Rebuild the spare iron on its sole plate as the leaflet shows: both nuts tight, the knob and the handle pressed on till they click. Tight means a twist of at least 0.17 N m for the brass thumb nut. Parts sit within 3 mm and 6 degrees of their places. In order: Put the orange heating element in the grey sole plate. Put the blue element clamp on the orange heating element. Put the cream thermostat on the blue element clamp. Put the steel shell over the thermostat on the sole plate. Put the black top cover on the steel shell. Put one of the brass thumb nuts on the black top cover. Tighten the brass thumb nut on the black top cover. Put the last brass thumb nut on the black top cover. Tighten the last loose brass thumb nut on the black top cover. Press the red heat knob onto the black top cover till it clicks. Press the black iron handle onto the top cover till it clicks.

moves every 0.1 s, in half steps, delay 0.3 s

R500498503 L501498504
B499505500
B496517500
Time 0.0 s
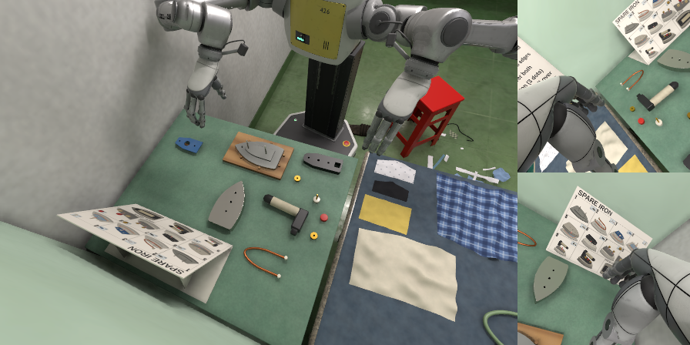C560 R450649392500600500442500419104t509490633i525612635m507613635r489613631e415623481 L563641358500600500558500581104t509510633i525388635m507387635r489387631e659619404

B493530499
B492537499
B493535500
B495524500
hold
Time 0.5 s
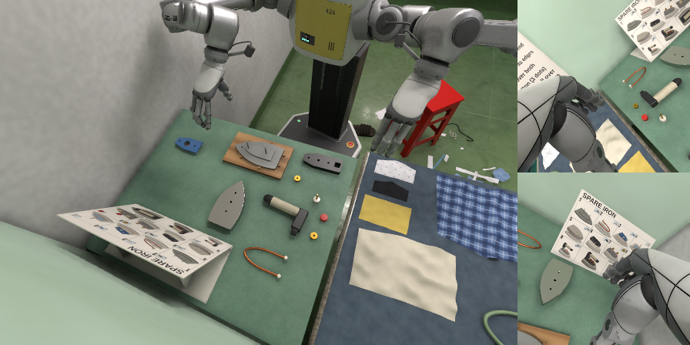C560 R457649390501600500442500419104t509490633i525612635m507613635r489613631e422623479 L570640355501600500558500581104t509510633i525388635m507387635r489387631e665619402

hold
R486500511
hold
hold
hold
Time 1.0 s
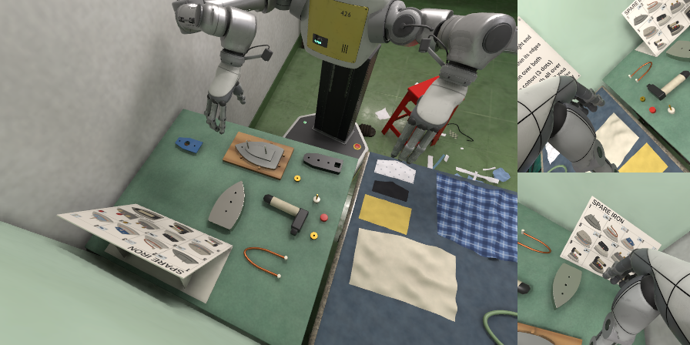C560 R464649386500600500441500419104t509490633i525612635m507613635r489613631e431623475 L578640351500600500558500581104t509510633i525388635m507387635r489387631e674619396

hold
hold
hold
hold
Lm500501500
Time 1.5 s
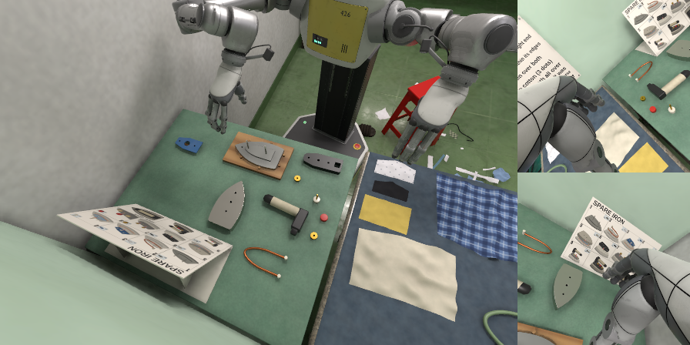C560 R466649386500600500442500419104t509490633i525612635m507613635r489613631e431623475 L579641351500600500558500581104t509510633i525388635m507387635r489387631e675619397

Li498500500m499513501r500507501
Li495500500m498546486r499535497
Li493500500m499557464r499564471
Li494500500m501544452r500556448
Lm501519465r500528448
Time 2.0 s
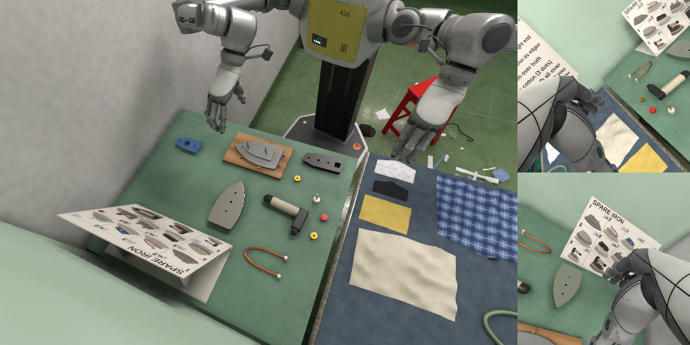C560 R466649386500600500442500419104t509490633i525612635m507613635r489613631e431623475 L579641351500600500558500581101t509510633i524387635m506397636r489392632e674619397

Lm501505485r501506474
Lm501502493r501501493
Lm501500495r501500496
Lt500497501i499505501m500500496
L491498495498506501500t501494501i500509501
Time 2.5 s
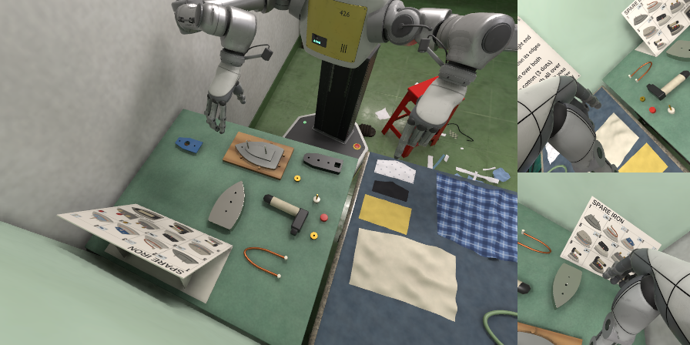C560 R466649386500600500442500419104t509490633i525612635m507613635r489613631e431623475 L578641351500600500558500581073t509510633i517388634m506453585r489457575e674619397

L475500482497516503500t502491501i500511501
L455518467497522505500t502490500i500510500
L437542454497524505500t502491500i500510500
L424558448495524507500t502491500i500510500
L422562448495524507500t502491500i500511500
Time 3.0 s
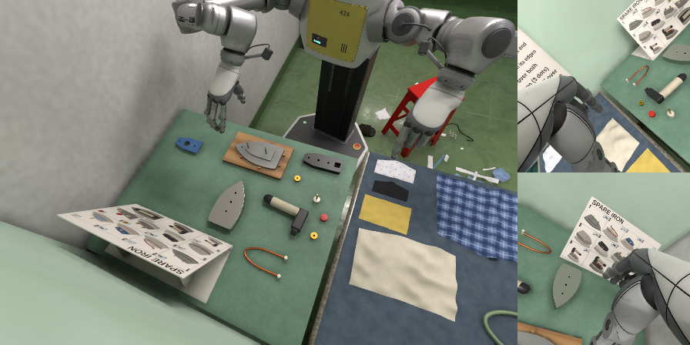C560 R466649386500600500442500419104t509490633i525612635m507613635r489613631e431623475 L575641348499600499564502576060t510502634i516399635m506453580r490457572e672623394

L423564449495524507500t502490500i500511500
L421566450493524508500t502490500i500511500
L420566449493524508500t502491500i500510500
L420566446493524508500t501492500i500510500
L420566446493524508500t501493500i500505500
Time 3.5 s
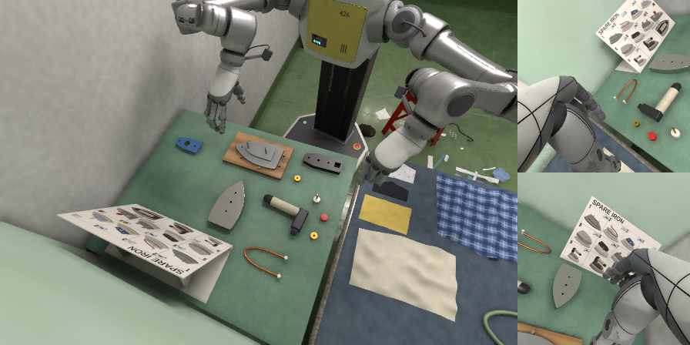C560 R466649386500600500442500419104t509490633i525612635m507613635r489613631e431623475 L555657333493600498580507560036t512487634i516416635m506453580r490457571e656642379

L420566449493524508500t502492500i500505500
L420564449493522508500i500502500
L419564447493522508500t500495499i501509498m500500499r500500499
L419564447495522509500t500501500i500501500m500500501r499500500
L420566449495520509500t500498500i499500500m500500501
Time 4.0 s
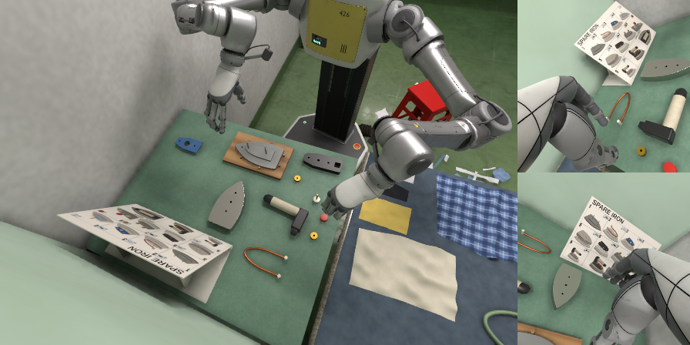C560 R466649386500600500442500419104t509490633i525612635m507613635r489613631e431623475 L533675318486599496591514540018t515474634i517427636m507453580r490457571e637658371

L423568449495520509500t500495499i500503499m500499500
L424570451493520508500t501482495i502517494m500500497r500499497
L434572456495518507500t500500501i500499501m500499500r501500500
L447572463495516507500t499499500i499499501m500500501r501500500
L468564480497512505500t499507502i499490503r500500502
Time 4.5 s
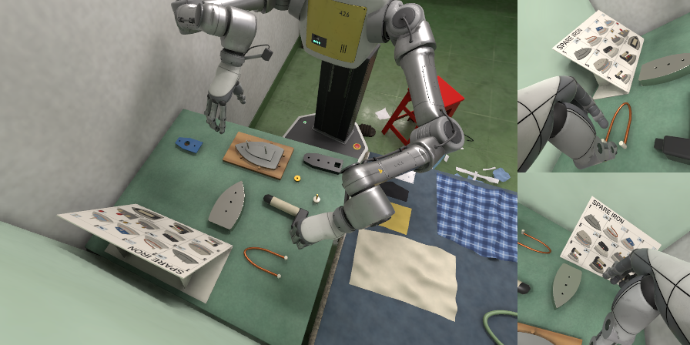C560 R466649386500600500442500419104t509490633i525612635m507613635r489613631e431623475 L511693304479598497596521520009t516468633i517433634m507453580r489457571e611666367

L488554494498506504500
L501546502i499496501
L504538502
L504522502497500500500
hold
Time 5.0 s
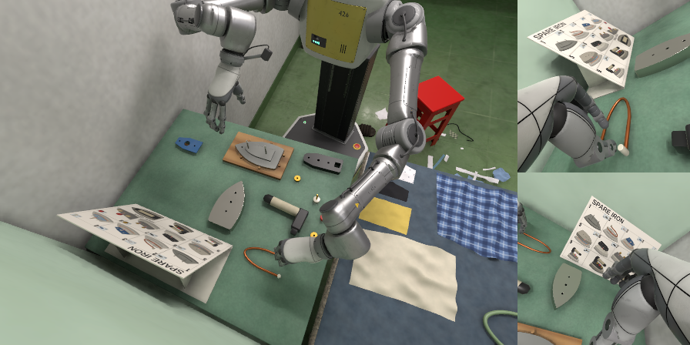C560 R465649386500600500442500419104t509490633i525612635m507613635r489613631e431623475 L500711297474597499596526508010t516468634i517431635m507453580r489456572e587667369

hold
hold
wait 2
L502496506
L503494510
hold
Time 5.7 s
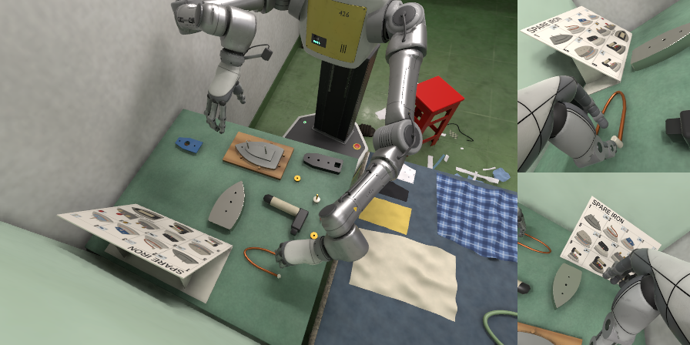C560 R466649386500600500442500419104t509490633i525612635m507613635r489613631e431623475 L501715296474597498596526507011t515468634i516430636m507453580r489456572e586668370

hold
hold
hold
L500510503
L498522501
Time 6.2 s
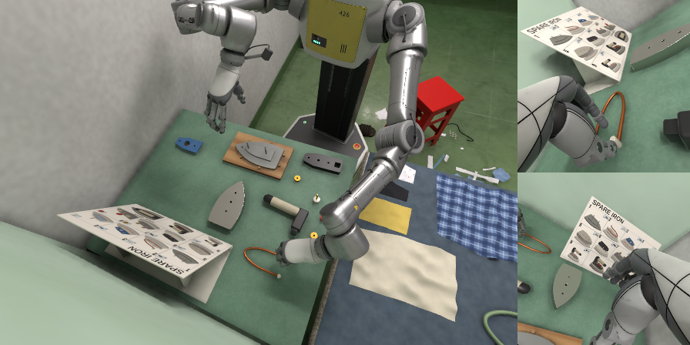C560 R466649386500600500442500419104t509490633i525612635m507613635r489613631e431623475 L501715297474597498596526507011t515468634i516430636m507453580r489456572e588669370

L500524503
L501520504t500499501i500503500
L502512506t501496501i501506500
L502504506i501506500
Lt501495500i501506500
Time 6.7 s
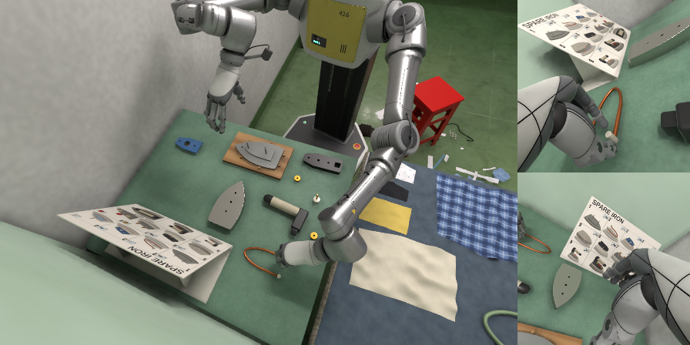C560 R465649386500600500442500419104t509490633i525612635m507613635r489613631e431623475 L501719296474597498596526507011t515469634i516430636m507453580r489456572e585670370

L499502506t501494500i500501500
Lt500498499i500503499
Lt500495498i501507498m500500499r500500499
Lt501490497i502512496m500500496r500500497
L501498507t501487496i502514495
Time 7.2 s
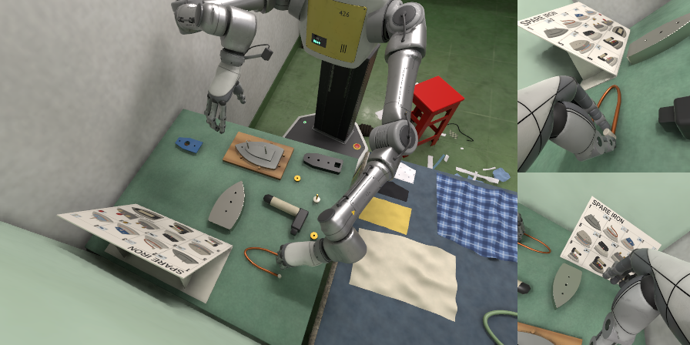C560 R466649386500600500442500419104t509490633i525612635m507613635r489613631e431623475 L501720296474597498596526507001t516462635i517436636m507453580r489456572e583670371

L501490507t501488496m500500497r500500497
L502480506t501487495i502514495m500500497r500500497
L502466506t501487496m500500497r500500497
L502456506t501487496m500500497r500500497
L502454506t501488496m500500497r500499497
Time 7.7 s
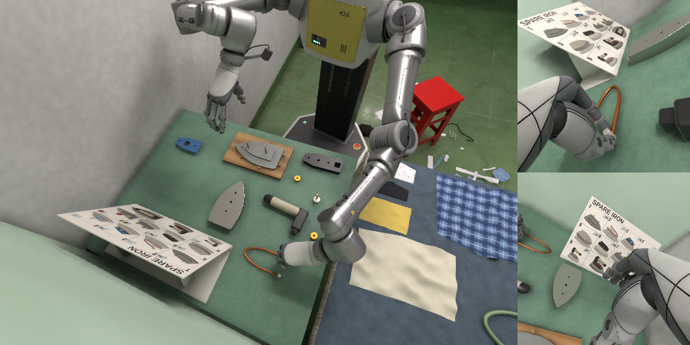C560 R466649386500600500442500419104t509490633i525612635m507613635r489613631e431623475 L500720296474597498596526508000t517461634i517439635m507453576r489456568e584670371

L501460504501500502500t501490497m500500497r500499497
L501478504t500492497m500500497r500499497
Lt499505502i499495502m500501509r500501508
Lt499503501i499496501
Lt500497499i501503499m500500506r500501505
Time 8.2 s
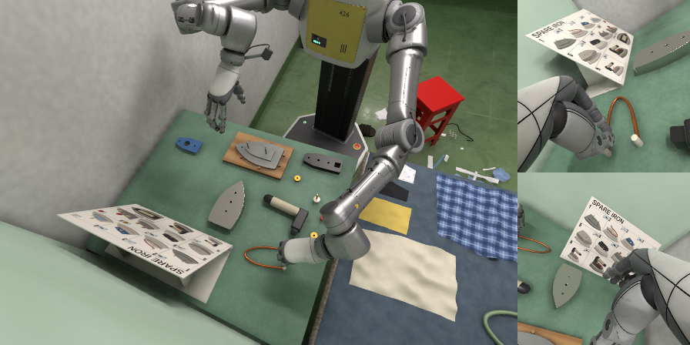C560 R466649386500600500442500419104t509490633i525612635m507613635r489613631e431623475 L501710296474597498596526508000t518456633i518444634m507452571r489455563e587668369

Lt500501501i500498501m500499502r500500502
Lt499507502i499490503m500499504r500500502
Lt496520504i499482504m499499521r500501516
Lt494538501i502463502m498477544r499488543
Lt493541498i505464500m499443548r498457556
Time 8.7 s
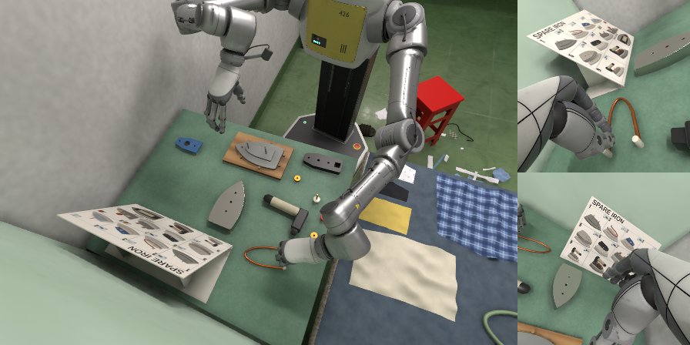C560 R466649386500600500442500419104t509490633i525612635m507613635r489613631e431623475 L501710296474597498596526508000t517458634i518441635m507453580r489457571e587667369

Lt495530496i505470496m501446530r499431540
Lt498515497i505483496m502466508r501445514
Lt499506498m501484500
Li502497500m500490500r501492499
Lr500497500
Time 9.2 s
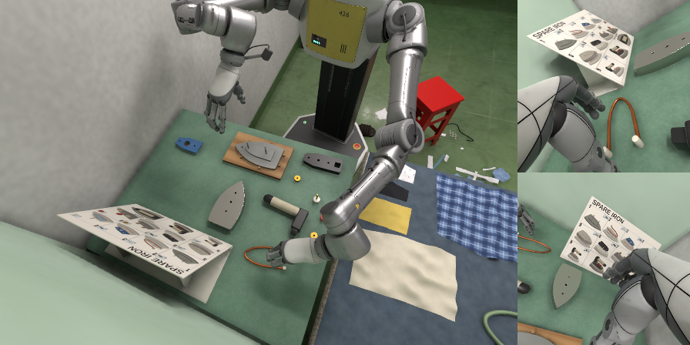C560 R466649386500600500442500419104t509490633i525612635m507613635r489613631e431623475 L501710296474597498596526508093t509506634i522394636m506400636r487402633e587667369

Lt501495501i500506501m500507500r500504500
L502496509500498500500t501491501i500510501m500512500r500509500
L502498512t502489501i500511500m500511500r500511500
L503500513498496501500t502489500i500510499m500509500r500511500
L503500513t502489500i500509500m500509500r500511500e516506500
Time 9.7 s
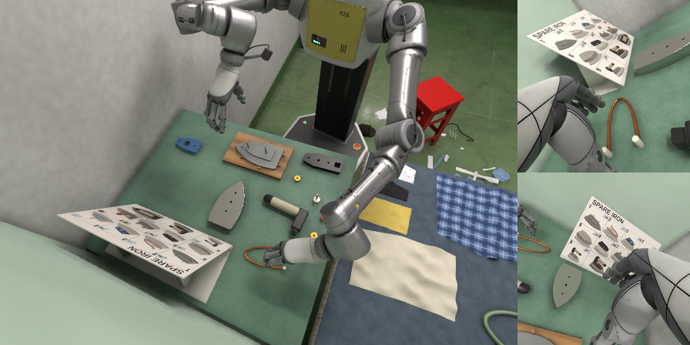C560 R466649386500600500442500419104t509490633i525612635m507613635r489613631e431623475 L501710297474597498596526508098t509507633i524393636m506393635r489390632e587667369

L503500516500496503500t502490500i500510500m500510500r500510500e517508499
L504500517500496503500t502490500i500510500m500511500r500510500
L505502519500494503500t502490500i500511500m500511500r500510500
L502502519t502490500i500510500m500511500r500511500
L502504519500496503500t502491500i500511500m500510500r500511500
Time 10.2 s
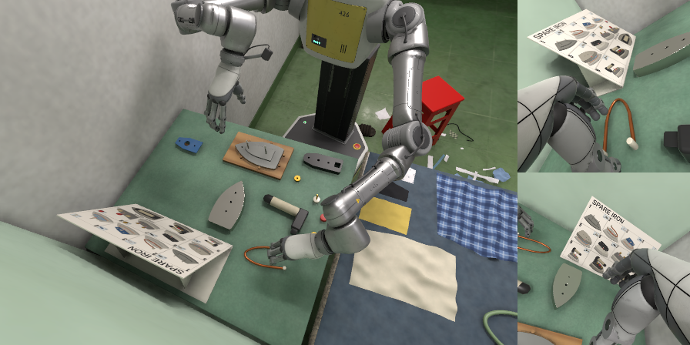C560 R466649386500600500442500419104t509490633i525612635m507613635r489613631e431623475 L501711299473596497596527511063t512489634i524410636m506409636r489408632e593670369

L503506516500496503500t501491500i500511500m500510500r500511500
L503506516501496502500t501491500i500506500m500506500
L501506514500496500500t501492501i500505500m500506500r500506500
L500506510t500500499i500503499m500502499r500504500
L499504506t500495499i500507499m500504499
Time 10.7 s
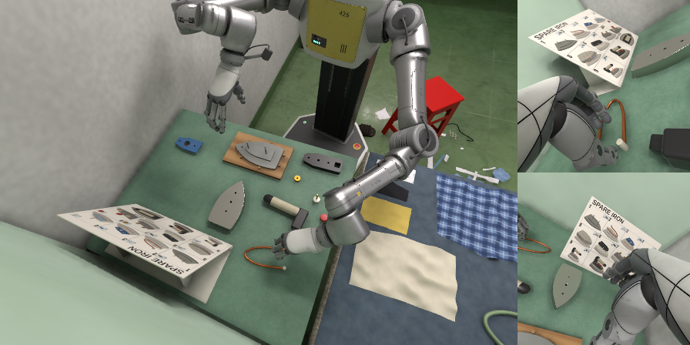C560 R466649386500600500442500419104t509490633i525612635m507613635r489613631e431623475 L502713303471596496595529515031t515474634i524427636m506427636r489426632e600675370

L501502504t500498500i500501500m500501500
Lt500496500i500501500
Lt500502500i500498500
Lt500501500
hold
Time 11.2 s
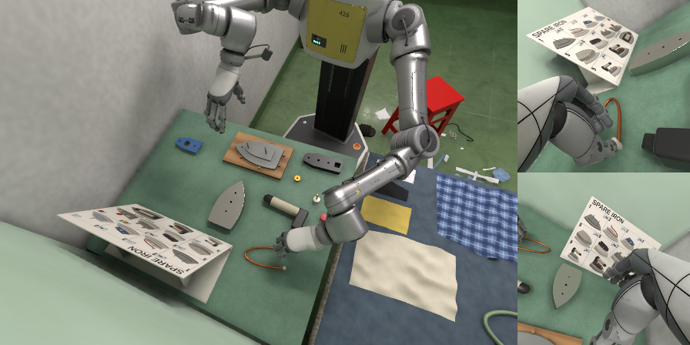C560 R466649386500600500442500419104t509490633i525612635m507613635r489613631e431623475 L502714304472596495594529516019t516467634i524433635m506431635r489430632e602677371

Lt500499500
L498498501
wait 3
L500510503
L500522503
L498528504
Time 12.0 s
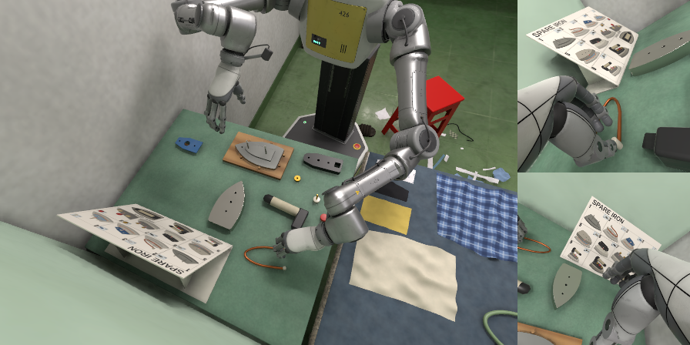C560 R466649386500600500442500419104t509490633i525612635m507613635r489613631e431623475 L501714304472596495594529516020t516468634i524431635m506431635r489430632e601677371

L500522503498500501500m500502500r500502500
L503512503t501496500i500503500m500505500r500506500
L501502504m500505500
Li500503501m500505500r500506500
Lt500497501i500504501m500505500r500506500
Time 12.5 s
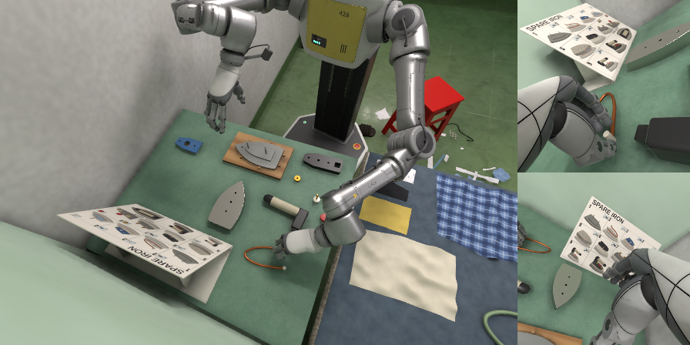C560 R465649386500600500442500419104t509490633i525612635m507613635r489613631e431623475 L501720304471596495594529516020t516467634i524431635m506431635r489431632e600680372

Li500505500m500505500r500506500
Lt500497501i500507500m500505500r500506500
Lt501495500i500506500m500501500
Lt500500499i500506499m500500499
Lt501493498i500503498m500504498r500503499
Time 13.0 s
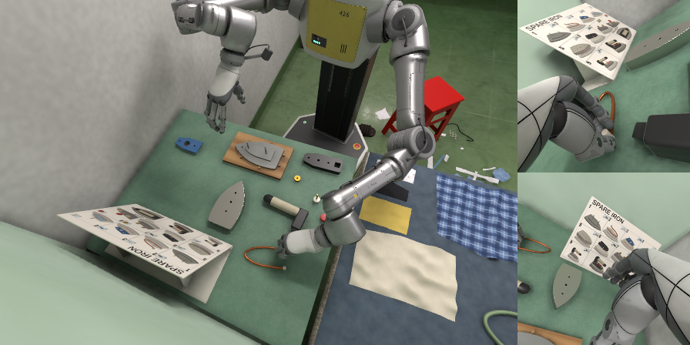C560 R466649386500600500442500419104t509490633i525612635m507613635r489613631e431623475 L501720304471596495594529516007t516462635i524437636m506439636r489441632e600680372

L500494503t501487495i499505497m500506497
L500486503t501487496m500506498
L500476503t501489496
L503470503t501490497
L503466503t501490497
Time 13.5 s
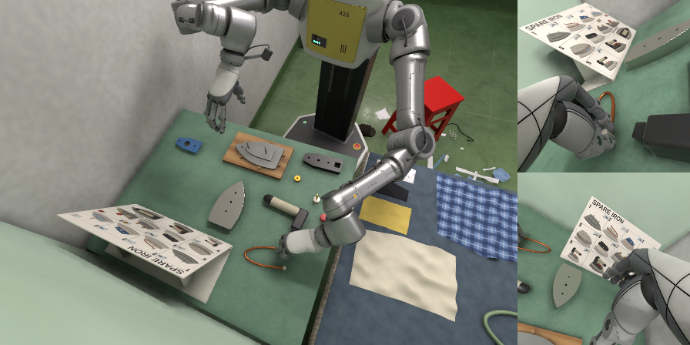C560 R466649386500600500442500419104t509490633i525612635m507613635r489613631e431623475 L501720304471596495594529516002t517460634i525442635m506440636r489446631e600680372

L500466503t500490497
L500468503t501489497i499506498m499508496
L501472504t501488496i498507497
L501480504t501486495i498508497m500510495
L500490503t501487495
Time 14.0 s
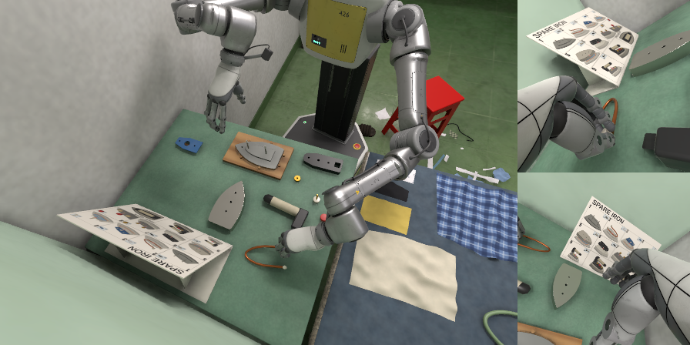C560 R466649386500600500442500419104t509490633i525612635m507613635r489613631e431623475 L501714304471596495594529516002t517458634i525441635m507439637r489447631e601677371

Lt501491497i499505498m500506497
Lt501490497i499506498
L501494504t501488496m500507497
L500488510498502504500t501487495i498507497m500508496
L501478514497502505500t501487495i498508497m500509496
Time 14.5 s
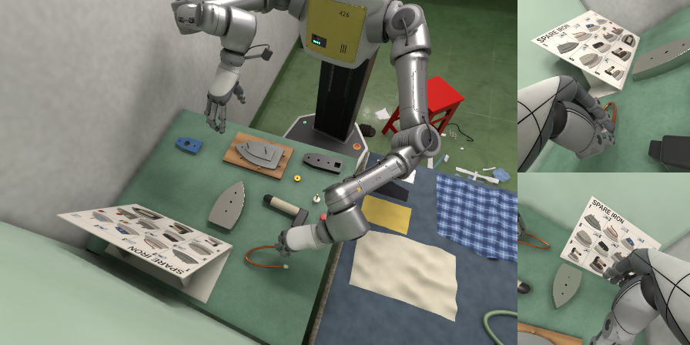C560 R466649386500600500442500419104t509490633i525612635m507613635r489613631e431623475 L501710304471596495594529516001t517457634i525442635m507439637r489447631e602676370

L502468522495504509500t501487496
L503460529494506512500t501487496
L502456537493506513500t501491497i499506498m500507497
L502454544493506513500
L500458554494508512500t501490496m500508496
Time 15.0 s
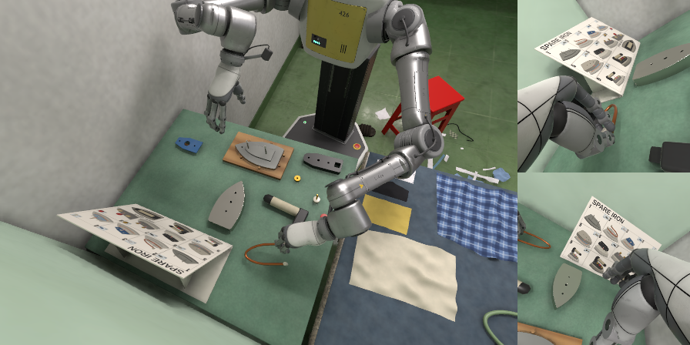C560 R466649386500600500442500419104t509490633i525612635m507613635r489613631e431623475 L501706306468594493593533514000t517457633i525442635m506438637r489447631e605677371

L499466560496510511500t501491497
L498474571496510508500t501490496
L498482584498510507500t501489496i498507497
L499490591498510504500t501487496
L499494594500510503500t501487496i498508497m500509496e524516511
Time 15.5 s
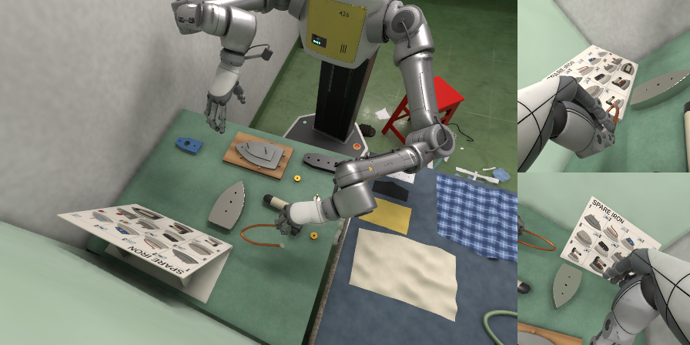C560 R466649386500600500442500419104t509490633i525612635m507613635r489613631e431623475 L501696318457590490590544505001t517457634i525442635m506438637r489447631e615680372

L497496595501510502500t501487495
L497498595501510502500t501487495
L499498594500510503500t501488495
L497496595500510503500t501488495
L497496595500510503500t501488495
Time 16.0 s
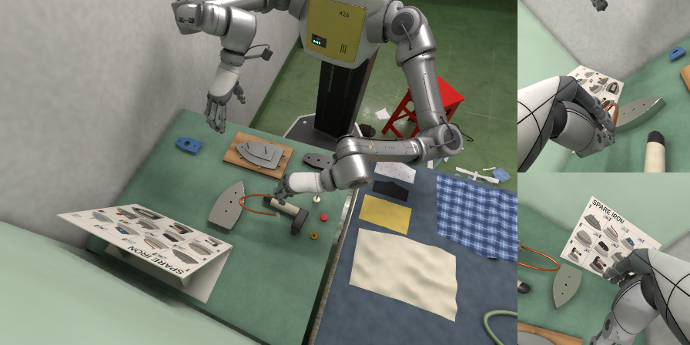C560 R466649386500600500442500419104t509490633i525612635m507613635r489613631e431623475 L500693341453588492588547497000t517456634i525442635m507438638r489447631e623685376

L497496595500510503500t501488495
L497496595501510502500t501488496
L499496594501510502500t501488496i498507497
L499496594500510503500t501488496
L497496592500510503500t501488495
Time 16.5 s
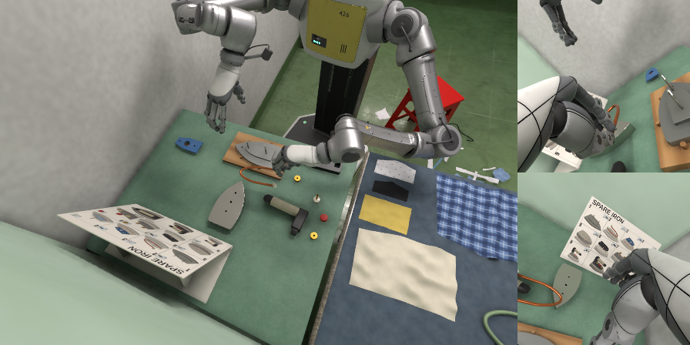C560 R466649386500600500442500419104t509490633i525612635m507613635r489613631e431623475 L500693366451587496587548490000t518456633i525442635m507438638r489447631e626692380

L498498584501510502500t501488495
L498502574501508502500t501488496
L498520555t501488496m500510495
L499536534498504501500t501488496
L501546517t501488496
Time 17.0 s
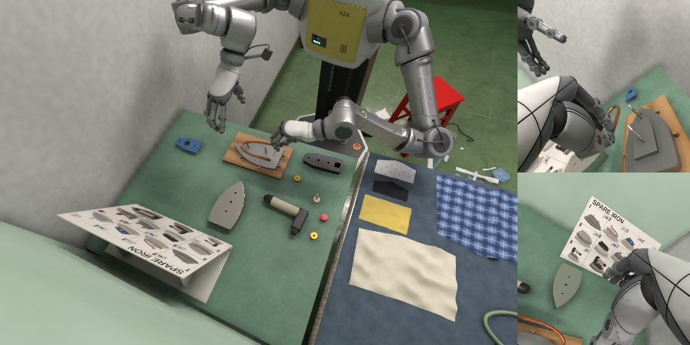C560 R466649386500600500442500419104t509490633i525612635m507613635r489613631e431623475 L499692390450586500585549482000t518456633i525442635m507438638r489447631e625698385

L502548506501502502500t501488495e509526527
L501544502t501487495e507524525
L500538503t501488495e507516518
L500528503t501488496
L501518502t501488496
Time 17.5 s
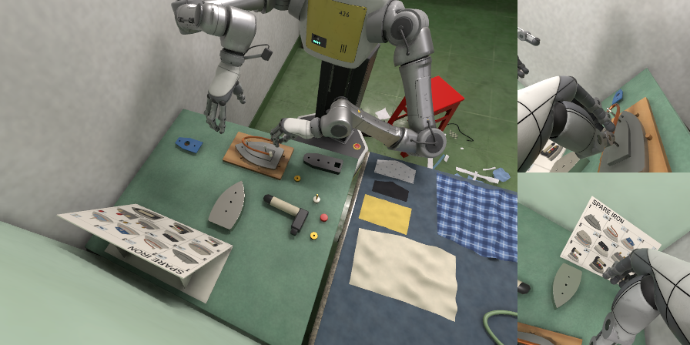C560 R466649386500600500442500419104t509490633i525612635m507613635r489613631e431623475 L499702398449586501584550480000t517456633i525442635m507438638r489447631e625706391

L501506502t501488496m499510495
Lt501488496
Lt501488496
Lt501488495
L501498502t501488495
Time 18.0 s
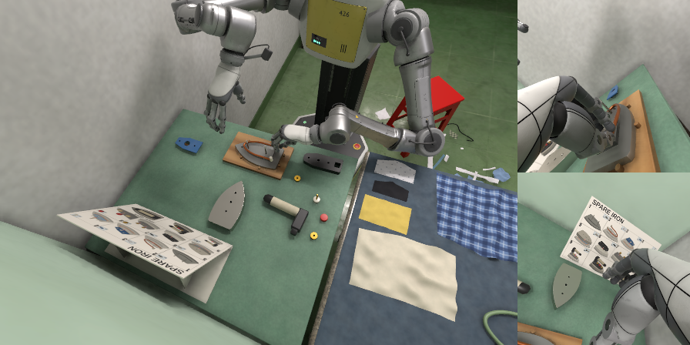C560 R465649386500600500442500419104t509490633i525612635m507613635r489613631e431623475 L499709398449586502584550480000t517456633i525442635m507438638r489447631e627709394

L501500502500498500500t501488496
L500504500499496498500t500492498i499505498m500508496
L500506500t500496499i499503499m500506497
L501508502499500498500
L501510502499500498500t500494498i499504499m500507497
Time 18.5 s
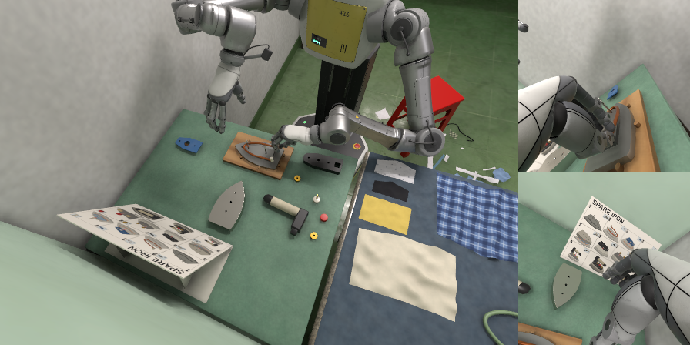C560 R465649386500600500442500419104t509490633i525612635m507613635r489613631e431623475 L499709398449586502584550480000t518456633i525442635m506438637r489447631e627709394

L501510502497500497500t501492497i499505498
Lt501491497
Lt501490497i498506498m500508496
Lt501489496
Lt501488496i498507497
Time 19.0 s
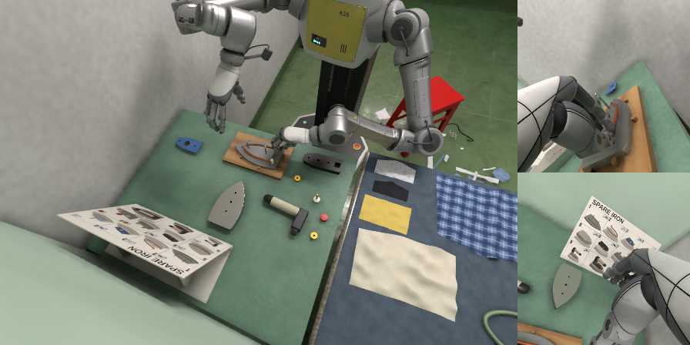C560 R465649386500600500442500419104t509490633i525612635m507613635r489613631e431623475 L499712397451587500586548481001t517457633i525442635m506438637r489447631e627710395

L500498503t501487496i499508497m500509496
L500500503499500498500t501487496
L498504504498500494500t501488495
L498504504497500493500t501488495
L498504504498500494500t501491496i498504498m500507496
L501500504497500497500t500497499i500501499m500502499
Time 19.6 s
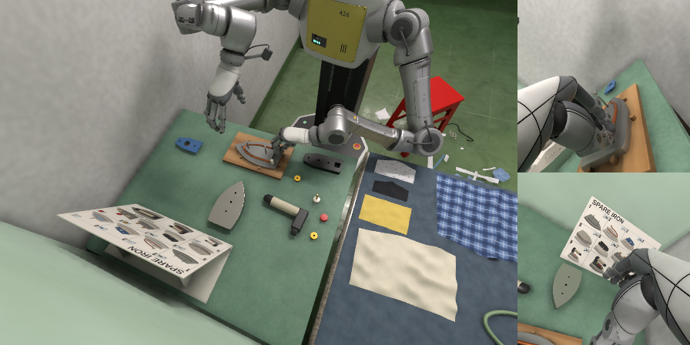C560 R466649386500600500442500419104t509490633i525612635m507613635r489613631e431623475 L499713397453588499586546480000t518456634i525444635m506438638r489447631e627710395

Lt500500501i500499500m500499500
Lt500501500i500499500r500499500
Lt500501500i500499500m500499500r500498500
Lt500502500i500499500
Lt499503500i500496500m500498499r500496500
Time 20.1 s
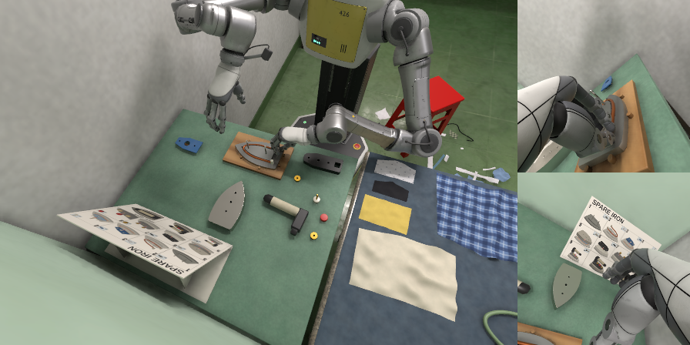C560 R466649386500600500442500419104t509490633i525612635m507613635r489613631e431623475 L499714398456590498588543480001t517456634i525443635m506436638r489447631e625709394

Lt499507500i500491500m500495498r500491500
Lt499507501i500488501m501494498
Lt499506501i500493501m501498499r500490500
Lt499505501i500498501
Lt499506501m500502500
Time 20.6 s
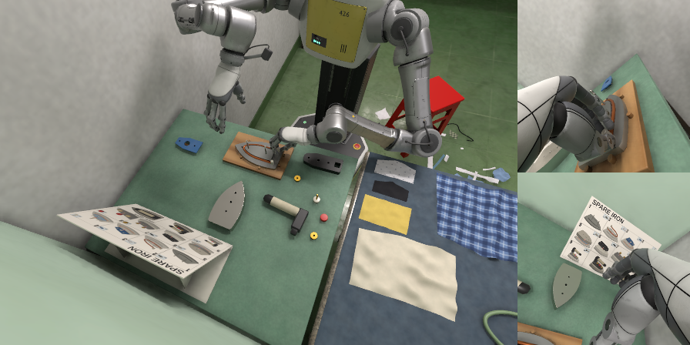C560 R465649386500600500442500419104t509490633i525612635m507613635r489613631e431623475 L499714398456590498588543480011t517461634i525436635m506432636r489439631e625709394

Lt499506501m500502500
Lt499507501
L501498502t499507501
Lt499507501
Lt499507501
hold
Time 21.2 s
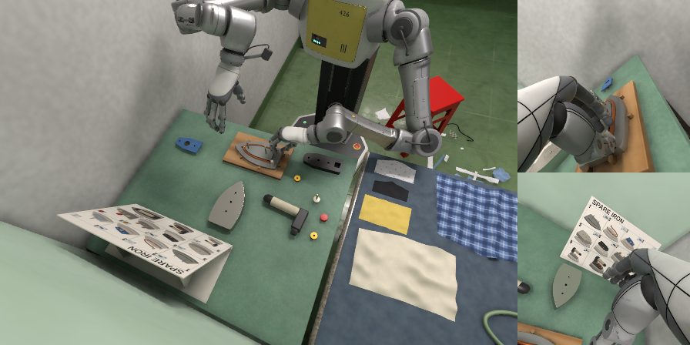C560 R465649386500600500442500419104t509490633i525612635m507613635r489613631e431623475 L499713398456590498588543480016t516464634i525432636m507432636r489432631e625709394

hold
R492478499500504500500 L501480502
R477456493500510500500 L498460501
R455440482501516502500 L494452502t500499500
R435432473501520502500 L493458503t501496500
R421426463502522499500 L496474501
R416428460500522500500 L498490501
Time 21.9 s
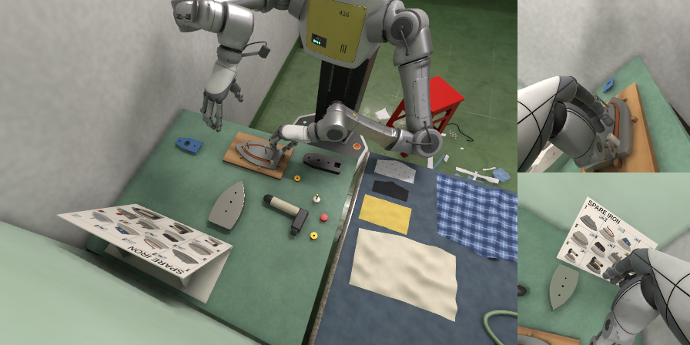C560 R463645385500600500439501421104t509490633i525612635m507613635r489613631e432620474 L499709398456590498588543480023t515471635i525432636m507432636r489432631e624707392

R419432457498516501500 Lt500499500
R426438460500512503500
R441456468499510506500
R458474477
R478486489498504504500
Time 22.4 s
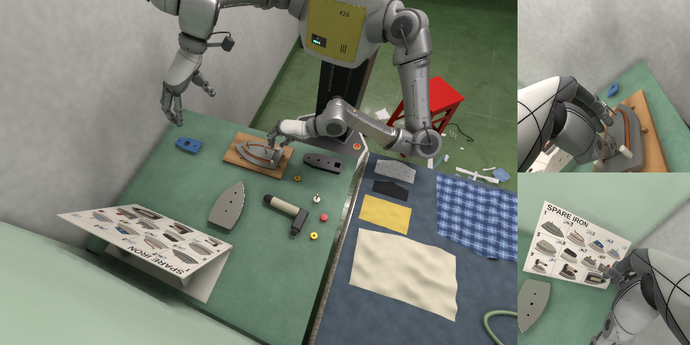C560 R443627375502600502426503433104t509490633i525612635m507613635r489613631e440608469 L498704398456590498588543480019t516467635i525432636m507432636r489432631e621705389

R492494499
hold
hold
hold
hold
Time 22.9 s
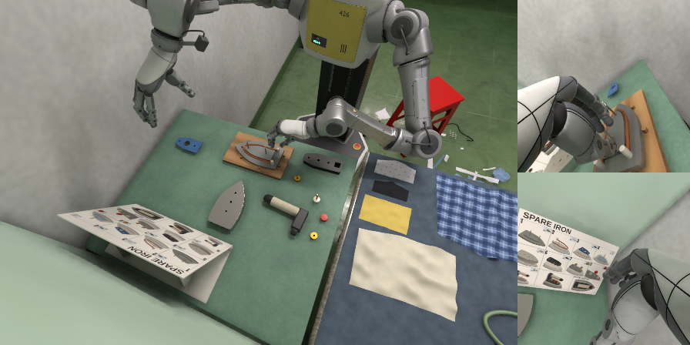C560 R433620369500600503422502437104t509490633i525612635m507613635r489613631e447603465 L498704398456590498588543480019t516467635i525432636m507432636r489432631e621705389

R503498503
L500500500
hold
hold
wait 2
B502499500
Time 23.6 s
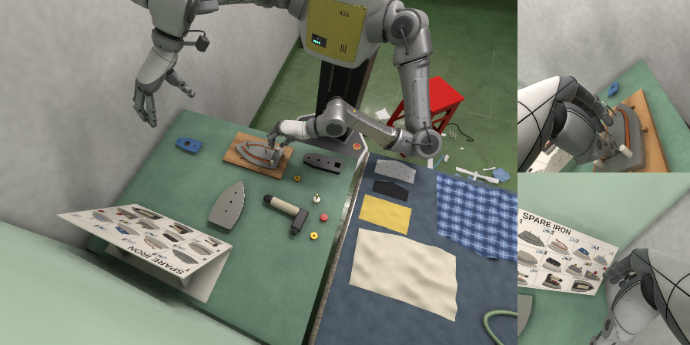C560 R433620369499600502422501437104t509490633i525612635m507613635r489613631e446603465 L498704397456590498588543480019t516467635i525432636m507432636r489432631e622705389

B504498500
R500498503
hold
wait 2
B501499500
B502499500
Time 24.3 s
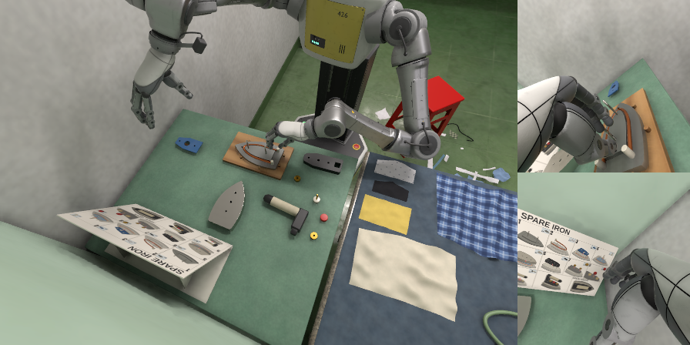C560 R432621368500600503422501437104t509490633i525612635m507613635r489613631e445603464 L496704397456590498588543480019t516467635i525432636m507432636r489432631e620705389

hold
L500498503 B502499500
B503498500
B503498500
B503499500
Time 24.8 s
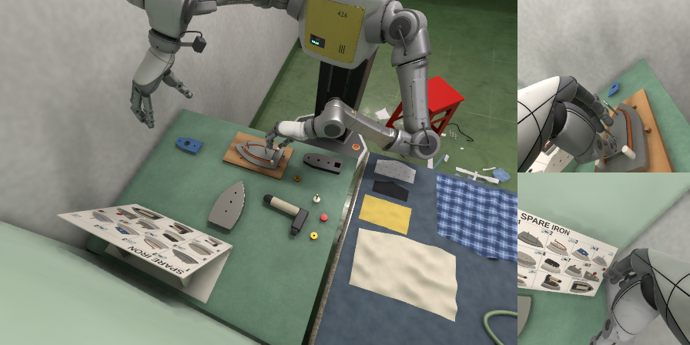C560 R432620368500600503422501437104t509490633i525612635m507613635r489613631e445603464 L496704396456590498588543480019t516467635i525432636m507432636r489432631e620705388

B503499500
B504498500
B504498500
B504498500
B504498500
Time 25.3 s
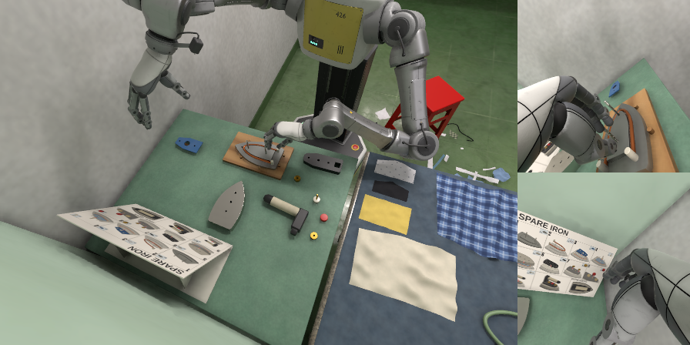C560 R430620368499600502422501437104t509490633i525612635m507613635r489613631e443603463 L495704396456590498588543480019t516467635i525432636m507432636r489432631e618705388

B504497500
B504497500
Lm500499500 B504497500
B505498500
Lm500495501 B505498500
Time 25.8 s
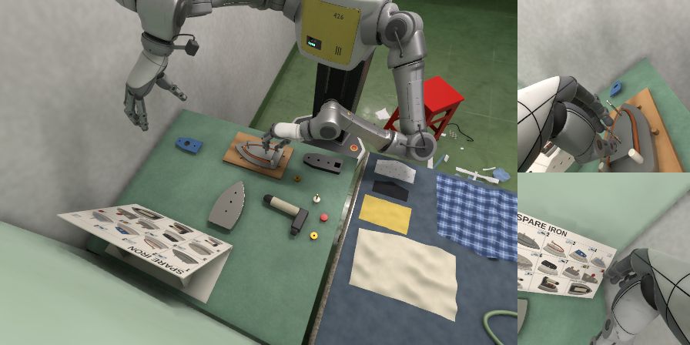C560 R428620366499600503422501437104t509490633i525612635m507613635r489613631e441603462 L492704395456590498588543480018t516467635i525432636m507433635r489432631e616705387

B505497500
Lm500494502 B505497500
B505497500
Li499500499m500500501 B505498500
Lm500501500 B505498500
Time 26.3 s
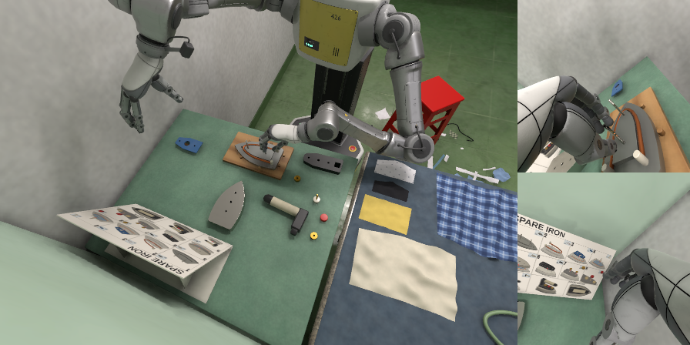C560 R426620365499600503422501437104t509490633i525612635m507613635r489613631e438603461 L490704393456590498588543480018t516467635i525432636m507433635r489432631e614705385

Lm500502499 B505497500
Li499502500 B504497500
Li500502500 B504498500
Li500501500 B505498500
R503498503 B505497500
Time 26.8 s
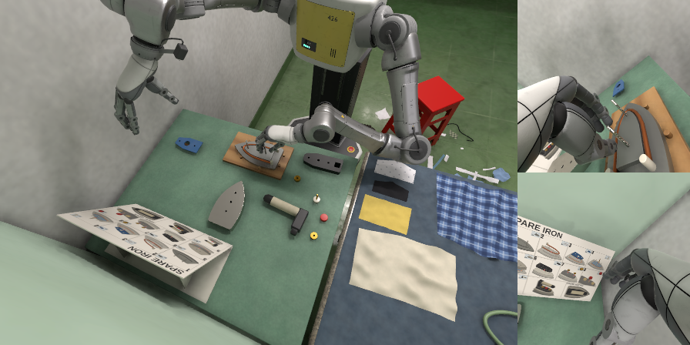C560 R423620364499600502422501437104t509490633i525612635m507613635r489613631e436603459 L487704392456590498588543480019t516467635i525431635m507432636r489432631e611705384

B504497500
Li500499500 B504498500
B504498500
B504498500
B503498500
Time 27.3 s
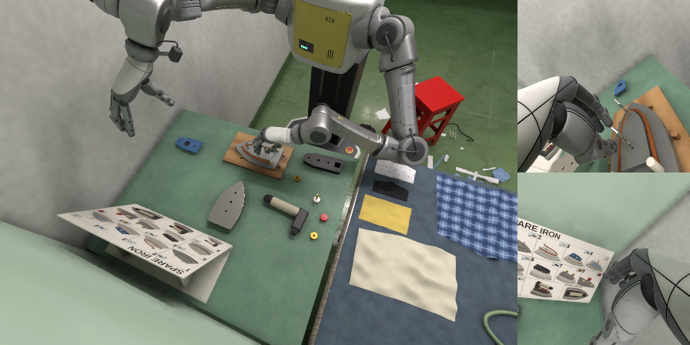C560 R420620363499600503422501437104t509490633i525612635m507613635r489613631e433603458 L485704391456590498588543480018t516467635i524433635m507432635r489432631e608705383

B503498500
B503498500
B503499500
B502499500
B502499500
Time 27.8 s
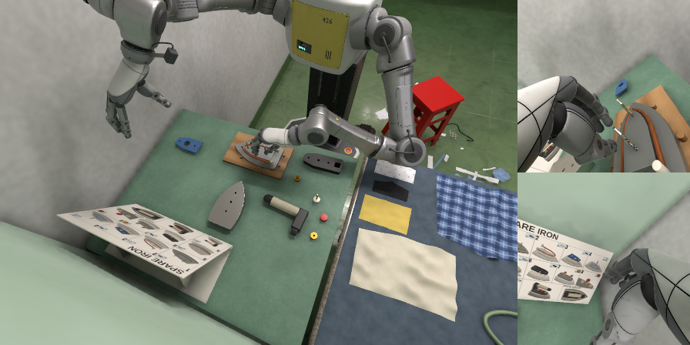C560 R418620362499600503422501437104t509490633i525612635m507613635r489613631e431603457 L483704390456590498588543480019t516467635i524432635m507432635r489432631e606705382

hold
B502499500
hold
hold
hold
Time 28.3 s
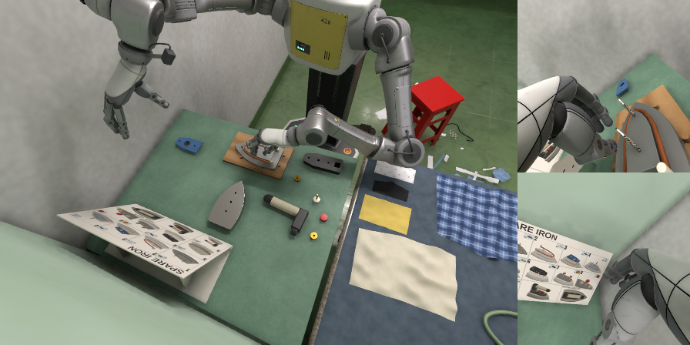C560 R417620361499600502422501437104t509490633i525612635m507613635r489613631e430603457 L482704390456590498588543480019t516467635i524432635m507432635r489432631e605705381

B501499500
B508496500
B519490501
B530484501
B538479500
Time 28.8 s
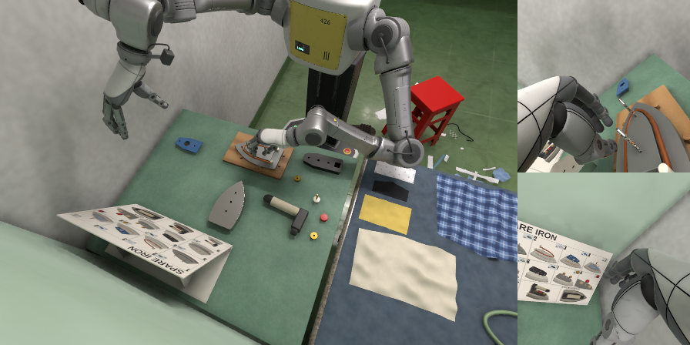C560 R417620361499600502422501437104t509490633i525612635m507613635r489613631e429603457 L481704390456590498588543480019t516467635i524432635m507432635r489432631e605705381

B543476500
B542477500
B537480500
B528485500
B517491500
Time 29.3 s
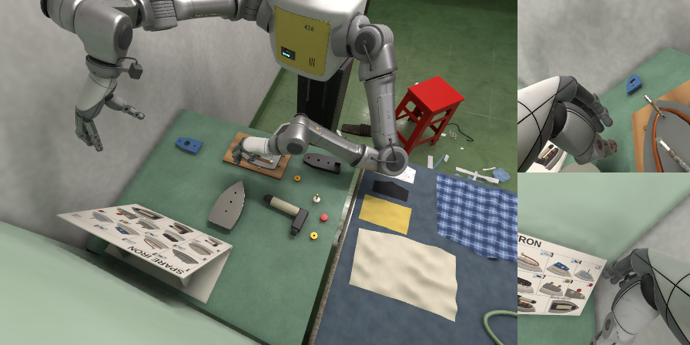C560 R400621352500600503422501437104t509490633i525612635m507613635r489613631e413603448 L464704381456590498588543480019t516467635i524432635m507432635r489432631e588705373

hold
hold
hold
hold
hold
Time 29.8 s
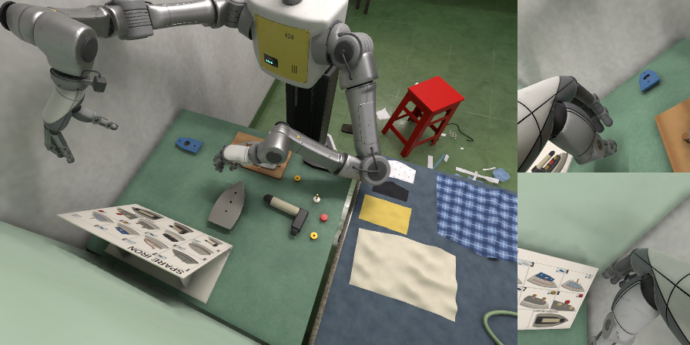C560 R387621346500600503422501437104t509490633i525612635m507613635r489613631e400602443 L451704375456590498588543480019t516467635i524432635m507432635r489432631e576705367

hold
hold
hold
hold
hold
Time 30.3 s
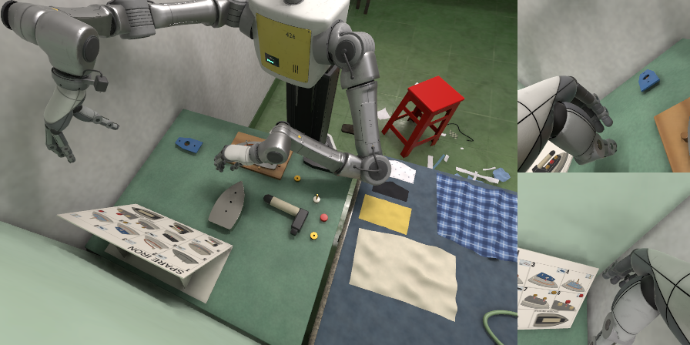C560 R387621346500600503422501437104t509490633i525612635m507613635r489613631e400603442 L452704375456590498588543480019t516467635i524432635m507432635r489432631e575705367

L490488510501518494500t500503499i500497500m500497500r500497501
L479478522498538488500t499506499i500494500m500493500r500494501
L464482535496554485500t499509499i500491500m500490500r500491500
L449492549495562484500t498510500i500490500m500490500r500490500e405420443
L440498556495566484500t498511500i500489500m500490500r500489500e379434462
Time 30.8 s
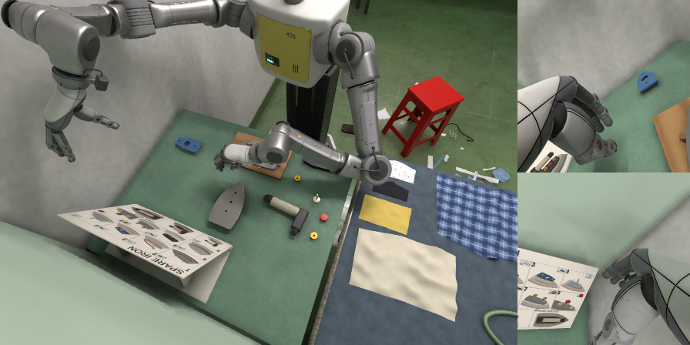C560 R388620347499600502422501437104t509490633i525612635m507613635r489613631e400603442 L451703376457590500588542475020t516467634i524431635m507432635r489431631e575702365

L437502559495568484500t498511500i500489500m500490500r500489500e362442478
L433502557495568484500t498511500i500489500m500489500r500489500e348448497
L431502558492568483500t498511500i500489500m500489500r500489500
L428500558490568485500
L427498559490566485500
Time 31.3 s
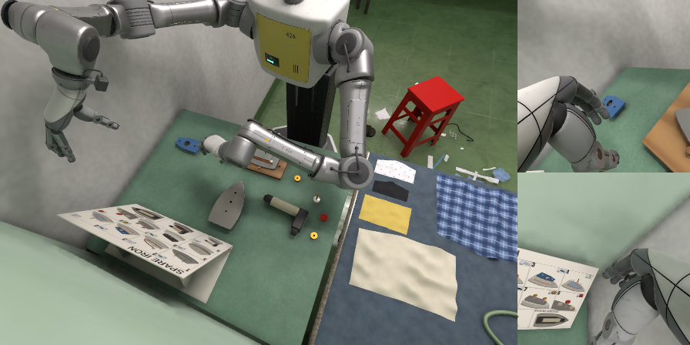C560 R387620347499600502422501437104t509490633i525612635m507613635r489613631e400603442 L439703388475596514566528430051t513483634i525415635m507416635r489415632e549683352

L428498558487566484500
L430498557483566485500
L433500554481566487500
L439506552481564489500e359410637
L459512538482552494500e396420623
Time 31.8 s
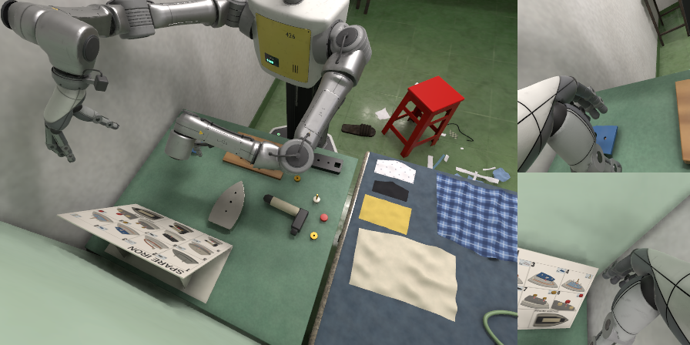C560 R387620347499600502422501437104t509490633i525612635m507613635r489613631e400603442 L420704403499599515514514402073t511494634i525405635m507405635r489404632e506668362

L478514520483538498500e431448599
L495510507490522500500e464478560
hold
hold
hold
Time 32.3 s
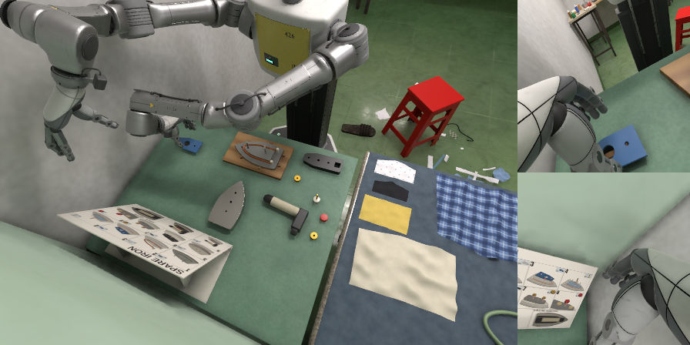C560 R387620347500600502422501437104t509490633i525612635m507613635r489613631e400603442 L407707414512599497463502407073t511494634i525405635m507405635r489404632e474650392

hold
hold
hold
L508498501
hold
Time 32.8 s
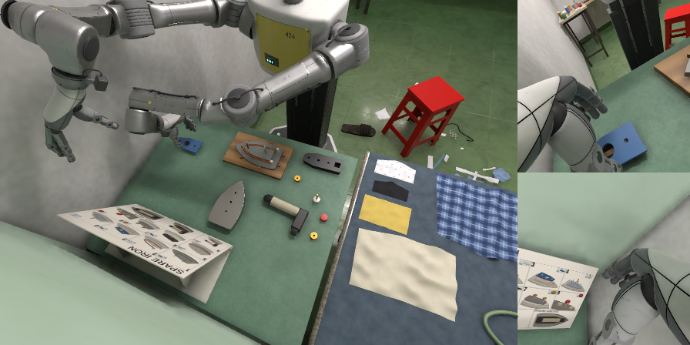C560 R387620347500600502422501437104t509490633i525612635m507613635r489613631e400603442 L406707413511599495460500408073t511494634i525405635m507405635r489404632e473649394

hold
hold
L504496502
L506506501
L507524499e499502508
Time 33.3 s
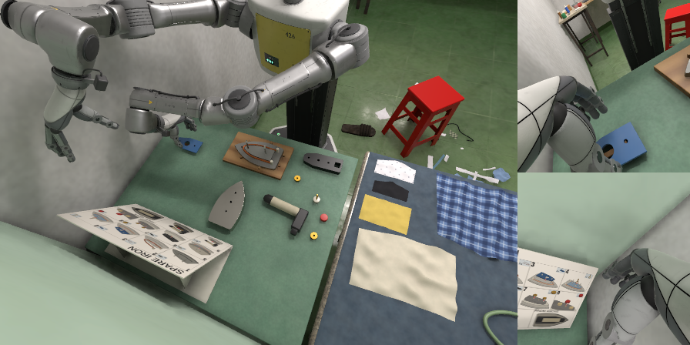C560 R387620347500600502422501437104t509490633i525612635m507613635r489613631e400603442 L407707413511599495460500408073t511494634i525405635m507405635r489404632e473649394

L509540498e494502512
L509546498e496506514
L507542499e495512517
L506532501e494514518
L506520501t501495500i500504500m500504500r500503500e493512516
L506508501t501492500i500508500m500507500r500507500
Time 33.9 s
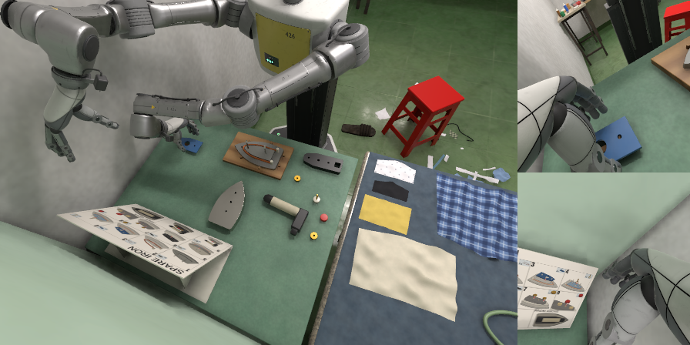C560 R387620347500600502422501437104t509490633i525612635m507613635r489613631e400603442 L408715413511599495460500408073t511494634i525405635m507405635r489404632e473650394

Lt502489500i500510500m500510500r500509500
Lt502490500i500511500m500510500r500510500
Lt500498500i500501500m500499500r500506500
Lt500492499i500502500m500499500r500503500
Lt501483498i500506499m500501499
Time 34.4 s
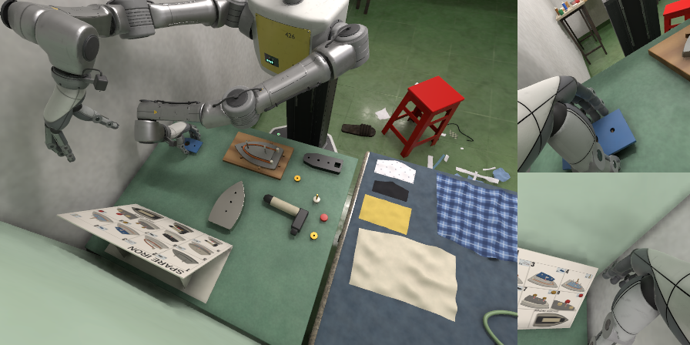C560 R387620347500600502422501437104t509490633i525612635m507613635r489613631e400603442 L408720413511599495460500408058t513486634i524412635m507412635r489411632e473652396

Lt501482497i500508499m500504499
Lt501481497i499512499m500507499r500503499
Lt501481497
L504494502t501481497
L504486502t501481497
L507476502t501481497
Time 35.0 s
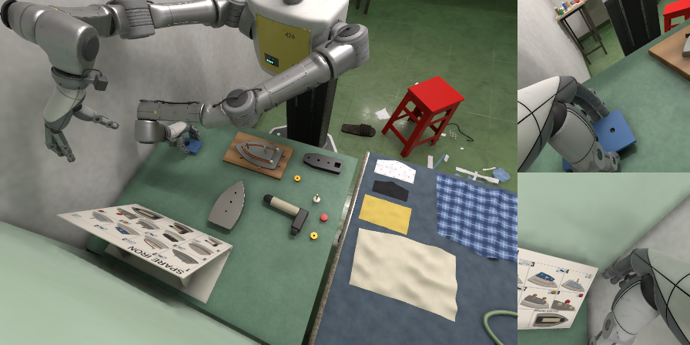C560 R387620347500600502422501437104t509490633i525612635m507613635r489613631e400603442 L408720413511599495460500408053t513483634i525414635m507414635r489414631e473652396

L506470501t501481497
L506472501t501481497
Lt501481497
L504494502t501481497
L504498502t501481497m500505499
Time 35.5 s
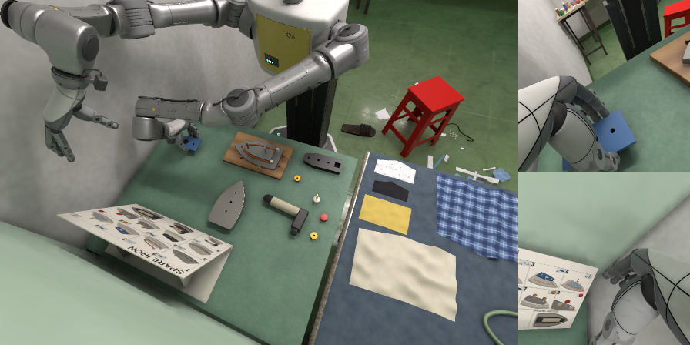C560 R387620347500600502422501437104t509490633i525612635m507613635r489613631e400603442 L408716413511599495460500408053t513483634i525415635m507414635r489414631e473650394

Lt501481497
L512488498t501481497
L522470492t501481497e511472473
L546458481500500500500t501481497e532458438
L580460469499500498500t501481497e563462403
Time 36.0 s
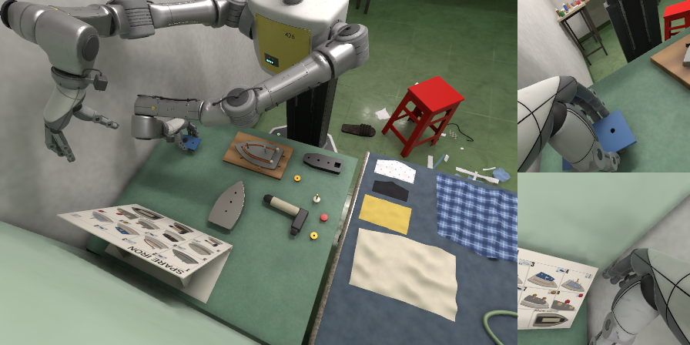C560 R387620347500600502422501437104t509490633i525612635m507613635r489613631e400603442 L408715413511599495460500408053t513483634i525415635m507414635r489414631e473649394

L608466464t500481497e581472391
L620470464t500481497e597486391
L624470469503500497500t500481497e601492405
L625468473t500481497e599484419
L626464478t500481497
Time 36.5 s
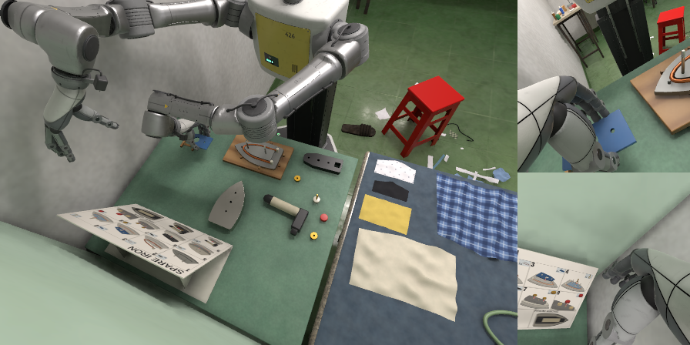C560 R387620347499600502422501437104t509490633i525612635m507613635r489613631e400602442 L426706406511599494460499408053t513483634i525415636m507414635r489414631e487640373

L626466481t500481497
L626466481t500481497e603476450
L626468481t500481497e605472458
L614478482t500481497
L595494484502500499500t500481497
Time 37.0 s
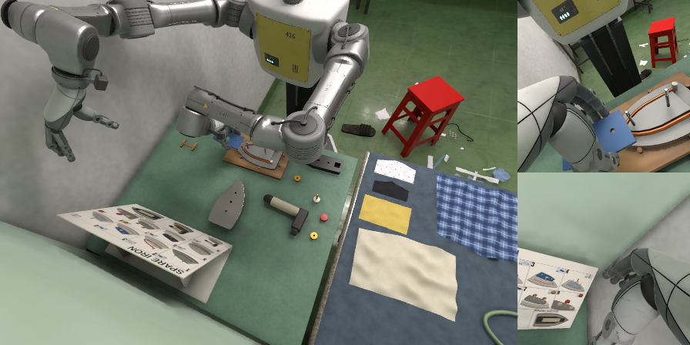C560 R387620347499600502422501437104t509490633i525612635m507613635r489613631e400603442 L459698400511599494460499408053t513483634i525415636m507414635r489414631e515634352

L566512490t500481497
L532524495t500481497
L507522499t500481497
Lt500481497
Lt500481497
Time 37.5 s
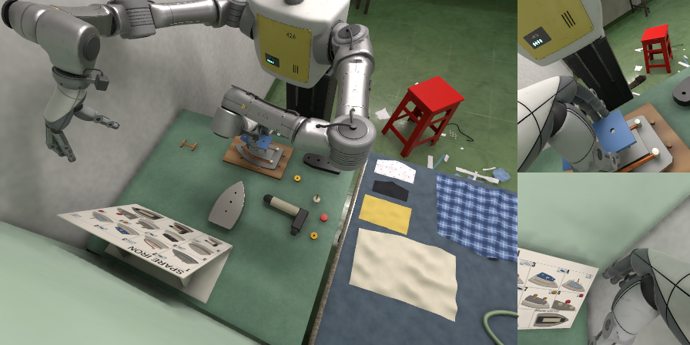C560 R388620347499600502422501437104t509490633i525612635m507613635r489613631e400603442 L483697395511599495460500408053t513483634i525415636m507414635r489414631e540631343

Lt500481497
L503498503t500481497
Lt500481497
Lt500481497
L498500501t500481497
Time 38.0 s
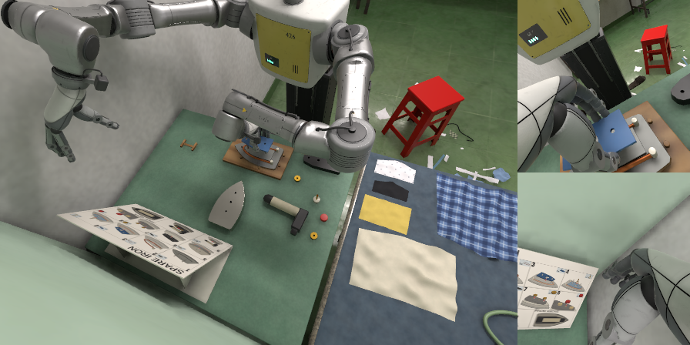C560 R387620347499600502422501437104t509490633i525612635m507613635r489613631e400603442 L483699395512599495460500408053t513483634i525415636m507414635r489414631e541633343

Lt500481497
L500498503t500481497
Lt500481497
Lt500481497
L501500502t500481497
L501504502501500502500t500481497
L501508502501502502500t499481497
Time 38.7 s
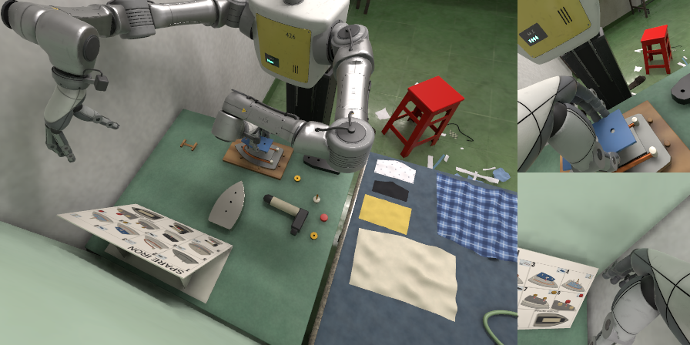C560 R387620347499600502422501437104t509490633i525612635m507613635r489613631e400603442 L483699395512599495460500408053t513483634i525415636m507414635r489414631e540633343

L500508500t499481497
L498506501t499481497
L500504503t499481497
L503504503t499481497
Lt499481497
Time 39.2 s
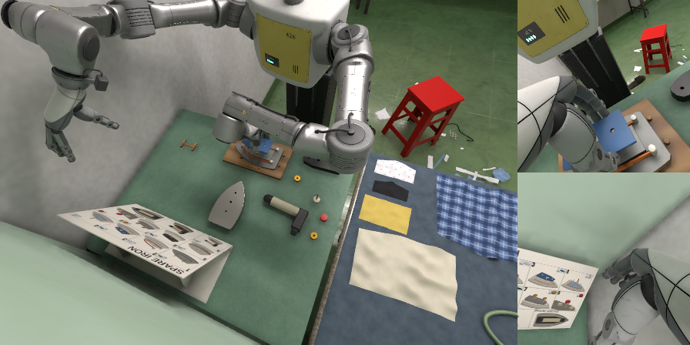C560 R387620347499600502422501437104t509490633i525612635m507613635r489613631e400603442 L483701395511599496459501409053t513483634i525415636m507414635r489414631e540634343

Lt499481497
L501498502t499481497
Lt499481497
L501502502t499481497
L501516502t499481497e500508500
L501530502t499481497e493518501
L500538503t499481497e493526501
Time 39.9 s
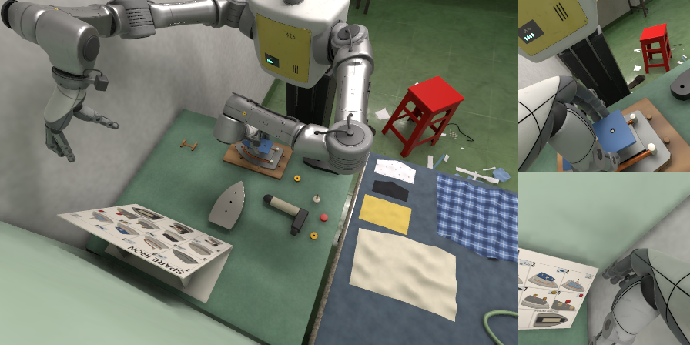C560 R387620347499600502422501437104t509490633i525612635m507613635r489613631e400603442 L483702395511599495459501409053t513483634i525415636m507414635r489414631e540635343

L500540503t499481497e494526499
L501532502t499481497
L501524502t499481497
L501512502t499481497
Lt499481497
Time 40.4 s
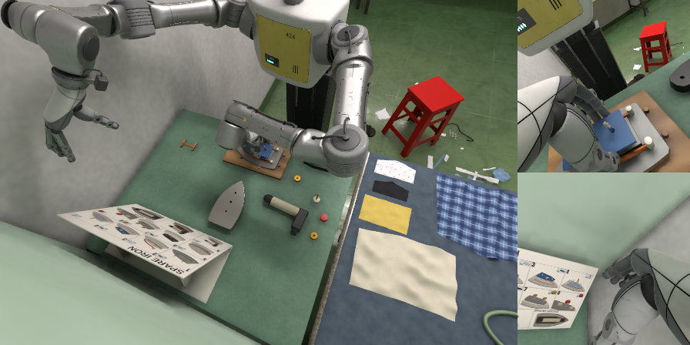C560 R387620347499600502422501437104t509490633i525612635m507613635r489613631e400603442 L483710395512599496459501409053t513483634i525415636m507414635r489414631e539639343

L501498502t499481497
Lt499481497
Lt499486498i500509499m499504500r500502500
Lt500495500i500503500m500501500r500501500
L501496502t500501500i500499500m500499500r500499500
hold
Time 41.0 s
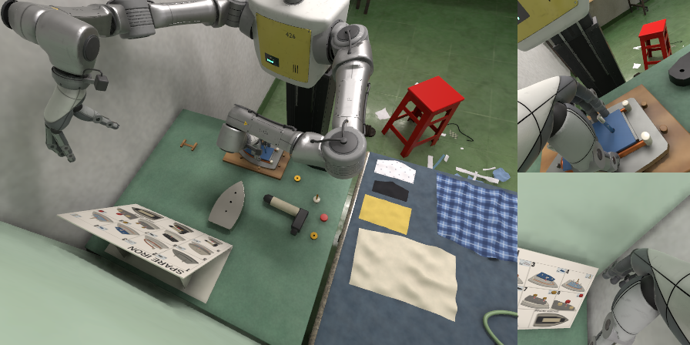C560 R387620347499600502422501437104t509490633i525612635m507613635r489613631e400603442 L483714395511599496459501409053t513483634i525415636m507414635r489414631e539642343

Li500499500m500499500r500499500
Lt500501500i500499500m500499500r500499500
L501494502t500503500i500497500m500497500r500497500
L501476502t499507500i500494500m500494500r500493500
L501452502t499507500i500493500m500493500r500493500
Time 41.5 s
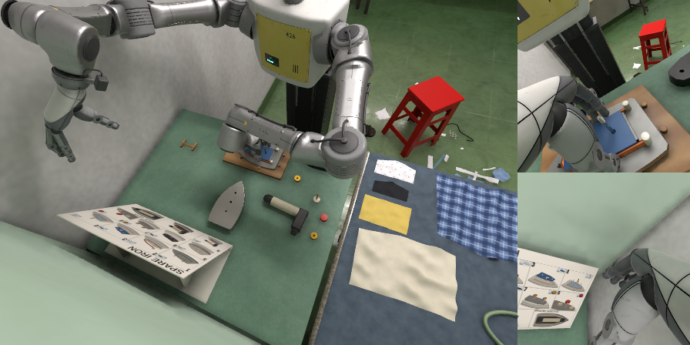C560 R387620347499600502422501437104t509490633i525612635m507613635r489613631e400603442 L483713395511599496459501409056t513485634i525413636m507412635r489413631e539641343

L504434499501500502500m500496500
L515430493t501497500i500502500m500503500r500503500
L545452466501504504500t501492500i500507500m500507500r500507500e556466493
L575480437502506506500t502489500i500510500m500510500r500510500e593480491
L592500420504504505500t502489500i500511500m500511500r500510500e614492495
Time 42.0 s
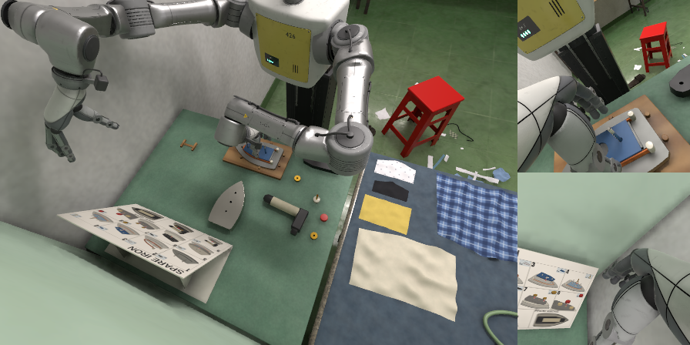C560 R387620347499600502422501437104t509490633i525612635m507613635r489613631e400603442 L483703395510599496459501409071t511493634i525406636m507406635r489405631e541636343

L594510416504504505500t500498500i500501500m500501500r500505500e612500502
L592514413503504503500t500492499i500504499m500502500r500504500e604500508
L588514411503504503500t500501500i500503500m500502500e593500513
L584512409501504502500t500501500i500501500m500501500e582498516
L579510407501504502500t500494500i500504500m500503500e567500516
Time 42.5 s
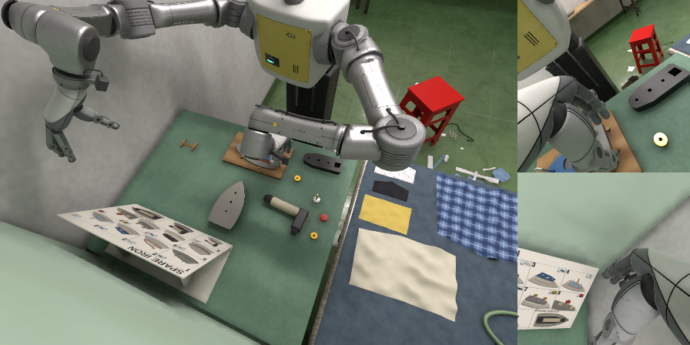C560 R388620346499600502422501437104t509490633i525612635m507613635r489613631e400603442 L503700376504600498455501410048t513481634i525416636m507416635r489418631e566631342

L575512411501504502500t500499500i500501500m500501500e557500516
L567516420498506501500t500497500i500503500
L546522445497506503500t500502500i500499500m500501500
L525522470
L511514488
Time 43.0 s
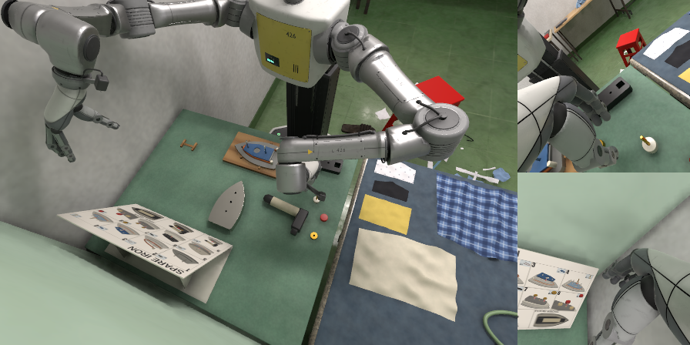C560 R388620346499600502422501437104t509490633i525612635m507613635r489613631e400602442 L525703352501600501452502412040t514477634i525421635m507420635r489420631e588630346

hold
hold
L500498503
hold
hold
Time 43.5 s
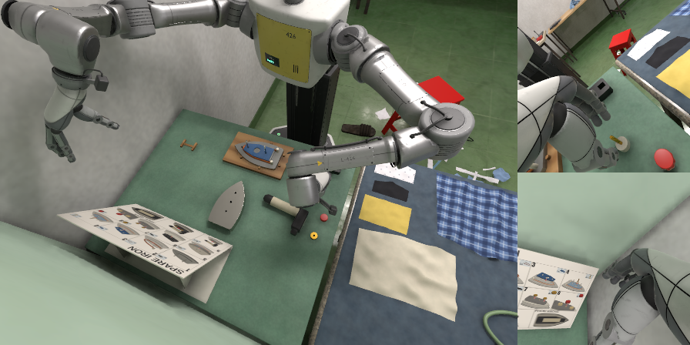C560 R388620347499600502422501437104t509490633i525612635m507613635r489613631e400603442 L530707346500600500451500413041t514478634i525420635m507421635r489420631e593631348

hold
L497498503
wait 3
L501514504
L501534504
L501546504500502500500
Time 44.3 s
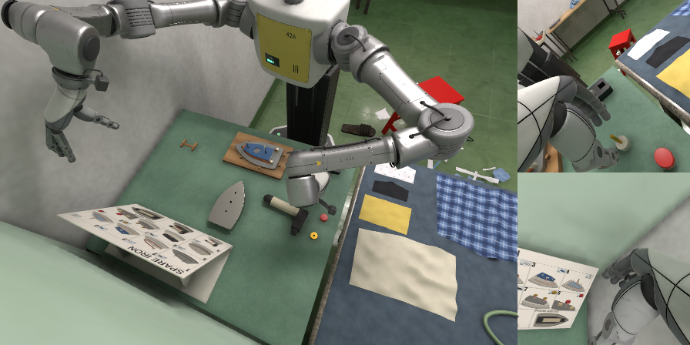C560 R388620346499600503422501437104t509490633i525612635m507613635r489613631e400603442 L529707346500600500451500413041t514478634i525420635m507421635r489420631e592632348

L501548504
L501540504
L500528503t500499500i500502500m500501500r500502500
L500514503t501496500i500505500m500505500r500505500
L500504503t501492500i500508500m500508500r500508500
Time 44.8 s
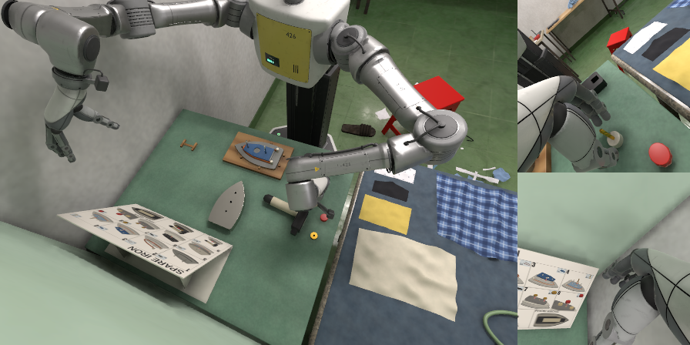C560 R388620346499600503422501437104t509490633i525612635m507613635r489613631e400603442 L530716346500600500450500413041t514478634i525420635m507421635r489420631e591637347

Lt502490500i500510500m500510500r500510500
Lt500499500i500501500m500501500r500506500
L500498503t500495499i500503499m500501499r500505500
Lt500500501i500503500m500503500r500502500
Lt500497500r500502500
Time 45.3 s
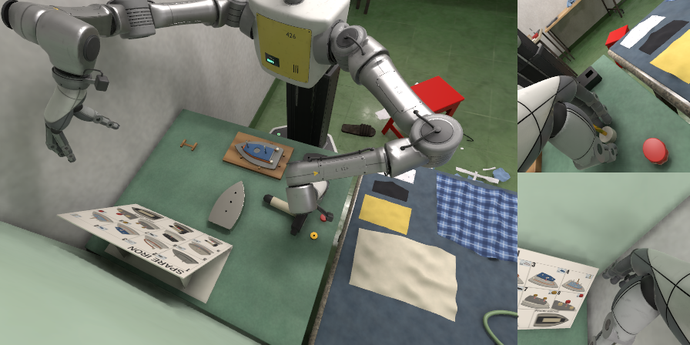C560 R388620347499600502422501437104t509490633i525612635m507613635r489613631e400603442 L530721346500600500450500413026t515471634i525429635m507429635r489428631e591639347

Lt500497500i500503500m500504500
L500490503t500495499m500501500r500504500
L500482503t501492498i499503499m500501499
L500472503t501491498i499504499m500502499
L500470503t500492498i499505499m500504499r500502500
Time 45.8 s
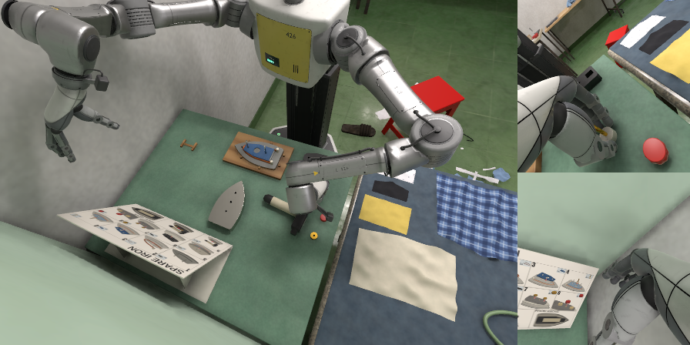C560 R388620346499600503422501437104t509490633i525612635m507613635r489613631e400603442 L530721346500600500450500413019t515468634i525433635m507432635r489433631e591639347

L500480503t500493499
L500492503t500493498
Lt500492498
Lt500493498i500503499
L497494505t500495499
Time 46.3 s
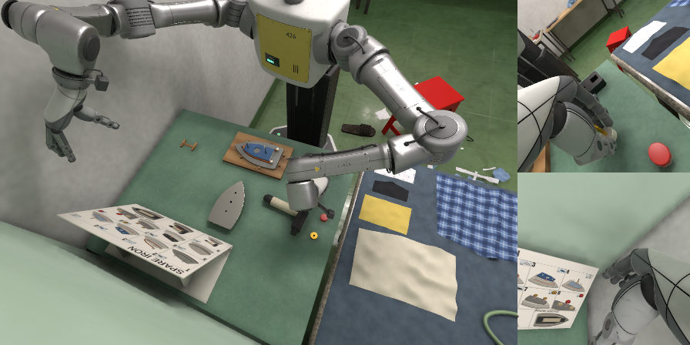C560 R388620347499600502422501437104t509490633i525612635m507613635r489613631e400603442 L530715346500600500450500413017t516466634i524434635m507432636r489437632e592636347

L487482516t500495499m500503499e486490496
L471470528500498500500t500495499
L448470550t500495499i500502499
L427474569503498500500t500495499m499502499
L415476579503498500500t500495499e428504481
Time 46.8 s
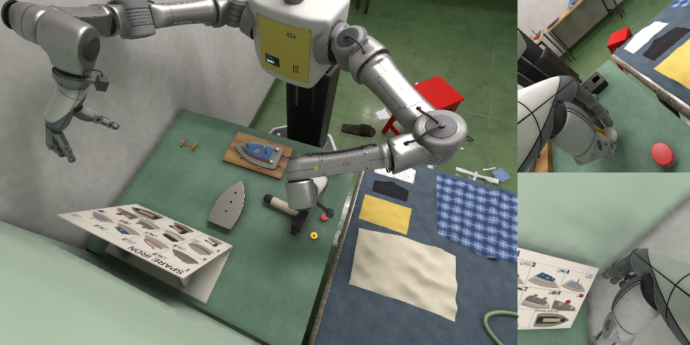C560 R388620346499600503422501437104t509490633i525612635m507613635r489613631e400603442 L528714347500600500450500413017t516467634i525434635m507432636r489438631e591635347

L410476583502498499500t500494498e415504481
L408474587502498499500t500492498i499504499m500503499e411502485
Re503502495 L411470587t500491498
L414464588t500490497i499506498m500505498
L416456586t500490497
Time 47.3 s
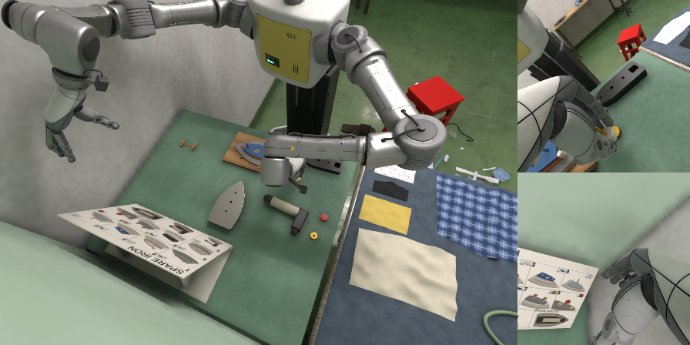C560 R388620346499600503422501437104t509490633i525612635m507613635r489613631e400603442 L510707364501600501451501413017t516466634i525434635m506432635r489438631e576635343

L418458587t500490497r500501500
L421460584t500490497m500505498
L436482570504500502500t500489497i499506499
L455512552504502502500t500488497
L477540529t499488497e464526506
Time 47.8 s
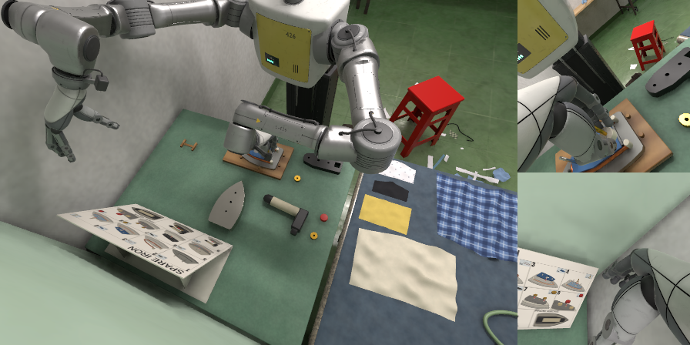C560 R388620347499600503422501437104t509490633i525612635m507613635r489613631e400603442 L487698387501600501452501412016t516466634i525434635m506432635r489438631e551633342

L493556511t499490497
L501554502t499492498i500505499m500504499
L503544500t499494498i500504499m500503499
L501524502t498495499i500503499
Lt498497499i499502499m500502499
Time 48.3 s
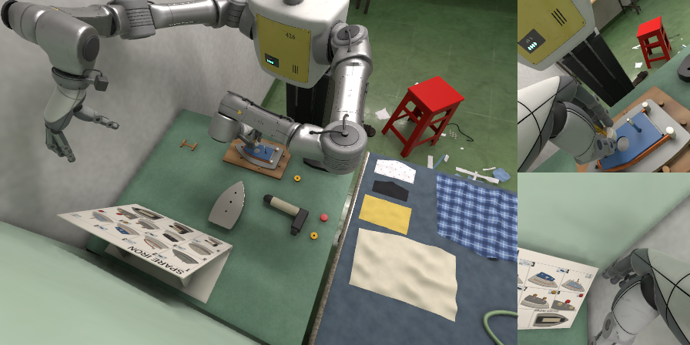C560 R387620347500600503422501437104t509490633i525612635m507613635r489613631e400603442 L476703398501600502451503413016t516465634i525434635m506432635r489439631e537637344

Lt498497499
Lt499496499i500501499m500503499
Lt499495499
Lt499494498i500502499
L503498500t499493498i499503499
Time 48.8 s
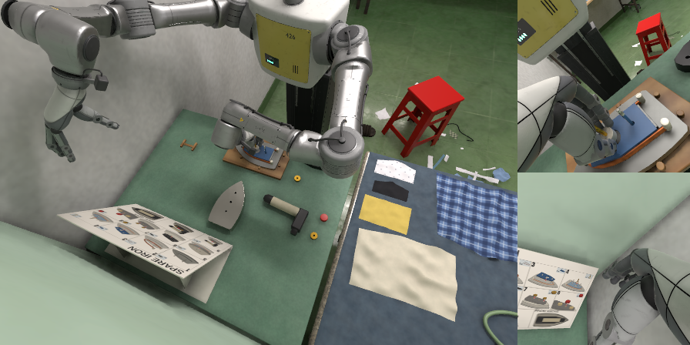C560 R387620347499600502422501437104t509490633i525612635m507613635r489613631e400603442 L476709398501600503451503413018t516467634i525434635m506432635r489439631e538641344

Lt499492498
Lt499492498i499504499m500504499
Lt498492498
Lt498492498
Lt498492498
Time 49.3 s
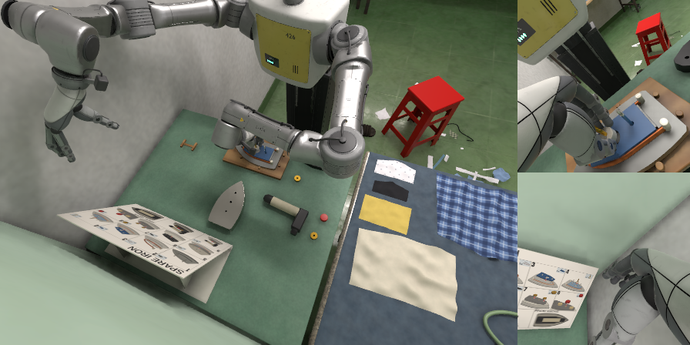C560 R387620347499600502422501437104t509490633i525612635m507613635r489613631e400603442 L477709398501600503451503413017t516466634i525434635m506432635r489439631e538641344

L503502503t498492498
L504508502500498503500t498492498
L504510502501498504500t498493498
L503510500t498493498
L501506502t498493498i500503499
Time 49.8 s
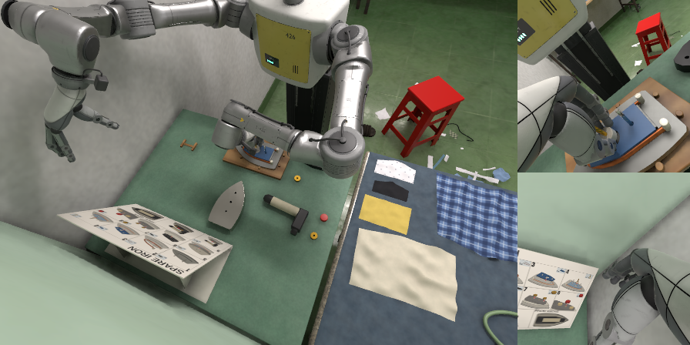C560 R387620347499600502422501437104t509490633i525612635m507613635r489613631e400603442 L477710398500600503451502413017t516466634i525434635m506432636r489439631e538642344

Lt498493498
Lt497493498
L501500502t497493498
Lt497493498
Lt497493498
Lt497493498
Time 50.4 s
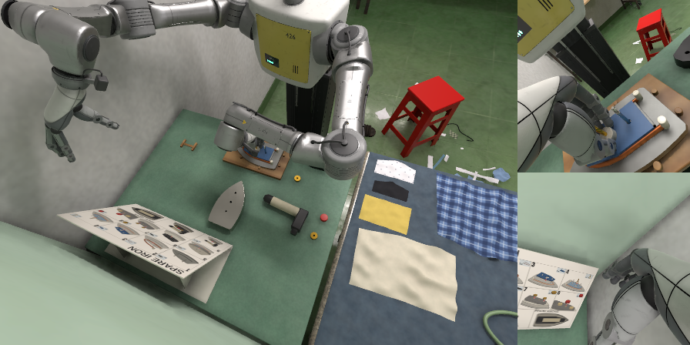C560 R387620347499600502422501437104t509490633i525612635m507613635r489613631e400603442 L477712398499600503452502412017t516466634i525434635m506432636r489439631e539643343

Rt499496499i500506498m500502499 Lt497493498
Rt498487494i500516492m500511494r500506497 Lt497493498
Rt498479489i500524483m500519488r500517490 Lt497493498
Rt498477485i500523482m500524482r500525482 Lt497493498
Rt499484488i500514486m500515487r500523481 Lt497493498
Rt499491492i500507491m500509491r500513488 Lt497493498
Rt500497497m500505495r500505494 Lt497493498
Lt497493498
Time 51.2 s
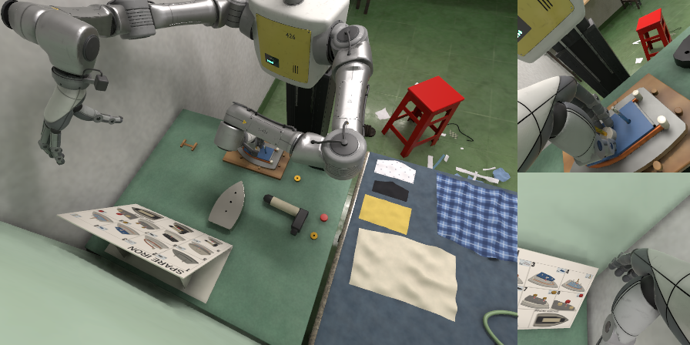C560 R387620347499600502422501437104t506469622i525635621m507632623r489630621e400603442 L477712398499600503452502412017t516466634i525434635m506432636r489439631e539643343

Ri500501499m500502498 Lt498495499i500502500m500503499
L501498502t499498500i500501500m500501500
Lt500501500i500500499m500499500
L501498502i500499500r500499500
R504500502500502500500i500498502m500498502r500499502 Lt500501500m500499500r500498500
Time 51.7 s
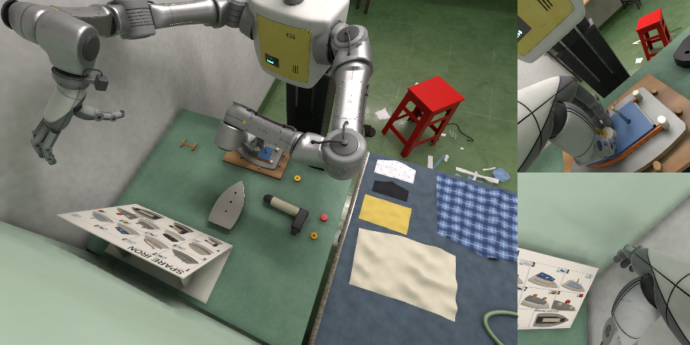C560 R387620347499600502422501437104t506461615i525642612m507642613r488643608e400603442 L477712398499600503452502412017t516466634i525434635m506432636r489439631e539643343

R517510502500510500500t500504502i500495505m500495505r500495505 Lt500501500i500498500m500499500r500498500
R534524501500518500500t501508505i500492508m500491508r500492508 L501494502t500503500i500497500m500497500r500496500
R551550500502524499500t501508508i500490509m500490509r500490509 L501474502t499506500i500493500m500493500r500492500
R562574497502526499500t501510508i500489509m500489509r500489509 L501452502r500490500
R566590496502526499500t501511507i500489509m500489509r500489508 L503436500500498500500i500496500m500497499r500490500e504460499
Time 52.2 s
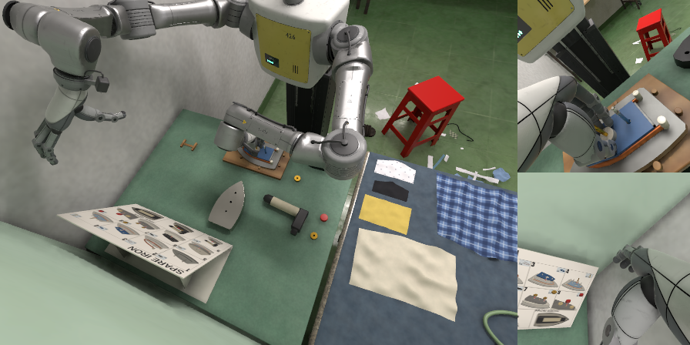C560 R389621347500600502420501440104t506462615i525640614m507641615r489641610e401603442 L477711398499600503452502412020t515468634i525433635m506431636r489437631e539643343

R566596496500524497500t501511505i500489508m500489508r500489508 L512430496499492498500r500494500e523452497
R565598494500526497500i500495503m500495503r500495503 L546444481499478498500i499499500e568460491
R566596493500526497500i500495503m500495503r500495503 L581464463499464496500e613468491
R569596490499528498500t500502500r500497502e535536461 L605482451501458494500i500499500e642474498
R569598490499528498500t499494497m500498501e544524462 L611490449499458496500e654478509
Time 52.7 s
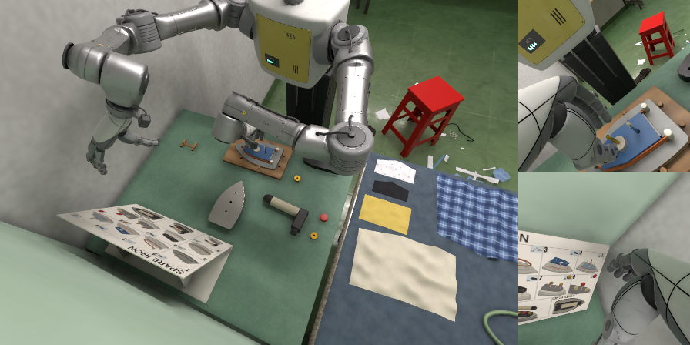C560 R404641345502600503409502459104t507478627i525624628m507623629r489624625e403611436 L478699397499600503454502411033t515474634i525425635m506424635r489424631e542635343

R566594493497530500500t499507502i500491503m500495501e551522458 L611496449497460497500e653478523
R566592496497532500500t500499499i500499500m499500500e557528456 L609500450497460497500e647476538
R567592494496536501500t500501500m500501500e566536454 L607500452497460497500e642472552
R572590493496538501500t500502501i500502500m500501500e576534457 L607500452496460498500
R577588494494540502500t500515504i500493502m500496501e590532453 L610502452496462498500
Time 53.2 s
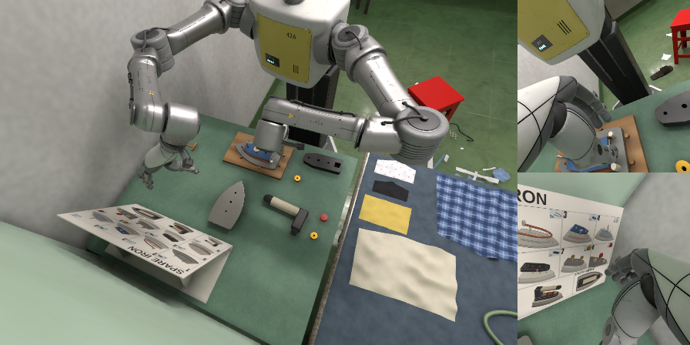C560 R422668342503600500401503485104t508481628i525617632m507618632r489619628e412620427 L504694384500600501488501401034t514474634i525424635m506424635r489423631e580627345

R579584495493540503500t500500501i500501500m500501500 L612502453496464498500
R570576497494538505500t499496499 L610500455494464499500
R555570502495534504500 L609498453496466501500
R534554504495526504500t500498499 L608498456496468501500
R515536503497514503500 L608498456495470504500
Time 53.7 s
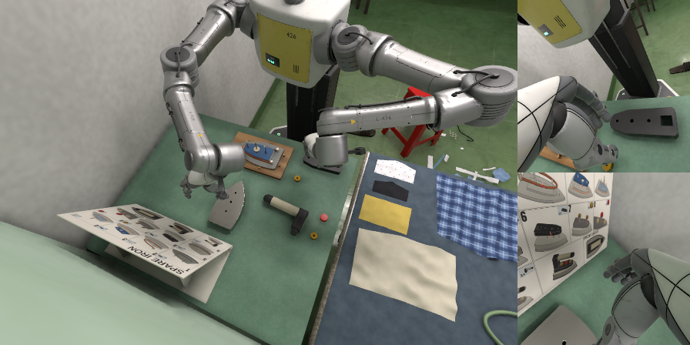C560 R442693340500600495402501521104t509490632i525613633m506616633r489619628e432629415 L534695371501600499525499403034t514474634i525424635m506424635r489423631e616618363

R504516502497506500500 L603498458495474504500
R500504503499502498500 L595500462498478504500
L573504472500482503500
R500498503 L547508482498484501500
L522504492
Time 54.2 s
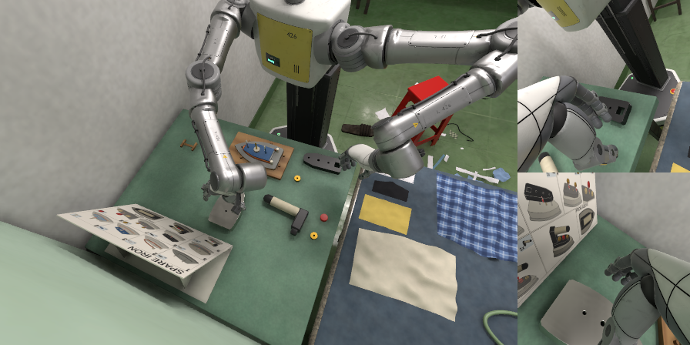C560 R450706339496600492408500540104t508484630i525618632m506619632r489619628e444639411 L563695358498600495552497415034t514474634i525424635m506424635r489423631e634609387

L507500499
L500498503
L498498504500500500500
hold
hold
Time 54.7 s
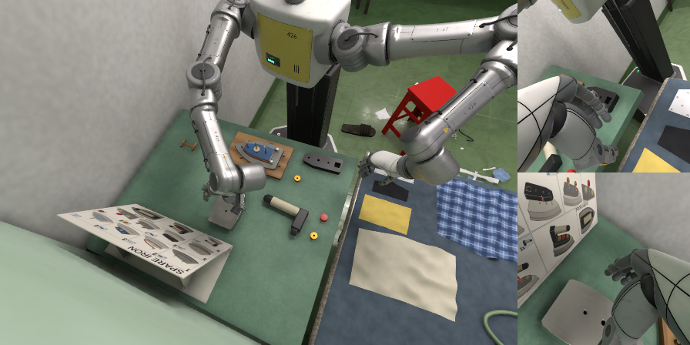C560 R450706339497600492408500540104t508484630i525618632m506619632r489619628e445639411 L575696353496600494561498421034t514474634i525424635m506424635r489423631e637606394

hold
hold
R498498507 L497498503
hold
R497496505 L498498504
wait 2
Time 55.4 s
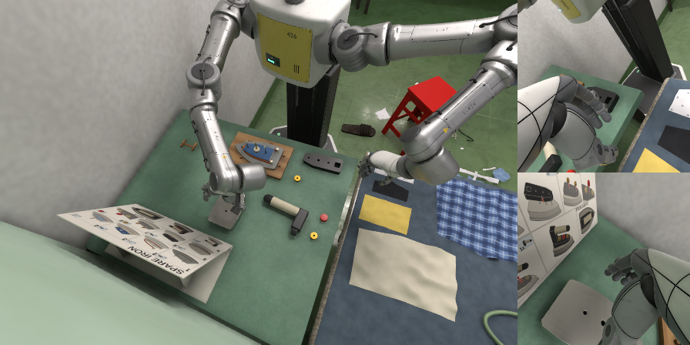C560 R450706339497600492408500540104t508484630i525618632m506619632r489619628e444639411 L574696353496600495561498421034t514474634i525424635m506424635r489423631e637606394

hold
R501518504
R501536504
R501548504
R501548504
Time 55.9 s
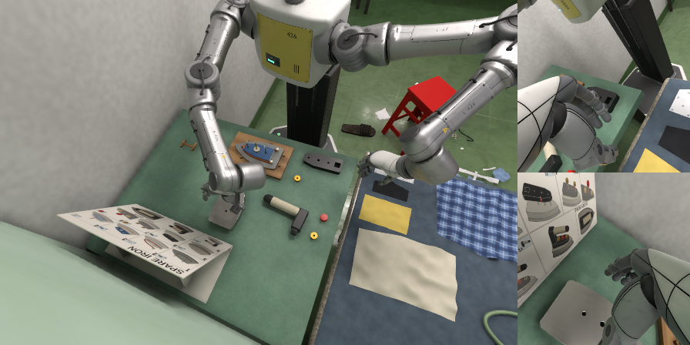C560 R450706339497600492408500540104t508484630i525618632m506619632r489619628e444639411 L574696353496600495561498421034t514474634i525424635m506424635r489423631e637606394

R501540504
R498528504t500502501i500497502m500498501r500498501
R500514503t501505503i500493503m500494503r500495503
R501506504t501508504i500490503m500491503r500492503
Rt501510503i500489502m500490502r500490502
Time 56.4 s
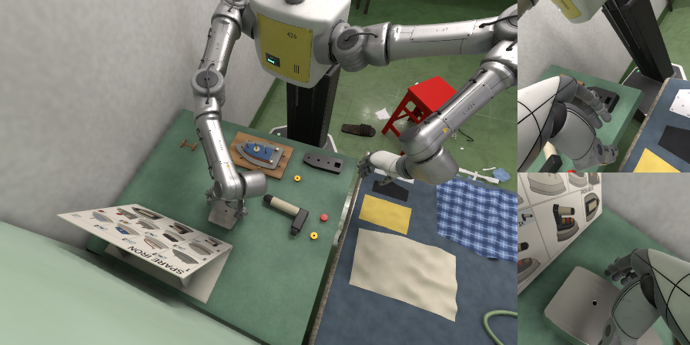C560 R450718339497600493408500540104t508484630i525618632m506619632r489619628e446646411 L574696353496600495561498421034t514474634i525424635m506424635r489423631e637606394

Rt502511501i500498500m500489500r500489501
Rt500503500i500505499m500495500r500494500
Rt499502500i500494501m500499500r500496500
Rt499517503i499484503m500495501
Rt500533503i499477503m500491501r500495501
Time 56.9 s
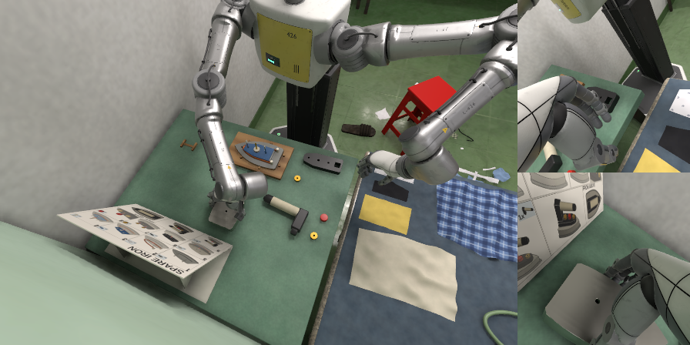C560 R450720339497600492408500540099t509493633i525610635m506607635r489606631e447647411 L574696353496600495561498421034t514474634i525424635m506424635r489423631e637606394

Rt501538502i499480502m500490500r500495501
Rt501540503i499476501m500486500
Rt501540502
Rt501540502i499477501
Rt501540502m500487499
Rt501540502
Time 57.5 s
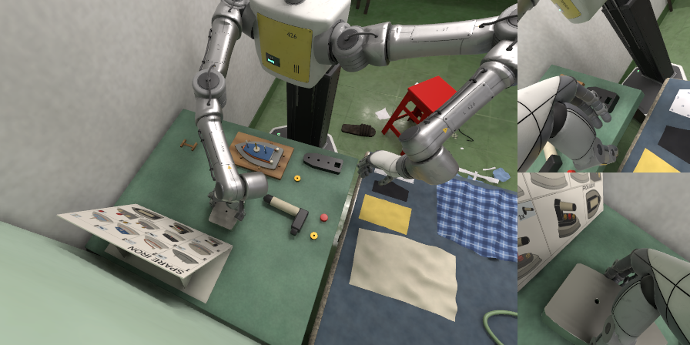C560 R450719339497600492408500540096t509494634i525606636m506606635r489605631e447647411 L574696353496600495561498421034t514474634i525424635m506424635r489423631e637606394

Rt501540502
Rt501540502
Rt501540502
Rt501540502
R500494503t501540502
R500490503t501540502
R498486504t501540502
R499482506t501540502
R499476506t501540502 L498496504
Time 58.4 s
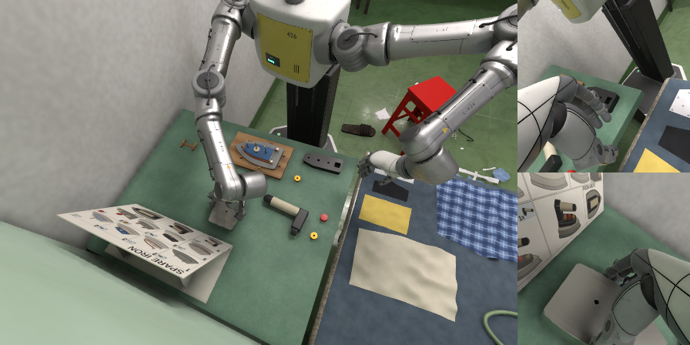C560 R450719339497600492408501540096t509493634i525606635m507606635r489604632e446647411 L574696353496600495561498421034t514474634i525424635m506424635r489423631e637606394

R501470504t501540502
R500478503t501540502
Rt501540502
R498496504t501540502
Rt501540502
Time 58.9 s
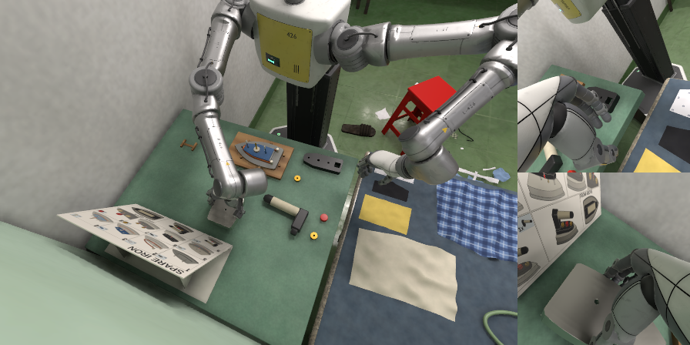C560 R450714339497600492408500540096t509493634i525606635m507606635r489604632e445644411 L574696353496600495561498421034t514474634i525424635m506424635r489423631e637606394

Rt501540502
Rt501540502
R503486507500492500500t501540502
R511470514502476499500t501540502
R521458526502460499500t501540502
R534456545503450497500t501540502
R543460560504444499500t501540502
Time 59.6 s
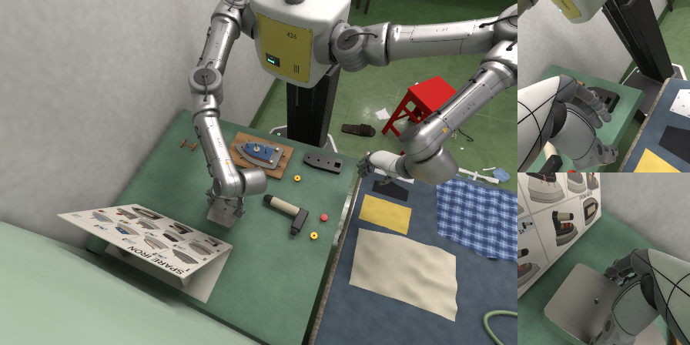C560 R451713340497600492408500538096t509493634i525606635m507606635r489604632e444643411 L574696353496600495561498421034t514474634i525424635m506424635r489423631e637606394

R547466570504442499500t501540502e440464525
R546470576504442499500t501540502m499487500e449468523
R545472582504442499500t502540502e455466524
R548470588504442499500t502540502e456466525
R549470592502442499500t502540502
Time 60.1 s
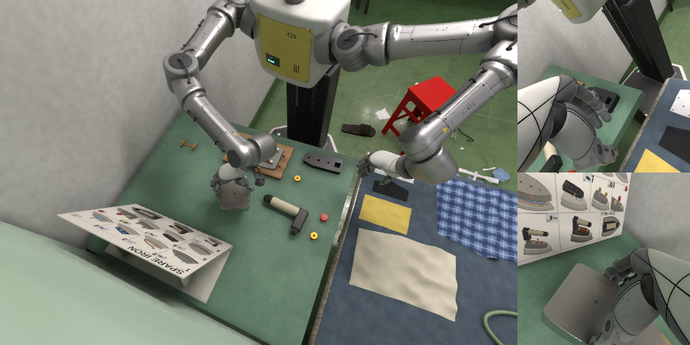C560 R460704351500600493400500493096t509493634i525606635m507606635r489604632e427631417 L574696353496600495561498421034t514474634i525424635m506424635r489423631e637606394

R546470594502442499500t502540502
R544470596500442497500t502540502
R543470591502440496500t502540502
R542474587503440497500t502540502
R534492573502448499500t502540502
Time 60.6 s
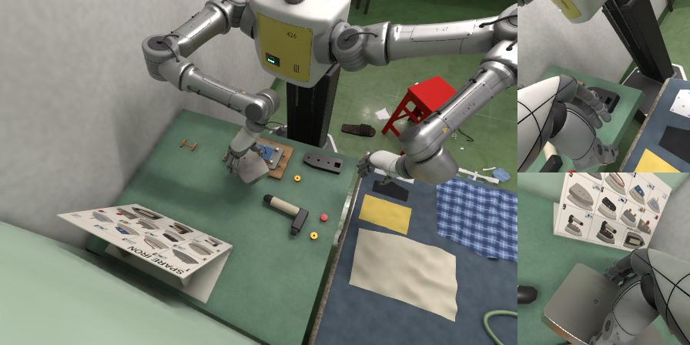C560 R472697374503600495418500442096t509493634i525605635m506606635r489604632e415622424 L574696353496600495561498421034t514474634i525424635m506424635r489423631e637606393

R523520548502458499500t502540502
R512538524503472497500t502540502
R503540510t502540502
R501528504t501540502
Rt501540502
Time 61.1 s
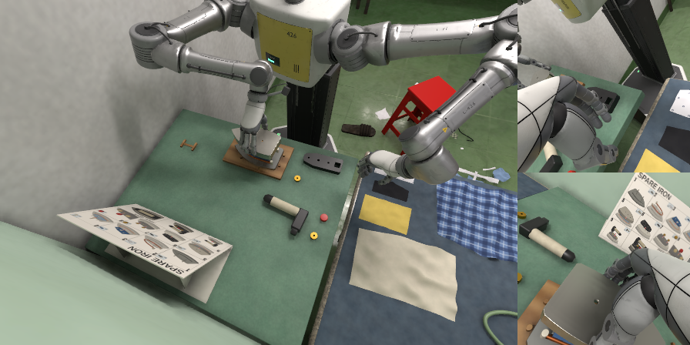C560 R482694394506600497455500410096t509493634i525605635m506606635r489604632e408617429 L574696354496600495561498421034t514474634i525424635m506424635r489423631e637606393

Rt501540502
R500496503t501540502
Rt501540502
Rt501540502
Rt501540502
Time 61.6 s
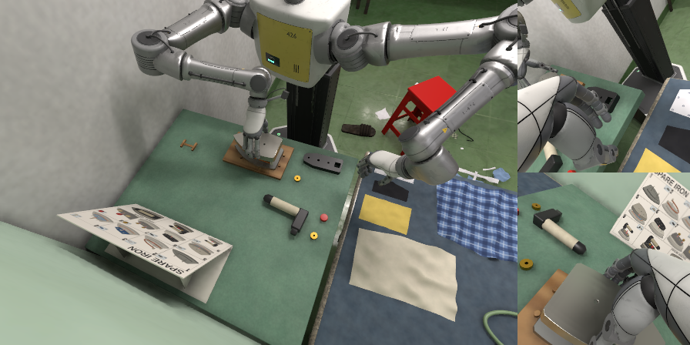C560 R483701395507600499460502408096t509493634i525605635m506606635r489604632e408622429 L574696353496600495561498421034t514474634i525424635m506424635r489423631e637606393

R500498503t501540502
Rt501540502r501496500
Rt501540502
Rt501540502
Rt501540502r500495500
R500498503t501540502
R500504503t501540502
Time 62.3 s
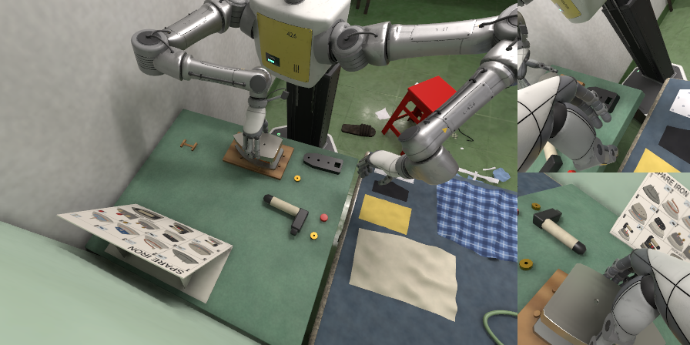C560 R482701395507600499460502408096t509493634i525605635m506606635r489604631e408622429 L574696353496600495561498421034t514474634i525424635m506424635r489423631e637606393

R498510504t502540502
Rt502540502
Rt502540502
Rt502540502i499478501
Rt502540502
Rt502540502
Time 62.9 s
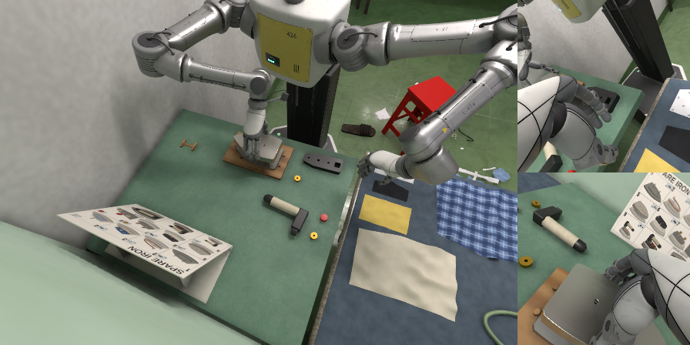C560 R482703395507600499460502408096t509493634i525605635m506606635r489604631e407623429 L574696353496600495561498421034t514474634i525424635m506424635r489423631e637606393

R501500504500502500500t502540502
Rt502540502
Rt502539502
R500498503499500498500t502539502r500494501
Rt502539502
Rt502539502r500495501
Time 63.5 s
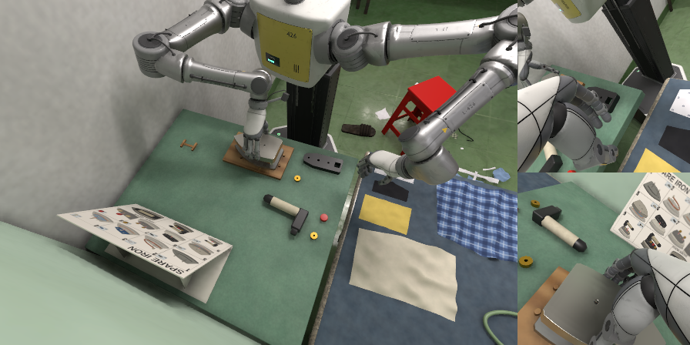C560 R482703395507600499459502409096t509493634i525605635m506606635r489604631e408624428 L574696353496600495561498421034t514474634i525424635m506424635r489423631e637606393

Rt502540502
R500500503t502540502r500496500
R498502504t502539502
R498504504503500500500t502539502
R500504503t502539502r500495501
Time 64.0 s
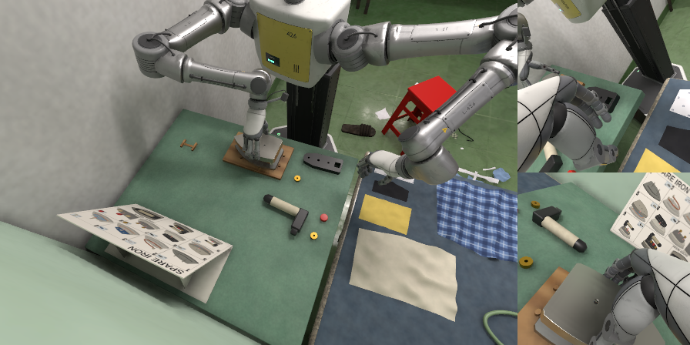C560 R482703395508600499459502409096t509493634i525606635m506606635r489604632e407624429 L574696353496600495561498421034t514474634i525424635m506424635r489423631e637606393

R500502503500500500500t502539502
R500498503t502539502
Rt502539502r500496500
Rt502539502
R500498503t502539502
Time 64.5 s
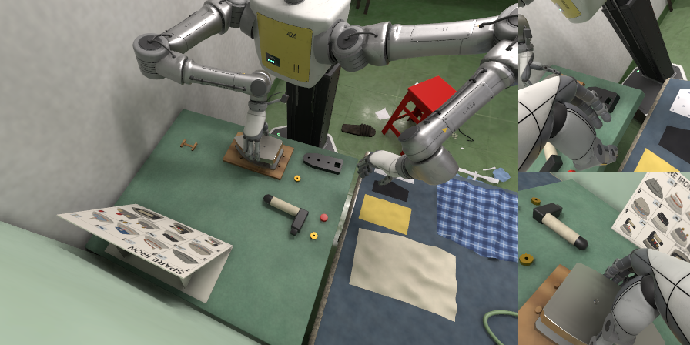C560 R482705395508600500459503409096t509493634i525606635m506606635r489604632e407625428 L574696353496600495561498421034t514474634i525424635m506424635r489423631e637606393

R500510503t502539502
R500524503t502539502i498478501r500495500
R500528503t502539502
R500524503t502539502
R500516503t502539502r500495501
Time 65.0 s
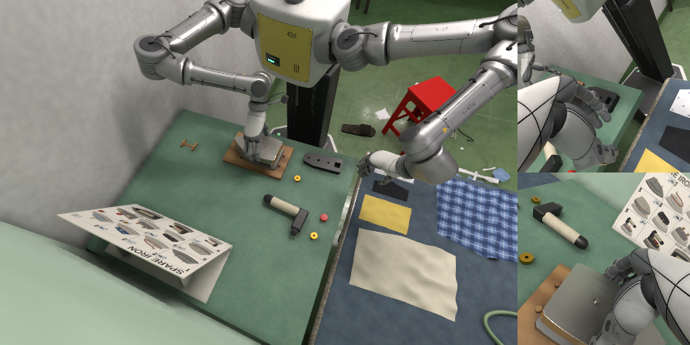C560 R482707395508600500459503409096t509493634i525606635m506606635r489604631e408626428 L574696353496600495561498421034t514474634i525424635m506424635r489423631e637606393

R500510503t502539502
Rt502539502
Rt502539502
Rt502539502
Rt502539502r500496500
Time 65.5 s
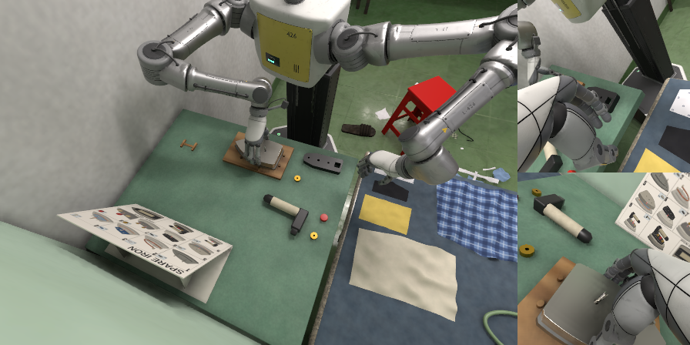C560 R482712395508600499459503409096t509493634i525606635m506606635r489604631e408630427 L574696353496600495561498421034t514474634i525424635m506424635r489423631e637606393

R500500503t501529503i499484501m500490500r500497500 L503496503500498500500
R500498503t500510502i500495501m500497500r500499500 L522490505500492500500
Rt500499500i500501500m500501500r500500501 L548486508500484500500e516492539
Rr500501500 L579490508501476502500
Rm500501500r500501500 L604496508503474500500
R500498503t500501500i500501500r500501500 L615500505503478497500
R500494503t500499499i500503500m500503500r500503500 L608502503502484496500
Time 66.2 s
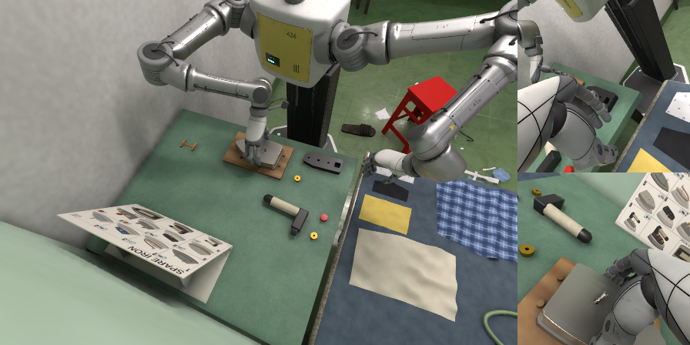C560 R482712395508600499459503409099t509491633i525607635m506607635r489605631e408630427 L579695354497600494566498425034t514474634i525424635m506424635r489423631e639604398

R498476501t499494497i500507499m500508499r500508499 L584504502501490494500
R503456503t499492496i500508498m500509498r500510498 L557506500501496494500
R528454500499498498500t499495498i500505498m500506498 L530504502501500494500
R559464496497498497500t500502501i500498501m500498501r500496501
R588486491496498495500t501508504i500494503m500492502r500490501
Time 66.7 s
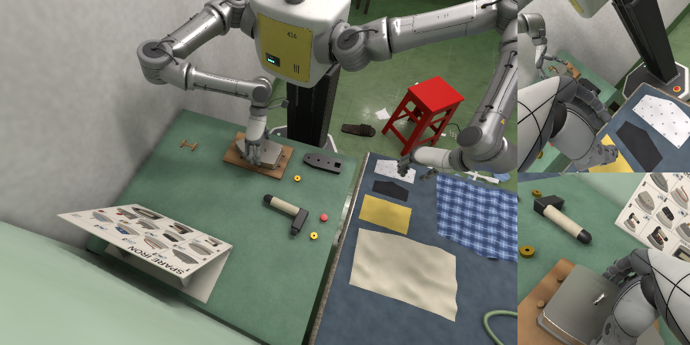C560 R482710395508600500459503409104t509489632i525612634m506611635r489610631e408629428 L606695355498600496578499438034t514474634i525424635m506424635r489423631e642600410

R607506486495498494500t501510503i500490502m500489501r500489501
R616514481495498494500t502511502i500489501m500489500r500491500
R616512478493498495500t501509501i500490500m500490500r500494500
R615506477492496493500t501504500i500495500m500494500r500494500e598532465
R612502476494496492500t500502500i500495500m500495500e597520473
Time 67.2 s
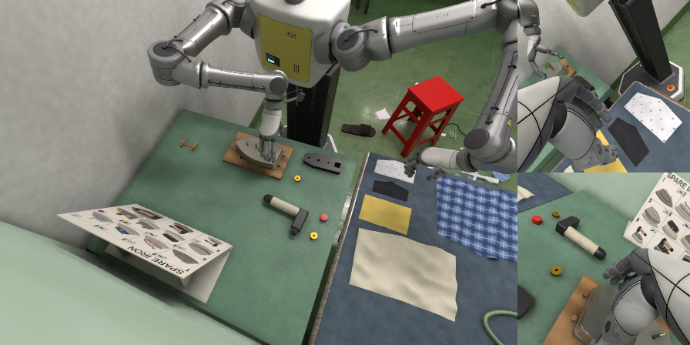C560 R500704393511599497460502408102t509491633i525610635m506609635r489606631e422627419 L610696354500600496578497438034t514474634i525424635m506424635r489423631e642600410

R605496477495496491500t501504500i500496500e603480481
R593492481t501504500e602450489
R568498489496496495500t501504500r500499500e576466495
R540508496i500498500m500499500
R517506499t500508500i500494500m500497500
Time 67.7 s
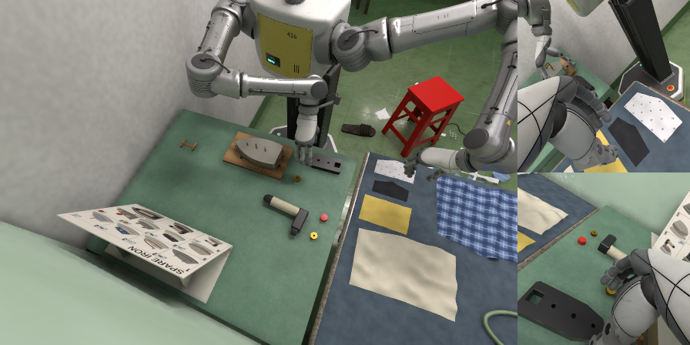C560 R530706386516598494463500407081t510500634i525598635m506598635r489598631e449630411 L610696354501600496578497438034t514474634i525424635m506424635r489423631e642600410

R503500500497500497500t500501500i501500500m500499500
R500498503i500502500m500501500
hold
hold
hold
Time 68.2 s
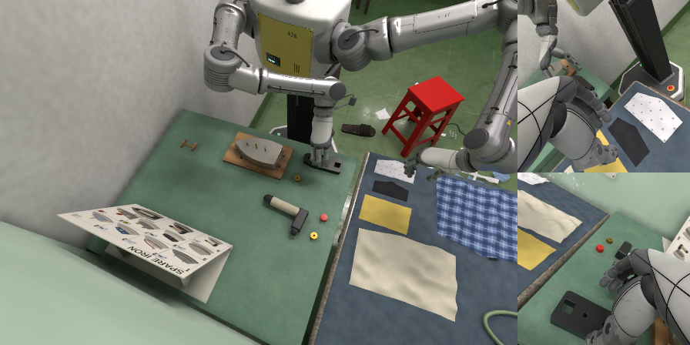C560 R541707384519598493464500407070t512508634i525593635m506595635r489597631e460626410 L610696354501600496578497438034t514474634i525424635m506424635r489423631e642600410

R497516503
R497536503
R498548504502498499500
R498548504
R500540503e506538498
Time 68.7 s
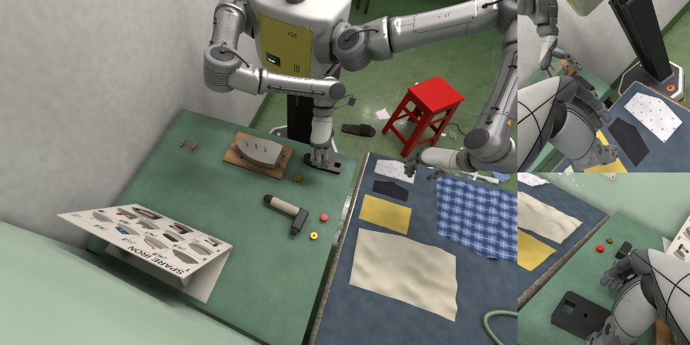C560 R541708384519598492464499407075t511505634i525596635m506597635r489597631e460627410 L610696354500600496578497438034t514474634i525424635m506424635r489423631e642600410

R500528503t500501500i500498500m500498500r500498500e499540498
R498514501t501505500i500495500m500495500r500494500
R498504501t501508500i500492500m500491500r500491500
Rt502510500i500490500m500490500r500490500
Rt502510500i500489500m500489500r500490500
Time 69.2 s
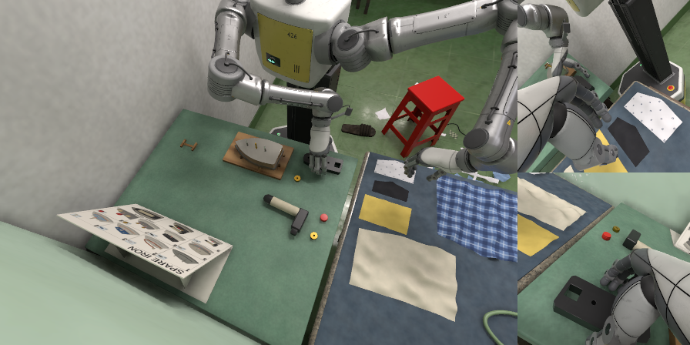C560 R541720384519598493465501406074t511505634i525596635m506597635r489597631e461636409 L610696354500600496578497438034t514474634i525424635m506424635r489423631e642600410

Rt501509500i500495500m500495500r500495500
Rt500505500m501500500r500499500
Rt501520497i499491499m500497499r500498500
Rt503533493i499484497m500493498r500496500
Rt503536491i499481496m500491498r500495499
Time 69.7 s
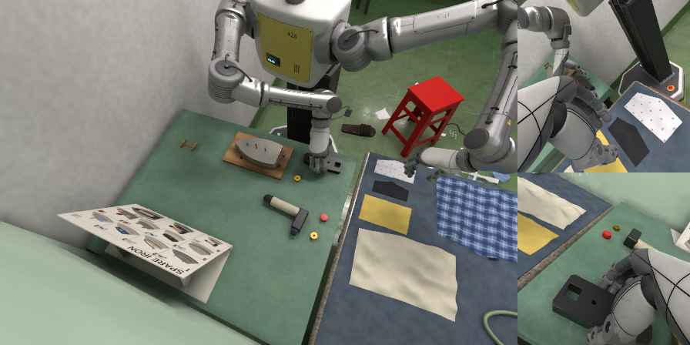C560 R541721384519598493465500406055t513514634i525585636m507585635r489585631e461637409 L610696354500600496578497438034t514474634i525424635m506424635r489423631e642600410

Rt503537490i499478495m500488497
Rt503536490r500494499
Rt503536490r500495499
R500490503t503537491
R500482503t503537491m499488498
R500474503t503537491i498479496
R500470503t503535491i498480496m499489498
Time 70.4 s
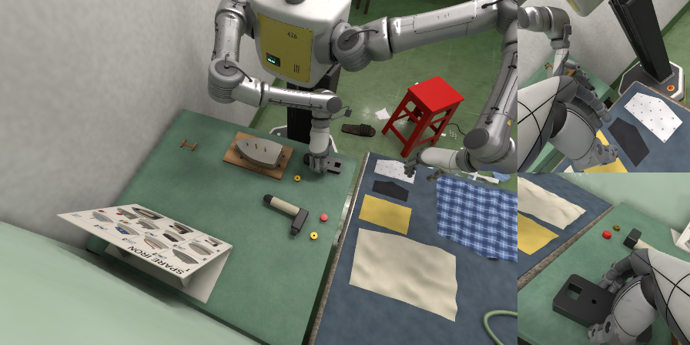C560 R541721384519598493465500406052t513516634i525584635m507585635r489585631e461637409 L610696354500600496578497438034t514474634i525424635m506424635r489423631e642600410

R500478503t503534492i498481497m500490498
Rt503533493r500496500
Rt503532493i499482497
Rt503531493
R497494503t502531493m500491498
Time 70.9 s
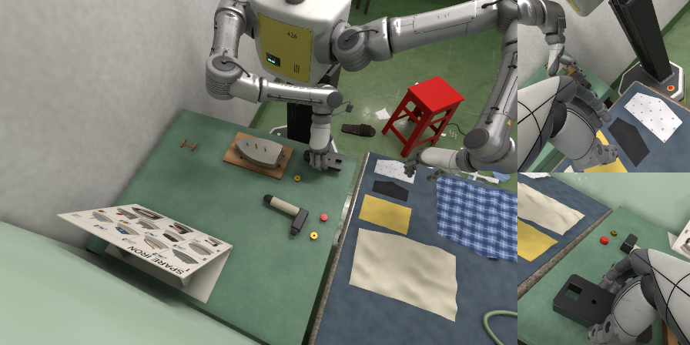C560 R541715384519598493465500406052t513516634i525584636m506584635r489585631e460633409 L610696354500600496578497438034t514474634i525424635m506424635r489423631e642600410

R485480504498502501500t502531493
R469464507t503532493m499490498r500495499
R439456513498502501500t503533492i498481496
R410456519t503533492
R392456526501502502500t503533492
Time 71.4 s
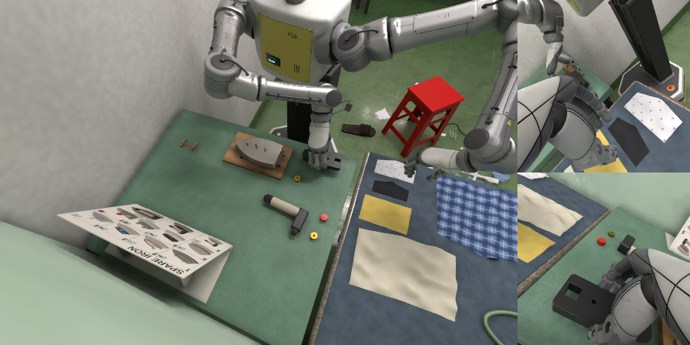C560 R539713384519598493464500407052t513516634i525584636m507584635r489585631e459632409 L610696354500600496578497438034t514474634i525424635m506424635r489423631e642600410

R386456531501502502500t503533492e390464532
R387456532500502500500t503533492
R387456529t503533492
R386458528503502500500t503533492
R389462525503504500500t503533492
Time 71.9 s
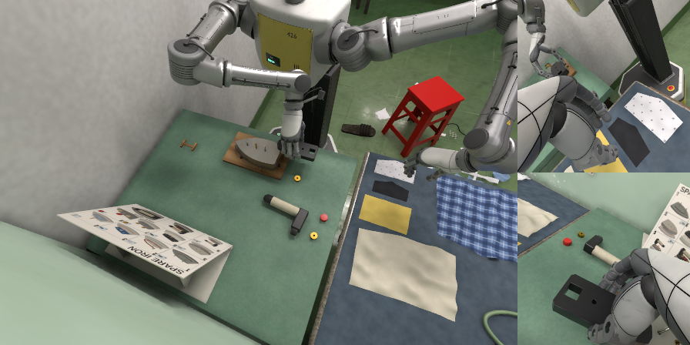C560 R513701390519598491463499407052t513516634i524584636m506584635r489584631e436621415 L610696354500600496578497438034t514474634i525424635m506424635r489423631e642600410

R401476518502504499500t503533492
R422494512t503533492
R454512507503502500500t502533492
R484520505t502533492
R498514501t502533492 L501500502
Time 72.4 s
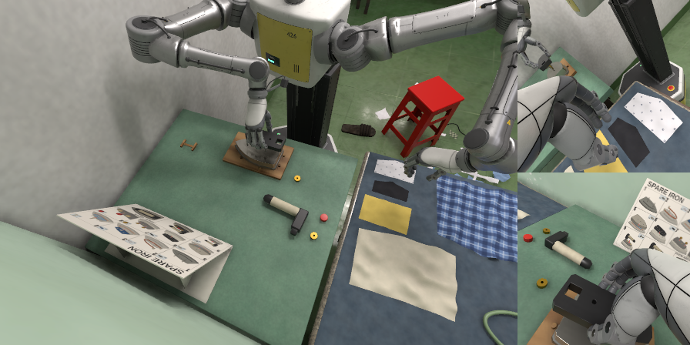C560 R486693395520598491461500408052t513516634i524584636m506584635r489584631e407613431 L610696355500600496578497438034t514474634i525424635m506424635r489423631e642600410

R501504502t502533492
Rt502533492
Rt502533492
R498500504t502533492
R500504503t502533492
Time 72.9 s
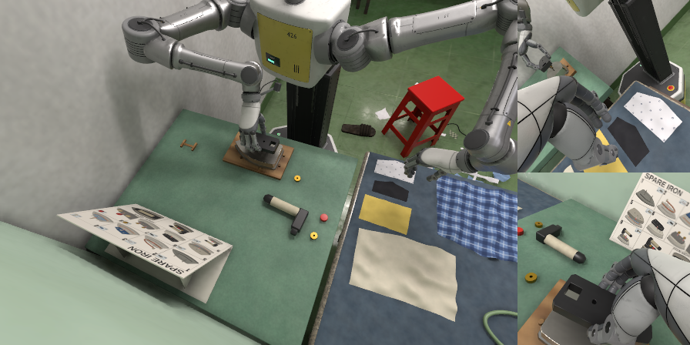C560 R482696395520598493460501408052t513516634i524584636m506584635r489584631e402615435 L610696354500600496578497438034t514474634i525424635m506424635r489423631e642600410

R501510504498500501500t502533492
R501512504t502533492
R500510503t502533492
R500508503t502533492
R500506503t502533492
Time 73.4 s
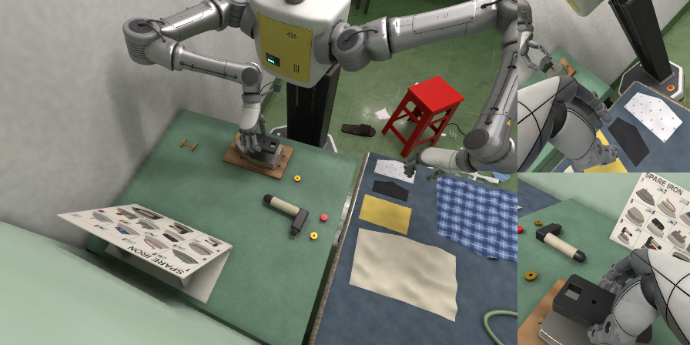C560 R482698396519598492460500408052t513516634i524584636m506584635r489584631e402616434 L610696354500600496578497438034t514474634i525424635m506424635r489423631e642600410

Rt502533492
Rt502533492
Rt502533492
Rt502533492
R498500504t502533492
R498512504t502533492
R500524503t502533492
R500526503t502533492
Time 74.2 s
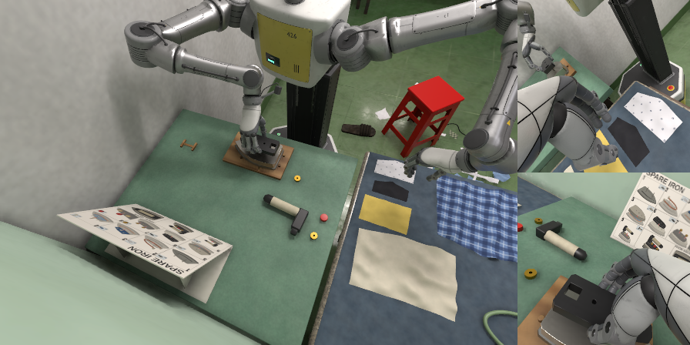C560 R482700396519598492460500408052t513516634i524584636m506584635r489584631e403618434 L610696354500600496578497438034t514474634i525424635m506424635r489423631e642600410

R500522503t502533492m500490497
R500516503t501533492
R500510503t501533492
R500504503t501534492
Rt501534492
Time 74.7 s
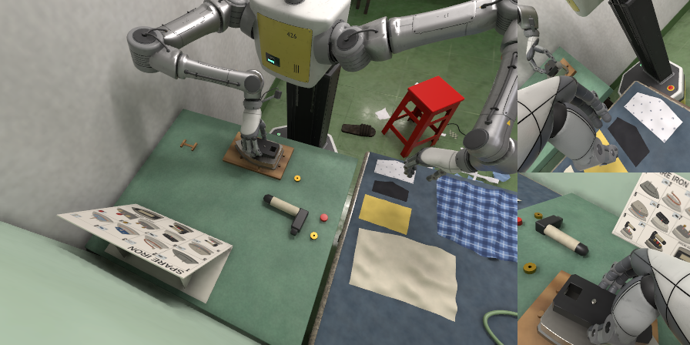C560 R482705396519598492460500408052t513516634i524584636m506584635r489584631e403622432 L610696354500600496578497438034t514474634i525424635m506424635r489423631e642600410

Rt501535491
Rt501535491
R500500503t501526495i499485498m500492499r500497500
Rt500509499i500495499m500497499r500499500
R500498503t500499500i500501500m500501500r500501500
hold
Ri500501500m500501500r500501500
Rt500500499m500501500r500501500
R500494503t500498500i500503500m500503500r500503500
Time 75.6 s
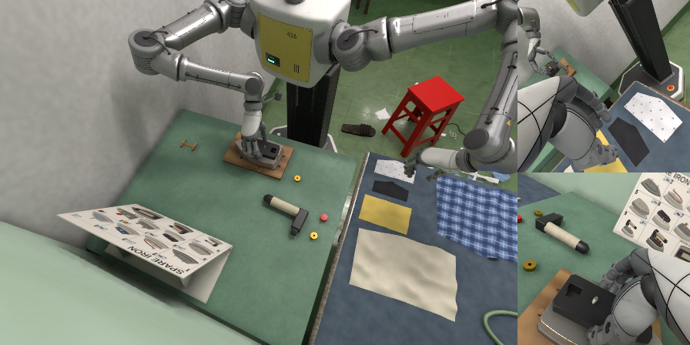C560 R482707396519598492460500408055t513514634i525585635m506585635r489585631e403624432 L610696354500600496578497438034t514474634i525424635m506424635r489423631e642600410

R501478502t499494500i500506500m500506500r500506500
R506462498t499492500i500509500m500509500r500509500
R529466485m500508500r500508500
R552482466t500498500m500504500r500504500
R564498456500498500500
R563504457
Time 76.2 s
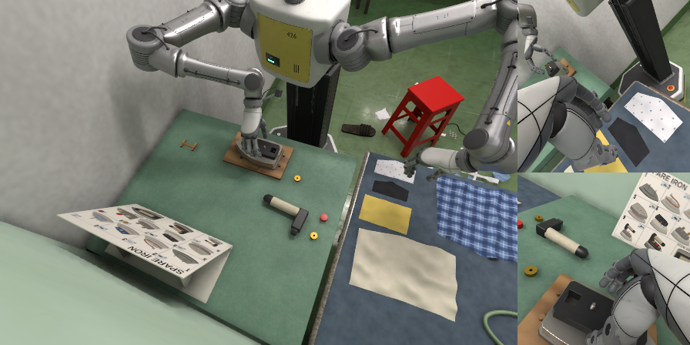C560 R483702395519598492460500408071t511507634i525594636m506594635r489594631e403621432 L610696354500600496578497438034t514474634i525424635m506424635r489423631e642600410

R550504467
R535502479497500500500
R517500492
hold
hold
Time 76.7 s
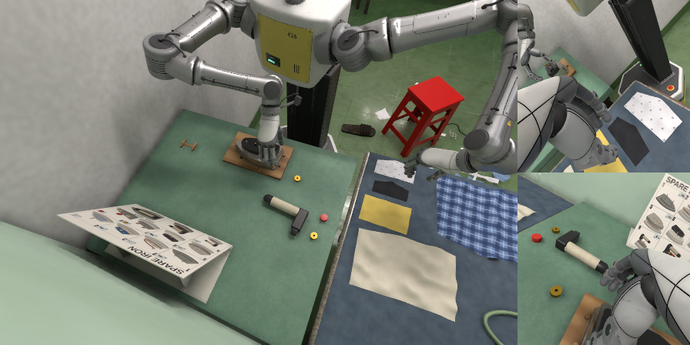C560 R498702384519598493461501408074t511506634i525596635m506596635r489596631e417621423 L610696354500600496578497438034t514474634i525424635m506424635r489423631e642600410

hold
Ri500501500
Rt499496501i500505501m500502501r500493499
Rt498491501i500509501m500508501r499470490
Rt498487499i501513499m500513500r500451464
Rt498489498i501508499m500513499r501459449
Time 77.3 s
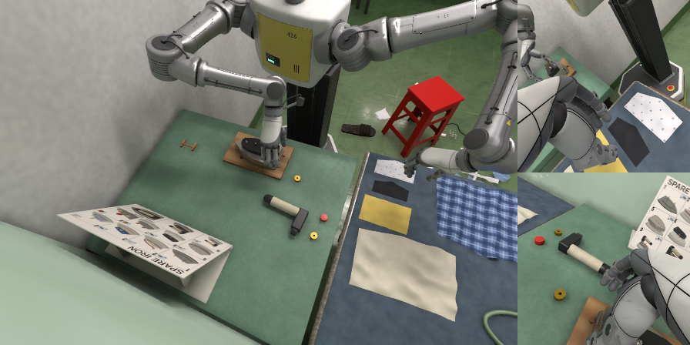C560 R499702383519598492461500408074t511506634i525596636m506596635r489596631e419622422 L610696354500600496578497438034t514474634i525424635m506424635r489423631e642600410

Ri501507499r502481459
hold
Rr500499493
Rr500501495
R506496498501506502500t501506501i500495501m500496500r500501496
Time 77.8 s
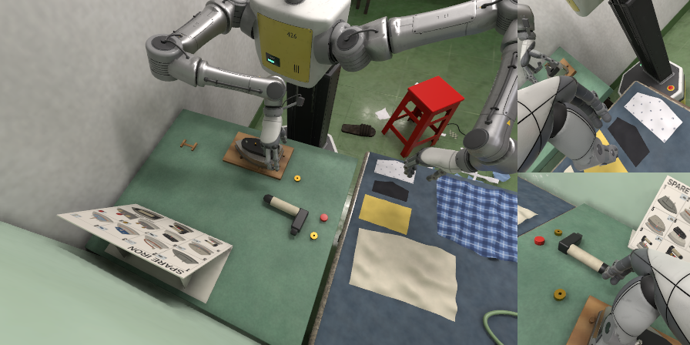C560 R499702383519598492461500408104t509491633i526612635m506612635r489543578e419622422 L610696354500600496578497438034t514474634i525424635m506424635r489423631e642600410

R517492489502518506500t502510501i500491501m500492500
R531494475506530511500t502512500i500489500m500490500
R545506461510540515500t502511500i500490499m500490500
R555516453511544517500t502510500i500490499m500490500
R553520454510542515500t502510500i500490500m500489500
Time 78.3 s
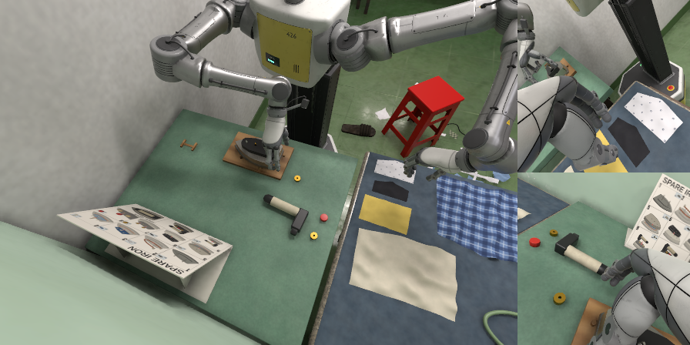C560 R501701381516598492453500412091t510498634i526605636m506606635r489543572e423622420 L610696355501600496578497438034t514474634i525424635m506424635r489423631e642600410

R541520464509536511500t502511500i500490500m500489500e603524478
R525522480505526506500t502511500i500490500m500489500e576504490
R511516491503516503500t501509500i500495500m500489500e550496495
Rt500502500i500495500m500495500
R501498502t500502500i500495500m500496500
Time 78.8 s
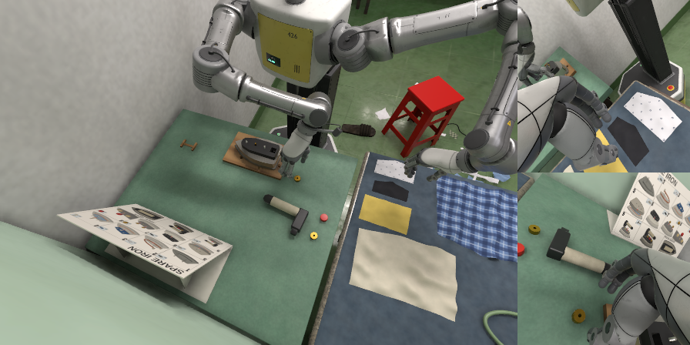C560 R513706370501600499424501435057t513515634i526588635m506589635r489543572e452626411 L610696354500600496578497438034t514474634i525424635m506424635r489423631e642600410

Rt500502500i500498500r500500499
Rt501514497i499494499m500493498r500500497
R500508503t500501500i500499500m501500500r500500499
R500526503t500506500i500496500m500497500
R500542503t499494502i500502501m500503501r500500502
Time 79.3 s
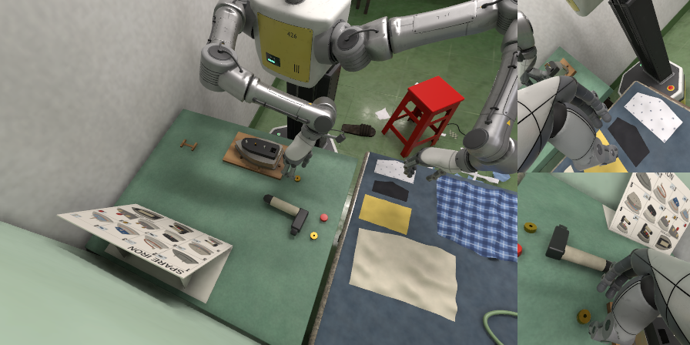C560 R514708369500600500421500438042t514522634i526581635m506580635r489543571e458625410 L610696354500600496578497438034t514474634i525424635m506424635r489423631e642600410

R500550503
R500546503
R500534503e507538497
R500520503t501505500i500496500m500497500e503532497
R500508503t501509500i500492500m500493500e502520499
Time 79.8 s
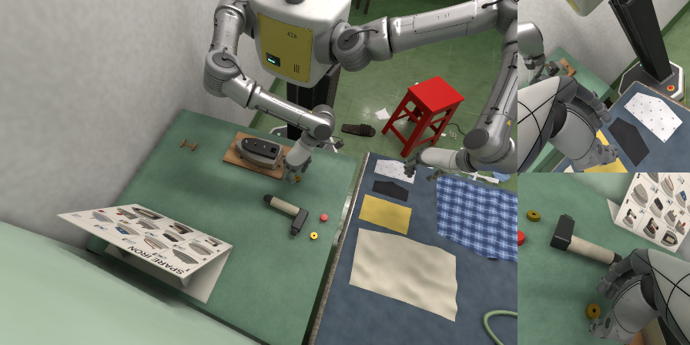C560 R514717369500600500422500438040t514523634i525579636m507579635r489543571e459630409 L610696354500600496578497438034t514474634i525424635m506424635r489423631e642600410

R500502503i500490500m500490500e504506499
Rt501505500i500494500m500490500e503502500
Rt501504500i500494500m500496500
Rt500501500i500499500m500501500
Rt500506498i500497499m500499499r500500498
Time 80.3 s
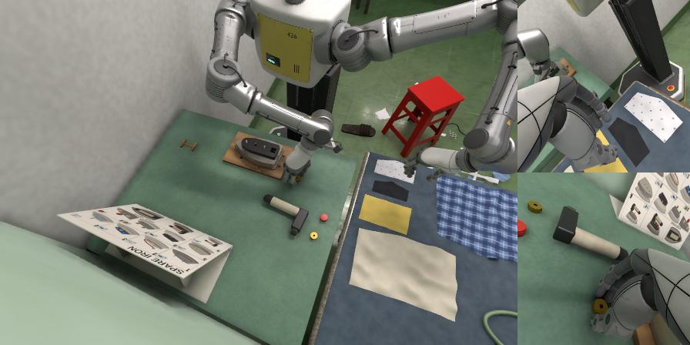C560 R514722369500600500422500438024t515531634i525571636m507571635r489543572e459636409 L610696354500600496578497438034t514474634i525424635m506424635r489423631e642600410

Rt501511497i499495498m500495498r500500497
R500494503t500506498i500497499m500497499r500500497
R500486503t500506498i499497499m500497499r500500497
R500478503t500508498i499496499m500496499r500500497
R500470503t500509497m500496498r500500497
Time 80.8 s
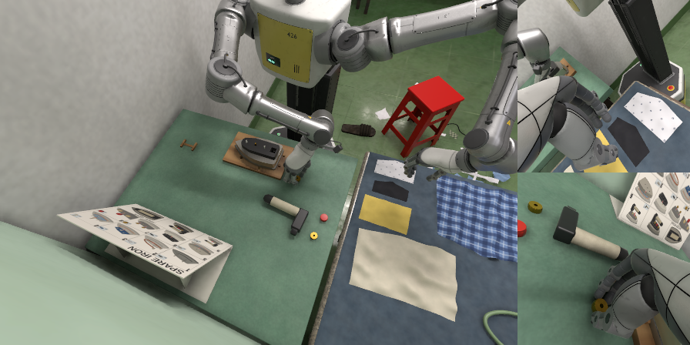C560 R514722369500600500422500438018t516534634i525568635m507569635r489544569e459636409 L610696354500600496578497438034t514474634i525424635m506424635r489423631e642600410

R500474503t500510497i500494498m500494498r500500497
R498486504t500510497r500501497
Rt500509498r500501497
Rt500510498i499495499r500501497
Rt500510497r500501498
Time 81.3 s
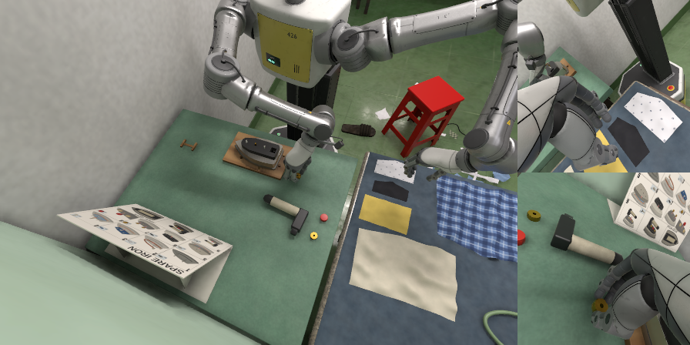C560 R515716369500600500422500438017t516534633i526567635m507569635r489544564e459632409 L610696354500600496578497438034t514474634i525424635m506424635r489423631e642600410

R499488506500498503500t500510497
R499470514500496503500t500510497r500502499
R495456535498494501500t500510497
R488448564498492501500t500510497
R475450584498488504500t500511497e475440510
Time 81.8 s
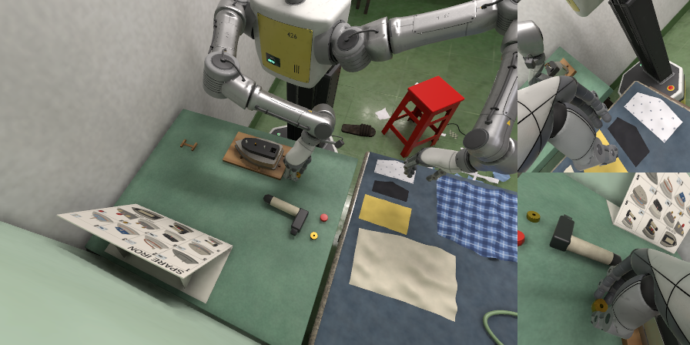C560 R514715370499600500422499437017t516534634i526567635m507568635r489545561e459632409 L610696354500600496578497438034t514474634i525424635m506424635r489423631e642600410

R464458596498484507500t500513497i499494498m500494498e479428515
R446468595498476507500t501514496i498493498m500493497e461436519
R426478586498468507500t501515496i498492498
R408482567500460503500t501515495
R396480546503454500500t501515495
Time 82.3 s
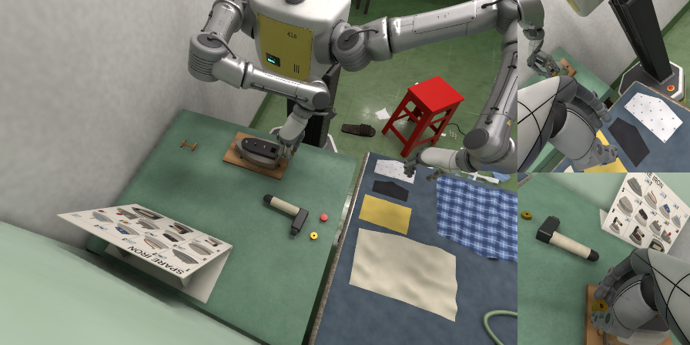C560 R508703388496600496430495429017t516534634i526567635m507568635r489547560e452617412 L610696354500600496578497438034t514474634i525424635m506424635r489423631e642600410

R389476531506452498500t501515495e342468579
R388474521507450497500t501514495e328476606
R400478514509452498500t500514495e350480614
R421486507507458499500t500514496i499492497e388484603
R448500503504470499500t500514496e430496572
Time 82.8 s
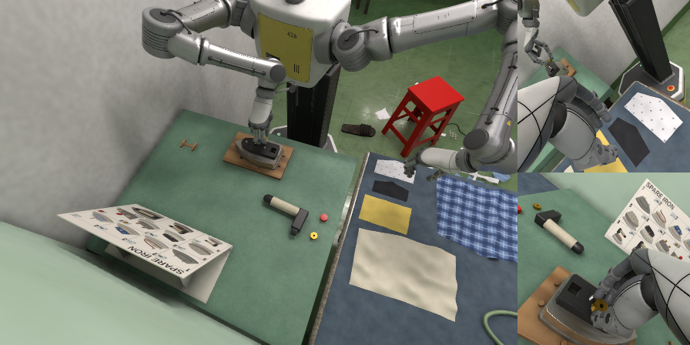C560 R482697401498600496464495407017t516534634i525567636m507568635r489547560e423605425 L610696354500600496578497438034t514474634i525424635m506424635r489423631e642600410

R477516500t500515496
R494518499502496499500t501515496i499493498
Rt500512496i499494498m499494498
Rt500510498i499496499m499495499
Rt500510497
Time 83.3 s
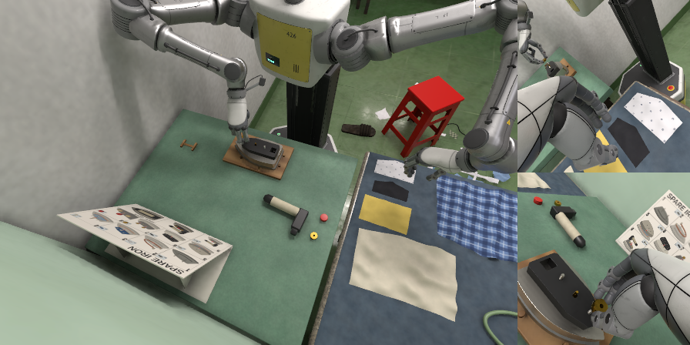C560 R468698402500600500490500400017t516534634i526566635m507568634r489547560e397603446 L610696355500600496578497438034t514474634i525424635m506424635r489423631e642600410

Rt500510497
R501502504500502500500t500510497
R503504503t500509498
R503504503t500509497i499495498
Rt500510497
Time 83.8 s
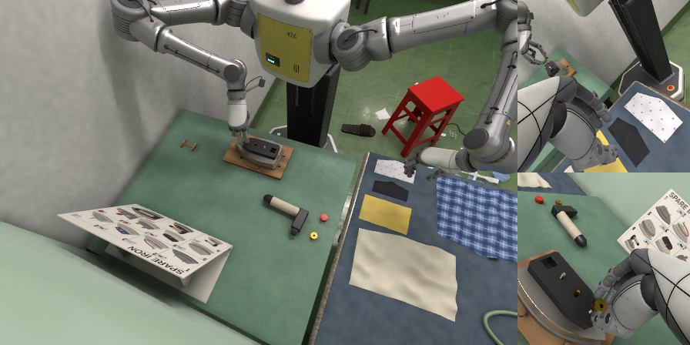C560 R468698402500600500491500400017t516534634i526567635m506568635r489547560e396604446 L610696354500600496578497438034t514474634i525424635m506424635r489423631e642600410

Rt500510498
Rt500510498
Rt500510498m500495498
R500500503t500510497
R500504503500502500500t500510497
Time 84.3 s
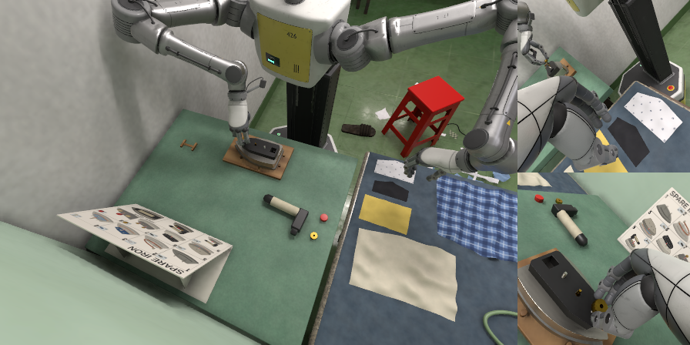C560 R468699402500600500490500400017t516534634i525567635m506568635r489547560e397605445 L610696354500600496578497438034t514474634i525424635m506424635r489423631e642600410

R500508503t499509497m500496498
R500508503t499509497
R500504503t499510497
Rt499510497
Rt499510497m500495498
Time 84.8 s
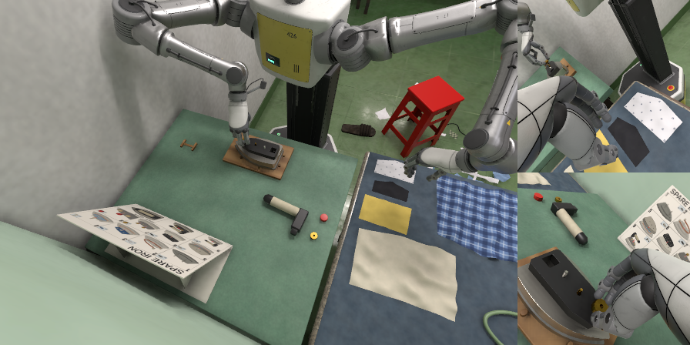C560 R468700402500600500489500401017t516534634i525567635m506568635r489547560e397606444 L610696354500600496578497438034t514474634i525424635m506424635r489423631e642600410

Rt499510497
Rt499510497
R500502503t499510497
R500506503t499510497
R500506503t499510497
Rt499510497
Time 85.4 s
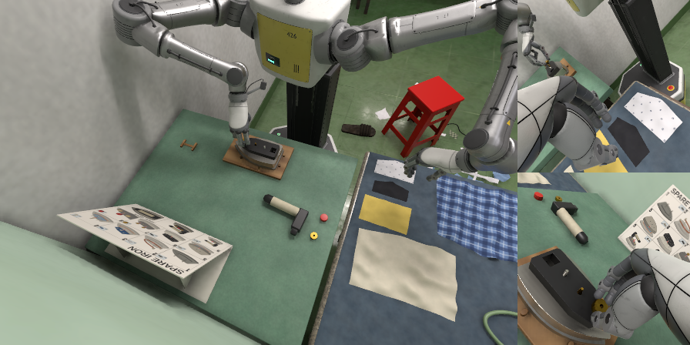C560 R468701402500600500489500401017t516534634i525567635m506568635r489547560e397606444 L610696354500600496578497438034t514474634i525424635m506424635r489423631e642600410

R498500504t499511497
Rt499510497
Rt499510497
R500500503500524500500t499516495i499492498m500492497
R500500503500570500500t499514496i499493498m500493497
R500500503500602500500t499514496e575528421
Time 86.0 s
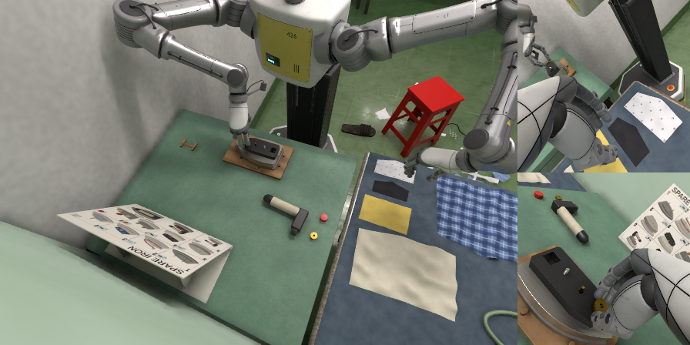C560 R468702402500600500489500401017t516534634i525567635m506568635r489547560e397607443 L610696354500600496578497438034t514474634i525424635m506424635r489423631e642600410

R500500503500612500500t499516495i498491497m500492496
R500500503501614502500t499518494i498490497m500491496e576526436
R498500504501614502500t500520493m500490496e584498448
R499498506500614503500t500521493i498489497e575486460
R499498506500614503500t500521493e561486471
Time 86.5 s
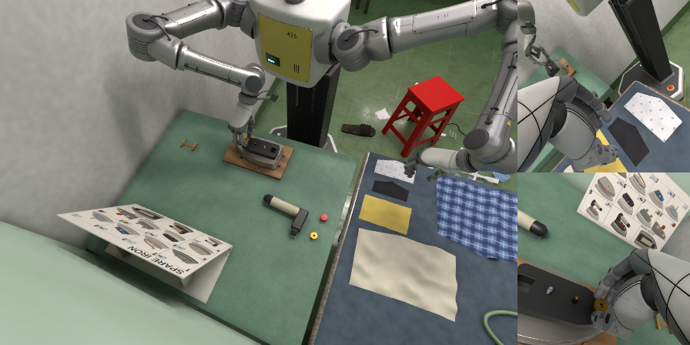C560 R468702402501600500432501427016t516534634i526567635m507567634r489547560e409613431 L610696354500600496578497438034t514474634i525424635m506424635r489423631e642600410

R500500503501612502500t500520493e533506481
R500500503502612499500t499519494i498490497m499491497e515508490
R498498504502612499500t499517495i498491497m499492497e500512497
R500498503500612500500t499516495i498492497m499493497
R500500503499588498500t499515495i499493497m500494497
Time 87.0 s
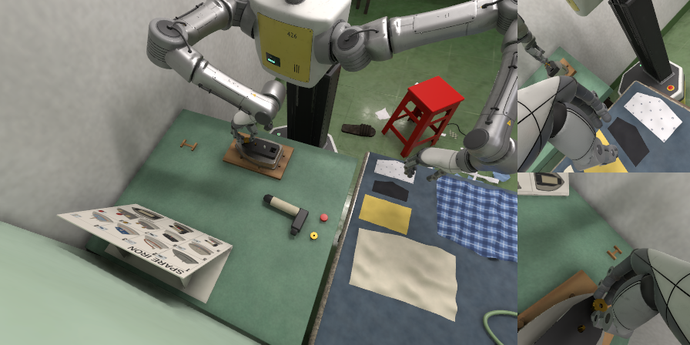C560 R468702402500600500403500523016t516535634i526566635m507567634r489547560e424612421 L610696354500600496578497438034t514474634i525424635m506424635r489423631e642600410

R498500504499542498500t499513496i499493498m500495498
R501498504t499513496
R503498503500500500500t499517495m500494498
Rt499517495
R501500504500500497500t499508498i499496499m500497499
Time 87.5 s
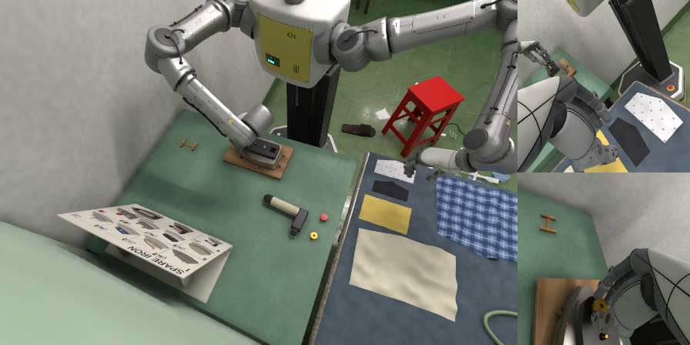C560 R468702402500600500450500587017t516533634i526566635m507567634r489547560e421616422 L610696354501600496578497438034t514474634i525424635m506424635r489423631e642600410

R499500506499502498500t500499500i500499500m500499500
R501500504500506500500t500499500i500500499m500501500
R500500503500506500500t500499500i500501500
R500500503500480500500i500501500m500501500
R500498503499432498500t500499500i500501500m500502500
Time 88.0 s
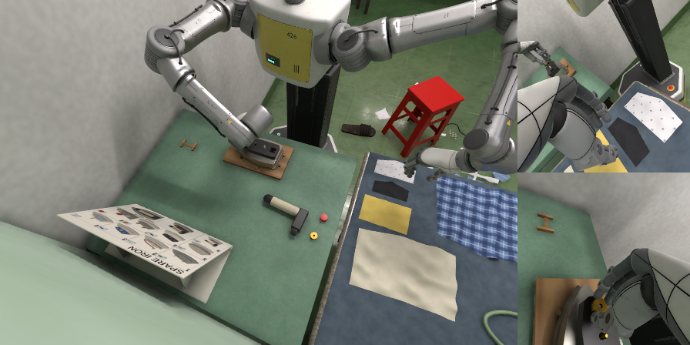C560 R468702402500600500452500588018t516533634i526567635m507567635r489547560e420617422 L610696354500600496578497438034t514474634i525424635m506424635r489423631e642600410

R500498503500398500500t500497500i500503500m500503500e541462490
R500496503498388501500
R500496503498386501500i500503500r500499502
R500498503498386501500i499502500m500501500r500498505
R498498501498386501500r500499506
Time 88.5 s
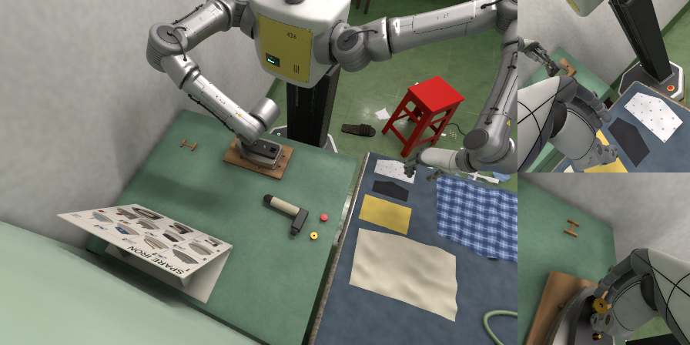C560 R468702402501600500422501562023t515530634i526569635m507570635r489547560e424613421 L610696354500600496578497438034t514474634i525424635m506424635r489423631e642600410

R498496501498386501500m500501500r500499506
R500496503498386501500r500499505e471456534
R501496504500386500500r500498504
R499496506500386500500
R498496504498386501500e429470565
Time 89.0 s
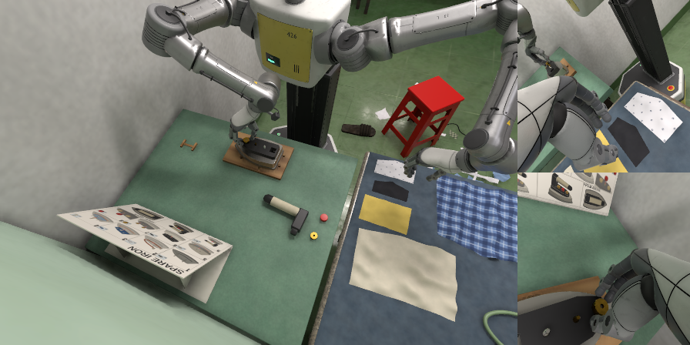C560 R468702402500600500407500463027t515529634i525572635m507572635r489545567e424602425 L610696354500600496578497438034t514474634i525424635m506424635r489423631e642600410

R497498503497410500500t501503500i500497500m500498500r500500501
R498498504499452498500t501505500i500495500m500496500
R498498501
R500498500499500498500t501504500i500497500m500496500
R498498501499528498500t501507498i500497499m500498499r500500499
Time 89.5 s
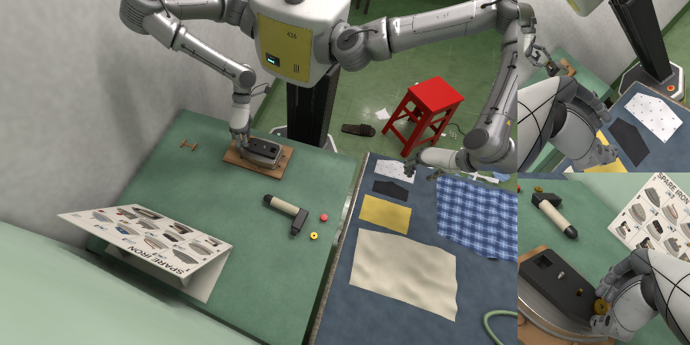C560 R468702402499600500479500402026t515529634i525572635m507572635r489543571e410594439 L610696355500600496578497438034t514474634i525424635m506424635r489423631e642600410

R498498501500572500500t501517495i499494498m500495498r500500497e548518451
R500500500500604500500t502524491i498490496m499492496
R500498500498614501500t502523492r500500497e572532436
R500498500498614501500t502523492i498489497m500491497r500500497
R498498501501614502500t502523492r500500497
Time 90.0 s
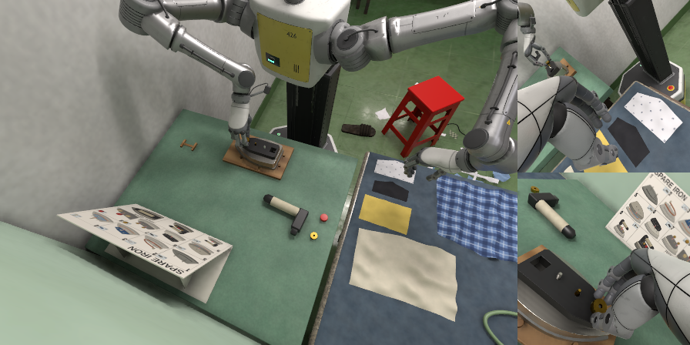C560 R467702402501600500462501407018t516533634i526567635m507567634r489543570e412595436 L610696355501600496578497438034t514474634i525424635m506424635r489423631e642600410

R498498501501614502500t502523492r500500497
R498498501500614500500t502522492i499489496r500501497e523540474
R500498503500614500500t501521493i499490496m500493497r500501497
R500498503500614500500t501519494i499491497m500494497r500501497
R498500501500614500500t501518495i498492498r500501498
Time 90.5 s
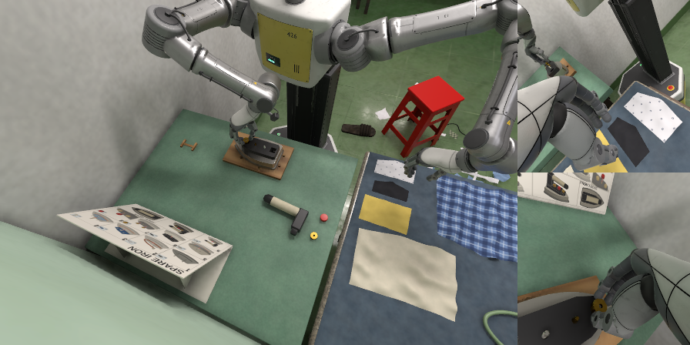C560 R468702402500600500401500486016t516533634i525566635m507566634r489543565e425606423 L610696354500600496578497438034t514474634i525424635m506424635r489423631e642600410

R498498501500614500500t501517495
R498498501500614500500t501517495m499494498r500502499
R498500504499614498500t501516495e448532522
R498498504499614498500t501515495i499492497m500495498
R498498504500614497500t500514496i499493497
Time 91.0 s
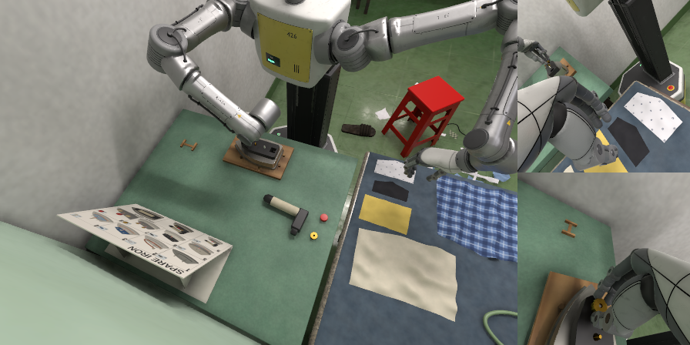C560 R468702402500600500438500579017t516534634i526567635m507567634r489545561e422616422 L610696354500600496578497438034t514474634i525424635m506424635r489423631e642600410

R500500503500614497500t500514496m500496499
R500498503499614498500t500515496
R498498504500590497500t501517495i498492498m500494498
R498498504500546497500t501518494
R500498503t501518494
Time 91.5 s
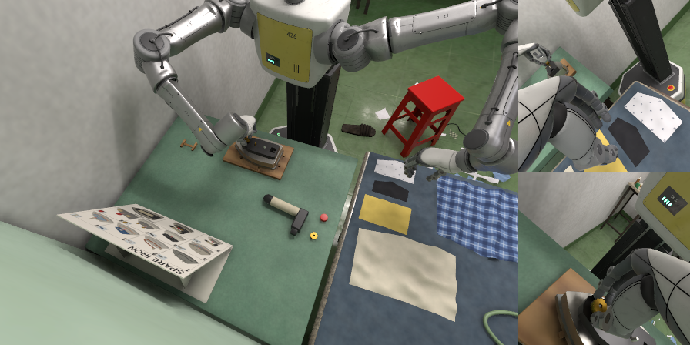C560 R468702402499600500537500593017t516533634i526566635m507566634r489547560e405623431 L610696354500600496578497438034t514474634i525424635m506424635r489423631e642600410

Rt501517495
Rt500516495
R501498504499502498500t500508498i499496499m500497499
R500498503500506500500t500500499i500499500m500499500
R500498503500508500500t500499500i500501500m500501500
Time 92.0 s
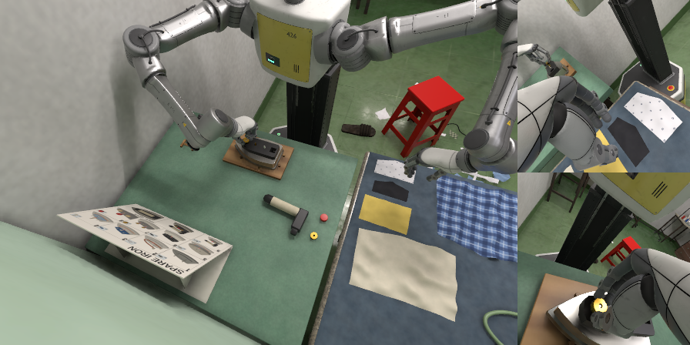C560 R468702402500600500571500571017t516533634i525567635m507566635r489547560e397624438 L610696354500600496578497438034t514474634i525424635m506424635r489423631e642600410

R500500503500508500500i500501500
R500500503500480500500i500501500m500501500e516496485
R500498503500432500500t500500499i500501500m500502500
R501498502500398500500t500497500i500504500m500504500
R501498502498388501500
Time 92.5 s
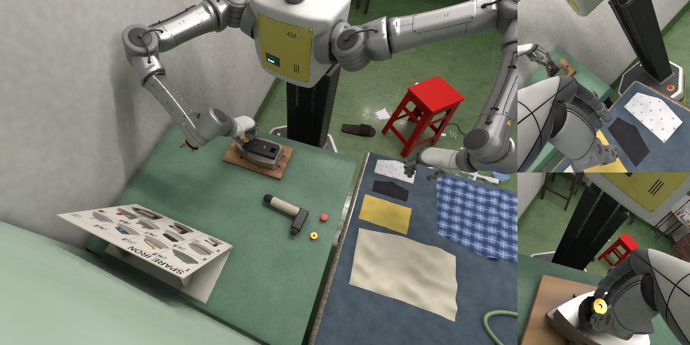C560 R468702402500600500574500567021t515531634i526568635m507568635r489547560e396624439 L610696354500600496578497438034t514474634i525424635m506424635r489423631e642600410

R500498503498386501500
R500498503500386503500i500501500r500498505e579472454
R500498503500386503500i500501500r500497507
R500498503500386503500t500501500m500501500r500497507
R500498503500386503500r500499506
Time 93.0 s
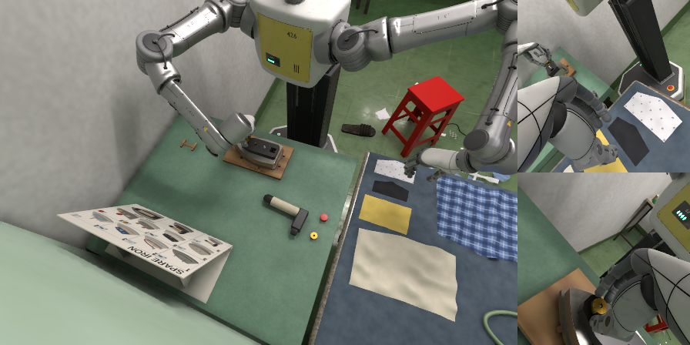C560 R468702402501600499499501600027t515528634i526572635m507572635r489547560e411622427 L610696354500600496578497438034t514474634i525424635m506424635r489423631e642600410

R500496503500386503500
R501496502500386503500
R501498502498386501500r500500501e518454506
R500498503498386501500
R500496503498386501500
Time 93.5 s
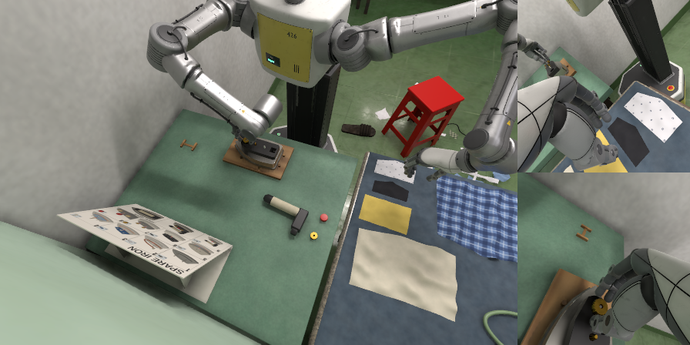C560 R467702402501600500413501549028t515529634i526573636m507573635r489543570e424613421 L610696354500600496578497438034t514474634i525424635m506424635r489423631e642600410

R500496503498386501500
R500496503500386500500
R499496506500410500500t501504500i500496500m500497501
R499498506497452500500t501505500i500495500m500496500e478482523
Rt501505500i500495500m500495500
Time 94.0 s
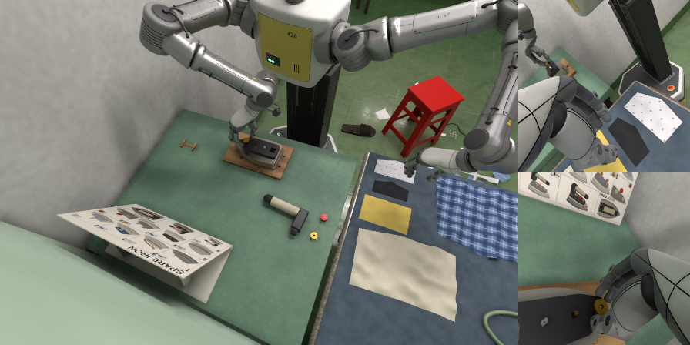C560 R468703402500600500414500449027t515529634i526573636m507573635r489543571e422602426 L610696354500600496578497438034t514474634i525424635m506424635r489423631e642600410

R500498500500500500500t500502499i500499499m500499499
R500498500500530500500t501510497i499496498m499496498r500500498
R498500501499572498500t502519493i499492497m499493496r500500497
R498500501499602498500t502523492i499491497m499491497r500500497
R498498501500612500500t502522492m500493497r500500497e541540462
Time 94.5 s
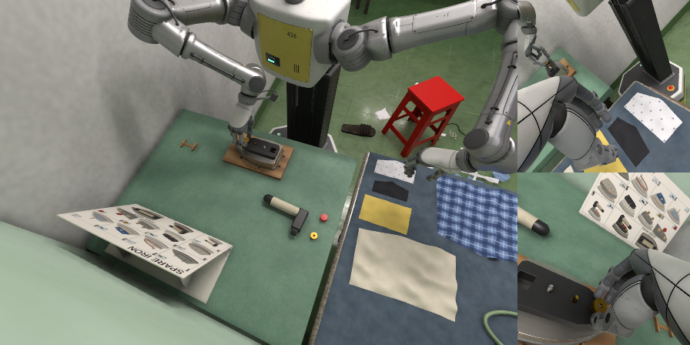C560 R468702402500600500442500418020t515532634i526568635m507568635r489543571e416598432 L610696354500600496578497438034t514474634i525424635m506424635r489423631e642600410

R498498501501616502500t502522492i498491497r500500497
R498498501501616502500t502522492r500500497
R498498501500614500500t502522492r500501497
R497498503500614500500t502522492r500501497
R497498503500614500500t501521492r500501497
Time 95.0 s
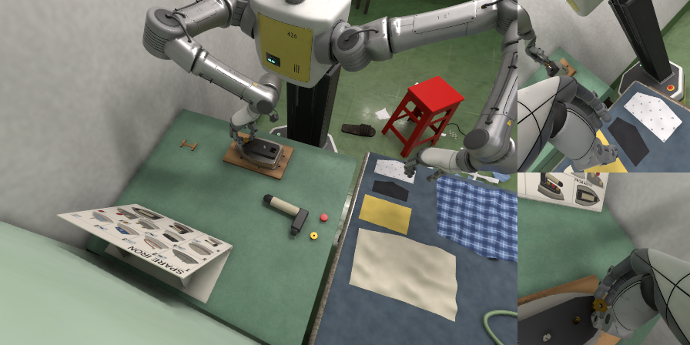C560 R468702402500600500400500491016t516534633i526566634m506566634r489543566e425607423 L610696354500600496578497438034t514474634i525424635m506424635r489423631e642600410

R497498503500614500500t501522492e469536507
R497498503500614500500t501521493r500501498
R498498504499614498500t501521493i498490497
R498498504499614498500t501521493r500501499
R498498504500614497500t501521493r500501499
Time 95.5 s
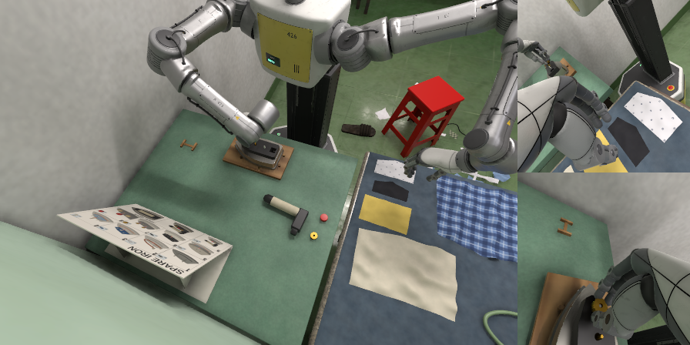C560 R468702402500600500443500582016t516534633i525567634m506566634r489545562e420618422 L610696354500600496578497438034t514474634i525424635m506424635r489423631e642600410

R498498504500614497500t501521493i499490497
R498498504500614497500t501521493e424506564
R498498504500590497500t501521493
R498498504500546497500t501521493
Rt501521493
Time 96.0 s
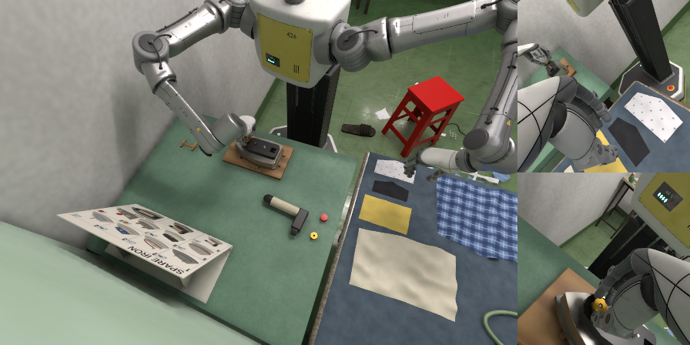C560 R468702402499600500542501591016t516534634i525567635m506566633r489546560e403625432 L610696354500600496578497438034t514474634i525424635m506424635r489423631e642600410

Rt501521493
Rt501521493
Rt501521493
Rt501521493
R501498507t500521493m500493498
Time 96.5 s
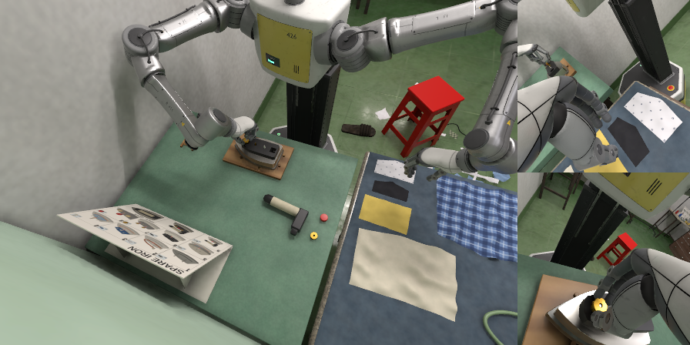C560 R467702402500600500575500567016t516534634i526567635m506567634r489546560e395624439 L610696354500600496578497438034t514474634i525424635m506424635r489423631e642601410

Rt500521493
Rt500521493
Rt500520493
Rt500520493i498491497
Rt500515495i499493498m500496498
R501498504500504500500t500505499i500498500m500498500
R501498504500506500500t500499500i500501500m500501500
R499500506500506500500
R498500504498498501500i500501500m500501500
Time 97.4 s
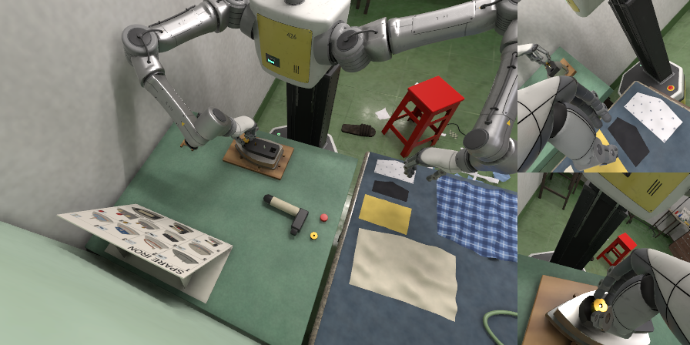C560 R467702402500600500575500567016t516534634i526566635m507566634r489546560e395624439 L610696354500600496578497438034t514474634i525424635m506424635r489423631e642601410

R500500503498458501500t500500499i500501500m500501500
R500498503500414500500t500498500i500503500m500503500
R501498502500392500500m500503500
R503498500501388502500
R501498502500386503500t500499500i500501500r500499502
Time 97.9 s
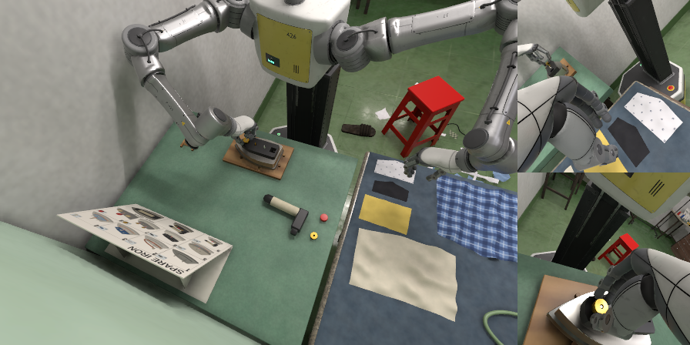C560 R467703403500600500568500573020t515531634i526568635m507568634r489546560e397624438 L610696355501600496578497438034t514474634i525424635m506424635r489423631e642601410

R500496503500386503500i500501500r500499506
R500496503500386503500i500502501m500501501r500499507e568466466
R500498503500386503500r500499506
R500498503500386503500i500501500r500499505
R500498503500386503500r500499504
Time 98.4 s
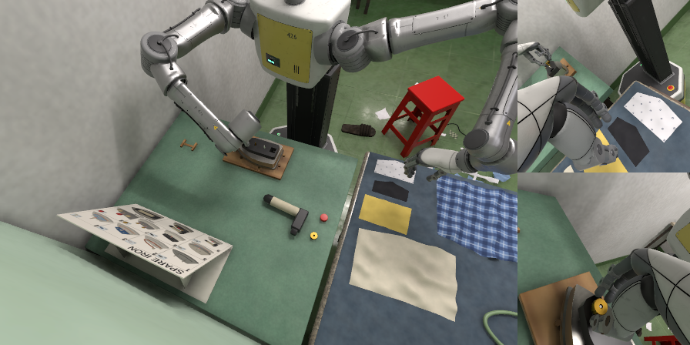C560 R467703402501600500474501596026t515529634i526571635m507571634r489545562e415622424 L610696354500600496578497438034t514474634i525424635m506424635r489423631e642601410

R500496503498386501500e524454501
R500496503498386501500
R500496503498386501500
R501498502500386500500
R501498502500386500500
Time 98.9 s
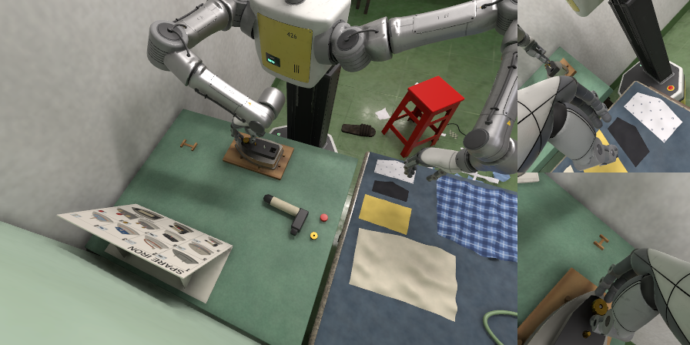C560 R467703402501600500403501525027t515529634i526572635m507572635r489544571e424611422 L610696354500600496578497438034t514474634i525424635m506424635r489423631e642600410

R500496503498394501500t500501500i500499500m500498500e460460540
R499496506498430501500t501504500i500496500m500495500
R499496506499470498500m500495500
R500500503499494498500t501504500i500496500m500496500
R500500500500512500500t500501500i499500500m500499500
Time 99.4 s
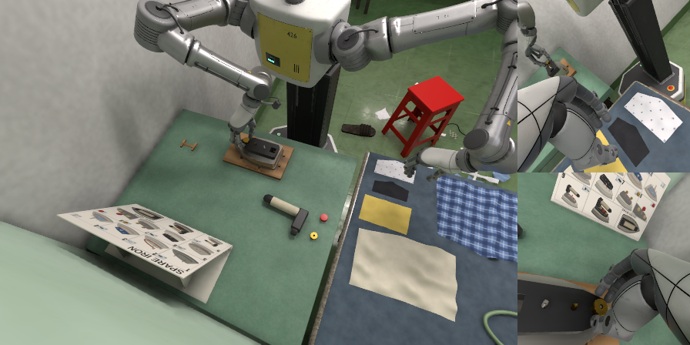C560 R467703402500600501429500430027t515529634i526572635m507572635r489544571e418601429 L610696354500600496578497438034t514474634i525424635m506424635r489423631e642600410

R500500503500552500500t501509498i499497499m500496498r500500499
R500500503500590500500t502518494i499493497m500492496r500500497
R501498502500610500500t502523492i499490497m500490495e543538460
R500498500500614500500t502522492r500500497
R498498501498614501500t502522492i498490497m499490496r500500497
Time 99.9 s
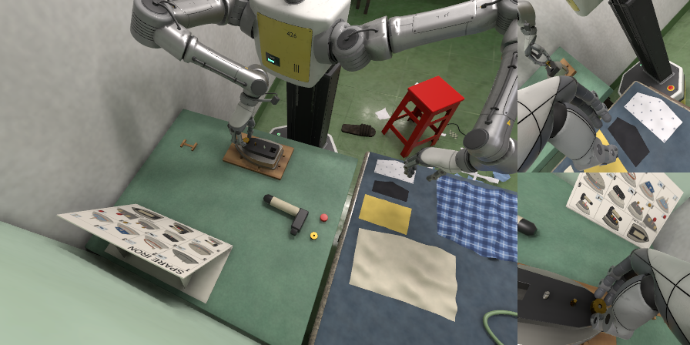C560 R467703403500600500427500432019t515532634i525568635m507567635r489544571e418601429 L610696354500600496578497438034t514474634i525424635m506424635r489423631e642600410

R498498501500614500500t502522493r500500497
R498498501500614500500t502522492r500500497
R497498503500614500500t502522492r500501497
R497498503500614500500t501520493m500492496r500501497e471538505
R497498503500614500500t501520494i499491498m500492497r500501497
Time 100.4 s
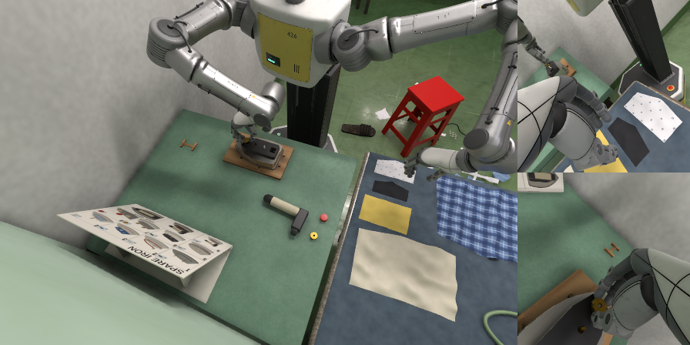C560 R468703403500600500404500527016t516534634i525567635m506565634r489544566e424612421 L610696354500600496578497438034t514474634i525424635m506424635r489423631e642600410

R497498503499614498500t501519494
R495500504499614498500t501519494i499492497m500493497r500501498
R495500504500614497500t501517494i498493497r500502499
R498498504500616497500t501515495i499495498m500495498e425520553
R497498505499614498500t501515495
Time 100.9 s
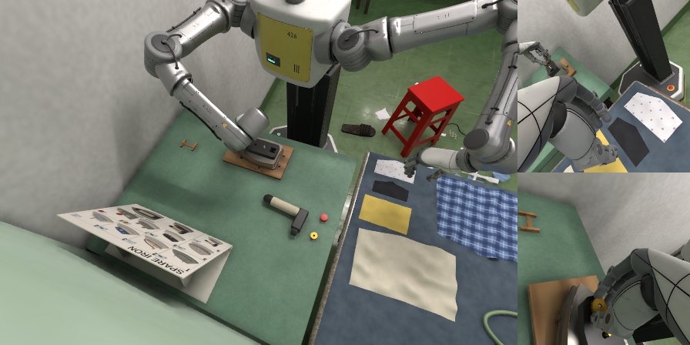C560 R468702402500600500476500597016t516533634i526566635m506565635r489545561e415622424 L610696354500600496578497438034t514474634i525424635m506424635r489423631e642600410

R497498505499606498500t501519494i499493498m500494497
R497498505500568497500t501520494m500493497
R497498505500526497500t501522493i498491497m500491496
Rt501521493
Rt501521493
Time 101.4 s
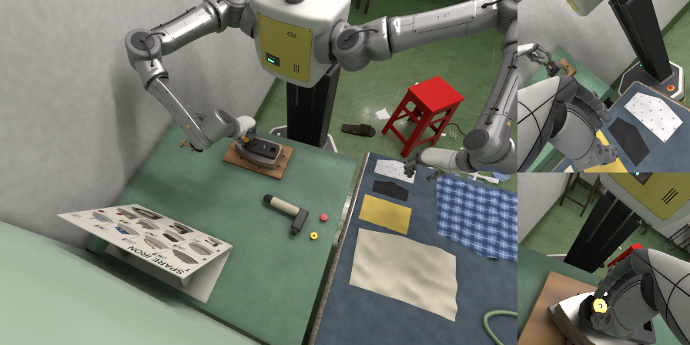C560 R468703402499600499570501571016t516533634i526566635m507565635r489547560e396626438 L610696354500600496578497438034t514474634i525424635m506424635r489423631e642600410

Rt501515495i499493498m499493497
R499498506500504500500t500505498i500498499m500498499
R499498506500506500500t500499500i500501500m500501500
R498498504500508500500
R498498504500508500500i500501500m500501500
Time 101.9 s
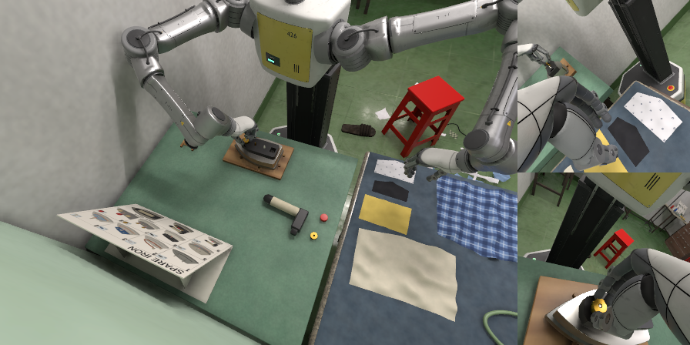C560 R468703402500600500578500563016t516533634i525566635m507565635r489547560e393626441 L610696354500600496578497438034t514474634i525424635m506424635r489423631e642600410

Rt500500499i500501500m500501500
Rt500498500i500503500m500503500
hold
Ri500501500
Ri500501500m500502500r500498504
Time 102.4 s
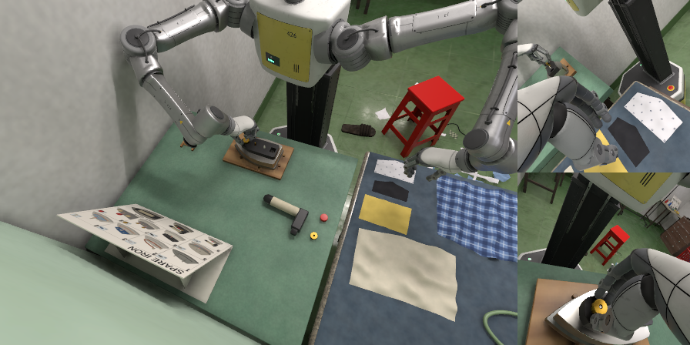C560 R467702402500600500581500558021t515531634i526568635m507568635r489547560e393626442 L610696354500600496578497438034t514474634i525424635m506424635r489423631e642600410

Ri500501500m500502500r500499505
Ri500502500m500502500r500499506
Rr500499506
hold
Rr500498504
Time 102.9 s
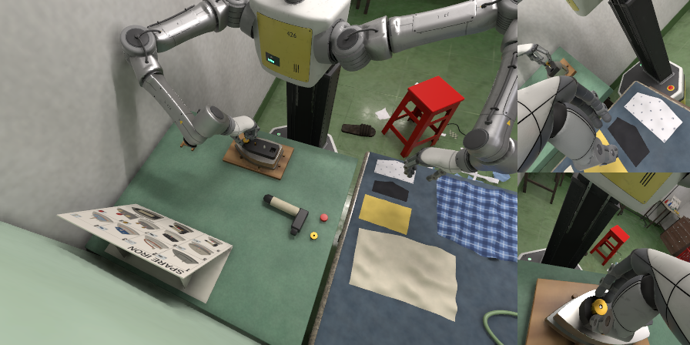C560 R467702402500600500581500558026t515529634i526571635m507572635r489546564e393626442 L610696354500600496578497438034t514474634i525424635m506424635r489423631e642600410

hold
hold
Re509478495
Re522446490
R501498502e533426486
Re539426484
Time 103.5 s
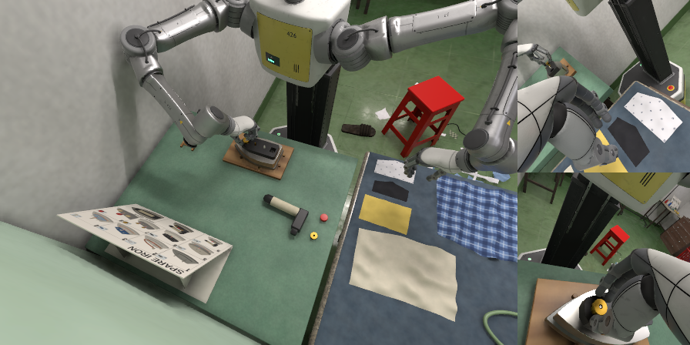C560 R467702402500600500581500558027t515529634i526572635m507572635r489543571e393626442 L610696354500600496578497438034t514474634i525424635m506424635r489423631e642600410

Re543428486
Re546432486
Re550436485
Re538456490
hold
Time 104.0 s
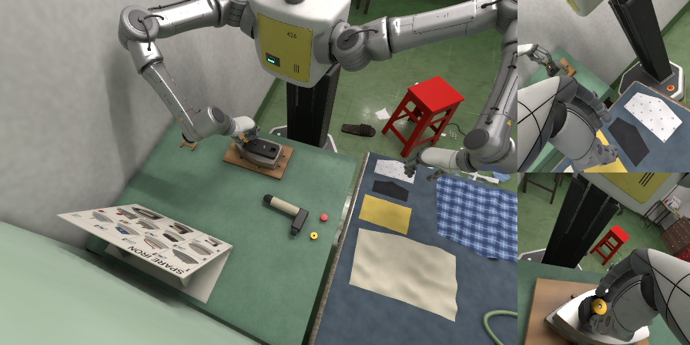C560 R468703402500600500581500558027t515529634i526572635m507572635r489543571e401608439 L610696354500600496578497438034t514474634i525424635m506424635r489423631e642600410

R498498504
hold
hold
R500498503500454500500
R500498503500406500500e567508446
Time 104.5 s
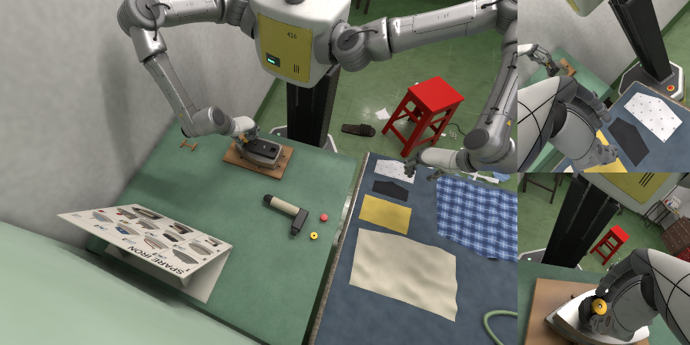C560 R468703402500600500581500558027t515529634i526572635m507572635r489543571e408599437 L610696354500600496578497438034t514474634i525424635m506424635r489423631e642600410

R503500500500388500500
R503498500501386502500
R500498503500386503500e587494458
R500498503500386503500
R501498504500386503500
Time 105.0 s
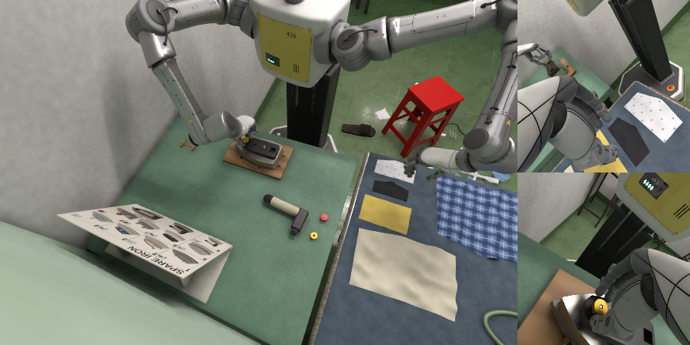C560 R468703402501600499540500592027t515529634i526572635m507572635r489543571e418600429 L610696354500600496578497438034t514474634i525424635m506424635r489423631e642600410

R500498503500386503500e573474485
R500498503500386503500
R500498503500386503500
R501498502498386501500e543462509
R500498503498386501500
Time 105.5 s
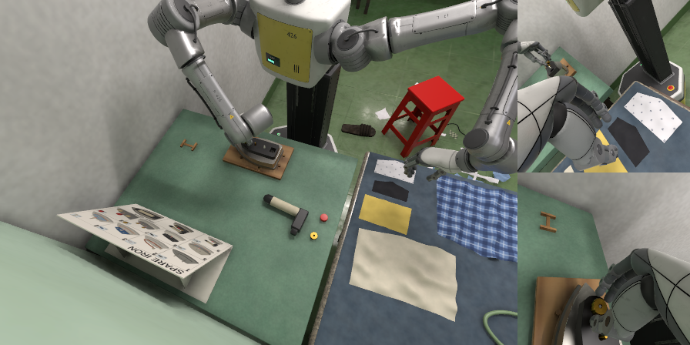C560 R467703402501600500441501581027t515529634i526572635m507572635r489543571e437596423 L610696354500600496578497438034t514474634i525424635m506424635r489423631e642600410

R500496503498386501500
R500496503498386501500e509460524
R501496502498386501500
R501498502498386501500
R501498502498386501500e462472533
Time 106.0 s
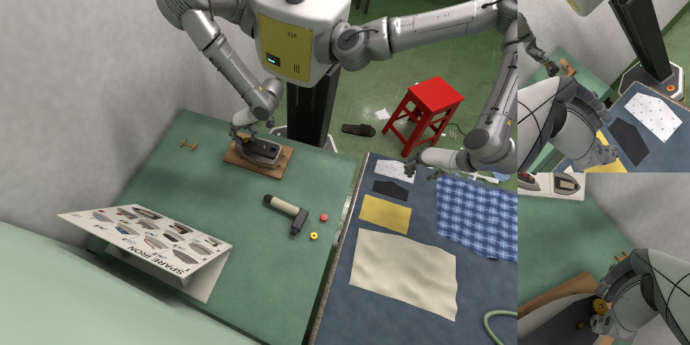C560 R467703402501600500401501489027t515529634i526572635m507572635r489543571e445585426 L610696354500600496578497438034t514474634i525424635m506424635r489423631e642600410

R501498504498392501500t500501500m500499500
R499496506499430498500t501504500i500497500m500496500
R499498506499470498500
R500498503499494498500t501504500m500496500
R501498502500512500500t500498500i500497500m500497500
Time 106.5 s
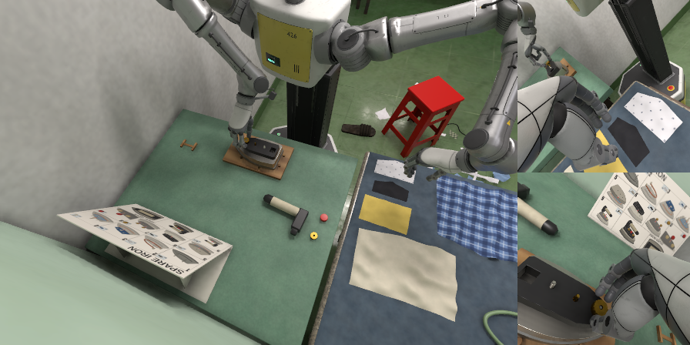C560 R467703402499600501459500409027t515529634i526572635m507572635r489543571e438577434 L610696354500600496578497438034t514474634i525424635m506424635r489423631e642600410

R500498500500552500500i500497501e539508479
R500500500497590500500m500500501
R501500502498608501500t501510498i499499499m500497499r500500499e554526462
R501500504500612500500t502520495i499495498m499493497r500500497
R501498504500614500500t503526492i499491497m499489495
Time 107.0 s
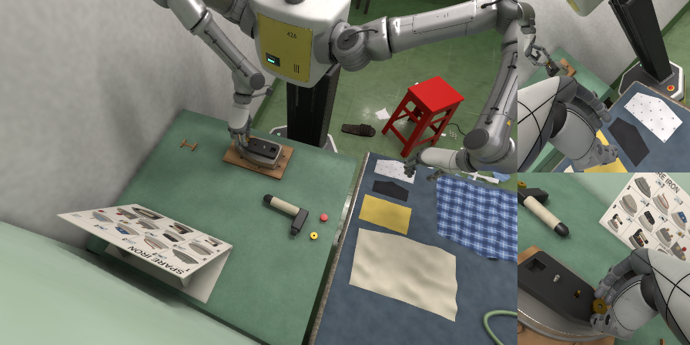C560 R467702402500600500456501410021t515530634i526568635m507567635r489543571e437577434 L610696354500600496578497438034t514474634i525424635m506424635r489423631e642600410

R498498501502614499500t502524492i499491497m499489495r500500497e510540471
R497500503502614499500t502523493i498490497m500488495r500500497
R497500503500614500500t502522493i498491497r500500497
R497500503500614500500t501520493i499492497m500490496r500500497
R498500504502614499500t501518494i499493498m500492497r500501497e463542489
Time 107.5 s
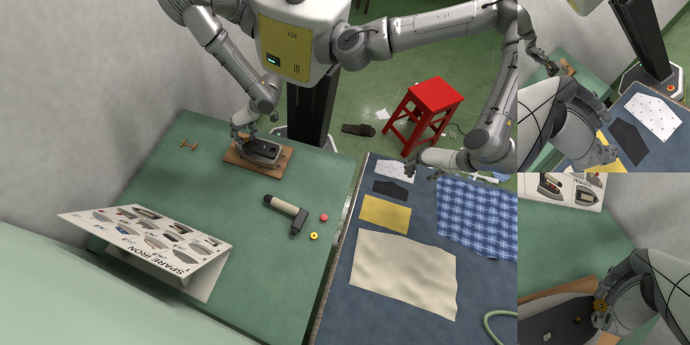C560 R468703402500600500400500491016t516534634i526566635m506566635r489543568e446585426 L610696354500600496578497438034t514474634i525424635m506424635r489423631e642600410

R498500504502614499500t501516495i499494498r500501497
R500500503499614498500t501515495i499495498m500493497
R498500504499614498500t500514496r500501498
R498500504499614498500t500513496e430522521
R498498504500612497500t501515496r500501499
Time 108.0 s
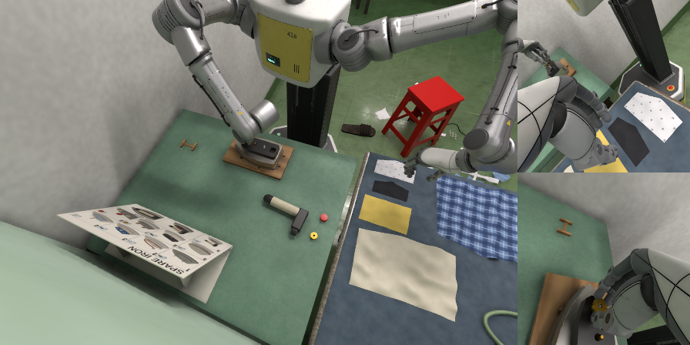C560 R468703402500600500443500582016t516533634i525566635m507566635r489544563e437596422 L610696354500600496578497438034t514474634i525424635m506424635r489423631e642600410

R498498504500614497500t501517495i499494499m499492497r499502499
R498500504500616497500t501518494i499494498e419502550
R498500504499608498500t501518494
R500498503499568498500t501517495i499494498
Rt500517495
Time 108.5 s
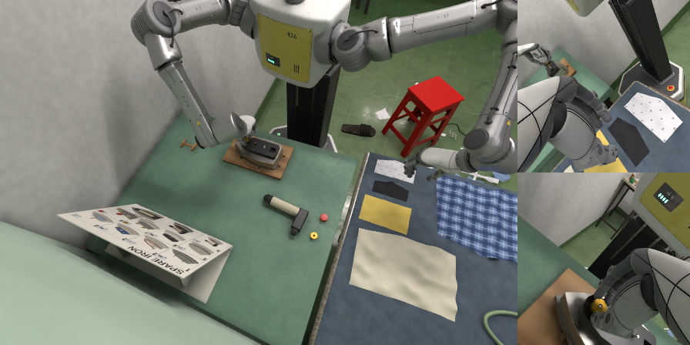C560 R468703402499600500542500591017t516533634i526566635m507566635r489546561e418600429 L610696354500600496578497438034t514474634i525424635m506424635r489423631e642600410

Rt500517494m500491496
Rt500517494
Rt500513496i499495498m500494497
R499498506500504500500t500504499i500498499m500498499
R499498506500506500500t500499500i500501500m500501500
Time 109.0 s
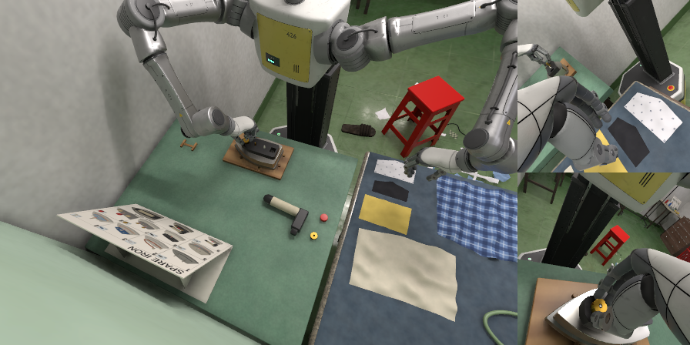C560 R467703402500600500581500558016t516534634i526566635m506566635r488547560e408599437 L610696354500600496578497438034t514474634i525424635m506424635r489423631e642600410

R500498503500508500500
R500498503500500500500i500502500m500501500
R500500503500458500500t500500499m500501500
R500500503500412500500t500498500i500503500m500503500
R501500502500390500500t500497500m500504500
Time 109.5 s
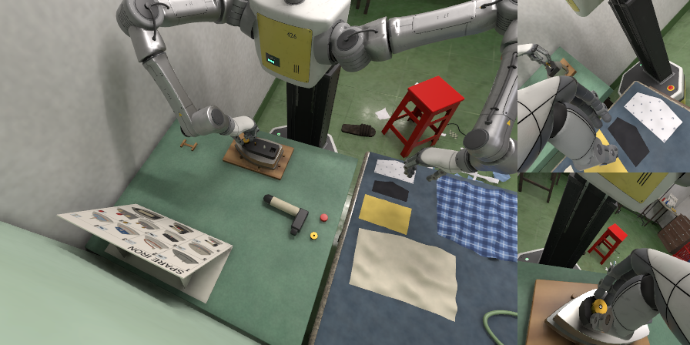C560 R468703402500600500583500555020t515531634i526567634m506567635r488547560e407599438 L610696354500600496578497438034t514474634i525424635m506424635r489423631e642600410

R501498502498386501500i500501500e585500446
R500498503500386503500t500499500m500503500r500499503
R500496503500386503500i500501501r500499505
R500498503500386503500i500502501m500501500r500499506e582482475
R500498503500386503500r501499506
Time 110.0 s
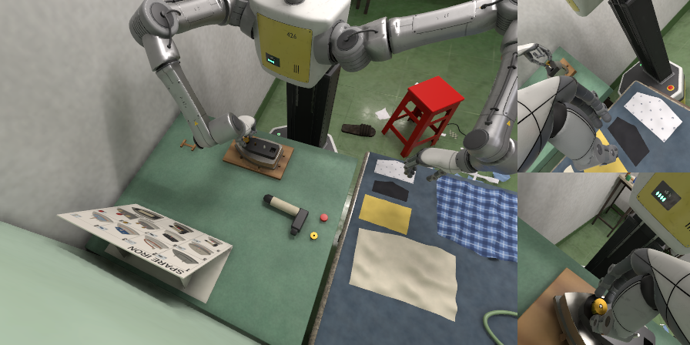C560 R467703402501600499525500597026t515529634i526570634m506571635r488547560e421601428 L610696354500600496578497438034t514474634i525424635m506424635r489423631e642600410

R500498503500386503500r501499505
R500498503500386503500r500498504e556464499
R500498503500386503500
R500498503500386503500r500499501
R500498503498386501500e524460520
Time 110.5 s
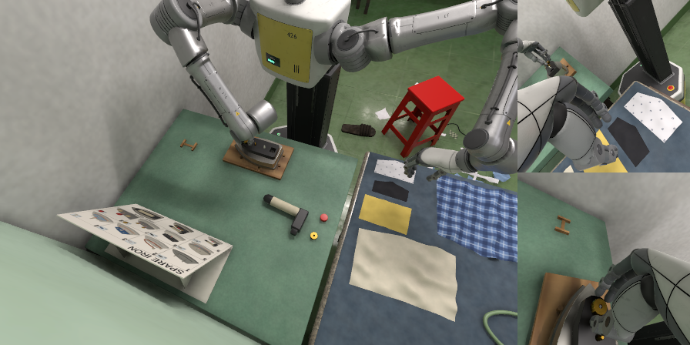C560 R467703402501600500429501570028t515528634i526572635m506573635r489545569e438595423 L610696354500600496578497438034t514474634i525424635m506424635r489423631e642600410

R500496503498386501500
R501496502498386501500
R500496503498386501500e483464529
R500498503500386500500
R501498504500392500500i500498500m500498500e454476535
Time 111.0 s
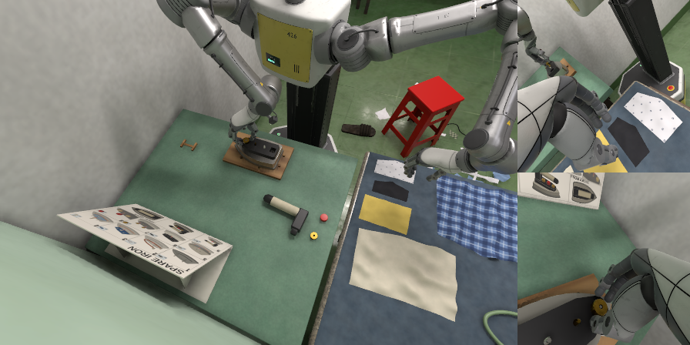C560 R467703402500600500404501473028t515528634i526572635m506573635r489543571e445584427 L610696354500600496578497438034t514474634i525424635m506424635r489423631e642600410

R499498506497430500500t501504500i500495500m500495500
R499498506497470500500
R501498502500494500500i500496500m500495500
R501498502500510500500t500503501
R500498503499550498500t500506499i499497499m500497499
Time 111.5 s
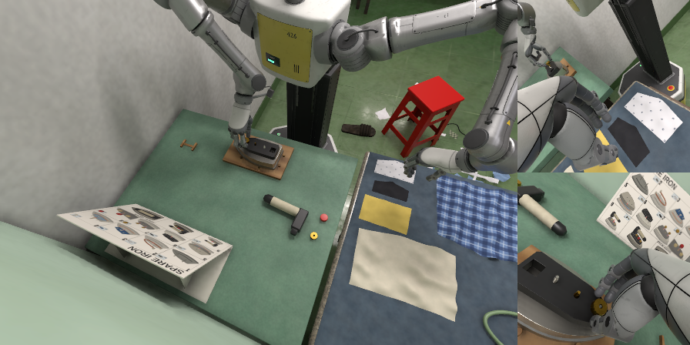C560 R467703402500600500463500407025t515529634i526570635m506571635r489543571e436577435 L610696355500600496578497438034t514474634i525424635m506424635r489423631e642600410

R498500504499590498500t501514496i499494498m500495497r500500497e550520467
R498500501500610500500t501518494i498491497m500492496
R501498502501614502500t501517494m500493497r500500497
R498498501501614502500t501519494i498490497m500492497r500500497
R498498501500614500500t501518494m500491497r500500497e509540472
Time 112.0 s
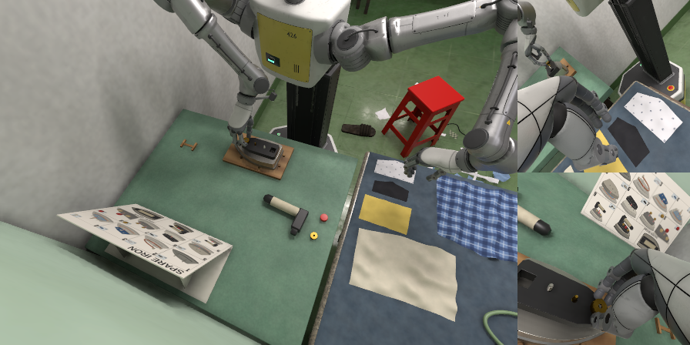C560 R467703403501600500436500423018t516532634i526566635m507566635r489543570e440579432 L610696354500600496578497438034t514474634i525424635m506424635r489423631e642600410

R498498501500614500500t501519494r500500497
R500500503500614500500t501519494m499492497r500501497
R498500501500614500500t501517495i499492497m499493497r500501497
R498498501500614497500t501515496i499492498r500501497e460540491
R498498501500614497500t501514496i499493498m500494498r500501498
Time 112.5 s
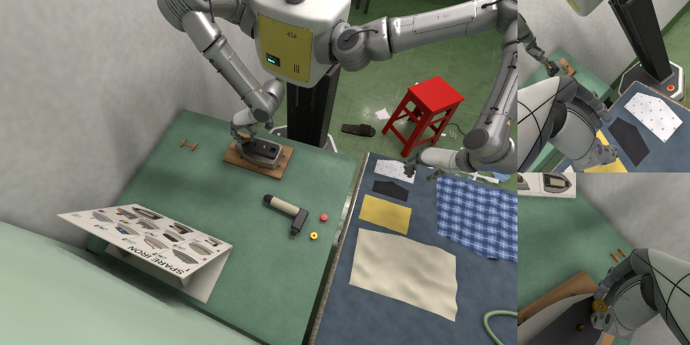C560 R467703403500600500401500517016t516533634i526565635m507565635r489543565e445589424 L610696354500600496578497438034t514474634i525424635m506424635r489423631e642600410

R498500504499614498500t501514496r500501499
R497500503499614498500t500512497i498493498m500495498r500502499
R497498503499614498500t500511497i498494498e428520522
R497498503499614498500t500510497m500496498
R500500503499614498500t500510497i499495498
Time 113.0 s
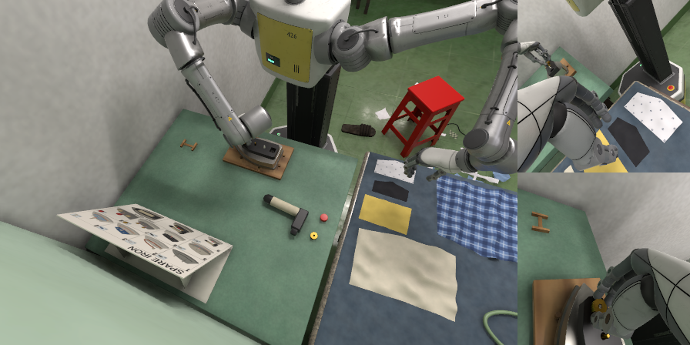C560 R468703402500600500466500594016t516533634i526565635m506565635r489545561e433598423 L610696354500600496578497438034t514474634i525424635m506424635r489423631e642600410

R497500503500614497500t500510497e419502553
R497498503500608497500t500512497
R497498503499568498500t501516495i499493498m500494498
R498498504499526498500t501518494i499491497m500493497
Rt501518495m500492497
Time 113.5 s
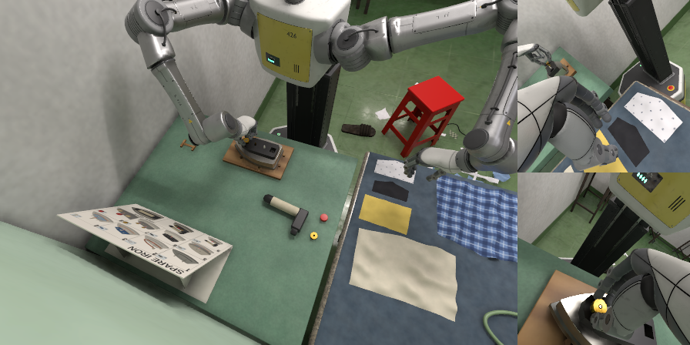C560 R468703402499600500564500577017t516532634i526565635m507565635r489547560e413600433 L610696354500600496578497438034t514474634i525424635m506424635r489423631e642600410

Rt501517495i498492498
Rt500513496i498494498m500494498
R498498504499504498500t500504499i499498499m500498499
R498498504500506500500t500499500i501500500m500500499
R498498504500506500500i501500500m500501500
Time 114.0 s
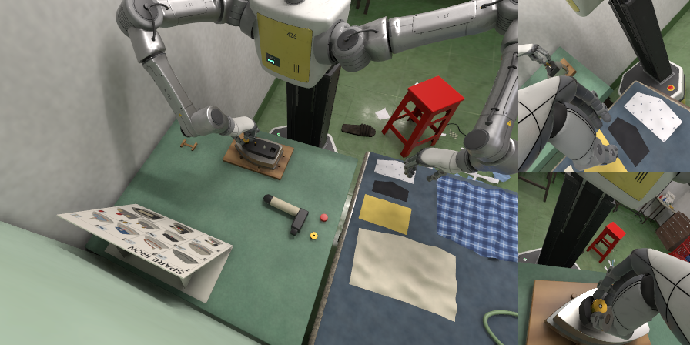C560 R468703402500600500584500554016t516533634i526565635m507566635r489547560e407600438 L610696354500600496578497438034t514474634i525424635m506424635r489423631e642600410

R500500503500500500500i500501500
R500500503498458501500t500499500m500501500
R500498503498412501500t500497500i500503500m500503500
R500498500500392500500i500503500m500503500e579510439
R501498502501388502500
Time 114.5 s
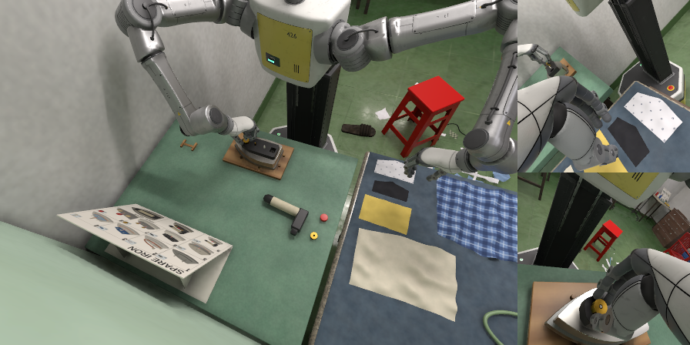C560 R467703402500600500586500552020t515531634i527567635m507567635r489547560e406600438 L610696354500600496578497438034t514474634i525424635m506424635r489423631e642600410

R500498503500386503500i500503500m500502500r500498505
R500498503500384503500t500501500i499503500m500502500e587490461
R500498503501386502500r500499506
R501498502500386503500r500499506e573476482
R500498503500386503500r500499505
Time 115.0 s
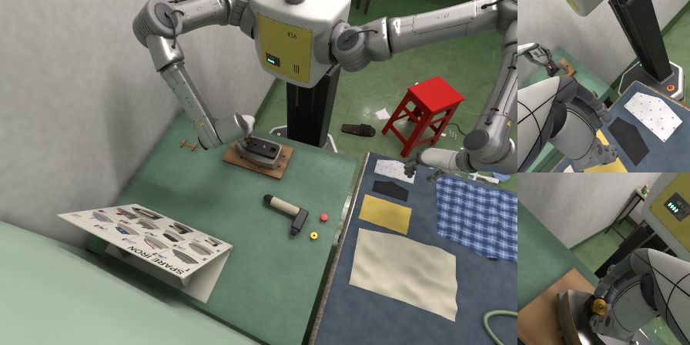C560 R467703402501600499510501599026t515528634i526570635m507571635r489546561e423601426 L610696354500600496578497438034t514474634i525424635m506424635r489423631e642600410

R500498503500386503500e560464498
R500498503500386503500r500500502
R500498503498386501500
R501496502498386501500t500499500e525458518
R500496503498386501500
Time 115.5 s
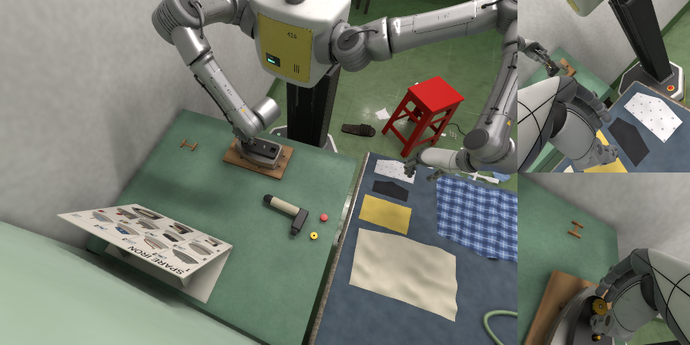C560 R467703402501600500419501558027t515529634i525573635m507573635r489544570e440594423 L610696354500600496578497438034t514474634i525424635m506424635r489423631e642600410

R500498503498386501500
R500498503498394501500t500501500i500499500m500498500e490466526
R501496504498430501500t501505500i500496500m500495500
R501496504500470500500i500496500m500495500
R501498502500494500500t501504500i500496500m500496500
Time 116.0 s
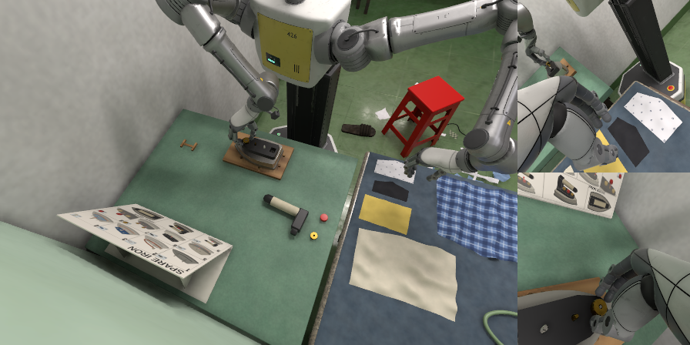C560 R467703402500600500409500459028t515528634i525573635m507573635r489544572e443583428 L610696354500600496578497438034t514474634i525424635m506424635r489423631e642600410

R498500501500510500500i500499500m500499500
R498500501500550500500t501511497i499496499m500496498r500500498
R500498503498590501500t502520493i499493497m499492496r500500497
R501500502498610501500t502523492i499491497m499491496r500500497e517536471
R500500500500614500500t502524492i499490497m499490496r500500497
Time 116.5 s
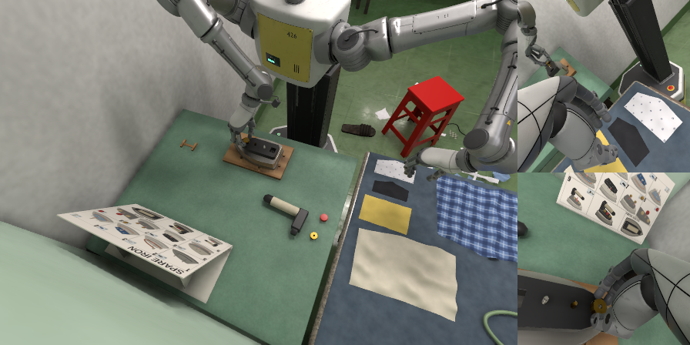C560 R467703402500600500425500434020t515531634i526568635m507567635r489544572e442580430 L610696354500600496578497438034t514474634i525424635m506424635r489423631e642600410

R497498500500614500500t502522492r500500497
R496498501499614498500t502522492r500500497e478542482
R497498503499614498500t502522493r500500497
R497498503502614499500t502522493m500492497r500501497
R496500501502614499500t501521493i498492497m500493497r500501497e448538499
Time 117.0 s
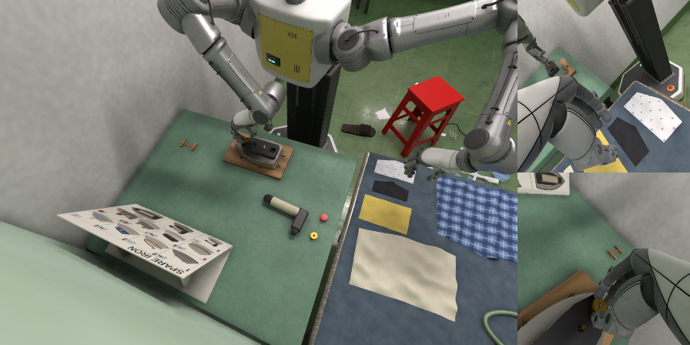C560 R468703403499600500403500522016t516534634i526566635m506565634r489544567e444590424 L610696354500600496578497438034t514474634i525424635m506424635r489423631e642600410

R497498503499614498500t501519494r500501497
R497498503499614498500t501517495i499493498m500494498
R497500503499614498500t501516495i499493498r500501498
R495498504499614498500t500516495e422510537
R497498505499616498500t500515495r500501499
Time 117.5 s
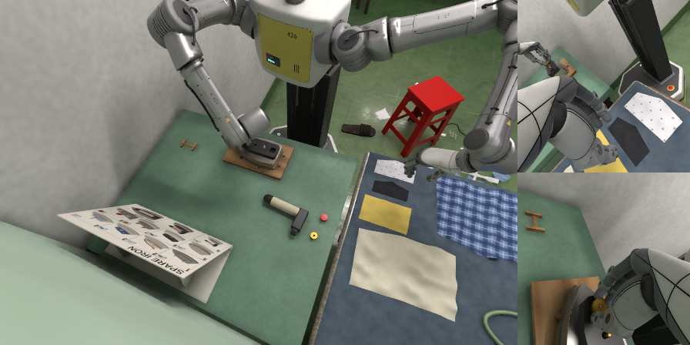C560 R468703402500600500470500596016t516534634i525567635m506565634r489545562e432598423 L610696354500600496578497438034t514474634i525424635m506424635r489423631e642600410

R498500504500616497500t500515495
R497498505500606497500t500515495
R497498505500568497500t500516495
Rt500518495m500493497
Rt500518495i499492498
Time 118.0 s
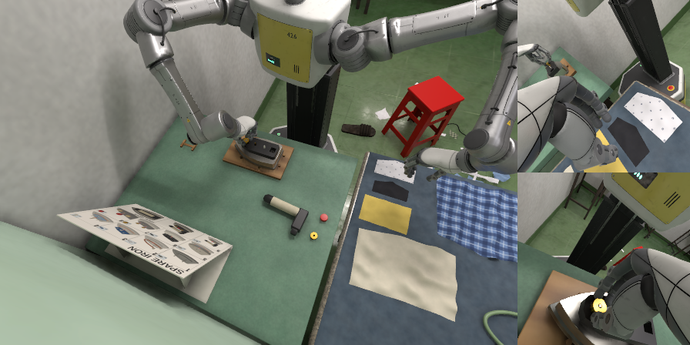C560 R468703402499600500568501573016t516533634i526567635m506565635r489546560e411601434 L610696354500600496578497438034t514474634i525424635m506424635r489423631e642600410

Rt500518495
R499498506500502500500t500513496i499494498m500495498
R499498506500504500500t500504499i499498499m500498499
R499498506500506500500t500499500i500501500m500501500e503494500
R498500504500506500500i500501500
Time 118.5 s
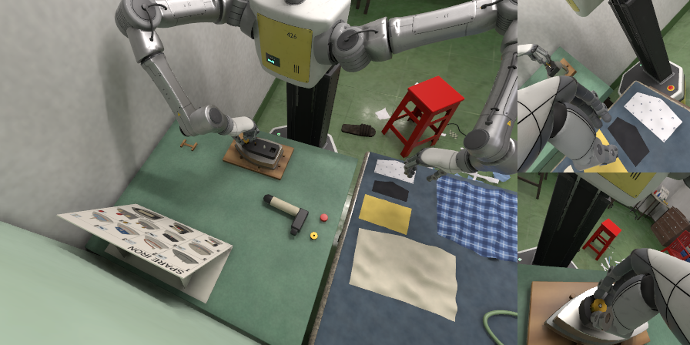C560 R467703402500600500587500550016t516534634i526566635m506565635r489547560e405600439 L610696354500600496578497438034t514474634i525424635m506424635r489423631e642600410

R498500504498498501500i500501500m500501500
R498500504498458501500t500500499i500501500m500501500
R500498503500414500500t500497500i500503500m500503500
R501498502500392500500m500503500
R501498502500386500500t500497500e584504442
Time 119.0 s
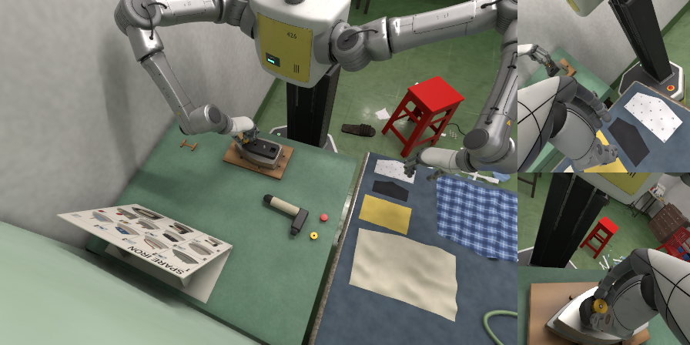C560 R467703402500600500588500548020t515531634i526568635m506567635r489547560e405599439 L610696354500600496578497438034t514474634i525424635m506424635r489423631e642600410

R500500503501386502500t500499500i500501500m500502500r500498504
R501498504500386503500i500501500r500499505
R500498503500386503500i500501500r500499507
R500498503500386503500i500501500m501501500r500499506e579478477
R501498502500386503500r500499505
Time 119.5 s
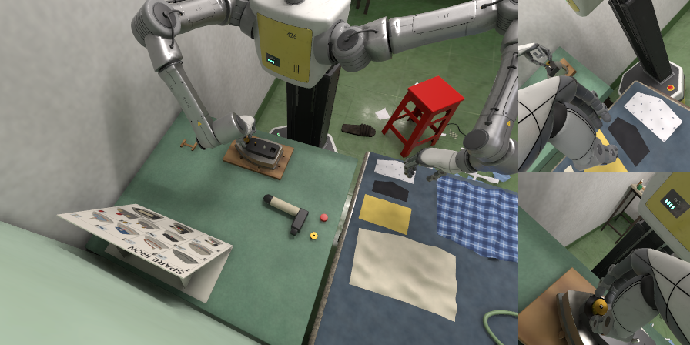C560 R467703402501600500515500599027t515528634i526571635m506571635r489546561e422601427 L610696354500600496578497438034t514474634i525424635m506424635r489423631e642600410

R500498503500386503500r500499504
R501498504500386503500e552462504
R500498503500386503500
R500496503500386503500
R500496503498386501500e516458520
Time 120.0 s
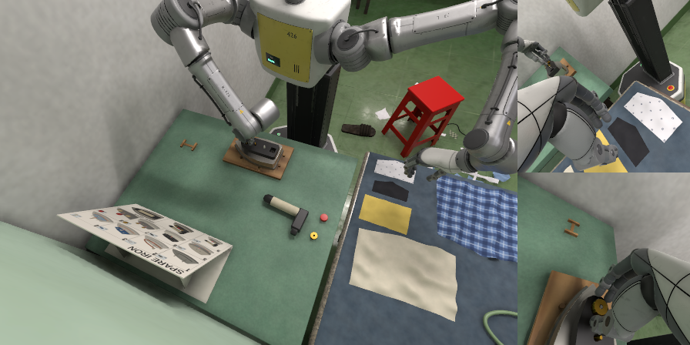C560 R467703402501600500422501562028t515528634i526572635m507573635r489544570e439595423 L610696354500600496578497438034t514474634i525424635m506424635r489423631e642600410

R501498504498386501500
R501498504498392501500t500501500i500499500m500498500
R501498504500430500500t501505500i500496500m500495500
R501498504500470500500
R500498503500494500500t501504500i500496500m500496500
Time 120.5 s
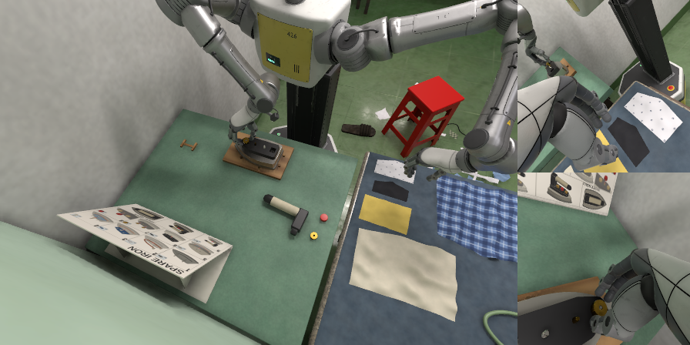C560 R467703402500600500407500463028t515528634i526572635m507573635r489544571e444584427 L610696354500600496578497438034t514474634i525424635m506424635r489423631e642600410

R500498503500510500500i499500500m500499499
R498498504498546501500t501511497i499497499m499496498r500500498e517512486
R498500501498580501500t502520493i499493497m499492496r500500497
R498500501500598500500t502523492i499491497m499491496r500500497
R498498501500602500500t502523492i499490497m500491497r500500497e502536477
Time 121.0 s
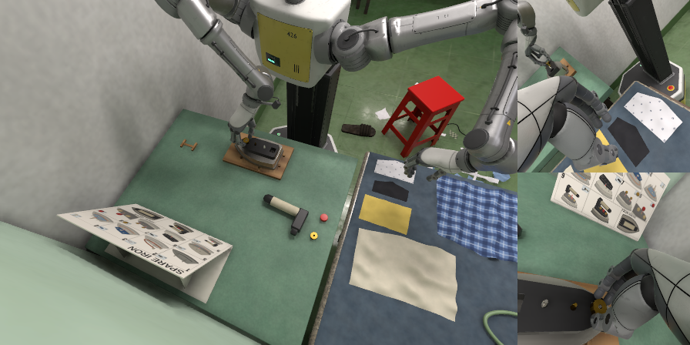C560 R467703402500600501422500438020t515531634i526568635m507568635r489544571e442581430 L610696354500600496578497438034t514474634i525424635m506424635r489423631e642600410

R497498500500602500500t502522492r500500497
R498498501500602500500t502523492r500500497
R498500501499602498500t502523492r500500497e473538486
R496500501499602498500t502522492r500501497
R496498501499602498500t502521493i498492498r500501497
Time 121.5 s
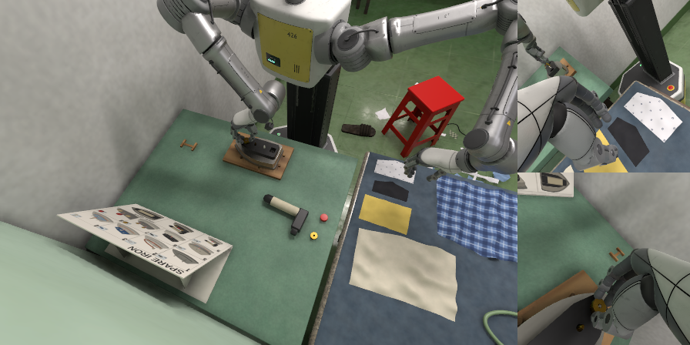C560 R468703403499600500402499518016t516533634i526566634m507565634r489544567e444589424 L610696354500600496578497438034t514474634i525424635m506424635r489423631e642600410

R497500503500602500500t501520494m500492497e448532503
R497500503500600500500t501519494m500493497r500501498
R497500503499602498500t501518494i499493497e439522516
R495500504499602498500t501517495i499494498m499494498r500501499
R495500504500602497500t501516495r500501499
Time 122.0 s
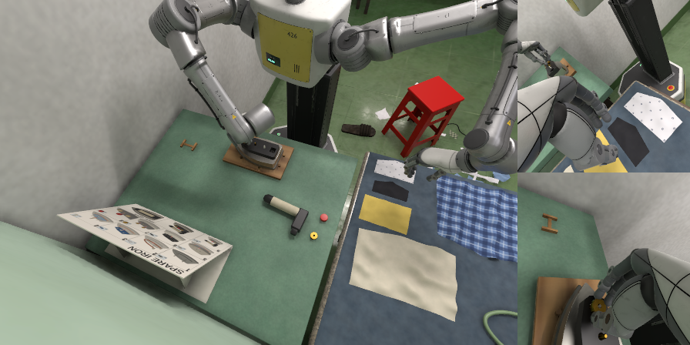C560 R468703403499600500456500590016t516533634i526566635m507565634r489545562e434598423 L610696354500600496578497438034t514474634i525424635m506424635r489423631e642600410

R495498504500602497500t501517494e426508539
R497498505499602498500t501517495m500494497
R497500505499602498500t501517495i499493498m500493497
R497500505499596498500t501518494i498492497
R497498505499562498500t501519494
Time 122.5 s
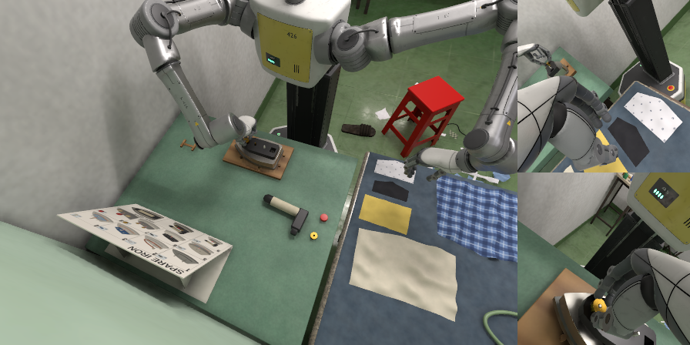C560 R468703402500600500546500589016t516534634i526567635m506565635r489546560e417601430 L610696354500600496578497438034t514474634i525424635m506424635r489423631e642600410

Rt501519494m500492497
Rt501520493m500491496
Rt501520493i499491497
Rt501515495i499493498m500493497
R499498506500504500500t500505499i500498499m500498499
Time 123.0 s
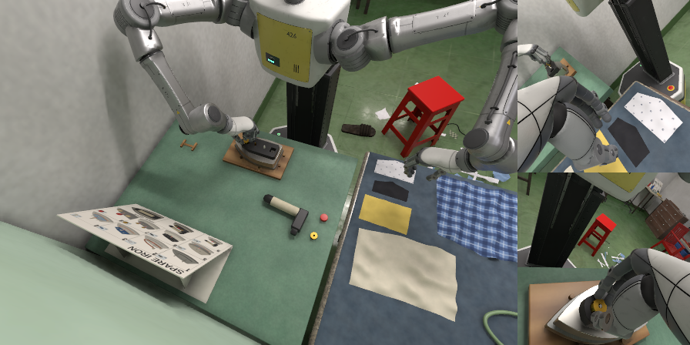C560 R467703402500600500590500543016t516534634i525567635m506566635r489546560e404600440 L610696355500600496578497438034t514474634i525424635m506424635r489423631e642600410

R499498506500506500500t500499500i499500500m500501500
R499500506500506500500i500501500
R498500504499500498500
R498498504499466498500t500501500e525502477
R500498503500428500500t500499500i500502500m500502500
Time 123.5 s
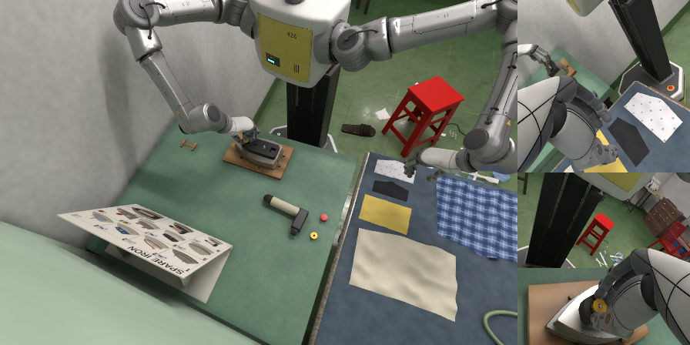C560 R467703402500600500591500542018t516532634i525568635m507567635r489546560e403600441 L610696354500600496578497438034t514474634i525424635m506424635r489423631e642600410

R501500502501410502500t499495500i500505500m500506500r500499502
R501500502500406503500t499494500m500507500r500499505
R500498503498406501500t499496500i500504501r500499506
R500498503501412502500t500503500i500500501m500498500r500498509
R500498503501440502500t501506500i500496500m500493500e551498471
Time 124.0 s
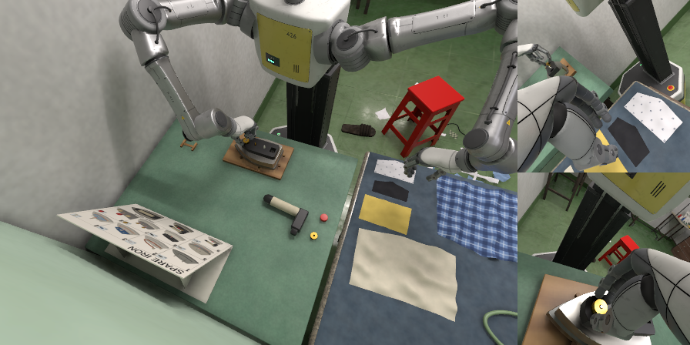C560 R467703403501600500566500575024t515530634i525570635m506570635r489546561e411601434 L610696354500600496578497438034t514474634i525424635m506424635r489423631e642600410

R500498503500474503500i500495500m500490500
R500500503500496503500t501505500i500495500m500496500
R500500503500508500500t500499500i500495500m500497500
R500500503500526500500t500504499i500498499m500498499
R498500504500546500500t501514496i499495498m500493497r500500498
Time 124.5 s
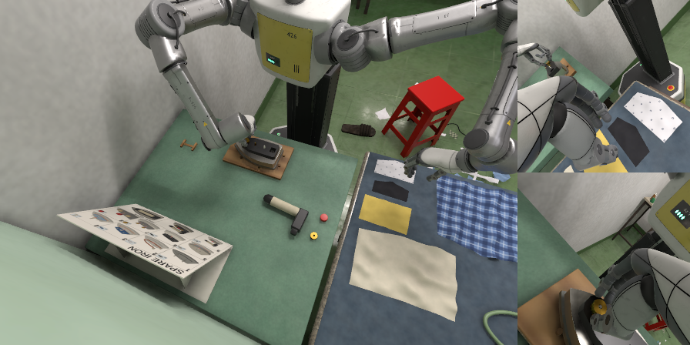C560 R467703402500600500511500599022t515531634i525570635m506568635r489543571e423601426 L610696354500600496578497438034t514474634i525424635m506424635r489423631e642600410

R498500504500556500500t502522493i499492497m500490496r500500497
R498498504500556500500t502524492i498490497m500488495r500500497
R498498504499556498500t502526490i498490496m499487494r500500497
R500498503499558498500t503529489i498489496m499486493r500500497e463496527
R500498503499558498500t503528489r500500497
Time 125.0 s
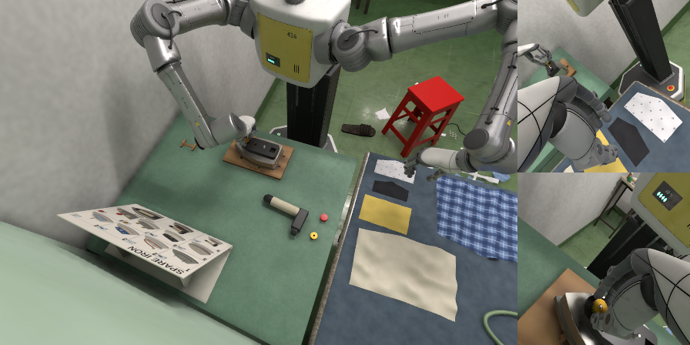C560 R467703402500600500539500592017t516533634i526566635m507566635r489543569e418602429 L610696354500600496578497438034t514474634i525424635m506424635r489423631e642600410

R500498503499556498500t503528489r500500497
R500498503499558498500t503528489m499485493r500501497
R500498503500554500500t503528489r500501497
R500498503500534500500t503528489i498491497
Rt502527489r500501498
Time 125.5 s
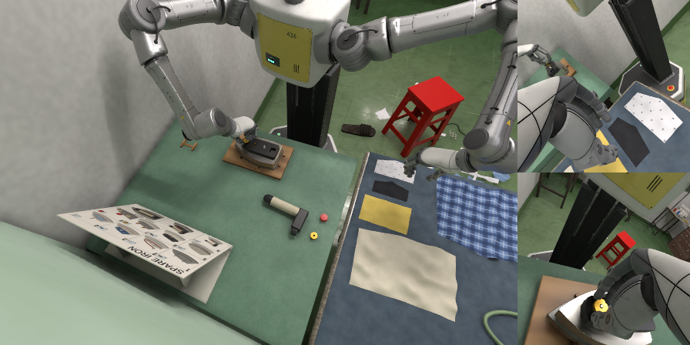C560 R467703402500600500579500561016t516534634i526565634m507566635r489543565e408601437 L610696354500600496578497438034t514474634i525424635m506424635r489423631e642600410

Rt502527489m499483492
Rt502527489r500502499
Rt502521493i498495498m499487495
R500496500497498500500t500507498i499498499m499495498r500499500
R502496499497496500500t500499500i500501500m499500500
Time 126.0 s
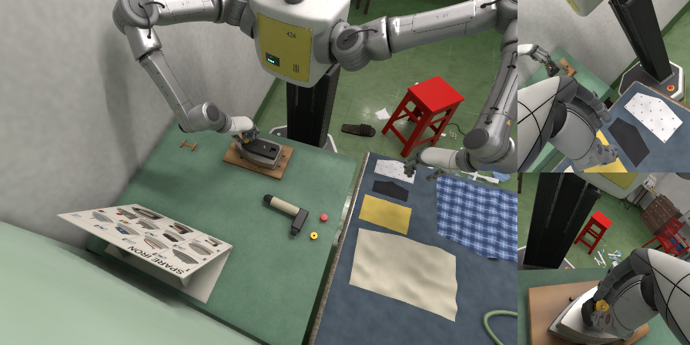C560 R467703403500600501592500539015t516534633i526563634m507568635r489545561e403600441 L610696354500600496578497438034t514474634i525424635m506424635r489423631e642600410

R502498499500494500500
R500498500500488500500m500501500
R501498502500458500500t500500499i500501500
R501498502500424500500t500498500i500502500m501503500
R500498500498406501500t499495500i500507500m500505500r500499503e567508443
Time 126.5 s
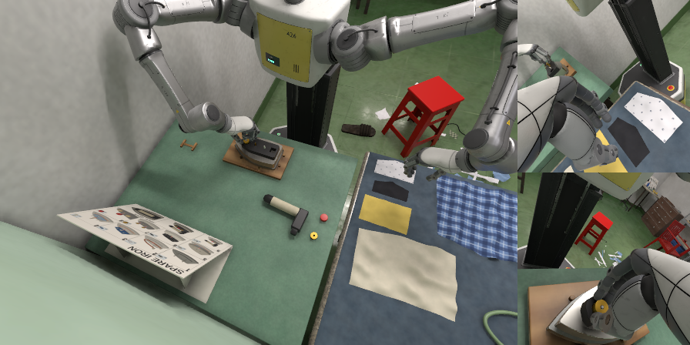C560 R467703403500600500591500541019t516532634i526565634m507569635r489545561e403600441 L610696355500600496578497438034t514474634i525424635m506424635r489423631e642600410

R501498502498404501500t499495501i500507501r500499506
R501498504501404502500i500506501r500500507
R500498503501410502500t500502501i500500501m500497500r500500508
R498500501501440502500t501506500i500496500m500495500e553496473
R498500501500472503500t501507500i500495500m500495500
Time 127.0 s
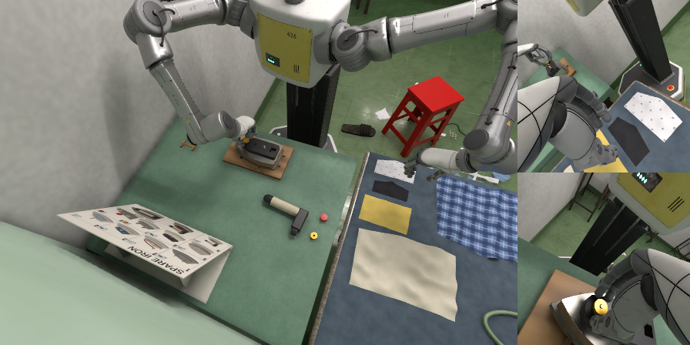C560 R467703402501600499549500587029t515527634i526571635m507574635r489544564e415601431 L610696354500600496578497438034t514474634i525424635m506424635r489423631e642600410

Rt501506500i500495500m500494500
R500500503501506502500t500501500i500495500m500495500
R501500504500528500500t501507498i499498499m500497498r500500499
R500500503500546500500t502518494i498494498m500493496r500500497
R498500504502554499500t503527490i498490496m499490495
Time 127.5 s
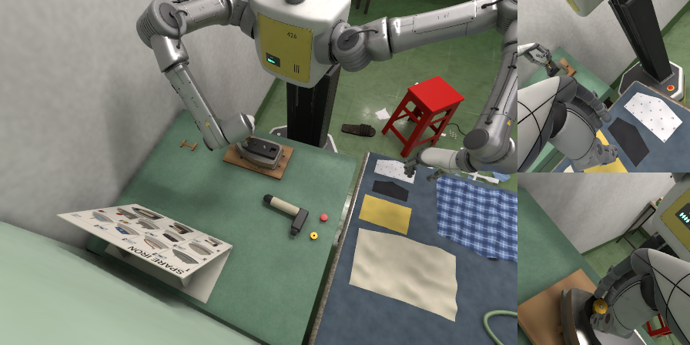C560 R467703402500600499506501600021t515531635i526568635m507569636r489544572e424601426 L610696354500600496578497438034t514474634i525424635m506424635r489423631e642600410

R498498504502556499500t503530488i498487495m499488494r500500497
R498498504500556500500t503529488r500500497
R499498506499558498500t503529488i498487495m500486494r500500497
R501498504499558498500t503529488r500500497
R501498504499558498500t503529488i497488496r500500497
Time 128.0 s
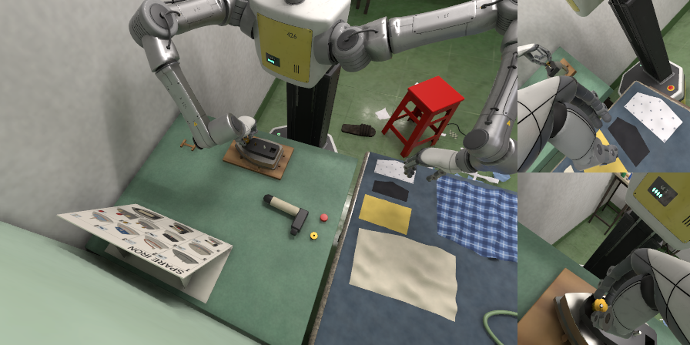C560 R467703402500600500544500590016t516534634i526566635m506567635r489544569e417602429 L610696354500600496578497438034t514474634i525424635m506424635r489423631e642600410

R501498502499558498500t503529489i497490497r500501497e467492532
R501498502499554498500t502526490i497492497r500501497
R501498502500534500500t502524491i498493497m498486494
Rt502523492i498494498r500501498
R500498497t501523492m499485494
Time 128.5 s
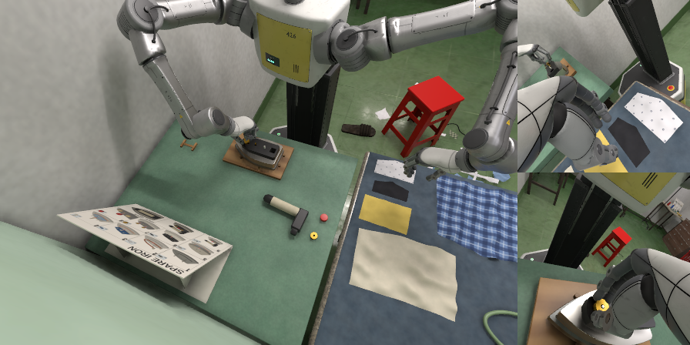C560 R467703403500600500583500556015t516535634i526564634m508569635r489544563e406601438 L610696355500600496578497438034t514474634i525424635m506424635r489423631e642600410

Rt501524491i498494498m500484493r499501499
Rt501518494i499495498m500488495r500501500
R502498499497498500500t500506498i500498499m499495498r500500501
R502496499497496500500t500499500i500500499m499500500
R502496499500496500500i500501500m499500500r500499500
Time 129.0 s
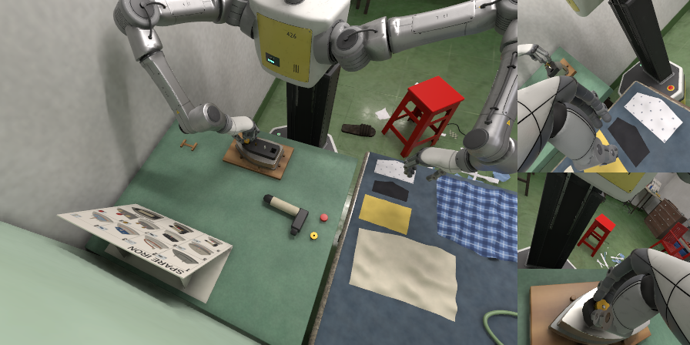C560 R467703403500600501590500543014t516536634i525563634m507569635r489546561e404600440 L610696354500600496578497438034t514474634i525424635m506424635r489423631e642601410

R502494499t500499500m500501500
R500482500i499500500
R500466500t500498500i499502500m500503500
R500462497t499494500i500507500m500506500r500499503
R502468496t499493500i500509501r500499506
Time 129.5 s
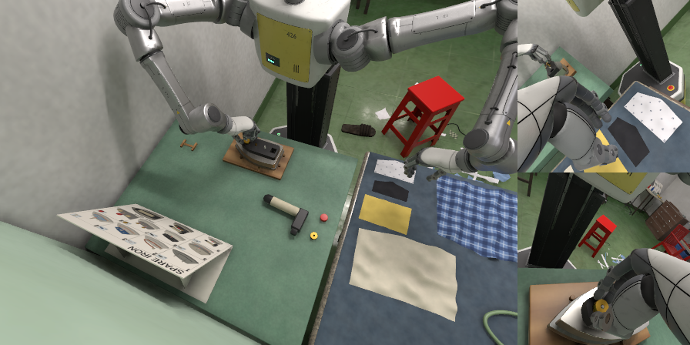C560 R467703403500600501590500544019t516533634i526565634m506571636r489545561e404600440 L610696354500600496578497438034t514474634i525424635m506424635r489423631e642600410

R500482497500498500500m500502500r500498507
R499494498i500503501r500499506
Ri500502500r500500504
R500498503i500501500
B500501500
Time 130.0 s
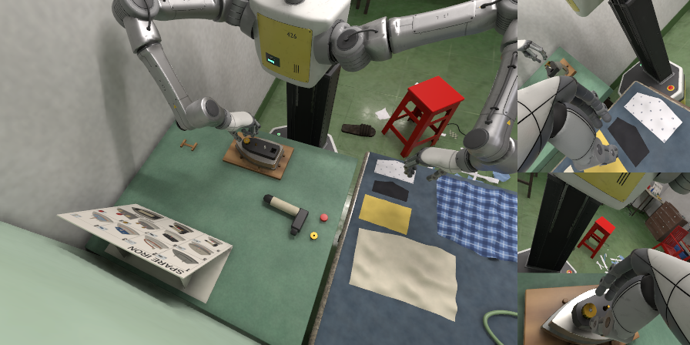C560 R468695401500600500589500545032t515527634i525574635m506576636r489544567e405595442 L610696354500600496578497438034t514474634i525424635m506424635r489423631e642600410

Rr500500501 B499509500
B498522500
B498532500
B498534500
B498527500
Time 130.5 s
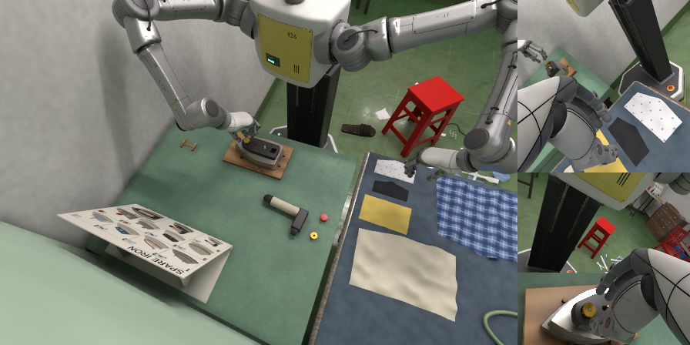C560 R468695401500600500589500545034t515526634i525575635m506576636r489544571e406595441 L610695354501600496578497438034t514474634i525424635m506424635r489423631e643600409

B499513500
hold
hold
hold
hold
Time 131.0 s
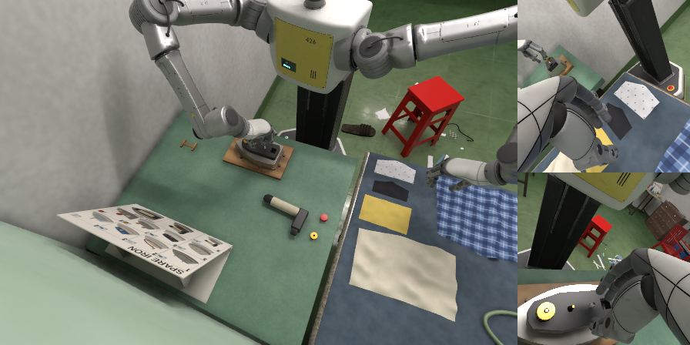C560 R482695392499600501589500545034t515526634i525575635m506576636r489544571e418595434 L624697345500600497578498438034t514474634i525424635m506424635r489423631e655600402

hold
hold
hold
hold
hold
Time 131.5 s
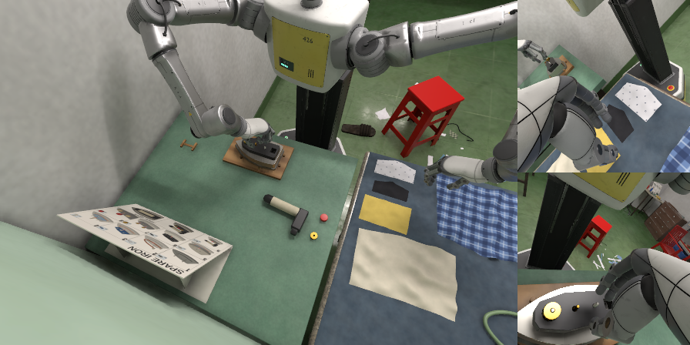C560 R481695393500600501589500545034t515526634i525575635m506576636r489544571e418595434 L623696346500600496578497438034t514474634i525424635m506424635r489423631e654601402

R503488500500482500500t500498500i500502500m501502500
R506478501500464500500t499496500i500504500m501504500
R509478498500448500500
R509484495500438497500
R512490493500434497500
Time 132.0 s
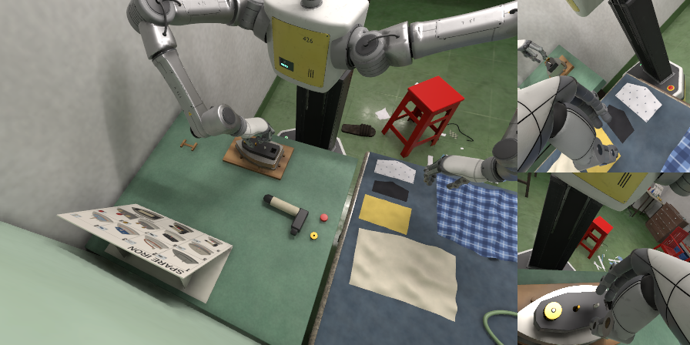C560 R480694393500600500587500550034t514526634i525576635m506576636r489544571e419595433 L622696347501600496578497438034t514474634i525424635m506424635r489423631e654600402

R514496489500434500500
R517502483500432500500e569514449
R521504481500432500500e572514452
R519504479500434500500e573514456
R520506476500434500500e574514461
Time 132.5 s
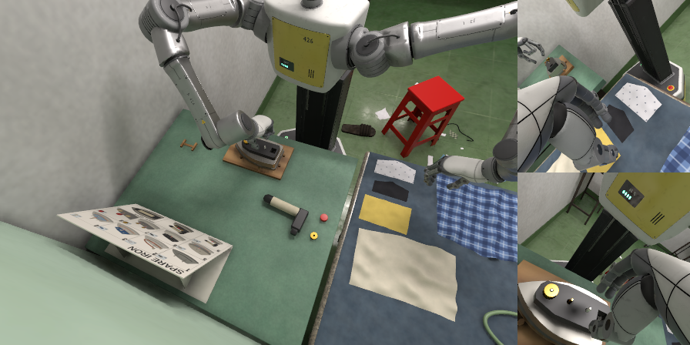C560 R483691391502600501548499588041t514522634i526579635m507580636r489544571e429597424 L622696347501600496578497438034t514474634i525424635m506424635r489423631e654600402

R521506472500432500500
R522508470498432501500
R523508468498432501500
R525506464499432498500
R525506461499432498500
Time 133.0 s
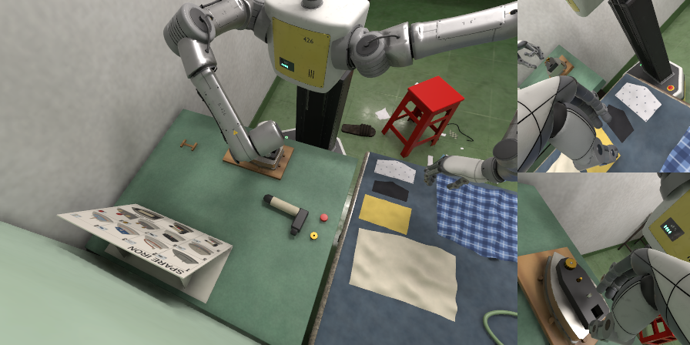C560 R488693384503600502488498599041t514522634i525579635m507580636r489544571e447600414 L623696347500600496578497438034t514474634i525424635m506424635r489423631e654600402

R526508459497432500500e570506485
R526508459497432500500e568502489
R526506456497432500500e558504492
R528506452497432500500e537522488
R528506449497432500500e517538486
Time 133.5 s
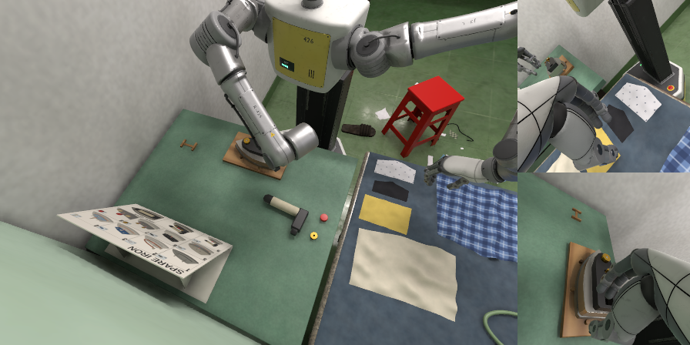C560 R495695374503600504432499573041t514522634i526579635m507580636r489544571e464603408 L623696347501600496578497438034t514474634i525424635m506424635r489423631e654600402

R528506446497432500500e507544487
R529506443496434498500e504544486
R532506444496434498500e502536490
R533506442496432498500e507528492
R533504440496432498500e505526493
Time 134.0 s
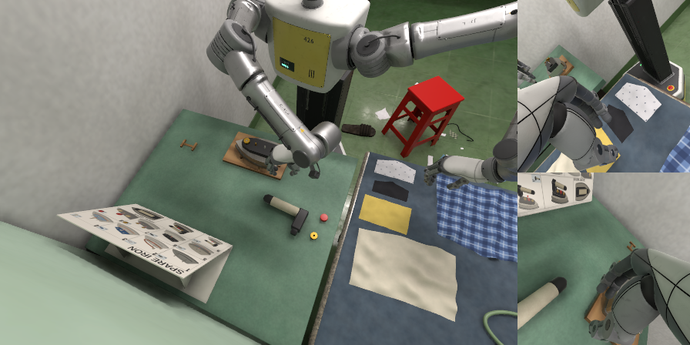C560 R502697360501600505402500520041t514522634i525579635m507580636r489544571e471609406 L623696347500600496578497438034t514474634i525424635m506424635r489423631e654601402

R532504438496432498500e502526493
R532506435496432498500e502520496
R532508435496432498500e505516496
R532506435494432499500e500518497
R532508435495432497500e495524497
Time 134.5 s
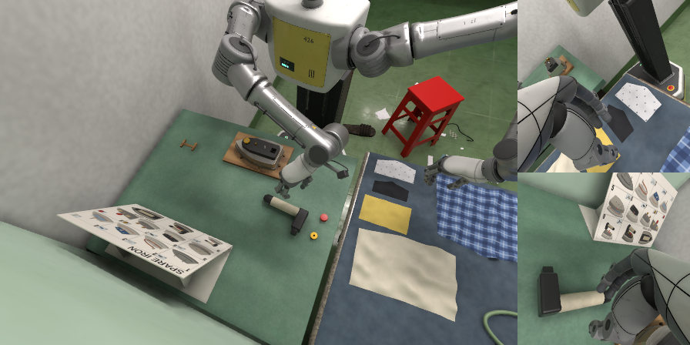C560 R511699344500600505409502460041t514522634i525579635m507580636r489544571e472617404 L623696347500600496578497438034t514474634i525424635m506424635r489423631e654600402

R532510435495432497500
R531514436495432497500
R527520445495434497500
R523524456495438497500
R513522472495450497500
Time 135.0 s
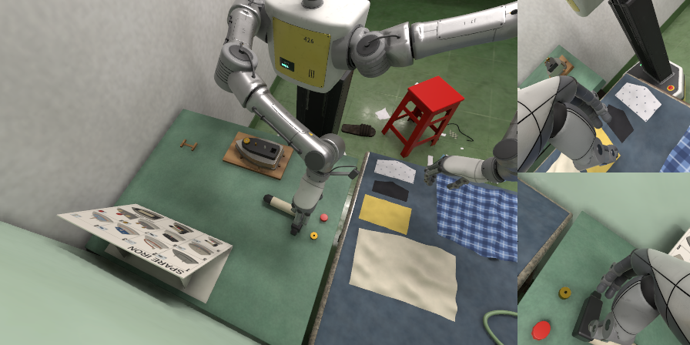C560 R519701325498600503449502414041t514522634i525579635m507580636r489544571e472622403 L623696347500600496578497438034t514474634i525424635m506424635r489423631e654600402

R506518488496466495500
R500510497497482497500
hold
hold
hold
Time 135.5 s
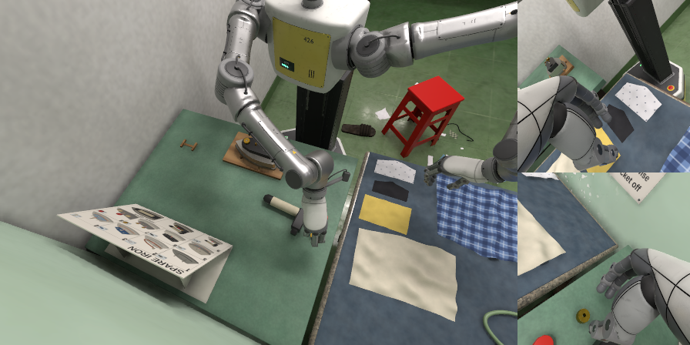C560 R524707315499600501496501400041t514522634i525579635m507580636r489544571e468633402 L622696347500600496578497438034t514474634i525424635m506424635r489423631e654600402

R500516503
R498534504499500498500
R499546506
R498548504
R500540503
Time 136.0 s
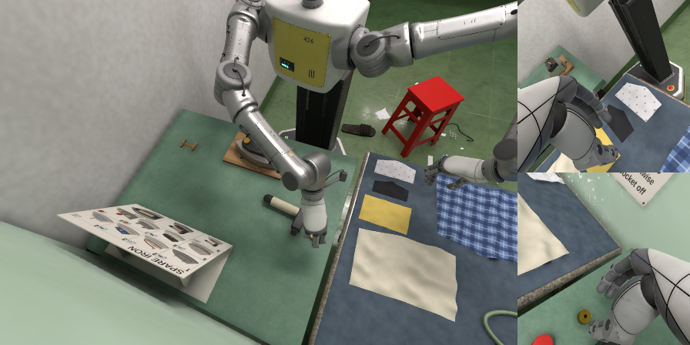C560 R524709315499600500499500400041t514522634i525579635m507580636r489544571e467634402 L623696347500600496578497438034t514474634i525424635m506424635r489423631e654600402

R501528504t500502500i500499500m500498500
R500512503t501506500i500495500m500494500
R498504504t501509500i500492500m500491499
Rt502510500i500490500m500490499
Rt500503500i500495500m500495500
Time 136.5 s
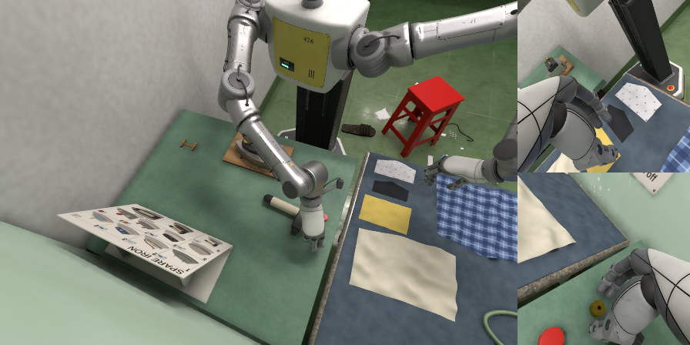C560 R524721315500600500499500400041t514522634i525579635m507579636r489544571e469641402 L623696347500600496578497438034t514474634i525424635m506424635r489423631e654600402

Rt500502500i500495500m500496500
Ri500499500m499499500
Rt500507498i499497499m499497498r500500497
R500496503t500506498m500498499
R500490503t500507498i500496499m500496499r500500497
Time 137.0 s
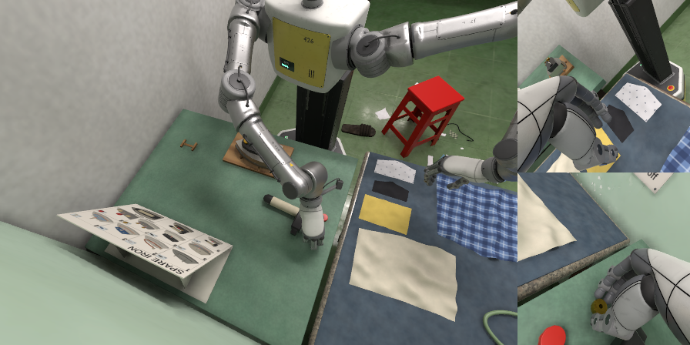C560 R524722315500600500499500400021t515531634i526568636m507569635r489544571e469642402 L623696347500600496578497438034t514474634i525424635m506424635r489423631e654600402

R501482504t500508498i500495499r500500497
R500472503t500509498m500495498r500500497
R500468503t500510498i499495499m500495498r500500497
R498478504t500511497r500501497
Rt500511497i499494498m500494498r500501497
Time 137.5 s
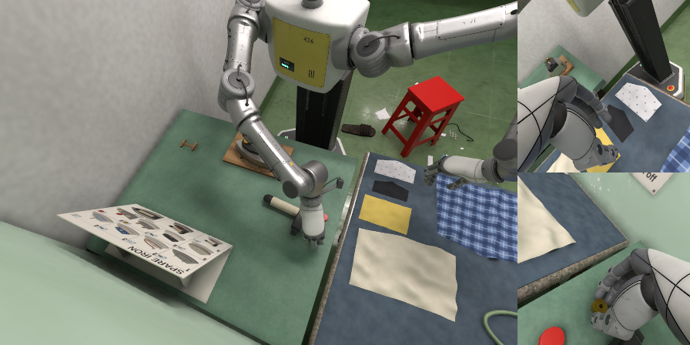C560 R524719315500600500499500400018t516533633i526567635m507568635r489544567e468641402 L623696347500600496578497438034t514474634i525424635m506424635r489423631e654600402

Rt500512497i499493498r500501497
Rt500512497
R499496506t500513497r500501498
R492486522500498500500t500513496m499494498
R481474541500496500500t500513496m499493498r500501499
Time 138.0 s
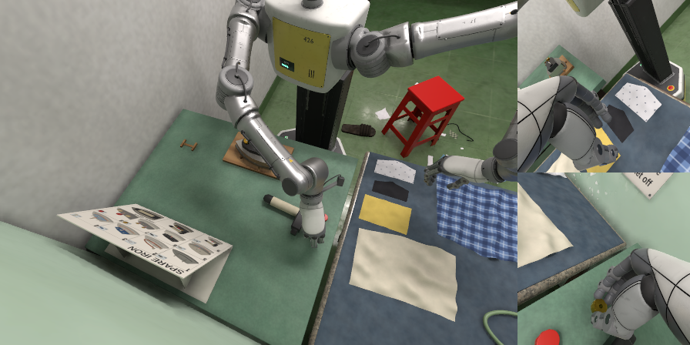C560 R524716315500600500499500400017t516533634i526567635m507567635r489545562e468638402 L623696347500600496578497438034t514474634i525424635m506424635r489423631e654600402

R464472567500492500500t500514496i499493498
R452474593502488499500t500515495i499492497m500492497
R445474607503488500500t500514496m500493497
R443474611503492500500t500514496i498493498
R443472611503494500500t500514496
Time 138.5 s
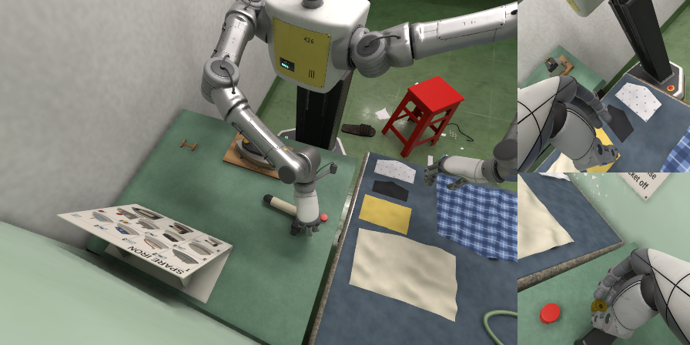C560 R519712325500600499503499400017t516534634i526567635m506567635r489546560e458631403 L623696347500600496578497438034t514474634i525424635m506424635r489423631e654600402

R443466611504496502500t500514496
R444462609504498502500t500514496
R444460609t500514496
R447458610t500513496
R448460611503504500500t499513496
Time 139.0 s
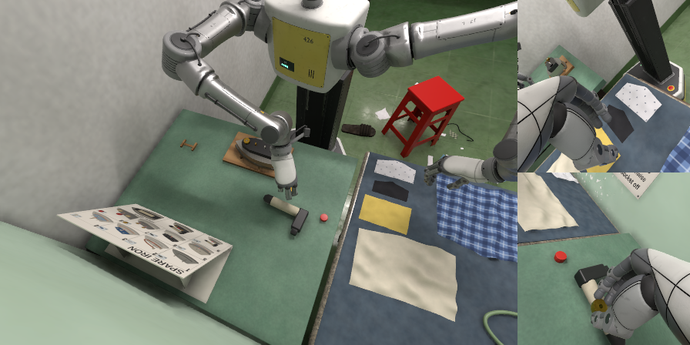C560 R504704353500600499509499400017t516534634i525567635m507567635r489546560e434616414 L623696347500600496578497438034t514474634i525424635m506424635r489423631e654600402

R450462613503506500500t499513496
R453468610503508500500t499513496
R461486595503510500500t499513496
R472506574501508502500t499513496
R486522543501504502500t499513496m500494498
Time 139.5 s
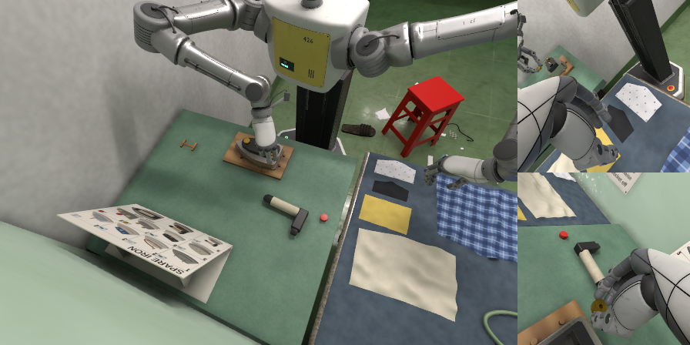C560 R490694382500600499507499400017t516534634i525567635m507567635r489546560e416604430 L623696347500600496578497438034t514474634i525424635m506424635r489423631e654600402

R495526517t499513496
R499518506t499513496
Rt499513496
Rt499513496
Rt498512496
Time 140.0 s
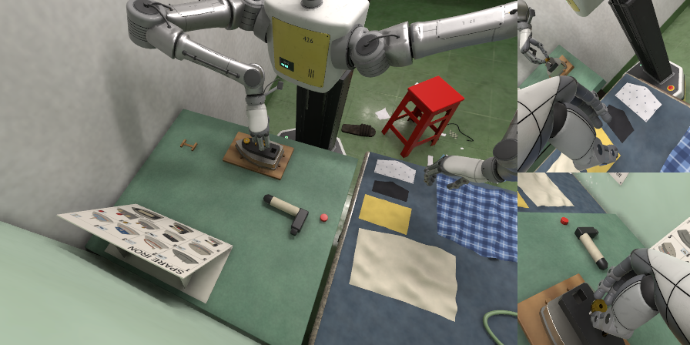C560 R486698394500600499502499400017t516534634i525566635m507567635r489546560e410605437 L623696347500600496578497438034t514474634i525424635m506424635r489423631e654601402

Rt498512496
R498504501500502500500t498512497
R500508500t498514496m500493497
R500508503t498515496
R500506503t498515496
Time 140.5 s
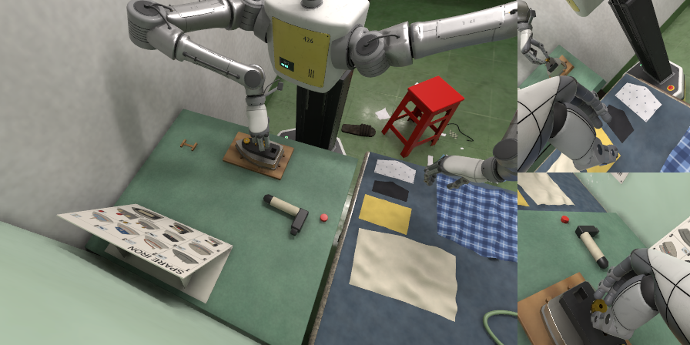C560 R485698395500600500502500400017t516533634i525566635m507567635r489546560e410605436 L623696347500600496578497438034t514474634i525424635m506424635r489423631e654600402

R500504503t498514496
R500504503t498513496m500494498
Rt498513496i499494498
Rt498512496m500495498
Rt498511496
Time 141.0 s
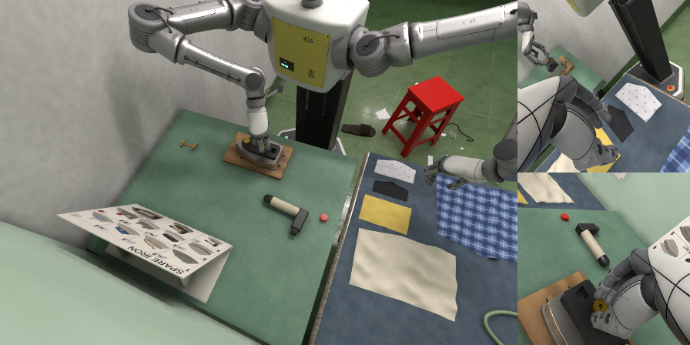C560 R485700394500600500501500400017t516533634i525566635m507567635r489546560e410607435 L623696347500600496578497438034t514474634i525424635m506424635r489423631e654600402

Rt497511497
R500500503t498513496m500494497
R500504503t498515496i499493498m500493497
R500506503t498516495
R500504503t498516495
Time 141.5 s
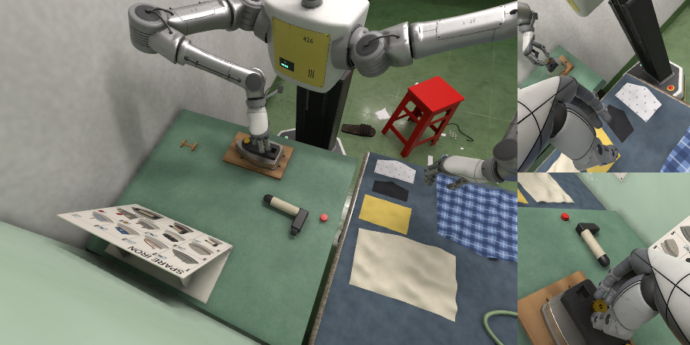C560 R485701394500600500501500400017t516533634i525566635m507567635r489546560e410607435 L623696347500600496578497438034t514474634i525424635m506424635r489423631e654600402

Rt498516495
Rt498515495m499493497
Rt498515495
R500500503500508500500t498515495
R500500503500546500500t498515495
R500498503500588500500t498516495i499492497e567522430
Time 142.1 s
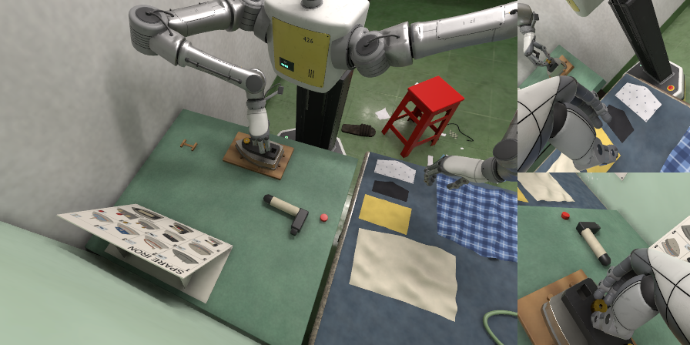C560 R485702394500600500501500400017t516533634i526566635m507567635r489546560e410609434 L623696347500600496578497438034t514474634i525424635m506424635r489423631e654600402

R501500502501610502500t498516495
R501500502501614502500t497516495m500492497
R500498503501614502500t498517495e587512440
R499500506500614503500t498518494i498492497e592480451
R501498504500614503500t498518494e588468465
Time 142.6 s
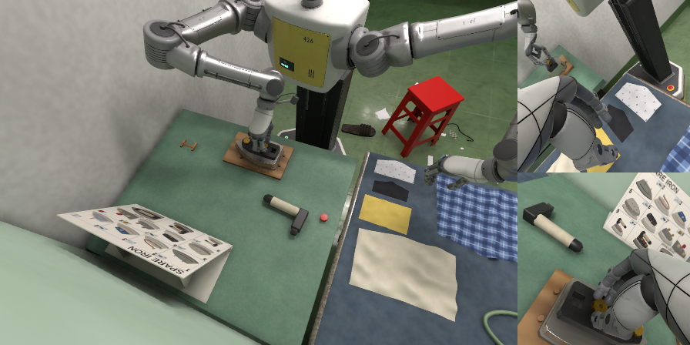C560 R486702394501600500441501419016t516534633i526566635m507567635r489546560e421613423 L623696346500600496578497438034t514474634i525424635m506424635r489423631e654601402

R500498503501612502500t498518494e559484478
R498498504500612500500t497517495e537496485
R498498504500604500500t497517494i498490497
R500498503500566500500t497518494
Rt497518494i498491497
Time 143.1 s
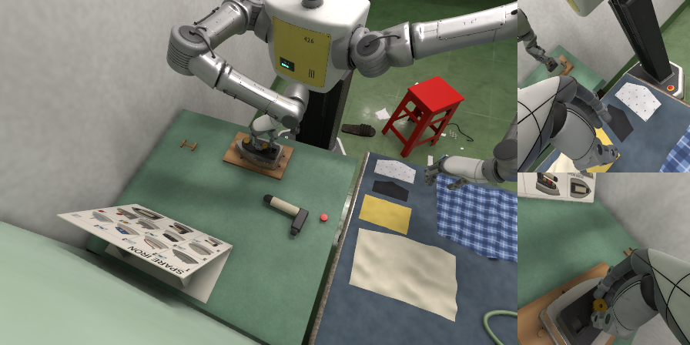C560 R486702394500600500401500511016t516534633i526567635m507567635r489546560e441611412 L623696346500600496578497438034t514474634i525424635m506424635r489423631e654600402

R499498506500502500500t497517495
Rt497517495i498492498
R498500504500500500500t498513496i499494498m500495497
R498500504500502500500t499504499i500498499m500498499
R499498506500504500500t500500499i500500499m500501500
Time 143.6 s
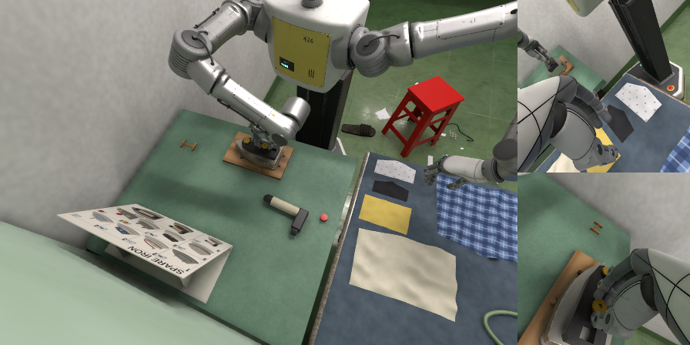C560 R485702394499600500413500549016t516534634i526566635m507566635r489546560e442613411 L623696347500600496578497438034t514474634i525424635m506424635r489423631e654600402

R501498504500506500500t500500499i500501500
R500498503499500498500t500500499i500501500m500501500
R500500503499458498500t500499500i500501500m500501500
R500498503500412500500t500498500i500503500m500503500e517464505
R501498504500390500500t500498500m500503500
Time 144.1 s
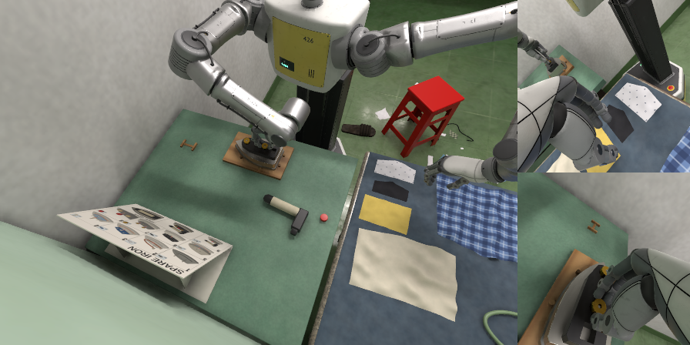C560 R486702394499600500415499552020t516532633i526567635m507568635r489546560e441613411 L622696347500600496578497438034t514474634i525424635m506424635r489423631e654600402

R500496503500386500500r500500501
R498496501498388501500i499502500m500502500r500498505
R498498501498394501500t500500501i499500500m500499500r500497511
R500498503500430500500t500502501i500497500m500496500
R498498504500470500500t500503501i500497501
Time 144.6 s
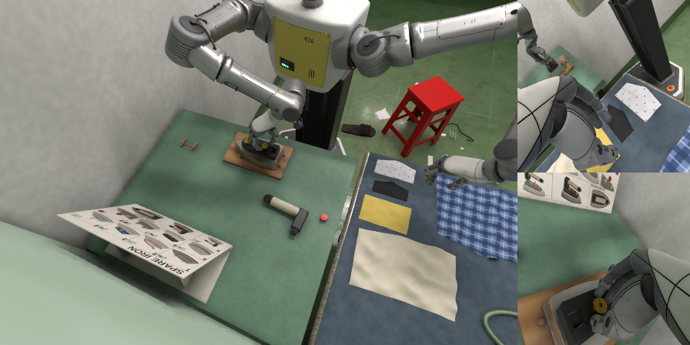C560 R486702394500600500404501471025t515529633i526571635m507571635r489546561e442606414 L623696347500600496578497438034t514474634i525424635m506424635r489423631e654600402

R498500501500496500500t501504500i500497500m500496500
R500500500498512501500t500501500i500501500m499500500e511500494
R498500501497550500500t501508498i499497499m499497499r500500499
R500500503499590498500t501517495i499494498m499494497r500500497
R500500500500610500500t502524492i498489497m500490496r500500497
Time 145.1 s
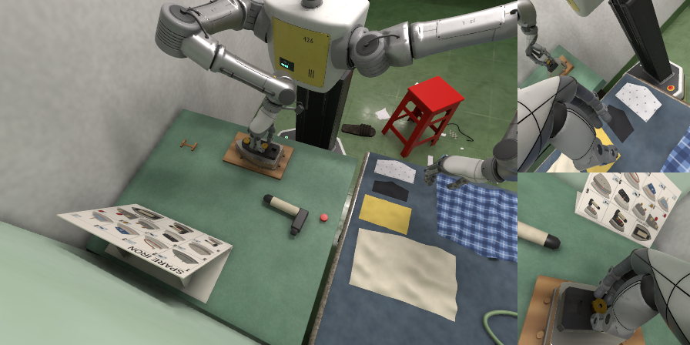C560 R485702394500600501423500436020t515531634i526568635m507567635r489543571e437601418 L623696347500600496578497438034t514474634i525424635m506424635r489423631e654600402

R500500500500614500500t502522492r500500497e521542475
R498500501500614500500t502522492i499490497m500490496r500500497
R498500501500614500500t502522492r500500497
R497498503500614500500t502522492r500501497
R497498503500614500500t502521493r500501497
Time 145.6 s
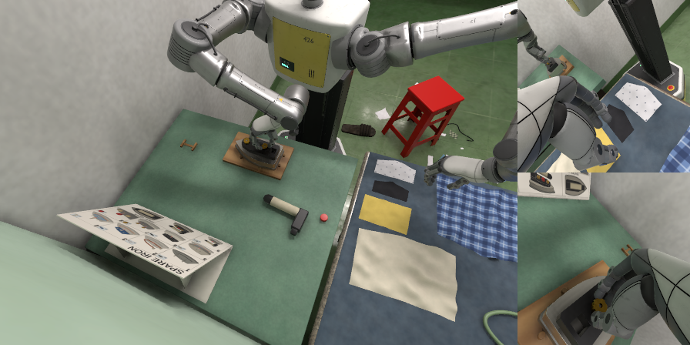C560 R485702394500600500401500516016t516534634i525567635m507566634r489543567e443608412 L623696346500600496578497438034t514474634i525424635m506424635r489423631e654600402

R497500503499614498500t502521493r500501497
R497500503499614498500t501520493i498491497m500491496r500501497e445532521
R497500503499616498500t501519494m500492497
R497498503500616497500t501518494i498492497r500501499
R497498503500614497500t501518494r500502499
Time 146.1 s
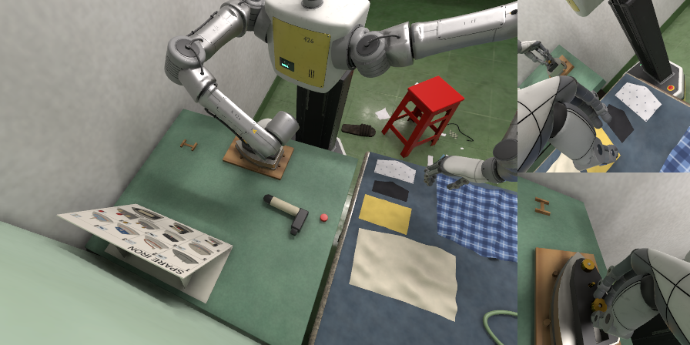C560 R486702394499600499464500593016t516534634i526566635m507566634r489545562e435619413 L623696347500600496578497438034t514474634i525424635m506424635r489423631e654600402

R498500504500614497500t501517495i498493498m499493497
R498500504499614498500t501517495
R498498504499614498500t501519494i499492498m499492497e425488573
R498498504499616498500t501519494
R498500504497616497500t501519494
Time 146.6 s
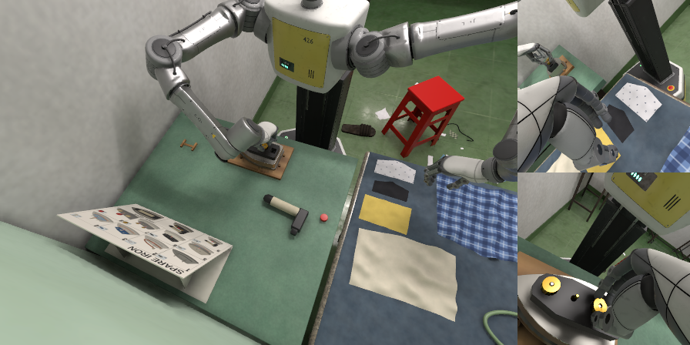C560 R485702394499600500563501578016t516533634i525567635m507566634r489547560e416625424 L622696347500600496578497438034t514474634i525424635m506424635r489423631e654601402

R499500506497614497500t501518494m500493497
R499498506497606497500t501517494
R499498506499568496500t501517495
Rt501517495
R500498503499506498500t501518494
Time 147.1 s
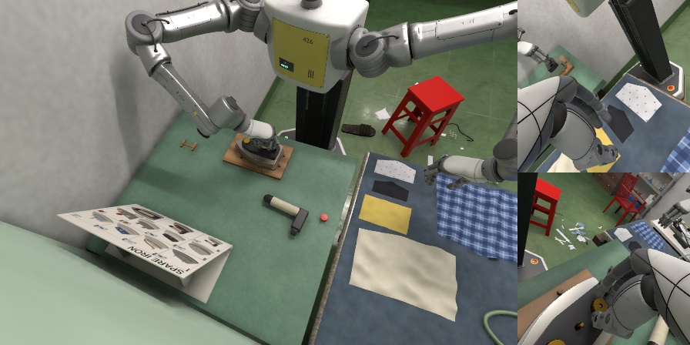C560 R485702394499600500599501485016t516534634i526566635m506565634r489547560e402616442 L622696347500600496578497438034t514474634i525424635m506424635r489423631e654601402

Rt501518495
R501498504t501514496i498494498m500495498
Rt500508498i499497499m500497499
R501498504500502500500t500503499i500499500m500499500
R501498504500506500500t500500499i501500500m500500499
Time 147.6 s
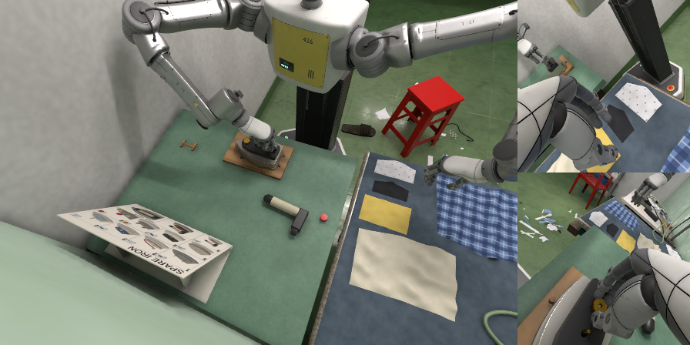C560 R485702394500600500594500465016t516534634i526566635m506566634r489547560e402608445 L622696347500600496578497438034t514474634i525424635m506424635r489423631e654601402

R501500504500506500500t500500499m500500499
R500500503500498500500t500500499i500501500m500501500
R500498503500458500500t500500501i500502500m500501500
R498498504501414502500t500498500i500504500m500503500
R497500503500392500500m500503500
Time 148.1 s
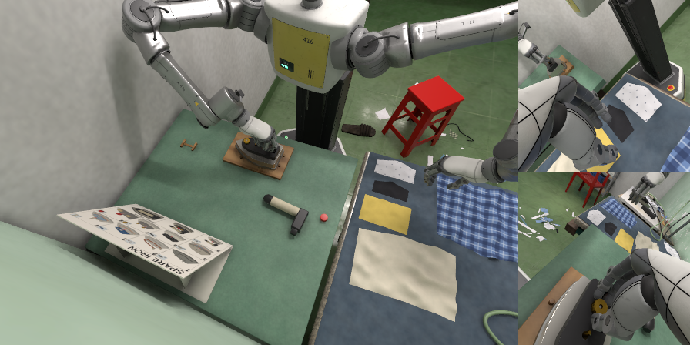C560 R485702394500600500593500462019t515531634i526567635m506567634r489547560e403607445 L623696347500600496578497438034t514474634i525424635m506424635r489423631e654601402

R500500500500388500500m500502500
R503500500500386500500i500501500r500499501
R503498500501386502500m500501500r500498504
R501498502501386502500i499501500m500502500r500497507e581504422
R500498503501386502500t500500501m501502501r500498507
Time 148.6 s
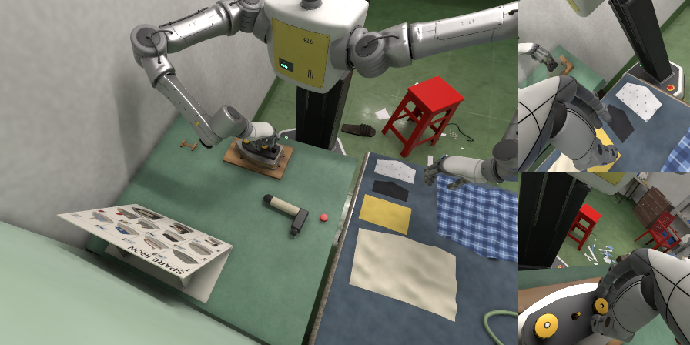C560 R485702394500600499590500543025t515529633i526571635m506570635r489547560e404623437 L622696346501600496578497438034t514474634i525424635m506424635r489423631e654601402

R500498503501386504500r500499506
R500498503501386504500i500501500
R501498502500386503500r500500502
R501498504500386503500r500500501e573468466
R500498503500386503500r500500501
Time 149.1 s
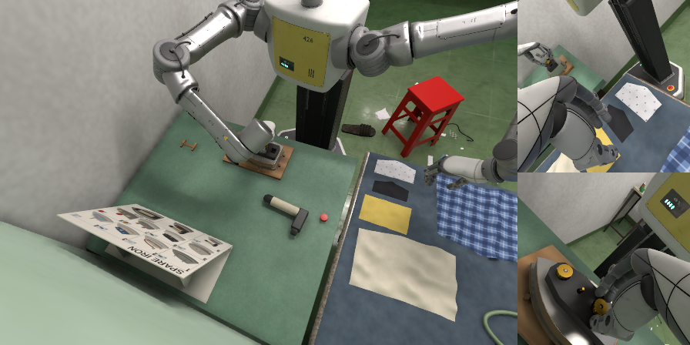C560 R485702394501600500508500600027t515529634i525572635m507573635r489544569e423625419 L622696347501600496578497438034t514474634i525424635m506424635r489423631e654600402

R500496503500386503500
R500496503500386503500
R500498503500386503500
R500498503498386501500e521452506
R500498503498386501500
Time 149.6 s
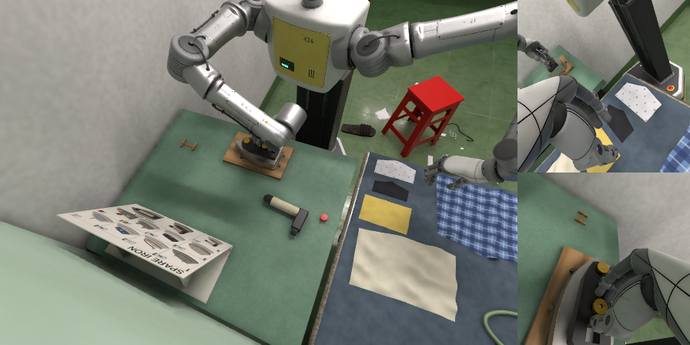C560 R485702394501600500418501557028t515529634i525573635m507573635r489544571e438617412 L623696347500600496578497438034t514474634i525424635m506424635r489423631e654600402

R500496503498386501500
R500496503498394501500t500502500i500499500m500498500
R500498503498430501500t501505500i500496500m500495500
R500498503500470500500t501505500i500496500m500495500
R500498500500496500500i500496500m500496500
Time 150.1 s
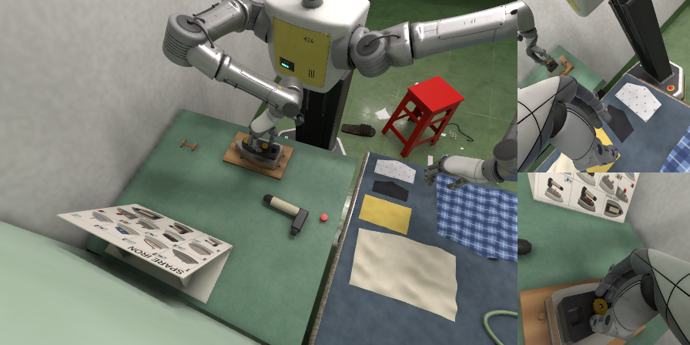C560 R485702394500600500410500457027t515529634i525573635m507573635r489544571e440605415 L623696347500600496578497438034t514474634i525424635m506424635r489423631e654600402

R500498500500512500500t500503499i500499500m500499499
R500500503499550498500t501512497i499497499m499496498r500500498
R500500503499590498500t502521493i499493497m499492496r500500497
R498500501500610500500t502522492i499492497m499491496r500500497e527540473
R498500501500614500500t502523492i499490497m500490496r500500497
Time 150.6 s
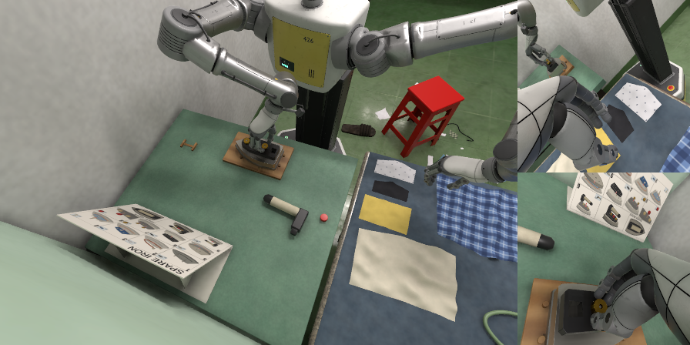C560 R485702394500600500416500445020t515532635i525568635m507568635r489544571e438602417 L623696347500600496578497438034t514474634i525424635m506424635r489423631e654600402

R498498501498614501500t502523492r500500497
R497498503500614500500t502523492m500490496r500500497
R497498503500616500500t502523492r500501497
R497498503500616500500t502522492i498491497r500501497
R497498503500614500500t501521493i498492498m500491497r500501497
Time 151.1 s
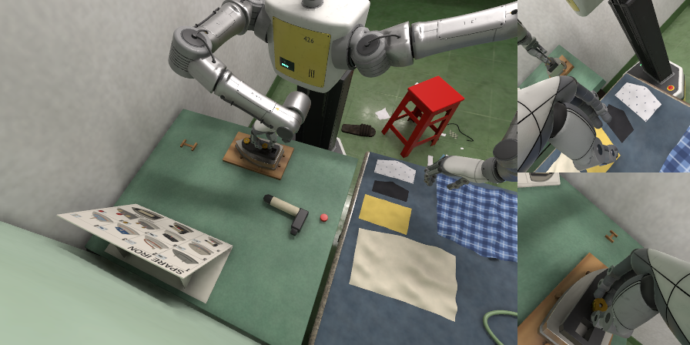C560 R486702394500600500408500540016t516534634i526567635m507567635r489544566e441613412 L623696347500600496578497438034t514474634i525424635m506424635r489423631e654600402

R497498503499614498500t501519494m500492497r500501497e446528523
R498500504499614498500t501519494i499492498
R498500504499614498500t501517494i499493497m499493497r500501499
R498498504500614497500t501516495i499494498r500501499
R498498504500614497500t500515495i499495498m500494498
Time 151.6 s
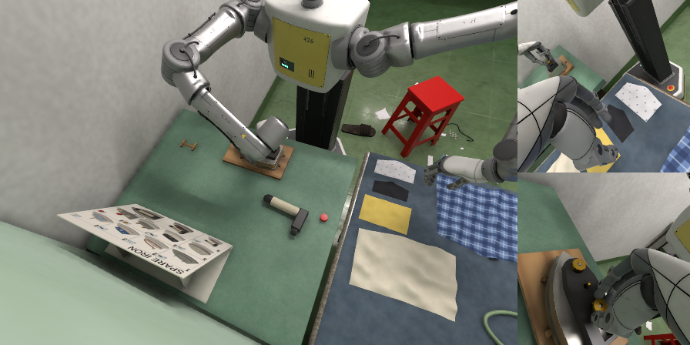C560 R485702394499600499489500599016t516534634i525567635m507567635r489545561e431623414 L622696347500600496578497438034t514474634i525424635m506424635r489423631e654600402

R498498504500616497500t501517495i499494499
R498498504499614498500t501518494i499493498m500493497
R499498506499614498500t501518494
R499498506497614497500t500517495e450460572
R501498504497614497500t500517495m500494498
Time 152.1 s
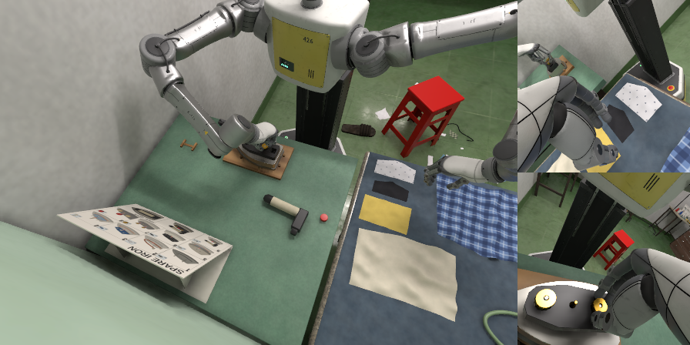C560 R485702394499600500581501559017t516534634i526567635m507567635r489546560e411626429 L622696347500600496578497438034t514474634i525424635m506424635r489423631e654600402

R501498504497608497500t500517495
R500496503497568497500t500518495i499494498
Rt500517495
R500498503499504498500t500517495
Rt500516495i499495499
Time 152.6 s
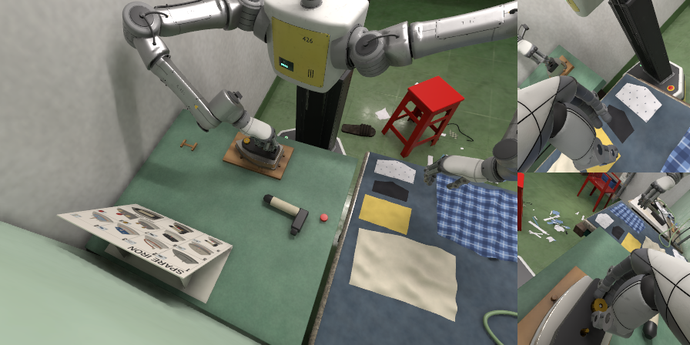C560 R485702394499600500594501465017t516534634i526566635m507566635r489546560e401611444 L622696347500600496578497438034t514474634i525424635m506424635r489423631e654600402

Rt500513496i499497499m500496498
Rt499510497i499497499m500497499
Rt499509498
R501498504500502500500t500505499i500498500m500498500
R501498504500506500500t500501500i501500500m500499500
R500500503500508500500t500500499i500501500m500500499
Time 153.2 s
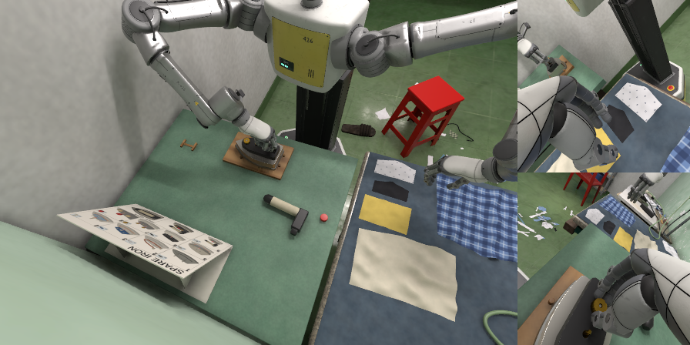C560 R485702394500600500592500461017t516533634i526567635m507567635r489546560e402607445 L622696347500600496578497438034t514474634i525424635m506424635r489423631e654600402

R500500503500506500500m500501500
R501500504500480500500t500500499i500501500m500501500
R501500504500434500500t500499500i500502500m500502500
R498500501500400500500t500497500i500504500m500504500
R497498500502388499500i500502500
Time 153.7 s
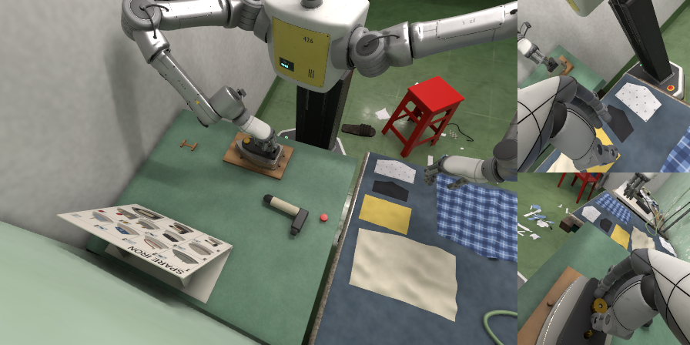C560 R485702394500600500591500458021t515531634i526568635m507568635r489546560e403605445 L623696347500600496578497438034t514474634i525424635m506424635r489423631e654600402

R501498502503386500500i500501500r500499502
R504498502501386502500i500501500r500499505
R504498502501386502500r500498508
R501498502501386502500r500498507e586496422
R500498503500386503500r500499505
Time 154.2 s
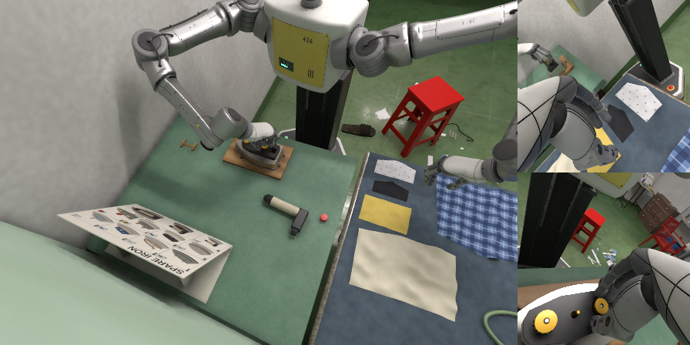C560 R485703394500600500588500547027t515528634i526571635m507572635r489546561e404626436 L622696346501600496578497438034t514474634i525424635m506424635r489423631e654600402

R500498503500386503500t500501500r500500503
R500498503500386503500r500500502
R500498503500386503500
R500498503500386503500
R501498502498388504500e568448476
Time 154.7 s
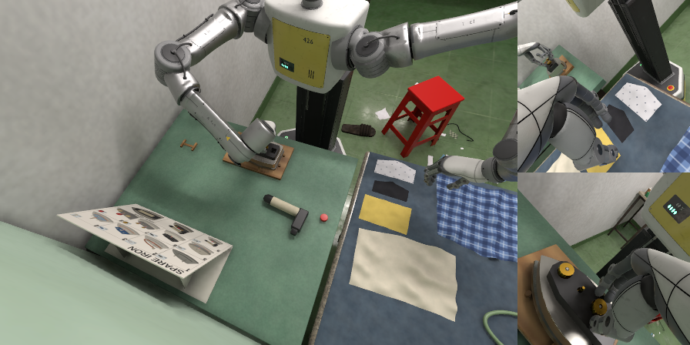C560 R485703394502600500503500600028t515528634i526572635m507572635r489544570e423626418 L623696347500600496578497438034t514474634i525424635m506424635r489423631e654601402

R500498503498386504500e567428484
R500496503498386504500
R500496503500386503500
R497498503500386503500e518454509
R498498501498410501500t500503500i499498500m500496500
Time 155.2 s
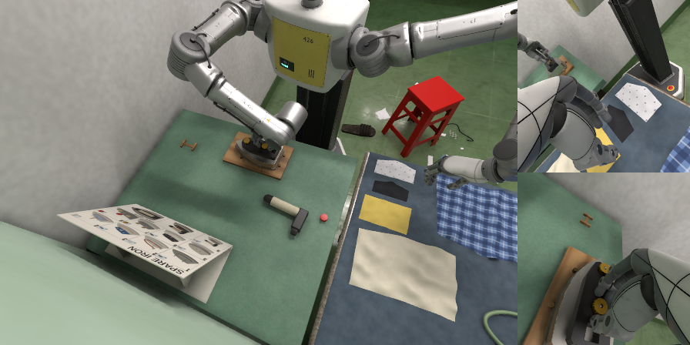C560 R485703394501600500415501552027t515529634i526572635m507572635r489544571e440615412 L623696347500600496578497438034t514474634i525424635m506424635r489423631e654600402

R500496503498452501500t501504500i499496500m500495500
Rm500495500
R500500503500502500500t500499500i500496500
R500500503500530500500t500504499i500499500m500498499
R500500503500572500500t501512497i500497499m500495498r500500497
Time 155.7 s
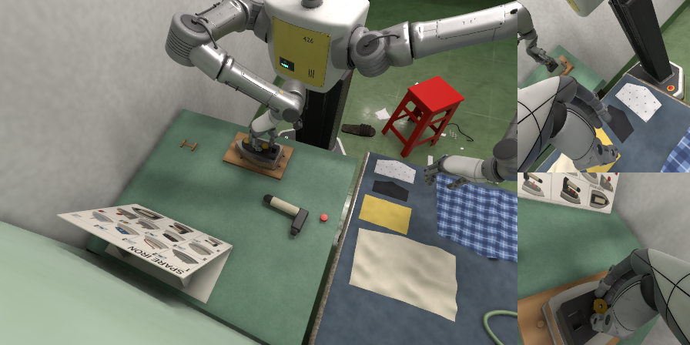C560 R485702394500600500402500481021t515531634i525570635m507568635r489544571e443605414 L622696347500600496578497438034t514474634i525424635m506424635r489423631e654600402

R501500502500602500500t502518495i499494498m499492496
R498500501500612500500t502519494i499492497m499491496r500500497
R498500501500614500500t501520493i498491497m499490495r500500497
R497500503499614498500t501520493i498491497m500489496r500500497e465540505
R497498503499614498500t501521493i498490497m500488496r500500497
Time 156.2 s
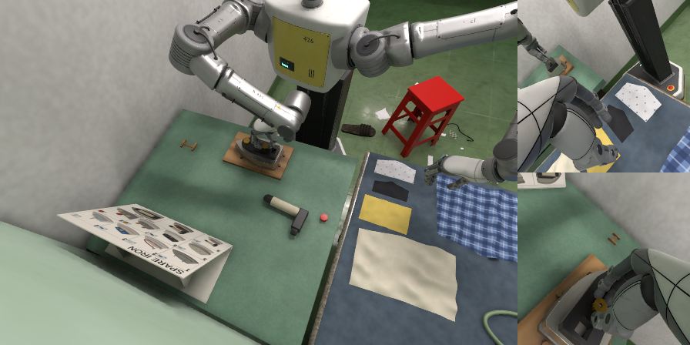C560 R486703394500600500407500536017t516534634i525568635m507567635r489544568e443610412 L623696347500600496578497438034t514474634i525424635m506424635r489423631e654600402

R498498504500614500500t501521493r500501497
R498500504500614500500t501521493r500501497
R498500504499614498500t501521493m500490495r500501497e431518538
R498498504499614498500t501520493i499491497r500501498
R498500504499614498500t501519494m499491496
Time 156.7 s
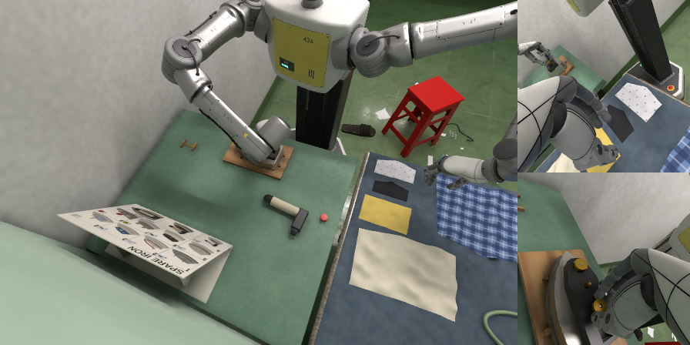C560 R485703394499600500485500599016t516534634i525567635m507566635r489544563e433620414 L622696347500600496578497438034t514474634i525424635m506424635r489423631e654600402

R498500504499614498500t501519494i499492498r500502499
R498498504499614498500t501519494
R498498504497614497500t501519494
R501500504497614497500t500518494i499492497
R501500504497614497500t500518494
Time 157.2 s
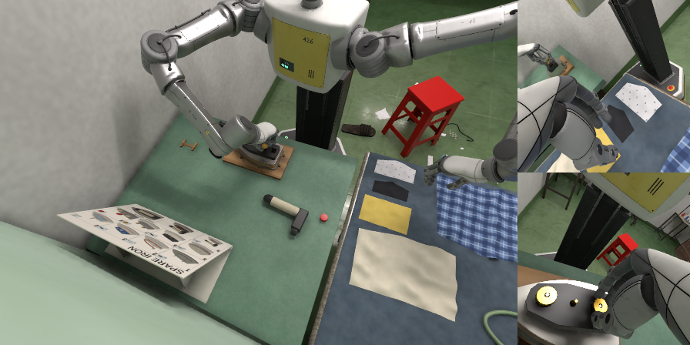C560 R485703394498600500578501563016t516534634i525567635m506566635r489546561e413622427 L622696347500600496578497438034t514474634i525424635m506424635r489423631e654601402

R501498504499614498500t500518495i499493498m501492497
R501498504497590497500t500519494
R501498504497544497500t500519494
Rt500519494
Rt500518494i499494498m499493497
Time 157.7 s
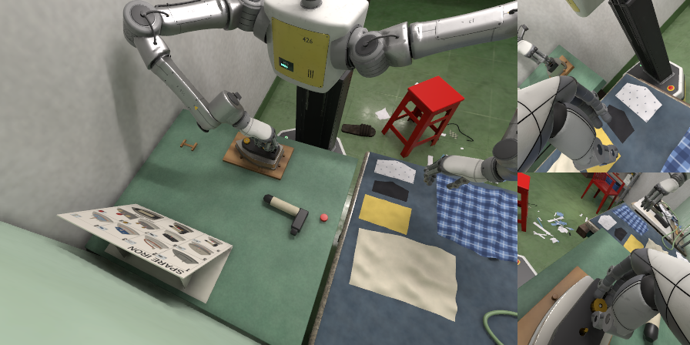C560 R485703394499600501594501466016t516533634i526566635m507566635r489547560e403610443 L622696347500600496578497438034t514474634i525424635m506424635r489423631e654601402

Rt500516495i499495498
R501498504500502500500t500508498i499497499m500497499
R501498504500504500500t500499500i500499500m501500500
R501498504500506500500i500501500m501500500
R500500503498508501500m500501500
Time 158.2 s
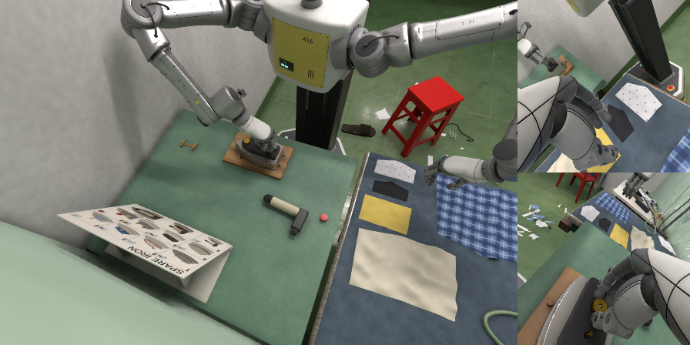C560 R485703394500600500590500456017t516533634i526566635m506566635r489547560e405603444 L622696347500600496578497438034t514474634i525424635m506424635r489423631e654601402

R501500504498480501500t500500499i500501500
R501500504500432500500t500499500i500501500m500501500e463588496
R497500503502400499500t500497500i500503500m500503500
R497498500502390499500
R500498500500386500500t500499500m500502499
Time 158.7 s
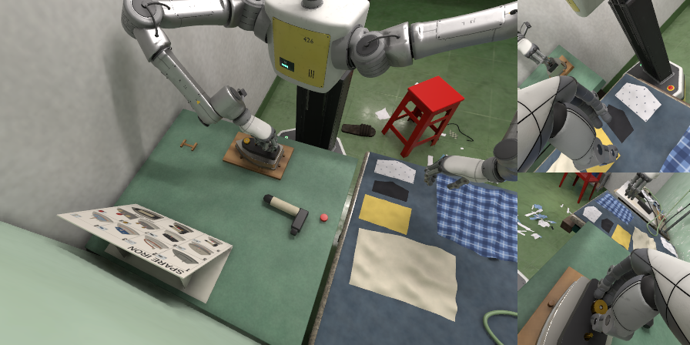C560 R486703394499600500593501464021t515530634i526568635m507568635r489547560e405603444 L623696347500600496578497438034t514474634i525424635m506424635r489423631e654601402

R503498500500386500500
R503498503501386502500m500501500r500499501
R503498503501386502500i500501500m500502500r500498505
R501498502501386502500r500497507
R500498503500386503500m500501500r500498507
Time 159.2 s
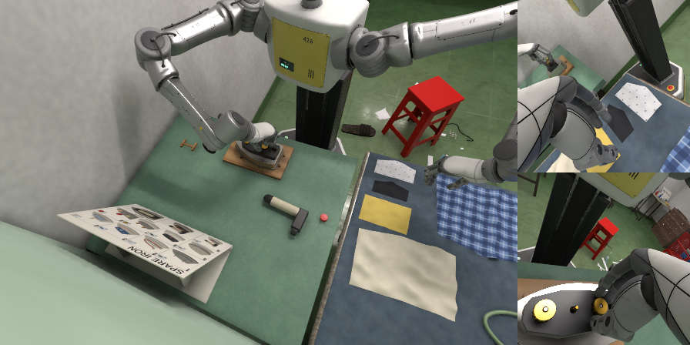C560 R485703394501600499580500561026t515528634i526571635m507571635r489547560e407623432 L623696347500600496578497438034t514474634i525424635m506424635r489423631e654601402

R500498503501386504500i500501500r500499505
R501498502501386504500r500500504e584472455
R501498502500386503500
R500496503500386503500r500500501
R500496503500386503500
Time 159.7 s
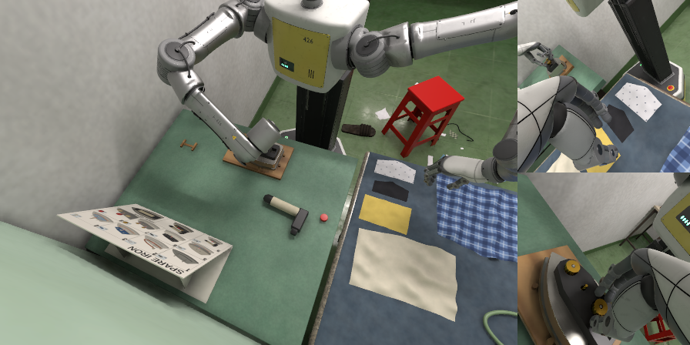C560 R485703394501600500487500599028t515528634i526572635m507573635r489544569e427623416 L623696347501600496578497438034t514474634i525424635m506424635r489423631e654600402

R500498503500386503500
R500498503498386501500e531452500
R500496503498386501500
R500496503498410501500t500503500i500498500m500497500
R500498503498452501500t501504500i500497500m500496500
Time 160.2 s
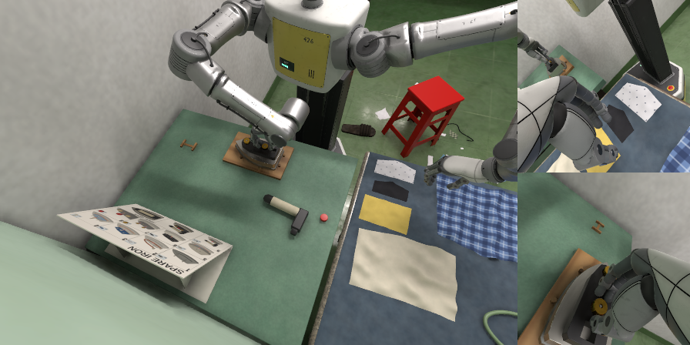C560 R485703394501600501408500538028t515528634i526572635m507573635r489544571e441614411 L623696347500600496578497438034t514474634i525424635m506424635r489423631e654601402

Rt501504500m500496500
R498500501498502501500t501504500i500497500m500496500
R500500503500530500500t500499500i500497500
R500498503500572500500t500503499i499500500m500499499
R498500501500602500500t501513497i499497499m499495498r500500498
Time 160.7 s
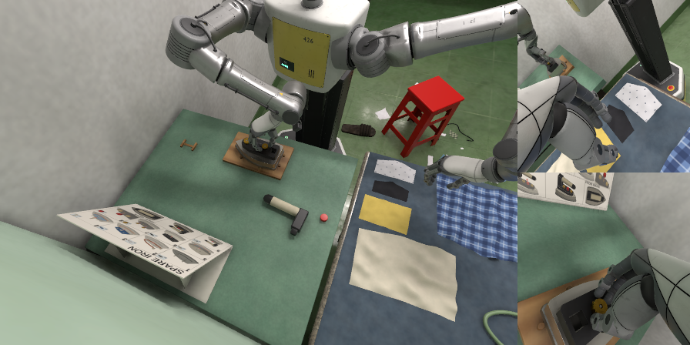C560 R485703394500600500401500487021t515531634i526570635m507568635r489544571e442607413 L622696347500600496578497438034t514474634i525424635m506424635r489423631e654601402

R498500501500612500500t502522493i498492497m499491496r500500497
R500500503500614500500t502523492i499491497m499490496r500500497
R498500504500614500500t502522492i499490497m500489496r500500497e464538506
R498500504499614498500t502522493r500500497
R498500504499612498500t502521493r500500497
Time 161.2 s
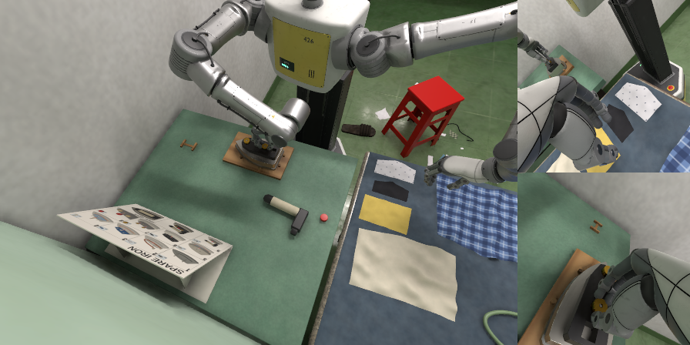C560 R486703394500600500419500559017t516534634i525567634m506567635r489544569e441614411 L623696346500600496578497438034t514474634i525424635m506424635r489423631e654601402

R498498504499612498500t502522492r500501497
R498500504499614498500t501521493i498492498m499490496r500501497
R498500504499614498500t501520493m499491496r500501497
R498500504500614497500t501520493e421506561
R498500504500614497500t501519494i499493498m500492497r500501498
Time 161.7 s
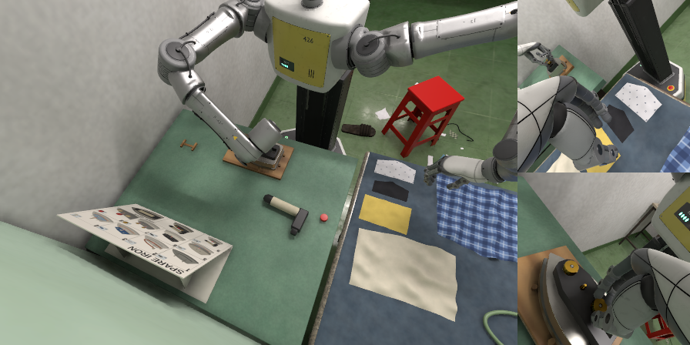C560 R485703394499600500510500599016t516534634i526566634m507566635r489544564e428623416 L622696347500600496578497438034t514474634i525424635m506424635r489423631e654600402

R500498503499614498500t501518494
R500500503497614497500t501518494r500501499
R499500506497614497500t501517495
R499500506499614498500t501517495i498494498m500493497
R501500504497614500500t501517495
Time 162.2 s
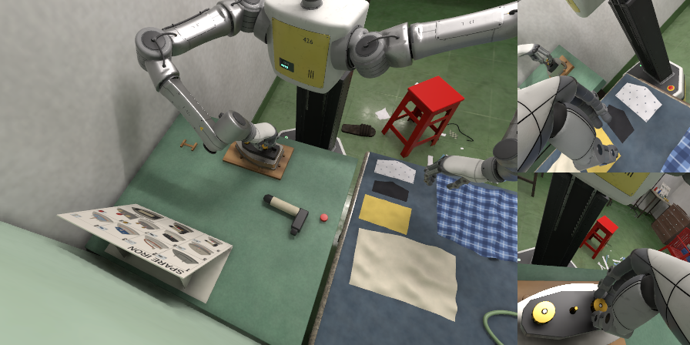C560 R485703394498600501591501541016t516534634i526567635m507566635r489546561e408623432 L622696347500600496578497438034t514474634i525424635m506424635r489423631e654601402

R501498504496588498500t501517495
R501498504497544497500t501517494
Rt501518494
Rt501518494
Rt501520494i499493498m499492497
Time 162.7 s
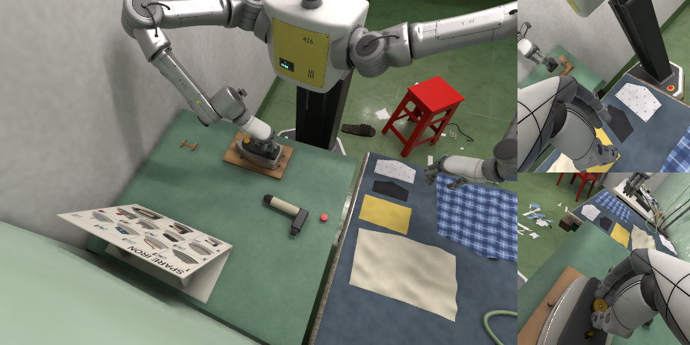C560 R485703394499600500588501453017t516533634i525566635m507566635r489546560e405604444 L623696347500600496578497438034t514474634i525424635m506424635r489423631e654601402

Rt500510498i500496499m500496499
R500498503498504501500t500499500i500499500m501500500
R500498503500506500500i500501500
R501500504500508500500t500499500m500501500
R501500504500480500500i499501500
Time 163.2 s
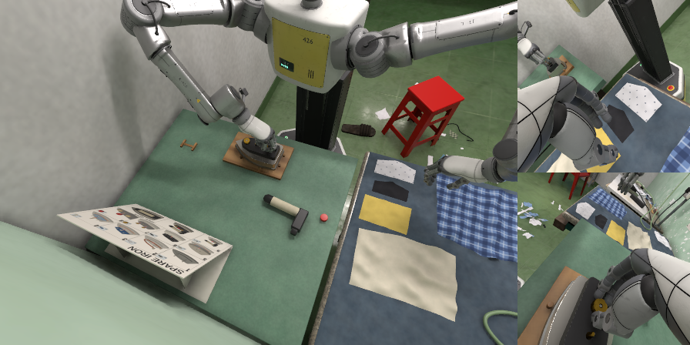C560 R485703394500600500587500450017t516533634i526567635m507566635r489546560e406601444 L622696347500600496578497438034t514474634i525424635m506424635r489423631e654601402

R500500503500434500500t500499500i500502500m500501500
R496500501500400500500t500498499m500503499
R497498500499388498500
R503498500502386499500
R504498502503386500500e556534423
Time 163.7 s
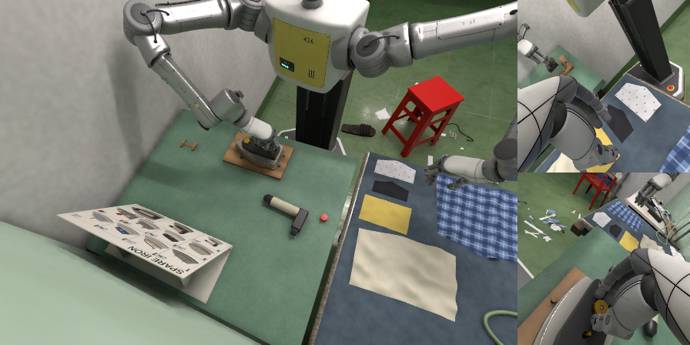C560 R485703394499600500597501476022t515530634i525569635m507569635r489546560e402609444 L623696347500600496578497438034t514474634i525424635m506424635r489423631e654601402

R503498503501386502500r500500501
R501498502500386500500t500500501i500501500m500501501r500498505
R500498503501386502500i500502500r500499506
R500498503500386503500m500501501r500499506
R501498502500386503500m500501500r500499506
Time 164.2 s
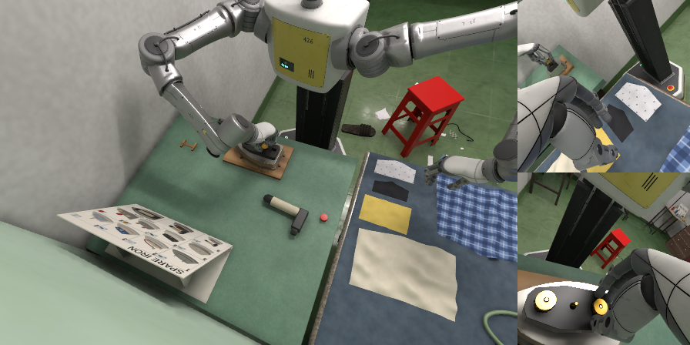C560 R485703394501600499569500573025t515529633i526570635m507571634r489546561e410626430 L623696347500600496578497438034t514474634i525424635m506424635r489423631e654601402

R501498502501386504500
R501498502500386503500e579464461
R500498503500386503500i500501501
R500496503498386504500
R500496503498388504500r500500501
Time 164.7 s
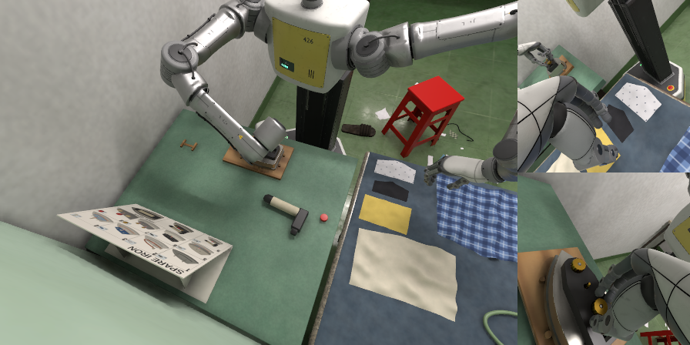C560 R485703394501600500472500596027t515529634i526572635m507572635r489544570e429624415 L623696347500600496578497438034t514474634i525424635m506424635r489423631e654601402

R500498503500386503500
R500498503498386501500
R500498503498386501500
R500498503498386501500
R500498503500410500500t501504500i500495500m500497501
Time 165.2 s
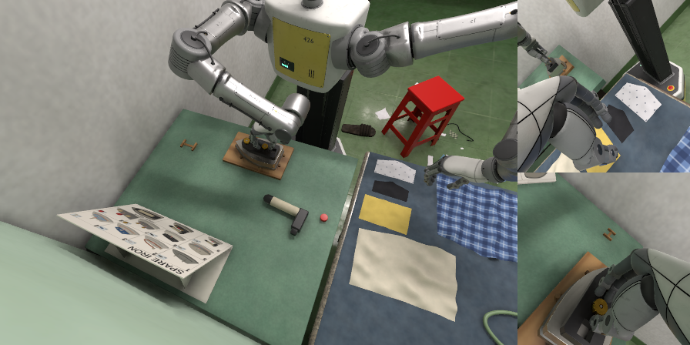C560 R485703394500600500403500523027t515529634i526573636m507572635r489544571e441614411 L623696347500600496578497438034t514474634i525424635m506424635r489423631e654600402

R500498503500452500500t501505500i500494500m500496501
Rt501505500i500494500m500495500
R501498502498500501500t500505499i500497499m500498499
R500498503498530501500t501513496i499495497m499496497r500500497
R500500503500574500500t501516495i499494497m499495497e525524480
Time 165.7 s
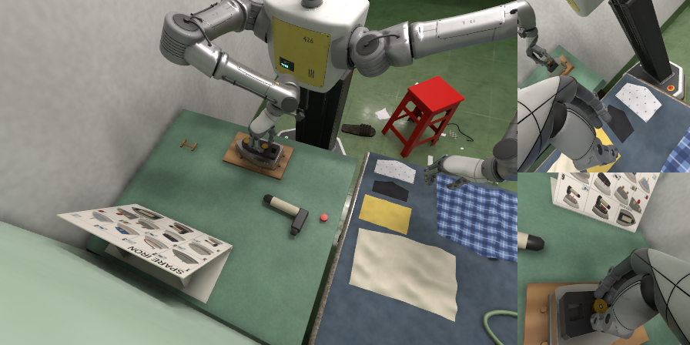C560 R485703394500600500412500452021t515531635i526568636m507569636r489544571e438605416 L622696347500600496578497438034t514474634i525424635m506424635r489423631e654600402

R498500501500602500500t501516495i499493498m500494498r500500497
R498498501500612500500t502520493i498491497m500493497r500500497
R497498503500614500500t502521493i498490497m500492497r500500497e500534490
R497498503500614500500t502522492i498488496m499490496r500500497e499518496
R498498504500614500500t502522492r500501497
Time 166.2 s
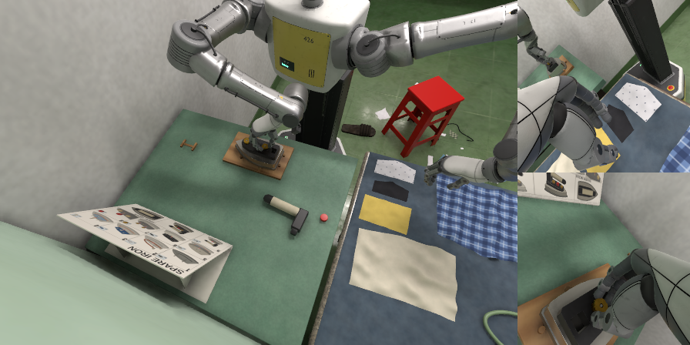C560 R486703394500600500400500505017t516534634i526566635m507567634r489544568e442609412 L623696347500600496578497438034t514474634i525424635m506424635r489423631e654600402

R498498504499614498500t501522493m500491497r500501497
R498498504499614498500t501521493i498489497m500492497r500501497e449534516
R498498504500614500500t501520493r500501497
R500498503500614500500t501519493i498491497m500493497
R500500503499614498500t501517495i498492498m500494498r500501499
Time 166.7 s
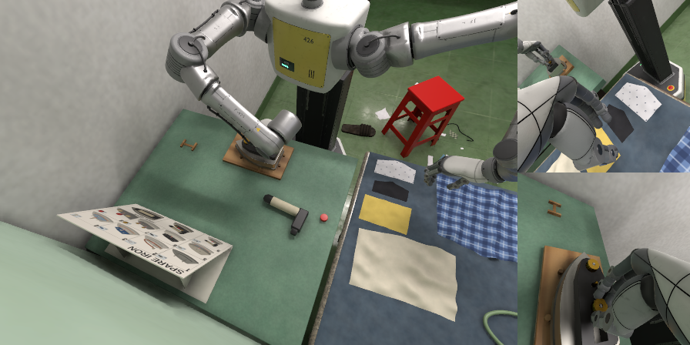C560 R485703394500600500454500589016t516534634i526566635m506566634r489545563e437617412 L622696346500600496578497438034t514474634i525424635m506424635r489423631e654600402

R498500504497614497500t500515495m500495498
R500498503497616497500t500514496i499492498
R500498503500616497500t500514496i499493498m500496499
R500498503500614497500t500513496
R500500503497614497500t500512497i499494498m500497499
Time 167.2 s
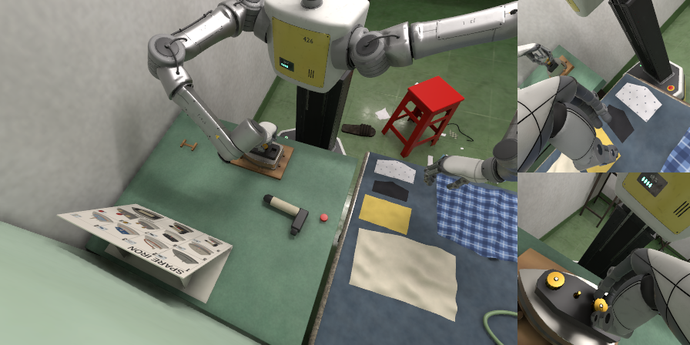C560 R485703394499600500554501584016t516534634i525566636m506567634r489546560e419623422 L622696347500600496578497438034t514474634i525424635m506424635r489423631e654600402

R500500503497614497500t499512497
R500498503497590497500t499511497i499495498
R500498503497544497500t499512496
R500498503499512498500t499511497m500497499
Rt499512497
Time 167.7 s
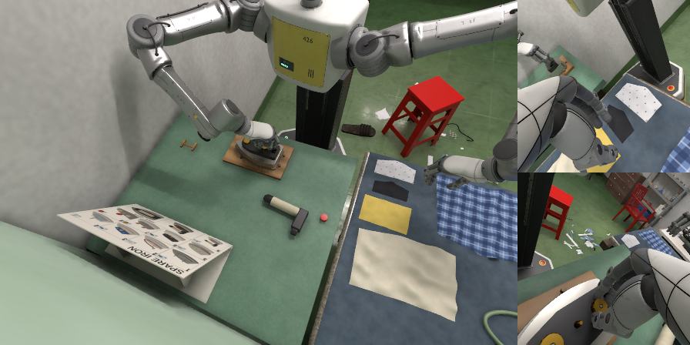C560 R485703394499600501600501497017t516533634i526566635m506567635r489546560e402618440 L622696347500600496578497438034t514474634i525424635m506424635r489423631e654600402

Rt500516495i498493498m500495498
R501498502499502498500t500508498i499496499m500498499
R501498502500504500500t500499500i500499500m500499500
R500498503500506500500i500501500m500501500
R500500503500508500500t500499500m500501500
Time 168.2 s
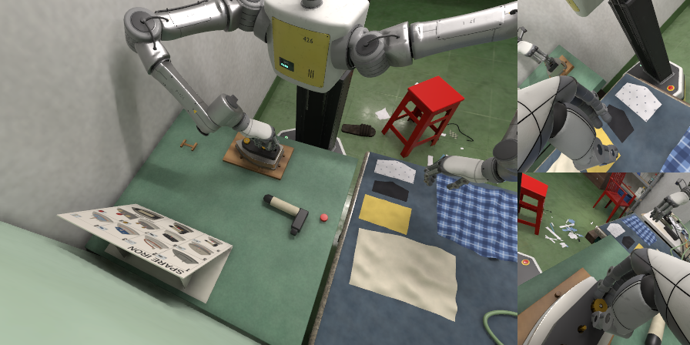C560 R485703394500600500599500486017t516533634i526566635m507567635r489546560e401614443 L622696347500600496578497438034t514474634i525424635m506424635r489423631e654600402

R500500503500482500500i500501500m500502500
R500500503498434501500t500499500i500501500
R498500501500398500500t500497500i500503500m500503500
R500498500500388500500
R501498502501386502500i500502500
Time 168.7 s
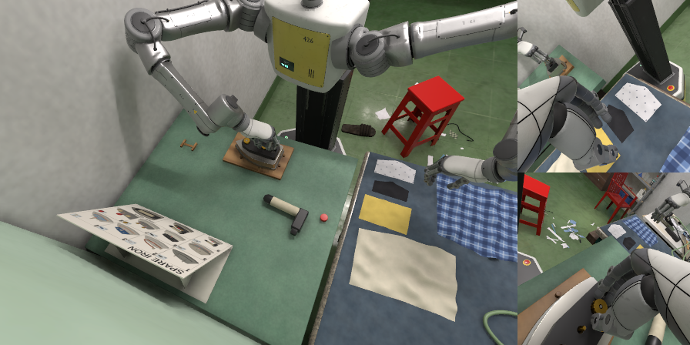C560 R485703394500600500600500494021t515531634i526568635m507569635r489546560e401615443 L623696347500600496578497438034t514474634i525424635m506424635r489423631e654600402

R503498503501386502500i500502500r500500501
R503498503501386502500m500501500r500499503
R500498503500386503500r500498505
R500498503501386504500r500498505e589482441
R500498503501386504500t500501500r500499505
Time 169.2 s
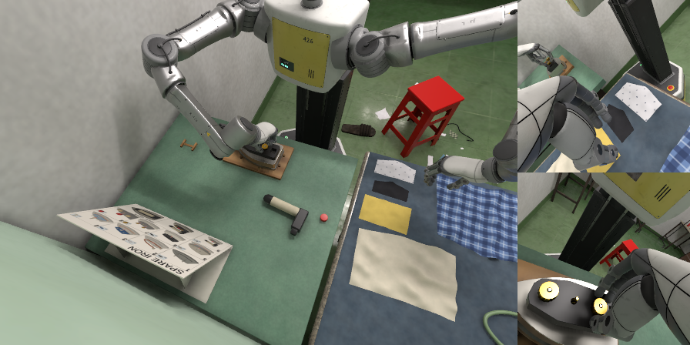C560 R485703394501600499557500582027t515528634i526571635m507571635r489546561e413625427 L623696346500600496578497438034t514474634i525424635m506424635r489423631e654600402

R500498503500386503500i500501500r500499504
R500498503500386503500r500500503
R500498503500386503500r500500502e560460479
R500498503500386503500m500501500
R500498503500386503500
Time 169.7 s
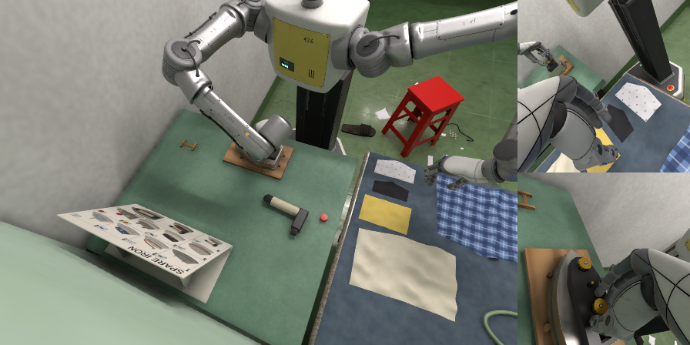C560 R485703394501600500457501590027t515529634i526572635m507572635r489543569e432621414 L623696347500600496578497438034t514474634i525424635m506424635r489423631e654600402

R500498503500386503500
R500498503498386501500
R498498501498386501500m501501501r500500501
R500498503498410501500t501504500i500497500m500498501
R500498503498452501500t501505500i500495500m500496500
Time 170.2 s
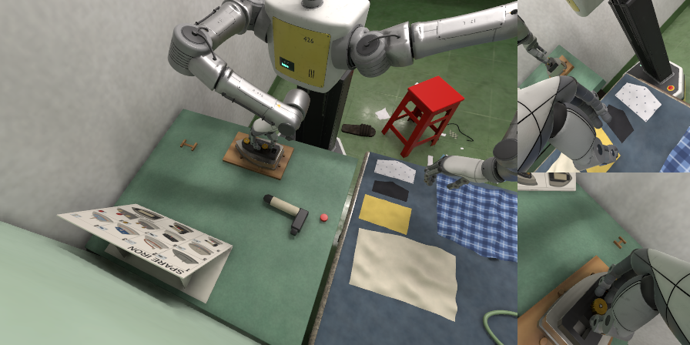C560 R485703394500600501400500508027t515529634i526573635m506572635r489544570e442611412 L623696347500600496578497438034t514474634i525424635m506424635r489423631e654600402

R500498503i500495500m500495500
R500498503500502500500t500503499i500499499m500498499
R498500501500530500500t501512496i499496498m500496498r500500498e514506491
R497500503500574500500t502521493i498492497m500492496r500500497
R498498501500602500500t502523492i498491497m499491496r500500497
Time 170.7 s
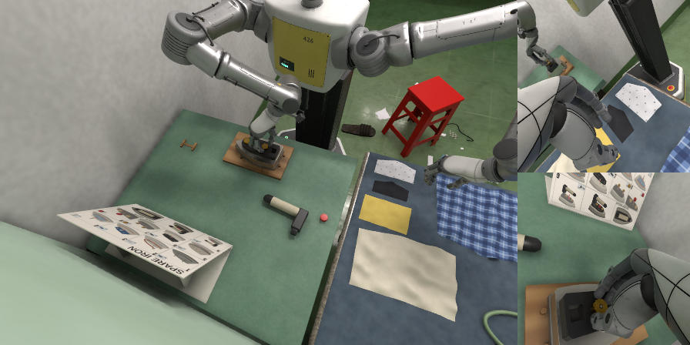C560 R485703394500600500410500456020t515532635i526568635m507569635r489544571e440604415 L623696347500600496578497438034t514474634i525424635m506424635r489423631e654600402

R498498501500612500500t502523492r500500497
R497498503500614500500t502522493i499491498m500491497r500500497
R498498504500614500500t502522493r500500497
R498498504500614500500t501522492r500501497
R498498504500614500500t501521493r500501497e458538511
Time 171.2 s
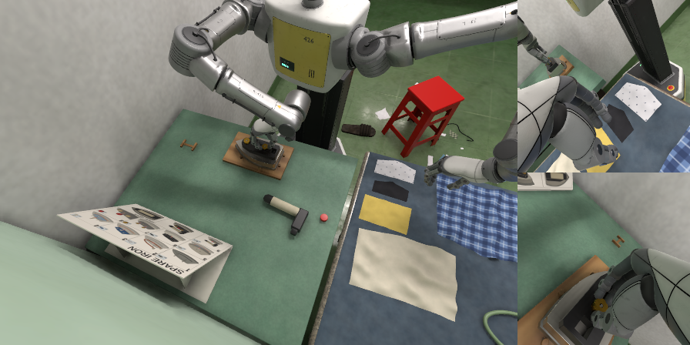C560 R486703394500600500405500531016t516534634i525567634m506567634r489544567e442611412 L623696346500600496578497438034t514474634i525424635m506424635r489423631e654600402

R498500504499614498500t501520493m499492497r500501497
R498500504499614498500t501519494i499492497m499493497r500501497
R498498504499614498500t501518494
R498498504499614498500t501517494i498493497m500494497r500501499e428516545
R498498504500616497500t501517494i498493498
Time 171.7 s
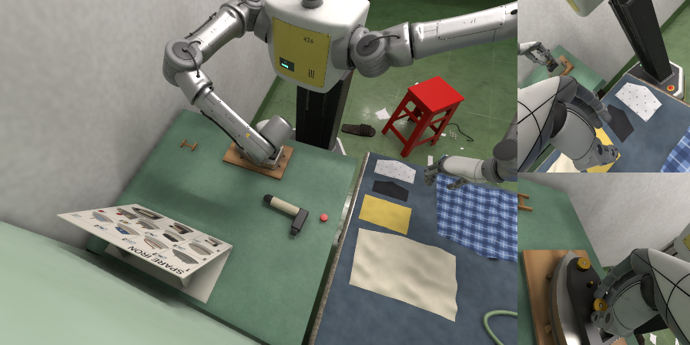C560 R485703394500600500479500598016t516534634i526567635m507567635r489545562e433622413 L622696346500600496578497438034t514474634i525424635m506424635r489423631e654600402

R501498504500616497500t501518494
R501498504499614498500t501521492i499491497m500492497
R501498504499614498500t501522492
R501498504497614497500t501522492
R500498503497614497500t501522492
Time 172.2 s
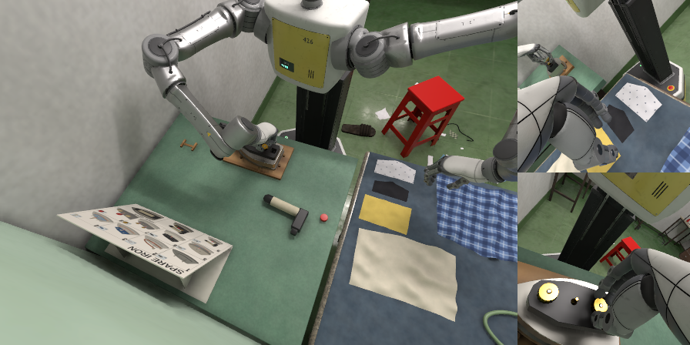C560 R485703394499600500574501567016t516534634i525567635m507567634r489546560e413625427 L622696347500600496578497438034t514474634i525424635m506424635r489423631e654601402

R500498503499590496500t501522492
R503496503499546496500t501522492i498491497m499492497
Rt501522492
Rt501522492
Rt501522492
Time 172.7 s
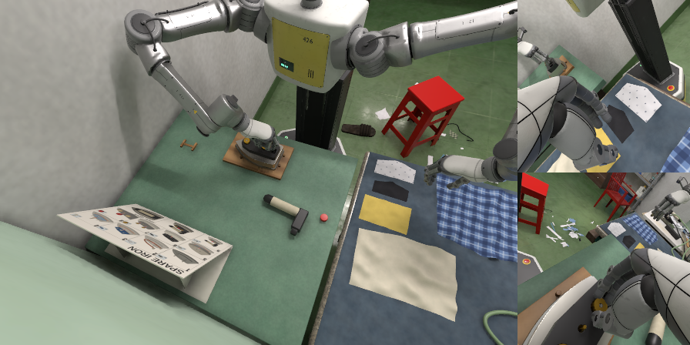C560 R485703394499600501598501482016t516534634i526566634m507567634r489546560e401616443 L623696347500600496578497438034t514474634i525424635m506424635r489423631e654601402

R501498502499502498500t500511497i499495499m500496499
R501498502500504500500t500500501i500499500m501500500
R501498502500506500500t500499500i500501500m500501500
R501498502498508501500
R500500503498482501500t500500499i500502500m500501500
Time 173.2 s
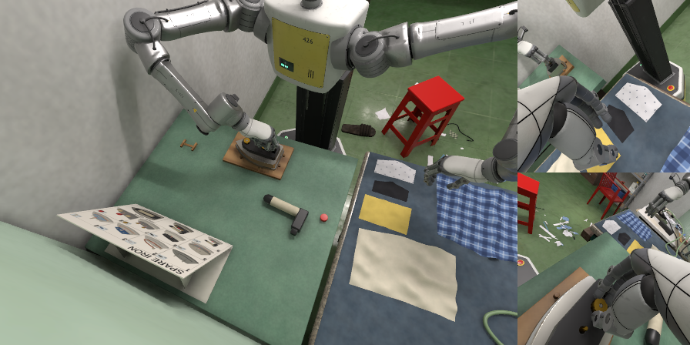C560 R485703394500600500598500480017t516534634i526567635m506567634r489546560e400615444 L622696347500600496578497438034t514474634i525424635m506424635r489423631e654601402

R500500503500434500500m500502500
R498500501502400499500t500499500i500502500m500502500e521564450
R498498501502388499500t500499500i500501500
R501498502500384500500m500501500
R503498503501384502500
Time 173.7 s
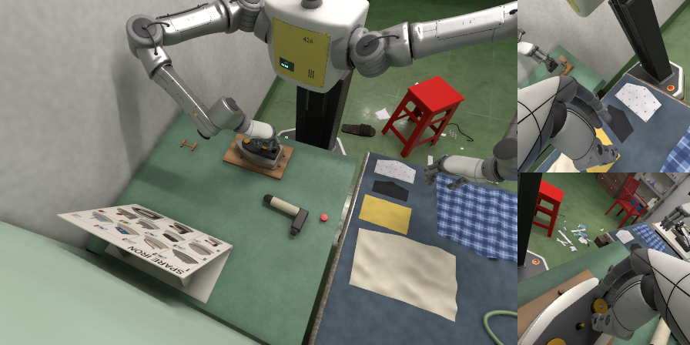C560 R485703394499600500600501507022t515531634i526569635m507569634r489546560e401619442 L623696347500600496578497438034t514474634i525424635m506424635r489423631e654601402

R503498503501386502500
R503498503501386502500t500499500r500499502
R500498503501408502500t500503501i500499501m500498501r500497511
R500498503501450504500t501504501i500497501m500497501
R500498503500484503500t501505500m500496500
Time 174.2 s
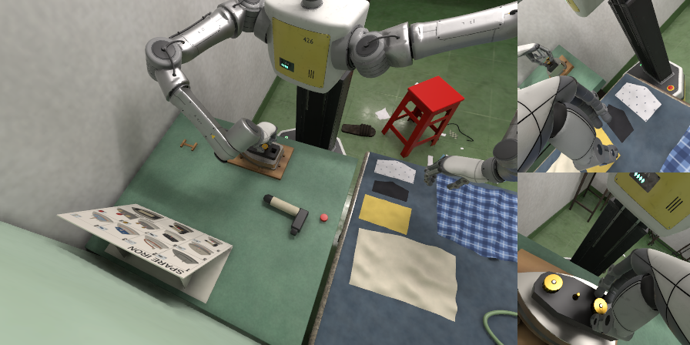C560 R485703394501600499543500590024t515530634i526570635m507571634r489546561e415626424 L623696347500600496578497438034t514474634i525424635m506424635r489423631e654601402

R498498504500500500500t501506498i499498499m500498499r500500501
R498500504500528500500t501511496i499495498m500496498r500500497
R500500503498568501500t501514496i499494498m500495498
R501498504500594500500t501518495i499493498m500493497r500500497e438506545
R499498506500604500500t502522493i498490497m499491496r500500497
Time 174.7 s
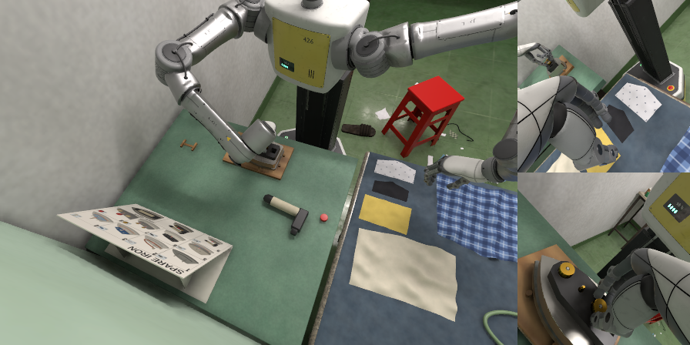C560 R485703394501600500515500599019t516533634i526568635m507568635r489543571e424625418 L622696347500600496578497438034t514474634i525424635m506424635r489423631e654601402

R498498504499606498500t502520493i498491497r500500497
R501498504499606498500t501517495i498493498m500494498r500500497
R501498504500606497500t501515495r500501497
R500498503497606497500t501517494i499493498r500501497e459458564
R500498503497584497500t501515495i499494498m500495498
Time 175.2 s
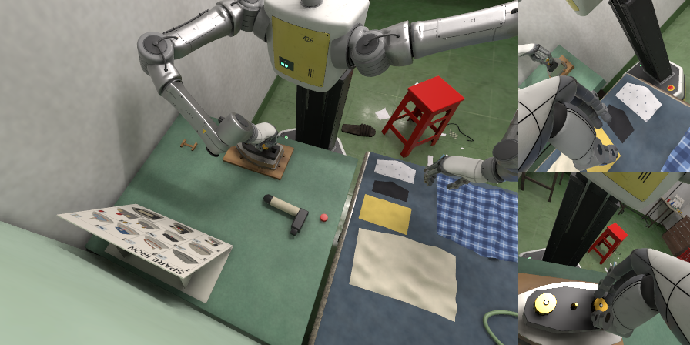C560 R485703394498600500586501552016t516535634i526567635m506567634r489543565e409625430 L622696347500600496578497438034t514474634i525424635m506424635r489423631e654600402

R501496504497542497500t501515495r500501498
Rt501517494m499493497
R501498502t501518494i499493498r500501499
Rt501520494m500493497r500502499
R501496502499502498500t500510498i499496499m500496499r500501500
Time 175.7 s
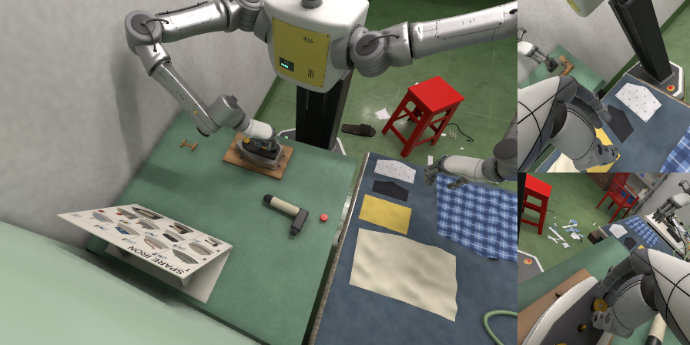C560 R485703394499600500599501488017t516534634i526566635m507567635r489545561e400617443 L623696347500600496578497438034t514474634i525424635m506424635r489423631e654601402

R501498502500506500500t500499500i499500500m501500500r500499500
R501498502500508500500i500501500m500501500
R501498502500508500500i500501500
R500498503500484500500i500499500m500499500
R498498504500444500500i500499500m499500500
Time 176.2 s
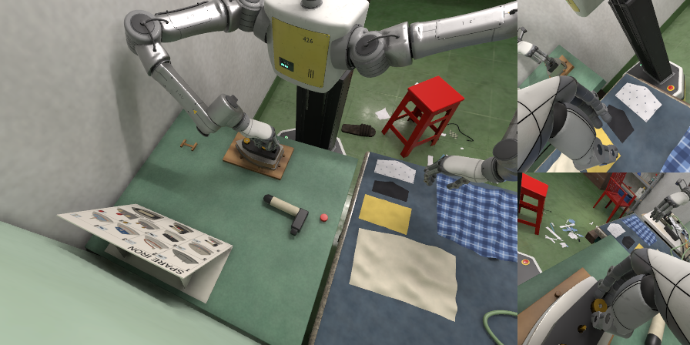C560 R485703394500600500599500485019t515532634i526567635m507568635r489545561e400616443 L622696347500600496578497438034t514474634i525424635m506424635r489423631e654601402

R500500503500416500500t500498500i500503500m500504500
R501500502500406500500t499495500i500507500m500507500r500499503
R501500502500404500500t499494500i500507500r500499506
R500498503501406502500t499496500i500504500r500499506
R500498503501426502500t501506500i500496500m500496500r500500508
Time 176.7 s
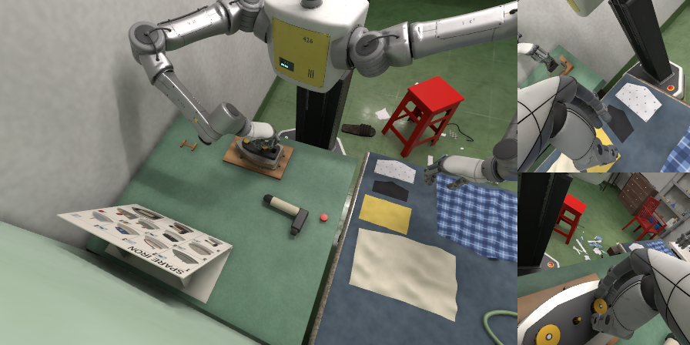C560 R485703394500600500596500526023t515530634i526569635m506570635r489545561e402622439 L622696347501600496578497438034t514474634i525424635m506424635r489423631e654601402

R500498503501458502500t501506500i500492500m500492500r500500505
Rt501506500i500496500m500496500
R498500504500500503500t501504500i500495500m500496500
R500500503498518501500t500505499i499498500
R500500503500538500500t501516495i499493498m500493497r500500498
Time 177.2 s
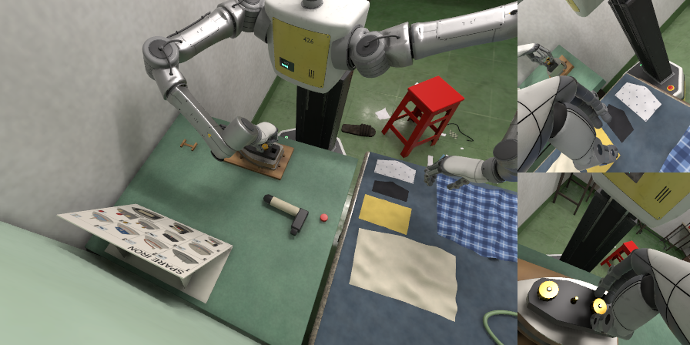C560 R486703394501600500563500578022t515531634i526569635m507569635r489544571e413627426 L623696347500600496578497438034t514474634i525424635m506424635r489423631e654601402

R500500503500552500500t503527489i498488495m499488494r500500497
R498500504500556500500t503529488i498486495m499488494r500500497
R499498506499556498500t503529488i497485495m500488495r500500497
R501498504499556498500t503528489r500500497
R503498503499558498500t503528489m500487495r500500497
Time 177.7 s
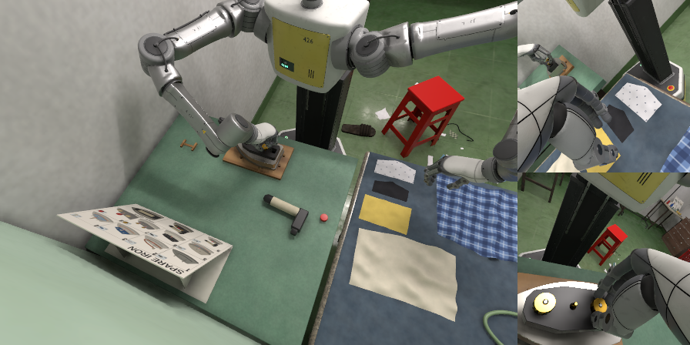C560 R485703394499600500583501556016t516534634i526567635m506566634r489544569e409626430 L622696347500600496578497438034t514474634i525424635m506424635r489423631e654601402

R501498502499558498500t503529488i497488495r500501497
R500498503499556498500t502526490i498490496m499489495r500501497
R500498503499556498500t502524492i498491497m499490496r500501497e492460525
R501498502499544498500t502525491i498490497
R501498502499522498500t502526490m499488495r500501498
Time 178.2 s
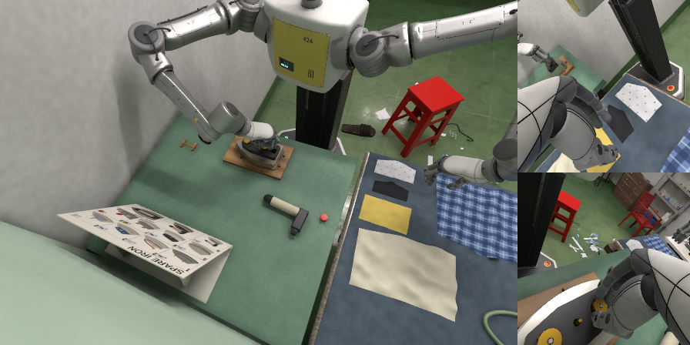C560 R485703394500600500600500507016t516534634i526565635m507566634r489544564e401623440 L622696347500600496578497438034t514474634i525424635m506424635r489423631e654601402

Rt502525490m499489495
R501498502500502500500t502525491r500502499
R501498502t502525491
Rt502525490
R501498502500498500500t501513496i499495498m500494498
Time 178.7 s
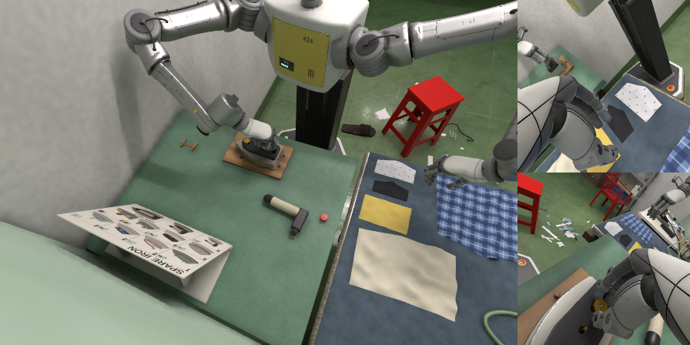C560 R485703394500600500598500482016t516534634i526565635m506566635r489546561e400616444 L622696347500600496578497438034t514474634i525424635m506424635r489423631e654601402

R501498502500496500500t500501500i499500500m500500501r500499500
R500498503500494500500t500499500i500501500m500501500
R500498503500494500500i500501500
R500498503500474500500i500501500m500501500
R500498503498440501500t500500499i500501500m500501500
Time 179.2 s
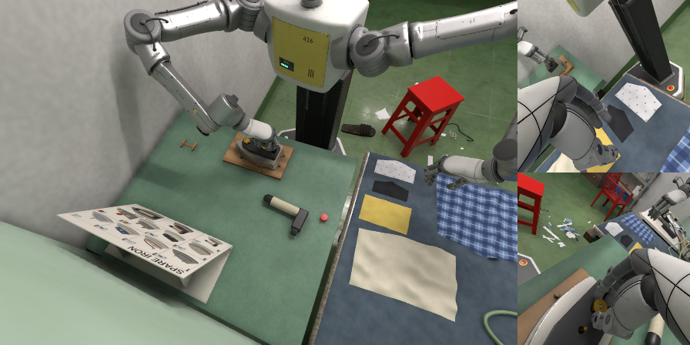C560 R485703394500600500599500484018t515532634i526566635m506567635r489547560e400616444 L623696347500600496578497438034t514474634i525424635m506424635r489423631e654600402

R500500503500416500500t499496500i500505500m500505500r500500501
R500500500500406500500t499494500i500507500m500506500r500498505
R501498502501404502500t499496500r500499506
R500498503501404502500t500499500r500499506
R500498503501424502500t501505500i499496500m501496500r500499507
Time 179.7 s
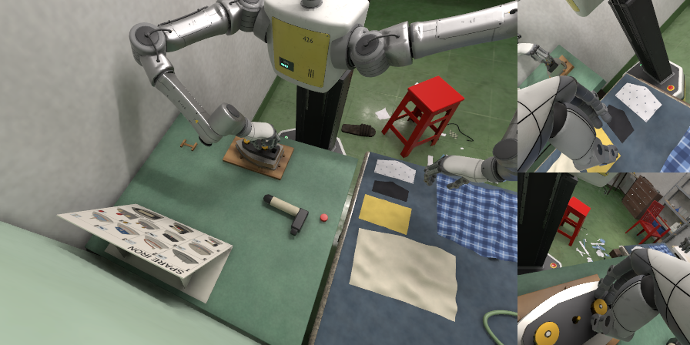C560 R485703394500600500595500530025t515529634i526570635m506571635r489546561e402623438 L622696347501600496578497438034t514474634i525424635m506424635r489423631e654600402

R500498503501458502500t501509500i499493500
Rt501504500i500496500m500496500
R498500504500500503500t500503500i500496500m500496500
R499500506498516501500t500498500i500496500m500496500
R501500504500538500500t500499500i499500500m500501500
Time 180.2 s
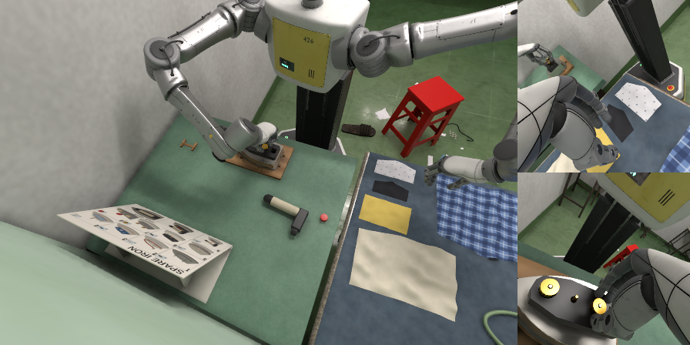C560 R485703394500600500560500580022t515532634i525569635m507570635r489544571e414627426 L623696347500600496578497438034t514474634i525424635m506424635r489423631e654600402

R500500503500552500500t501512497i499496499m500497498r500500498
R498500501499556498500t503525492i499492497m499491496r500500497
R497500503499558498500t503531488i498487495m499487494r500500497
R498498504499558498500t503529489r500500497
R501498504499556498500t503528489i498486495m500487495r500500497
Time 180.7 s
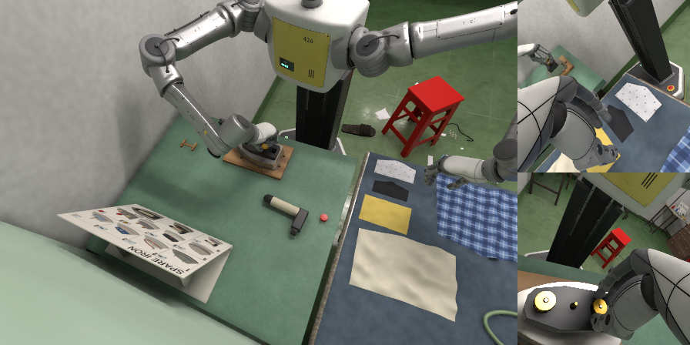C560 R485703394499600500580501560018t516532634i525567635m507567634r489544570e410627429 L623696347500600496578497438034t514474634i525424635m506424635r489423631e654600402

R501498502499556498500t503528489i498487496r500500497
R501498502499558498500t503529489r500500497
R501498502499558498500t503529488i497489496r500501497
R500498500499544498500t503528489i497491497m499486494r500501497
R502498499499522498500t502527490i497492497r500501497
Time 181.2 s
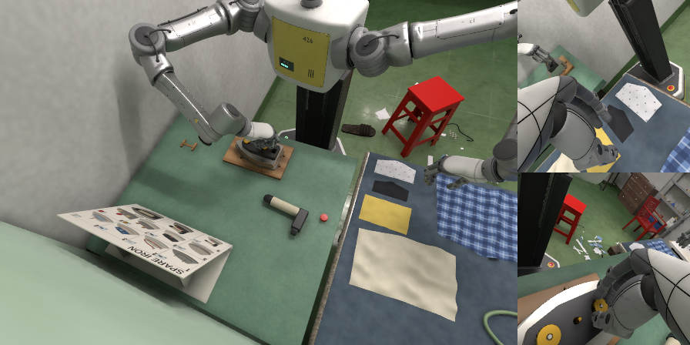C560 R485703394500600500599500512015t516534634i527564634m507567635r489544565e401624439 L622696347500600496578497438034t514474634i525424635m506424635r489423631e654600402

Rt502525490m499487494
R500498500t502525491i498492497r500501498
Rt502524491i498493497m499489495r499502499
Rt501512497i499496499m500494498r500501500
R500498500500496500500t500499500i500499500m500499500r500499501 L499496506
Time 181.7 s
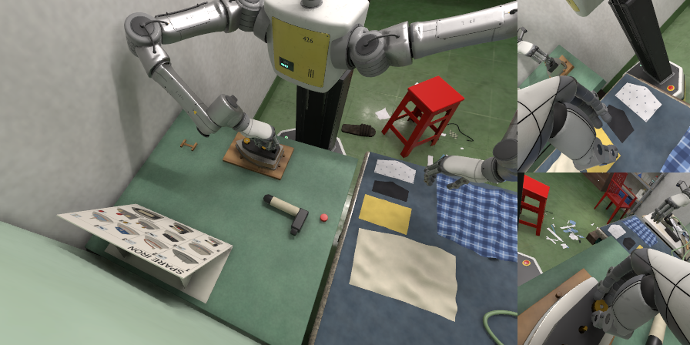C560 R485703395500600500599500487016t516534634i526564635m507567635r489545561e399618444 L622696347500600496578497438034t514474634i525424635m506424635r489423631e654601402

Ri500501500m500501500
R500498500498496501500 L498496504
R498486501498498501500t500500499i500501500m500501500
R500466503i500501500m500501500
R483456501503492503500t499496500i500505500m500505500
R455458498506478511500t499494500i500508500m500507500r500499505
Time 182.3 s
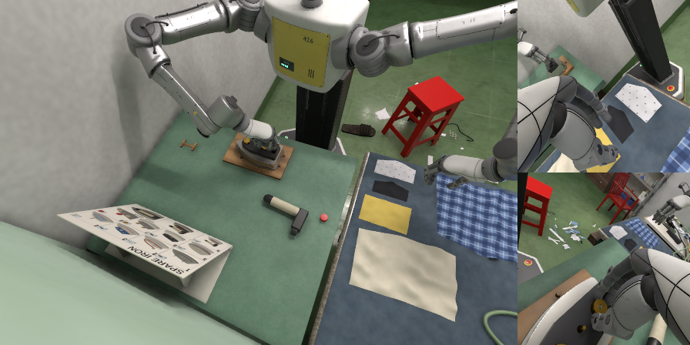C560 R485703394500600500599500489020t515531634i526566635m507568635r489545561e399619443 L622696347500600496578497438034t514474634i525424635m506424635r489423631e654600402

R427470489509464514500r500499506
R405486481507458512500t500498500i500504500r500499506
R394500477508456509500r500499505
R389504477507458505500 L500498503
R390502478505462503500r500500503
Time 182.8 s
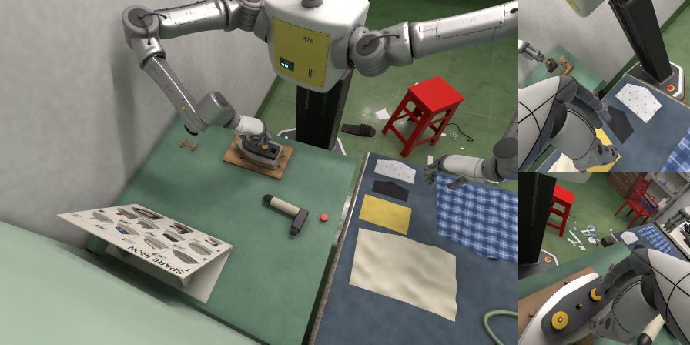C560 R474694392493600503599507508032t515526633i526574635m507575635r489544566e399614445 L622696347500600496578497438034t514474634i525424635m506424635r489423631e654600402

R390502478504464499500e504514489
R394504480505470496500
R399504487505476496500
R416506491505482496500
R438508496503486497500
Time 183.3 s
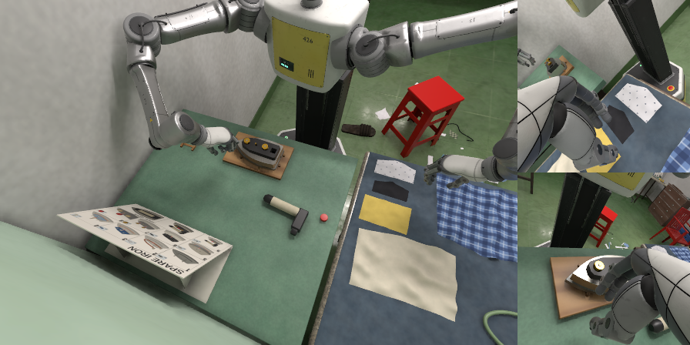C560 R445694386491600504590506542033t515526634i526575635m507575635r489543571e398619445 L622696347500600496578497438034t514474634i525424635m506424635r489423631e654600403

R463508499502492499500
R484504503
hold
hold
hold
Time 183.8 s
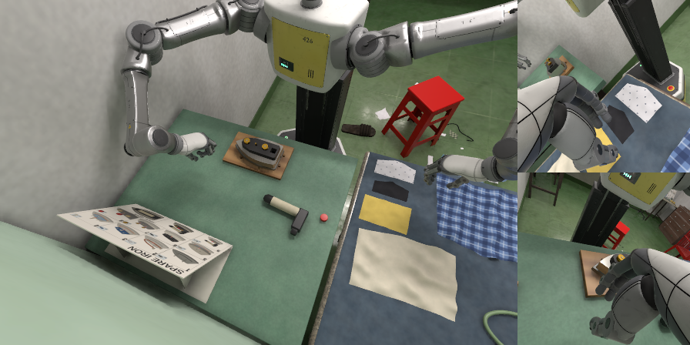C560 R428696383495600506585501553033t515526634i526575635m507575635r489543571e398624444 L622696347500600496578497438034t514474634i525424635m506424635r489423631e654600403

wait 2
Lt499504501i500495502m500498501r500501499
Lt497515502i500484503m500488502r499514493
Lt496526501i500472501m501476502r499529475
Lt496528498i500472498m501471500r500531453
Lt497521496i500483497m500476498r500517455
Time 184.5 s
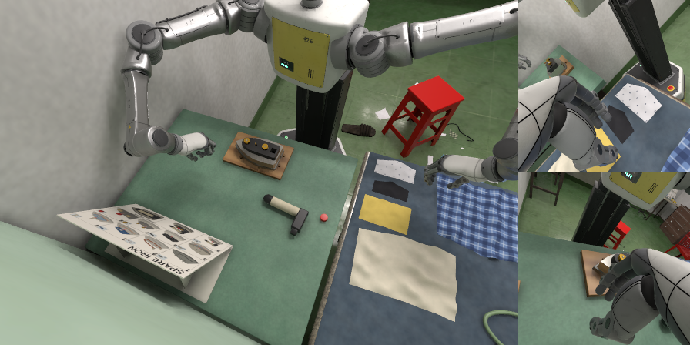C560 R428696384494600506585502553033t515526634i526575635m507575635r489543571e398624444 L622696347500600496578497438039t514477635i525420637m506423636r489425631e654600403

Li500492498r501502471
Lr502500490
Lt500501500r501499495
L497496503500502500500t501495501i500502501m500502500
L482492499500504500500t501491501i500506500m500506500
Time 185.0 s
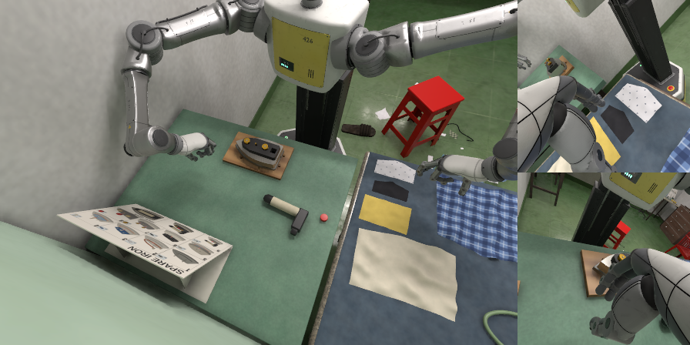C560 R428696384494600506585502553033t515526634i526575635m507575635r489543571e398624444 L622696347500600496578497438104t509510633i525388635m507388635r489457575e654600403

L461488493500508500500t502489500i500509500m500509500
L432496486500512500500t502490500i500509500m500510500
L408508482500514500500t502490500i500509500m500510500
L396516479500514500500t502490500i500510500m500510500
L391520483500512500500t502489500i500511500m500510500
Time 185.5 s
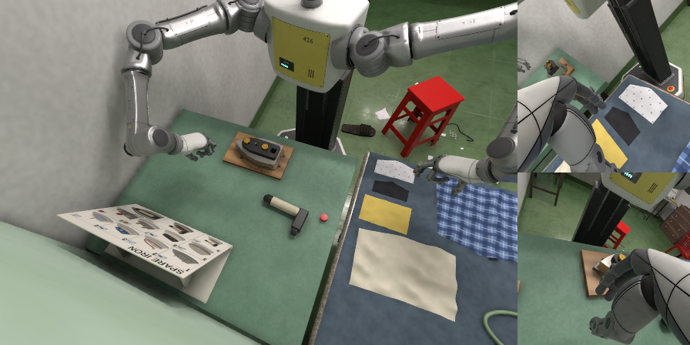C560 R428696384494600506585502553033t515526634i526575635m507575635r489543571e398624444 L617694346500600496576497435088t510500634i525396635m506395635r490456572e654601401

L389520484499512498500t502489500i500510500m500511500
L386516487499512498500t502490500i500510500m500511500
L385512485499512498500t500501500i500502500m500503500
L385512485499512498500t500497500i500502500m500501500r500500499
L385510485500514500500t500501500i500502500m500501500
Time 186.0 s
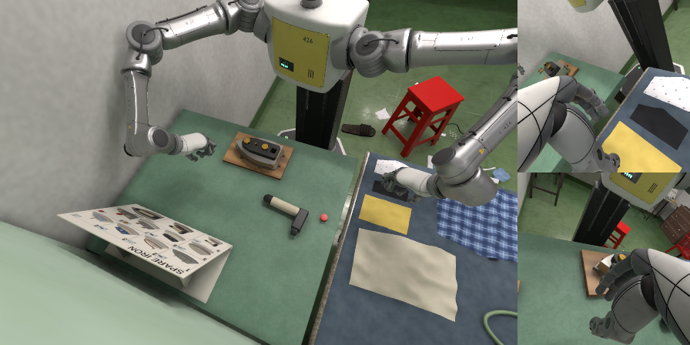C560 R428696383494600506585502553033t515526634i526575635m507575635r489543571e398624444 L588700340502600497567496426054t513483634i525413635m506412635r490456572e649608383

L387506484500514500500t501497500i500505500m500505500
L387504484501514502500t500497500i500505500m500505500
L388506483501516504500t500495500i500502500m500502500e417538423
L397510481501518504500t500501500i500501500m500501500e412534430
L411512482503516503500t500501500i500501500
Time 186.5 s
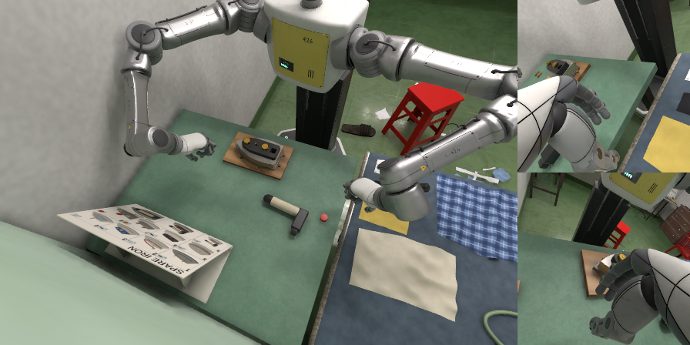C560 R428696383494600506585502553033t515526634i526575635m507575635r489543571e398624444 L558703335503600497557496418046t513481634i525418636m506418635r490456571e636619362

L439518488503512503500t500500501
L467520494500510503500t500499500
L489512499t500499500
L497502503i500499500
hold
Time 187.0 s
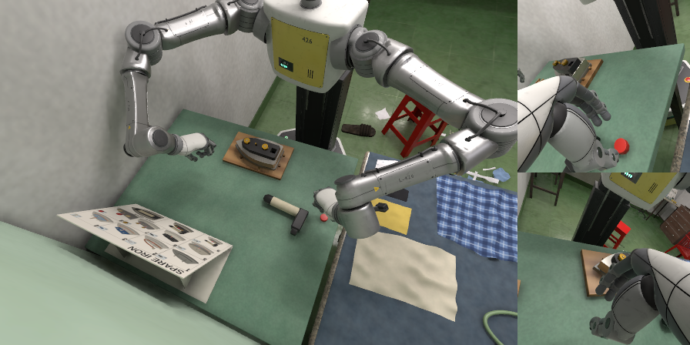C560 R428696383494600506585502553033t515526634i526575635m507575635r489543571e398624444 L535707330501600500545500411042t514479634i525421635m506420635r490456571e616628345

L500498503500500500500
hold
L500500503
L500516503
L501532502
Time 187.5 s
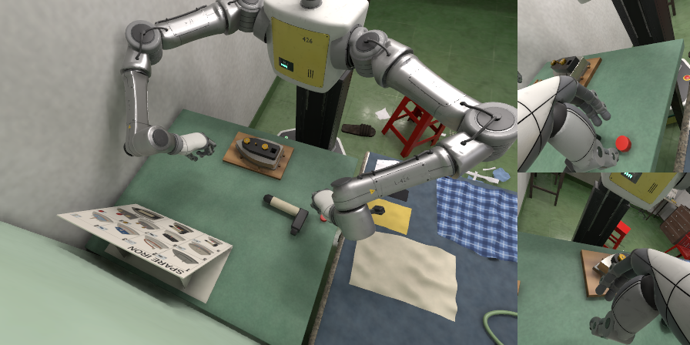C560 R428696384494600506585502553033t515526634i526575635m507575635r489543571e398624444 L534708330500600500544500410042t514478634i525420636m506420635r490456571e614629344

L501544502
L501548502
L500542503500500500500
L500528503t500499500i500502500m500502500
L500514503t501495500i500505500m500505500
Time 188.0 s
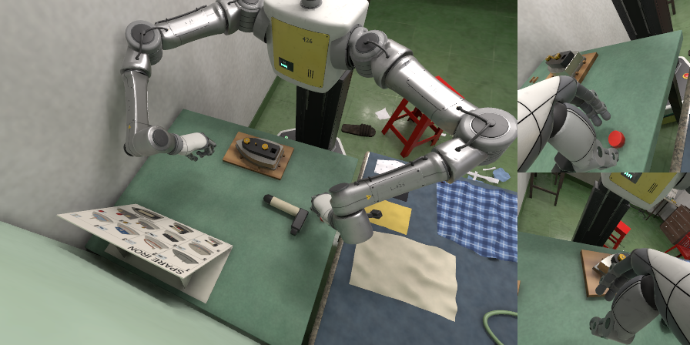C560 R428696384494600506585502553033t515526634i526575635m507575635r489543571e398624444 L534716329500600500544500410042t514478634i525420636m506420635r490456571e613633343

L500504503t501492500i500509500m500508500
Lt502490500i500510500m500510500
L500498503t501491500i500505500m500505500
Lt500497500i500505500m500505500
Lt500498499i500503499m500502499
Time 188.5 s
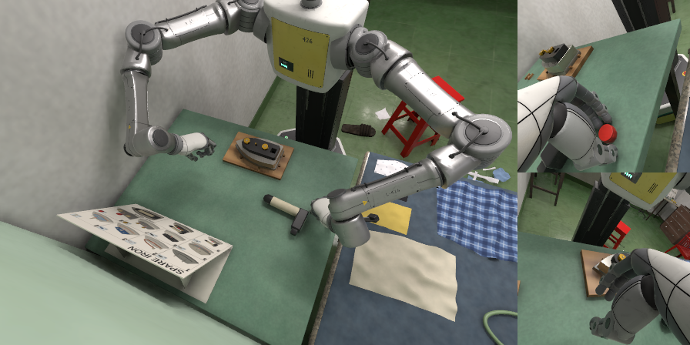C560 R428696384494600506585502553033t515526634i526575635m507575635r489543571e398624444 L534722329500600500544500410029t515472634i525427636m506427635r490456571e612636342

Lt500491497i499506498m500505498r500500498
Lt501483494i499508497m500507496r500500497
L500490503t502481494i499509497m500508497r500500497
L500480503t501482494i499510497m500508497r500500497
L500472503t501483495r500500497e497486500
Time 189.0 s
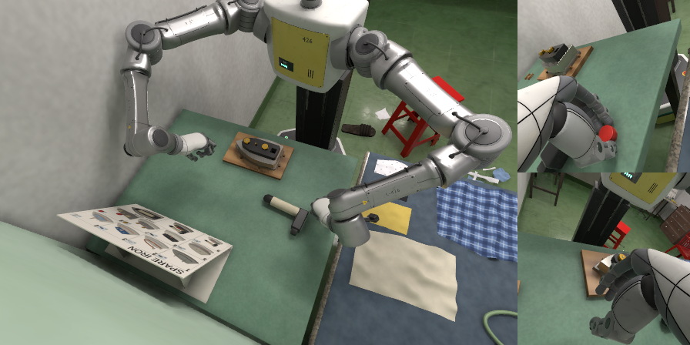C560 R428696384494600506585502553033t515526634i526575635m507575635r489543571e398624444 L534722329500600500544500410020t515468634i525432635m506432635r490456570e612636342

L500470503t501483495m500509497r500500497e497486500
L500480503t501483495r500500497e497492500
Lt501483495r500499497
L500498503t501482495r499499497
Lt501482495
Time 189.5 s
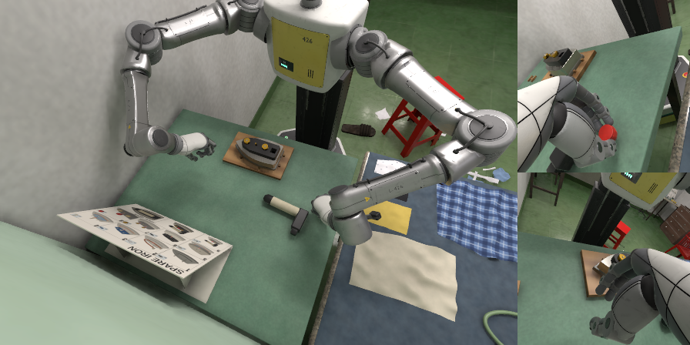C560 R428696384494600506585502553033t515526634i526575635m507575635r489543571e398624444 L534716329500600500544500410019t516467633i526432635m507432635r490456565e613634343

Lt501482495r500499498
Lt501482494r500498499
Lt501482494
Lt501482494
Lt501482494
Lt501483494
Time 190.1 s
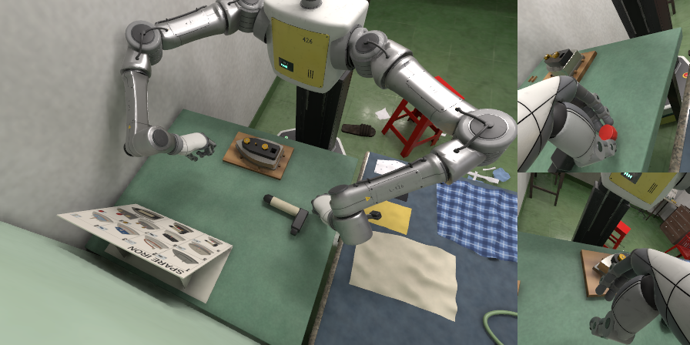C560 R428696384494600506585502553033t515526634i526575635m507575635r489543571e398624444 L534716330500600500544500410019t516467634i526432635m507432635r489454561e613633343

Lt501483494
Lt501482494
L496490511500502500500t501482494
L483478527500506500500t501483495
L464472547500510500500t501483495
L441472571500514500500t501483494
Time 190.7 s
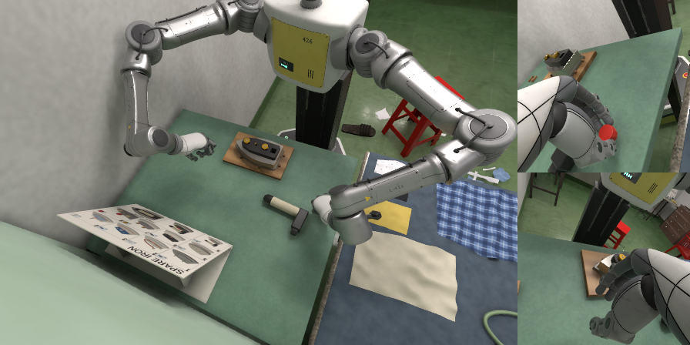C560 R428696384494600506585502553033t515526634i526575635m507575635r489543571e398624444 L534716330500600500544500410019t516467633i526432635m507432635r489453561e613633343

L428476586502514499500t501482494e450502479
L422476591503514500500t502482494e440502477
L421474593501514502500t501483495e433500477
L419472591501514502500t501483495e426502478
L419468591500516500500t502483495e413502478
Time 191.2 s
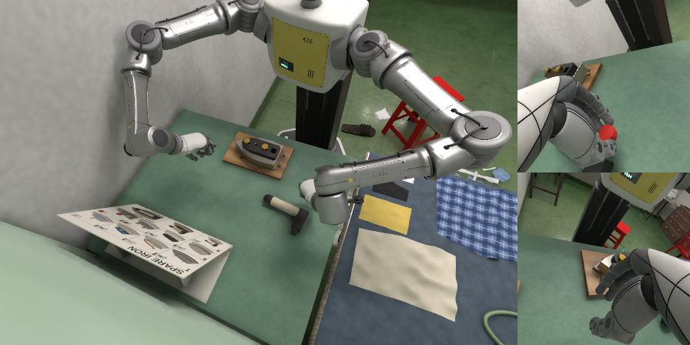C560 R428696384494600506585502553033t515526634i526575635m507575635r489543571e398624444 L523710343501600500535500406019t516467633i526432635m507432635r489453561e607632341

L419462591500516500500t502483494e402498481
L421462593501518502500t502482494e403496486
L426462593503518500500t502482495e400498491
L427464595503520500500t502483495e389498497
L429468596501522502500t502483495e383498505
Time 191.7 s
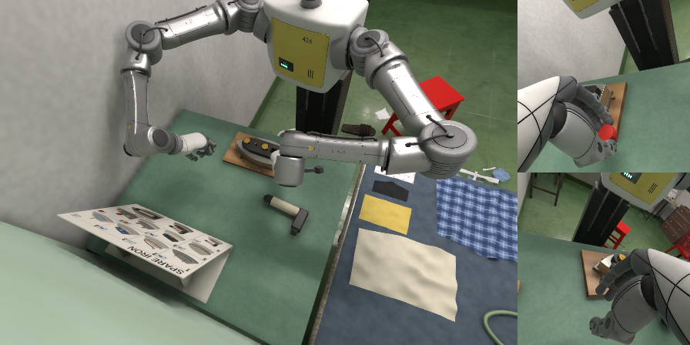C560 R428696383494600506585502553033t515526634i526575635m507575635r489543571e398624444 L501703367501600500521500402019t516467633i526432635m507432635r489453561e586631335

L435478588501522502500t502483494e388500511
L448492576501520502500t502482494
L466508553501514502500t502483495
L485520525501508502500t502483495
L499520506t502483495
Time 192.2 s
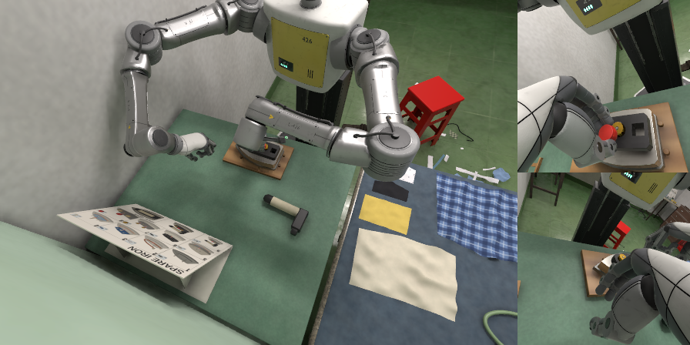C560 R428696384494600506585502553033t515526634i526575635m507575635r489543571e398624444 L482695392502600501502501400019t516467633i526432635m507432635r489453561e557629335

Lt502483495
L503500500t502482495
Lt502482494
Lt502482494
Lt502483494
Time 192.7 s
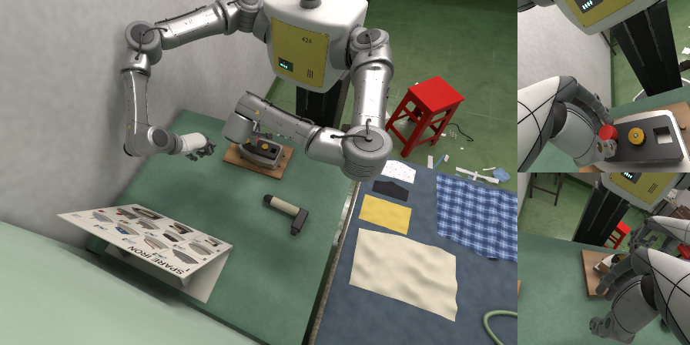C560 R428696384494600506585502553033t515526634i526575635m507575635r489543571e398624444 L477698398502600501495502400019t516467633i526432635m507432635r489453561e548633336

Lt502483495
L504500499t502483495
Lt502483495
Lt502483495
Lt502482495
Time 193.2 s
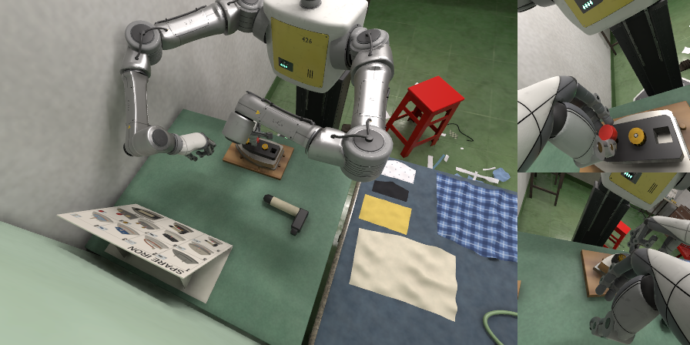C560 R428696384494600506585502553033t515526634i526575635m507575635r489543571e398624444 L477698398501600501495502400019t516467633i526432635m507432635r489453561e548633336

Lt502482495
L501500502t502482494
L500504500503500500500t502483494
L499506498t502483494
Lt502483495
L500500500501500502500
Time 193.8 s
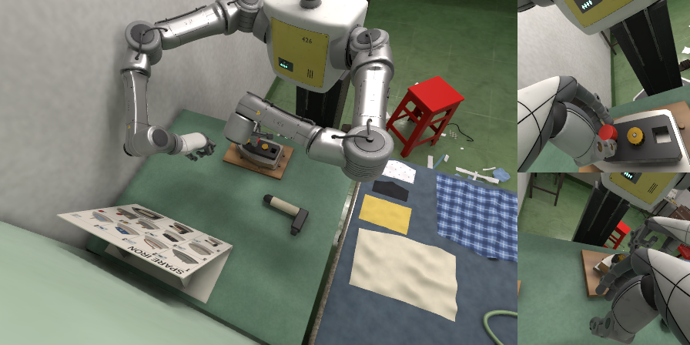C560 R428696384494600506585502553033t515526634i526575635m507575635r489543571e398624444 L477698398501600501495502400019t516467634i526432635m507432635r489453561e549633336

hold
hold
L503504503
L501508502
L501508502
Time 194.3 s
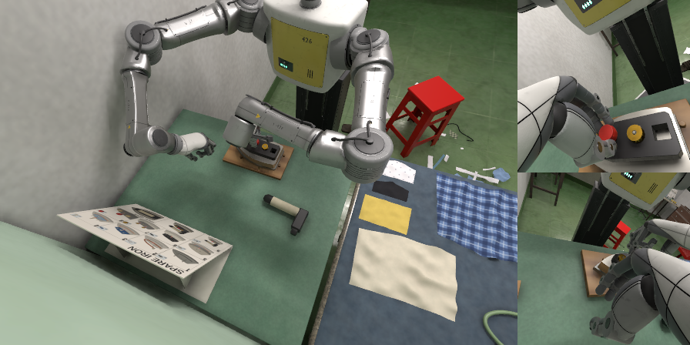C560 R428696384494600506585502553033t515526634i526575635m507575635r489543571e398624444 L477699398501600503495504400019t516467634i526432635m507432635r489453561e549634336

L501506502500498500500
hold
hold
hold
L501502502
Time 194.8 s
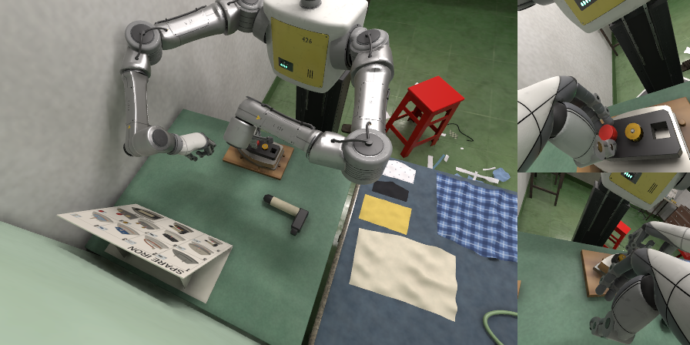C560 R428696384494600506585502553033t515526634i526575635m507575635r489543571e398624444 L477701398501600504496504400019t516467634i526432635m507432635r489453561e549636336

L501506502
L501508502
L503508503
L503508503
L503508500
L503508500
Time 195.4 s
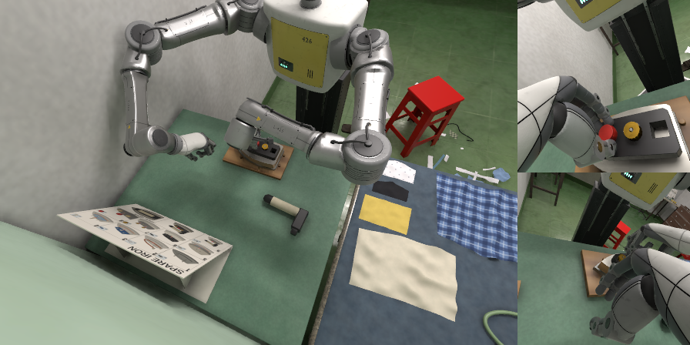C560 R428696384494600506585502553033t515526634i526575635m507575635r489543571e398624444 L477702398501600504496504400019t516467634i526432635m507432635r489453561e549636336

hold
L501504502
L501498502
L503494500e496496501
L504492502e500494500
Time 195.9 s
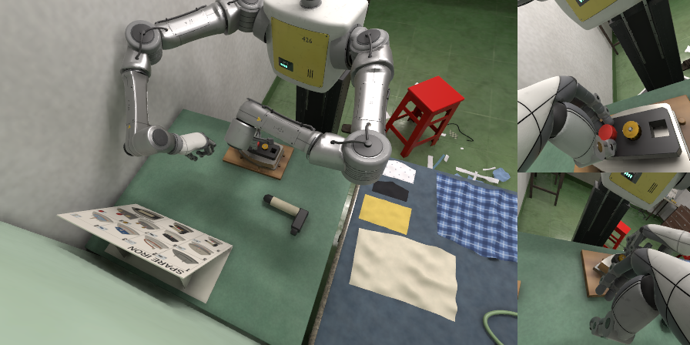C560 R428696384494600505585502553033t515526634i526575635m507575635r489543571e398624444 L477703398501600503496503400018t516467633i526432635m507432635r489453561e549637336

L503492503e496496501
hold
hold
hold
L501498502t501491498i499505499m500505498
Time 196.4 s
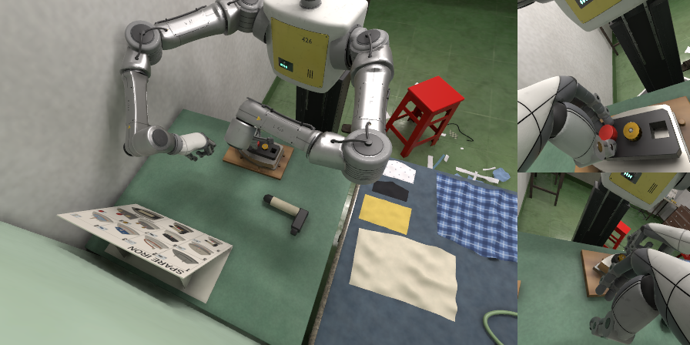C560 R428696384494600506585502553033t515526634i526575635m507575635r489543571e398624444 L477702398501600503496503400019t516467634i526432635m507432635r489453561e549635336

L501500502t500501500i500501500m500501500
Li500499500m500499500
hold
Lt500499500i500499500m500499500
L501496502t500501500i500499500m500499500
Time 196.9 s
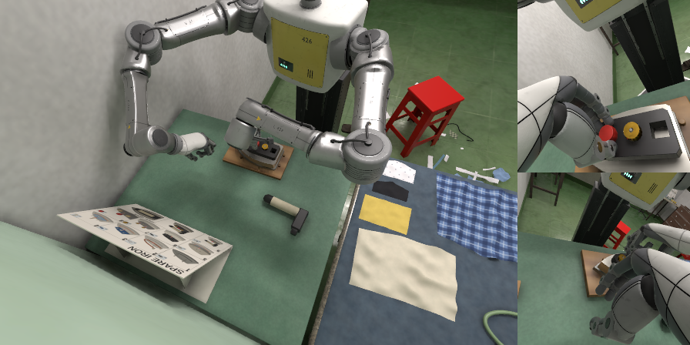C560 R428696384494600506585502553033t515526634i526575635m507575635r489543571e398624444 L477702398501600504496504400021t515469634i526432635m507432635r489453561e549635336

L503474500t499504500i500494500m500494500
L508454494501494502500t500501500i500498500m500497500r500501503
L527464460503480503500t499503500i500496500m500496500r500502505
L548486423503466503500t499506500i499494500m500495500r500503507e611488485
L559506398503458503500t498510500i499491500m500491500r500501506e623494490
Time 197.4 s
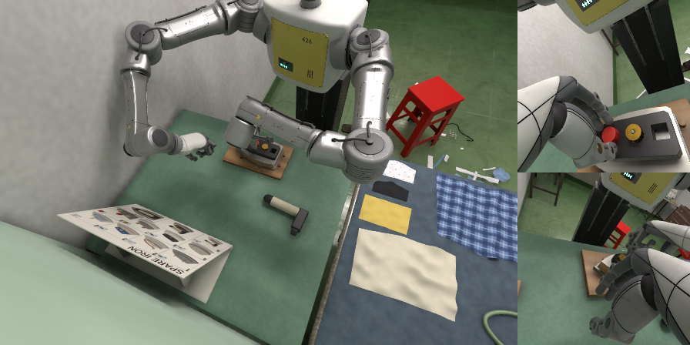C560 R428696384495600506585502553033t515526634i526575635m507575635r489543571e398624444 L477699397501600504496504400028t515472634i526427635m507427635r489453561e549635336

L560516390501456504500t498511500i500490500m500490500r500501505e622498499
L556524388498454501500t499507500i500493500
L552524389499452498500
L547522390497452497500r500500501
L546518388496452498500e569496516
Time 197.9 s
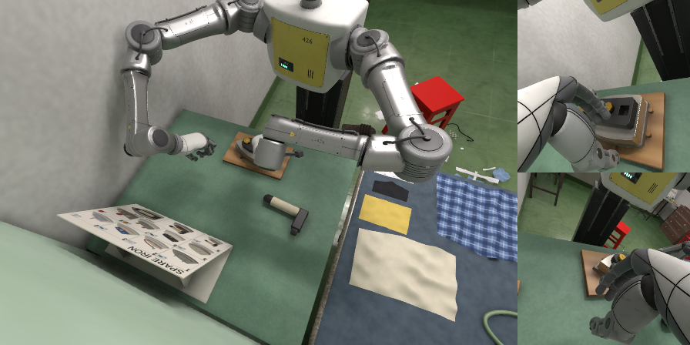C560 R428696384494600506585502553033t515526634i526575635m507575635r489543571e398624444 L489698374496600505530506405050t513483634i526417635m507416636r489457570e576631334

L546514385495450497500e564488518
L547508387496450495500e549486517
L545504394496454495500
L543502406496460495500
L531508434495470497500
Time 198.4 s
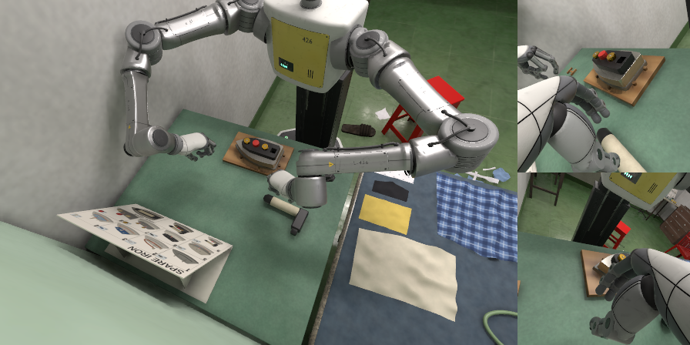C560 R428696384494600506585502553033t515526634i526575635m507575635r489543571e398624444 L502703343497600501569503428054t513484634i525414635m507414636r489457571e600630338

L520514461496478498500
L509510485497488500500
hold
hold
hold
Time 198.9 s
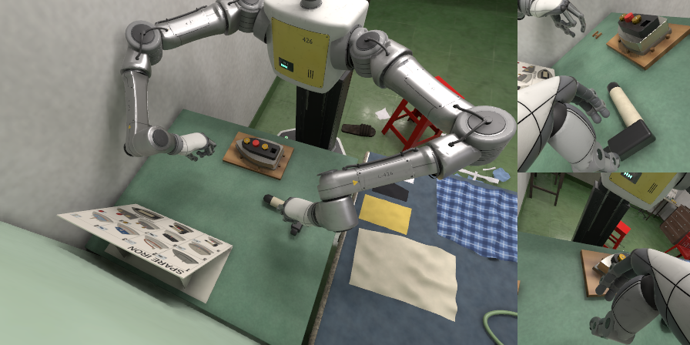C560 R428696384494600506585502553033t515526634i526575635m507575635r489543571e398624444 L511706324499600499587500451054t513484634i525414635m507414636r489457571e608629342

hold
hold
hold
L497496505
hold
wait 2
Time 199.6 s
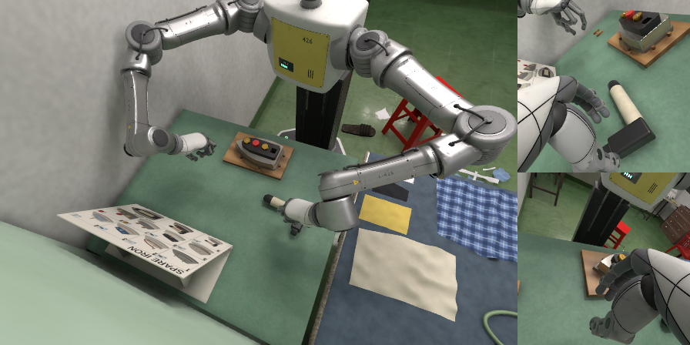C560 R428696384494600506585502553033t515526634i526575635m507575635r489543571e398624444 L511706324499600498587500452054t513484634i525414635m507414636r489457571e609629342

L500516503
L501536502
L501548502
L503550503
L501540504e487520493
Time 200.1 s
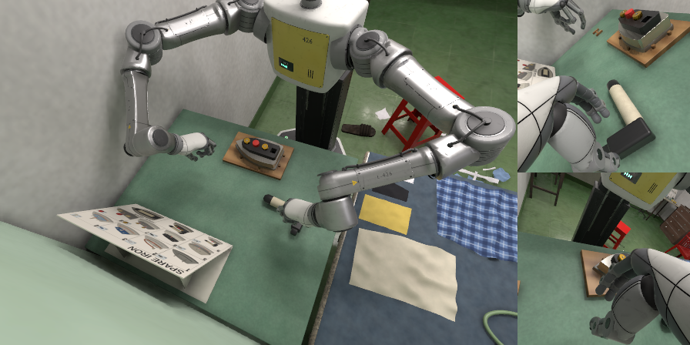C560 R428696384494600506585502553033t515526634i526575635m507575635r489543571e398624444 L511709324499600498587500451054t513484634i525414635m507414636r489457571e609629342

L501528504t500498500i500502500m500502500e488510494
L500512503t501494500i500505500m500506500
L500504503t501491500i500508500m500509500
Lt502490500i500510500m500510500
Lt502490500i500511500m500510500
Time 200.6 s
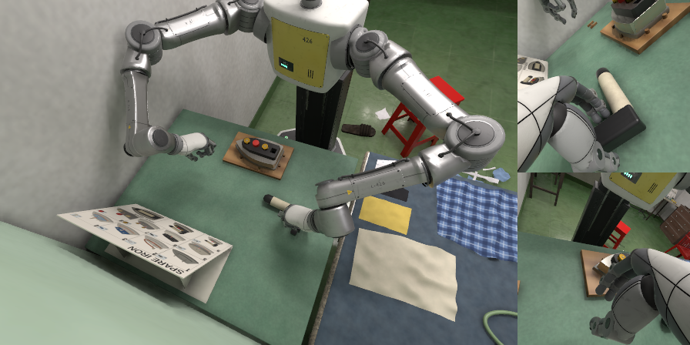C560 R428696383494600506585502553033t515526634i526575635m507575635r489543571e398624444 L511719324499600499587500451052t513483634i525416635m507416636r489457571e607634340

L500498503t501492500i500505500m500506500
Lt500501500i500501500m500501500
Lt501488497i499506498m499506497r500500499
Lt502474492i498513496m499513494r500500497
Lt504465487i498517495m499517493
Lt503466487r500500497
Lt503466487i498518494m499518493r500500497
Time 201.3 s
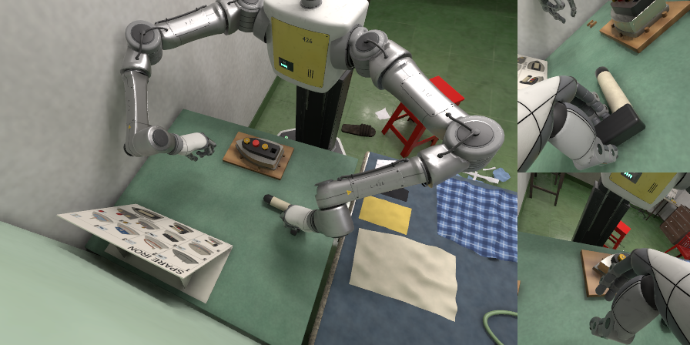C560 R428696384494600506585502553033t515526634i526575635m507575635r489543571e398624444 L511720324499600498587500451030t515474634i526427636m507427636r489457571e606635340

L500496503t503466487r500500497
L500490503t503466487r500499497
L500482503t503467487r500499497
L500472503t503467488r500499497
L500468503t503468488i498518495m500517493r500499497
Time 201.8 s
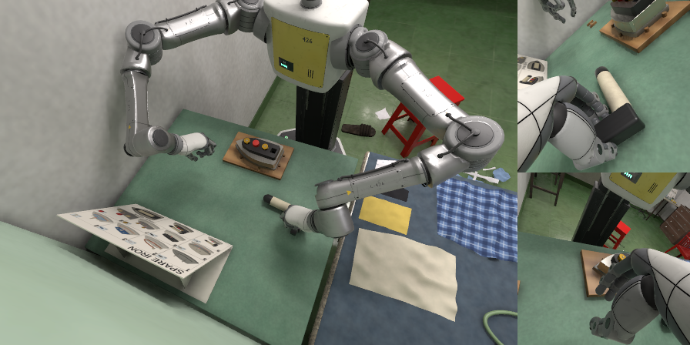C560 R428696384494600506585502553033t515526634i526575635m507575635r489543571e398624444 L511720324499600498587500451028t515472634i526428635m506428635r489457566e606635340

L500478503t503468489i498517495
L500490503t502469489r500499498
Lt502470489i498516495m499516494r500498499
Lt502471490
Lt502472490m499515494
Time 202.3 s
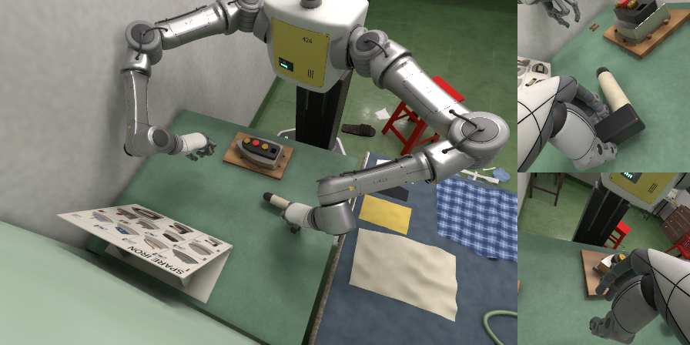C560 R428696384494600506585502553033t515526634i526575635m507575635r489543571e398624444 L511715324499600498587500451028t515472634i526428636m507428635r489455561e608632341

Rt499496502i500506502m500503501r500500501 Lt502472490
Rt497485503i499515503m500512502r500498514 Lt502471490
Rt496475501i499527501m500524501r499508539 Lt502471490i498515495
Rt496472498i499526499m500530500r497548556 Lt502471490
Rt497479497i499517498m500524498r499567542 Lt502471490
Ri500510497r501555516 Lt502471490
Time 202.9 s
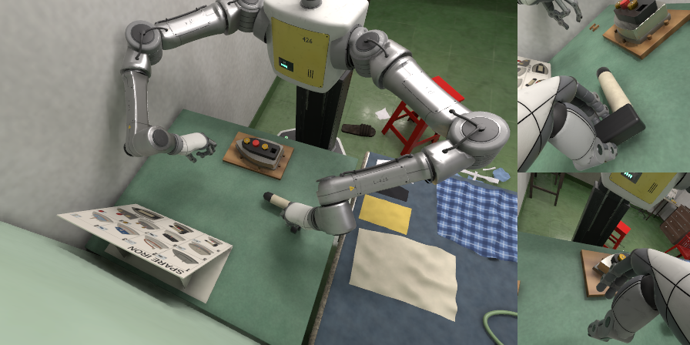C560 R428696384494600506585502553053t513516636i526587638m507584637r489541581e398624444 L511714324499600498587500451028t515472634i526428635m507428635r489453560e608632341

Rr502526500 Lt502471490
Ri500503499r501510498 Lt502471490
R500498503500498500500t500503500i500502499m500498500r500500499 Lt502471490i498516495
R503492503500490500500t501507500i500499499m500494500r500494500 L498492504502500499500t502470490m499516494
R505484503500482500500t501509500i500495499m500491500r500490500 L497486505506500498500t502470490
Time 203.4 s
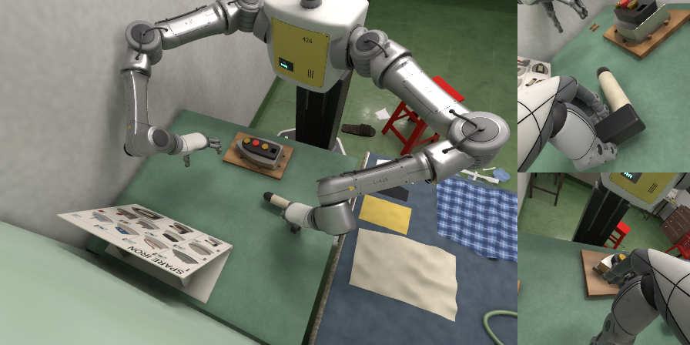C560 R428696384494600506585502553104t509491633i525609636m507612635r489610632e398624444 L511714324499600498587500451028t515472634i526428635m507428635r489453560e608632341

R511476504502470499500t502510500i500494499m500490500r500490500 L493482508509500495500t502470490i497516495
R519472505502456499500t502510500m500490500r500490500 L489482512511500494500t502470490
R528470506501444502500t502510500i500494499m500490500r500490500 L484480515514500491500t502470490
R536472507501436502500t502510500i500492499m500489500r500489500 L482480519515500490500t502470490m499515494
R539472507501432502500t501505500i500490500m500489500r500490500 L480482524517500489500t502470490
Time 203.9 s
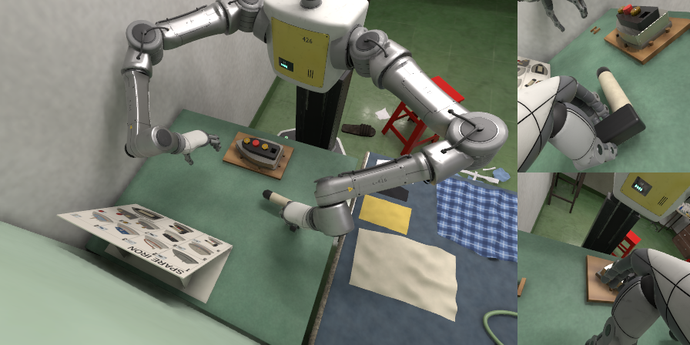C560 R430693384494600505574501567083t511502634i524601636m507601635r489600631e400622442 L510712325502600503587500451028t515472634i526428635m507428635r489453560e606632340

R540474509503432503500t501505500i500490500m500495500r500495500e547468459 L479482525517500489500t502470490
R540476509503432503500i500494500m500496500r500497500e555448463 L479482525515500490500t502470490
R540476509504432502500t501504500i500495500e560438467 L480484526515500490500t502470489
R539476507504434502500t500506500i500497500m500497500e560442472 L481486528517500492500t502470489
R539476507504434502500t500500501i500499500m500499500e561442477 L482486525517500492500t502470489
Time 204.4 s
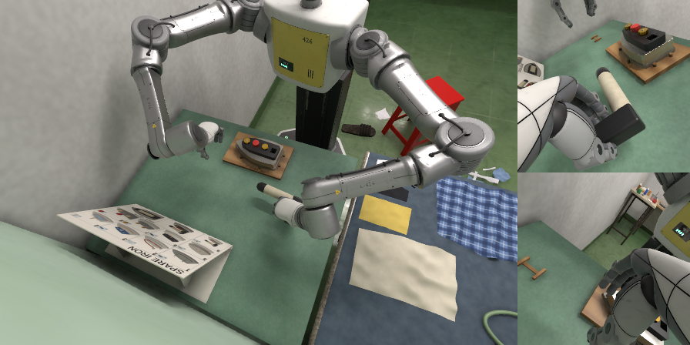C560 R439686385491600501522501597058t513514633i524588635m507587635r489586631e409615433 L506708331511598517587499451028t515472634i525428635m507428635r489453560e599632338

R539476507504432502500t500503500i500498500m500499500e560444482 L483484527517500489500t502469489m499516494
R538476505504432502500t500499500i501500500e551454487 L483484527517500489500t502469489i498517495
R536478507505434503500e542466489 L483486529517502489500t502469489
R538478505504434505500i500501500e549456494 L481484528517502489500t502469489
R538478505504434505500e556446499 L484484528518500491500t502469489
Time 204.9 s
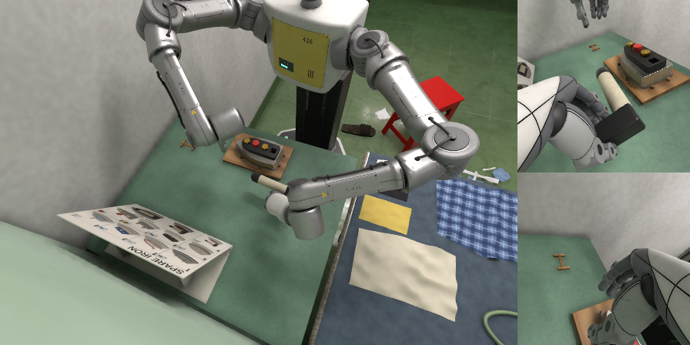C560 R450680385490599498460498592050t513518634i524584635m507584635r489585631e425598427 L501704338519593532587498451028t515472634i525428635m507428635r489453560e591633336

R539478504504434505500e551452503 L485482530518500491500t502470490
R539476504505434506500 L485482530517502489500t502470490i498516495
R538478503503434507500 L484482531518502488500t502470490
R538480503503434507500 L482480532518502488500t501470490e462502497
R540480501505436509500 L484480534518502488500t501471490m500515494
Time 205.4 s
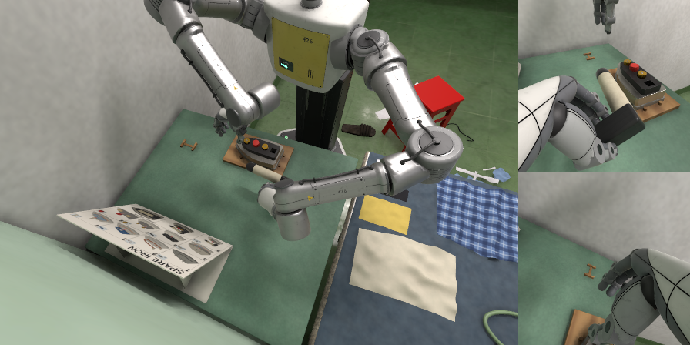C560 R460675386488599495414492551051t513517634i525585635m507584635r489585631e438585427 L498700345528584546587498450028t515472634i525428636m507428635r489453560e583634334

R544480500503436510500 L485478535518502488500t501471490
R546482499502434512500 L485478538521504488500t501471490m499515494
R547484498500434513500 L485478538521504488500t501471490e465524498
R546486496499436514500 L484478541521504485500t501471490e470538498
R547490495497436513500 L483478542521504485500t501471490e472540500
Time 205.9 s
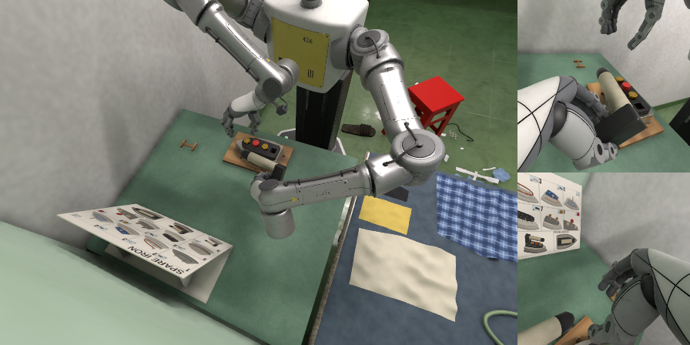C560 R471670385483598490402483492051t513517634i525585635m507584635r489585631e446576429 L494695354539571559585497448028t515472634i525428636m508428635r489453560e575635334

R547494495497436513500 L483482542521504485500t501470490e466544502
R539498497496444511500 L484486534520504486500t501470490e474542503
R527504499496454508500e503492507 L487492526517502489500t501470490e477538503
R516504500495466504500 L494498515512502493500t501471490e483530504
R507502502498478501500 L499500508t501471490e490526503
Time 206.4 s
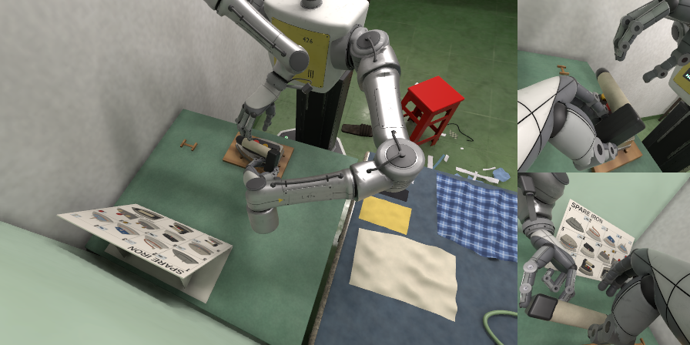C560 R483667383480596478427471438051t513517634i525585635m507584635r489585631e452570432 L490689365549553569583497444028t515472634i525428636m507428635r489453560e567643334

L499500506503500497500t501471490
Lt501470490
R498498504497500500500 L500498503t501470490
Lt501470490
Lt500471490
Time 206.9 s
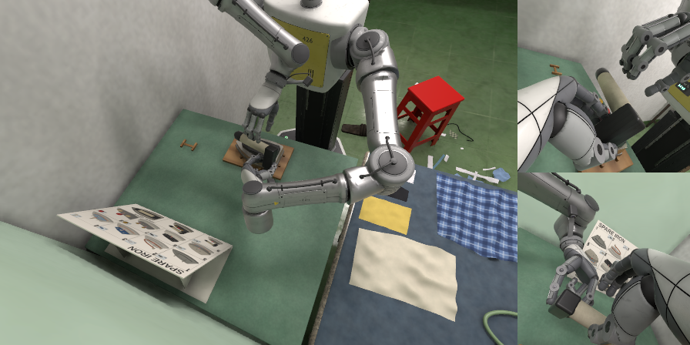C560 R486668382483595473443468424051t513517634i525585635m507584635r489585631e452568434 L489688367552545572582497442028t515472634i525428636m507428635r489453560e564650334

R498502501 Lt500471490
R495516497500500497500 Lt500471490
R491534492 Lt500470490
R490538490 Lt500470490
R492534493499500498500 Lt500470490
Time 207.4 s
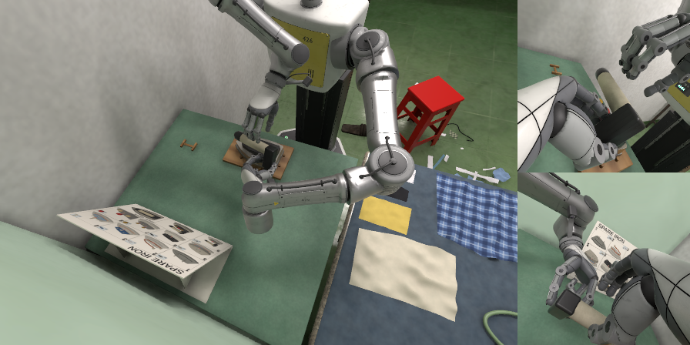C560 R486669382483594472443467424051t513517634i525585635m507584635r489585631e452568434 L489688367552545572582497442028t515472634i525428636m507428635r489453560e564650334

R495530494 Lt500471490
R496526495t500502500i500499500m500498500r500498500 Lt500471490
R497516500t501505500i500495500m500495500r500495500 Lt500471490
R498506501t501508500i500492500m500492500r500492500 Lt500470490
Rt502510500i500490500m500490500r500490500 Lt500470490
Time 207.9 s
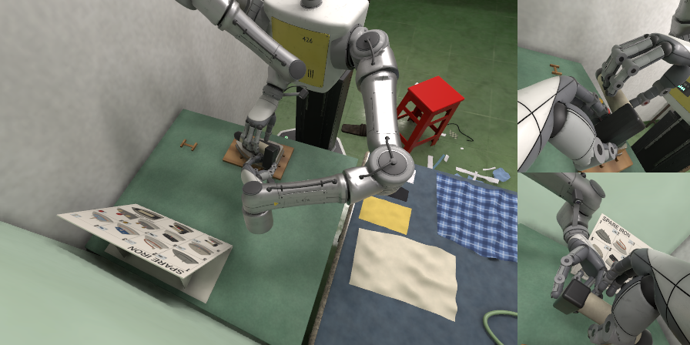C560 R484678379485595472443468424051t513517634i525585635m507584635r489585631e451575428 L489689367553545572582497442028t515472634i525428636m507428635r489453560e564650334

Rt502510500i500489500m500490500r500489500 Lt500470490
Rt501508500i500496500m500495500r500495500 Lt500471490
Rt500499500i500501500m500499500r500495500 Lt500471490
Rt501512496i499494498m500497498r500498499 Lt500471490
Rt502525492i499486496m499493497r500496499 Lt499471490
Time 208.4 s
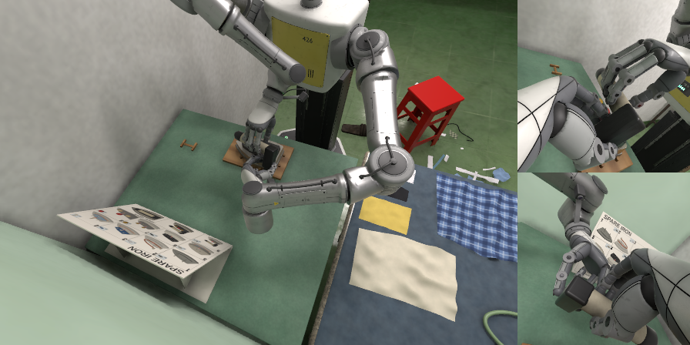C560 R484680378485595471443468424030t515527634i525573636m507573636r489572632e452577426 L489689367553545572582497442028t515472634i525428636m507428635r489453560e564650334

Rt504534487i498482494m499490496r500494498 Lt499471490
Rt503532488r500494498 Lt499470490
Rt503533488i498481494m500489496 Lt499477494i499512497m500512496
Rt503533488 Lt499492498i500504499m500504499
Rt503533488 L498498501t500501500i500499500m499500500e498512501
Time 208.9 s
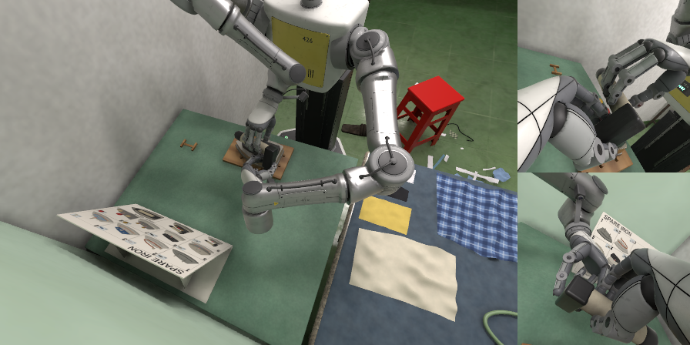C560 R484680378485595471443468424027t515529633i524572635m506572635r489572632e452577426 L489688367553545572582497442028t515472634i525428636m507428635r489453560e564650334

Rt503533487r500495499 Lm500499500e498512501
Rt503533487i498482494 Li500499500
Rt503532488 Lt500501500m500499500
Rt503532488 L497496500t500502500i500497500m500498500
Rt503532488i499482494 L486486486t499506500i500494500m500494499r500502503e480512504
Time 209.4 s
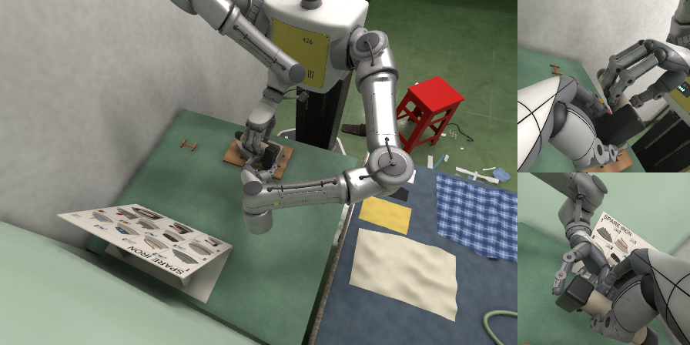C560 R484680378485595471443468424027t515529634i524571635m507572635r489572631e451577427 L489689367553545572582497442032t514474634i526426636m507426636r489453560e564651334

Rt503531489 L475476469t499508500i500492500m500492499r500503507
Rt502531489i499483495m500490497 L466470458498500501500t499506500m500493500r500503507
R498498504502498499500t502531489 L467466450495500504500m500496500r500501506
R497494518514492491500t502530489 L502468442477498516500r500500504
R496492534527486486500t502529490i498484495 L541478436458498531500r500500503e561454489
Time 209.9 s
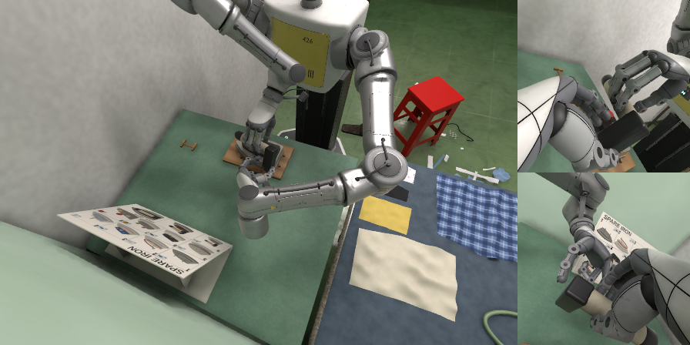C560 R484680378485595471443468424027t515529634i525571635m507572635r489572632e451577426 L485685362552545572582497443046t513481634i526418636m507418635r489456565e561652335

R497492551537482483500t502528490m499491496 L563496426450502540500e585460490
R498496561543482480500t502527491i498485495m499491497 L569516413447506543500e584480496
R496504555543482480500t502527491 L563530406447510543500
R496512542539484481500t502527491 L556532403449516542500
R497520525524490488500t502527491 L552536409453518541500e565504507
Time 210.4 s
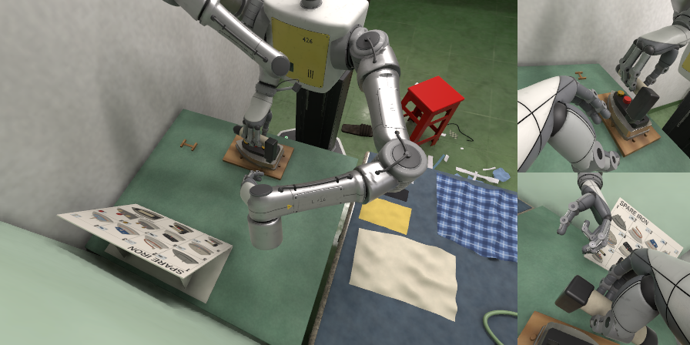C560 R484679387496600491449490414027t515529634i525572635m507572635r489572632e440575434 L491683343537575554582500443050t513483634i526417636m507416635r489456571e568643334

R499522511511496494500t501527491 L545538419457516540500e562510509
R504512505t501527491 L536532443468514534500e549518509
R503502503t501528491 L524524466477510526500e535518508
Rt501528491 L509514485486506514500e519510505
Rt501528491
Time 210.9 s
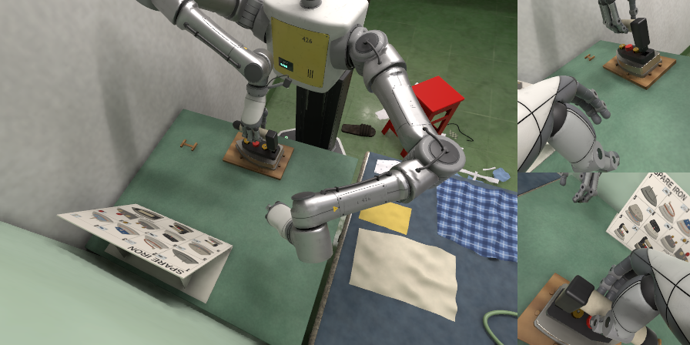C560 R484684395506599514458516411027t515529634i524572635m506572635r489571632e426579439 L504693317508599513573503432050t513483634i526417636m507416635r489456571e589644335

Rt501528491 L498498504500500500500
Rt501528491
Rt501528491
Rt501528491
Rt501528491
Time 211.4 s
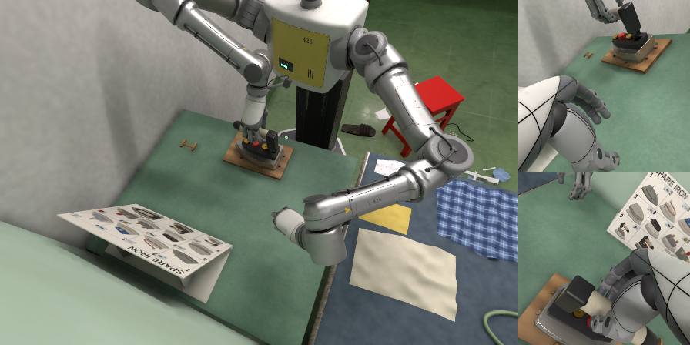C560 R483684395507599514458516411027t515528634i524571635m506572635r489571632e426580439 L505696313499600505571505429050t513483634i526417636m507416635r489456571e594645336

R500500503t501528491
R498504501498496501500t501528491
R500506500t501528491
Rt501528491
R500498503t501528491
Rt501528491
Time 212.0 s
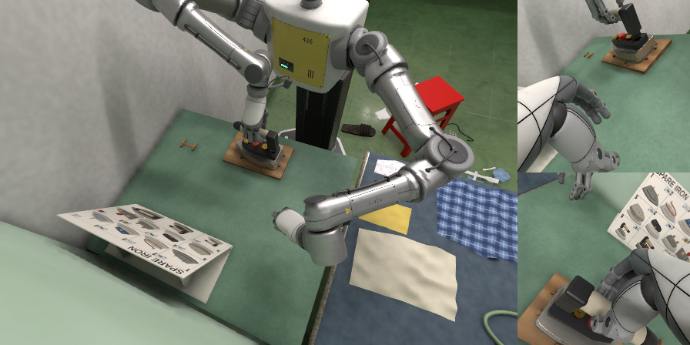C560 R484685394506599514459515410027t515528634i524571635m506572635r489571632e426580439 L505696313499600506571505429050t513483634i526417636m507416635r489456571e594645336

Rt501528491i499486496
R500500503t501528491
R500504503499498498500t500528491
R500506503t500527491
R498506504t500527491
R498504504t500527491m500492497
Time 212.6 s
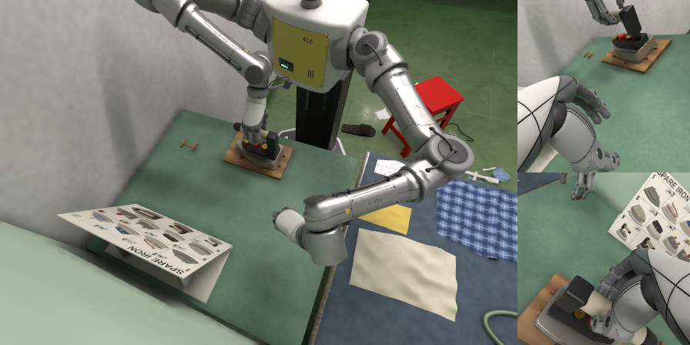C560 R484685394506599514459515410027t515528634i524572635m506572635r489571632e426581438 L505696313499600506571505429050t513483634i526417636m507416635r489456571e594645336

Rt500527491
Rt500527491
Rt500528491m500491497
Rt500528491
Rt500528491
R500502503t500527491e503500495
R500510503t500527491
R501514504t500527491
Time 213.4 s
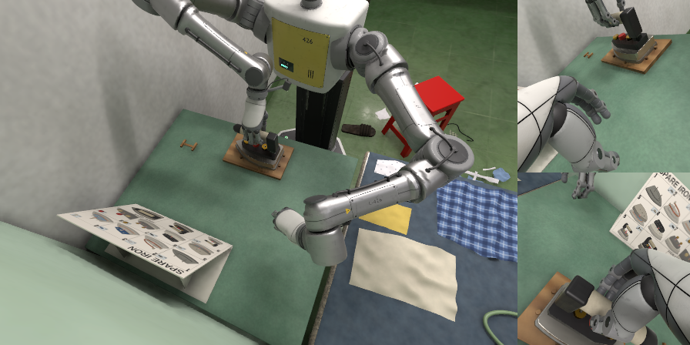C560 R483687394506599514460515410027t515528634i525572635m507572636r489571632e426582438 L505696313499600506571505429050t513483634i526417636m507416635r489456571e594645336

R501512504t500527491
R500508503t500527491
R500506503t500527491
R500506503t500527491
R500508503t500527491
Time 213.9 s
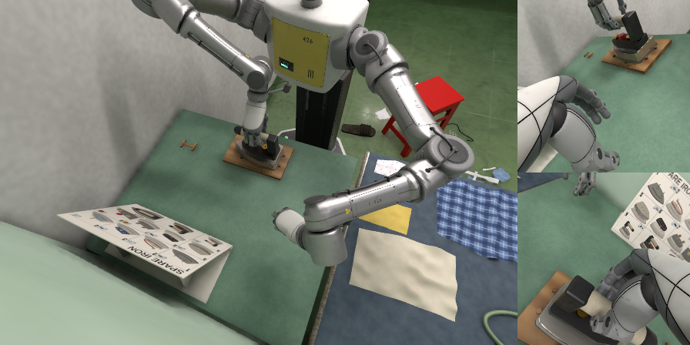C560 R484690394506599514460515410027t515528634i525572635m507572636r489571632e426583436 L505696313499600506571505429050t513483634i526417636m507416635r489456571e594645336

R500508503t500528491
R500508503t500528491
R500506503t500529490
R500502503t500529490
R500496503t500529490i499485495
R500492503t500529490
R500490503t500529490
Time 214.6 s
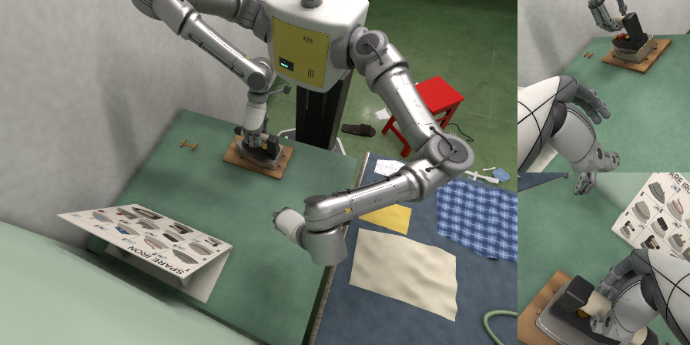C560 R484691394506599514460515410027t515528634i525571635m507571635r489571631e427584435 L505696313499600506571505429050t513483634i526417636m507416635r489456571e594645336

Rt500529490
Rt500528491i498486496
Rt500527491
Rt500527491
R500494503t499516496i499492498m499495498r500497499
R500496503t500503500i500498500m500499500r500499500
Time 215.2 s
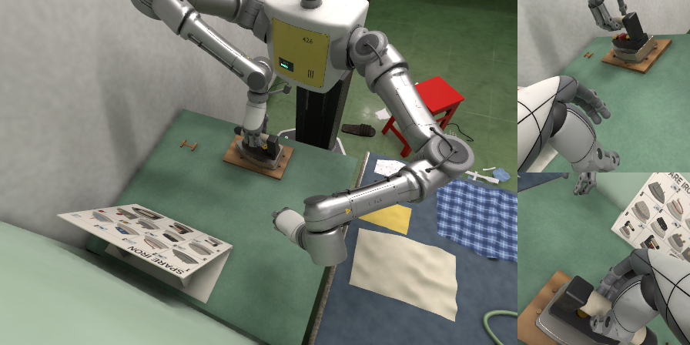C560 R484690394506599514460515410027t515528634i525572635m507572636r489571632e426583435 L505696313499600506571505429050t513483634i526417636m507416635r489456571e594645336

Rt500499500i500501500m500501500r500501500
R501498504
Rt500500499i500501499m500501499r500501500
Rm500501500r500501500
R500490503t499496500i500504500m500504500r500504500
R498472504t499493500i500508500m500507500r500508500
R497452505500502500500t499492500i500510500m500509499r500510500
R491438505498508501500t499494500m500507499r500508499e496464539
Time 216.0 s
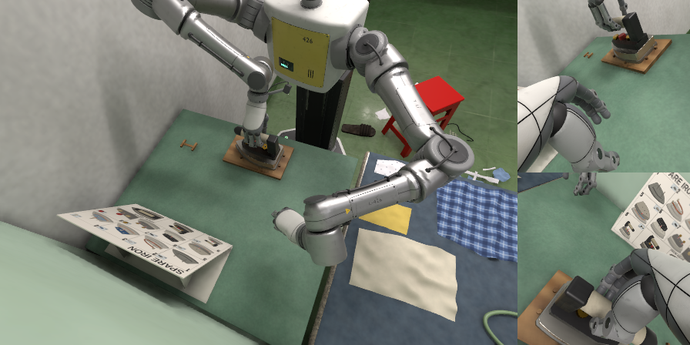C560 R484690394506599514460515410032t515526634i525574635m507574636r489573632e426583435 L505696313499600506571505429050t513483634i526417636m507416635r489456571e594645336

R473436504497520503500m500504500
R437450508497538505500
R405466513495554507500
R389476515493560508500
R390482520493560508500e480488542
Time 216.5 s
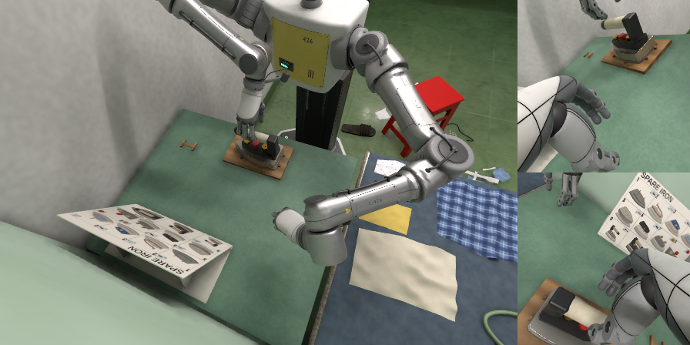C560 R479676395506599511451513414051t513517634i525585635m507585635r489585631e425576444 L506696313499600506571505429050t513483634i526417636m507416635r489456571e594645336

R398486523495556509500
R415490522496548511500
R438498519498538510500
R462504513501526507500
R483504508501512504500
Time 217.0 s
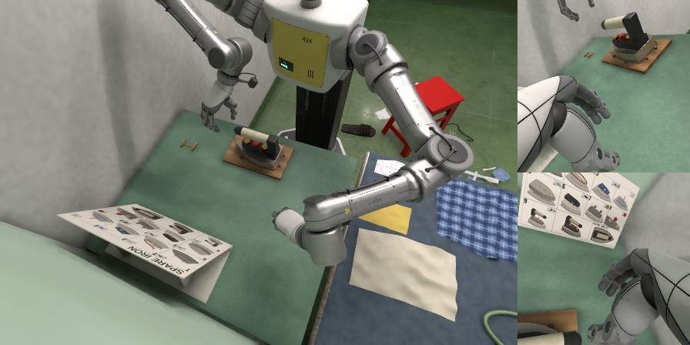C560 R452671399504600503414505450052t513517634i525585635m507585635r489585631e419572457 L505696313499600506571505429050t513483634i526417636m507416635r489456571e594645336

R495500504
hold
hold
hold
hold
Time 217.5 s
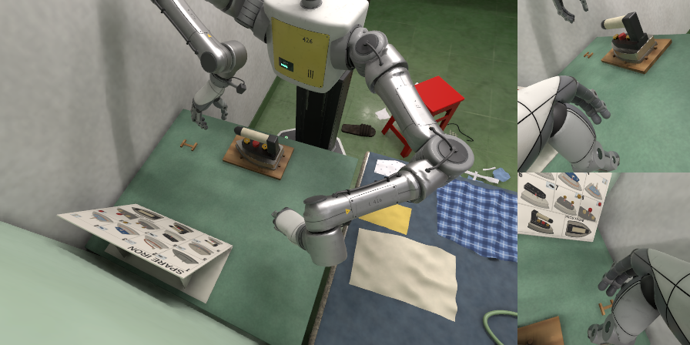C560 R445671400501600502407501464052t513517634i525585635m507585635r489585631e417572459 L505696313499600506571505429050t513483634i526417636m507416635r489456571e594645336

hold
hold
hold
hold
hold
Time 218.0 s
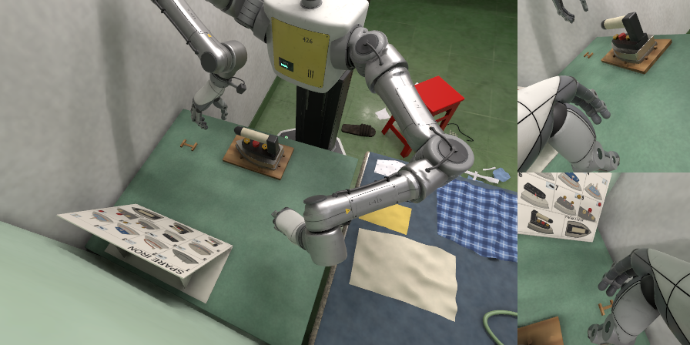C560 R445671400500600502407501464052t513517634i525585635m507585635r489585631e418572458 L505696313499600506571505429050t513483634i526417636m507416635r489456571e594645336

hold
hold
hold
hold
hold
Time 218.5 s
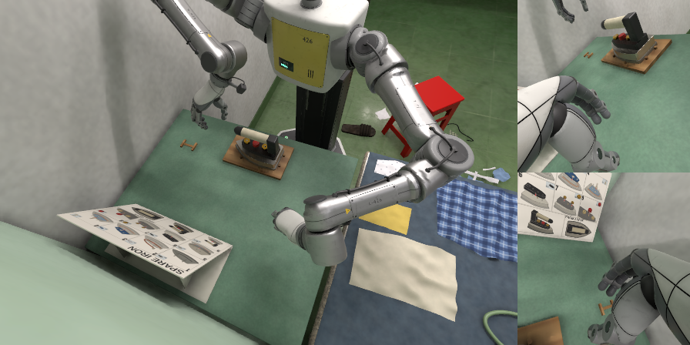C560 R445671400500600502407501464052t513517634i525585635m507585635r489585631e418572458 L505696313499600506571505429050t513483634i526417636m507416635r489456571e594645336

done
